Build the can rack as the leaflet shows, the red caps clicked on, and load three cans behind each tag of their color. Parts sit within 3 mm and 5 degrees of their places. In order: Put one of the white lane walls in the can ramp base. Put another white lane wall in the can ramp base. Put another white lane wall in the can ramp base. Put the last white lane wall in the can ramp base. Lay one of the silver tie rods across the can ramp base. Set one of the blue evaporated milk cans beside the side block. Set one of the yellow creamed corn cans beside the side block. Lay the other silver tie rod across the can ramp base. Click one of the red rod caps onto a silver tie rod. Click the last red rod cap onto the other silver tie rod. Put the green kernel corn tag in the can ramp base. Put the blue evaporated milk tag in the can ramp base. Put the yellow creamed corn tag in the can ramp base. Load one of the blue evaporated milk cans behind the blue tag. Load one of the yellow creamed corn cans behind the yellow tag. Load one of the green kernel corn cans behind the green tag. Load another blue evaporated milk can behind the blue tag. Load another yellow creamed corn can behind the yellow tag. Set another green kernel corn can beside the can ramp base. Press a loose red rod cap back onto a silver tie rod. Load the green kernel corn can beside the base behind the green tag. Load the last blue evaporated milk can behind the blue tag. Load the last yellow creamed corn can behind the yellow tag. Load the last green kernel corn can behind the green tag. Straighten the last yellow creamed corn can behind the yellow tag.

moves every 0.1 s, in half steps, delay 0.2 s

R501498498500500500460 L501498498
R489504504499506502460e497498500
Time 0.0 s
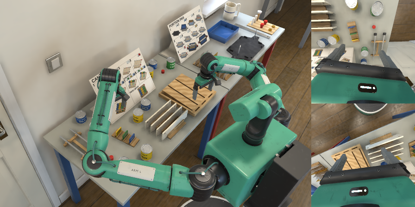C545 R573760534500600500423500436110e650745568 L459752489500600500423500436110e454736405

R470514510497512508460e500488500
R445528519495522514460e504480501
R428540528491532518462e504476501
R416546534490536520500e494486501
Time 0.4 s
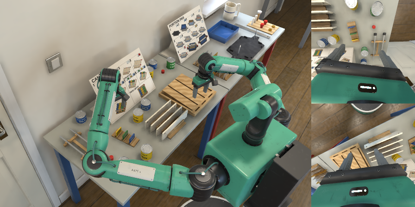C545 R567763536495600498418495443048e650742569 L459752489500600500423500436110e454736405

R411548537489538521500
R409552533486542522500
R413560532481544521500
R418562525479546521500
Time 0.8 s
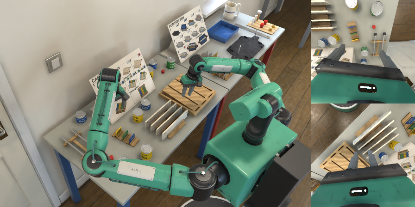C545 R551772543483598493408481465031e648742569 L459752489500600500423500436110e454735405

R428564515474548521500
R446560501472546514500
R462554491468544506500
R475548486464542498500
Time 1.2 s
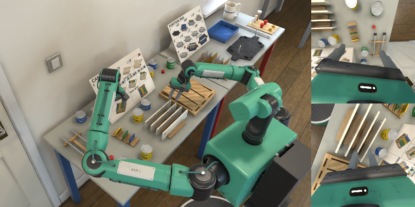C545 R533787547465592484406466506031e643755567 L459752490500600500423500436110e454735405

R485544483462540491500
R491538483460538487500
R492536481458538486500
R493532482461534485500
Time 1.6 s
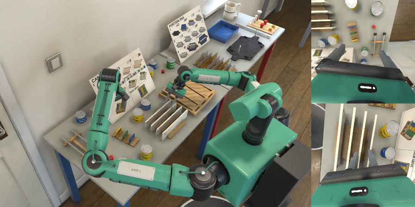C545 R529797544464588469411478541031e641763565 L459752489500600500423500436110e454735405

R493530482465530486500
R497520488476520492500
R499508494488510496500
hold
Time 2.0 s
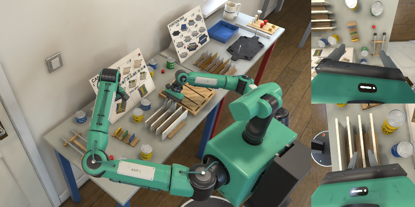C545 R528803541465582456421499562031e640769563 L459752489500600500423500436110e454735405

hold
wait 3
R504498498
hold
R504498498
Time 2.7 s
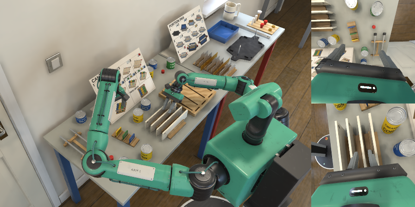C545 R528803541464582455422500563031e640769563 L459752489500600500423500436110e454735405

hold
hold
R494516491
R486536482500500503500
R481542478e481516495
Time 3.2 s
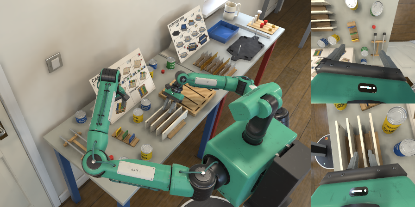C545 R528803541464582455422500563031e640770563 L459752489500600500423500436110e454735405

R483534479e481514495
R490520487
R498506493
L504498498
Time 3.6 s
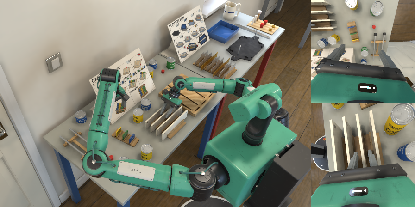C545 R524812536464582455422500562031e637773562 L459752489500600500423500436110e454736405

hold
R503498500500500500470
hold
hold
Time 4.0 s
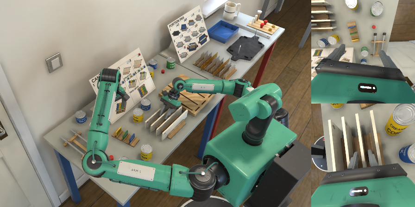C545 R524812536464582455422500563030e637773562 L459752489500600500423500436110e454736405

hold
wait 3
R501496498
R501490498
R503474500
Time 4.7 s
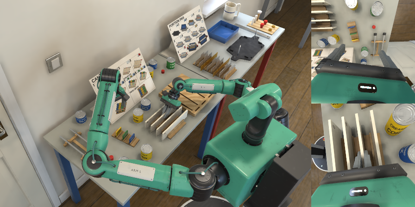C545 R524812536464582455422500563007e637773562 L459752489500600500423500436110e454736405

R506456505500502500500
R519434522500512500500
R531422542501524498500
R542418560501532498500
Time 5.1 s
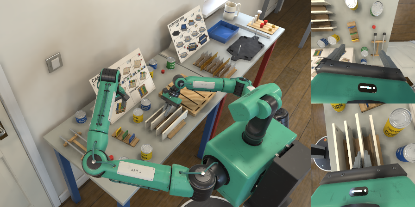C545 R525804538462582457424500565007e639769563 L459752489500600500423500436110e454736405

R548426572498536499500
R555446580498540499500
R558464585500546497500
R560482589501548498500
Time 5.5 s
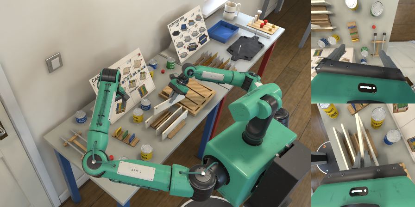C545 R535789553453582468444501583007e652761566 L459752489500600500423500436110e454736405

R562492593501550498500
R565498595500550497500
R567498597501550496500
R565500595501550496500
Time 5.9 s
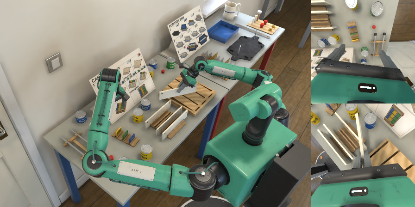C545 R547787573446583486477501597007e668758565 L459752489500600500423500436110e454736405

R565500595501550498500e547482491
R567498594501550498500
R569496594502550497500
R569504591502550497500
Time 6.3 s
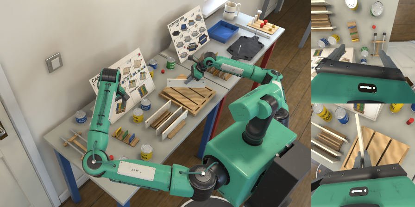C545 R561788593447584506513501599007e679754563 L459752490500600500423500436110e454736405

R567514589500550497500
R566526588500548497500
R556532581502542497500
R542540560502532497500
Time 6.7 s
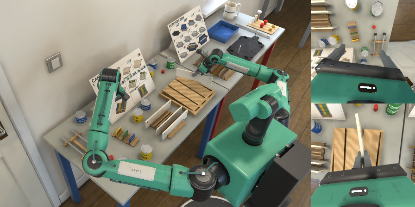C545 R575790613454585524547501588007e685753561 L460752490500600500423500436110e454736405

R526538532501520498500
R511524511
hold
hold
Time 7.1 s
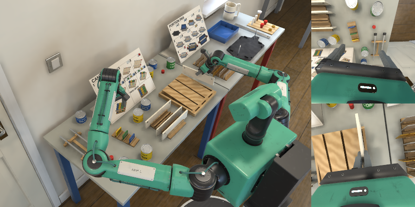C545 R581798622459586531561500579007e686755560 L460752490500600500423500436110e454736405

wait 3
R498496496
hold
R498496496
hold
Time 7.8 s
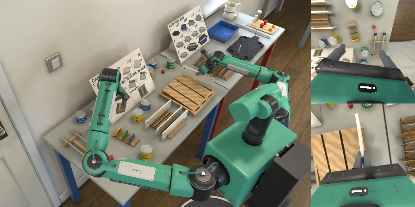C545 R581798622459586531561500579007e685755560 L460752490500600500423500436110e454736405

hold
R502502497500502500500
R504508495499504502500
R502514494
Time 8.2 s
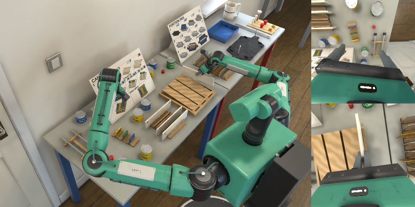C545 R581798622460586532561500579007e685755560 L459752490500600500423500436110e454736405

R498518493
R496530495502500501500
R500540497
R500536497
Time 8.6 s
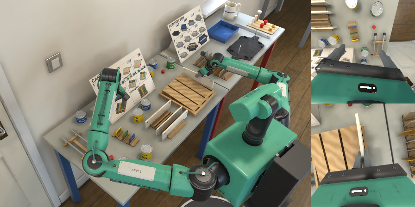C545 R581803621460585533563500578007e686757560 L460752490500600500423500436110e454736405

R498520499500500503500
R493506502
R493500502
R494500501502500504500e496498502
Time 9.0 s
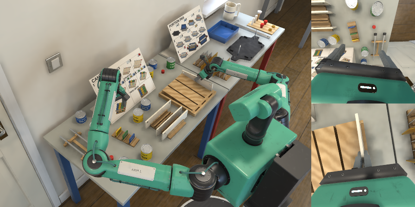C545 R580809622458585533562500579007e685759560 L460752490500600500423500436110e454736405

R497504500505500506500
R501506498507500508500
R502506497
R501502496
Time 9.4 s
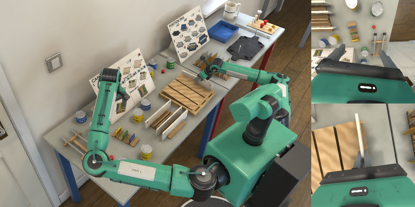C545 R580810622456583535562500579007e687759559 L460752490500600500423500436110e454736405

R501500496502500501500
hold
hold
R500498497500502500523
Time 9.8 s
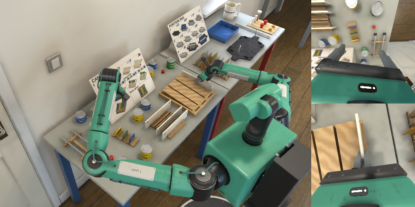C545 R580810621455582536562500579007e688759559 L459752490500600500423500436110e454736405

hold
hold
R500498497499500502500
hold
hold
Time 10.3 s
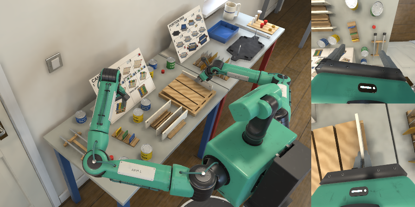C545 R580810621455582536562500579007e688759559 L460752490500600500423500436110e454736405

hold
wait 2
R501496498
R501490498
R500472497
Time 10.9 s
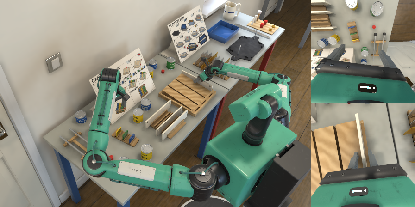C545 R580810621454582536562500579030e688759558 L459752490500600500423500436110e454736405

R496454492501498498500
R478444473501488496500
R454444452502474494500
R434460429504462491500
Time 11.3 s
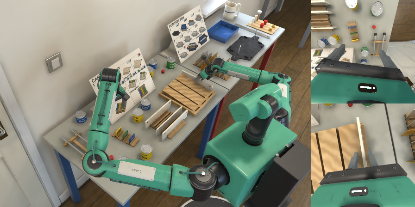C545 R580804620455582535561500579030e688757559 L460752490500600500423500436110e454736405

R424476414504456488500
R424490409504454488500
R423496406503452490500e441504518
R423500406503450490500e435500519
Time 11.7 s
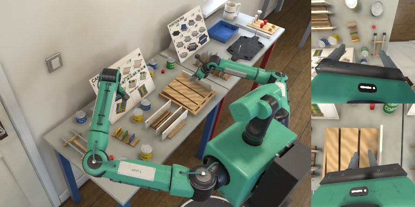C545 R566797605452584524537494593030e679757562 L459752490500600500423500436110e454736405

R423498406501450488500
R425500407501450488500
R427498411501448488500
R427498408501446488500
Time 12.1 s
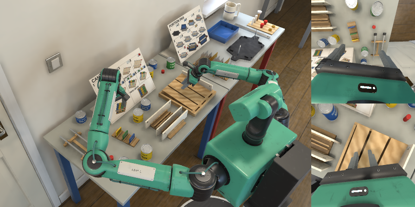C545 R550797586453588509501490600030e666757566 L459752490500600500423500436110e454736405

R425496407500446490500
R428498407500446490500
R429502408497446490500
R431508412497448490500
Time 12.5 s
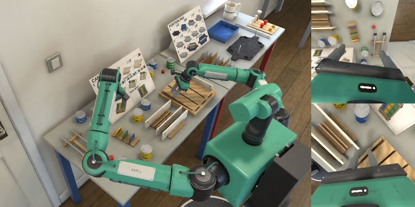C545 R535797567460591493463491592030e647758567 L459752489500600500423500436110e454736405

R433516416496450489500
R440520424494456491500
R452518438495466494500
R472510464497480498500
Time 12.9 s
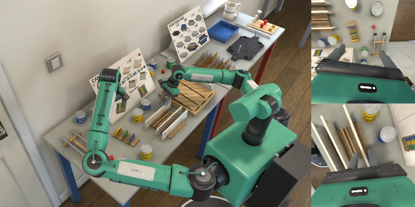C545 R520800549473594478431497572030e626759564 L459752489500600500423500436110e454736405

R493502487500494500500
hold
hold
hold
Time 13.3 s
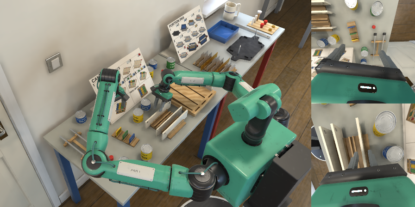C545 R515802542478594473422500563030e620760562 L459752489500600500423500436110e454736405

hold
R504500501
R505500504
hold
R503498500
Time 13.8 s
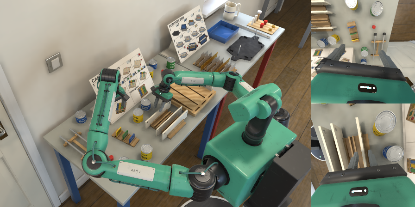C545 R515802543478594474423500563030e620760562 L459752489500600500423500436110e454736405

hold
hold
R497520490
R494540485500498500500
R492550481
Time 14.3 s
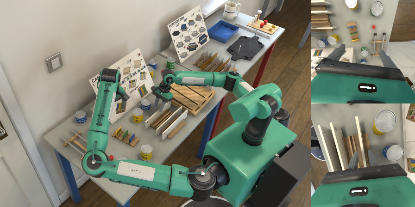C545 R515803543478594474423500563030e620760562 L459752489500600500423500436110e454736405

R493538487
R497522490
R501506496
hold
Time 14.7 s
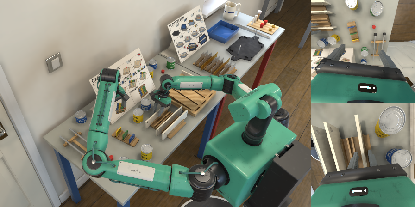C545 R513812540479594473422500563030e618765560 L459752489500600500423500436110e454736405

hold
R503498500500500500470
hold
hold
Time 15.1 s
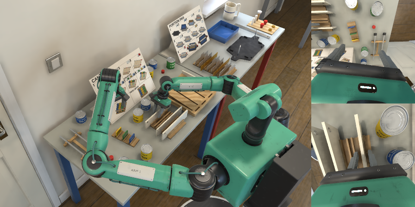C545 R513812539478594473422500563020e618765560 L459752489500600500423500436110e454736405

R501498498
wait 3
R503496500
R502484501
R503464502500502500500
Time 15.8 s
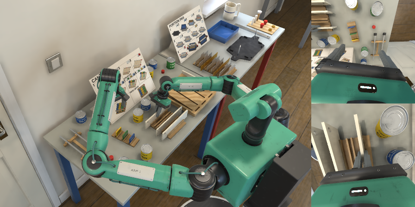C545 R513812540479594473422500563007e618765560 L459752489500600500423500436110e454736405

R515452519503514500500
R536448548506532499500
R554450571508548499500
R562452583508556499500
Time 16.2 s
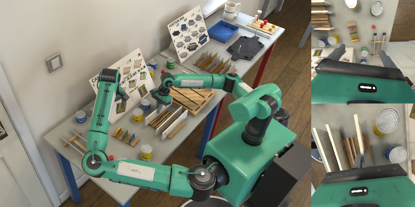C545 R516804544476595478429499571007e622760563 L459752489500600500423500436110e454736405

R565460583510558497500
R566470585510558497500
R567484584510556497500
R572492588511556499500
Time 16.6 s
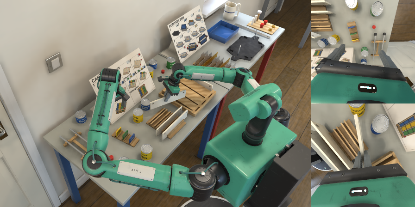C545 R529796562472596495464494593007e637754567 L459752489500600500423500436110e454736405

R573496586511558499500e555484504
R574498587510558497500
R570500586510558497500
R568500585510558497500
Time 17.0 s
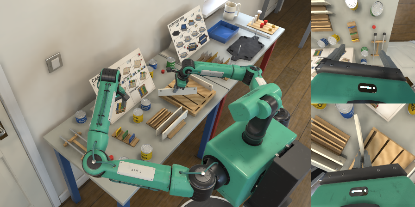C545 R544795581475596513505487599007e650751568 L459752489500600500423500436110e454736405

R570500584511558499500
R572500583512556497500
R563506569510548497500
R543516546507534498500
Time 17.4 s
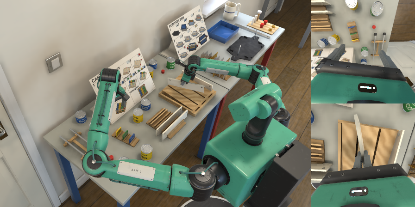C545 R558796599485594529545480587007e658751567 L459752489500600500423500436110e454736405

R523518523504518498500
R510508507
hold
hold
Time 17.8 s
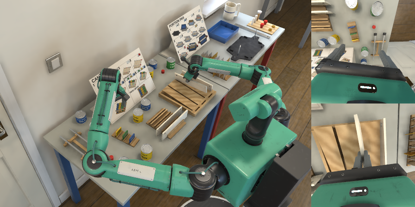C545 R564799606491594534558477578007e660751567 L459752490500600500423500436110e454736405

hold
hold
hold
R500496497
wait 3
R501502498499502502500
R500506500
R498504499
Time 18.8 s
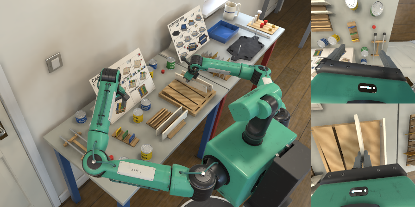C545 R564799606491594534558477578007e660751567 L459752490500600500423500436110e454736405

R496500495
R498500493497500500500
R501500496494500505500
R504504498486500512500
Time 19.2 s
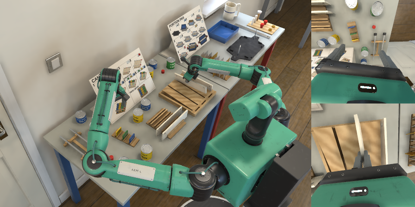C545 R563800606491594534559478578007e660752567 L459752490500600500423500436110e454736405

R506508502481500515500
R506512505478500516500
R506518505482500514500
R506528502490502510500
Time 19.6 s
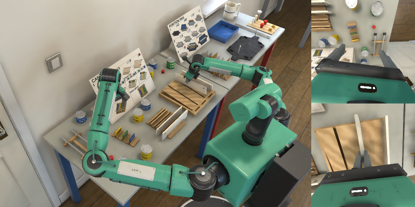C545 R564801606483596524561491579007e663754566 L460752490500600500423500436110e454736405

R506534499
R503526500500500503500
R499514502502500501500
R495502504
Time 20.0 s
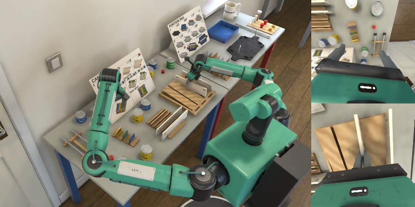C545 R565808607478596517562500579007e665757566 L459752490500600500423500436110e454736405

R495500504502500501500
R497500500502500504500
R501504498505500506500
R502506497505500506500
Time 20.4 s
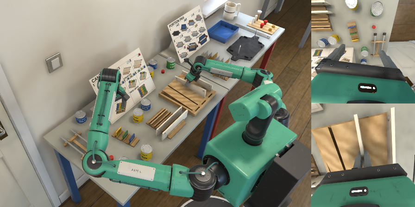C545 R564809608477596518561500579007e665758565 L459752489500600500423500436110e454736405

R504506495504500505500
R504502495
hold
hold
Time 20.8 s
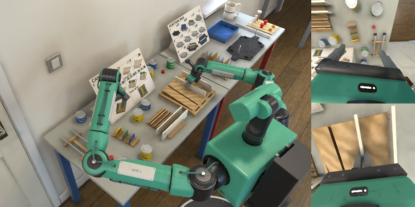C545 R564811607473594521561501579007e668759565 L459752490500600500423500436110e454736405

hold
hold
R502498497
hold
hold
R502498497500500500523
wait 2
R501498498
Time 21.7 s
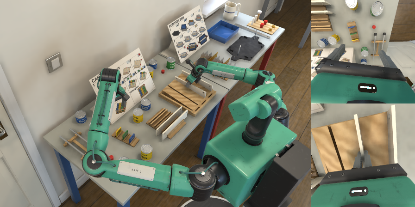C545 R565811607473594521561501579028e668759565 L459752490500600500423500436110e454736405

hold
R501496498
R501482498
R501464498e494482505
R493450482500492500500
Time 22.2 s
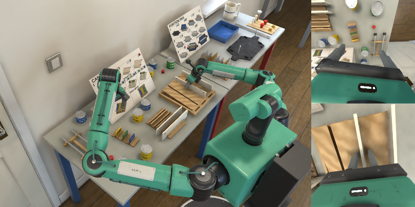C545 R565810607473594520561501579030e668758565 L459752490500600500423500436110e454736405

R481442455500476500500
R469450428500462500500
R459464408500450500500
R454480399500444500500
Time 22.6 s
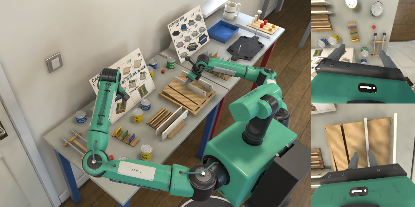C545 R561799599470594516549501587030e668754566 L459752489500600500423500436110e454736405

R452488395500440500500
R453494396500440500500
R457498399500442500500
R456502396500440500500
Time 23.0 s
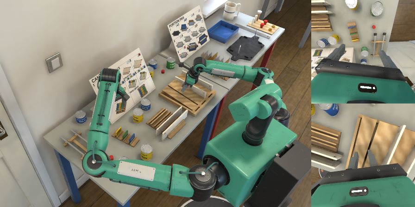C545 R552797578466594503509500600030e663755566 L459752489500600500423500436110e454736405

R459502396499442502500e449506504
R459502396499442502500
R459500398500442500500
R462504398498442499500
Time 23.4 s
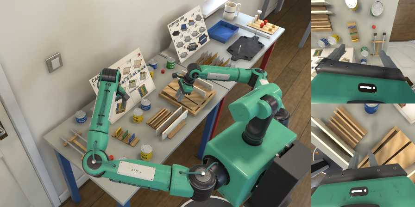C545 R543797556467594489467500594030e653756567 L459752489500600500423500436110e454736405

R462510398498442499500
R468518407500448500500
R474522425499456502500
R485520448499470502500
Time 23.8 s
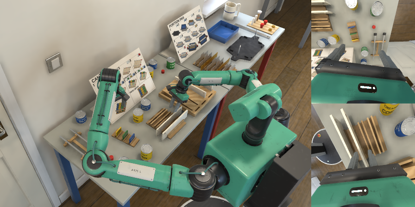C545 R535800536475594477432500573030e639759566 L459752489500600500423500436110e454736405

R495510476500486500500
hold
hold
hold
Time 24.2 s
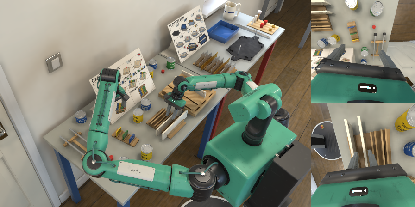C545 R533803529479594473422500562030e635761565 L459752489500600500423500436110e454736405

hold
R502498501
hold
R502498501
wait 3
R494518495
R487540490
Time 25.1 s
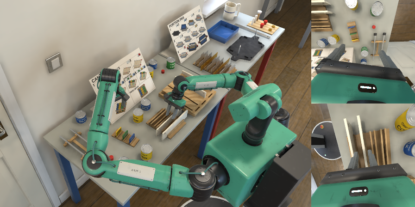C545 R533802529479594473422500563030e635761565 L459752489500600500423500436110e454736405

R485550486
R489542489
R495524494500500500500
hold
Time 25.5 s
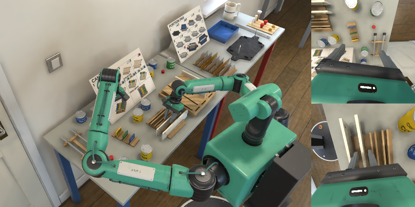C545 R530811527479594473422500563030e632765564 L459752489500600500423500436110e454736405

R501498498
hold
R501498498500500500470
hold
hold
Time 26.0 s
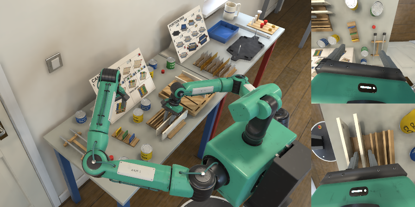C545 R530813527479594473422501563030e632766563 L459752489500600500423500436110e454736405

hold
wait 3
R502496501
R502490501
R503472502500502500500
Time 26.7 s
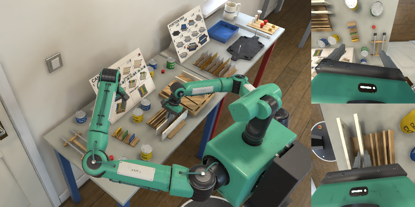C545 R530813527479594473422501563007e632766563 L459752489500600500423500436110e454736405

R505456506502506501500
R513450533504524501500
R522450560508544499500
R527452576508554499500
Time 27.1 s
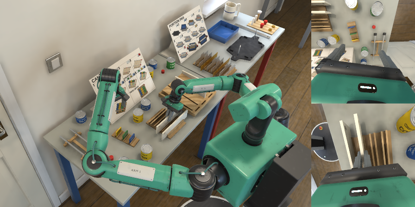C545 R530805530477594476427500568007e633762565 L459752489500600500423500436110e454736405

R529456580510556497500
R529466580510558497500
R529476580511558499500
R528488579511556499500e525480504
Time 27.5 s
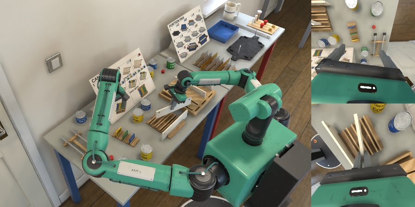C545 R536797547472596492460496592007e642756567 L459752489500600500423500436110e454736405

R529496580511558499500e520482503
R530500579511558499500
R533500578511558499500
R532498580510558497500
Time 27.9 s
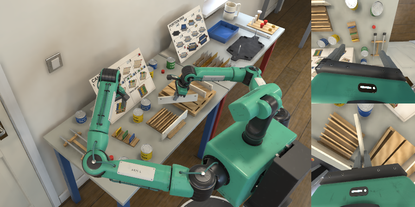C545 R541796564474596511501489599007e648752568 L459752489500600500423500436110e454736405

R530496579510556497500
R530496576510556497500
R529498570511554499500
R523506553508540499500
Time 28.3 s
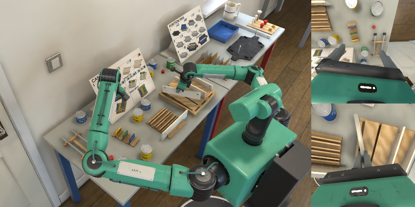C545 R548796581484595527541482589007e650751568 L459752489500600500423500436110e454736405

R517516533506524499500
R509514514503512500500
hold
hold
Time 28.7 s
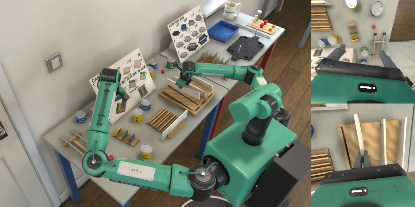C545 R551798589490594534559478578007e649752568 L459752490500600500423500436110e454736405

hold
R501498498
hold
hold
R500498497
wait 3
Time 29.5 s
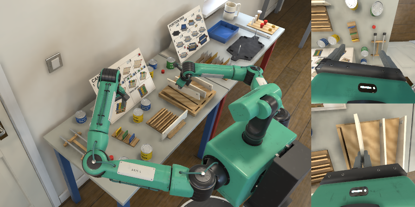C545 R551798589490594534559478578007e649752568 L459752489500600500423500436110e454736405

R503502500501500498500
R503506500
R500508497
R499504494
R499502494496500502500
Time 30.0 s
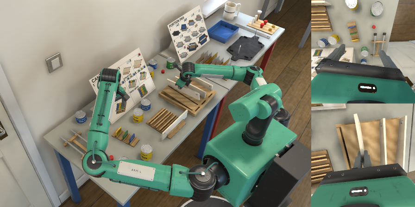C545 R551799589491594534559477578007e649753568 L459752489500600500423500436110e454736405

R501500496492500504500
R503504500486500512500
R505508504481500515500
R506514505478500516500
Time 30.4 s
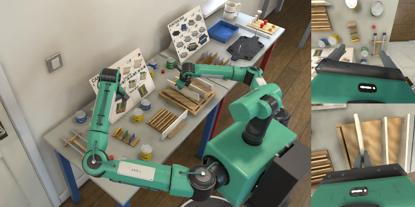C545 R551800589489594531560481578007e651754567 L459752490500600500423500436110e454736405

R506518505482502514500
R506528502490502510500
R503534500498500506500
R501528498
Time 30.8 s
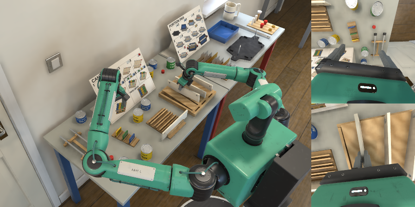C545 R552804590479596518561499579007e656757567 L459752490500600500423500436110e454736405

R497514500
R495504504
R494500505502500501500
R496502502504500505500
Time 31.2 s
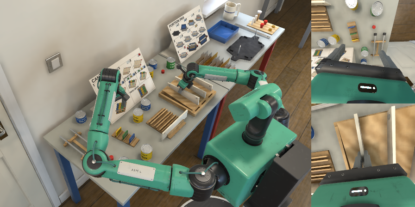C545 R551809590478596518561500579007e656759566 L459752489500600500423500436110e454736405

R498506499505500506500
R501506498505500506500
R504506495504500505500
hold
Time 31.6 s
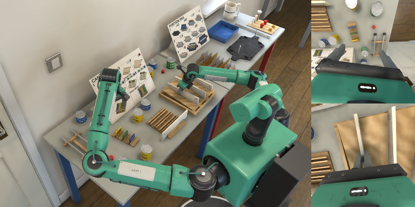C545 R551810590475595520561500579007e658760566 L460752489500600500423500436110e454736405

hold
R501500496500500500500
hold
hold
R500500497500500500523
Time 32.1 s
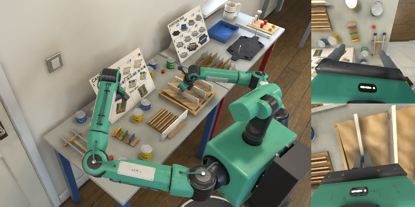C545 R551811590473594521561500579007e659761566 L459752490500600500423500436110e454736405

hold
hold
R503498500
hold
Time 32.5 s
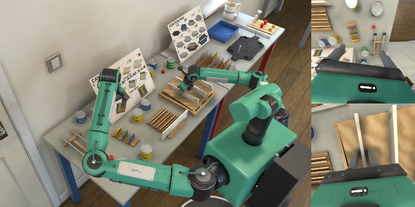C545 R551811590473594521561500579030e659761566 L459752489500600500423500436110e454736405

R501496498
R501490498
R501474498
R501456496500498500500
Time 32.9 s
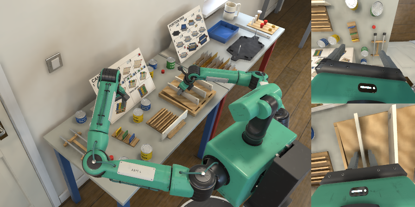C545 R551811590473594521561500579030e659760566 L459752489500600500423500436110e454736405

R497446475500484500500
R491448450500468500500
R488462430500454500500e500484503
R486474419500446500500e496490502
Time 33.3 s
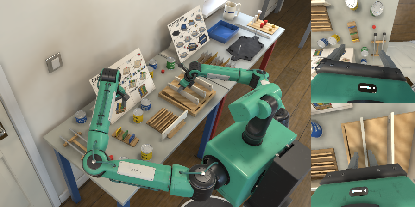C545 R551801585471594518552500586030e659757566 L459752489500600500423500436110e454736405

R486484413500442500500e492498501
R483488414500442500500e486500502
R483494414500442500500
R486498413500442500500
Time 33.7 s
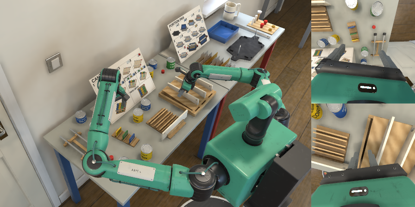C545 R547797568466594506514499599030e659755567 L459752489500600500423500436110e454736405

R487500412498442499500
R487498412498442499500
R486502413499444502500
R485510411499444502500
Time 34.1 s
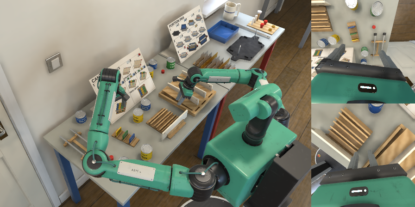C545 R544797550468594491472499596030e654757567 L459752489500600500423500436110e454736405

R487516409500442500500
R488518413500444500500
R491518423500450500500
R495514438498460499500
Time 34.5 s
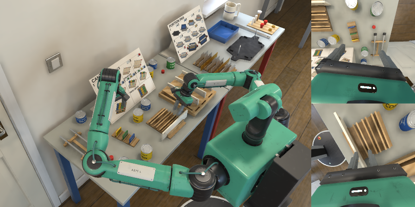C545 R541800532473594479436499577030e646760566 L459752489500600500423500436110e454736405

R497508465498476499500
R500502487
hold
hold
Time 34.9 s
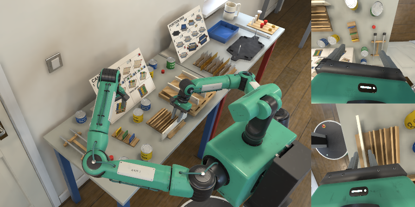C545 R540803523479594474422500563030e640761566 L459752489500600500423500436110e454736405

hold
hold
R496518492
R488538486
R487548485
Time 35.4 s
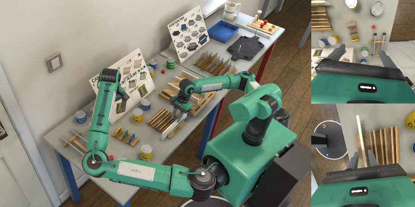C545 R540803523479594474422500563030e640762565 L459752489500600500423500436110e454736405

R489542489
R495526494
hold
hold
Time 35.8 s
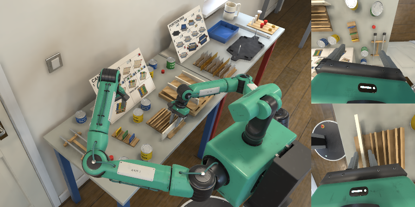C545 R538812521479594474422500563030e638767564 L459752489500600500423500436110e454736405

hold
hold
hold
R501500498500500500470
hold
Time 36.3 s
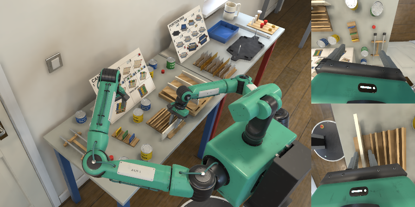C545 R538812520479594474422500563030e638767564 L459752489500600500423500436110e454736405

hold
hold
hold
hold
R502496501
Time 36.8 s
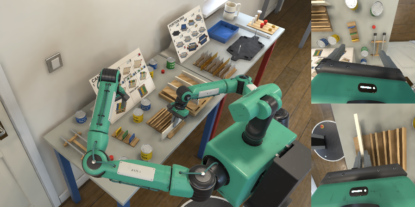C545 R538813520479594473422500563007e638767564 L459752489500600500423500436110e454736405

R502494501
R502482501
R502464501502502501500e498478506
R501452516502514501500
R501448541500536500500
R504450561500552497500
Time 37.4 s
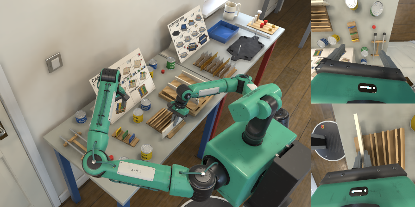C545 R538808521478594474423500564007e638763565 L459752489500600500423500436110e454736405

R506452570500556497500
R507460573501558498500
R507472573501558498500
R508484572501558496500
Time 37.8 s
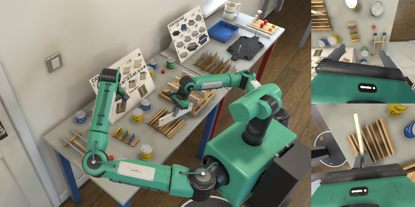C545 R538798534472594483451501587007e644758567 L459752489500600500423500436110e454736405

R508492572501556496500
R507498573502558497500
R508498572501558498500
R509498570501558498500
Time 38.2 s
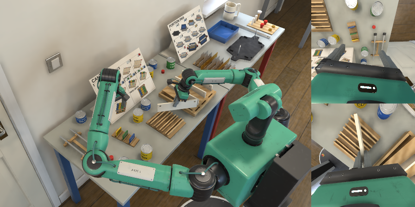C545 R539795549470595496491501600007e647756567 L459752489500600500423500436110e454736405

R506496570501558498500
R505496569501558496500
R505496566501556496500
R505504556501548498500
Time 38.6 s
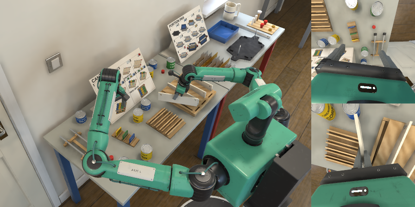C545 R540795565472596509533501594007e647755567 L459752489500600500423500436110e454736405

R507518540501534498500e493500500
R507520520501518498500
hold
hold
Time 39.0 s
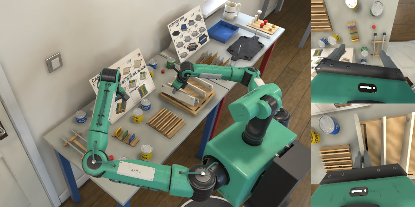C545 R541798575478596516560500580007e646754567 L459752489500600500423500436110e454736405

hold
R501498498
hold
R505496504499500502500
R508496506
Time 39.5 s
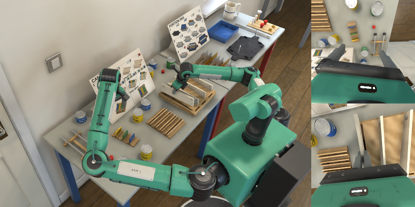C545 R541798576479596517561499579007e646754567 L459752489500600500423500436110e454736405

R509504504
R504512501
R504518501
R505520504
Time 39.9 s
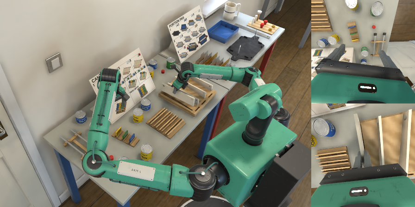C545 R542800577478596517561500579007e647755567 L459752489500600500423500436110e454736405

R504532501500500503500
R503542500
R503534500502502501500
R499518502
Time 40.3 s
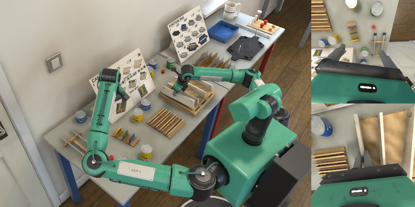C545 R542807577477596516561501579007e648758567 L459752489500600500423500436110e454736405

R496506505503500500500
R495502506502500501500
R499500504505500504500
R502504501507500508500
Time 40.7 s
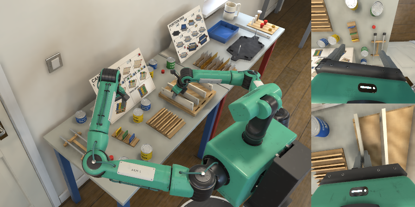C545 R541809578477596517561501579007e648759566 L459752489500600500423500436110e454736405

R506506499507500508500
R506506499
R506502499503500502500
hold
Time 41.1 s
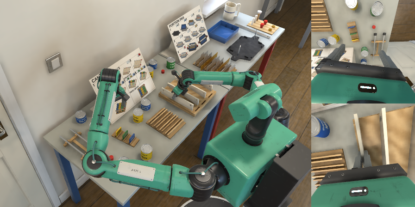C545 R542811578473594520561501579007e650760566 L459752489500600500423500436110e454736405

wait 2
L503498500
L500500503502500501500
L498502509505500504500
L497506518510500507500
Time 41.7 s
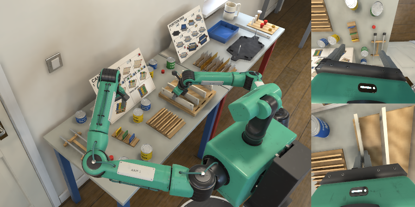C545 R542811578472594520561501579007e650761566 L459752490500600500423500436110e454736405

L495508524513500510500
L491510531516500512500
L488512539520502513500e500504500
L486512547525504517500e499506502
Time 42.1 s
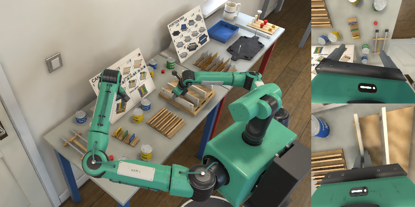C545 R542811578472594520561501579007e650761566 L458754494495600507423500436110e454737405

L484508553527504521500e500508500
L485506559530506523500e498508499
Re497500500 L484504563535510527500e500512497
L486496567538514529500e499514494
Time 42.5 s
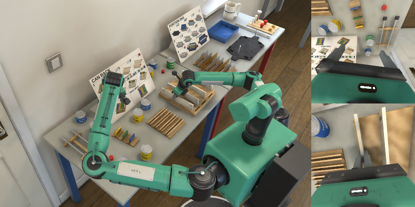C545 R542811578472594520561501579007e650761566 L454756504482595524421501438110e454738405

L491490571540516530500e501518498
L498480574542522534500e499516494
L508472574544526538500e499514494
L521466571545530540500e499520492
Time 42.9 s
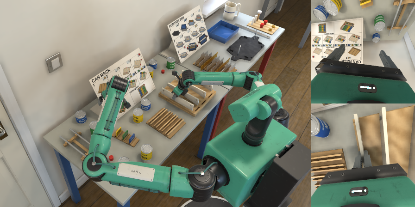C545 R542811578472594520561501579007e651760566 L451756519468580550415499447110e454741404

L532458567547534541500e501522496
L538456559546536542500e500520493
L542452550546538545500e500520490
L540438540546538548500e498518483
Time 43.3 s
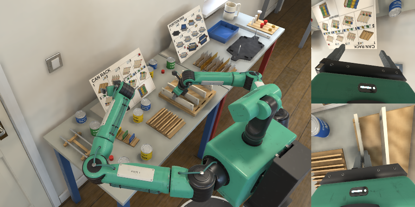C545 R542811578472594520561501579007e651760566 L455749534463549579407487465110e454744402

L532418527548538549500e497510480
L532408514547538554500e497504480
L540416500541540554500e499504484
L554436491535544557500e499508484
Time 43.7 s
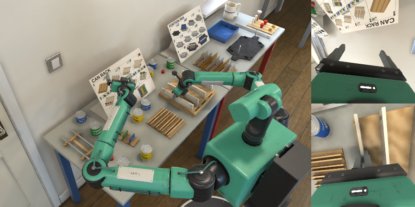C545 R542811578472594520561501579007e650761566 L462735542477509597409463482110e454746399

L565460481527546561500e499508484
L571492474517548563500
L574518466509548564500e499504484
L566544460500546566500e499506484
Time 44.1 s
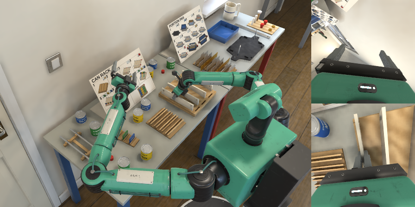C545 R542811578472594520561501579007e651761566 L474724540511485598429430497110e453746394

L555572454490544566500e500504487
L539592449481542564500e500504487
L521608443475538562500e500504490
L502618438470534562500e500504490
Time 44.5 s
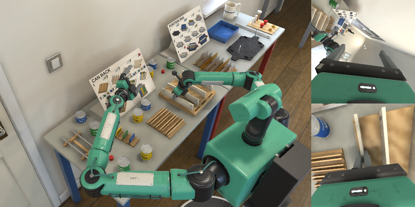C545 R542811578472594520561501579007e650761566 L487735532546501589470406517110e453746390

L483624434464530560500e500500490
L464622429459526557500e500500490
L447614424457520553500e500500490
L437602421457514550500e500500490
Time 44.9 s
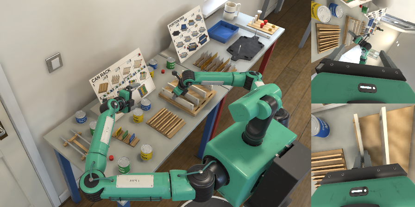C545 R542811578472594520561501579007e651761566 L485760519556543571518410540110e453746386

L428590420456510547500e500502493
L424578419456506544500e500500493
L422564420457504540500e500496497
L424550422459500537500e500496497
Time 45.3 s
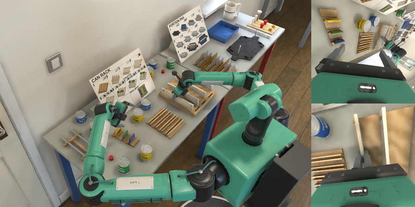C545 R542811578472594520561501579007e651760566 L472782502540579547550439561110e453747383

L428538427463498532500e500502500
L435526433468498528500e500500500
L443518439471496525500e500500500
L450510447475496523500e500500500
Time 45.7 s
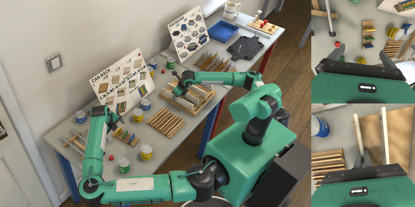C545 R542811578472594520561501579007e650761566 L458791488521595524561468573110e453746382

L461506455478496519500e500504503
L471502465485496513500
L481500475488496509500
L488498486492498507500
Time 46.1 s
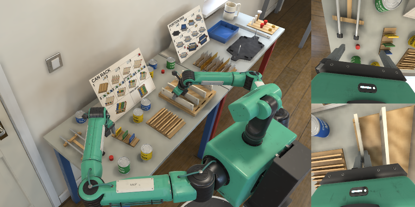C545 R542811578472594520561501579007e651761566 L446795475504600504562494578110e454746380

hold
L501498498
hold
hold
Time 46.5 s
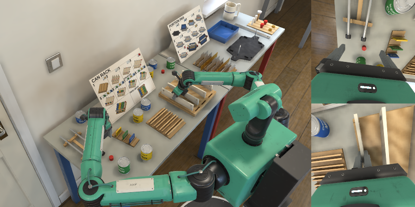C545 R542811578472594521561501579007e651761566 L443795473500600500561500579110e453746380

hold
hold
L504496501
L506496499
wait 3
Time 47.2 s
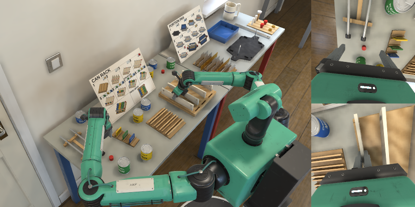C545 R542811578472594520561501579007e650761566 L444795473500600500561500579110e453746380

R503500500500500500523 L491512486500500500460
L479530471500500500460
R503496500 L467548454500500500460
R501490498 L460554447500500500470
R501472498 L463552446
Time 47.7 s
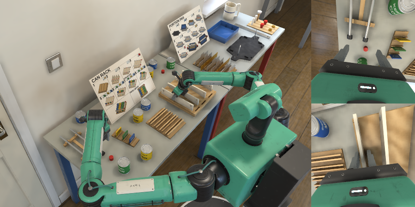C545 R542811578472594520561501579030e651761566 L441799469500600500561500579070e454747375

R508454499 L472538458
R536446502 L484520475
R566452505
R594464509
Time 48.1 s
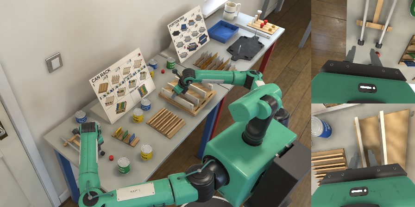C545 R543804578472594521561501579030e653757567 L433809459501600500561500579046e456749368

R607476511500500500500
R609482513
R609484513
R613486514
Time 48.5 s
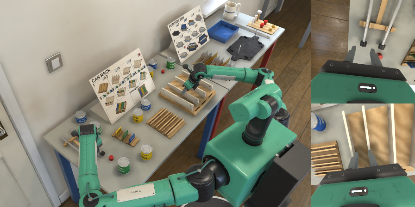C545 R562798580472594521561501579030e673754565 L433809459500600500561500579046e456749368

R614486512
R614482509
R614480506
R612482508
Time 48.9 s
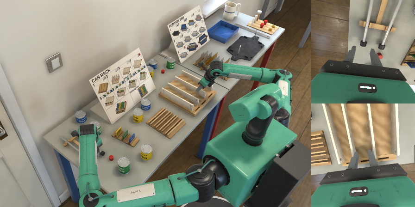C545 R586795583472594521561501579030e696749556 L433809459500600500561500579046e456749368

R611486512
R611484512
R607484511
R590484511
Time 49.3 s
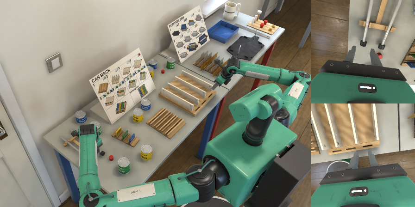C545 R609791586472594521561501579030e715742544 L433809459500600500561500579046e456749368

R567488508
R538492504
R514498501
hold
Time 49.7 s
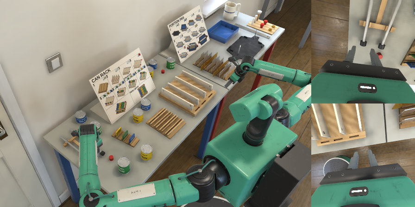C545 R626789588472594521561501579030e725737534 L433809459500600500561500579046e455749368

L501500498
hold
hold
L500498497
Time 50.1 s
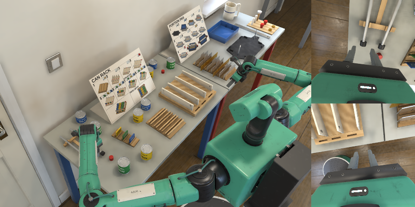C545 R627789588472594521561501579030e725737534 L433810459500600500561500579046e455750368

hold
L500500497
hold
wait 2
L498520499
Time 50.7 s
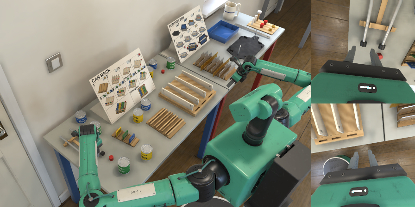C545 R627789588472594521561501579030e725737534 L433810459500600500561500579046e456750368

L497544500502500501500
L499554502
L500548500
L501528498
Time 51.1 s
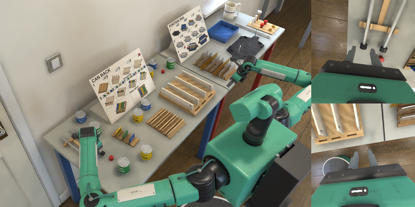C545 R627789588472594521561501579030e725737534 L433817459500600500561500579046e456752369

hold
hold
hold
hold
hold
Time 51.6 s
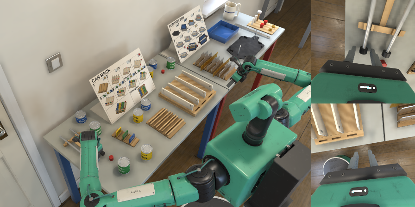C545 R627789588472594521561501579030e725737534 L433821459500600500561500579046e456753369

R482490524502490507500 L501498498500500500460
R461482554505478516500 L501498498500500500460
R446476577507468523500 L500500500500500500467
R441472591508464526500
R438470594509462527500e447518553 L501498498
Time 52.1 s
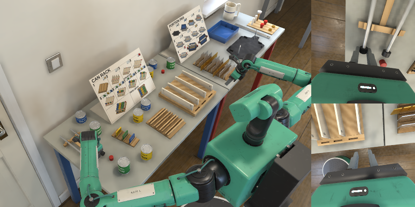C545 R621787596463591519553503585030e720740539 L433821459500600500561500579023e456753369

R437466593511460529500 L501492498
R439464589511462529500 L501474498
R440466588508462529500 L509454502502504501500
R440468588508462529500 L532440514503516502500
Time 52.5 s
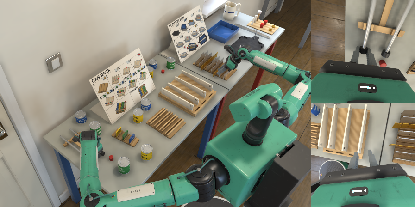C545 R608781615442581511526506596030e708744549 L433820459500600500561500579023e456753369

R440470588509462527500 L559434528505530504500
R446474577509466524500 L582440538505540504500
R454476560507474520500 L594452539505546504500
R473484532506486512500 L597470541505548504500e494494531
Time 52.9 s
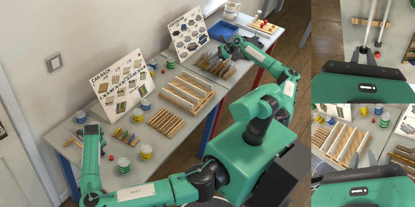C545 R595775634426567496497503600030e686749561 L441808463498600503572500569023e455750370

L600486541503550502500e493496545
L602496541500552503500
L607500541500552503500
L604500545499552502500
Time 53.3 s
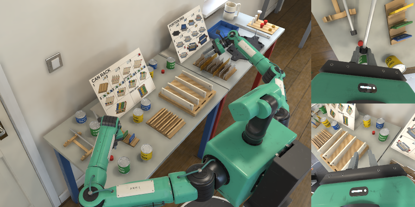C545 R590772640422562490488500599030e678750564 L461803473497600506592501540023e454749378

L604500545499554502500
L604498545499554502500
L606498543497554500500
L604500545497552500500
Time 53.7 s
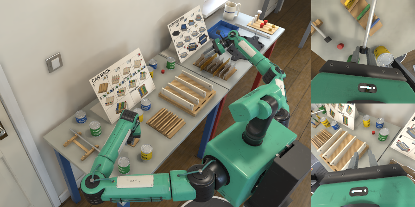C545 R590772640422562491488500599030e678750564 L480803481497600505600503507023e454751389

L601504542496552499500
L595514540497550498500e522508590
L592522538495548496500
L581526532497542498500
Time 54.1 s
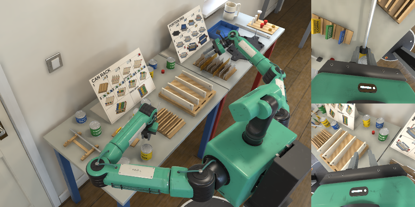C545 R590772640422562491488500599030e678750564 L505804492499600503593502463023e457753413

L563526523497532498500
L536516512498518499500
hold
hold
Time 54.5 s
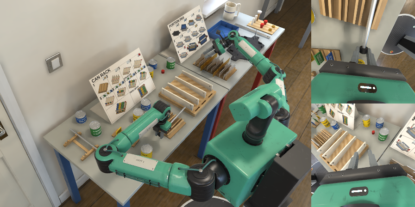C545 R590773640422562491488500599030e678750564 L520810499501600499580499439023e462756427

hold
hold
R500498497
hold
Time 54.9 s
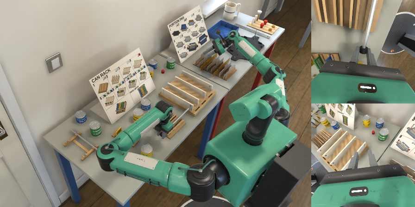C545 R590772640422562491488500599030e678750564 L521810499500600499579499439023e462756427

R498496496 L498498499
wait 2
L500498497503500500500
hold
L506498502
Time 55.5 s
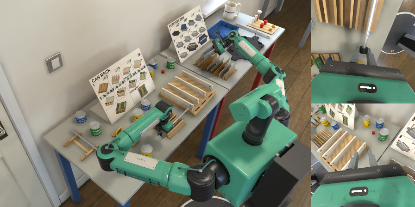C545 R590772640422562491488500599030e678750564 L520810499500600499579499439023e462756426

L519500512501498498500
L524500518
L520498520
L517498518
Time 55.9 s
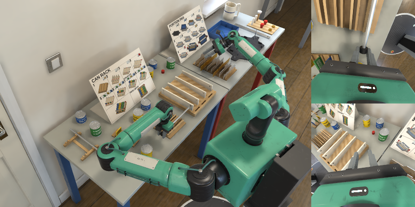C545 R590772640422562491488500599030e678750564 L523810501501600500580500440023e463757429

L515498517503500500500
L511498511
L506498505
hold
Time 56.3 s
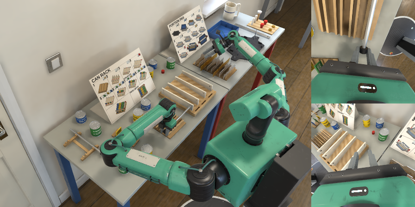C545 R590772640422562491488500599030e678750564 L526810505501600501580500439023e466757434

hold
hold
L514498518
L531498539
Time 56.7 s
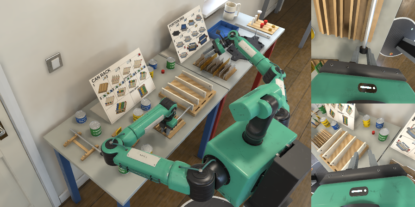C545 R590772640422562491488500599030e678750564 L527810506501600501580500440023e466757434

L541498552
L543498553
L544498551
R499496494 L544498551
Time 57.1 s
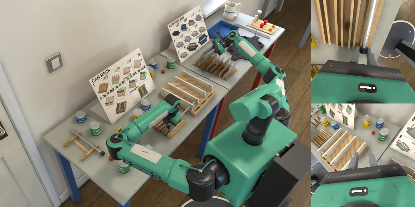C545 R590773640422562491488500599030e678750564 L534810516501600501580500440023e472757445

L542498550
L544496551
L544498551
L543498553
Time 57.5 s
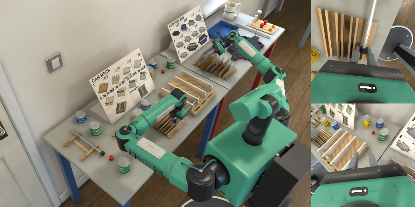C545 R590772640422562491488500599030e678750564 L543810527501600501580500440023e481757456

L541498552
L541498552
L542498550
L542500550500500500500
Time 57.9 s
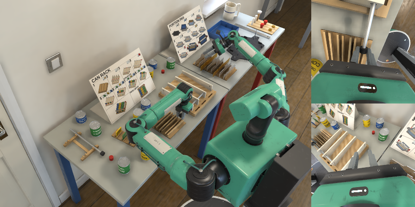C545 R590772640422562491488500599030e678750564 L552810539501600501580500440023e492757466

L542498550
L541498549
L534498541502500501500
L525500529
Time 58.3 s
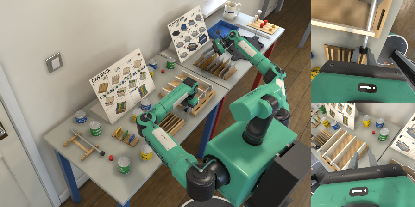C545 R590772640422562491488500599030e678750564 L560810550501600500580499440023e504756474

L513500513
L503500502
hold
hold
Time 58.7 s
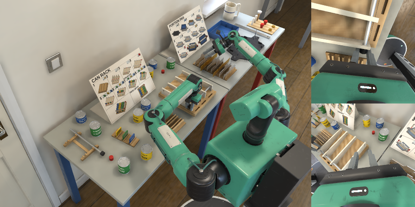C545 R590772640422562491488500599030e678750564 L564810554500600501580500440023e510755477

R500472497 L500500497500500500517
R498448496
R498434496 L501496496
R500440497 L499490494
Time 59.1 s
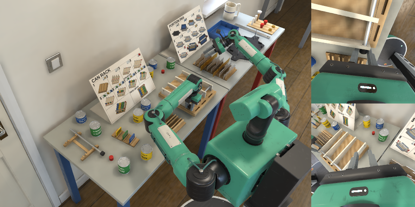C545 R590768640422562491488500599030e678748564 L564811554500600501580500439040e510755477

R500460497 L498476496
L494464495
L474462495503496502500
L447470490505492504500
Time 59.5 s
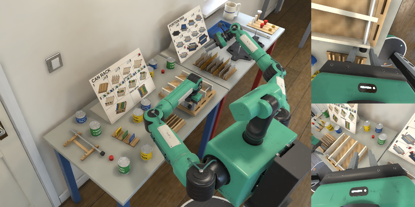C545 R590760640422562491488500599030e677745565 L563806554500600501580500440040e509753477

L426486488504486501500
L416498488501482498500
L427506490497482498500
R501498498 L444504490494484498500
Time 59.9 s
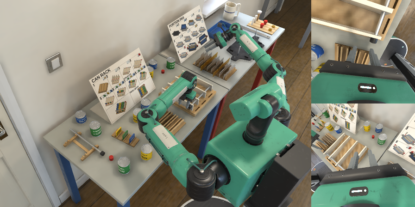C545 R590760640422562491488500599030e677745565 L550803552499600503585502447040e499751472

L472500494497490498500
hold
L498498496
hold
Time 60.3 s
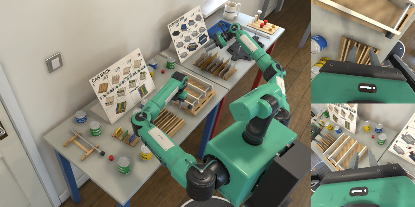C545 R590760640422562491488500599030e677745565 L542804552501600501589500454040e496752470

hold
hold
B501498502
B503490509
B506479519
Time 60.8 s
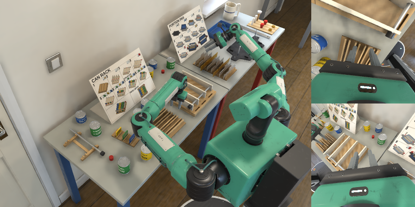C545 R590760640422562491488500599030e676745565 L542804551501600501589500454040e495752470

B510468529
B514458537
B516451544
B519445550
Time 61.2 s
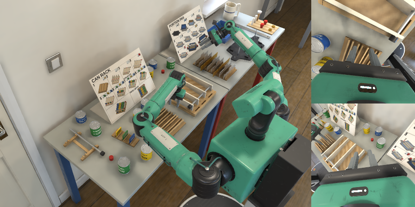C545 R579760649423562485480500598030e671745580 L539804556501600501592500461040e499752472

L500498494 B521439555
B522437557
B522436559
B522438557
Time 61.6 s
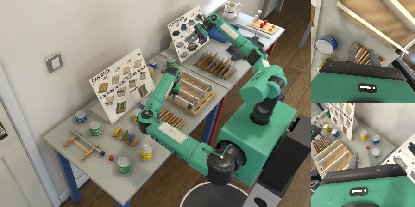C545 R556760663426562473465500594030e658745610 L530804566501600501597500476040e504752476

B520441553
B518447548
B515454542
B512462534
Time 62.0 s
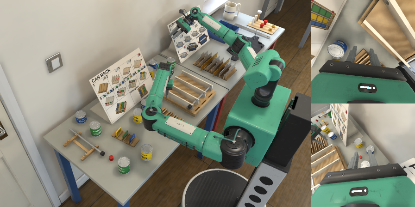C545 R531760675432562462451500587030e640745638 L521804574500600501600500491040e509752480

B509472526
B505483515
hold
hold
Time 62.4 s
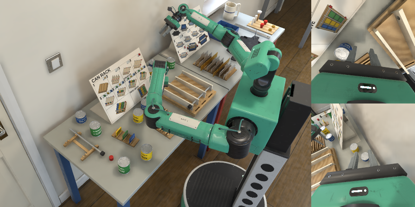C545 R518760679435562456444500583030e629745650 L515804578500600501600500499040e511752483

hold
hold
hold
hold
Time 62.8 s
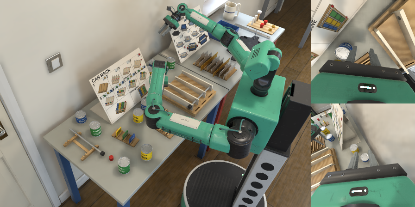C545 R518759678435562456444500583030e629745650 L515804577500600501600500499040e511752483

hold
hold
hold
hold
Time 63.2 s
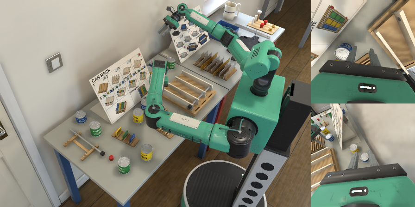C545 R518760678435562456444500583030e629745650 L516804578500600501600500499040e511752484

L482500486501496502540
L462502472502492504540
L440504458502484504534
L431506453501480502500
L436504455499480498500
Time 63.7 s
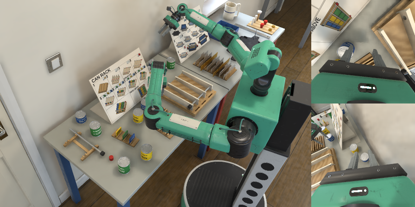C545 R518760678435562456444500583030e629745650 L510805574499600502600501503082e508752478

L451502463496482497500
L476500478496490497500
hold
L501498497
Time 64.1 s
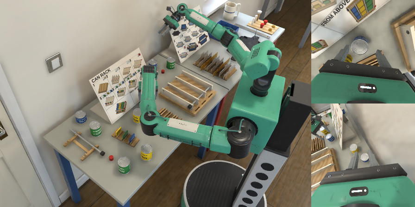C545 R518760678435562456444500583030e629745650 L498806566500600500599500517084e506752472

hold
L501502497
L501522497500498500500
L499544498
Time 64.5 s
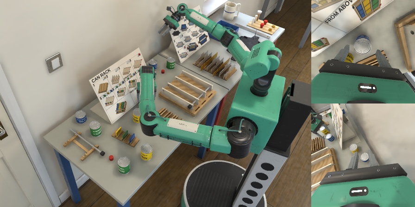C545 R518760678435562456444500583030e629745650 L498806566500600500599500517084e506752472

L497556499
L497550499
L501532497
hold
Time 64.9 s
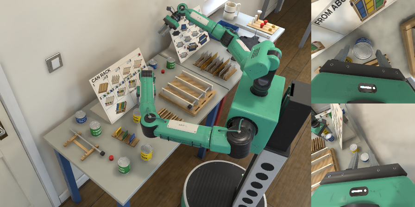C545 R518760678435562456444500583030e629745650 L497817566500600499598500518084e507757473

hold
hold
hold
hold
L501498497501500502460
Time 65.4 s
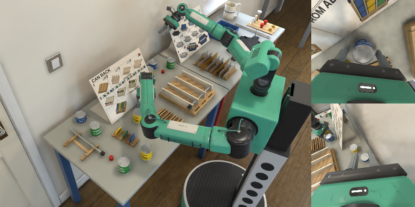C545 R518760678435562456444500583030e629745650 L497818566500600500598500518084e507758473

L501498497501500502460
L501498497500500500460
L501498497502500499460
L501498497502500499490
L501498497500500500490
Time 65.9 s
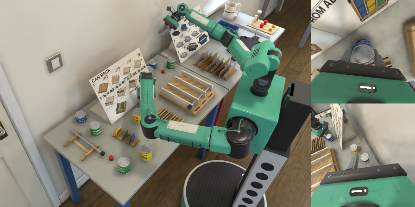C545 R518760678435562456444500583030e629745650 L497818566500600500598500518061e507758473

L501498497500500500490
hold
L501496497
L502494499
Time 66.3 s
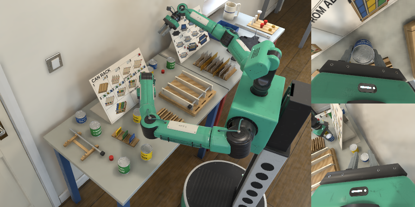C545 R518760678435562456444500583030e629745650 L497818566500600500598500518061e507758473

L504482498
L504464498
L507444483
L513430458
L518424436
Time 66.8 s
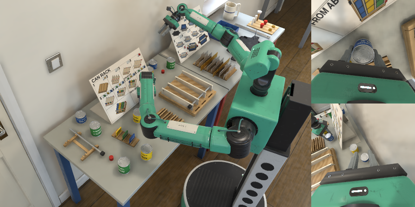C545 R518760678435562456444500583030e629745650 L498813566500600500598500518061e506755471

L521422423
L526430415
L527440412
L529460404
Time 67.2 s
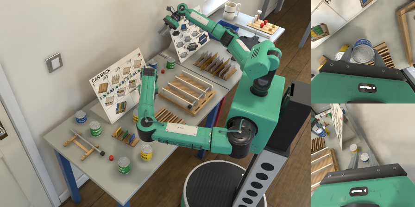C545 R518760678435562456444500583030e629745650 L502798553499600501598501518061e501749457

L531480394
L533498393
L534506395
L533522402
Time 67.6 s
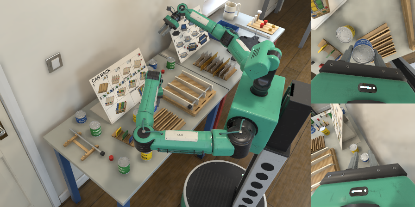C545 R518760678435562456444500583030e629745650 L508792533499600501598501518061e499747437

L530546410
L526564419
L522570421
L520562431
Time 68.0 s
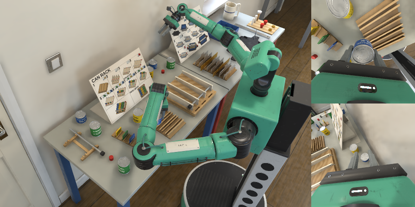C545 R518760678435562456444500583030e629745650 L514799514500600501598500518061e501752420

L519550442
L514530464
L507512483
hold
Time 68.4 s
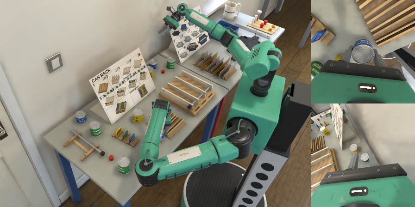C545 R518760678435562456444500583030e629745650 L518811501500600501598500518061e505757408

hold
hold
L501512497
L501524497
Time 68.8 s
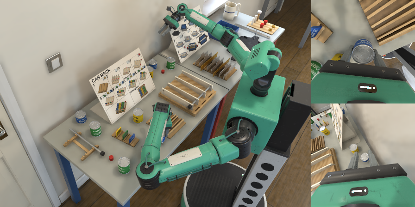C545 R518760678435562456444500583030e629745650 L519812500500600500598500518061e505758408

L501526497
L499520498
L501512497
hold
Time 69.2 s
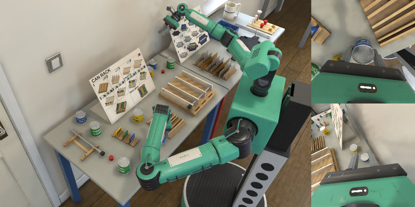C545 R518760678435562456444500583030e629745650 L519817500500600500598500518061e506760407

hold
hold
L501498497500500500515
hold
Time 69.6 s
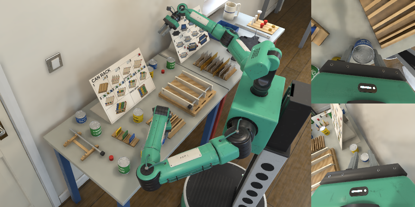C545 R518760678435562456444500583030e629745650 L519818500500600500598500518061e506760407

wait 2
L501498497
L501494497
L499484498
L499468498
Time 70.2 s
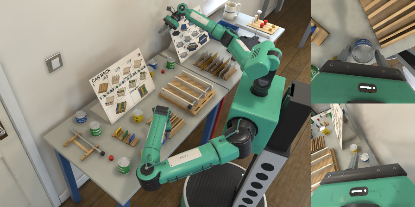C545 R518760678435562456444500583030e629745650 L519818500500600500598500518076e506760407

L500446500
L501424502
L487426519
L463452549
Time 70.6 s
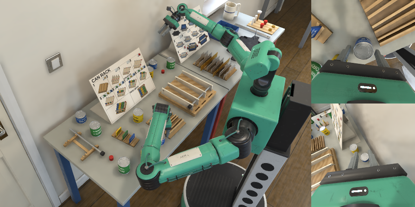C545 R518760678435562456444500583030e629745650 L518809500500600500598500518076e505756408

L444476573
L438492583
L435496582
L438498579
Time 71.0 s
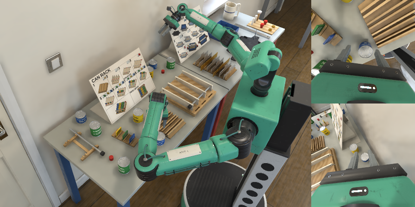C545 R518760678435562456444500583030e629745650 L510800512500600500598500518076e501753421

L439496580
L442496579
L446498572
L454500557
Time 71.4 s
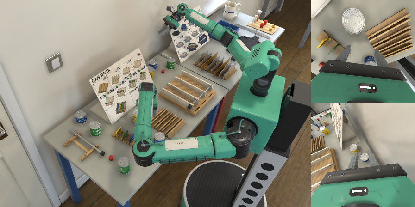C545 R518760678435562456444500583030e629745650 L496800529501600500598499518076e500752438

L469500537
L485500514
hold
hold
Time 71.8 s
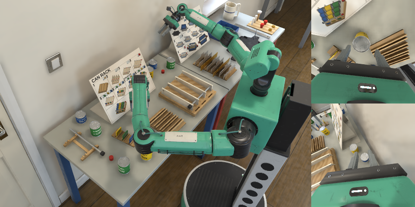C545 R518760678435562456444500583030e629745650 L488800540501600500598499518076e500751447

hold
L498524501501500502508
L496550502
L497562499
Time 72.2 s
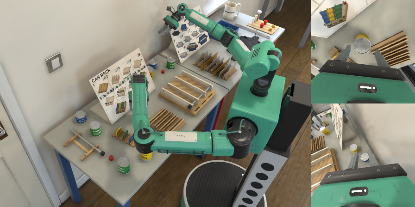C545 R518760678435562456444500583030e629745650 L488800540500600500598500518076e500751447

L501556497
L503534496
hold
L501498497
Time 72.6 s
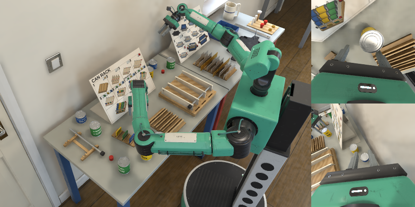C545 R518760678435562456444500583030e629745650 L487811540500600500598500518084e501756447

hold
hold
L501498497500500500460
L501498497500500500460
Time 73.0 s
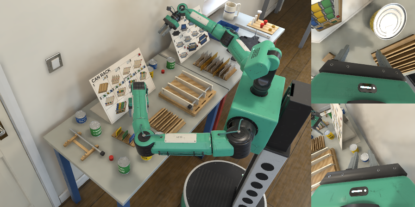C545 R518760678435562456444500583030e629745650 L487813540499600500598501518084e501757447

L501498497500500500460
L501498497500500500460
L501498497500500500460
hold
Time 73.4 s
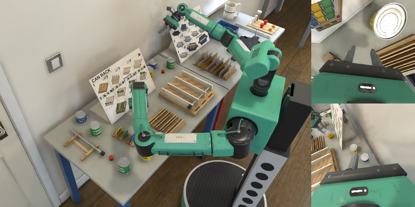C545 R518760678435562456444500583030e629745650 L487813540499600500598500518030e501757447

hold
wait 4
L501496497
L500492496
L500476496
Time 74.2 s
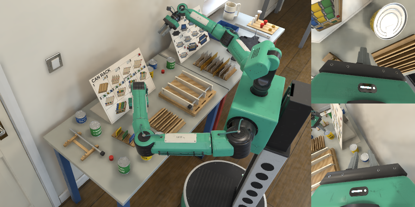C545 R518760678435562456444500583030e629745650 L487813540500600500598500518000e501757447

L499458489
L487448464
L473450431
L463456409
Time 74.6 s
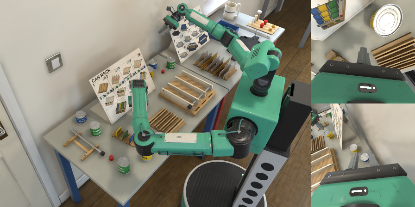C545 R518760679435562456444500583030e629745650 L486806537499600500598501518000e500754444

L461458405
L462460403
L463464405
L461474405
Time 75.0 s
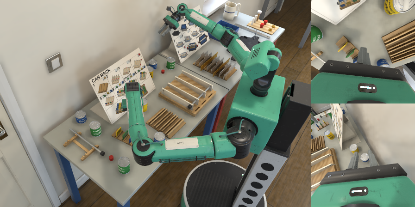C545 R518760678435562456444500583030e629745650 L478797518499600500598501518000e500749427

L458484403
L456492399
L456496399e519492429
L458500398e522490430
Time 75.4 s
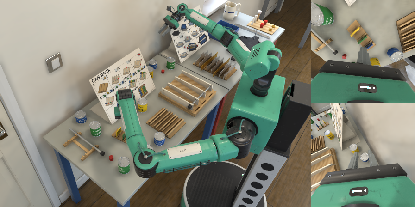C545 R518760678435562456444500583030e629745650 L469793498499600500598501518000e503747411

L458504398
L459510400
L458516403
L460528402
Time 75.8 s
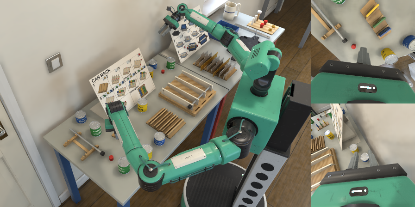C545 R518760678435562456444500583030e629745650 L461794477500600500598500518000e508746396

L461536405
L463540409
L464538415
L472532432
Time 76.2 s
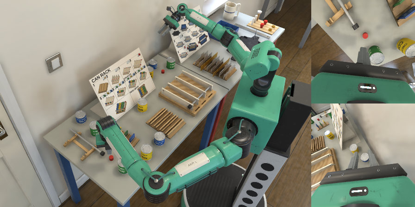C545 R518760678435562456444500583030e629745650 L452802457500600500598500518000e514748386

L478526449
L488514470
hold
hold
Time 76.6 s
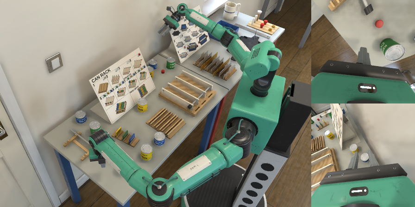C545 R518760678435562456444500583030e629745650 L447807446500600500598500518000e516749382

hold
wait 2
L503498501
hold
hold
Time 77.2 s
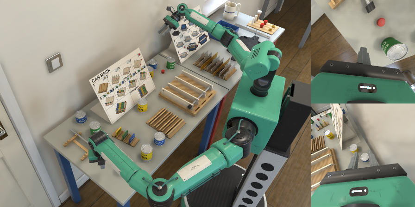C545 R518760678435562456444500583030e629745650 L447807446500600500598500518000e516749382

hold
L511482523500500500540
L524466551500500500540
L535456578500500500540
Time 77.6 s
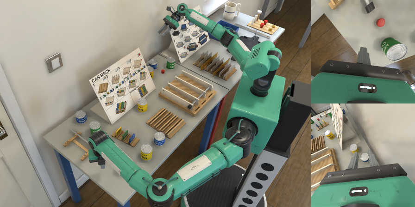C545 R518760678435562456444500583030e629745650 L448806447500600500598500518002e516749383

L542458588500500500540e475488541
L548464601500500500540e472488549
L548476601500500500521
L548488606
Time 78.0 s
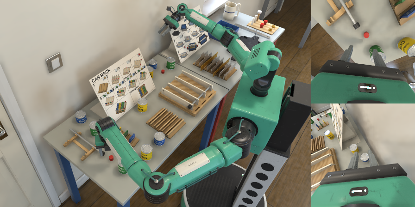C545 R518760678435562456444500583030e629745650 L456798466499600500598501518082e511747390

L545498607
L545502607
L545502609
L545500609
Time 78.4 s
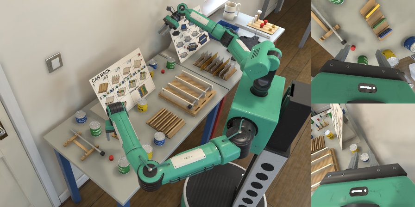C545 R518760678435562456444500583030e629745650 L465797489499600500598501518084e505748404

L545498609
L545496609
L545496607
L543498604
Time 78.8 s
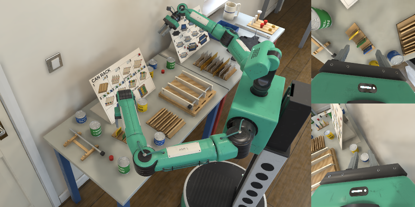C545 R518760678435562456444500583030e629745650 L474797512500600500598500518084e500749423

L544500601
L545502603
L546504606
L546508606
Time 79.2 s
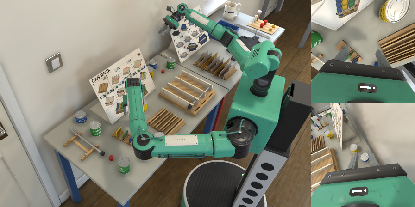C545 R518760678435562456444500583030e629745650 L483798535500600500598500518084e500749443

L542510602
L537510591
L532510571
L519506540
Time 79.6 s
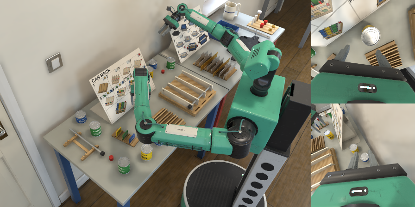C545 R518760679435562456444500583030e629745650 L491800557500600499598500518084e503750464

hold
hold
hold
hold
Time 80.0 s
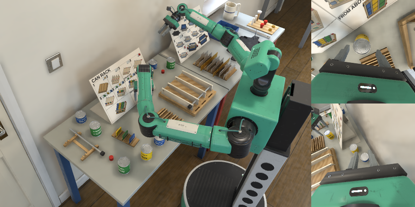C545 R518760678435562456444500583030e629745650 L493801562500600500598500518084e505750469

hold
hold
L500498496
hold
hold
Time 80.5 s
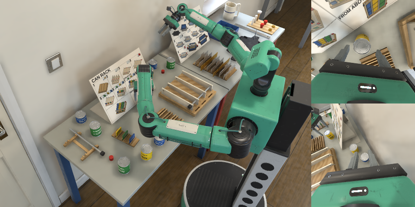C545 R518760678435562456444500583030e629745650 L493801562500600500598500518084e505750469

hold
L499522498
L497548499
L497560499
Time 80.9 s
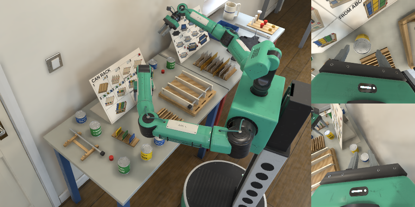C545 R518760678435562456444500583030e629745650 L493802562499600500598501518084e505751469

L497554499502500499500
L501532497
hold
L501498497
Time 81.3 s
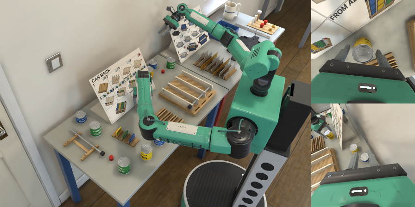C545 R518760678435562456444500583030e629745650 L492813562500600500598500518084e506757469

hold
L501498497500500500460
L501498497500500500460
L501498497500500500460
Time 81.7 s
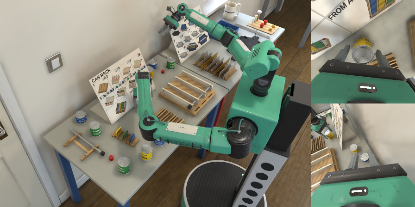C545 R518760678435562456444500583030e629745650 L492813562500600500598500518082e506757469

L501498497500500500460
L501498497500500500490
L501498497500500500490
L501498497500500500490
L501496497
L502490499
L502474499
L503458492
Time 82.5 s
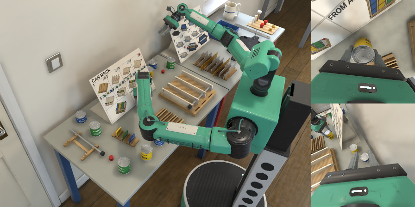C545 R518760678435562456444500583030e629745650 L492813562500600500598500518061e506756469

L504450463
L507450432
L507466408
L510484396
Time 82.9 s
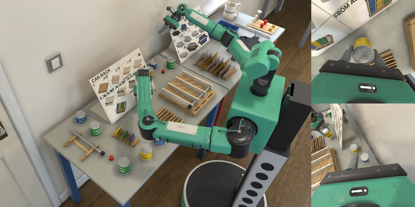C545 R518760679435562456444500583030e629745650 L493806558500600500598500518061e503753462

L510496391
L512500390
L512504395
L512510401
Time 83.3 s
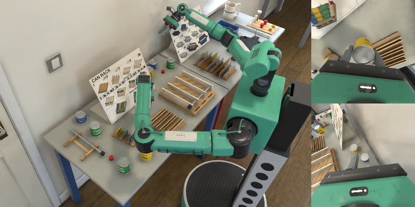C545 R518760678435562456444500583030e629745650 L495803537500600501598500518061e500753440

L511522417
L510530438
L505520464
L502506486
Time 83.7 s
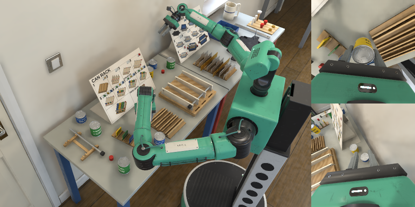C545 R518760678435562456444500583030e629745650 L497806518500600501598500518061e501755424

hold
hold
L501510497
L500520496
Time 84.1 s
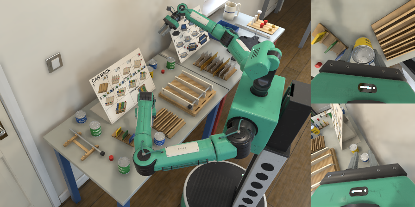C545 R518760678435562456444500583030e629745650 L498808516500600500598500518061e501756422

L500524496
L499516498
L500508500
hold
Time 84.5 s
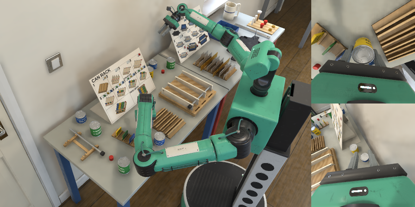C545 R518760678435562456444500583030e629745650 L498813515500600500598500518061e502758422

hold
L501500497500500500515
hold
hold
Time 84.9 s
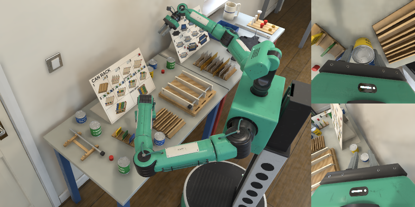C545 R518760678435562456444500583030e629745650 L498813516500600500598500518062e502758422

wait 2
L501496497
L503490496
L503472496
L500452496
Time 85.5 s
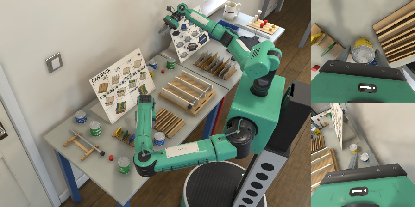C545 R518760678435562456444500583030e629745650 L498813516500600500598500518076e502758422

L491428491500498500500
L480420481500492500500e495454489
L453448458500482500500e501466469
L428492437500472500500
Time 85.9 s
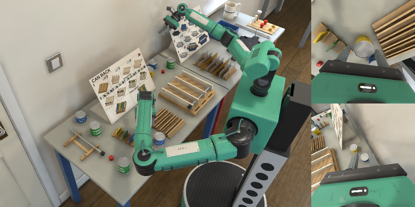C545 R518760678435562456444500583030e629745650 L496802515500600500598500519076e501751421

L418518426500466500500
L416520427500464500500
L418518431500466500500
L416518431500466500500
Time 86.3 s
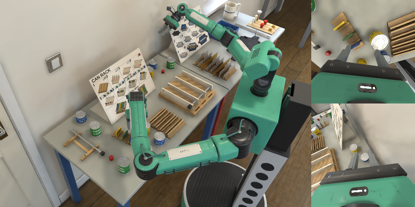C545 R518760678435562456444500583030e629745650 L482800502500600500592500539076e503750410

L416520431501466502500
L414522430501466502500
L414522430500466500500
L416520431500466500500
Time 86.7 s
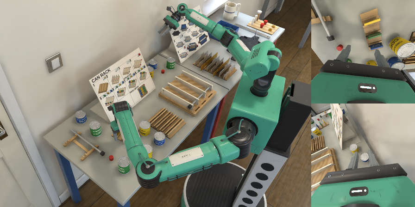C545 R518760678435562456444500583030e629745650 L464805488500600501580499560076e506752403

L427518440499470503500
L443514450499476503500
L467506469
L489500487501496502500
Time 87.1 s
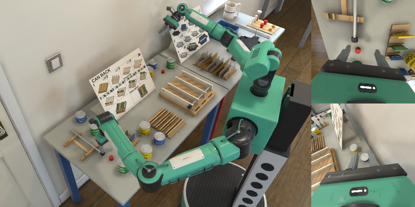C545 R518760678435562456444500583030e629745650 L447809474500600500564500577076e507753402

hold
hold
hold
hold
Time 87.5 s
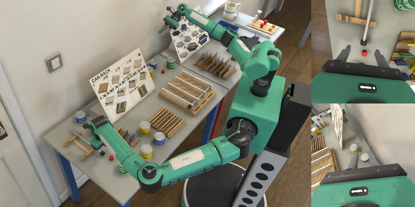C545 R518760678435562456444500583030e629745650 L445810472500600501561500579076e507753401

hold
L503500501
hold
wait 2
L496522500500500500470
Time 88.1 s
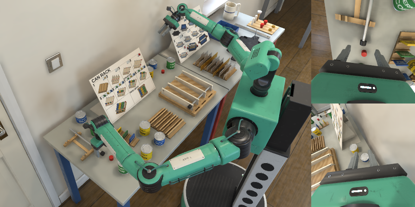C545 R518760678435562456444500583030e629745650 L445810472500600501561500579076e507753401

L491544500
L494556501499500498500
L496546500
L500528500
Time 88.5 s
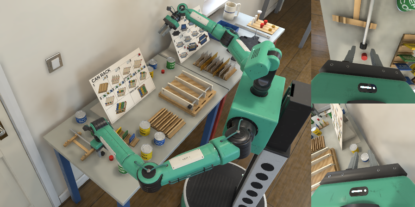C545 R518760678435562456444500583030e629745650 L443816472500600500561500579046e506755403

hold
hold
hold
R516500492506498499500 L502498499500500500460
R532502487513498498500 L502498499500500500460
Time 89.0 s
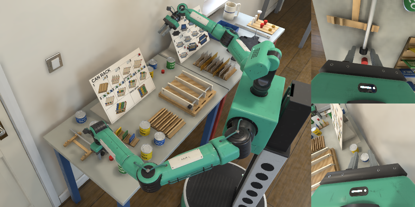C545 R518760678435562456444500583030e629745650 L443821473500600500561500579046e506757404

R548502484516498497500 L504498498501500502469
R553504481518498496500
R551504482515498495500 L501496497
R540502485510498493500 L500490500
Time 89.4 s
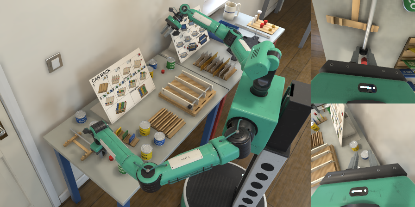C545 R523760677436566460443494582030e637745652 L443821473500600500561500579023e506757404

R523500491 L500472500
L501450502500502500500
R504498498 L507422505499508503500
L512400512500512504500
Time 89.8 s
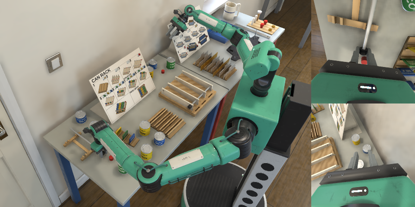C545 R531762674439571465442490581030e646745652 L443818473500600500561500579023e506755404

L513390514500514504500
L513388514500516504500e495450503
L513386518500516504500
L512384521501516506500
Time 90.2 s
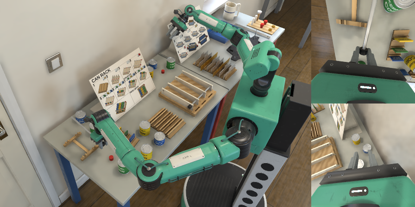C545 R531761674439571465442490581030e646745652 L445797476497600500568502573023e505746403

L517384525501520506500
L520392528502526508500
L527416543501538511500
L537446558498548514500
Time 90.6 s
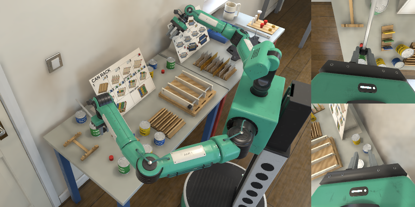C545 R531761674439571465442490581030e646745652 L448773481493600501577505563023e504736405

L544470568498556514500
L548486572498558514500
L550494576498558514500
L549496579498558514500
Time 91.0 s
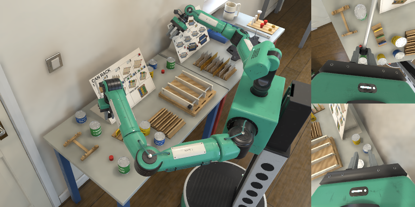C545 R531762674439571465442490581030e646745652 L456763493484599504594514532023e503733410

L551496578498560514500
L553500579499560516500
L551518575498556514500
L547540571499552512500
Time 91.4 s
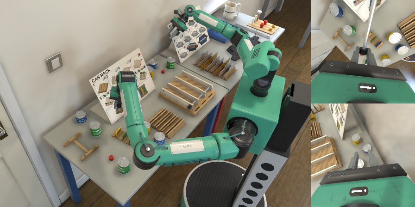C545 R531762674439571465442490581030e646745652 L466763510476597510596525489023e501733418

L538570557499540507500
L529592537500528504500
L523606525500520504500e499546512
L522614518500518504500
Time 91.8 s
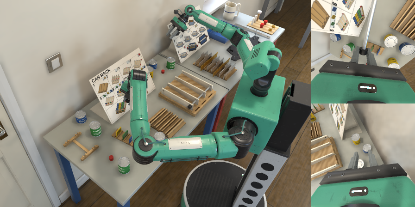C545 R531762674439571465442490581030e646745652 L474774524473595516585531458023e500739424

L519610517502516504500
L517604516501514502500
L511590515501512502500
L508572512501508502500
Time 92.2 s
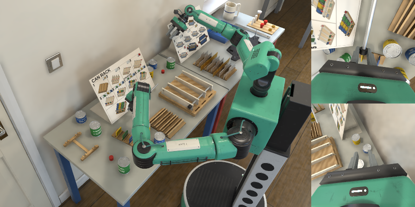C545 R531761674439571465442490581030e646745652 L478797529473594520578533447023e500750426

L504540505501504502500
hold
hold
hold
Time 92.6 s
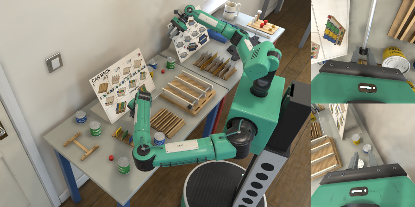C545 R531762674439571465442490581030e646745652 L479810531473594521575534443023e501755427

hold
L502498499
L507498505
L516498519
L519498526
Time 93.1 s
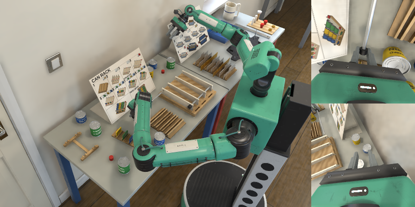C545 R531762674439571465442490581030e646745652 L479810531473594521575534443023e501755427

L518500524
L516500519
L517498516
L513498514
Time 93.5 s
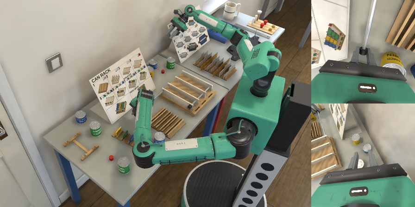C545 R531762674439571465442490581030e646745652 L483810537472594520575534443023e500755433

L508498507
hold
hold
hold
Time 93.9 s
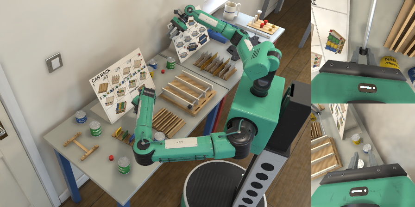C545 R531762674439571465442490581030e646745652 L485810539472594521575534443023e500756435

hold
L518498518
L532498540
L542498551
L542498551500500500500
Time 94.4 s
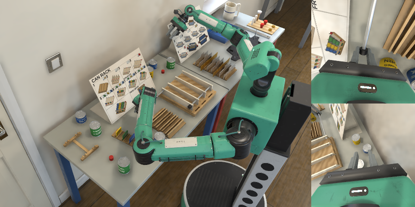C545 R531761674439571465442490581030e646745652 L488811544473594521575534443023e500756439

L542498551
L543498553
L542496551
L544496550
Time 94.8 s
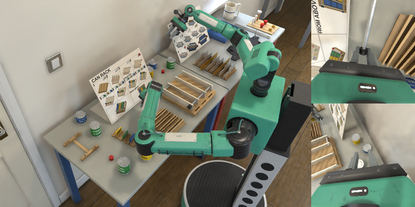C545 R531761674439571465442490581030e646745652 L496811555473594520575534443023e501757451

L544498550
L542500551
L543498553
L543496553
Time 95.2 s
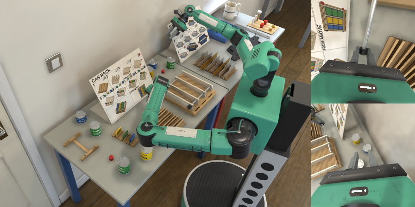C545 R531762674439571465442490581030e646745652 L505811566473594520575534443023e504757463

L543496553
L543496553
L542498551
L541498549
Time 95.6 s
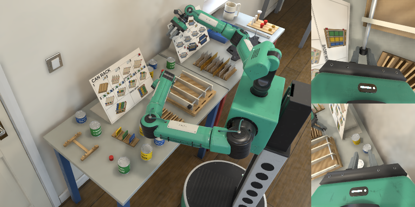C545 R531761674439571465442490581030e646745652 L514810578473594520575534443023e508757476

L535498541
L525498530
L513498514
hold
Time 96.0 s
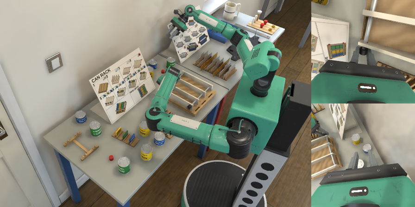C545 R531762674439571465442490581030e646745652 L521811587473594520575534443023e513757485

hold
hold
R498496477498512492514 L502498499500500500517
R492494455495524485500
R488490433492534479500e503484501 L501494497
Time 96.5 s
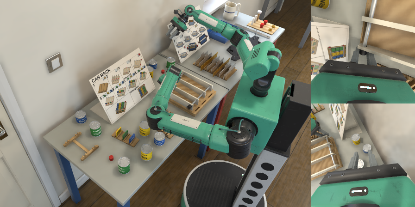C545 R531762674439571466443491582030e646745652 L522811588473594520575534443023e513757486

R486490420491542476500e498480501 L502490495
R485490412489546472500 L507480492
R485494414489546472500 L512468488501500502500
R487494413489548472500 L515454480509504509500
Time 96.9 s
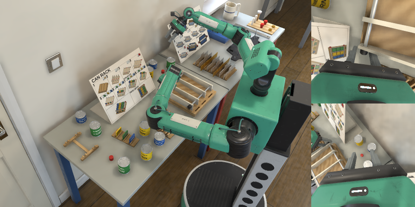C545 R529760660444579477466503594044e647741652 L522810587473594520575534443040e513756486

R489494417489546472500 L515450471518506518500
R491492426491540476500 L516452459525508526500
R493492439493532481500 L521456450531506527500
R499494465495518489500 L526456443535502519500
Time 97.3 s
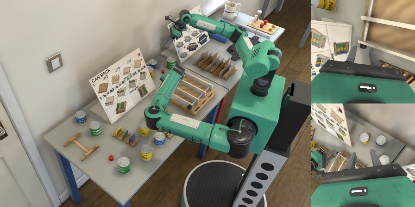C545 R526760643455588487500514599044e639738652 L525801583465589529570545444040e509752479

L530456441535498508500
L528460447529496500500
L523470460522496496500
L514484478
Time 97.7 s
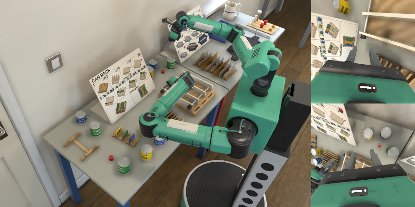C545 R525759637460591490512517598044e636738652 L530792572456575549563565458040e504752466

L505494491504498500500
hold
hold
hold
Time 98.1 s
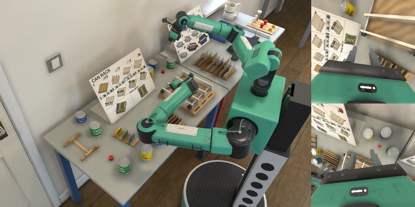C545 R525759637460591490512517598044e636738652 L532789568456571554564568464040e503753463

hold
R500498496
R500498496 L500498496
hold
hold
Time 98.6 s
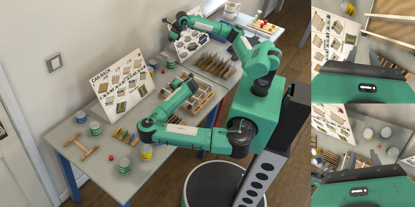C545 R525759637460591490512517598044e636738652 L532789568456571554564567464040e503753463

hold
B501502503
B505509514
B511520528
R493496490 B516531543
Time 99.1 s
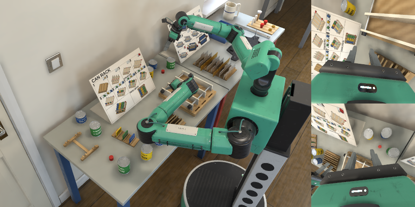C545 R523759635459591489511517598044e632738651 L530789566454571553565568465040e502753459

B520541555
B523548565
B525553572
B525554575
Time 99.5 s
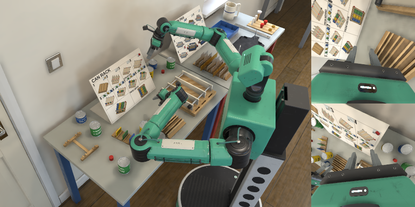C545 R488759603462591483496517598044e594738636 L506789536447571546570567475040e495753426

B525553574
L506496501500500500500 B525552573
B522546565
L504498502 B519540556
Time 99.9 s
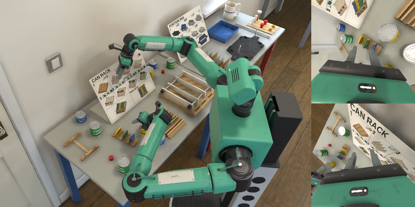C545 R449759550467591475475517595044e546738606 L481789489439572534573567491040e493753380

B515531542
B511520528
B505509514
hold
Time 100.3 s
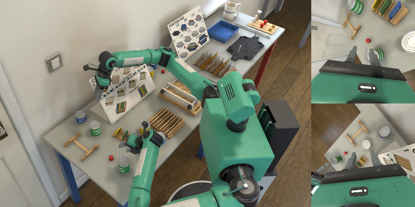C545 R431759514470591471463516591044e520738583 L471789458435571526574567500040e498753352

hold
hold
hold
hold
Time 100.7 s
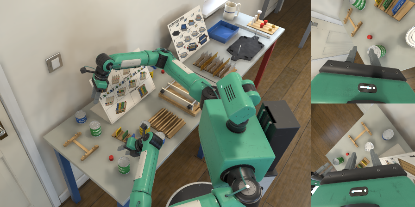C545 R431759514470591471462517591044e519738582 L471789458435572525574567501040e498753351

hold
hold
R509520483495506492500
R515544463489512481500
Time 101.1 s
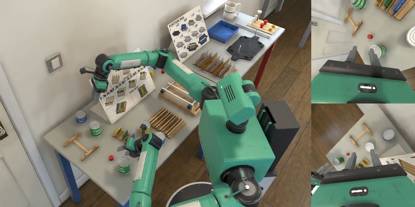C545 R431759514470591471462517591044e519738581 L471789457435572525574567501040e498753351

R520568447484516473500
R522576441482520471500
R527580438484522467500
R527580434485522463500 L502498498
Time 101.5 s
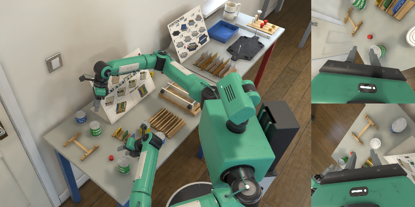C545 R434772505482592464476531592044e516742579 L471789457435572525574567501040e498753351

R527582434487522459500
R529582438491522457500
R530576444497522456500
R528568450499520454500
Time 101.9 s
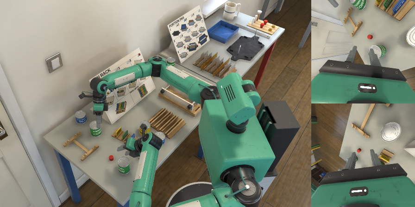C545 R439789492503591458503542591044e510750573 L471789457435572525574567501040e498753351

R523556456504520450500e456518449
R519544463508520450500e458518447
R518534467508518450500e460520445
R520534469508518448500
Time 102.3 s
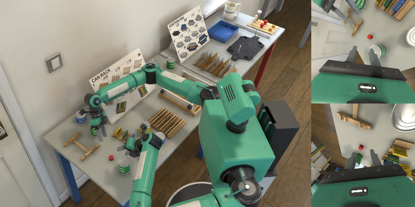C545 R444802482528586458530534589044e502754563 L471789457435572525574567501040e498753351

R520534471508518448500
R520536471510518451500
R518532471509518455500
R516524473507516460500
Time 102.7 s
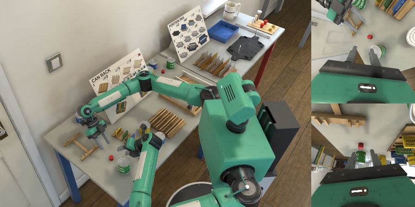C545 R448810477552574457551513585044e496760553 L471789457435572525574567501040e498753351

R509514485504508476500
R504504494
hold
R504498498500500500500
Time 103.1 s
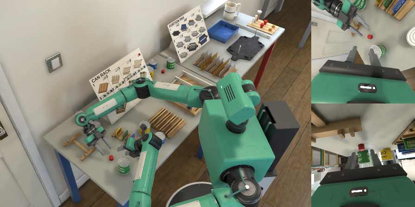C545 R450814473563564456558500582044e494763547 L471789457435572525574567501040e498753351

R504500496
R511512485
R520524473
R528530468502502500500
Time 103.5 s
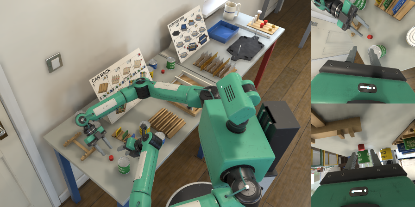C545 R450815472563564455558500582044e494764546 L471789457435572525574567501040e498753351

R530526472
R521514484
hold
R502498498
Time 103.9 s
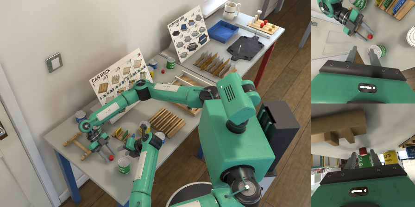C545 R456820467562564456559499581044e495767547 L471789457435572525574567501040e498753351

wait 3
R502498500500500502460
R502498500500500502460
R502496498500500500460
R502496498500500500477
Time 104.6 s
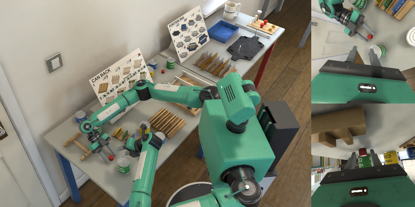C545 R456820467562565455559500581032e495767547 L471789457435572525574567501040e498753351

hold
R502498498
hold
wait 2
R502494500
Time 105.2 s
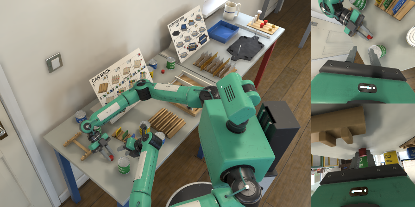C545 R456820467562565455559500581022e495767547 L471789457435572525574567501040e498753351

R502484500500498500500
R502466502500498502500
R499458508495492512500
R495462518490482529500
R492472525485472541500
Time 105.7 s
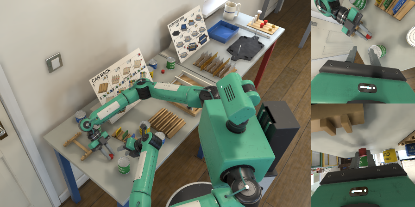C545 R455815468561566456556503582022e495765549 L471789457435572525574567501040e498753351

R490474529485468545500
R490472533483468545500
R489470535483468545500
R489464541483464543500
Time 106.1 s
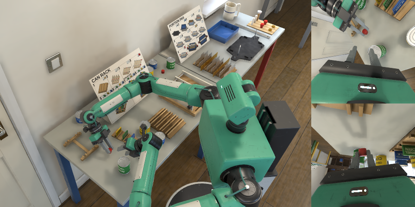C545 R453809474548578459533527590022e499760556 L471789457435572525574567501040e498753351

R487458545485462541500
R486454549487460539500
R486450553489458537500
R488452551492460533500
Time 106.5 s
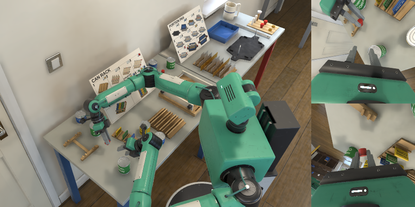C545 R450801484534585460497543590022e504756565 L471789457435572525574567501040e498753351

R489458543492466527500
R494472528495476518500
hold
R502496500
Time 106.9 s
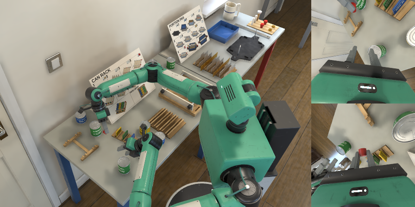C545 R447794493526589462468545584022e507753569 L471789457435572525574567501040e498753351

R502498498
hold
B498498499
B494493493
B486486484
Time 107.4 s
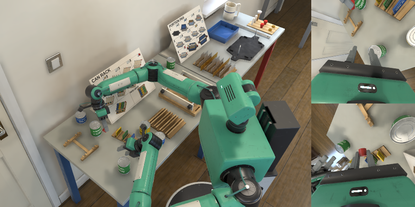C545 R447793494526589463466545583022e507752570 L471789457435572525574567501040e498753351

R506498504500500502500 B478478475
B471471468
R504496502 B465464461
R502498500 B461460456
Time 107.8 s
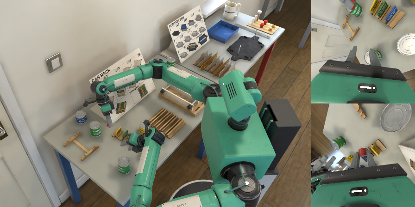C545 R456793509523589462470544585022e524752586 L478789471436572529574567497040e500753368

B456456451
B452453447
B449451444
B450451444
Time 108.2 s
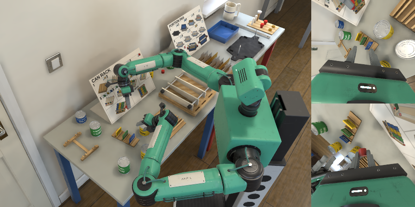C545 R481793547518589459481544588022e561752615 L498789507441572537573567487040e507753403

B450451445
B453454448
B457457451
B460460455
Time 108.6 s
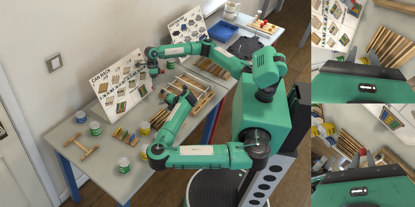C545 R520793588511589456495544589022e608752641 L530789545447572545570567475040e521753440

B466466462
B473473469
B479479476
B487486485
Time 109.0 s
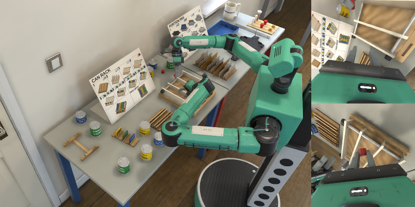C545 R553793614505589455506545589022e644752655 L558789571453572552566567467040e534753465

hold
hold
hold
hold
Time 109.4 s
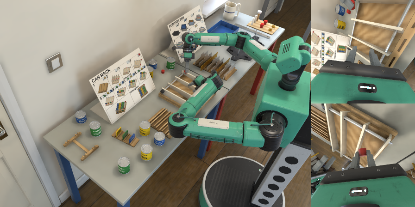C545 R563793621504589455510544589022e652752658 L566789578455572553565567465040e538753471

hold
hold
hold
hold
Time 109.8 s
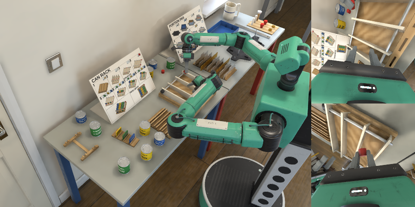C545 R562793621504589455510544589022e652752658 L566789577455572553565567465040e538753472

hold
hold
hold
R504498509501490511500 L474500501494500496460
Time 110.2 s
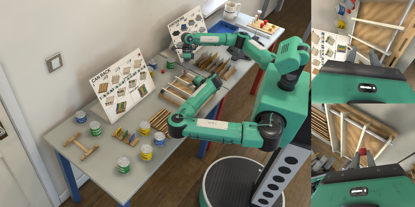C545 R562793620504589455510544589022e652752658 L565789577455572553565567465040e538753471

R508498523504480522500 L446500503486500493500
R511498534504472533500 L419502506480502490500
R511498539504468538500 L409502509477502489500
R513498542504466542500 L398502508474502488500
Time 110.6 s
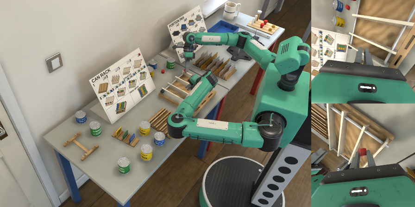C545 R563793625497590457492543590022e657753659 L556790578459578547568561459000e537750469

R515498542507464543500 L398504508474502488500
R515496542507464543500 L401524506474502488500
R514498540504464542500 L411548504477500489500
R514518540503464540500 L421566501481500491500
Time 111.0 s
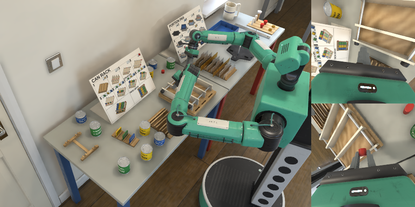C545 R566793634480588457458532585022e670754661 L534792580467589532572545448000e537746471

R514538540506464541500 L433570502483500492500
R513560538506466541500 L453564504489502496500
R511568534505468540500 L474552505
R503556516503476530500 L490530502
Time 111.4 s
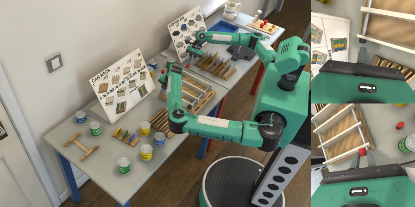C545 R568801643467581453431513571022e680757662 L520806581473594521574534442000e539751476

R496534500502484519500
R492514493 L501498497
R497502495502498504500
R501498497
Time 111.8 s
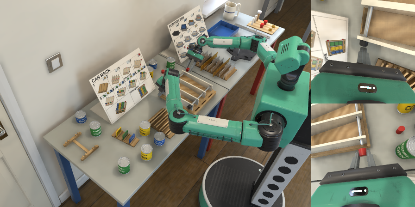C545 R568810645461576449421501561022e682761661 L519810582473594521574534442000e539753477

hold
hold
hold
R495496489 L504500505
R490496483 L508502512501498497500
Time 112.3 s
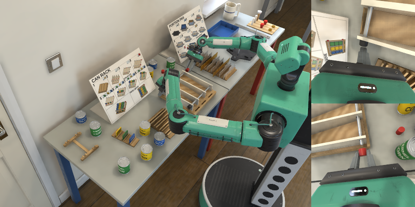C545 R568810645460576449421500561022e682761661 L519810582473594521574534442000e540753477

R487496482 L508502512
R488496484 L508498507
R491496484 L505498502
R491496486 L504498500
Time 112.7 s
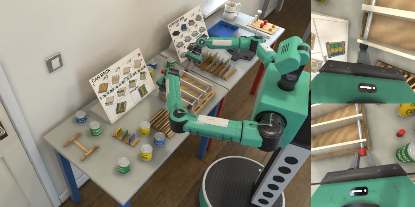C545 R566809642460576449421500561022e680761661 L520811584474594521575533443000e540753480

R492498488 L505498502
R492498488 L507498506
R494498487 L508498507
R493496485500498500500 L511496510
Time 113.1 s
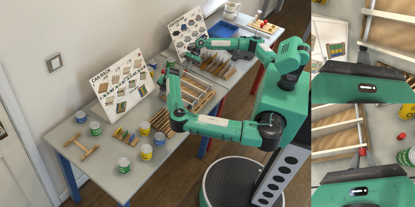C545 R564809640460576449421500561022e679762660 L520811585474594521575534443000e541753481

R492496484 L514496511
R490498483 L517496514
hold
hold
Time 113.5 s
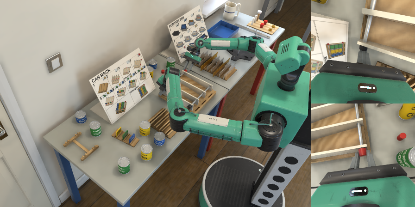C545 R564809640461577450421500561022e678762660 L520811585473594520575533443000e541753481

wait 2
R494496483 L512496508
R495496485 L507496501
R496496486 L506496499
hold
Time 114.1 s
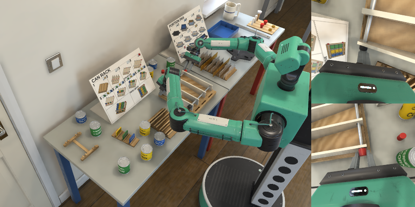C545 R564809640461577450421500561022e678762660 L520811585473594520575533443000e541753481

hold
R498498490
R498498490498500501509 L506498504
L505498502
R498498492498498501509 L504498498
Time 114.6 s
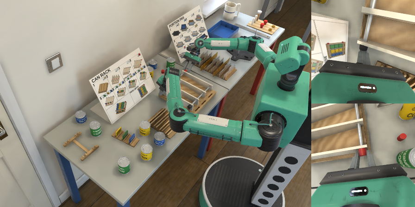C545 R563809640461577450421500561023e678762660 L520811584473594520575533443000e541753480

R499498494 L503498497
R501496497498500501509 L501498497
L499498494
R502496499 L497498493
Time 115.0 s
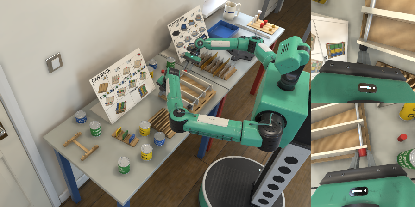C545 R563809639461577449421501561023e678762660 L520811584474594521575534443000e540753480

R503498501 L496498491
R503498503 L497498493
R505496502 L497498495
R505496502 L499498494
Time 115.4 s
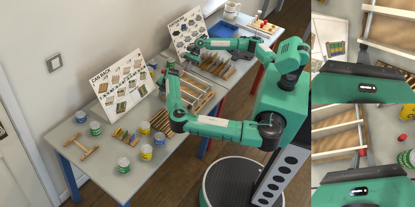C545 R564809640461576448421501561023e678762660 L519811583474594521575534443000e540753479

L500498496
R506498504
R506496504502500499500
R505496502502500499509
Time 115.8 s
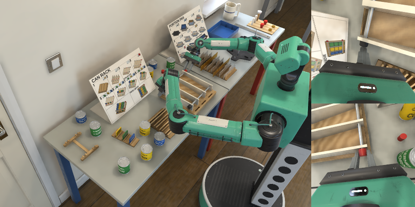C545 R564809640461576448421501561023e678762660 L518811583474594521575534443000e540753478

hold
hold
hold
hold
R503498501500500500514 L504478489
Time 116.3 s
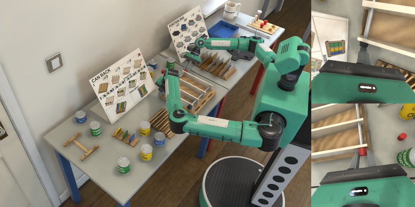C545 R564809640461576449421501561024e679762660 L519811583474594521575534443000e540753478

R503498501500500500511 L511458482499502498500
R504494498 L536442483490504487500
R504490500 L564438490478506477500
R510480508 L585446498473508471500
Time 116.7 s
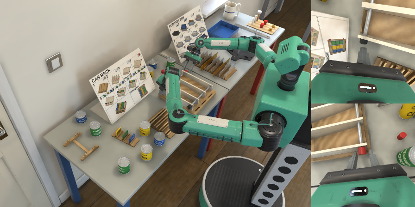C545 R565809641461576448421501561034e679762661 L522804581477596519575529441000e539750477

R516468515e511482504 L596460502476510472500
R516442515 L600478502489510485500
R510424511 L597488504500510500500
R505426502 L583496503509508509500
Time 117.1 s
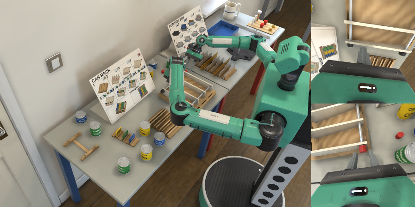C545 R567803644461576449421501561034e681758661 L540796582494600505574508434000e541745485

R502440499 L562500506510506513500
R501466497 L535500504508504507500
L513498500503502503500
hold
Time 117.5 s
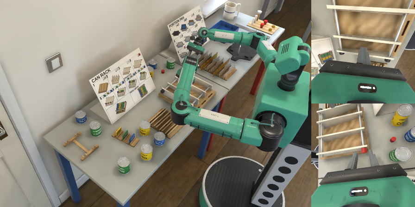C545 R567790644461576449421501561034e681755662 L554796583488599511570517431000e542745485

hold
L501498497 B500500501
B501504510
B504510527
B506516545
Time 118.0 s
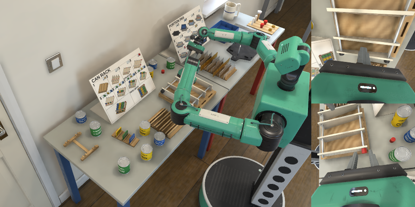C545 R567791644461576448421501561034e679755662 L554796583487599512570517431000e541745484

R494496492502500499500 B508521557
B508523560
B508522557
B506517546
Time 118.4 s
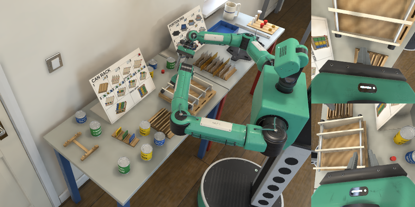C545 R543791622469577444413501549034e649755654 L538796559486599510579517441000e539745457

B504511531
hold
hold
hold
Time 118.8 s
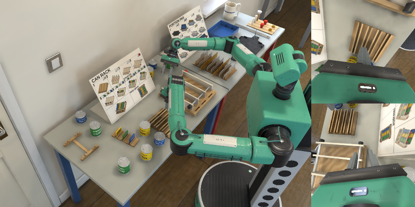C545 R525790601475577441408501539034e632755647 L528796538485599509585517451000e540745441

hold
hold
hold
hold
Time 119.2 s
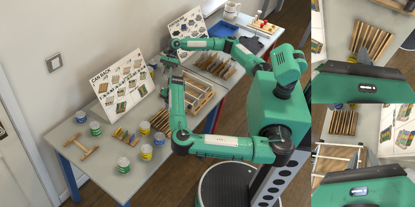C545 R526791602475577441408501539034e631755647 L528796539485599508585517451000e540745441

hold
R489500520516498501510 L502498498
R477502541533496504500
R468502557546494506500
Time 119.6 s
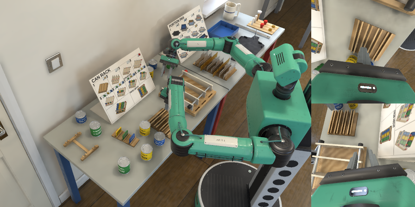C545 R525791602475577441408500539037e631755647 L528796539485599508585517450000e540745441

R465502565552492505500
R464502570556492504500
R464500572558492504500
R472498568557494502500
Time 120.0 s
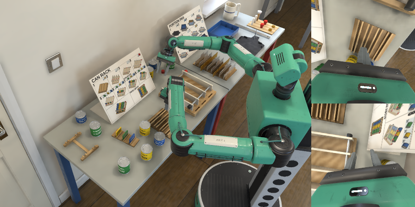C545 R518792615474591468406485532044e623752645 L528796539485599508585517451000e540745441

R480494567557496500500
R491494563557496498500
R500496557558496496500
R513502548557498492500
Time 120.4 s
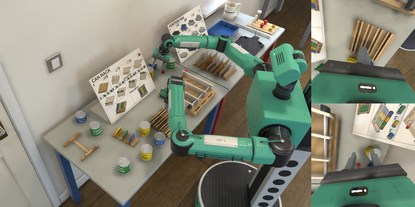C545 R512792630474596506405473519044e617750643 L528796539485599508585517450000e540745441

R522514543557498488500
R533536537553500480500
R540560531550502475500
R543570525548502471500
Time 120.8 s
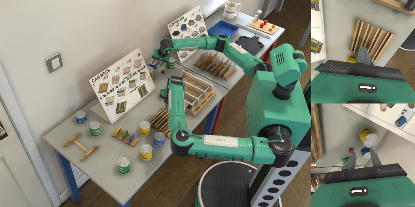C545 R515794640480588543403475506044e615749642 L528796539485599508585517450000e540745441

R545572522545502469500
R538560520538504475500
R529544513527502481500
R517522505514502489500
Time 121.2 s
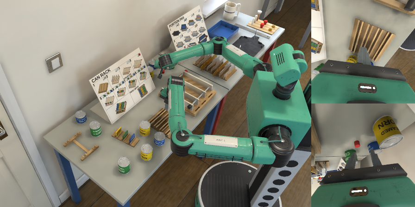C545 R522807645495574568400492502044e612753640 L528796539485599508585517450000e540745441

hold
hold
hold
hold
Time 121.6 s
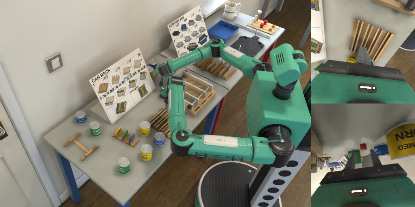C545 R526814647502564576400500503044e609756638 L528796539485599508585517450000e540745441

hold
R500498500
hold
hold
hold
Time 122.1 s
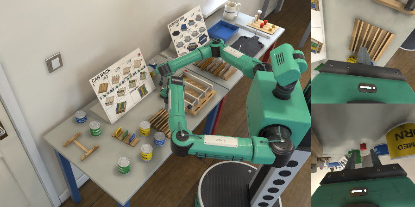C545 R526814647502565576400500503044e609756638 L528796539485599508585517450000e540745441

R502510514
R501526530502498500500
R503534538
R502530534
R504516522
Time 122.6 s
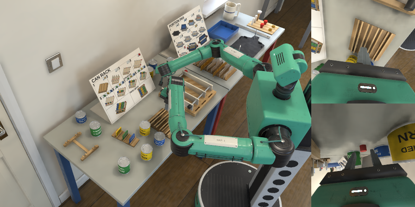C545 R526818652502564577400500502044e610757638 L528796539485599508585517450000e540745441

hold
R502496500
hold
R502498498500500500460
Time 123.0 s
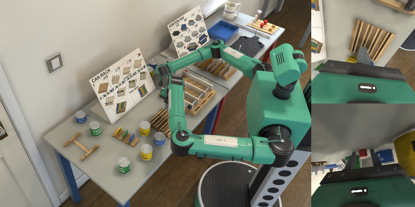C545 R526821656502564577400500502044e611758639 L528796539485599508585517450000e540745441

R502498498500500500460
R502496498500500500464
hold
hold
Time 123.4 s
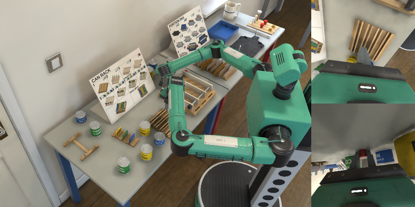C545 R526821656502564577400500502023e611758639 L528796539485599508585517450000e540745441

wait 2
R502494498
R502488498
R499472496
R499454492496498503500
R493434471480494514500
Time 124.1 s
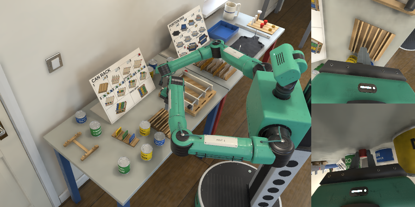C545 R526819656502564577400500502023e611757639 L528796539485599508585517450000e540745441

R488420447465490523500
R488412433456488528500
R491416426452486529500
R492424420448486528500e546474520
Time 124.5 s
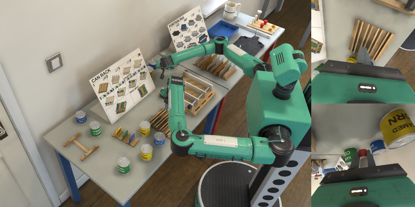C545 R524804647488578561401487497023e618751643 L528796539485599508585517450000e540745441

R496434413445486524500e542476517
R507460403444488516500
R520486395442490506500
R535498388441492499500
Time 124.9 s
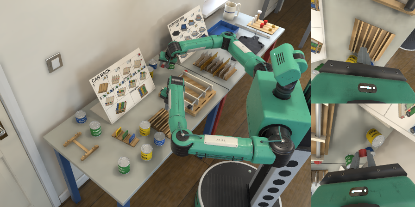C545 R523791629470591527405469496023e627746647 L528796539485599508585517450000e540745441

R548500384440494495500
R558498384442496492500
R565496389445498490500
R567496390450498485500
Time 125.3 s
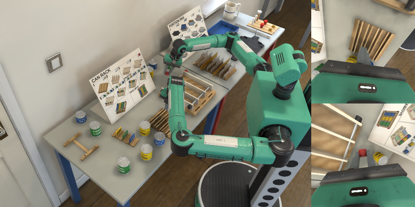C545 R531791609471595491404471504023e632747648 L528796539485599508585517450000e540745441

R568496390450500481500
R566496393451500478500
R563494399454500480500
R554494415460500483500e513502502
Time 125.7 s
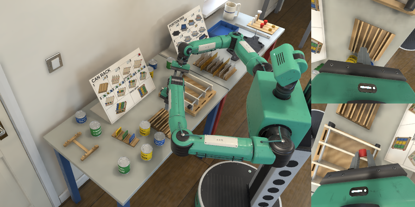C545 R546790585483587454402487512023e639749650 L528796539485599508585517450000e540745441

R543496433469500487500
R525498461482500493500
hold
hold
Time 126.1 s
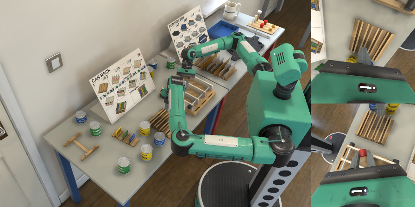C545 R555790571491577437401499513023e642749650 L528796539485599508585517450000e540745441

hold
hold
B500500493
B500500479
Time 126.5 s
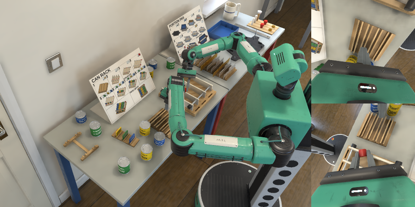C545 R555790571491577436401500513023e642749650 L528796539485599508585517450000e540745441

B500500464
B500500451
B500500440
B500500432
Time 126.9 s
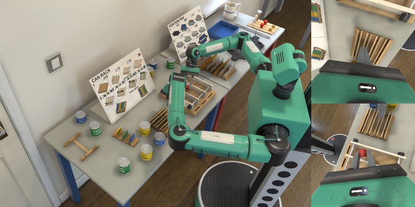C545 R563790581485577437403500523023e658749652 L533796552486599510580517443000e537745453

B500500426
B500500425
B500500426
B500500432
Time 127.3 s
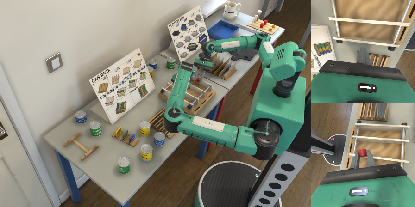C545 R585790600472577442409499542023e691749650 L549796578488599512567517427000e532745481

B500500441
B500500451
B500500466
B500500481
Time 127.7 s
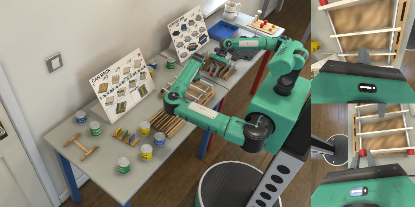C545 R604790612463576447417499556023e714749644 L565796595490599514554517418000e533745500

hold
hold
hold
hold
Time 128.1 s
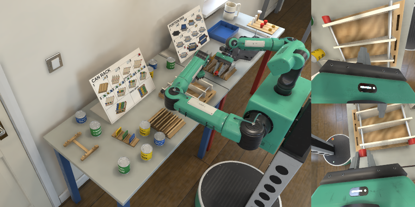C545 R610790614461577449420500560023e724749641 L570796600491599514550517415000e534745508

hold
R502524496 L494498471499494498500
R502552496 L487498443496488495500
R502576496500502500500 L480498416495482494500
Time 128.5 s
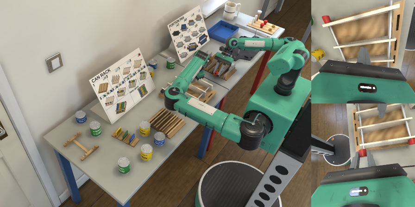C545 R610792615461577449420499560023e724749641 L570796598491599514551517416000e533745507

R500586497 L478498399492478494500
R497570490 L477500387491476492500
R490540482 L477502387491476492500
R490516485 L478506386491476492500
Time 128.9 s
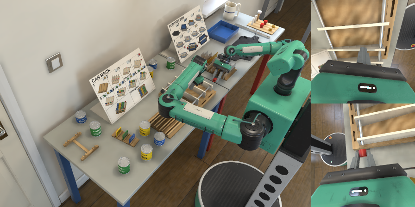C545 R610808614461576449420500561023e724754641 L566796578494599508564510424000e524747492

L478512386491476492500
L480532397492478494500
L483554413492482494500
L491564445495490497500
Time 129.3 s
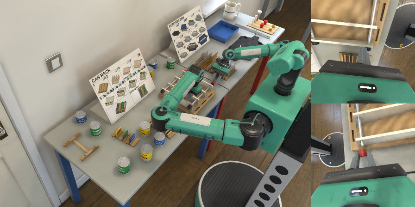C545 R608810612461576449421499561023e722755641 L561799556498600503576503435000e517750473

L498556478
L502532496
L502512499
L500500497500498500500
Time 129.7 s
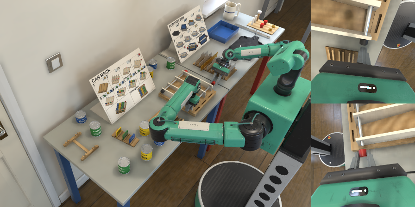C545 R608810612461577449421500561023e723755641 L560810549500600500579500439000e517756467

L500498497
L500498497500500500500
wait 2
R502498499 L502498499
hold
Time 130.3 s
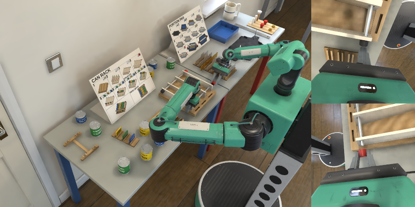C545 R609810612461576449421499561023e722755641 L560811549500600500579500439000e517756467

R502498499
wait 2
R500496497503500495500
R502494499510500490500
R499492498514502489500
R499494498512502490500 L500498500
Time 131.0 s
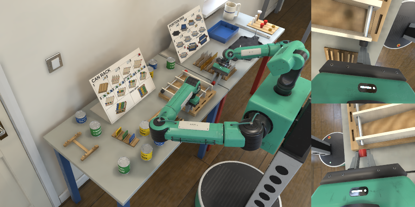C545 R609810612462578450421500561023e721755641 L561811549500600500579500439000e517756467

R496496493508500494500 L504498507
R494496489 L506498516502502499500
R491498486 L507498515
R490498485 L505498509
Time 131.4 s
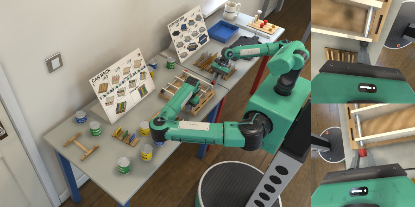C545 R608809612467584456421501561023e719755642 L561811551500600500579500439000e517756469

R490498485 L504498502500500500500
R490496485 L503498500
R491498486 L505498503
R494498487 L505498506
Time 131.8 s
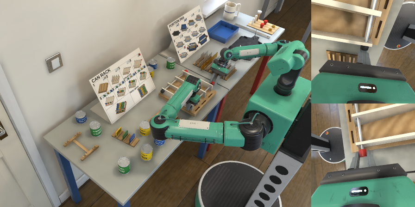C545 R606809610467584456421501561023e716756643 L562810553500600500579500439000e518756471

R494500489 L508498509
R495498491 L510498510
R496498493 L512500511
R495498491 L513500513
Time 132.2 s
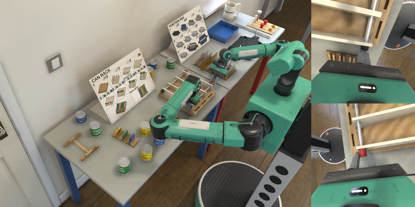C545 R605809608467584457421501561023e715756643 L562810553500600499579500439000e518756472

hold
hold
hold
hold
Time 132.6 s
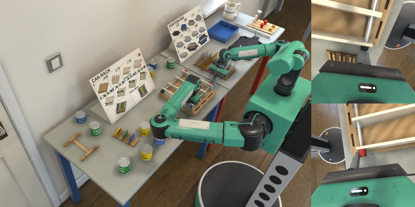C545 R605809608467584457421501561022e715756643 L562810553500600499579500439000e518756472

R498496491 L509498505
R501496494 L504498499
L503498497
hold
R500498497
hold
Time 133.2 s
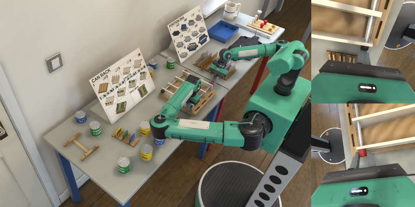C545 R605809608467584456421501561022e715756643 L562810553500600500579500439000e518756471

R500498497500500500509
L500498497
R500498497500500500509 L499498496
R500498497500500500509 L498498494
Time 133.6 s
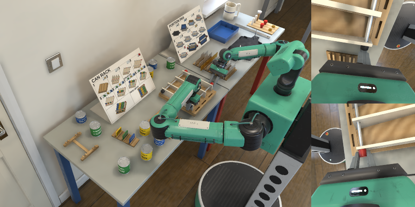C545 R605809608467584456421501561023e715756643 L562810553500600500579500439000e518756471

R502498499500500500509 L496500493
R503498500 L496500493
R503498503500500500509 L498498491
R503498503 L496498493
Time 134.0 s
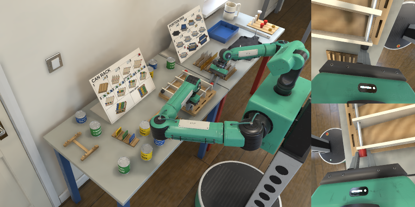C545 R605809608467583456421501561023e715756643 L561811552500600500579500439000e518756470

R504498502 L496498493
R504498502 L496500493
hold
R503498500
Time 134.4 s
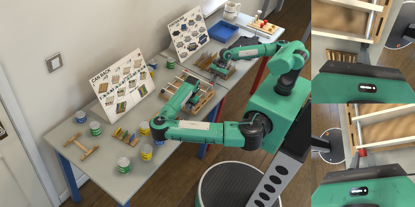C545 R605809609467583456421501561023e716756643 L560810551500600500579500439000e517756468

R503498500
L500498497
hold
hold
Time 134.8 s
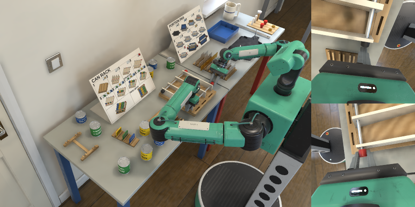C545 R606809609467583456421501561023e716756643 L560811551500600500579500439000e517756468

R502498499500500500490
hold
R505496503
R510496510
R511498514
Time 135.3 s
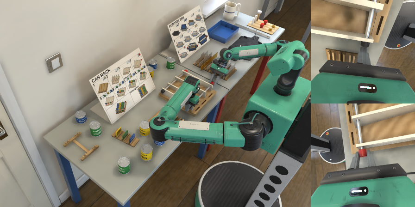C545 R606809610467583456421501561023e717756642 L560811551500600500579500439000e517756468

R511498514
hold
R503498500
hold
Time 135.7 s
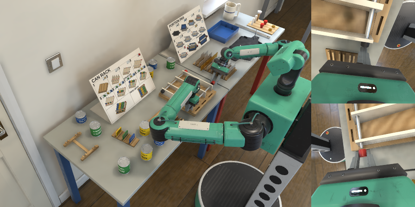C545 R608809612467583456421501561023e719755642 L560811551500600500579500439000e517756468

hold
R500498497497500505500
R499500496494500508500
R501500494489500509500
R498500494489500509500e504498499
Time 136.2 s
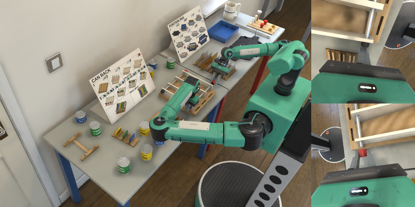C545 R608809613465582454421500561023e720755642 L560811551500600500579500439000e517756468

R495500491 L503498500
R491498489 L505498506
R491498486 L506498508
R491498486 L505498506
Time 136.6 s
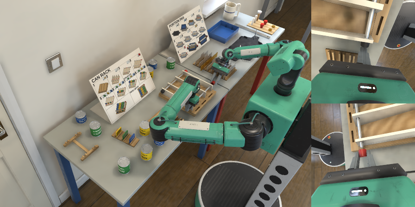C545 R608810612462578450421500561023e721755641 L561811551500600500579500439000e517756469

R491498486 L504498502
R491498486 L504498502
R491498486 L505498503
R493498488 L508498506
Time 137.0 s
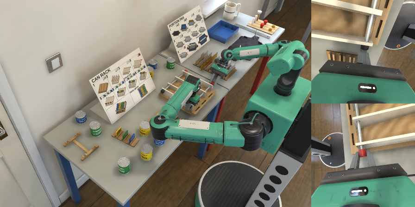C545 R606810609462578450421500561023e719756642 L561810553500600500579500439000e518756471

R494498489 L509498508
R495498488 L512498511
R493500485 L514498514
R489500483 L516498516
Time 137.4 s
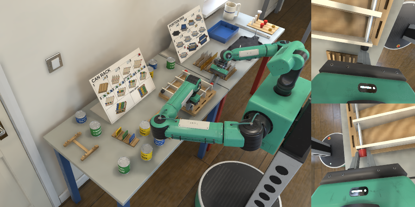C545 R605810608462578450421500561023e718756642 L562810553500600499579500439000e518756472

hold
R490500482497498503500
hold
hold
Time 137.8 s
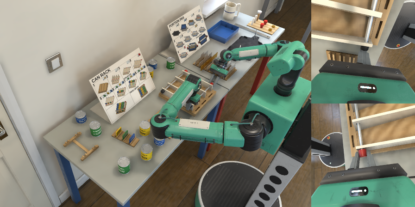C545 R605810608462579451421500562023e718756642 L562810553499600498579499439000e518756473

R494498487 L510498510
R497498490 L504498502
L503498500
hold
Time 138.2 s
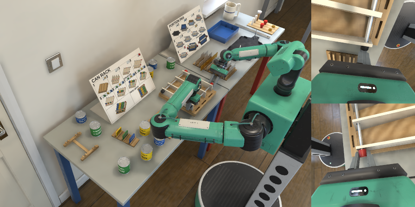C545 R605810608462578451421500561023e718756642 L562810553500600499579499439000e518756472

hold
R499498493498498501509 L502498499
L499498496
R499498496498500501509 L498498494
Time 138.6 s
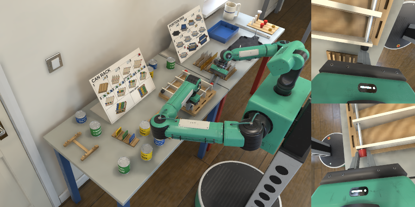C545 R605810608462578451421500561023e718756642 L562810553500600499579500439000e518756471

R500498497498500501509 L496498493
R503498500500500500509 L496498493
L496498493
R503498500 L496498493
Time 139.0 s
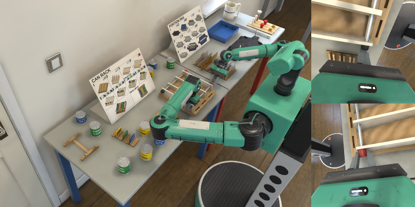C545 R604810608461577449421500561023e718756642 L561810552500600500579500439000e517756470

R503498500 L496500493
R504498502 L498500494
hold
R505498503501500502509 L500498497
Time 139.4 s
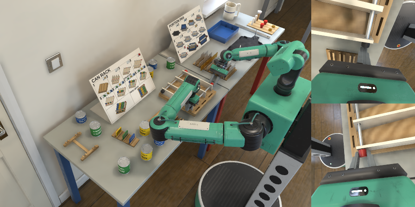C545 R605810608462577450421500561023e718756642 L560810551500600500579500439000e517756468

R505498506 L500498497
R504498505502500499509
hold
R504498502
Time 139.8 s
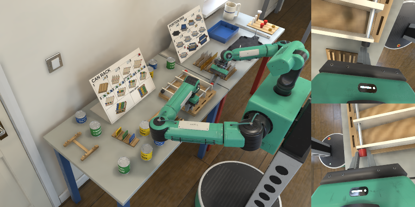C545 R605810608461577450421500561024e719756642 L560810551500600500579500439000e517756468

hold
R503498500500500500500
R503498500
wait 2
R503498500500500500514 L494476492500500500522
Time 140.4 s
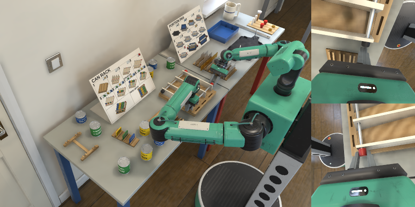C545 R605810609461577449420500561023e719756642 L560810551500600500579500439000e517756468

R503498500500500500511 L483454483
R503496500 L453456469503496497500
R503492500 L426474455505494496500
R508480506 L403484445506494495500
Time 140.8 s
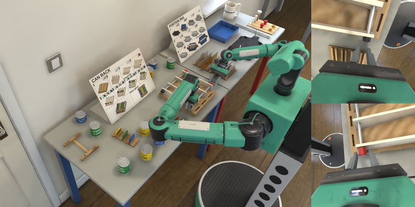C545 R606810609461577449421500561034e719756642 L556804548501600501579500439022e516753463

R516470516 L399486444505494496500
R534462532 L397484445505494496500
R550456545 L399484446506494495500
R565456553 L400492445506492495500e506486422
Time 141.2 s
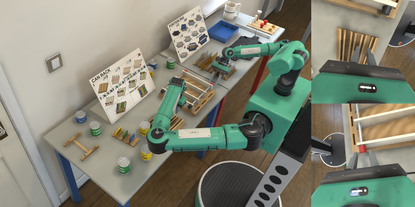C545 R609804613461577450421500561034e723753641 L535801537504600505582499443022e514751443

R570458556 L399500444506492495500
R571460558 L400500445506494495500
R570464556 L400500445508494494500
R558470545 L401500447509496495500
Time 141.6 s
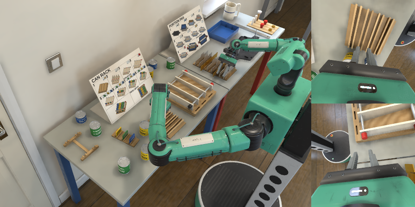C545 R623796625461577450421500561034e736745636 L514800525508599510585498447022e516749427

R545476533 L400500448509496498500
R527486517 L397504448509496498500
R509494505 L398510449509496498500
L400514448507498496500
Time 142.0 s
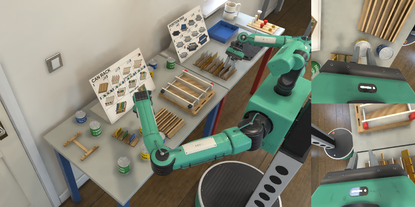C545 R632791633461577449421500561034e742741633 L493800514511598516586499449022e519749418

L404514450506498498500
L420512457506498498500
L441510466504498499500
L468504480503498500500
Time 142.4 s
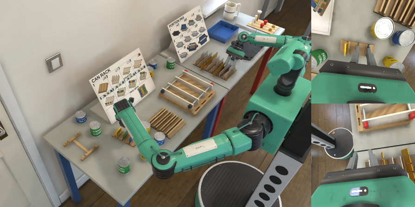C545 R632791633461577449420500561034e742741633 L473804504513597522587499451022e520751416

hold
R502498499
hold
hold
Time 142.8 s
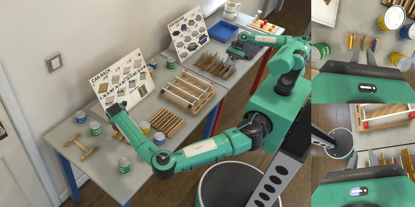C545 R632791633461577449420500561034e742741633 L469804501513596523587500451022e520751416

hold
hold
L501498502
hold
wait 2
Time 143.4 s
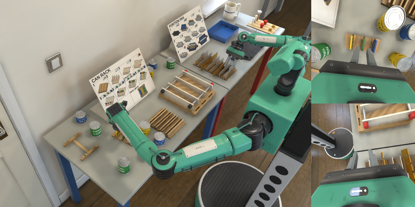C545 R632791633461577449420500561034e742741633 L469804502513597523587500451022e520751416

L505522503
L509544508500502500500
L512554511
L510546510e497512513
L508528504
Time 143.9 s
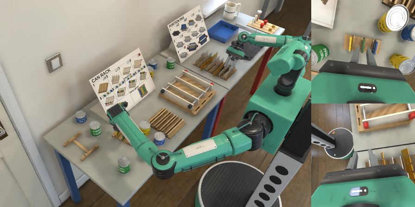C545 R632791633461577449420500561034e742741633 L470810503513597523587500451022e520754417

hold
hold
hold
L500498500500500500478
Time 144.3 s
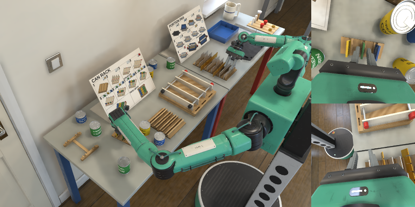C545 R632791633461577449420500561034e742741633 L471816504513597523587500451022e520754418

hold
hold
hold
hold
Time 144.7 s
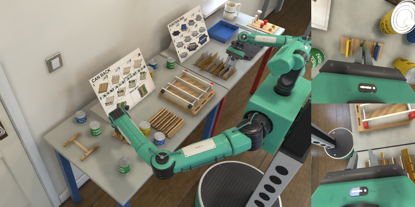C545 R632791633461577449420500561034e742741633 L471816504513597522587500451005e520754418

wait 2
L500496497
L500490497
L502472496
L503450497
L508420504
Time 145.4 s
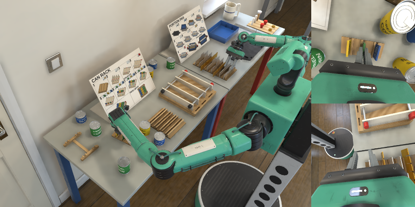C545 R632791633461577449420500561034e742741633 L471814504513597522587499451005e520754417

L515400509
L523390515
L532396520498502501500
L550406529
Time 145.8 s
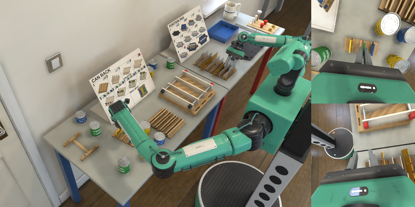C545 R632791633461577449420500561034e742741633 L472797505513597523587500451005e519748417

L565420537497502500500
L581444547e492478522
L593466556498504501500
L598484562498504501500
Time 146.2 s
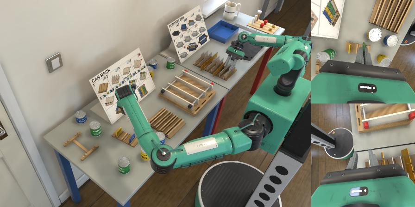C545 R632791633461577449420500561034e742741633 L483779512512597521586500450005e518742420

L596492563
L596498563500504500500
L597498560498504501500
L599498561
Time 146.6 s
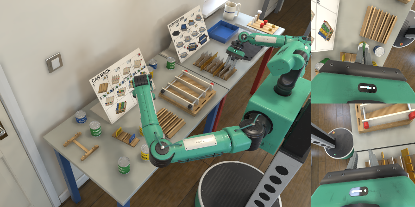C545 R632791633461577449420500561034e742741633 L503776526512597519586500448005e516742427

L601496562498502501500e491490567
L598496562498504501500
L597498560498504501500
L597500560498504501500
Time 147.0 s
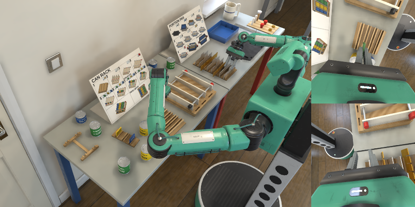C545 R632791633461577449420500561034e742741633 L523776539511598518584500446005e514740440

L599498561
L601498562500504500500
L601498562498504501500
L595498562
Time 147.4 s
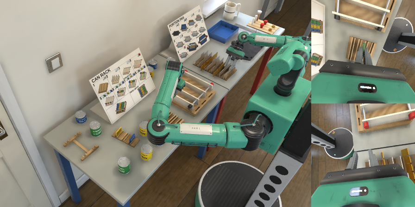C545 R632791633461577449420500561034e742741633 L544776553511598516583500444005e514740459

L595498562498502501500
L597498560
L594500557498504501500
L596500556
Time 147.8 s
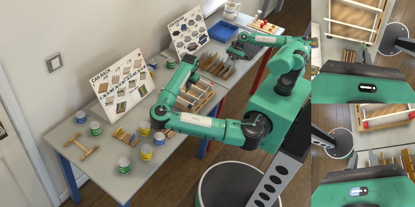C545 R632791633461577449420500561034e742741633 L564776567510599514582500442005e519738480

L597502555498504501500
L596512556
L591528554500502500500
L578556544500502500500
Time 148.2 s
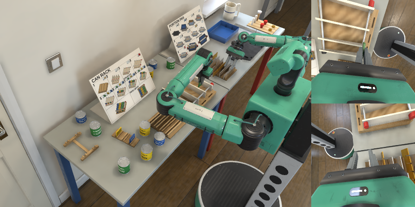C545 R633791633461577449420500561034e742741633 L584777580509599512580500440005e528737500

L561578533501502502500
L545596523501502502500
L533600514
L518586506
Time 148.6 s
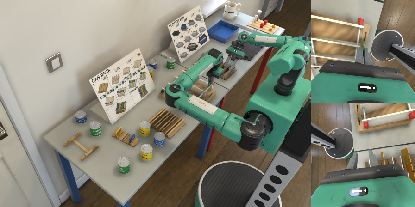C545 R633791633461577449420500561034e742741633 L599790589509599511580500439005e536744512

L507562499
L502534496
hold
hold
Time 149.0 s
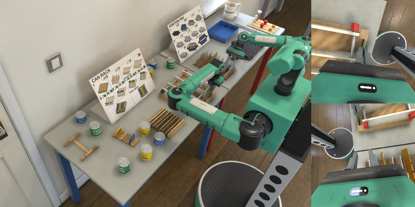C545 R632791633461577449420500561034e742741633 L603807591508599511579500439005e538752513

hold
L500498497
hold
L501498494
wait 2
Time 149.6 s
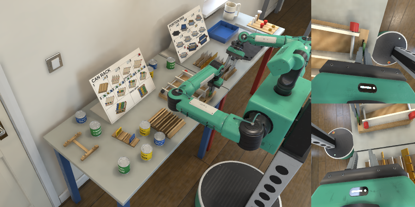C545 R633791633461577449421500561034e742741633 L603807591508599511579500439005e538752513

hold
L503506503
L504512507499500498500
L502512506
L500506503
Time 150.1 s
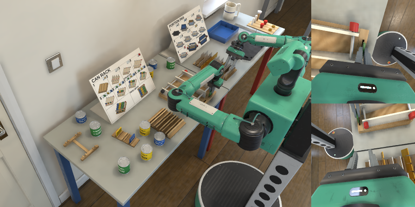C545 R633791633461577449420500561034e742741633 L603809591509599511579500439005e539753513

L498504501
L498504501
L501504502
L501504502
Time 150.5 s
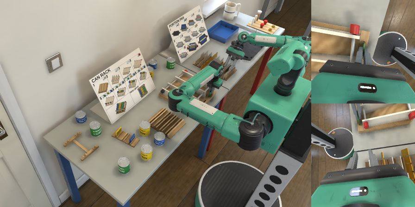C545 R633791633461577449420500561034e742741633 L603810592509599511579499439005e539754514

L501508502504500499500
L500512500507500496500
L499514498514500491500
L499514498518500488500
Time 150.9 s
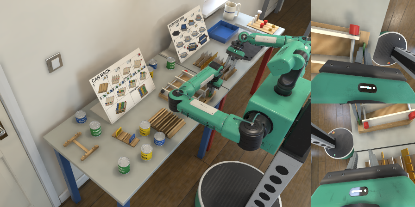C545 R632791633461577449420500561034e742741633 L603812592510599512579499439005e539755513

L499508498
L500504500
L500498500502500499500
hold
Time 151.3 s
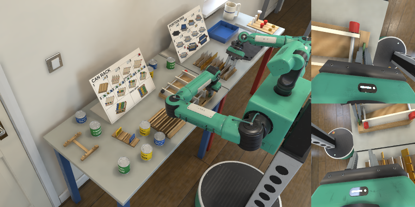C545 R632791633461577449420500561034e742741633 L603814592516597520579499439005e536759508

L500498500502500499514
L500498500503500500512
L502498499
hold
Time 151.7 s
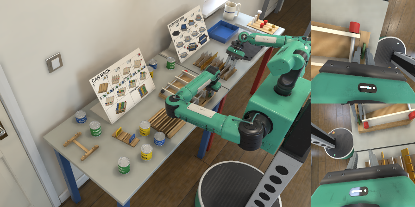C545 R633791633461577449421500561034e742741633 L603814592516597520579499439017e536759508

hold
L499496498500500500500
L500490500
L502472499
L498452494
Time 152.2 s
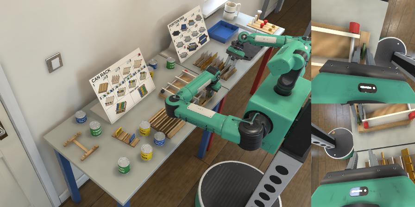C545 R633791633461577449420500561034e742741633 L603813592516597520579500439017e536759508

L478436479
L458430462498498501500
L437436449497498503500
L425450440494498502500
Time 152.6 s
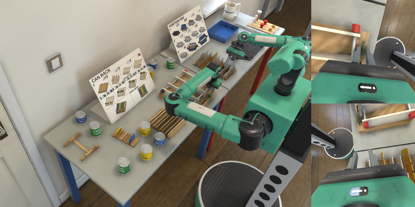C545 R633791633461577449420500561034e742741633 L600803590516597520579500439017e532752505

L415462435494498502500
L413470432495496504500
L409478430
L407490429495498504500e463488408
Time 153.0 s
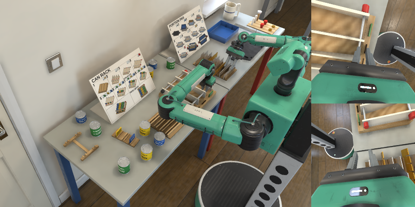C545 R632791633461577449420500561034e742741633 L584793578514597518580499441017e523747489

L405498428494498502500e469488409
L406502430494496502500
L409500430494496502500
L410494429495496504500
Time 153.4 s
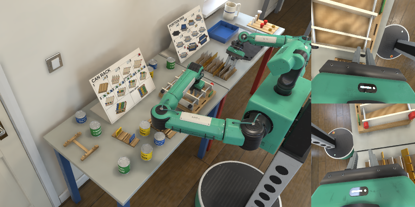C545 R633791633461577449421500561034e742741633 L564792563512598515582499442017e516745469

L410494429495498504500
L410496432495498504500
L408498433495496504500
L407498432495496504500
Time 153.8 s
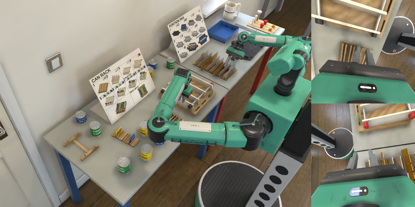C545 R632791633461577449421500561034e743741633 L546791549509599512583499444017e514744451

L409498430495496504500
L407498429495496504500e506488435
L407498429495498504500
L407498429495498504500
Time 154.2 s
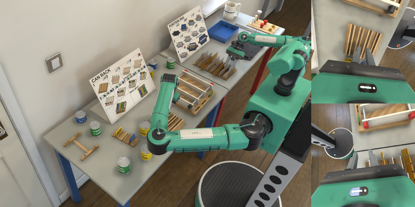C545 R632791633461577449420500561034e742741633 L526791534507599509585499447017e515742435

L412504428495496504500
L413510429495496504500
L414520431495498504500
L417528434495498504500
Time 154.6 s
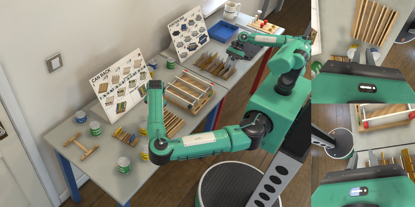C545 R632791633461577449421500561034e742740633 L507791519504600506586500448017e517742422

L416538432495496504500
L418544435
L433540447497498503500
L451532460497498503500
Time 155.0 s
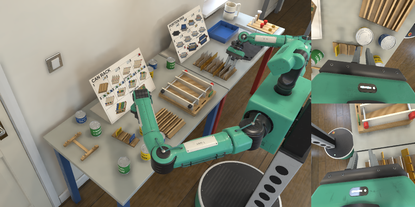C545 R632791633461577449421500561034e742740633 L489798505502600503587500450017e519744415

L474516478
hold
hold
hold
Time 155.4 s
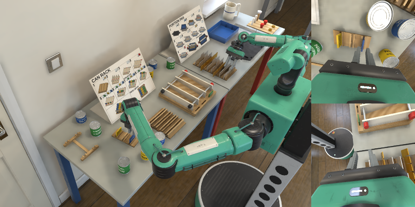C545 R632791633461577449421500561034e742740633 L480804498502600502587499451017e520745413

hold
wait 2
L501498502
hold
hold
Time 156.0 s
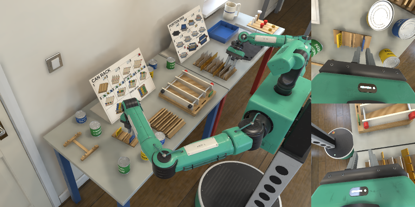C545 R632791633461577449420500561034e742740633 L480804499501600502587500451017e520745414

hold
L502524499498500501505e496498508
L502546499e496508511
L502554499498500501500
L500548497
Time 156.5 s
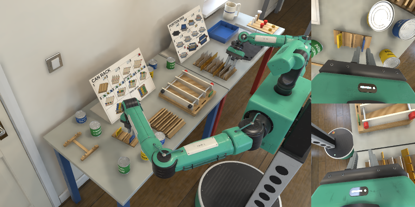C545 R632791633461577449420500561034e742741633 L480808499501600501587500451022e520746414

L500532497
hold
hold
hold
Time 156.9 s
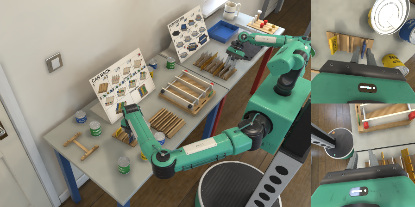C545 R632791633461577449420500561034e742741633 L480816499500600500587500451022e520748415

L502498499500500500478
hold
hold
hold
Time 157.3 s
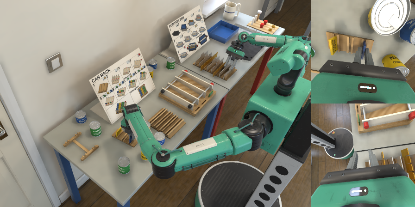C545 R632791633461577449420500561034e742741633 L480816499500600500587500451005e520748415

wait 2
L502496499
L502494499
L502482499
L502462499
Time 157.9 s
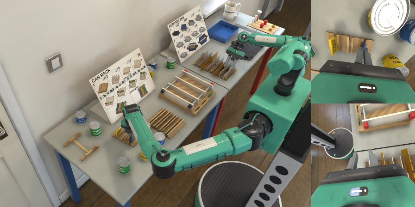C545 R632791633461577449420500561034e742741633 L480815499500600500587500451005e520748415

L504436502
L509410505
L516392507
L520388509
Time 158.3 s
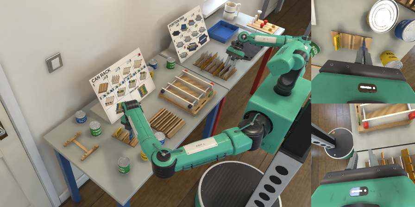C545 R632791633461577449420500561034e742741633 L481803499500600500587500451005e520744414

L531394516497502500500
L547406526e494464524
L566428539497502503500
L585458549497504503500
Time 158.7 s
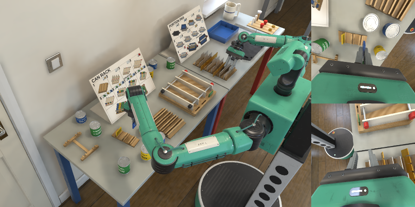C545 R632791633461577449420500561034e742741633 L487782503500600499587500450005e519737416

L597484555
L600494558497504500500
L597498557497504500500
L598498559498504501500e488488564
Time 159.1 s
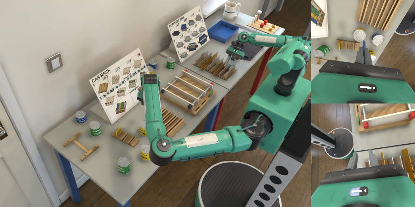C545 R632791633461577449420500561034e742741633 L506776515498600497586500448005e516735424

L600498558497504503500e489488569
L601498556497506503500
L602500558
L598500559498504501500
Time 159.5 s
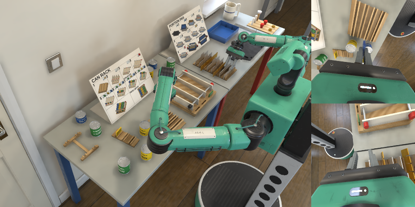C545 R633791633461577449420500561034e742741633 L527776528496600495584500445005e514733439

L599500561498504501500
L601502559498504501500
L601500556498504501500
L599498553498504501500e521488604
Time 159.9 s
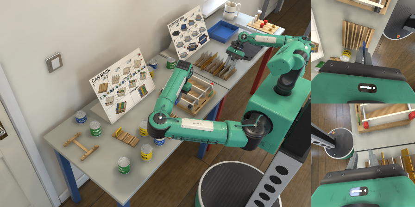C545 R632791633461577449420500561034e742741633 L545776539495600493582500443005e514732454

L595504552498504501500e525490599
L589520551497504500500e532504601
L581546547497504500500e532520593
L566572542498504501500
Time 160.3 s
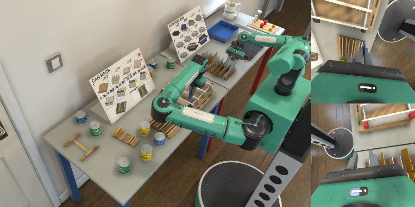C545 R633791633461577449420500561034e742741633 L565777551494599492581500441005e517730475

L546592527
L530600514
L518594506
L508576501
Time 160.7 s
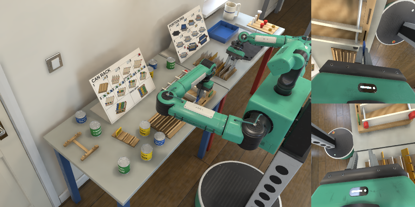C545 R633791633461577449420500561034e742741633 L578796560493599490579500439005e524740492

L502548499
L500520497
hold
hold
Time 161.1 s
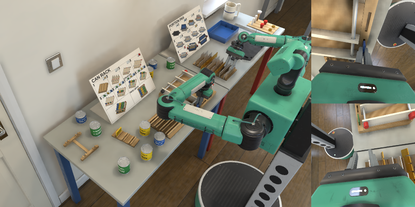C545 R632791633461577449420500561034e742741633 L579808560493599490579500439005e525746493

hold
hold
hold
L499498496
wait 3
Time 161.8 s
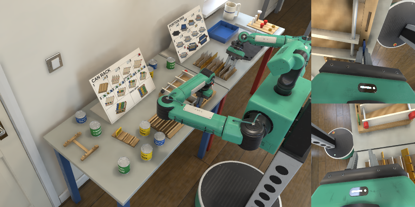C545 R633791633461577449420500561034e742741633 L579808560493599490579500439005e524746493

L500504497499500498500
L500508497
L500510497499500498500
L500508497
L499504498
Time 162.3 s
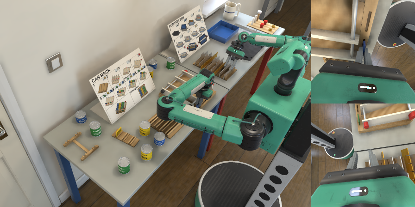C545 R632791633461577449420500561034e742741633 L578809560494599490579499439005e524747493

hold
L500500500
L503502500502500499500
L504508499503500497500
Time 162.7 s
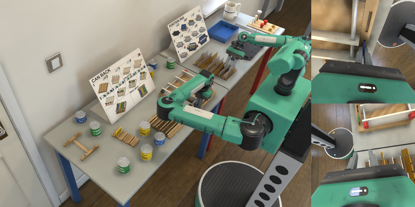C545 R632791633461577449420500561034e742741633 L578810560494599489579498439005e525748493

L502510499506500495500
L499512496512500490500
L499512496517500489500
L499508496512500493500
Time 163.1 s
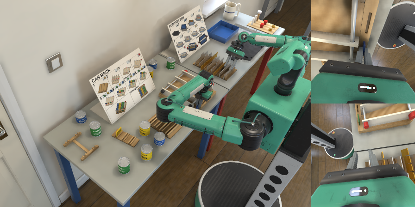C545 R632791633461577449420500561034e742741633 L578812560498600494579498439005e523750490

L500502497505500496500
hold
hold
L500498497500500500515
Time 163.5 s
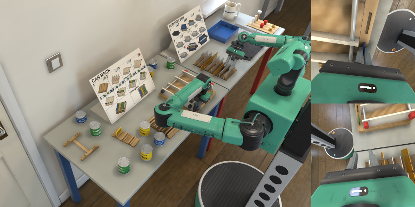C545 R633791633461577449421500561034e742741633 L578814560502600499579498439005e522752486

L500498497500500500512
hold
hold
hold
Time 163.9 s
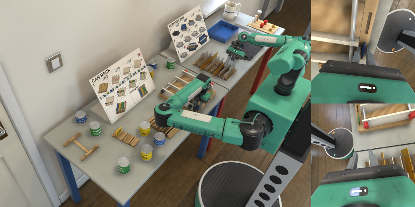C545 R633791633461577449420500561034e742741633 L578813560502600499579498439017e522752486

L500496497
L500490497
L500472497
L496454495
L477434491501498502500
L455426480501498502500
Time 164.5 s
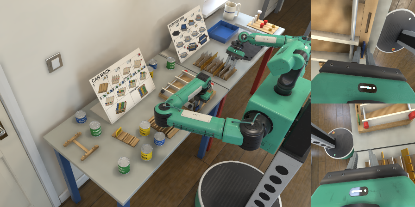C545 R632791633461577449420500561034e742741633 L578810560502600499579498439017e521749486

L430430469503498503500
L414444462503496503500
L403456458501494504500
L400468458500494503500
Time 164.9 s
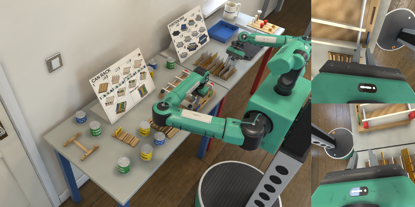C545 R633791633461577449420500561034e742741633 L567796556500600501580500440017e517741474

L399482456500494503500
L396492453501494502500
L396500453501494502500e492492424
L396502453501494502500e497494430
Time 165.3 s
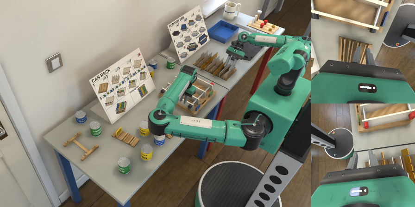C545 R633791633461577449421500561034e742741633 L547790547498600501583502444017e514739457

L396502453498494501500
L398500452500494500500
L395498452
L394496450500496500500
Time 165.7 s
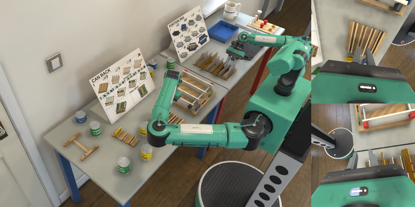C545 R633791633461577449420500561034e743741633 L525791537498600501585502448017e514739443

L394498453
L392500454501498502500
L391500456501498502500
L395502457500498500500
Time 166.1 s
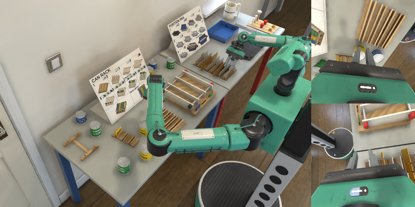C545 R632791633461577449421500561034e743741633 L502791527499600501586502449017e515739433

L397512458499498498500e500500497
L402526459e500504503
L406538461500500500500
L411546462500500500500
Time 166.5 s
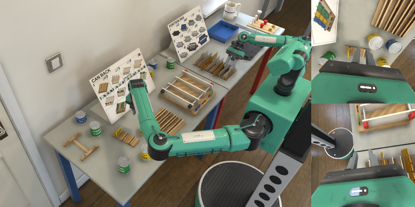C545 R632791633461577449421500561034e742741633 L480793518500600501587501451017e515740431

L426546467500500500500
L446540475500500500500
L471522487
L491506495
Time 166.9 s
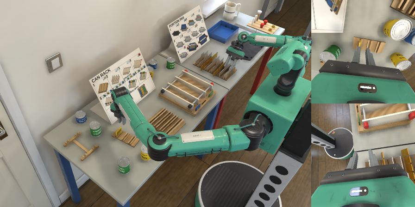C545 R632791633461577449421500561034e743741633 L463802511501600501587500451017e515743433

hold
hold
hold
hold
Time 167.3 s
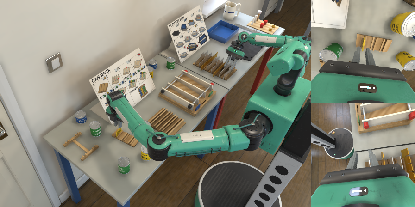C545 R632791633461577449420500561034e743741633 L460804510501600501587500451017e515744434

L501500502
L503500503
hold
hold
hold
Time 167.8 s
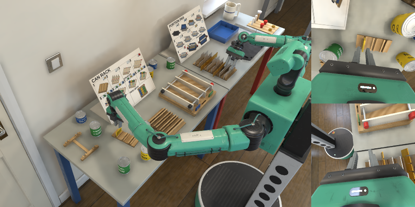C545 R632791633461577449420500561034e743741633 L460804510500600501587500451017e515744434

L502520493498500501505
L504544492
L502554493
L500546497
L502528496
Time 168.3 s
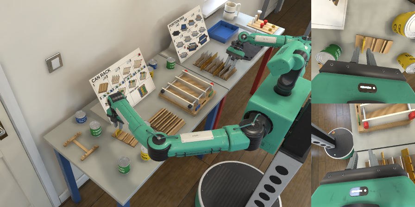C545 R632791633461577449420500561034e743741633 L461810510500600500587500451022e515747434

hold
hold
hold
L502498499500500500478
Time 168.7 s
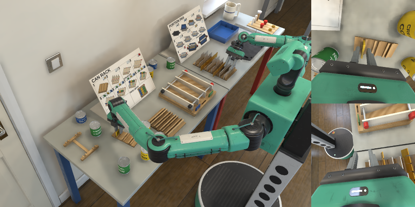C545 R632791633461577449420500561034e743741633 L461815509500600500587500451022e515748434

hold
hold
L502498499
hold
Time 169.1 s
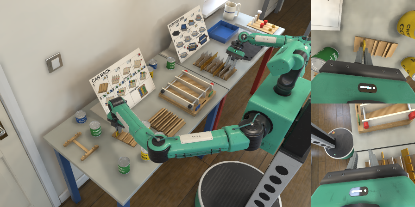C545 R632791633461577449420500561034e743741633 L461815509500600500587500451005e515748434

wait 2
L500496497
L500490497
L500472497
L502450499
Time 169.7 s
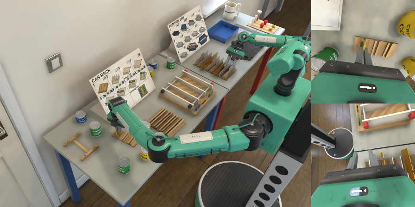C545 R632791633461577449420500561034e743741633 L461815509500600500587500451005e515748434

L508420501
L515400503
L525388508
Re494502505 L534392513e498454504
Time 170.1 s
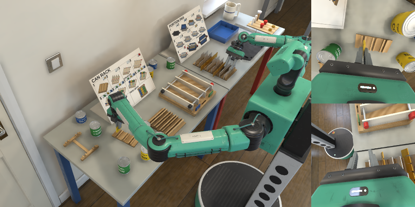C545 R632791633461577449420500561034e743741633 L462800510500600500587500451005e515742432

L551404520497502500500
L567416528
L586442538498502501500
L597468545498502501500
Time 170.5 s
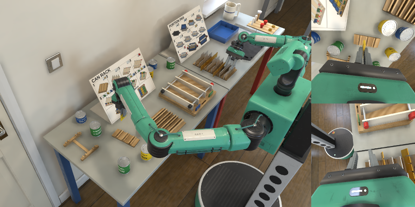C545 R632791633461577449420500561034e742741633 L472780514499600499586500450005e515734432

L605488548497504500500
L607494551497504500500
L605498551497504500500
L603498550e497490544
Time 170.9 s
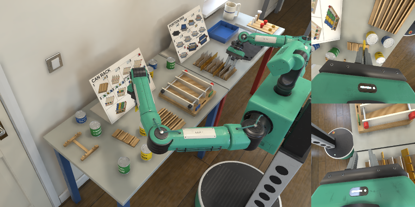C545 R632791633461577449420500561034e742741633 L493775525498600497585500448005e514732436

L603500550498502501500e498490551
L602502548498504501500
L605502551498504501500
L603498550497504500500
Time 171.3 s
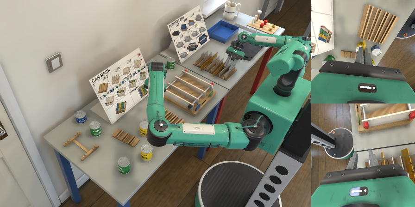C545 R632791633462577449420500561034e742741633 L512775535497600496584500446005e514731442

L606496550
L608498549498502501500
L608500549498504501500
L604502547498504501500
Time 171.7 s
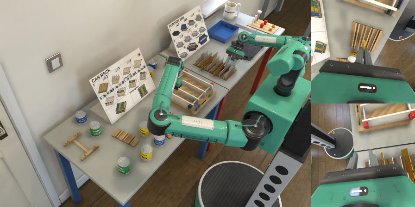C545 R632791633461577449420500561034e742741633 L536775547496600494583500444005e515730461

L602502548498504501500
L603502550e529492595
L606498550498502501500e534488594
L604498547498502501500e540488592
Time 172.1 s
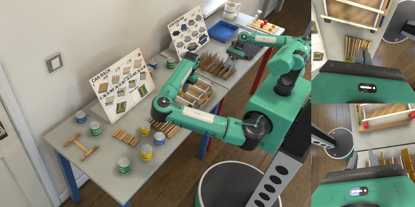C545 R632791633461577449420500561034e742741633 L558776558494600492581500442005e519729480

L598512543498504501500
L588530541498504501500
L579558536
L567582530500502500500
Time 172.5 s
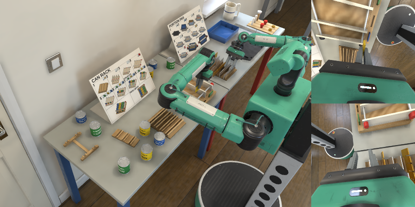C545 R633791633461577449420500561034e742741633 L578779568493599490580500440005e527728498

L548598520
L530598511
L515584506
L507562502
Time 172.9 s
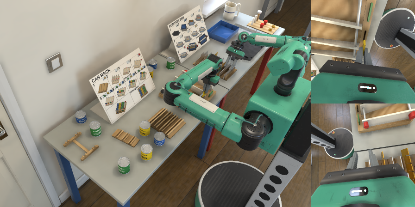C545 R633791633461577449420500561034e742741633 L589798574493599490580500440005e533738508

L502534499
L500512497
hold
hold
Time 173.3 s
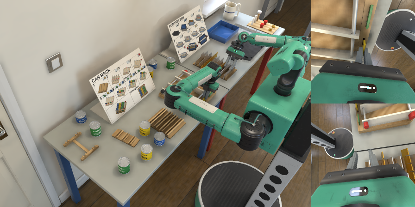C545 R632791633461577449420500561034e742741633 L590807575493599490580500440005e534743509

hold
hold
L499496496
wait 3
L502504496497502500500
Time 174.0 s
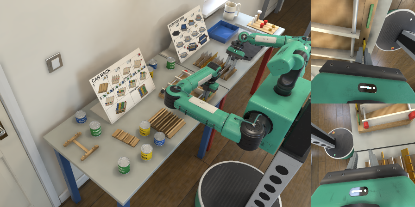C545 R633791633461577449420500561034e742741633 L590807574493599490580500440005e534743509

L503510497
L502512499
L500508497
L500506497
L500504500
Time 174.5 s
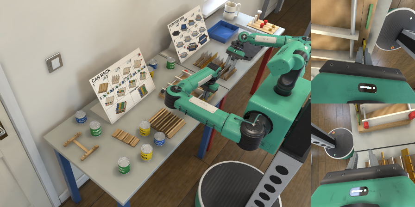C545 R633791633461577449420500561034e742741633 L590809574493599489579499439005e534744509

L501504502
L504506502
L503512500503500497500
L502512496508500494500
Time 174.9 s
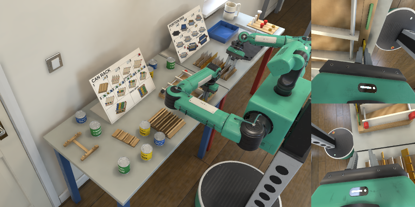C545 R633791633461577449420500561034e742741633 L590810575493599489579499439005e535745510

L499512493512500490500
L499512493515500487500
L501508494511500491500
hold
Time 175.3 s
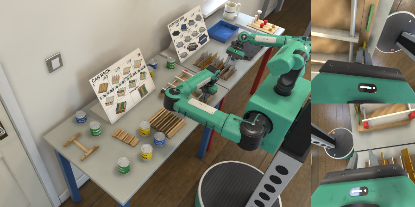C545 R632791633461577449420500561034e742741633 L590813575497600496579500439005e531748505

hold
L502498496
L502498496499502498514
L502498496499502498512
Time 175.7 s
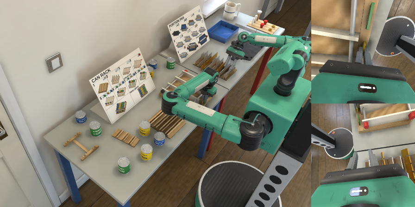C545 R633791633461577449420500561034e742741633 L590813574500600499579500439005e531749503

hold
hold
hold
L499496498
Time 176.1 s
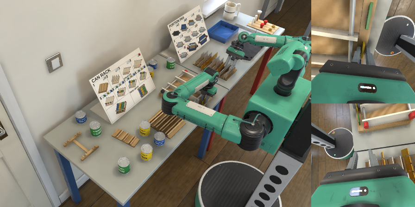C545 R633791633461577449420500561034e742741633 L590813574500600499579499438017e531749503

L500490497
L497472497
L497452497
L499428498
L502410499
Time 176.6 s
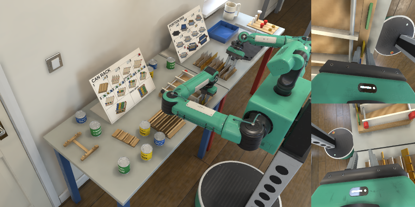C545 R632791633461577449420500561034e742741633 L589810574500600499579499438017e530746503

L502416499
L500436497
L500462497
hold
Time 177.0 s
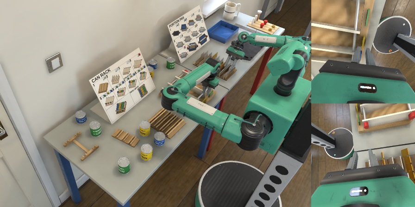C545 R633791633461577449420500561034e742741633 L590793574500600499579499438017e530737503

hold
hold
hold
hold
B501503500
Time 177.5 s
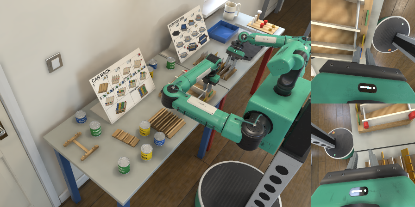C545 R632791633461577449420500561034e742741633 L590790574500600499579499438017e530736503

B502509501
B504515503
B505521505
B507528506
B508534507
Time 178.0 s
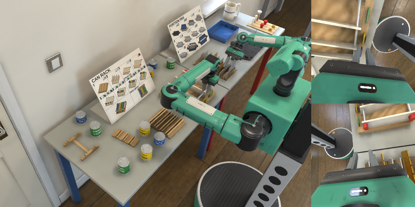C545 R628791630462577449420500560034e737741630 L586790571500600499579499439017e525736498

L500498497 B509539508
B510544509
B512550510
B513554511
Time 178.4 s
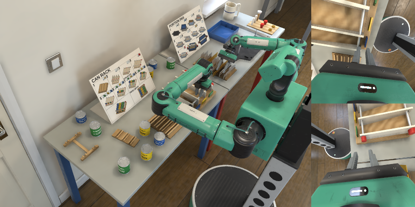C545 R613791620463577448419500558034e721741621 L572791560500600499580499441017e512737485

B514559513
B515563514
B515565514
B516568514
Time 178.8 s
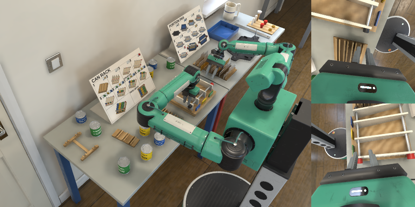C545 R590791602465577447417500556034e697741607 L551791541500600499582499443017e493737463

B517571515
B517573515
B517573515
B517575516
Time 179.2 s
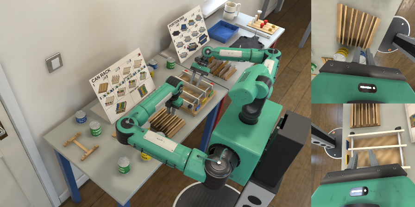C545 R563791580467577446415500552034e669741589 L526790517500600499585499447017e472736437

B517574516
B517574516
B517572515
B517571515
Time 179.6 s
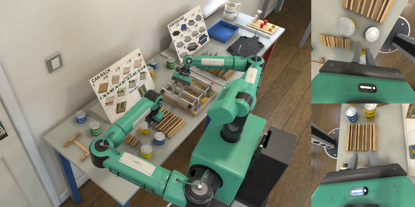C545 R534791554469577444412500548034e639741568 L500790490501600499587499451017e450736407

B516568514
B515565514
B514562513
B514559512
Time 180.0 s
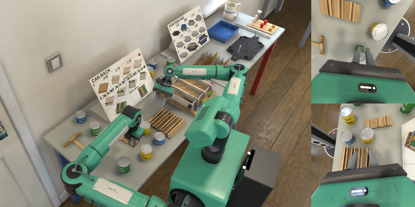C545 R508791529472577443410500544034e613741548 L477791464501600499589499454017e430736379

B513555512
B512550511
B511545510
B510540508
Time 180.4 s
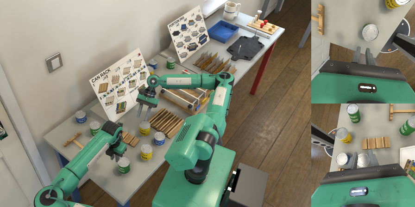C545 R488791508474577442409500541034e593741531 L459791441501600499591499458017e416736356

B508533507
B506527506
B505522505
B504516503
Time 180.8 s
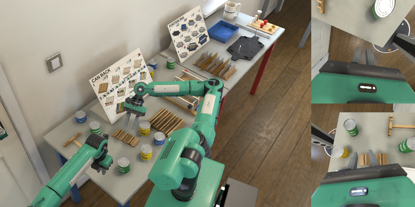C545 R475791493475577441408500539034e581741520 L448791426501600499592499460017e407736341

B502509501
hold
hold
hold
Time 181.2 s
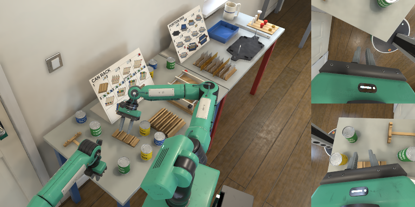C545 R470791488476577441408500538034e577741516 L444791420501600499592499461017e405736337

hold
hold
R481500507512496503540
R461502520528492507540
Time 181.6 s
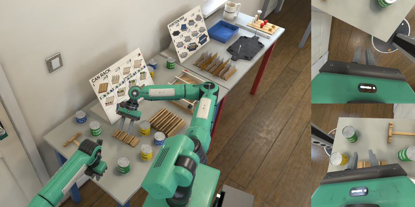C545 R471791488476577441408500538034e577741516 L444790421501600499592499461017e405736337

R437504531542488509537
R425504537549488511500
R418502542554488508500
R417500545555488505500
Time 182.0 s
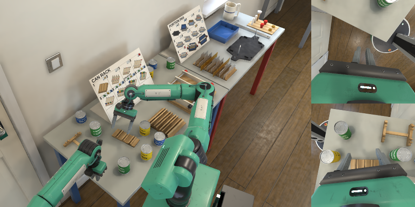C545 R461792493475587457406488531084e566746519 L444790421501600499592499461017e405737337

R415498546556490503500
R413498546557494500500e398514503
R411498545557496496500e389506498
R411498545558498493500
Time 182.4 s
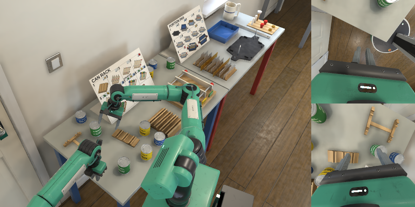C545 R443792503473596491404475516084e547750520 L444790421501600499592499461017e405736337

R410496548559500490500
R412496552558502487500
R416506552555506481500
R422522547551508477500
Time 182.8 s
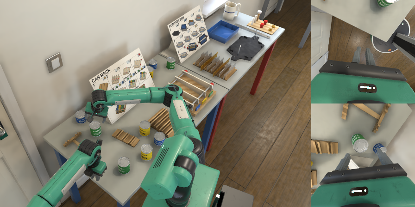C545 R424792513479593530403476504084e523751517 L444790421501600499592499461017e405736337

R428544540546510475500
R439560530537512476500
R454564524530510479500
R468556517524508485500
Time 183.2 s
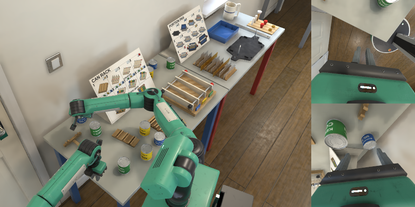C545 R408799523496580560400491505084e499753507 L444790421501600499592499461017e405736337

R484534509514504491500
R496512502505502497500
hold
R503498497
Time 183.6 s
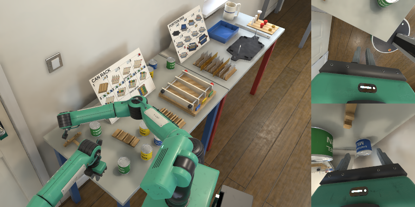C545 R401809526506571570400500509084e490756501 L444791421501600499592499461017e405736337

hold
hold
hold
R500498496
hold
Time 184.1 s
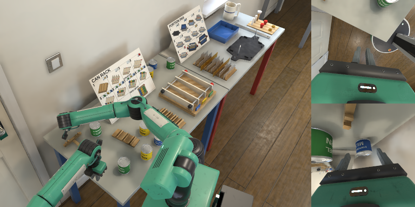C545 R401809526506571570400500509084e490756501 L444790421501600499592499461017e405736337

hold
hold
R502508510
R505520520
R505530531
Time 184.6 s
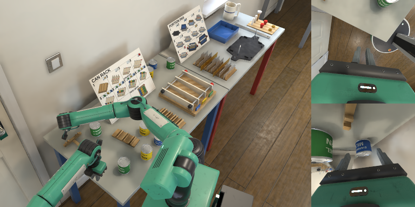C545 R401809526506571570400500509084e489756500 L444790421501600499592499461017e405736337

R505534535
R506534532
R506526523
R504512514
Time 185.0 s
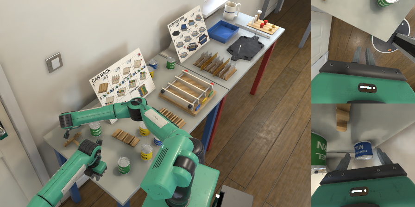C545 R402816533507571570400500510084e490759500 L444790421501600499592499461017e405736337

R503502503
hold
hold
hold
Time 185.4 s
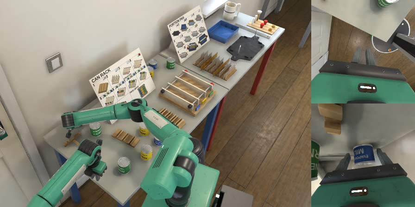C545 R402819536506571570400500509084e490760500 L444790421501600499592499461017e405736337

hold
hold
R501494497
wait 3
R502498499500500500460 L489494476500486500500
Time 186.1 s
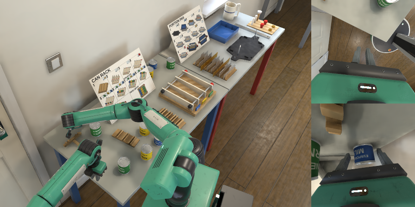C545 R402819536506571570400500509084e490760500 L444790421501600499592499461017e405736337

R502498499500500500460 L476488454500470500500
R501496497500500500460 L462480432501456502500
R500496496500500500460 L455476417501448502500
R501494497500500500490 L452474410501444502500
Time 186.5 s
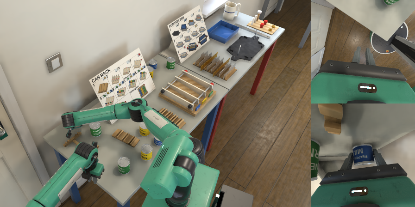C545 R402819536506571570400500509061e490760500 L440788413500600499598499479017e402735328

R501488497502500499490 L451474408500442500500
R501472497502500499490 L453474412500444500500
R504454494501498502500 L454474415500444500500
R509432481496494511500 L459478426501452502500
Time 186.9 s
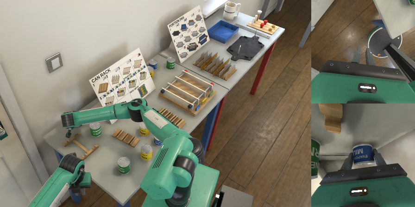C545 R402817536507571571400500509061e490759500 L429783394500600500598500520017e400733306

R513418466492490517500 L468484440500462500500
R518412452490488522500 L481492465498478501500
R521414444489486525500 L494496487
R522420437488484526500
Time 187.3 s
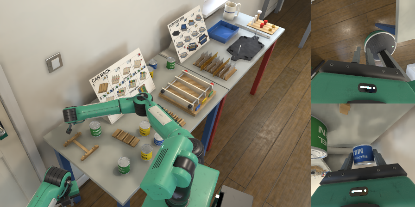C545 R404802529494574567401490503061e500752507 L422780382500600500589500546017e401732292

R523428430486484526500
R529454414481486522500
R536482402476488515500
R540498396475490512500
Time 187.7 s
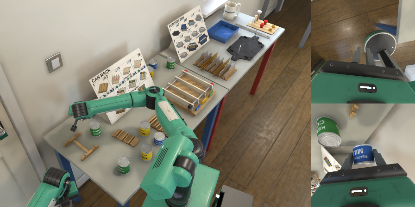C545 R409788515474577558404472494061e512749514 L422780382500600500589500546017e401731292

R540500396473490508500
R544502398473492504500
R544502405473492499500
R537500417475494498500
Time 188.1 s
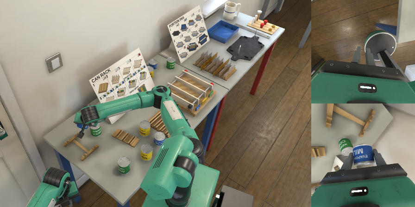C545 R418788494465585540407465493061e519750516 L422780382500600500589501546017e401731292

R528500432479494498500
R516500458
R507500481
hold
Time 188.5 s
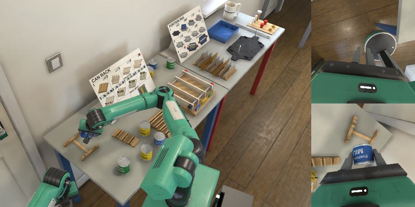C545 R424789481465590527406465494061e521752516 L422780382500600500589501546017e401731292

hold
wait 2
B500497497
B502487486
B503473472
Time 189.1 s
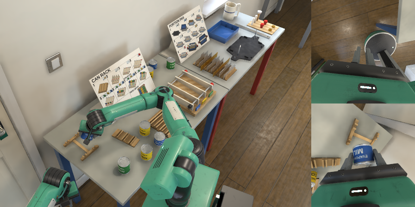C545 R424789480465590527406465494061e521752517 L422780382500600500589501546017e401731293

B504460458
B504449446
B505442438
B505437433
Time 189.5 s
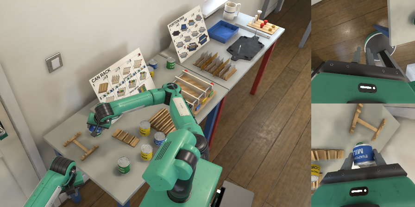C545 R440789502468590530406466503061e544752532 L429780405500600500593500537017e399731324

B504438433
R502496496 B504441437
B504447443
B504459455
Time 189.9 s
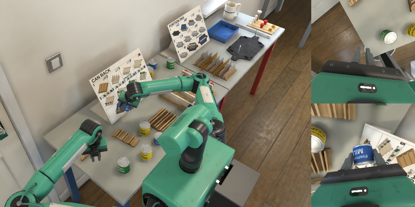C545 R479789543474590535409465521061e587752552 L449780450500600500598500519017e404731375

B503470468
B502485483
B503493491
B510490486
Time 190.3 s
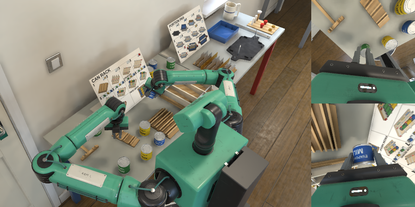C545 R506789564478590538412465531061e609752559 L466780475499600500600501507017e411731400

B520480474
B529470462
B535462452
R506500502499500502500 B540456444
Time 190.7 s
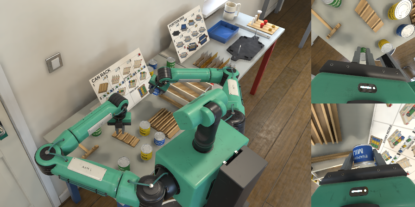C545 R515788574481590540413465536061e620752566 L470780487500600501600500502017e411732422

R504494495 B543453439
B543453439
L502498497 B541455441
B538458445
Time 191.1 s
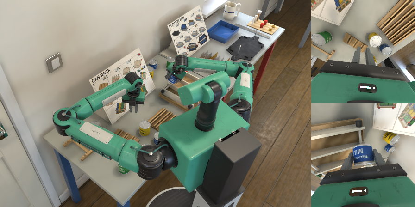C545 R546789606487590542421465550061e650752580 L487780527500600500599500485017e419731473

B533464453
B527472463
B518482476
B508492488
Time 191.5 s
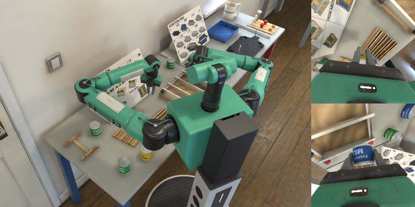C545 R579789629493590543429465562061e675752587 L509780560499600500596501471017e431731513

hold
hold
hold
hold
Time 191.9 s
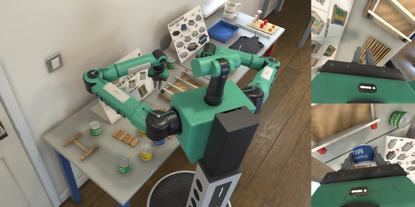C545 R585789632495590544431465564061e678752587 L513780565499600500595501468017e433731519

hold
hold
hold
hold
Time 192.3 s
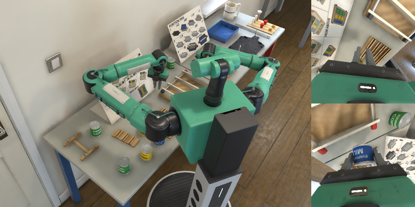C545 R586789632495590543431465564061e678752587 L513780566499600500595501468017e433732519

hold
hold
R485498465487496506500
R467500429473492512500
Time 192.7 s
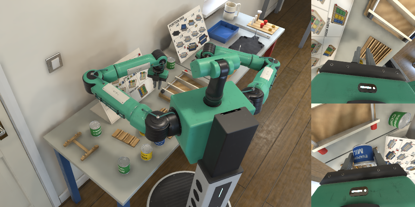C545 R586789632495590544431465564061e678752587 L513780566499600500595501468017e433731519

R454500400459488515500
R451502386452486517500
R447500378449486518500
R444498375449486520500
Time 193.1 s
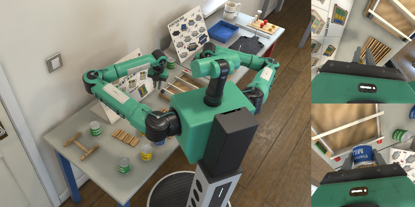C545 R578790614483597518429475566061e677754588 L513780566499600500595501468017e433731519

R443496377449486520500
R443496377447486520500
R446496375447486520500
R451498384451486519500
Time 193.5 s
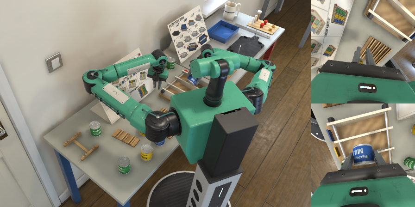C545 R566790589471593480425490565061e672760589 L513780566499600500595501468017e433731519

R468512415464490513500
R483526452478494507500e496528494
R493522478
hold
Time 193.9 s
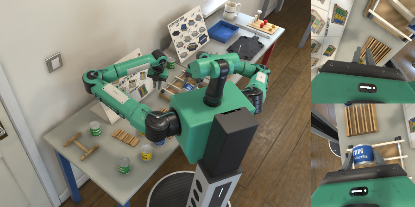C545 R559792571465582454421500561061e669767588 L513780566500600500595500468017e433731519

hold
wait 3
R503500499
hold
hold
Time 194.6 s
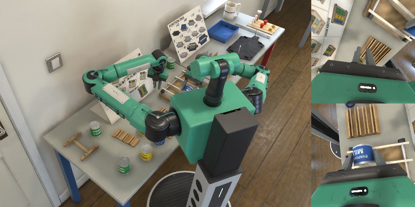C545 R559794571465581454421500561061e669768588 L513780566500600500595501468017e433731519

hold
R502508501
R503520503503500499500
R500518500
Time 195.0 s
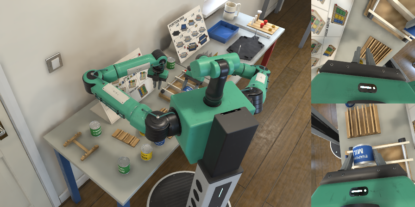C545 R559795571465581454421500561061e670768588 L513780566500600500595501468017e433731519

R499510497
R499512497497500503500
R502520501490500509500
R503532503485502514500
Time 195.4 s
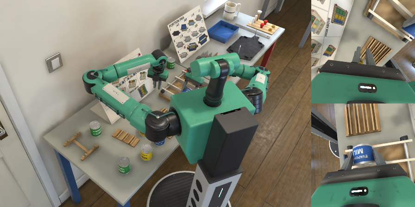C545 R559798571465581454420500561061e670770587 L513780566500600500595500468017e433731519

R504546506483502513500
R507548509487500506500
R511542512493500502490
R511532510496502499490
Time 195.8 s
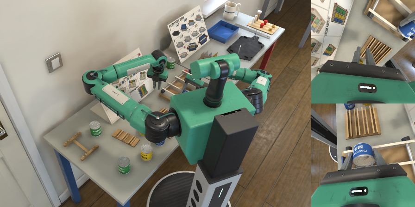C545 R559803571458573446420499561061e673775584 L513780565500600501595500468017e433732519

R510526508499502497490
R508522507501502496490
R508522507501500496490
hold
hold
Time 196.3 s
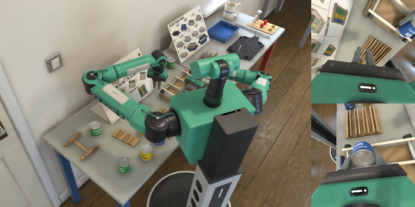C545 R559804571457571445421499561061e673776583 L513780565500600500595500468017e433732519

R508498507
R509474505498502499500
R508458503486502510500
R502454494473500524500
R499468491462500531500
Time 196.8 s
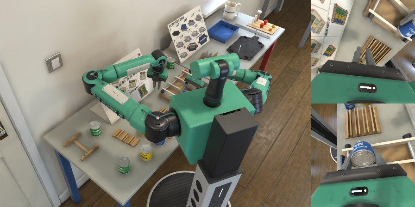C545 R560801572456570444421500561061e675775583 L513781566500600500595500468017e433732519

R496482492457500534500
R498492495460500531500
R497494497468500525500
R499494497485500514500
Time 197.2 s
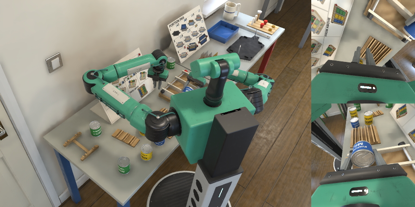C545 R560796571444542428421500561061e677783577 L513780565499600500595501468017e433731519

R499496496494500504500
hold
hold
R492490516509500493500
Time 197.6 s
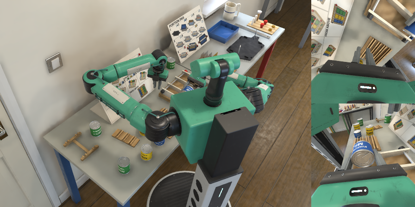C545 R560795571441529424421500561061e677786575 L513780566500600500595501468017e433731519

R482480538520498486500
R473468560531498479500e451450557
R467464577537498473500
R464464591542500470500
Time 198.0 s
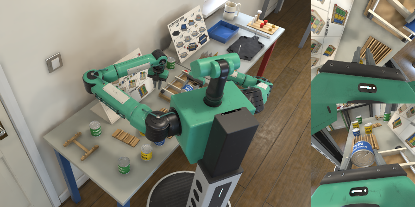C545 R557793577444539427421500561061e672780582 L513780566499600500595501468017e433731519

R463468595543500468500
R463482599545500467500
R464496604545500467500
R464504604545498467500
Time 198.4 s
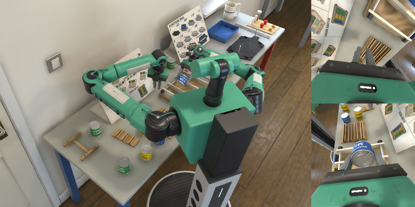C545 R550786596457570443420499560061e655766594 L513780566499600500595501468017e433731519

R465508602548498466500
R468526599545500467500
R472546594542500470500
R476566587539498473500
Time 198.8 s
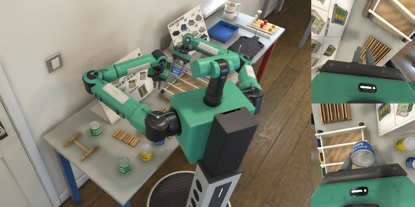C545 R543787615474590466419499559061e641756600 L513780566499600500595501468017e433731519

R480576576536498475500
R480580571534498476500
R477574566531498479500
R481562555527500484500
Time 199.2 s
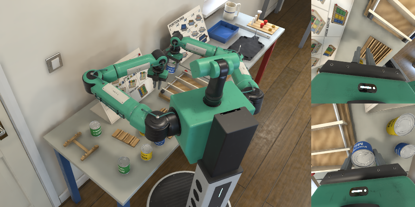C545 R536802636496600495418500558061e622752601 L513780566499600500595501468017e433731519

R486548540519500488500
R495526520511498493500
R499510504505498498500
hold
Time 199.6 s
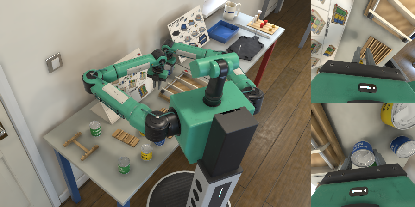C545 R532813647508599511418500558061e612753600 L513780566500600500595500468017e433731519

hold
hold
hold
R503500499
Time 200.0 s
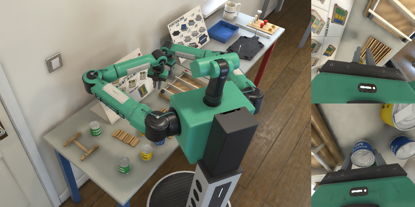C545 R532814647508599513418499557061e612754600 L513780565500600500595500468017e433731519

hold
hold
hold
R501510496
R501524496
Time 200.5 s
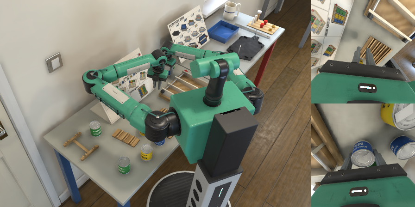C545 R532814647508599513418499557061e612754600 L513780566500600500595500468017e433731519

R503528499
R503518499
R501510498
hold
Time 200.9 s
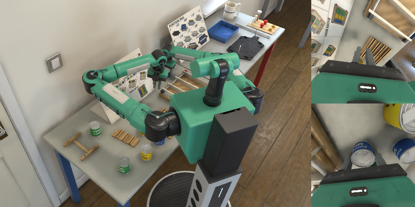C545 R532819647508599513418499557061e612756599 L513780566500600500595500468017e433731519

hold
hold
R501506496500500500515 L487500489502490501500
L471500479506478502500
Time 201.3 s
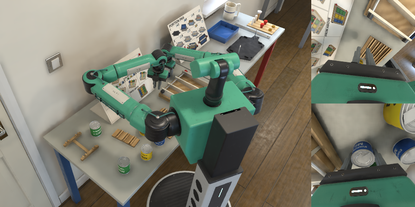C545 R532819647508599512418499557061e612756599 L513780565500600500595500468017e433731519

R499500496 L458500468506466502500
R499488497 L452500462504458499500
R499472496 L451500458501454498500
R500456494 L454500461499456497500
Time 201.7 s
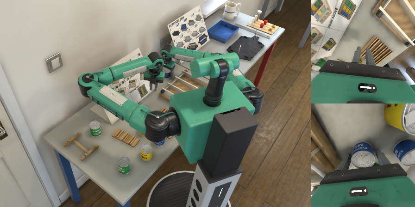C545 R532820647508599512418500557076e612756599 L505781560499600503599502490017e427732510

R496430492502500501500 L462500468494462498500
R495418490505498498500 L472498476494472498500
R494444485518492489500 L486498487496484499500
R495480479532486481500
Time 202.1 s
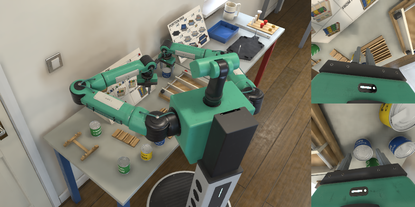C545 R531807646508599514418499557076e612750600 L497781553500600501598500517017e421733499

R494506475541482478500
R494514475544480477500
R494516475542480476500
R493512477540482476500
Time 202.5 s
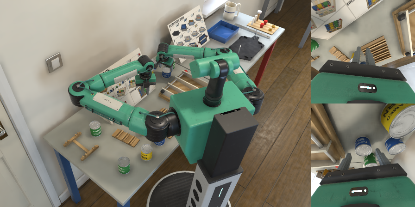C545 R530806641518589541411497546076e611746600 L496781553500600500598500520017e421733499

R494508481534486480500
R496508486528488486500
R499504491515494493500
R501500496505498498500
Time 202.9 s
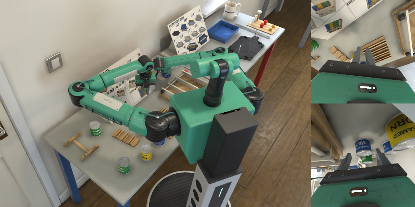C545 R528809637524572565406499535076e606745599 L496781553500600500598500520017e421733499

hold
hold
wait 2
L505498498
R504498499
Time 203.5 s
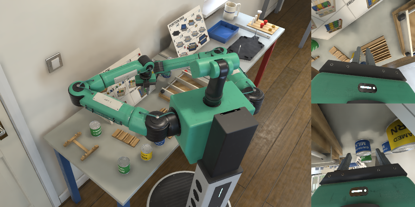C545 R528809637524571567406500534076e605745599 L496781553500600500598500520017e421733499

hold
hold
hold
R506508508500500500508
R510522520
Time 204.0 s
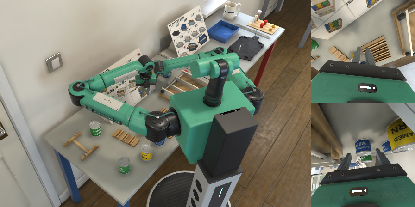C545 R528809637524571567406500534076e605745599 L496781552500600500598500520017e421733499

R515534531
R517538536
R516532533
R511524523
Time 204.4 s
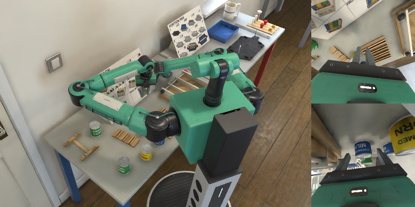C545 R530814642524571566406500534084e606748599 L496781552500600500598500520017e421733499

R507512511 L503498499
hold
hold
hold
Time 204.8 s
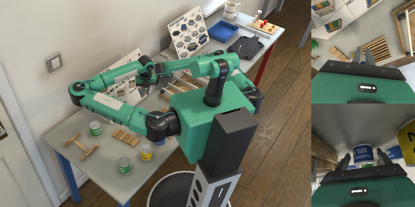C545 R532819646524571566406500534084e607750599 L496781553500600500598500520017e421733499

hold
R503498499500500500460
R503498499500500500460
R503498499500500500460
R503498499500500500490
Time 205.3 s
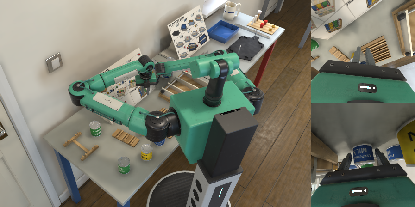C545 R532819646524571566406500534061e607750599 L496781553500600500598500520017e421733499

R503498499500500500490
R503498499500500500490
hold
R503496499
R503490499
R503472497
R503450491497500501500
R514430467485504507500
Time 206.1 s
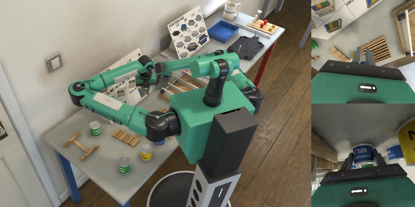C545 R532817646524571566406500534061e607749599 L496781553500600500598500520017e421733499

R524418443469506515500
R532412426462508519500
R532410420457508519500
R532418414455510520500
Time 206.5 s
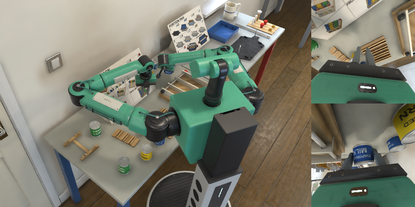C545 R536801636519583552407498537061e617741602 L496781553500600500598500520017e421733499

R535426406450510521500
R538454397447512524500
R541482389446512528500
R543498384445514530500
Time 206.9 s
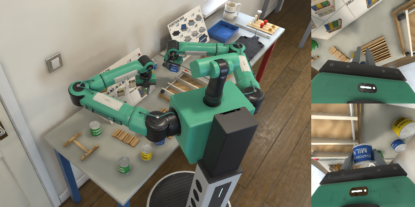C545 R543787618508598520410498544061e632739602 L496781553500600500598500520017e421733499

R544498380445514530500
R543500377445514530500
R542506379447512530500
R541510381449512531500
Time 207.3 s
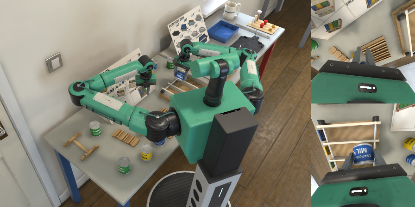C545 R552787594487598483415498553061e650749599 L497781553500600500598500520017e421733499

R538512390455512531500
R528524421467510522500
R516534455481506512500
R507526481
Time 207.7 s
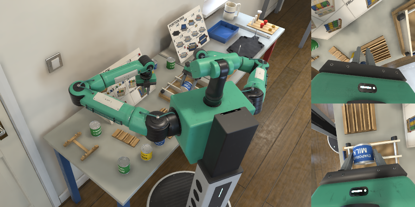C545 R559790573466584457420499560061e669761590 L497781553500600500598500520017e421733499

R502510494497500501500
hold
hold
hold
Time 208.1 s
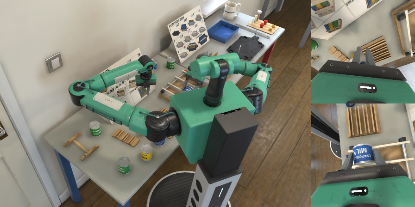C545 R560794571464581454421500561061e671763589 L497781553500600500598500520017e421733499

hold
R498498499
hold
R499498497
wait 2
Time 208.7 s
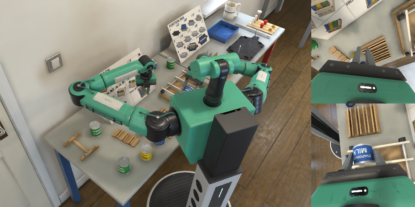C545 R560794571464581454421500561061e671764589 L497781553500600500598500520017e421733499

hold
R497508501
R497520503
R496518499
R496510494
R498502493
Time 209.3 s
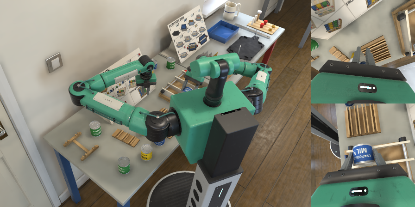C545 R559797571464581454421500561061e671765588 L497781553500600500598500520017e421733499

hold
hold
hold
R503506499
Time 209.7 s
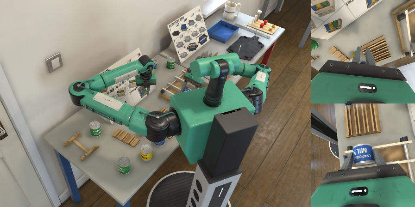C545 R559798571464581454421500561061e670765589 L497781553500600500598500520017e421733499

R504514501497500501500
R506520502491500507500
R505522504483500513500e518516485
R505526504483500513500e516520484
R503526503486500510500
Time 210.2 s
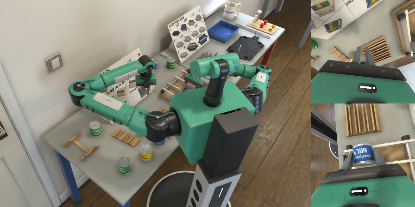C545 R560801571462578450421500561061e673768586 L497781553500600500598500520017e421733499

R503520499492500506500
R501514498497500503500
hold
hold
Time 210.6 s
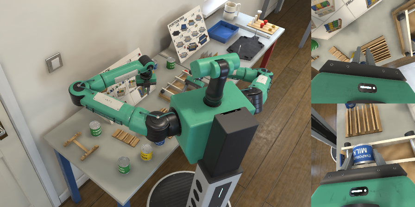C545 R560806572457570443420501561061e675771584 L497781553500600500598500520017e421733499

hold
R499500497500500500514
R499500497500500500509
hold
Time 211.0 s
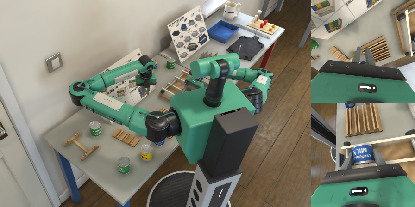C545 R560807572457570443421501561063e675772584 L497781553500600500598500520017e421733499

hold
R501496498
R501494498
R501482496
R501462496
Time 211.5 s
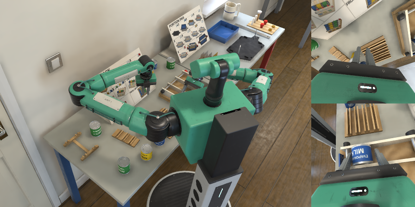C545 R560807572457570443421501561070e675772584 L497781553500600500598500520017e421733499

R490446509500506500500
R474438531500514500500
R453446556500524500500
R437462578500534500500
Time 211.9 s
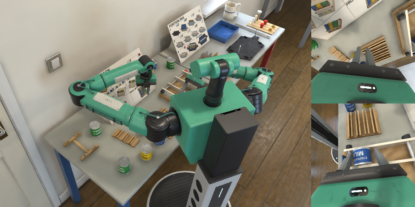C545 R559800572456570444422501562070e674769585 L497781553500600500598500520017e421733499

R431476590500540500500
R432484593500540500500e456490523
R432490597502542501500e452488523
R430498598502542501500e448494522
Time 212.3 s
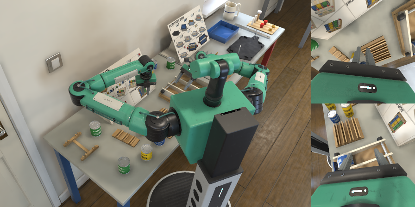C545 R547792587445570454437501577070e667767590 L497781553500600500598500520017e421733499

R427502600502542501500e444496521
R428504598502542501500
R433514595502542501500
R436534592502540501500
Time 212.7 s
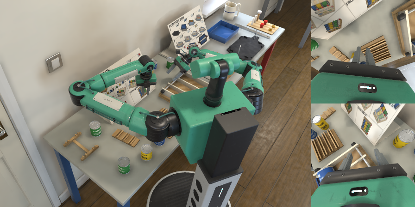C545 R530791610434570474465501594070e653764595 L497781553500600500598500520017e421733499

R440548587502538501500
R441556583502538501500
R450552571503534499500
R463542557503526499500
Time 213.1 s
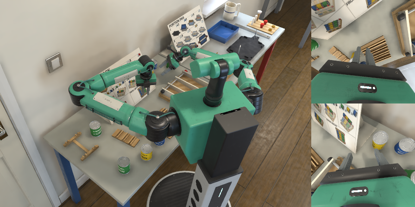C545 R517798629429570494492501600070e640767597 L497781553500600500598500520017e421733499

R478526539502516501500
R492514516500508500500
hold
hold
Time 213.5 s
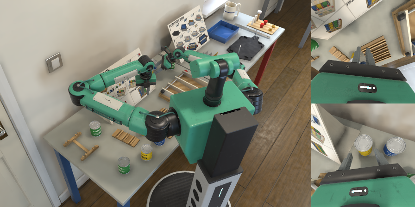C545 R509806640429571505508501600070e633768597 L497781553500600500598500520017e421733499

hold
hold
R485518501502500501514
R467536503504500501500
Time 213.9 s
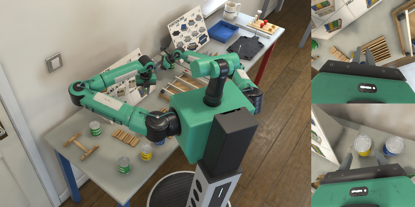C545 R509806640430571505509501600070e633768597 L497781553500600500598500520017e421733499

R456544504
R461538503
R477522500
R494508500
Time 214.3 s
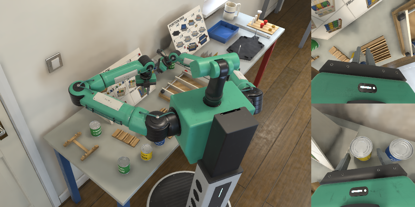C545 R501815641429570506508500600084e624772596 L496781553500600500598500520017e421733499

hold
hold
hold
hold
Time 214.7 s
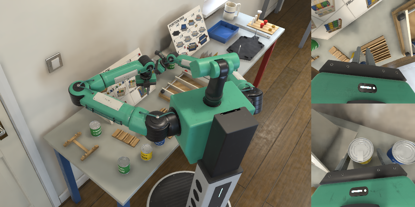C545 R500816641429570506509500600084e623773596 L497781553500600500598500520017e421733499

R501496498500500500460
R501496496500500500460
R501498496500500500460
R503498499500500500490
R503498499500500500490
R503498499500500500490
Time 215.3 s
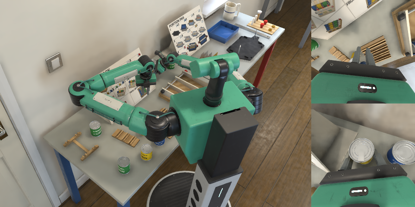C545 R500816641429570506508500600061e623773596 L496781553500600500598500520017e421733499

hold
R501494498
R501482496
R503462497
R517446489492510497500
R537436473478524490500
R554438460469534487500
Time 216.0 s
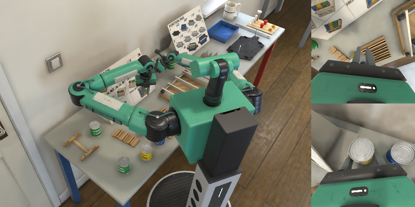C545 R501810640430571507511502599061e625769597 L496781553500600500598500520017e421733499

R563440454463538485500
R566444451461540484500
R563446452460542482500
R561450451460542482500
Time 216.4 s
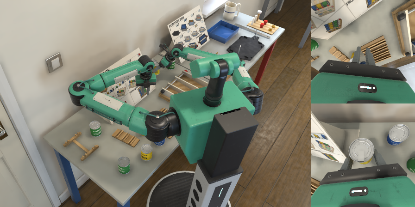C545 R513798632440580505538523590061e635760599 L497781553500600500598500520017e421733499

R561458451459542484500
R564472450459542484500e534474499
R564486450460540482500e535480497
R563496448460540482500e538490494
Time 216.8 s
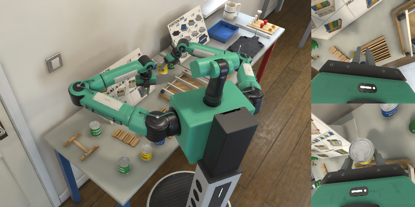C545 R526790622451587498566539564061e643754600 L497781553500600500598500520017e421733499

R563500448461542484500e539496492
R565498448461542484500
R564498450460540482500
R563498448460542482500
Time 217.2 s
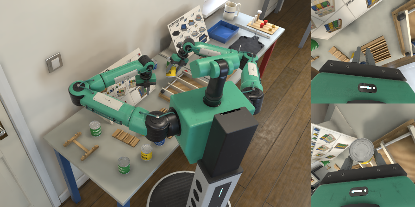C545 R539790612460591487586543530061e652752598 L497781553500600500598500520017e421733499

R561496447459542484500
R561496447459542484500
R559496451459540484500
R558496450461540484500
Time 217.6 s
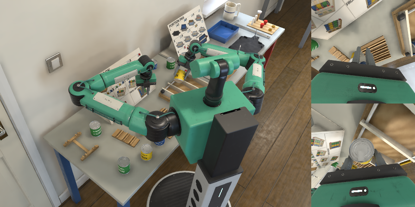C545 R553790602465589472594534490061e662752595 L497781553500600500598500520017e421733499

R558496448461540484500
R559496446459542484500
R556496448459540484500
R547506457467532486500
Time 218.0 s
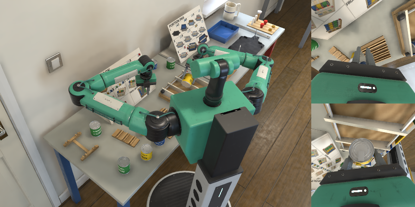C545 R565789592465584458588515456061e673752590 L497781553500600500598500520017e421733499

R529522472480520491500
R513526486489510496500
R505514493
hold
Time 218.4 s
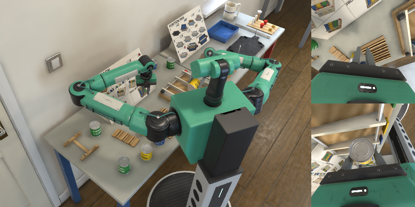C545 R572793585463579450580500440061e681754585 L497781553500600500598500520017e421733499

hold
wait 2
R499508502
R499518504
R496516501
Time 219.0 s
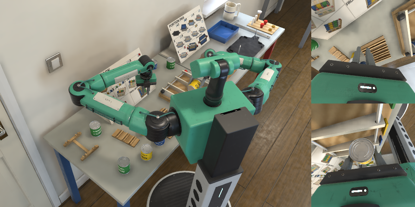C545 R572794586463578450580500440061e681754585 L497781553500600500598500520017e421733499

R495510496
R497508497
R500512500
R501518503495500502500
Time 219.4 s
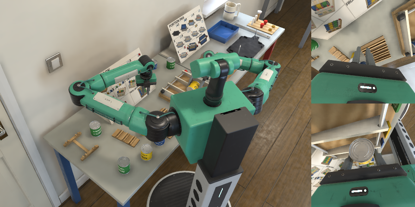C545 R571798586463578450580500440061e680756585 L497781553500600500598500520017e421733499

R503522503491500507500
R503526503490500509500
R504526501491502507500
R502522501494500504500
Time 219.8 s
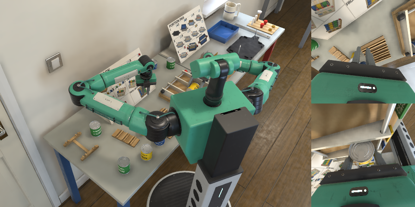C545 R571803587460574446580500440061e681759584 L497781553500600500598500520017e421733499

R501514498497500501500
hold
hold
hold
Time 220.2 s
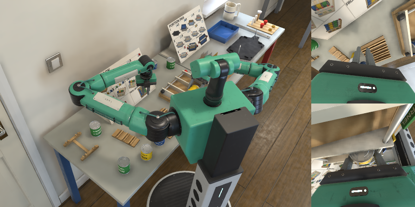C545 R571807587458572444580500440061e681761584 L497781553500600500598500520017e421733499

R501498498499500502514
R500498500499500502509
R501498498500500500500
hold
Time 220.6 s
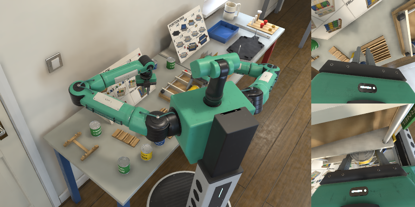C545 R571807587458571444580500440070e681761584 L497781553500600500598500520017e421733499

hold
R501496498
R501482498e499490504
R501462498e498482506
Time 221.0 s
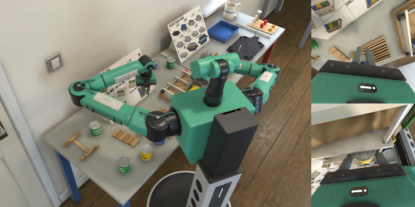C545 R571806587458572444580500440070e681761584 L497781553500600500598500520017e421733499

R496446511509496499500e489474513
R490440535522488497500
R480450557535480495500
R475472572546476495500
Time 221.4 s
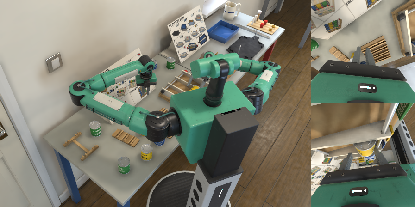C545 R571797590461576448582503443070e679756586 L497781553500600500598500520017e421733499

R471488577553472493500
R472492581555472494500
R470494585555472494500
R472496588555472494500
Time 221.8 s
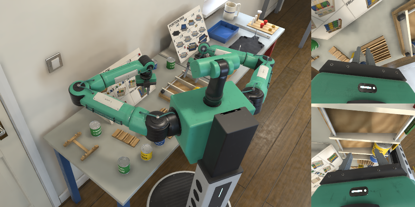C545 R565793606472591471592517463070e669750593 L497781553500600500598500520017e421733499

R470498591557472494500
R468498593557472494500e458478517
R469500591558472492500
R470502587555472494500
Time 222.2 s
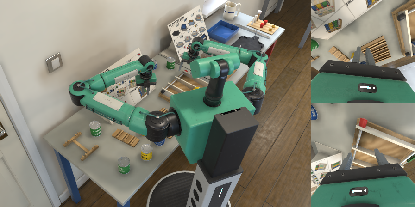C545 R558793626478597504597522491070e659746597 L497781553500600500598500520017e421733499

R470514587555472494500
R469526584555472494500
R466540586557470494500
R467548584557470494500
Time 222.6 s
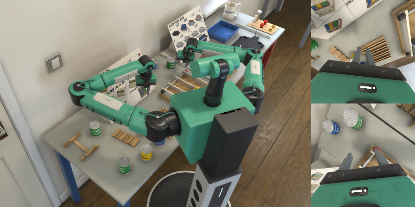C545 R551795644478590537597516519070e653745599 L497781553500600500598500520017e421733499

R471548577551474494500e478526503
R475538559539480497500
R482526538528486499500
R493512514
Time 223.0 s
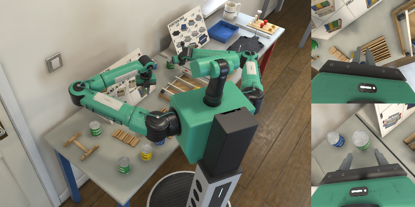C545 R545804660472574561592502539070e648750599 L497781553500600500598500520017e421733499

R499502502
hold
hold
hold
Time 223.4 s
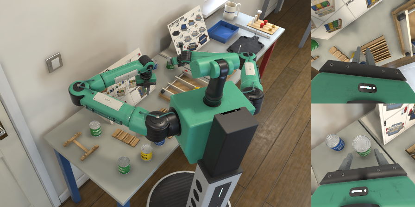C545 R543806662470571564591500542070e648752599 L497781553500600500598500520017e421733499

R497512508500500500514
R492524516
R489534526
R486536533
R485532531
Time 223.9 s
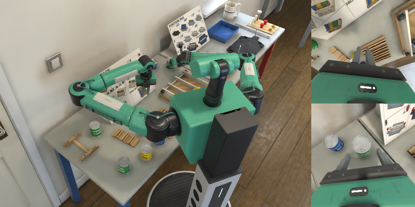C545 R542809665470571564591500542084e645754599 L497781553500600500598500520017e421733499

R490524522
R494512511
hold
R501498498
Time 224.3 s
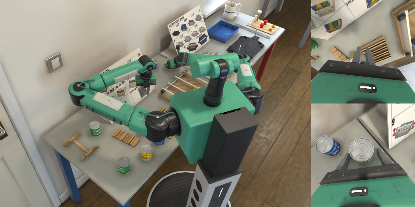C545 R540816671470571564591500542084e640757600 L497781553500600500598500520017e421733499

hold
R501498498500500500460
R501498498500500500460
R501498498500500500460
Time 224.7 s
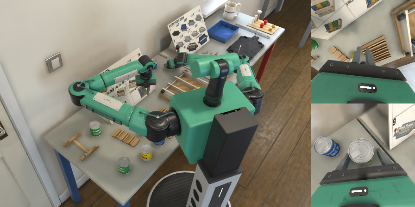C545 R539816671470571564591500542074e640758600 L497781553500600500598500520017e421733499

R503498499500500500490
R503498499500500500490
R503498499500500500490
hold
R501496498
R501490498
R501472498
R505450493497502501500
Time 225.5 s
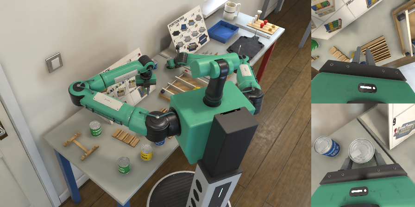C545 R539816671470571564591500542061e640757600 L497781553500600500598500520017e421733499

R521432469482510498500e513456505
R539424444466522495500e515442505
R550416430455528491500
R552420423450530491500
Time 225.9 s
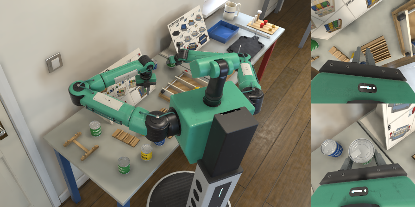C545 R542806667474576559593502538061e643749600 L497781553500600500598500520017e421733499

R555426422448532492500
R557436420448534492500
R557460420449534495500
R556484418450536497500
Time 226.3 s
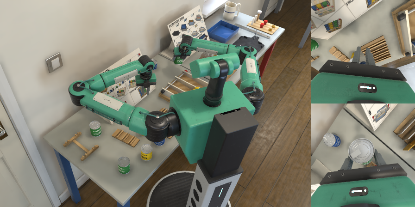C545 R553791652490594532599506514061e647740600 L497781553500600500598500520017e421733499

R555496413451538500500
R554498413452538504500
R554498413451538508500e557518482
R552500417452538511500e565522476
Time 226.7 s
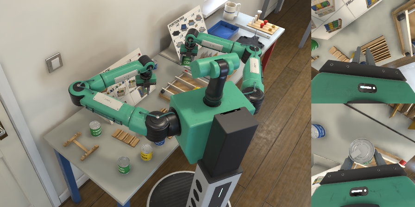C545 R564788637495600504599505490061e652740599 L497781553500600500598500520017e421733499

R550500416452538515500e574528469
R548504415454536518500e581530462
R546504416453536520500
R543510420455534520500
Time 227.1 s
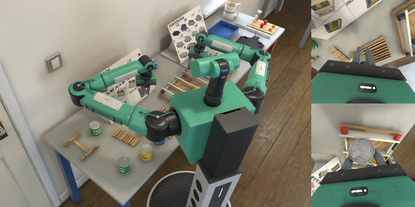C545 R576788618482594470591504459061e671746592 L497781553500600500598500520017e421733499

R531520441468524514500
R519534464480514508500
R505526485
R501510496497502501500
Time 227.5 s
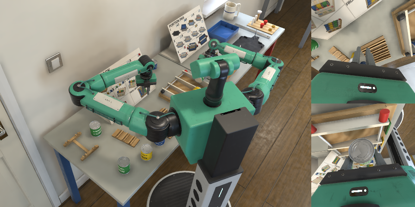C545 R583792604464580452580501441061e684752584 L497781553500600500598500520017e421733499

R501498498
hold
hold
hold
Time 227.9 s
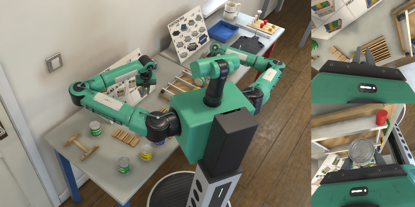C545 R584794603462578451579500439061e685752583 L497781553500600500598500520017e421733499

R501510498
R499522497
R498520495
R496508492
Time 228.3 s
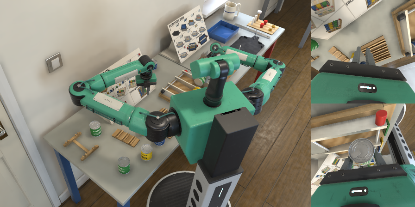C545 R584795603462579451579500439061e685753583 L497781553500600500598500520017e421733499

R498506493
R501512496499500502500
R504520501494500506500
R504524501489500509500
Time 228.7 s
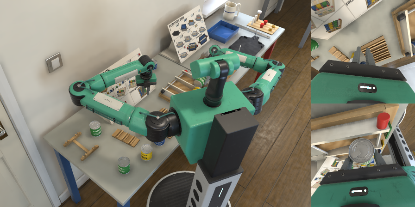C545 R584799602462579451580500439061e685754583 L497781553500600500598500520017e421733499

R504526501489500509500
R504524501491500507500
R502520501494500504500
R501514498497500503500
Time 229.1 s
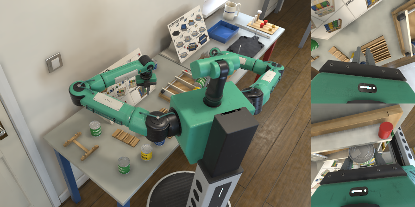C545 R584805603458572445580500439061e685758582 L497781553500600500598500520017e421733499

R501506498
hold
hold
hold
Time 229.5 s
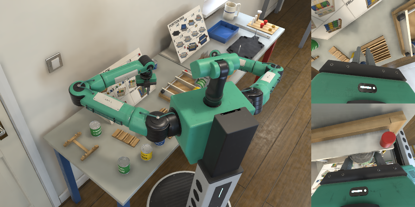C545 R585807603457570444580501439061e685759582 L497781553500600500598500520017e421733499

R499500497
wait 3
R499500497500500500514
R499500497500500500509
hold
hold
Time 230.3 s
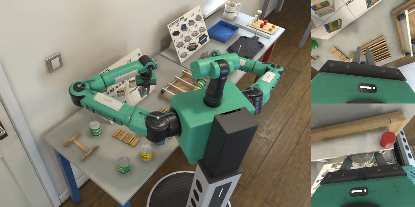C545 R584808603457571444579500439075e685759582 L497781553500600500598500520017e421733499

hold
R501496498
R501482498
R499462497
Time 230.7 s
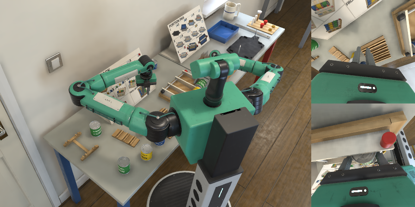C545 R584808603457570444580500439070e685759582 L497781553500600500598500520017e421733499

R490446505505496498500
R473438518517486493500
R455444533532476488500
R442462545541470485500
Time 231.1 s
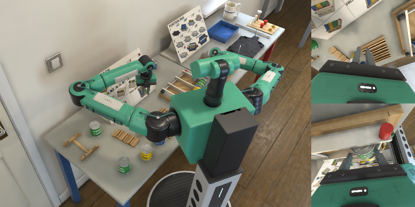C545 R583800604459572445581501441070e682756584 L497781553500600500598500520017e421733499

R437476552544466483500
R436482556546464482500e400458550
R433484559548462483500e398460543
R431488559547462487500e403466534
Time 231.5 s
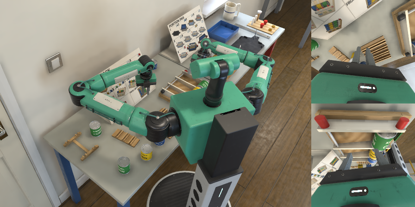C545 R573793613475587458591506459070e669751592 L497781553500600500598500520017e421733499

R427496559546460490500
R428500562546460495500
R427500564545458499500
R425498565546458503500
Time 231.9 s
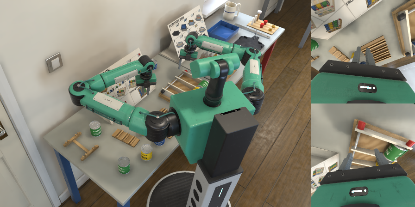C545 R556791627493599489599506491070e645742600 L497781553500600500598500520017e421733499

R423502564546458508500
R419514563547458510500
R420530561546460514500
R420548559547462516500
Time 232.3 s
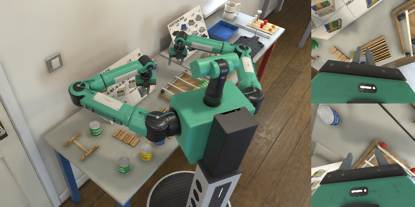C545 R540791641489598519597506523070e633741602 L497781553500600500598500520017e421733499

R420558559548464519500
R423562558548464521500
R432556549542468519500
R448546535533474516500
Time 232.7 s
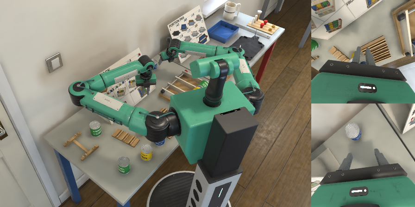C545 R522801653471585544586504550070e627750601 L497781553500600500598500520017e421733499

R465530522522482510500e487528494
R487514508511492506500e492512497
hold
R503500497
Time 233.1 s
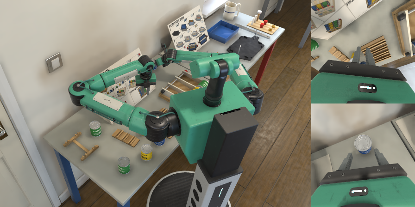C545 R512809660456572554577500564070e624755601 L497781553500600500598500520017e421733499

hold
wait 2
R504500499
hold
R503498499
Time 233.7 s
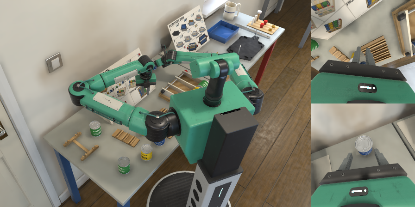C545 R512809660455571554577500564070e624756601 L497781553500600500598500520017e421733499

hold
hold
R499506510502500501514
R497516522
R490526528
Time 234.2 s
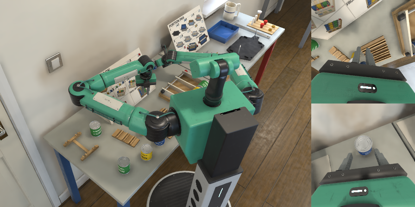C545 R512809660455571554577500564071e624756601 L497781553500600500598500520017e421733499

R484532528
R481530523
R485522518
R492512510
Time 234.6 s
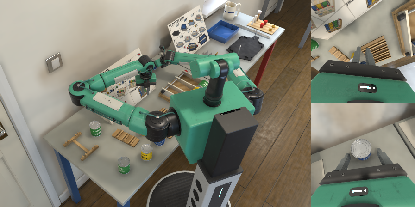C545 R509816667455571554577500564084e617759599 L496781553500600500598500520017e421733499

hold
hold
hold
hold
R503498499500498500460
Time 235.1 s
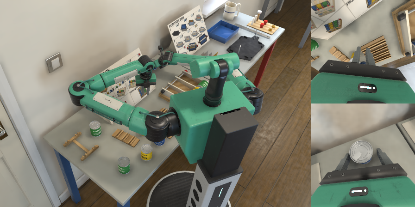C545 R508818668455571554577500564084e615760599 L497781553500600500598500520017e421733499

R503498499499498502460
R503496499501500503460
R503498497502500501490
R501498496500500500490
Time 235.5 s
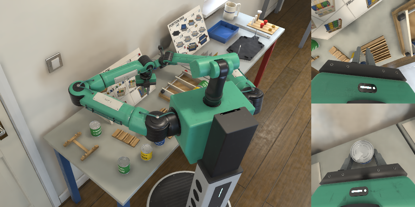C545 R508818669454570554576500565061e616761599 L497781553500600500598500520017e421733499

R503498499500500500490
hold
R501496498
R501490498
R501472498
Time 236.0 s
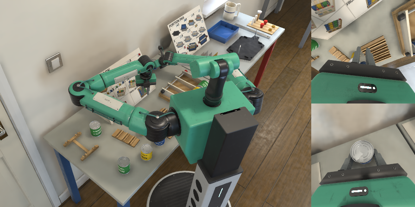C545 R508818668454570554576500565061e616761599 L496781553500600500598500520017e421733499

R508452496497504501500
R534444480490512509500
R566442462481522519500e582482507
R589446450475530523500e601488503
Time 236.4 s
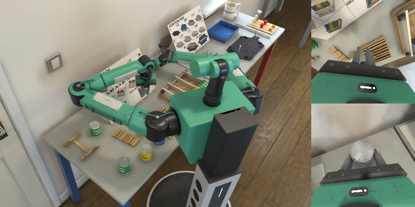C545 R510811667455571554579503562061e620757600 L496781553500600500598500520017e421733499

R595448446473532524500e605490496
R595452446473532524500e603496489
R594452448473532524500e599496483
R592452449471532524500e594492480
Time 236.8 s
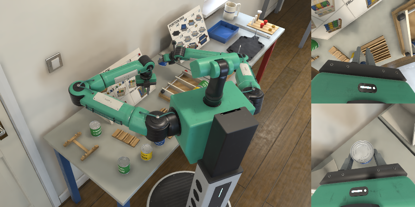C545 R529800657454573551587527540061e643755600 L497781553500600500598500520017e421733499

R591452451473532524500e589492476
R576458457476528521500e576494476
R560468462481522517500e558496478
R533482478489512509500
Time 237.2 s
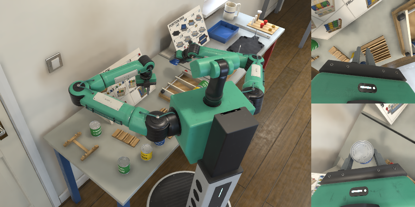C545 R547791648453574547587547513061e662753595 L497781553500600500598500520017e421733499

R512492489
hold
hold
hold
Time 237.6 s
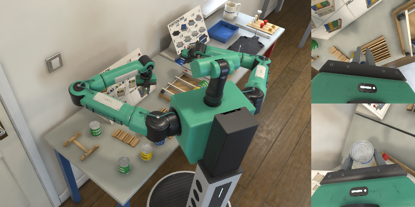C545 R552789645453575546586551506061e667753593 L497781553500600500598500520017e421733499

hold
hold
R499496497
hold
hold
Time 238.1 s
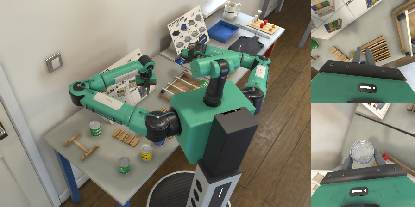C545 R552789645453575546586551506061e667753593 L497781553500600500598500520017e421733499

hold
R501494496 L501496498
R501484496e500490500 L501486498e500484500
R501472498e498476499 L501474498e500470500
R501458498e497460501 L501460498e500460500
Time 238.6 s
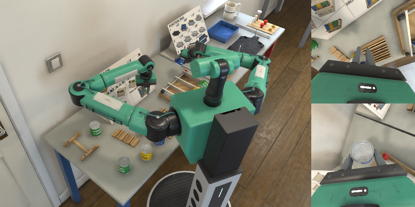C545 R551788645453575546586551506061e667752593 L497780553500600500598500520017e421732499

R501450498e497456501 L501452496e501458503
R501444498e497456501 L501446496e501456503
R501444498e497454501 L501446498e501454503
R501450498e497454501 L501450498e502456501
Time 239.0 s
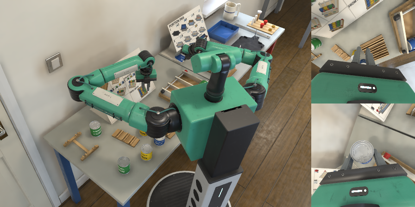C545 R551778645453575546586551506061e667743593 L497770553500600500598500520017e421722499

R501462496e497464501 L501462498e500464500
R501462498e497468501 L501466498e499468502
R501460498e497466501 L501462498e499466502
R499458497e497464501 L501460498e499464502
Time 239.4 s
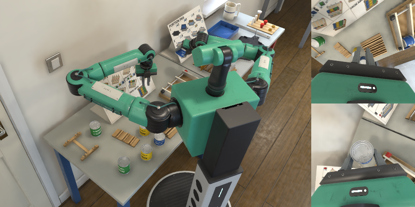C545 R552769645453575546586551506061e667735593 L497762553500600500598500520017e421714499

R499458496e497462501 L501458496e499462502
R501456496e497460501 L501458496e499460502
R501458498e497460501 L501460498e500460500
R501460498e497464501 L501462498e500464500
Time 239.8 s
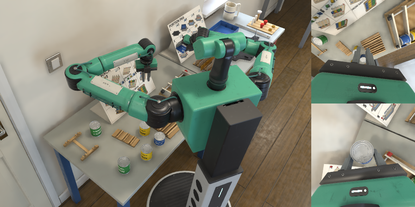C545 R551761645453575546586551506061e667726593 L497753553500600500598500520017e421705499

R501464498e497468501 L499466497e499470502
R501462498e498466499 L499464497e499468502
R501462498e498460499 L501464498e499462502
R499472496e497470501 L501474496e501470503
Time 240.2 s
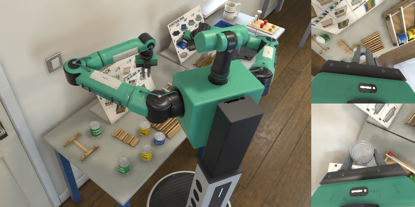C545 R551753645452575546586551506061e667719593 L497746553500600500598500520017e421698499

R501488496e500488500
Re497498501
hold
hold
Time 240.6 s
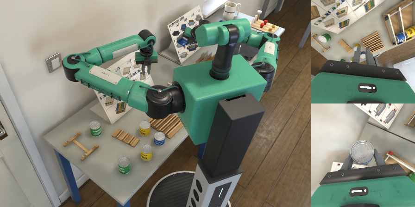C545 R551750645452575546586551506061e667714593 L497743553500600500598500520017e421694499

L501496498
B499501501
B493505510
B482514526
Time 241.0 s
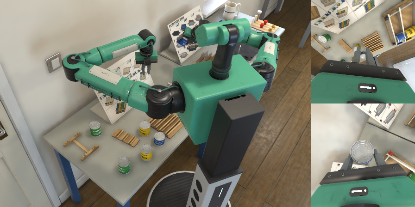C545 R551750645452575546586551506061e667714593 L497743553500600500598500520017e421694499

R495492490502500501500 B469523543
B460529554
B454532561
B455532560
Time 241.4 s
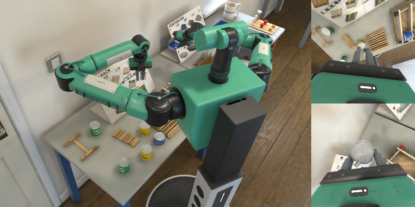C545 R528751628447575540584551516061e649714589 L484743530500600500595500531017e414694467

B462528552
B473520539
B486511521
hold
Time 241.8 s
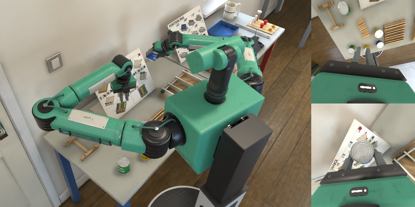C545 R499749597442575533581551528061e624714579 L470742494500600501590499544017e411694425

hold
hold
R501492491
hold
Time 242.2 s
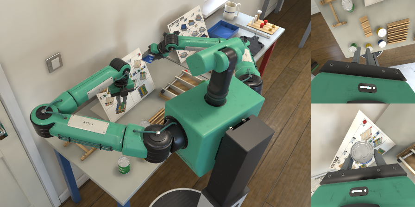C545 R498751598442575531581551529061e623714578 L470743495500600500589500545017e411694422

hold
hold
hold
hold
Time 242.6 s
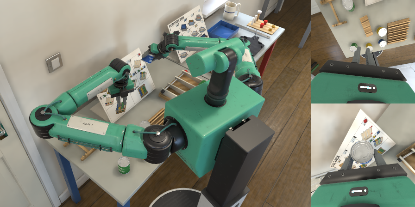C545 R497750597442575532581551529061e623714578 L469743493500600500589500545017e411694421

hold
R517518507488504496500
R535542517476508493500
R549566524464512489500
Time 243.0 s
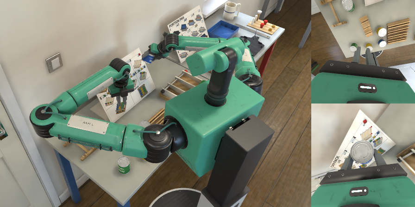C545 R498752597443576530582551527061e623715578 L470743493500600500589500545017e411694421

R557576523456516486500
R570576505451518486500
R582572484450520487500
R588560464454520490500
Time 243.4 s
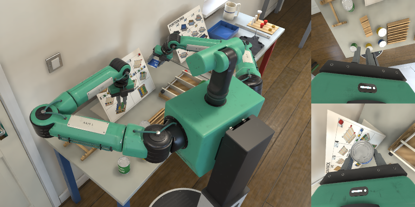C545 R510767602452587510588548502061e628719577 L470743494500600500589500545017e411694421

R586552453454522490500
R579540450454524490500e545508485
R572534452452526489500e535504488
R567530452451526486500
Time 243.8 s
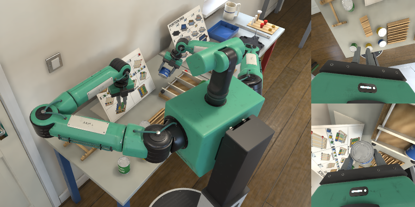C545 R528779594459590487589536473061e639722573 L470742494500600500589500545017e411694421

R565530452451526486500
R565528452453526484500
R560526456456524486500
R542534468470518491500
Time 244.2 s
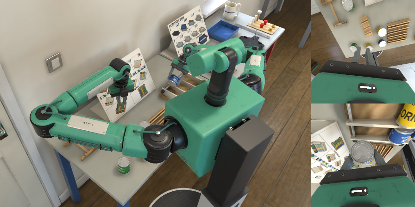C545 R542786584464586463584513447061e647723570 L470743494500600500589500545017e411694421

R521538483485508494500
R508526491
R501508496498500499500
R499498497
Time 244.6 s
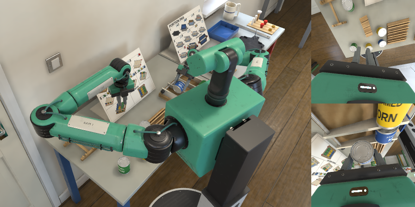C545 R548793580464581453580500440061e650726568 L470743494500600500589500545017e411694421

hold
hold
hold
hold
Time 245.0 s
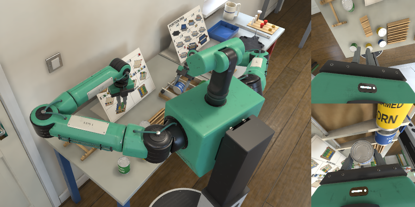C545 R548793580464581454580500439061e650726568 L470743494500600500589500545017e411694421

R497496498
hold
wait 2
R504504501
R505510503
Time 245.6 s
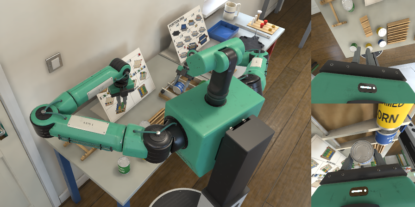C545 R547793580464581454580500439061e649726568 L470743494500600500589500545017e411694421

R503516502
R501516498
R499512494
R497506493
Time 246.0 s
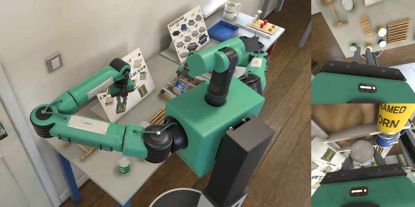C545 R548797581464581453580500439061e649727568 L470743494500600500589500545017e411694421

R498508496
R500512500499500502500
R502516501493500507500
R503518502485500511500
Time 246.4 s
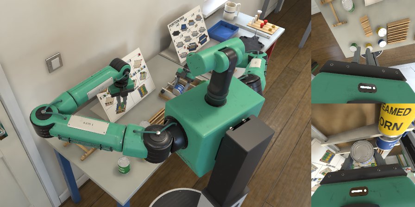C545 R548799581464581453580500439061e648728568 L470743494500600500589500545017e411694421

R504520501485500511500
R503518499488502511500
R501514498493502507500
R500510500
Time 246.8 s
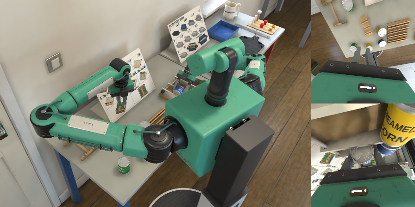C545 R548804581458573446579500439061e648732567 L470743494500600500589500545017e411694421

R500506500
hold
R501500496500500500500
hold
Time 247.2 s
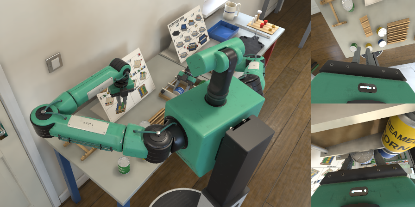C545 R548805582457571445579500439061e647734567 L470743494500600500589500545017e411694421

R499500497500498500514
R499500497500498500509
hold
hold
hold
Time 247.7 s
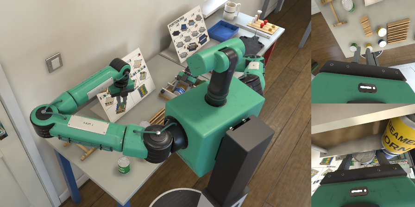C545 R548806581457571444580500439070e647734567 L470743494500600500589500545017e411694421

R501494498
R501490498
R501474498
R501458496
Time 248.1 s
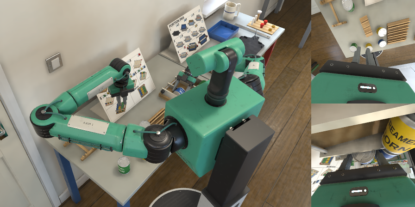C545 R548805581457571444580500439070e647734567 L470743494500600500589500545017e411694421

R486444481498496499500
R470444462497490501500
R449462440496484502500
R435486426493478503500
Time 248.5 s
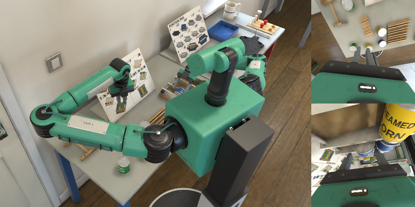C545 R546796579458571443581500441070e647730568 L470743494500600500589500545017e411694421

R428496418493476503500e430524517
R424496416493476503500e423522517
R424496416493476503500
R425496419493476503500
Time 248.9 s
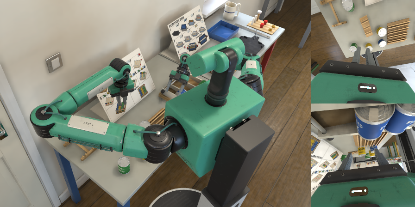C545 R533793564467567434589499454070e635734571 L470743494500600500589500545017e411694421

R427496420493478503500
R427500420492478504500
R433520424493478503500
R438540428493480503500
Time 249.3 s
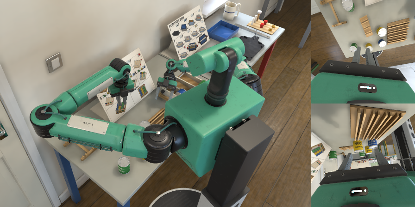C545 R517793547477563426595499470070e617740572 L470743494500600500589500545017e411694421

R441552430493482503500
R445554435495482504500
R456544448496486502500
R469534461499490502500
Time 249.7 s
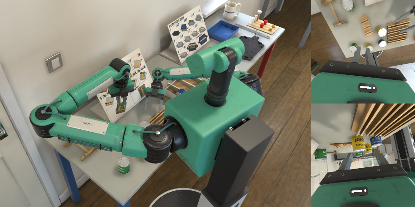C545 R504802532488559420599499484070e599748567 L469743494500600500589500545017e411694421

R485518480499494502500
R496506492
hold
hold
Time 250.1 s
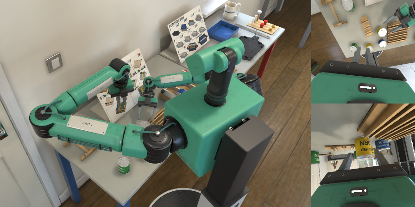C545 R498808525493557418600500492070e592752564 L469743493500600500589500545017e411694421

hold
hold
R503498502
hold
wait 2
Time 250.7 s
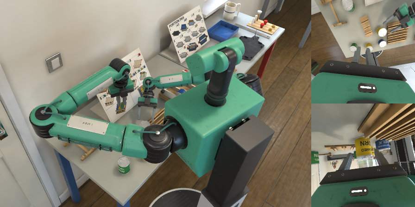C545 R498808526493557418600500491070e592752564 L469743493500600500589500545017e411694421

R502508487500500500514
R501520474
R499528460
R496532456503500499500
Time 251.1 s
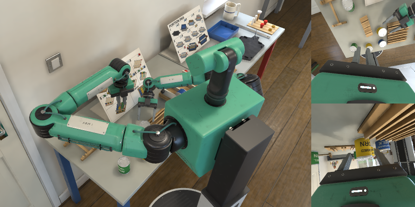C545 R498810523493557418600500491084e592753563 L469743493500600500589500545017e411694421

R497528459
R498522467
R501512481
hold
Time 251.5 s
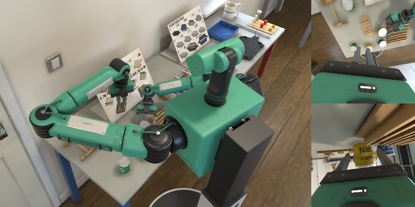C545 R498816515493558419600500492084e590756561 L469743493500600500589500545017e411694421

hold
R502498501500500500460
R502498501500500500460
R501498498500500500460
R501498498500500500460
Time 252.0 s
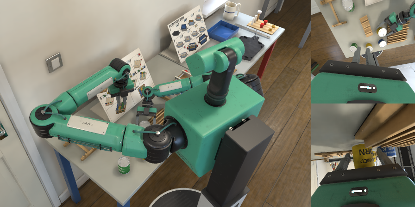C545 R498817515493558419600500491063e590757561 L469743493500600500589500545017e411694421

R501498498500500500490
R503498499500500500490
R503498499500500500490
R503494499
R501490498
R500474500
R503454502499498504500
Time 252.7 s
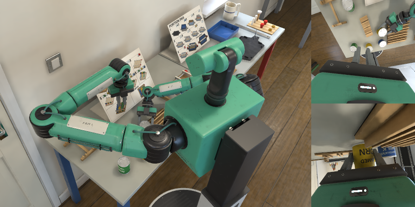C545 R498817515493558419600499491061e590756561 L469743493500600500589500545017e411694421

R515430517505490518500
R527418531513480531500
R535414544518472541500
R536422547516468543500
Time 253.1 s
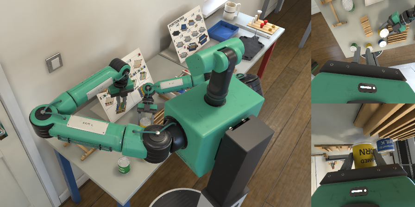C545 R499806517492560420600508496061e596751566 L469743493500600500589500545017e411694421

R536428547517468546500
R536438542518468544500
R539450546520468545500
R537466548519468543500
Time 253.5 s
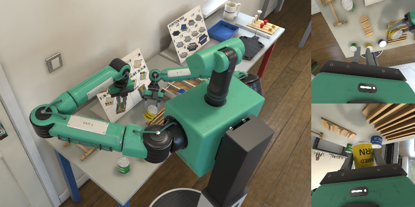C545 R506791527489567426590538521061e606743571 L469743494500600500589500545017e411694421

R541484550520466541500
R542496551520466541500
R544498552520466541500
R547498555521464539500
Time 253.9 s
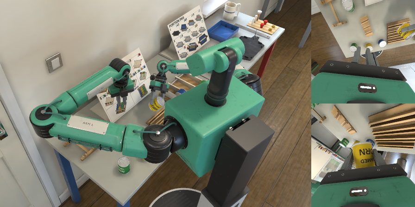C545 R514785537484573433566558547061e617739572 L470743494500600500589500545017e411694421

R549498559523462540500
R551500560523462538500
R550500561523462538500
R549498566524462536500
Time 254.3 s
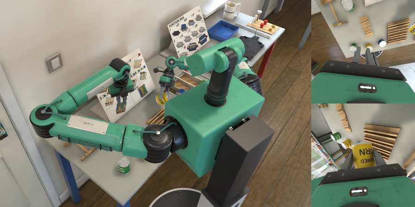C545 R524785550479577440532563570061e629737571 L470743494500600500589500545017e411694421

R550498564525460534500
R551498560524460532500
R551498560526458530500
R553500564526458530500
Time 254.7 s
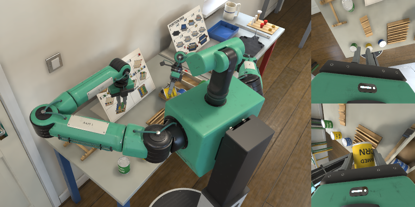C545 R534785564474581447494554584061e640735569 L470743494500600500589500545017e411694421

R553502564526456530500
R553504564525454527500
R553504564526454525500e522484496
R553506561527454524500
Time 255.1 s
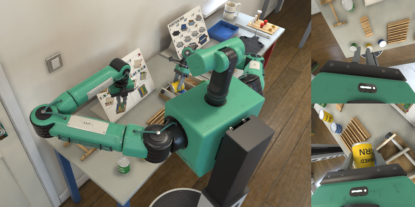C545 R543786576472583453462535585061e646732567 L470743494500600500589500545017e411694421

R553508561526454523500
R551514557522456520500
R536528539517470514500
R518538520510484507500
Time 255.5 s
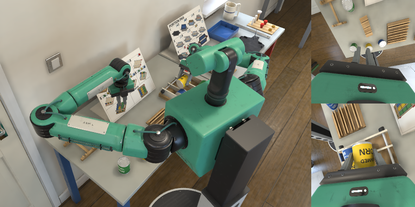C545 R554788589471586459431511572061e651730566 L470743494500600500589500545017e411694421

R505526506505494503500
R500506500502498501500
hold
hold
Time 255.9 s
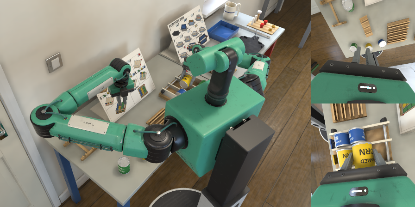C545 R559795596471588462421500561061e652731565 L470743494500600500589500545017e411694421

hold
hold
R498496496
hold
R498496496
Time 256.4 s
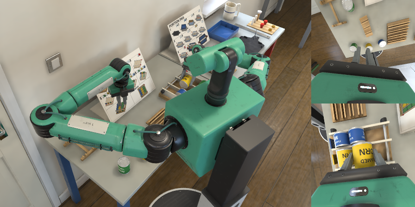C545 R559795596471588461421500561061e652731565 L470743494500600500589500545017e411694421

hold
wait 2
R501506496
R501516496
R497516493
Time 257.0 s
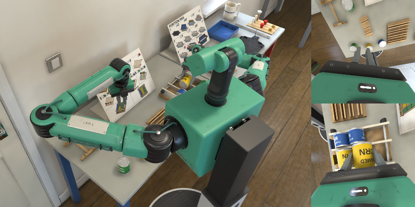C545 R559795595471588461421500561061e652731565 L470743494500600500589500545017e411694421

R497508493
R499508494
R502512497
R504516501497500505500
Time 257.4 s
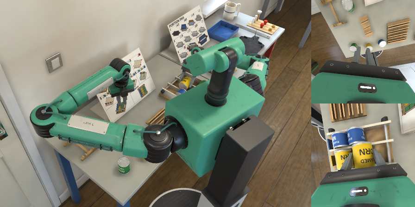C545 R558798594471588461421500561061e651733565 L470743494500600500589500545017e411694421

R506518502492502509500
R504516501490502510500
R503516499492500509500
R501512498
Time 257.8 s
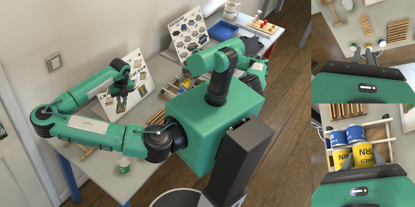C545 R559802595467585458421500561061e651735564 L470743494500600500589500545017e411694421

R499510497496500502500
R499504497
hold
hold
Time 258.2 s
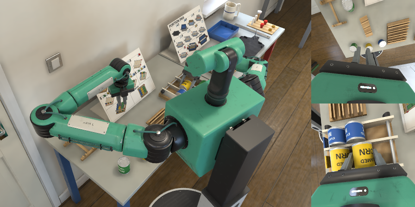C545 R559806595464582455421500561061e650737564 L470743494500600500589500545017e411694421

R501498498500500500514
R499498497500500500509
hold
hold
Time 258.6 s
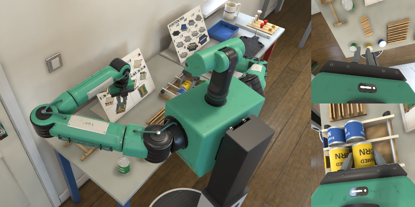C545 R559806595464582455421500561070e650737564 L470743494500600500589500545017e411694421

R501498498
R501496498
R501490498
R499472497
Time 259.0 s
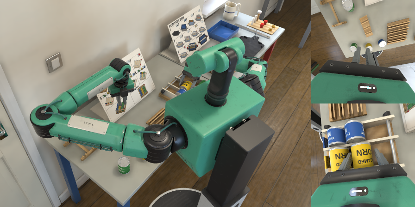C545 R559806595464582455421500561070e650737564 L470743494500600500589500545017e411694421

R497454498
R481436489500502500500
R463432477500504500500
R436448458499506502500
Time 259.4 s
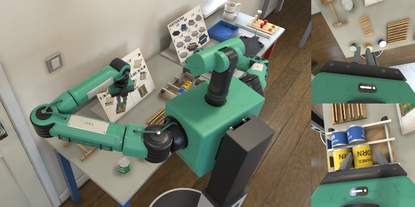C545 R558797595464582455421500562070e651734564 L470743494500600500589500545017e411694421

R417472445498508503500
R405488437498510503500e460516511
R404492436498510503500
R404494436498510503500
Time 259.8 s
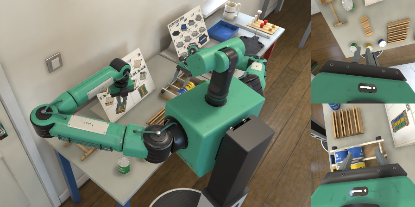C545 R542790584461581456425499566070e647735566 L470743494500600500589500545017e411694421

R407496438497512505500
R407496438498512503500
R410496437498510503500
R410494437498510503500
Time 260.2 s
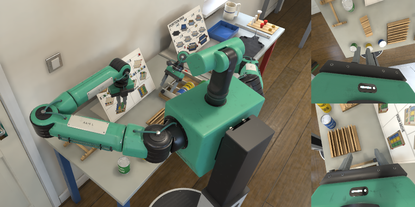C545 R522790571455579458431499572070e636740568 L470743494500600500589500545017e411694421

R408496436498510503500
R404494438498512503500
R405494441499512504500
R404494438498510506500
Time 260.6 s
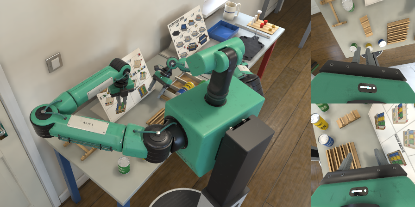C545 R503789558451577460436500577070e622745569 L470743494500600500589500545017e411694421

R406498435497510505500e417518496
R408498436498510503500
R407496438499512504500
R405496437499512504500
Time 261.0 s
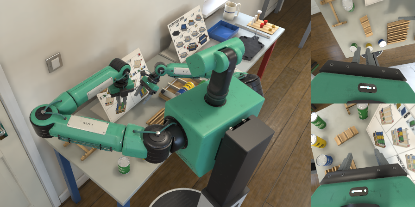C545 R483789545446575462442499581070e606749568 L470743494500600500589500545017e411694421

R407500438498510503500
R407500441498510503500
R409500445498512503500
R411504443498512503500
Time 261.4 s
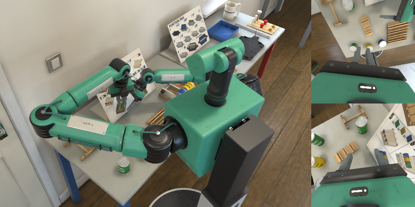C545 R463789532442573465448500586070e587752563 L469743493500600500589500545017e411694421

R413516442498510503500
R422538448499508504500
R431558455499508504500
R450568467499508502500
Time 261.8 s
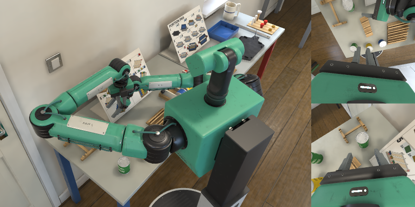C545 R444793520438572468454500589070e570755554 L469743493500600500589500545017e411694421

R468562480
R487540491
hold
hold
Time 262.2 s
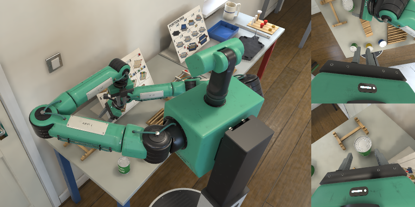C545 R435805515437571470457501590070e563760546 L469743493500600500589500545017e411694421

hold
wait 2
R504498501
R506498502
hold
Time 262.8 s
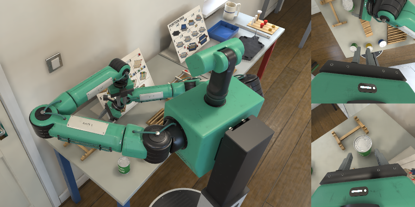C545 R436805515436571470458500591070e563760546 L469743493500600500589500545017e411694421

hold
hold
R494512498499500502514
R483524496
R474536489
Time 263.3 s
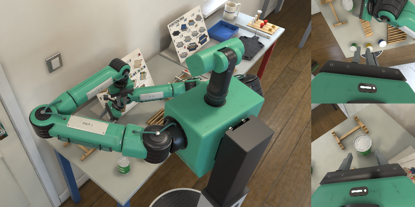C545 R436806516436571470458500591074e563761545 L469743493500600500589500545017e411694421

R467538484
R470536484
R475528487
R488514492
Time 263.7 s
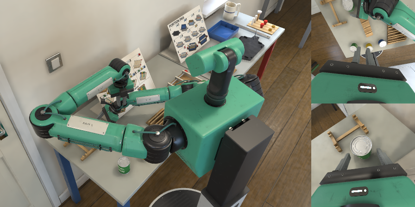C545 R430814513436571469457501590084e556762538 L469743493500600500589500545017e411694421

R499504497
hold
hold
R503496499502500501460
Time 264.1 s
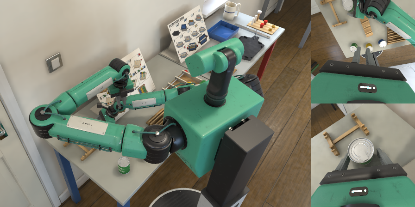C545 R427817512436571470458500591084e554762536 L469743493500600500589500545017e411694422

R501496498502500501460
R503496499500500500460
R503498499500500500490
R503498499500500500490
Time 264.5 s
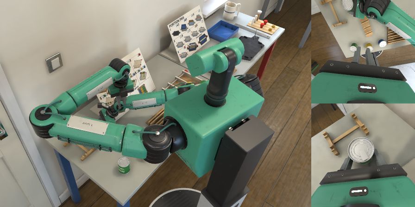C545 R427817512436571470458500591061e554762536 L469743493500600500589500545017e411694421

R503498499500502500490
hold
R503494499500500500500
R506490499
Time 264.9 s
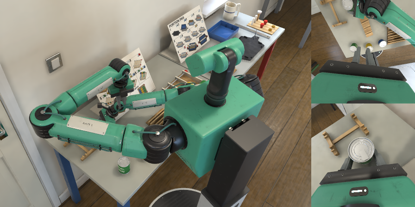C545 R427817512435570471458500591061e554762536 L469743493500600500589500545017e411694421

R506472499
R508450503498502499500
R526428515493508495500
R545414526488516492500
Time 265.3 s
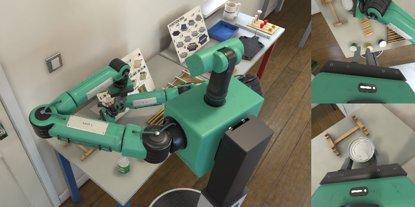C545 R427812512436571471458500591061e555761539 L469743493500600500589500545017e411694422

R557408537484522489500
R559410541482524487500
R564414544480526486500
R569418545479526485500
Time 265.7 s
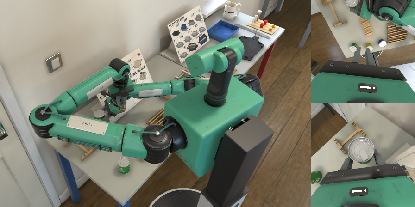C545 R437795519437573472472512595061e564756550 L469743493500600500589500545017e411694422

R577430551478528482500
R584444558476532481500
R592460561475536480500
R598476563473538479500
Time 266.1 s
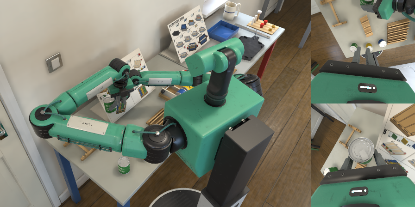C545 R453780530441576474495529596061e576752559 L469743493500600500589500545017e411694421

R599490564472538478500
R600500567470538479500
R597504567470538479500
R597504567472538478500
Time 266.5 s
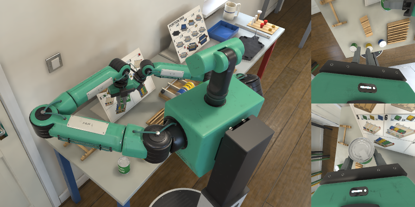C545 R472778544446580474526545585061e594751565 L469743493500600500589500545017e411694421

R599498564472538478500
R603496562472538478500
R603498559472538478500
R602498561472538478500
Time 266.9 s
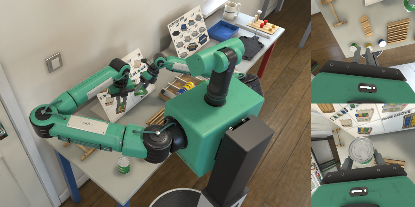C545 R492778558451583472555554563061e611749567 L469743494500600500589500545017e411694421

R600498562472538478500
R599496561472538478500
R597496560472538478500
R594498558472538478500
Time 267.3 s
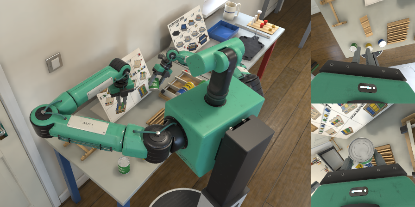C545 R510778569456584468575554538061e623746568 L470743494500600500589500545017e411694421

R594500561472538478500
R595500563474538477500
R595500563474538477500
R598500563473538479500
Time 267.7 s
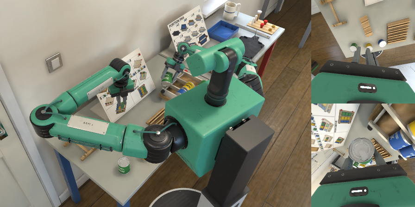C545 R533778584460584463590543500061e639740567 L470743494500600500589500545017e411694421

R597508560473538479500
R591518558473536479500
R587528558473536479500
R582534557476534478500
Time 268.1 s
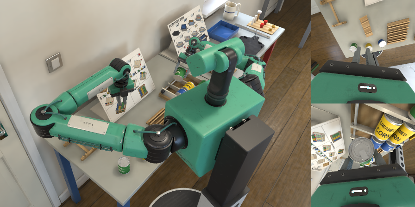C545 R550780596462582458592528471061e647737566 L470743494500600500589500545017e411694421

R582538554476534478500
R577538551478532482500
R554542535485522487500
R529542518493512493500
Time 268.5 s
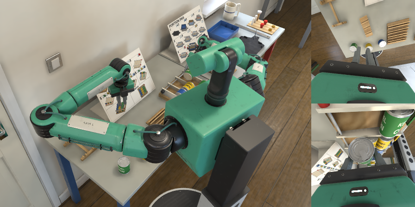C545 R569789610462579451582505443061e649736565 L470743494500600500589500545017e411694421

R508526503
R501506498501500498500
hold
hold
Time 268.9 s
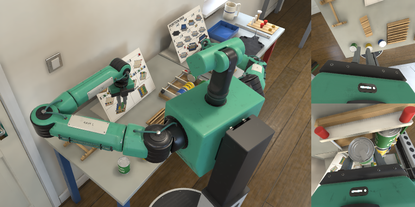C545 R573795613462578451579500439061e648737565 L470743494500600500589500545017e411694421

R499496497
hold
R498496496
R496494495
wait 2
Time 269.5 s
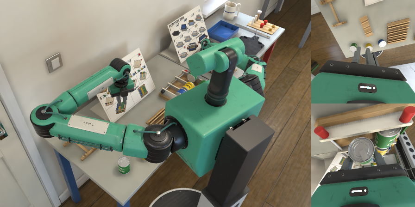C545 R573795613463579451579500439061e648737565 L470743494500600500589500545017e411694421

hold
R497506498
R494516498
R493516495
R495508494
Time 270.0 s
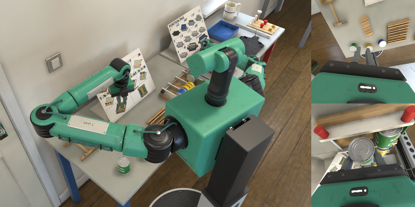C545 R572797613463579451579500439061e647738565 L470743494500600500589500545017e411694421

R496506495
R499512497499500502500
R501520498493500507500
R503528499486500510500
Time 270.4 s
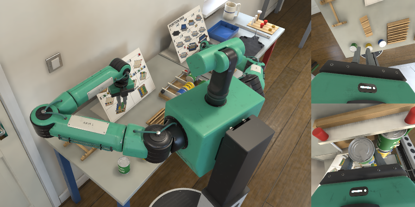C545 R571799612463579451579500439061e646739565 L470742493500600500589500545017e411694421

R503530502486500510500
R505528503490500508500
R508528503
R509528504498500503500
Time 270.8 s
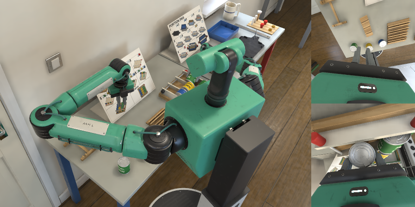C545 R571802612458572444579500439062e641742565 L469743493500600500589500545017e411694421

R509530504
hold
hold
R504514501
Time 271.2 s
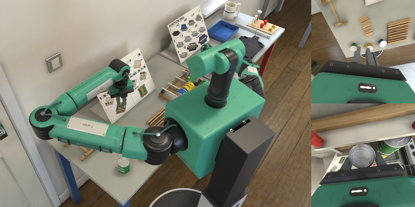C545 R571802612456570443580501440062e640743565 L469743492500600500589500545017e411694421

R502496497
R501476496
R502454494501500498500
R502436494
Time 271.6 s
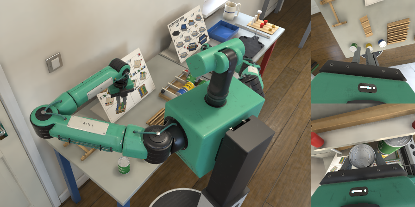C545 R571801613457570444579500439062e642742565 L470743494500600500589500545017e411694422

R500436493
R501460496
R499484497
hold
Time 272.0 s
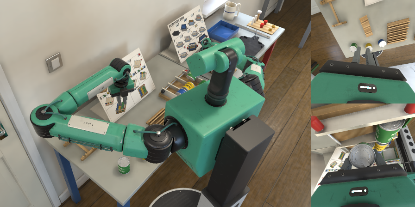C545 R571790612457571444579500439062e646738565 L470742493500600500589500545017e411694421

hold
R480498511512490496500
R461498524526480494500
R443500536540472491500
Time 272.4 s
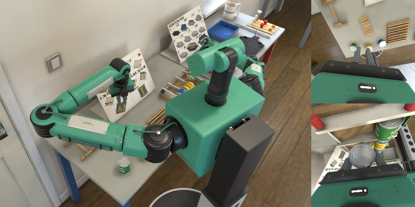C545 R570791613459572445581501441062e644738566 L470742494500600500589500545017e411694421

R436502543547470489500
R431500547550468488500
R431498550550466488500
R429498553550464488500
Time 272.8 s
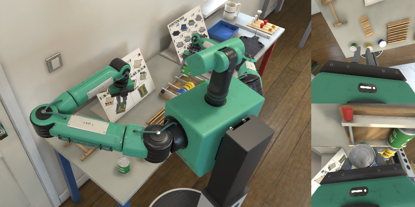C545 R557792622475589463592510462062e632735571 L470743494500600500589500545017e411694421

R429502553550466488500
R429518553550466488500
R431538554550466488500
R433558551547468489500
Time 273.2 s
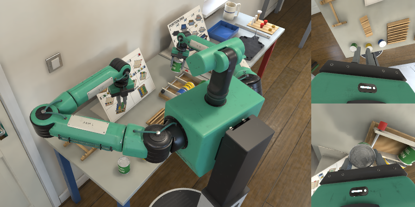C545 R542794633489599491599510490062e617733574 L470743494500600500589500545017e411694421

R439568545543470491500
R449562535536476493500
R460548526528482495500
R479524512517490497500
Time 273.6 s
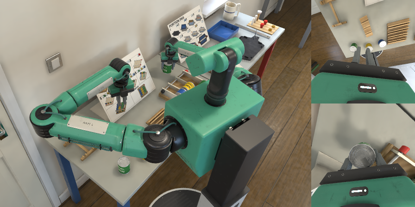C545 R529807643495598519599503513062e603736573 L469743494500600500589500545017e411694421

hold
R503496499
hold
R501500498
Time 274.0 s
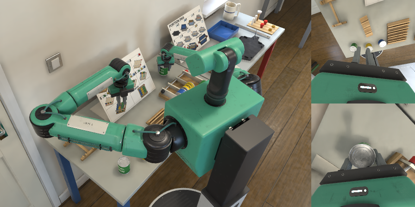C545 R526810645495597526598501517062e600738572 L470743494500600500589500545017e411694421

R501512498
R501524498
R501526498
R499518497
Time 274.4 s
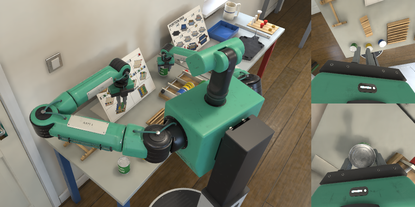C545 R526814645495597525598501517062e599739572 L470743494500600500589500545017e411694421

R501508496
R502500497
hold
R501496498
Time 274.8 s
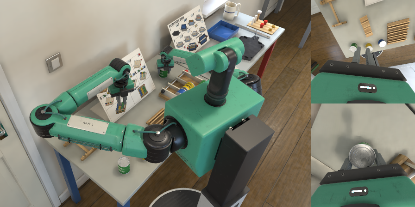C545 R526817645495597526598501517062e598740571 L470743494500600500589500545017e411694421

hold
R501496498500500500515 L502502501500502500483
L511514515506506499500
L522530535510514500500
L533546557516522499500
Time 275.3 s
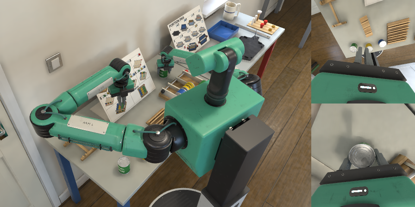C545 R526816645495597525598501517077e597740571 L470744495500600501590499544000e411695422

R501494496 L544558574518528498500
R501474491 L551562581521530498500
R505448486 L553564585523532499500e524542568
R513422482501502503500 L553560585524532497500e526542561
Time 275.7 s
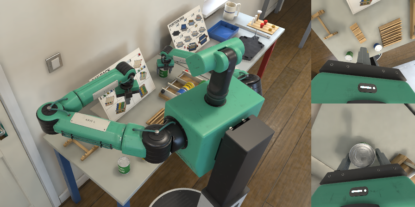C545 R526815645495597525598501517077e599739572 L478755510503599513596494526000e414702434

R525408481500508507500 L550556586524532497500e528544558
R555416492499522519500 L548556585524530497500e526548550
R584438502498536528500 L548558585524530497500e531550550
R605464507493546531500 L550558586524532497500e535550551
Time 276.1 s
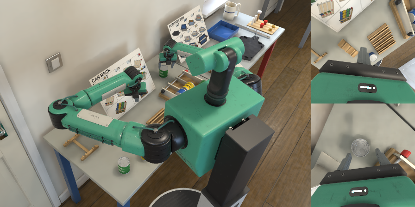C545 R532798642490596526599507510077e613734574 L488768528509596527599490502000e419711446

R608484506490550532500 L550558586523532499500e538550551
R606504505487552530500 L551560584524532497500e540550547
R599524505483552527500 L551560581524532497500
R591546502480550522500 L548560582524532497500
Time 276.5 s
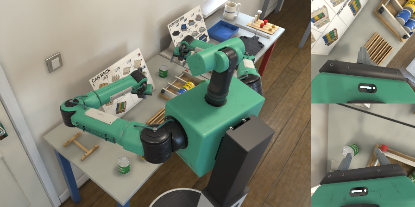C545 R554794644478594526593528475077e637733570 L499781546518591538597490478000e427721457

R579562501479546520500 L550560583524530497500
R543562505486530513500 L549560580522530496500
R510552510 L547560579522532496500
R492530504500502500500 L546558578524530497500
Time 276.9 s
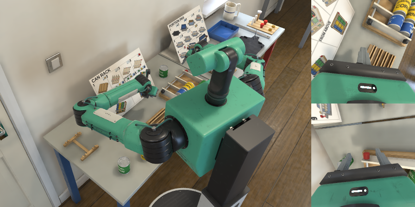C545 R569806646473594521575535444077e646736566 L509794564529584546589494456000e437731466

L544554574521526498500
R501498496 L536548557514516500500
R502496497500500500500 L527538535507506500500
L514522515503502499500
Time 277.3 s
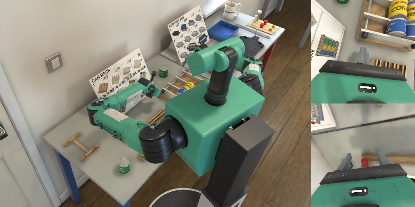C545 R568810647473594521575534443077e644738566 L518806579539577550580499440000e449740474

hold
hold
hold
hold
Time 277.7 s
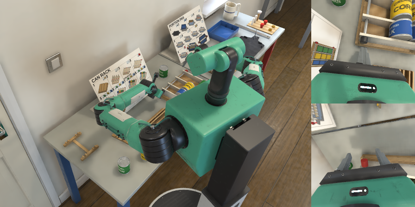C545 R569810647473594521575534443077e644738566 L520809582539577551579500439000e453742476

hold
L498498496
hold
L498496496
hold
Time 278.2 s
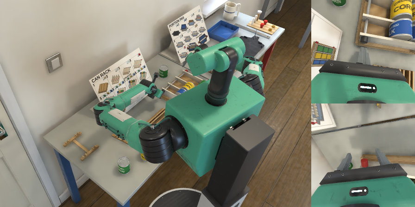C545 R569810647473594521575534443077e644738566 L519809581539577551579500439000e452742476

hold
L499498497
R499498497500500500460 L500500500
R498498499500500500460 L504502508
R497498501500500500460 L508502510
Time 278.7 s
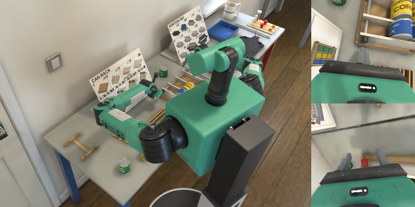C545 R569810647473594521575534443075e643738566 L519809582539577551579500439000e452742476

R498498499500500500460 L509500508
R498498496500500500465 L507498505
L505498503
R498496496 L503498502
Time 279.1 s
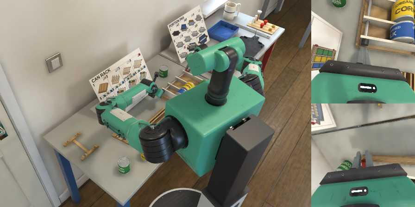C545 R568811647473594521575534443000e643738566 L521810584539577551579500439000e455742477

R496496495 L504498501
R495496494 L503496499
R494496491
R494496488
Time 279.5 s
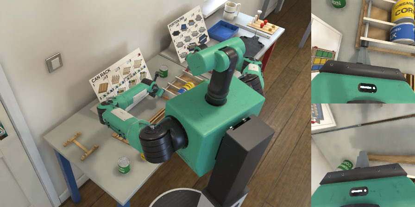C545 R567810647473594521575534443000e643738566 L521810585539577551579500439000e456742478

R494498488
R494498488 L504498501
R492498487 L506498502
R490498486 L508498503
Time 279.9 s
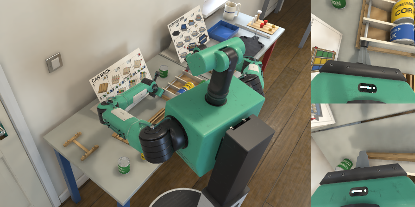C545 R566810645473594521575534443000e643739566 L521810585539577551579500439000e456742478

R489498485500500500500 L508496506
R485498483 L510496507
R483498479 L514494507503500499500
R482498477
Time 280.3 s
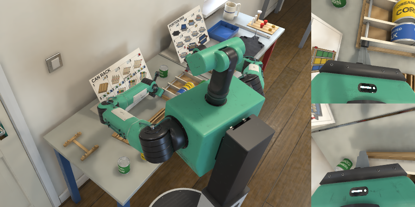C545 R566810644474594522574534442000e644738566 L521810585539578550579500439000e456742478

hold
hold
L518492510
R487502486 L514492505
R497502498 L509492497e502500501
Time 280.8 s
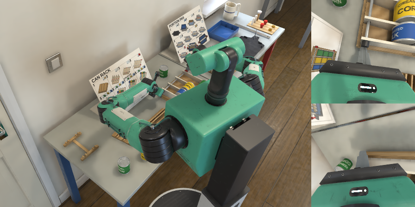C545 R566810644474594523574534442000e644738566 L520811585537578550580500440000e456742479

R505500506 L501494488e493500495
R513500514 L491496484e487502491
R513498514 L487498484e486502488
hold
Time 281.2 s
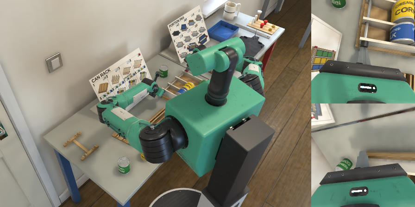C545 R567811645473594521575534443000e643739566 L521810584538577551579500439000e454741478

L497498493
L501498496
hold
R503486495500500500540 L497490493
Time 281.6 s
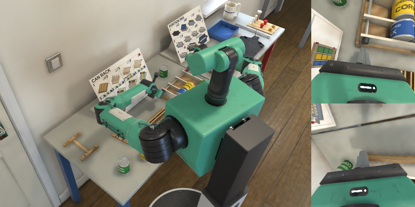C545 R568811647473594521575534443000e643739566 L519810582539577551579500439000e453741476

R507466490503498499540 L491478484
R500452490508486498540 L486458481
R484454491518468498540 L488438482
R469462496527456497536 L495426489
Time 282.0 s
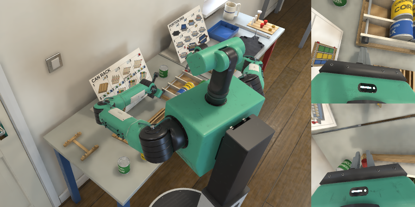C545 R569807646473594522575535444041e646736566 L518807581539577551579500439000e450739475

R466470496529452496500 L496422495
R461472497529450496500 L499426497
R461472497529448496500 L498438499
R461476497529450496500 L501458498
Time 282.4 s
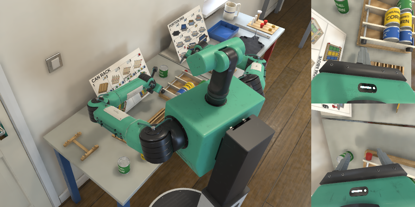C545 R562800645467590529589540478084e648735566 L517792579539577551579500439000e445731475

R462484495529450496500 L499480497
R462492495528450498500
R463494494528450498500
R463496494531450497500
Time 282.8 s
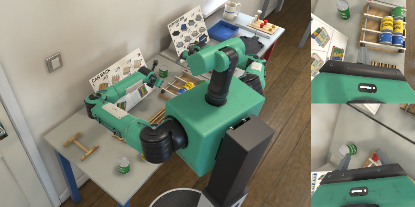C545 R555796645459585533591538515084e647735566 L517785579539577551579500439000e444729475

R463498494531450497500
R463508494529448496500
R463518494529450496500
R462528491529450496500
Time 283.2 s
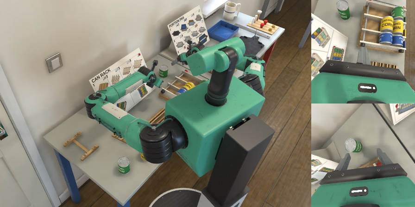C545 R547796645447578533576527558084e645737566 L517785579539577551579500439000e444729475

R462532491531450497500
R467532492528452498500
R470528494527458497500
R477518494518470498500
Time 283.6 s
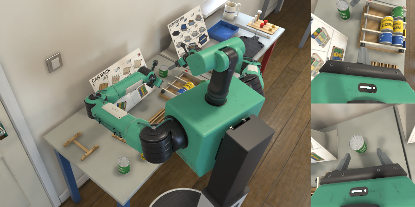C545 R539803643437572528550510586084e639743566 L517785580539577551579500439000e444729475

R489508495508486498500
R498500496503496499500
hold
hold
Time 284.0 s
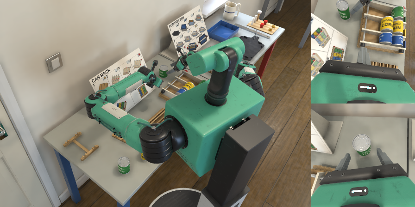C545 R535807643433570524534500594084e636745565 L517785580539577551579500439000e444729475

R490506500
R477518506
R465530508
R463534508
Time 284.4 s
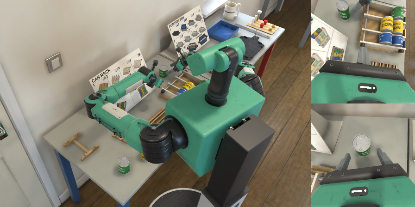C545 R533809644433570524534500594084e633747565 L517785579539577551579500439000e444729475

R467530506
R474522506
R488510504
R496502499
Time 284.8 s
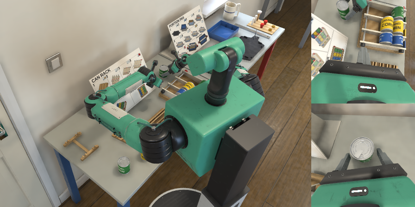C545 R526816646433570524534500594084e623751565 L517785580539577551579500439000e444729475

hold
hold
R499496497498500499460
R499496497498500499460
R498496496501500498460
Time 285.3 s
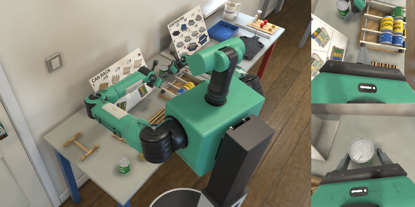C545 R526816646433570524534500594084e622751566 L517785579539577551579500439000e444729475

R501498496501500498490
R501498496500500500490
R501498496500500500490
hold
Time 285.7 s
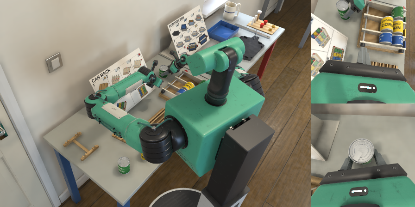C545 R525816646434571524534500594061e622751566 L517785579539577551579500439000e444729475

R499496497
R499490497
R501472496
R503450495498504499500
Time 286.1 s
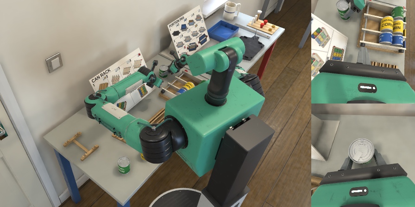C545 R525816646434571524534501594061e622750566 L517785580539577551579500439000e444729475

R521434488483516496500 L501496496
R535428478469528493500
R544432472461536490500
R544438468459540489500
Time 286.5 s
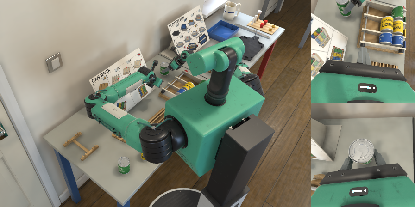C545 R529805644439576522544510589061e629743568 L517785580539577551579500439000e444729475

R544442465458540488500
R542446464455540488500
R542458464455540488500
R544472465458540488500
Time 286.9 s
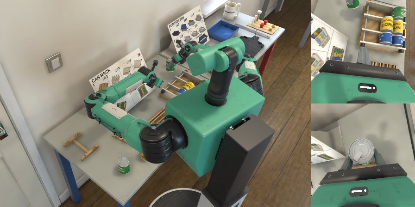C545 R539794638451586513569529567061e637734570 L517785580539577551579500439000e444729475

R544486465458540488500
R545494463455542488500
R543496462455542488500
R543494462458540488500
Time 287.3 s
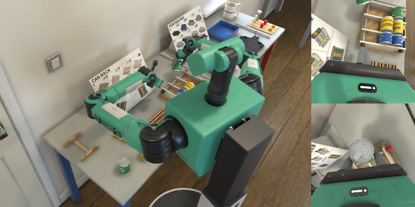C545 R548791631461592498587537533061e640730570 L517785580539577551579500439000e444729475

R543492462458540488500
R543494462456540489500
R542494461456540489500
R542494461455540488500
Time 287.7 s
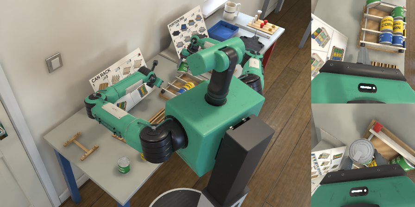C545 R557790624466592480594533495061e643729570 L517785579539577551579500439000e444729475

R541492462458540488500
R539494464458540488500
R539494464456540489500
R537496467459536489500
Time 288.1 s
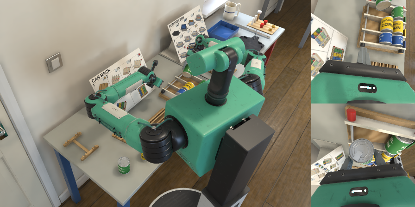C545 R566790616466586462589517459061e647729568 L517785580539577551579500439000e444729475

R527510475471526492500
R516524484483516496500
R506520492
hold
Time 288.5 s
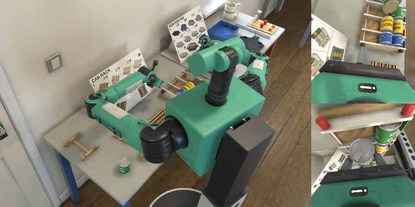C545 R572792612462579451580501440061e650730566 L517785579539577551579500439000e444729475

R499496497500500500500
hold
R499498497
R497508501
R496518502
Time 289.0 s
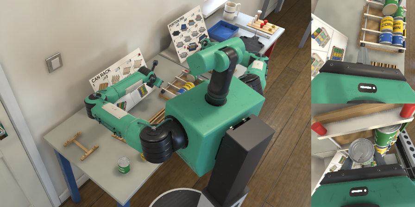C545 R572794612462578451579500439061e650731566 L517785579539577551579500439000e444729475

R496518499
R496510495
R497508493
R499508497
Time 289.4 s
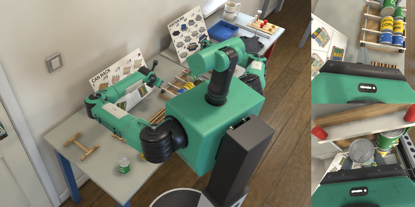C545 R572798612462578450579500439061e648733566 L517785580539577551579500439000e444729475

R501506498
hold
hold
hold
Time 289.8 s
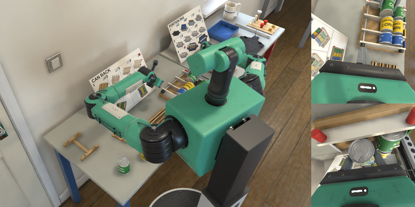C545 R572800612462578451579500439061e647733566 L517785580539577551579500439000e444729475

R501504498495500504500
R503514499490502508500
R500518500489502509500
R500516500493500507500
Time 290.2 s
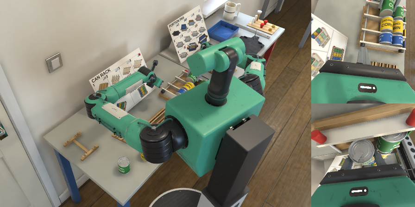C545 R572801612460575448579500439061e646735566 L517785579539577551579500439000e444729475

R501512498495500504500
R501512496
hold
R499500497
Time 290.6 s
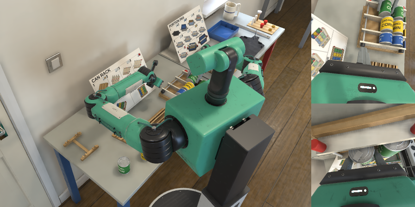C545 R572805613457571445579500438061e643738567 L517785580539577551579500439000e444729475

R501496498499500502500
hold
hold
R498496496500500500514 L470492494
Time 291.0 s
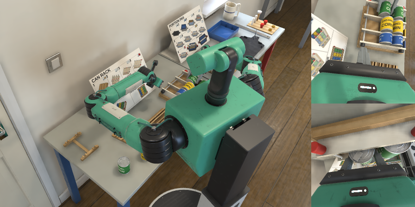C545 R572806613457571444579500438061e642738567 L517785580539577551579500439000e444729475

R498496496500500500509 L438484491
R499494497 L410476489
R499490497 L400474487
R499474497 L391470485e456482458
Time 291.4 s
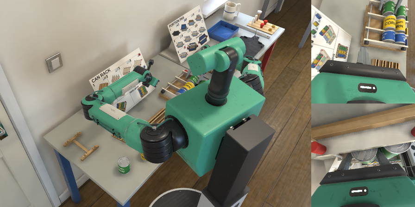C545 R572805613457571444579500438070e642738567 L506783578539577551579500439000e439727470

R498456492 L386468482
R489444473501496498500 L387466480
R478444448500492500500 L391468478
R461464422500488500500 L405472483
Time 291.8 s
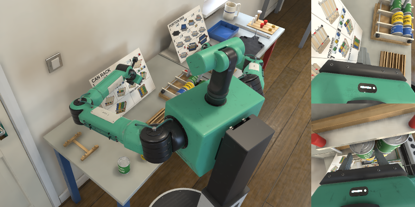C545 R571798611457571444579500439070e646735566 L483777575539577551579500439000e429724460

R451486403500486500500 L425480489
R445496396500484500500 L459490496
R445496396499482502500 L485494497
R447496398499482502500
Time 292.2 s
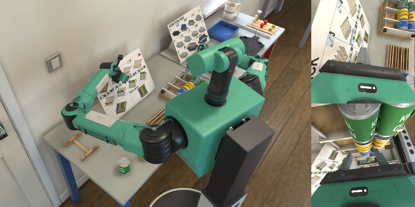C545 R562794593463572441585500447070e651734565 L467773573539577551579500439000e425723454

R447500398499484502500e482510505
R448500396500484500500
R446498395500484500500
R449496399500484500500
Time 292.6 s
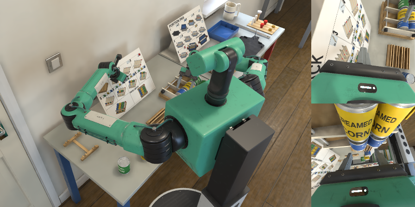C545 R551794571470571436591500458070e649736565 L467772573539577551579500439000e425722454

R447494400497484501500
R447496400499484502500
R447502400500484500500
R450514400500484500500
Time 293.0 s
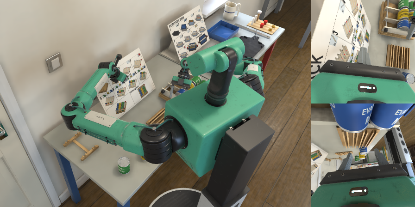C545 R540793551478571433595500469070e642740566 L467772573539577551579500439000e425722454

R452526404500486500500
R456536406500486500500
R458540405500484500500
R456540409499486502500
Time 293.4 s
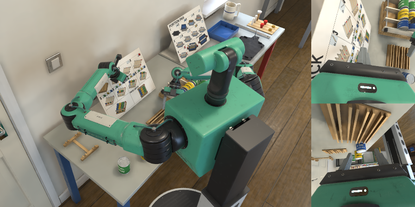C545 R530799531486571431598499479070e631748566 L467772573539577551579500439000e425722454

R454538412499486502500
R461532427500488500500
R471524443500492500500
R486512468
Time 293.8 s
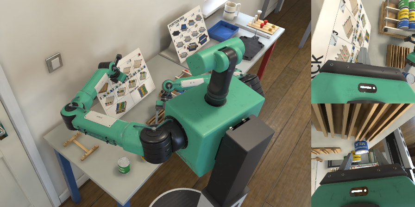C545 R522807513493570429599500490070e617756563 L467772573539577551579500439000e425722454

hold
R501498498502500501500
hold
R499500497500500500514
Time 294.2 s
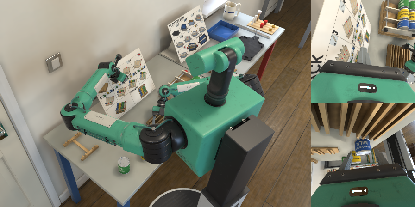C545 R520809509494570429600500491070e614758562 L467772573539577551579500439000e425722454

R500512490
R498524479
R494534467503500499500
R493538461
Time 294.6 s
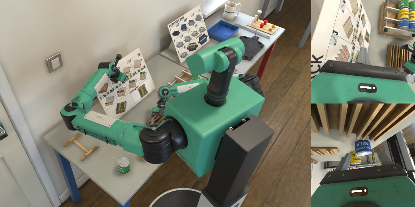C545 R519811507494570429600500491084e614760561 L467772573539577551579500439000e425722454

R495536462
R496526471
R498514482
hold
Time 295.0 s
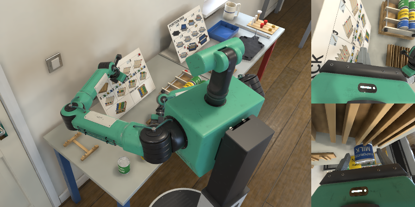C545 R518818500494571430600500491084e611764558 L467772573539577551579500439000e425722454

hold
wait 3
R503498499
hold
hold
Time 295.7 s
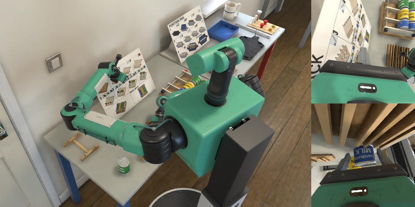C545 R518819499494571430600500491084e611764557 L467772573539577551579500439000e425722454

hold
R501500498500500500460
R501500498500500500460
R501500498500500500460
R500498500500500500460
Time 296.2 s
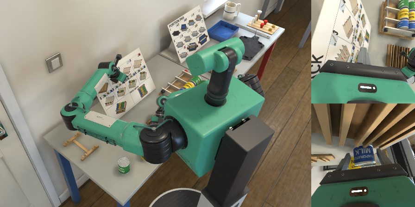C545 R518819499494571430600500491062e611764557 L467772573539577551579500439000e425722454

R501498498500500500490
R501498498502500501490
R501498498502500501490
hold
hold
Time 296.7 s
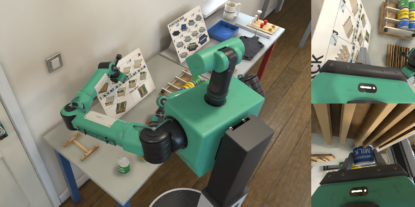C545 R518819499494571430600500491061e611764557 L467772573539577551579500439000e425722454

R502496501
R502484501
R503466499
R506452509503490509500
R508448530508478523500
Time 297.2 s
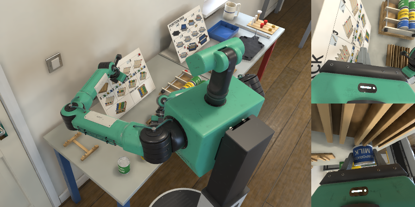C545 R518816500494571430600500491061e612763558 L467773573539577551579500439000e425722454

R510448546513466534500
R514452551515462537500
R512456550516462540500
R512456550516462540500
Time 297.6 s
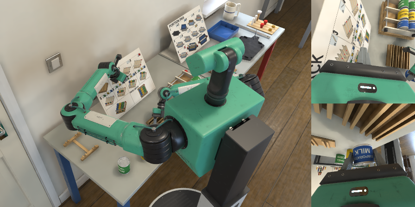C545 R520806508492576435597521513061e615756563 L467772573539577551579500439000e425722454

R511458551516462540500
R511460551516462540500
R510460553516462540500
R511460554517460539500
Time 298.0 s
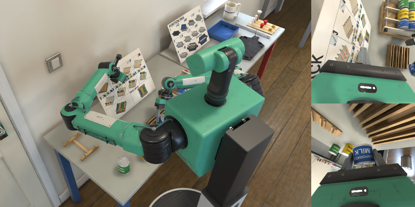C545 R522798519486580441579545542061e622750566 L467772573539577551579500439000e425722454

R512466560517460539500
R513476562515460537500
R512484567515458537500
R515492569518458537500
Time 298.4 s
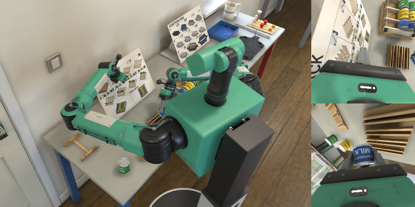C545 R524791532480581445548557567061e628745568 L467772573539577551579500439000e425722454

R517496567518458537500
R517498567519456535500
R517498567519458535500
R515500566519458535500
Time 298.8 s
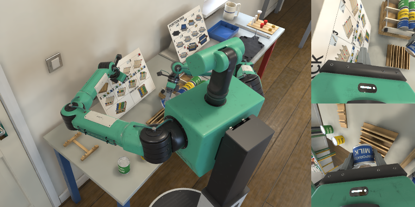C545 R527790547474582449509555583061e634742567 L467772573539577551579500439000e425722454

R514498568520458534500
R511496571522458532500
R513496572523458533500
R514498571523458533500
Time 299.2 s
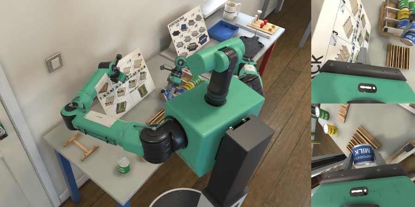C545 R530790562469582452471540587061e638741567 L467772573539577551579500439000e425722454

R518498569523458533500
R518496569524456532500
R517496567524458532500
R515498566524460532500
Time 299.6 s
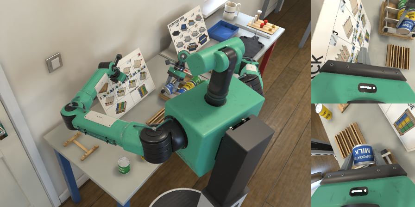C545 R533790577464582455438515577061e640740567 L467772573539577551579500439000e425722454

R512508552521466526500
R507522532513480516500
R503524514507490507500
R501512503
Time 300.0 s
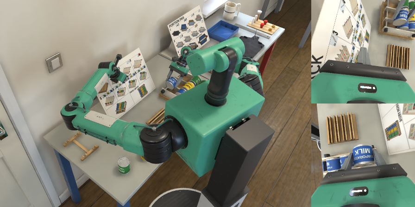C545 R536793589459580457421493561061e640741566 L467772573539577551579500439000e425722454

hold
R499498497500500500500
hold
hold
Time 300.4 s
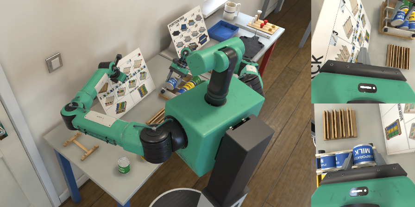C545 R536795589459580457420491559061e639742566 L467772573539577551579500439000e425722454

R499506497
R496514495
R496514492
R496508492
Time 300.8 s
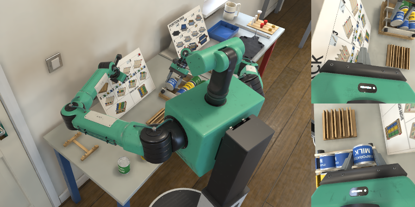C545 R536797589459580457420492560061e638742566 L467772573539577551579500439000e425722454

R497508493
R499510497
R501508498
hold
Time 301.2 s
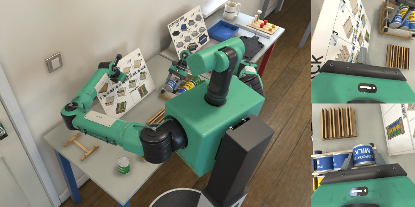C545 R535799589459580457420491560061e638744566 L467772573539577551579500439000e425722454

hold
hold
R499496497
hold
R498494496
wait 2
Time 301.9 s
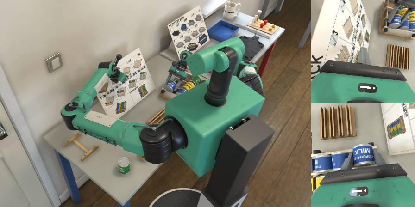C545 R535800589459580457420491560061e638744566 L467772573539577551579500439000e425722454

hold
R501500498492500509500
R503504502483502515500
R503510502483502515500
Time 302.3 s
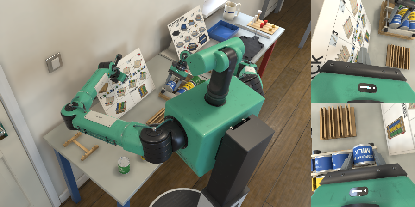C545 R535800589458579455420491560061e638744565 L467772573539577551579500439000e425722454

R503512502488500511500
R503512499493500507500
R501510498496500502500
R499506497
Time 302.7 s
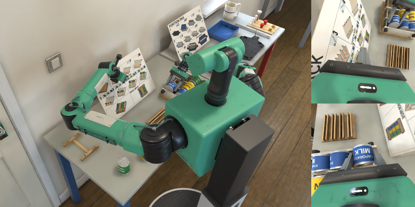C545 R536803590451570448421491561061e637748564 L467773573539577551579500439000e425722454

hold
hold
R499496497
R499496497500500500514
R499496497500500500509
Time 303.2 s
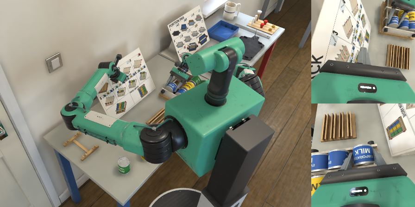C545 R536804589451570447421491561061e636748564 L467772573539577551579500439000e425722454

hold
hold
hold
R499496497
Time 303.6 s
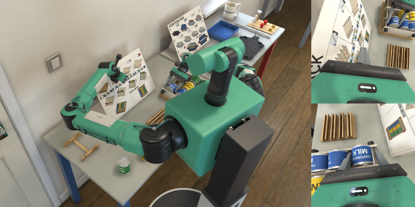C545 R536804589451569447421491561070e636748564 L467772573539577551579500439000e425722454

R499492497
R500474500
R499456497
R493446475500496500500
R484446450500492500500e504482508
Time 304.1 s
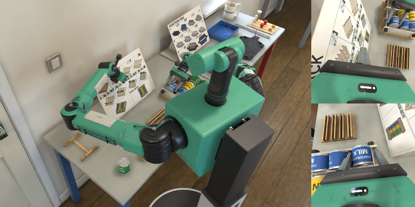C545 R536801590451570447421491561070e637747564 L467773573539577551579500439000e425722454

R474464421498488499500
R471486402499486497500
R466498391499484497500
R465498393499484497500
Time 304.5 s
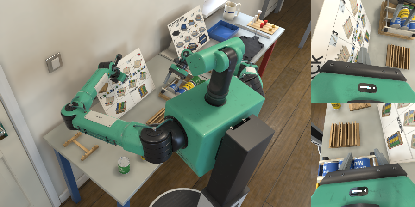C545 R532792578455570444418492556070e639745565 L467772573539577551579500439000e425722454

R465498393498484499500
R468498392498484499500
R468498395499484497500
R469500398499484497500
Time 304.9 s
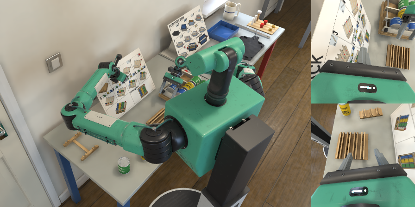C545 R525792556463570439412494546070e634748564 L467772573539577551579500439000e425722454

R466498398498484499500
R467498400498484499500
R467498397499484497500
R470502396499484497500
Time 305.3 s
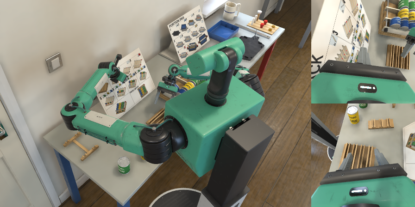C545 R518792534472570435407495536070e625753564 L467772573539577551579500439000e425722454

R470512396499484497500
R470524399499484497500
R471530402499486497500
R470534403498486499500
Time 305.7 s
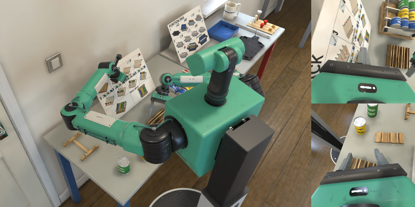C545 R512794513481571432403498524070e613759561 L467772573539577551579500439000e425722454

R470538406498486499500
R470538413501486498500
R475530427501488498500
R482522446500492500500
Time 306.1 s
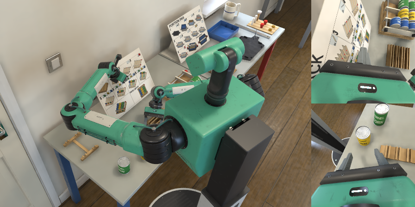C545 R506802493490570430401499514070e599766555 L467772573539577551579500439000e425722454

R493512468
hold
R503498499500500500500
hold
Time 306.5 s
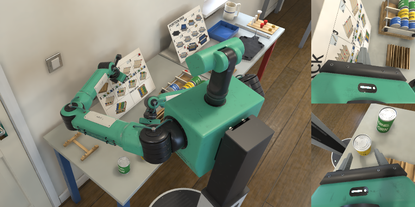C545 R502806483493570429400500509070e594769552 L467772573539577551579500439000e425722454

R501500498500500500514
R498510489
R496520478501500498500
R497530466
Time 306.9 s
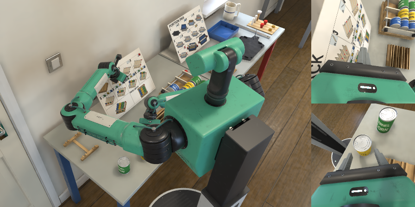C545 R502807483493570429400500509084e594769551 L467772573539577551579500439000e425722454

R497536462
R498534464
R499528473
R500514483
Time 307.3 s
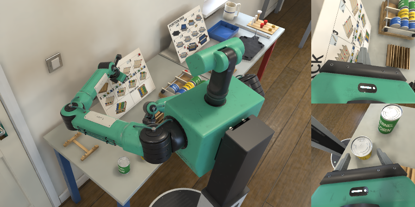C545 R501814477494571429400501509084e591773547 L467772573539577551579500439000e425722454

hold
hold
hold
hold
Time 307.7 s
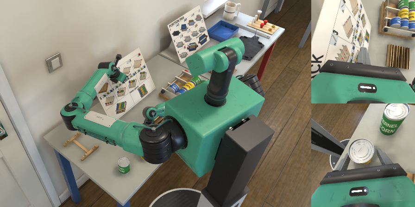C545 R501816474494571429400501509084e591774546 L467772573539577551579500439000e425722454

hold
R503500502
hold
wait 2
R501498498500500500460
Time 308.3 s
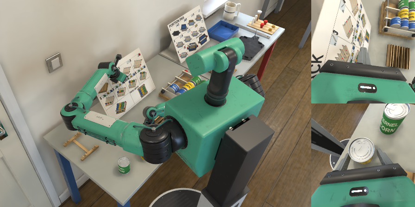C545 R501817474494571430400501509084e591774546 L467772573539577551579500439000e425722454

R501498498500500500460
R503498499500500500460
R503500499500500500460
R503500499502500501490
R501500498502500501490
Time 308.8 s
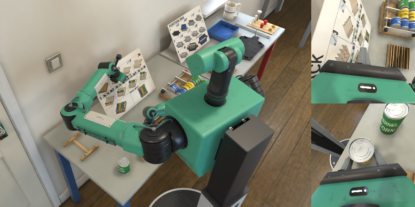C545 R501816474494571429400501509061e591774546 L467772573539577551579500439000e425722454

R501498498500500500490
R501496498
R501490498
R501470498
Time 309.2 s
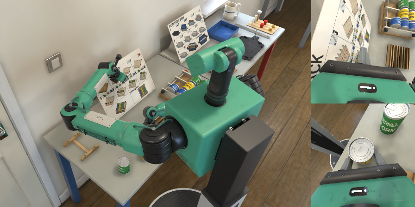C545 R501816474494571430400501509061e591774546 L467773573539577551579500439000e425722454

R502448501
R500420510498504496500
R498402520496510492500
R494394537494516488500
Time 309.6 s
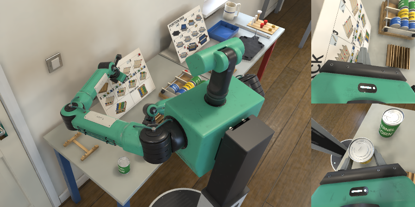C545 R501807475494571430401502510061e591771549 L467772573539577551579500439000e425722454

R492400553491522482500
R491418572487528474500
R490436588484534470500
R488456601484542467500
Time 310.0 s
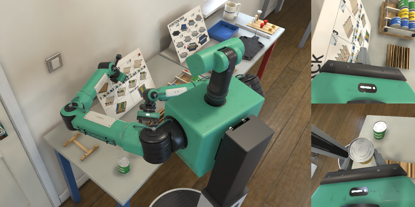C545 R499787486492567427404516525061e591763556 L467772573539577551579500439000e425722454

R489474604483544464500
R489488607483544461500
R491496608485544463500
R493498605483546464500
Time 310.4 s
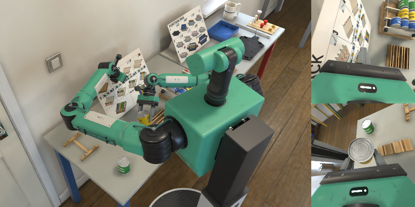C545 R496781508486561422424543548061e596757561 L467772573539577551579500439000e425722454

R497494603483546464500
R503492602483544464500
R507492599485544463500
R508496591485544463500
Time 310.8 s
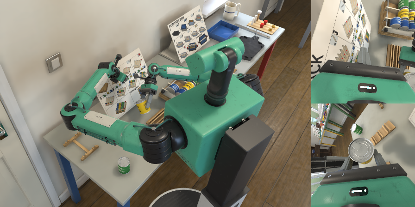C545 R495780530476557422457566562061e601753565 L467772573539577551579500439000e425722454

R511496586485544463500
R516498582483544464500
R521500582483546464500
R524500578483544464500
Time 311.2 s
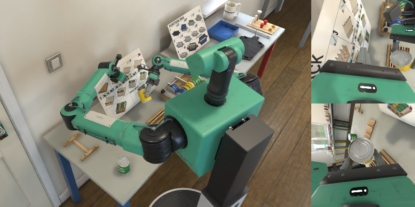C545 R497780549466556424498580560061e606749568 L467772573539577551579500439000e425722454

R530498577485544463500
R534498570485544463500
R538498568483544464500
R545500565483544464500
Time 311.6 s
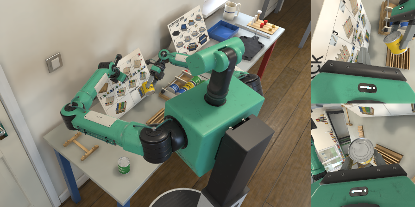C545 R503780566458558430538581545061e613744570 L467772573539577551579500439000e425722454

R549498563485544463500
R553498561485544463500
R555496558483544464500
R561498552482544463500
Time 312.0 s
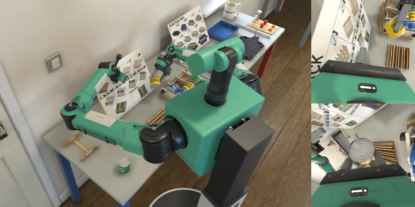C545 R512781580453562438569570518061e621739571 L467772573539577551579500439000e425722454

R565498547483544461500
R570500546485544463500
R571500545483544464500
R575504542483544464500
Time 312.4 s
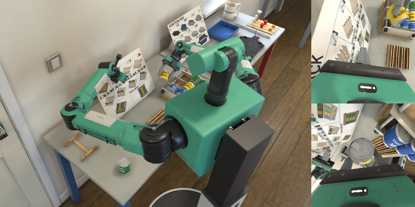C545 R526781591452568445586548484061e631733572 L467772573539577551579500439000e425722454

R576510541483544461500
R575524540485544463500
R568538535485540465500
R547550523490528476500
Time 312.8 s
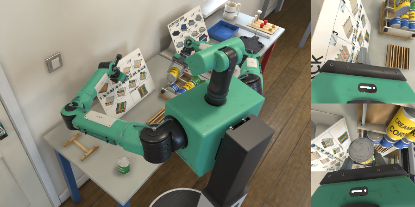C545 R542784601455575452585521452061e640729571 L467772573539577551579500439000e425722454

R522550510495512489500
R506534502499504497500
hold
R501496496 L501498496
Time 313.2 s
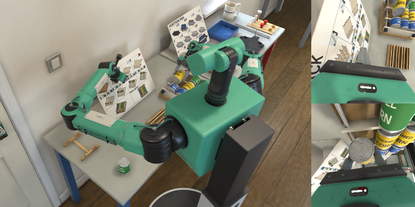C545 R548794605457578454580509440061e641730570 L467773573539577551579500439000e425722454

hold
hold
R495496497
R490498493
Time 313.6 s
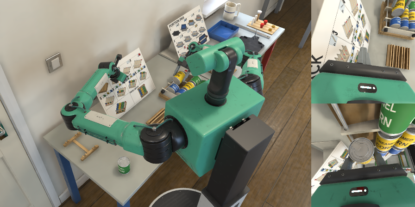C545 R548794605457578455579509440061e641730570 L468773573539577551579500439000e425722454

R493504493
R497508493
R499506494
R497504493
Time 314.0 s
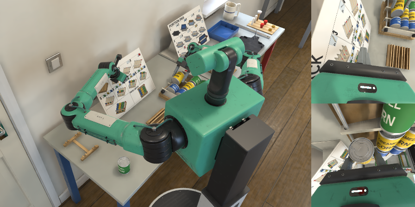C545 R547796604457578454580509440061e641731570 L467773573539577551579500439000e425722454

R497506493
R498510496
R499508497
hold
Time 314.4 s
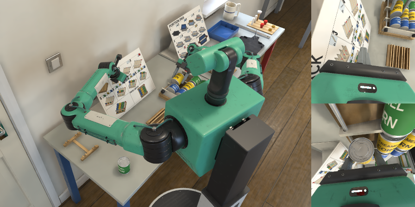C545 R547798603457578455579509440061e640732570 L468773573539577551579500439000e425722454

R501496496
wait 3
R498496496
R496494495
hold
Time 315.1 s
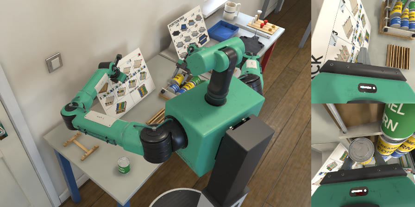C545 R547799603457578455579509440061e640732570 L468773573539577551579500439000e425722454

hold
hold
R501500496492500504500
R501504498486500510500
R503510499486500510500
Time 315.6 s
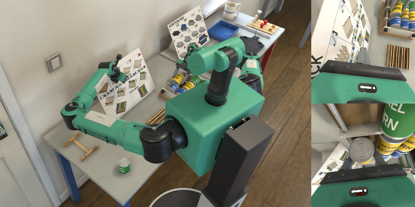C545 R547798603457578455579509440061e640732570 L468773573539577551579500439000e425722454

R501514498490500508500
R501514498494500505500
R499512497
R499506497
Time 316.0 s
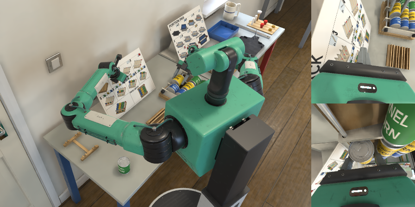C545 R547801604452571448579508439061e637736569 L467773573539577551579500439000e425722454

hold
hold
hold
R499496497500500500514 L498476496
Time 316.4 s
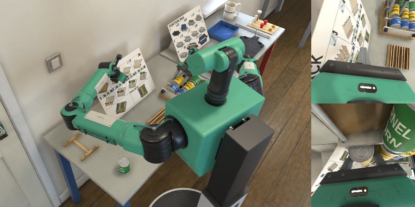C545 R547803604452570447579508439061e637737569 L468773573539577551579500439000e425722454

R499496497500500500509 L498452496
R501496496 L498428496
R501490496 L498416496
R501472496 L498408496
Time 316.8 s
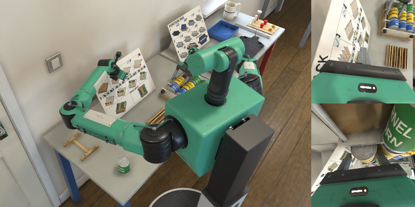C545 R547803604452570447579508439075e637737569 L467764573539577551579500439000e424718453

R497452493501498503500 L498406496
R484438474504490512505e511478505 L498406496
R470438452507480525500e512488501 L498410499
R458452434509472536500 L500424500
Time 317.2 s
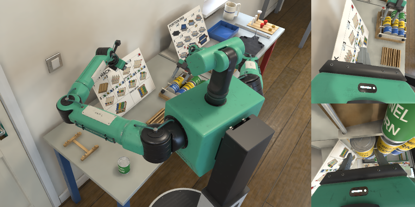C545 R546795602451569447580512441070e640733570 L467745573539577551579500439000e423709454

R454468422512466542500 L501440498
R452478415512464545500 L499466497
R452478415514464546500 L499488497
R451480413514462546500
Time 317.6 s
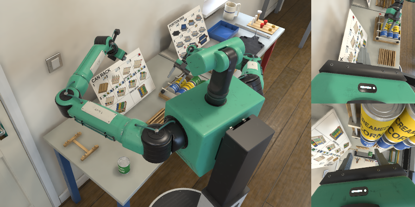C545 R537787587446558440584540463070e642736568 L467733573539577551579500439000e423703455

R449480411514462546500
R453482414512464545500
R453482414512464545500
R455484410511462547500
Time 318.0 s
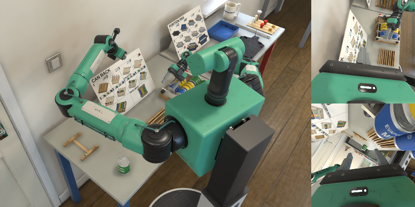C545 R527783569446546430572569490070e639743566 L467733573539577551579500439000e423703455

R455484410513462548500
R458490410514462546500
R457494412514462546500
R457496414512462545500
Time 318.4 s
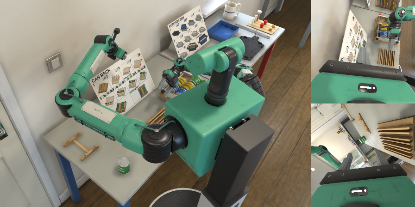C545 R517781551452536420544589513070e631751564 L467733573539577551579500439000e423703455

R458494417512464545500
R456496416514464546500
R456498416514464546500
R456498416514464546500
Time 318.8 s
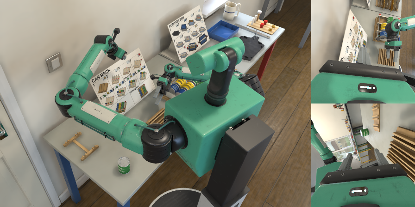C545 R508780534465530411507595529070e619759560 L467733573539577551579500439000e423703455

R456498416512464545500
R459498418514464544500
R461500419515464545500
R461506419514462546500
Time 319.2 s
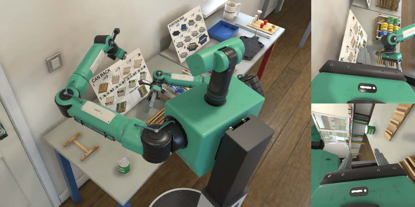C545 R499780516479529406467588534070e603765556 L467733573539577551579500439000e423703455

R459516418514462546500
R459528418514464546500
R459540418515464545500
R462548415514464546500
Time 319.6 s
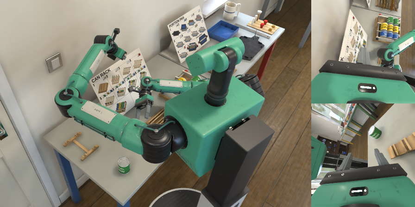C545 R491784499495534406431567528070e587768550 L466733573539577551579500439000e423703455

R462550418514464546500
R463550421514464546500
R460548424514462546500
R459548423515464545500
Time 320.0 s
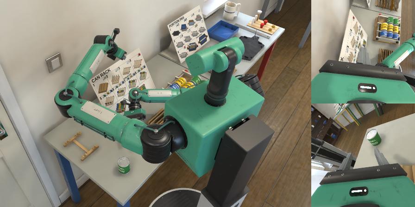C545 R482794482507543410408538511070e572771540 L466733573539577551579500439000e423703455

R457548422515466545500
R463542433513470538500
R472536446510476531500
R486520471505488518500
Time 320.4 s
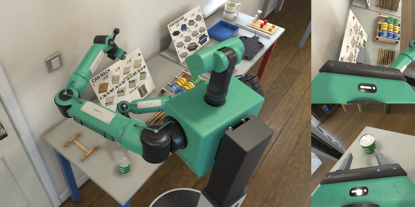C545 R475804468513553416401511491070e561770532 L466733573539577551579500439000e423703455

R498506492503496507500
hold
hold
hold
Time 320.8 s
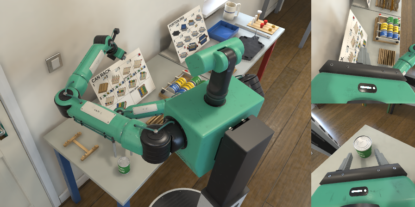C545 R472807463515557419402500482070e555770527 L466733573539577551579500439000e423703455

hold
R504498501 L506498499
R506498502
hold
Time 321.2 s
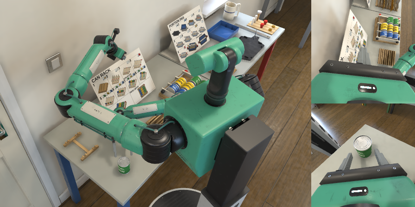C545 R472808463515557419402500483070e555770527 L466733573539577551579500439000e423703455

hold
hold
R501510488499500502514
R499520477
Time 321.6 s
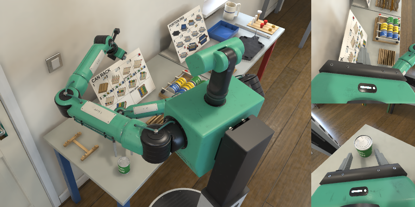C545 R472808463514557419402500483070e555770528 L467733573539577551579500439000e423703455

R502528465
R506528460
R507526461
R507520469
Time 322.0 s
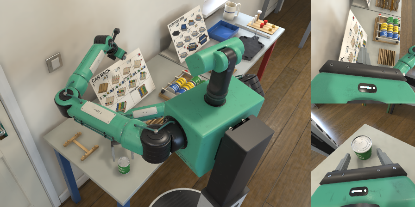C545 R472813457514557419402500483084e554772523 L467733573539577551579500439000e423703455

R505512482
hold
hold
hold
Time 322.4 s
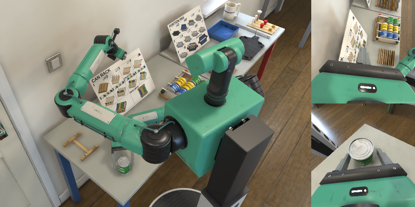C545 R473816452514557419402500483084e554773521 L467733573539577551579500439000e423703455

R502498501500500500460
R503498499500500500460
R503498499500500500460
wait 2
R503498499500500500460
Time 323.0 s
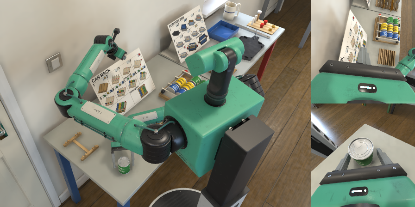C545 R473816453514557419402500483084e554773521 L467733573539577551579500439000e423703455

R503498499500500500490
R503498499500500500490
R503498499500500500490
hold
R503496499
R503494499
R502482501
R502462501
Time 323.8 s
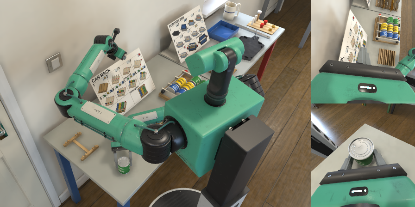C545 R473816453514557419402500483061e554773521 L467733573539577551579500439000e423703455

R504436505500502500500
R509410508498506496500
R513390516496508492500
R517386524495510489500
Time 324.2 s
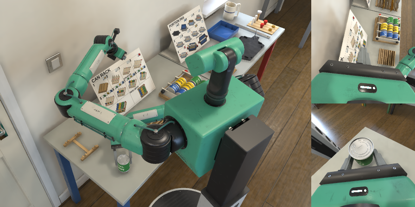C545 R473807453514557419401501484061e555771526 L466733573539577551579500439000e423703455

R521394536496516485500
R529404547493524478500
R537422562491530472500e553500546
R543444578487536466500
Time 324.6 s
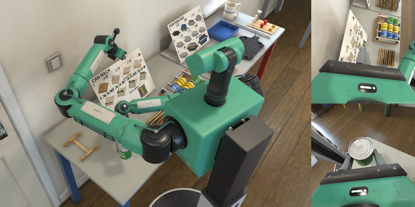C545 R476785460510554417401510494061e560767536 L467733573539577551579500439000e423703455

R546466588486540464500
R549482590487542462500
R548490589487542462500
R548494589487542459500
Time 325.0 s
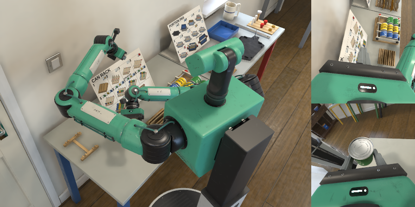C545 R484774476499546411408534519061e577768546 L467733573539577551579500439000e423703455

R548494589487542459500
R547494591487542462500
R547496591489542463500
R548498589487542462500
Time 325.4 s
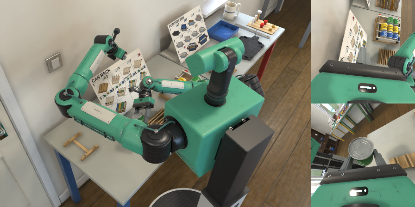C545 R493773493485541410428558538061e592768552 L467733573539577551579500439000e423703455

R549498590489542460500
R551500591489542460500
R550500593487542462500
R547504591487542462500
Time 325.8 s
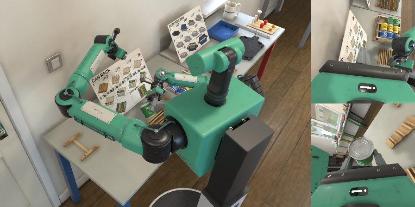C545 R504773515467541415467579551061e617762559 L467733573539577551579500439000e423703455

R547504591489542460500
R547504594489542460500
R548500596489542460500
R548500596487542462500
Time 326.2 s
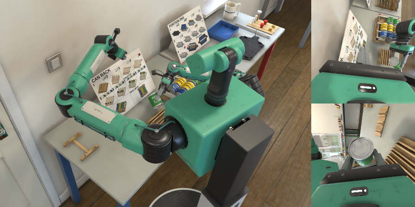C545 R513774535454545423507588548061e632754562 L467733573539577551579500439000e423703455

R549498595490542462500
R553498592490542462500
R553498592489544460500
R549500590487542462500
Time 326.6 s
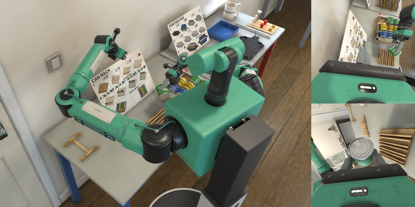C545 R523775556446554435544584533061e643744563 L467733573539577551579500439000e423703455

R548500592489542460500
R552500594489542460500
R554500594490542462500
R554502594490542462500
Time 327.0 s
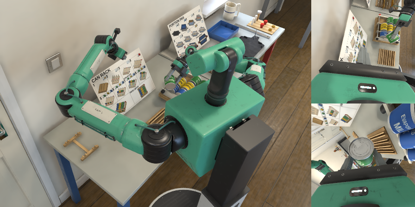C545 R534775576445564447573568507061e649736565 L467733573539577551579500439000e423703455

R555504592489542460500
R557506590489542460500
R555512589489542460500
R555522589489542460500
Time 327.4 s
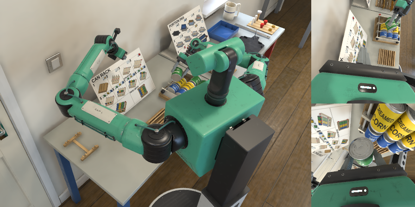C545 R544776594449574457586548481061e650731566 L467733573539577551579500439000e423703455

R552536583490540462500
R546554574492536465500
R534562553495526475500
R518560527497514486500
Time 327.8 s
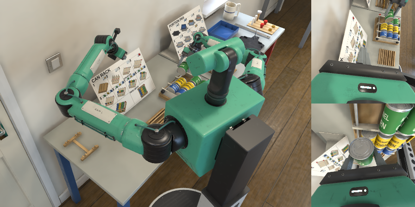C545 R557783616461585464584517449061e644728570 L467733573539577551579500439000e423703455

R507544507
R501520498
hold
hold
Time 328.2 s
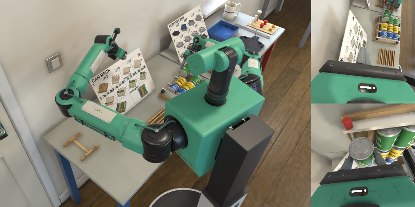C545 R561794622466588466580508440061e640731570 L467733573539577551579500439000e423703455

hold
hold
R498496496
R496494495
R496494495
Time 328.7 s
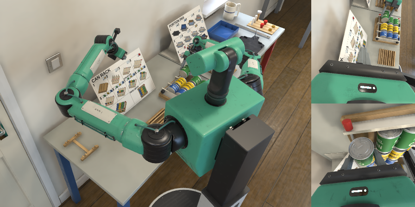C545 R560794622466588466580508441061e640731570 L467733573539577551579500439000e423703455

hold
R499496497500502500500
R499496497
hold
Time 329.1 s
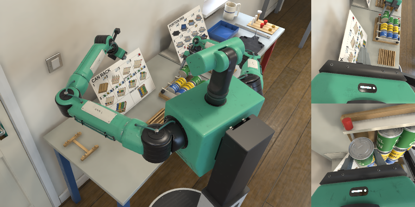C545 R560794621466588466580508440061e640731570 L467733573539577551579500439000e423703455

R499506497
R499516497
R498516496
R497506493
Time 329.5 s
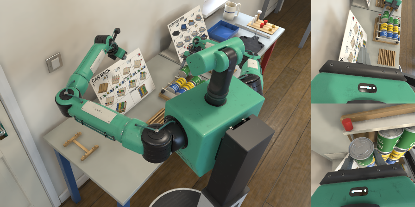C545 R560796621465588466580508440061e640732570 L467733573539577551579500439000e423703455

R497506493
R499510494
R499508497
R499502497
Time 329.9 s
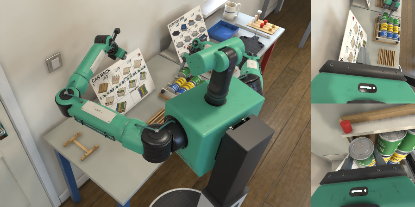C545 R559799621466588466580508440061e639733570 L467733573539577551579500439000e423703455

hold
hold
R501498498495500504500
R503502499490500508500
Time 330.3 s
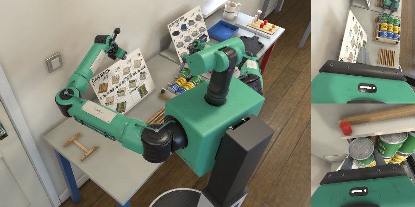C545 R559800621466588467580508440061e639733570 L467733573539577551579500439000e423703455

R503508499489500509500
R503512499492500509500
R501514498494500505500
R501510498
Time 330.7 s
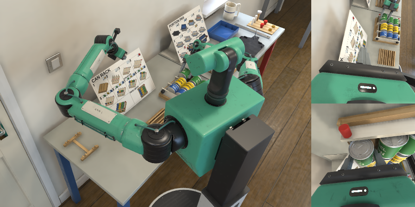C545 R560802621461583460579509439061e636736570 L467733573539577551579500439000e423703455

R501504498
hold
R499496497
hold
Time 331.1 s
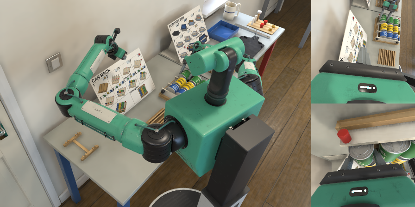C545 R560804622460582459579508439061e635737570 L467733573539577551579500439000e423703455

R499496497500500500515
R499496497500500500509
hold
hold
hold
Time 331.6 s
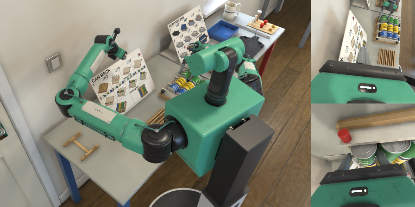C545 R560804622460582459579508439070e635737570 L467733573539577551579500439000e423703455

R499496497
R499490497
R501474496
R501458496
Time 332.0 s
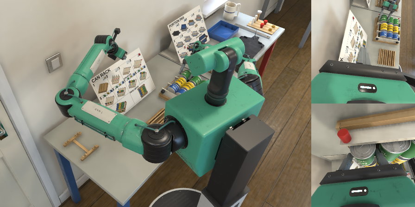C545 R560804622460582459579508439070e635737570 L467733573539577551579500439000e423703455

R497442491505498496500
R494436481514496490500
R488448468525494481500
R483468454534494472500
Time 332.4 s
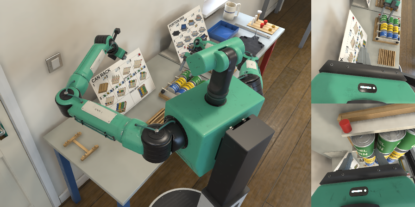C545 R559793620463585463580509441070e640732570 L467733573539577551579500439000e423703455

R478476448537498467500
R477476445539506469500
R476474444540512474500
R476478447538514480500
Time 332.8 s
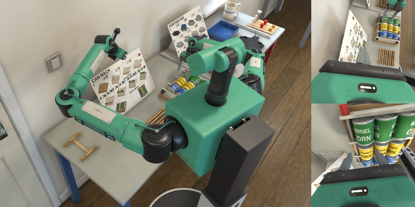C545 R555788610483598487582507443070e645725570 L467733573539577551579500439000e423703455

R483500464524510490500
R490526483509504497500
R498526496
hold
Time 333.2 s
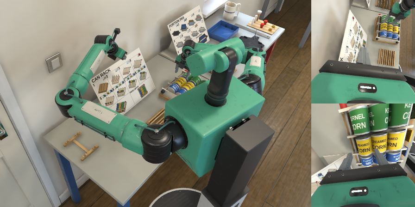C545 R552788603491599507579511439070e645725570 L467733573539577551579500439000e423703455

R499498497500500500500
hold
R501498496500500500483
R499504497
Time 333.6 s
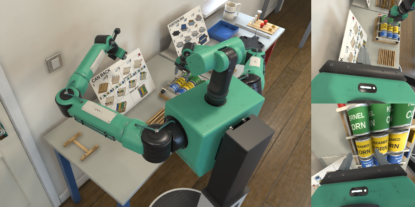C545 R552789603492599506579511439070e645726570 L467733573539577551579500439000e423703455

R499514497501500498500
R501524496
R501528496
R501528496
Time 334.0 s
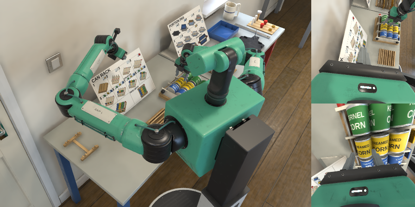C545 R552792603492599507579510439053e644727570 L467733573539577551579500439000e423703455

R499524497
R499516497
R499510497
R501504496
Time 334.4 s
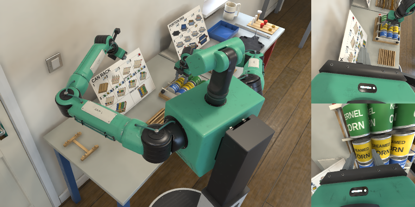C545 R552798603492599507579510439053e644729570 L467733573539577551579500439000e423703455

hold
hold
hold
R501498498500500500497
R499498497500500500496
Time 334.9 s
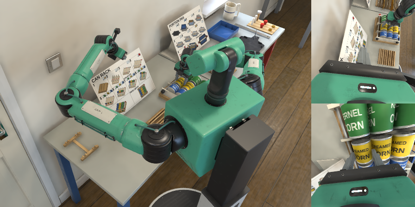C545 R552799603492599507579510439053e644729569 L467733573539577551579500439000e423703455

hold
R499498497500500500497
hold
R501498498500500500497
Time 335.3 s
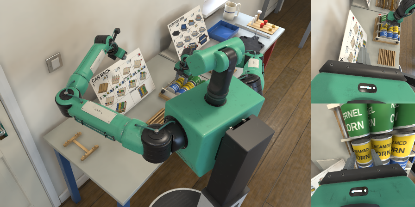C545 R552799603492599507579510439047e644729569 L467733573539577551579500439000e423703455

hold
R499500497500500500497
hold
hold
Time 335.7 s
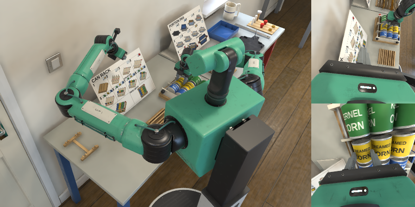C545 R552798603492599506579510439043e644729569 L467733573539577551579500439000e423703455

hold
hold
hold
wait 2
R500502500
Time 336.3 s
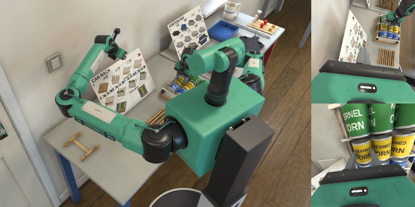C545 R552798603492599506579510439043e644729569 L467733573539577551579500439000e423703455

hold
R502500501
R503500499502500501496
R503500499502500501508
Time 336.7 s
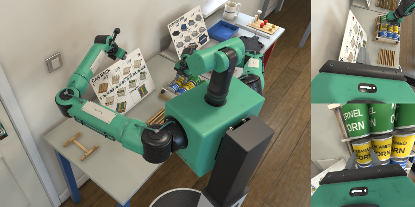C545 R552799603492599506579510439044e644729569 L467733573539577551579500439000e423703455

hold
hold
hold
hold
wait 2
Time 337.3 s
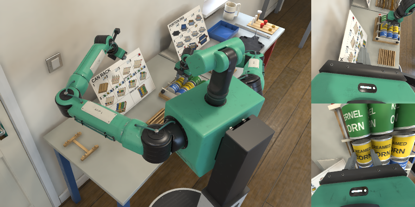C545 R552799603491599507579511439045e644729569 L467733573539577551579500439000e423703455

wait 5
R501500498501500498514 L499498497500500500540
R501500498501500498508
hold
hold
R501496498
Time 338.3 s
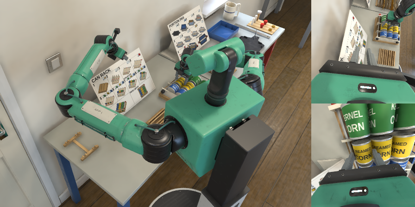C545 R552799603492599507579511439053e644729569 L467733573539577551579500439040e423703455

R498492499
R498480499
R498458496
R514438487498490499500
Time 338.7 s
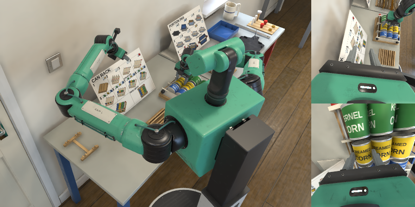C545 R552798604492599507579511439053e644729569 L467733573539577551579500439040e423703455

R538424473498474496500e534460497
R561416462497462493500e551450489 Le502496504
R568414455497456493500
R569414453496454492500
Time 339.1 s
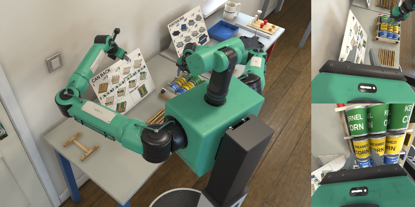C545 R557785600493600506586509449053e652721568 L467733573539577551579500439040e423703455

R572418452497452491500 L499500497
R564428457496458492500
R556436461497464493500
R539456471498476496500
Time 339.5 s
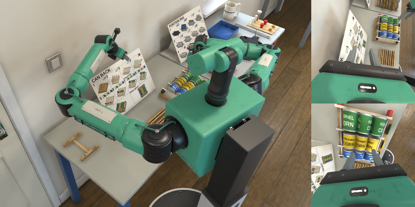C545 R572768591497600502598503480053e664712563 L467733573539577551579500439040e423702455

R519478484498488496500
hold
hold
R498498499500500500500
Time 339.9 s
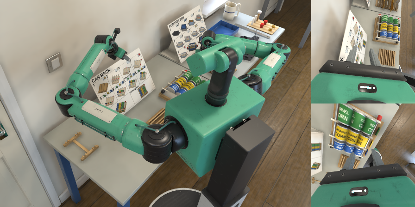C545 R579761587500600501600500494053e668710560 L467733573539577551579500439040e423703455

hold
hold
L500496493
hold
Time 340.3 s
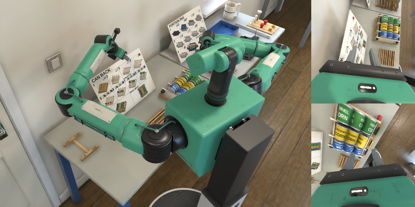C545 R579761587500600500600500494053e668710560 L467733573539577551579500439040e423702455

hold
L498498496
hold
hold
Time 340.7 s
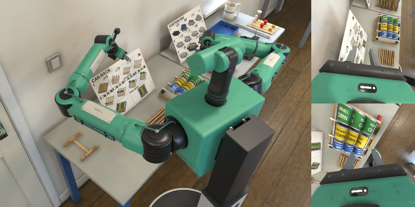C545 R579761587500600500600500494053e668710560 L467733573539577551579500439040e423702455

hold
hold
hold
hold
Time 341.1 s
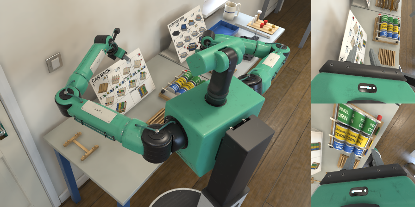C545 R579761587500600500600500494053e668710560 L467733573539577551579500439040e423702455

hold
hold
hold
hold
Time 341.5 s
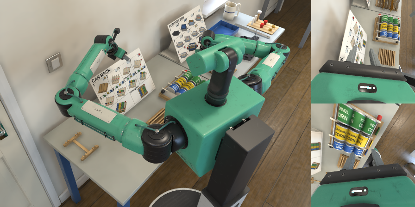C545 R579761587500600500600500494053e668710560 L467733573539577551579500439040e423702455

done
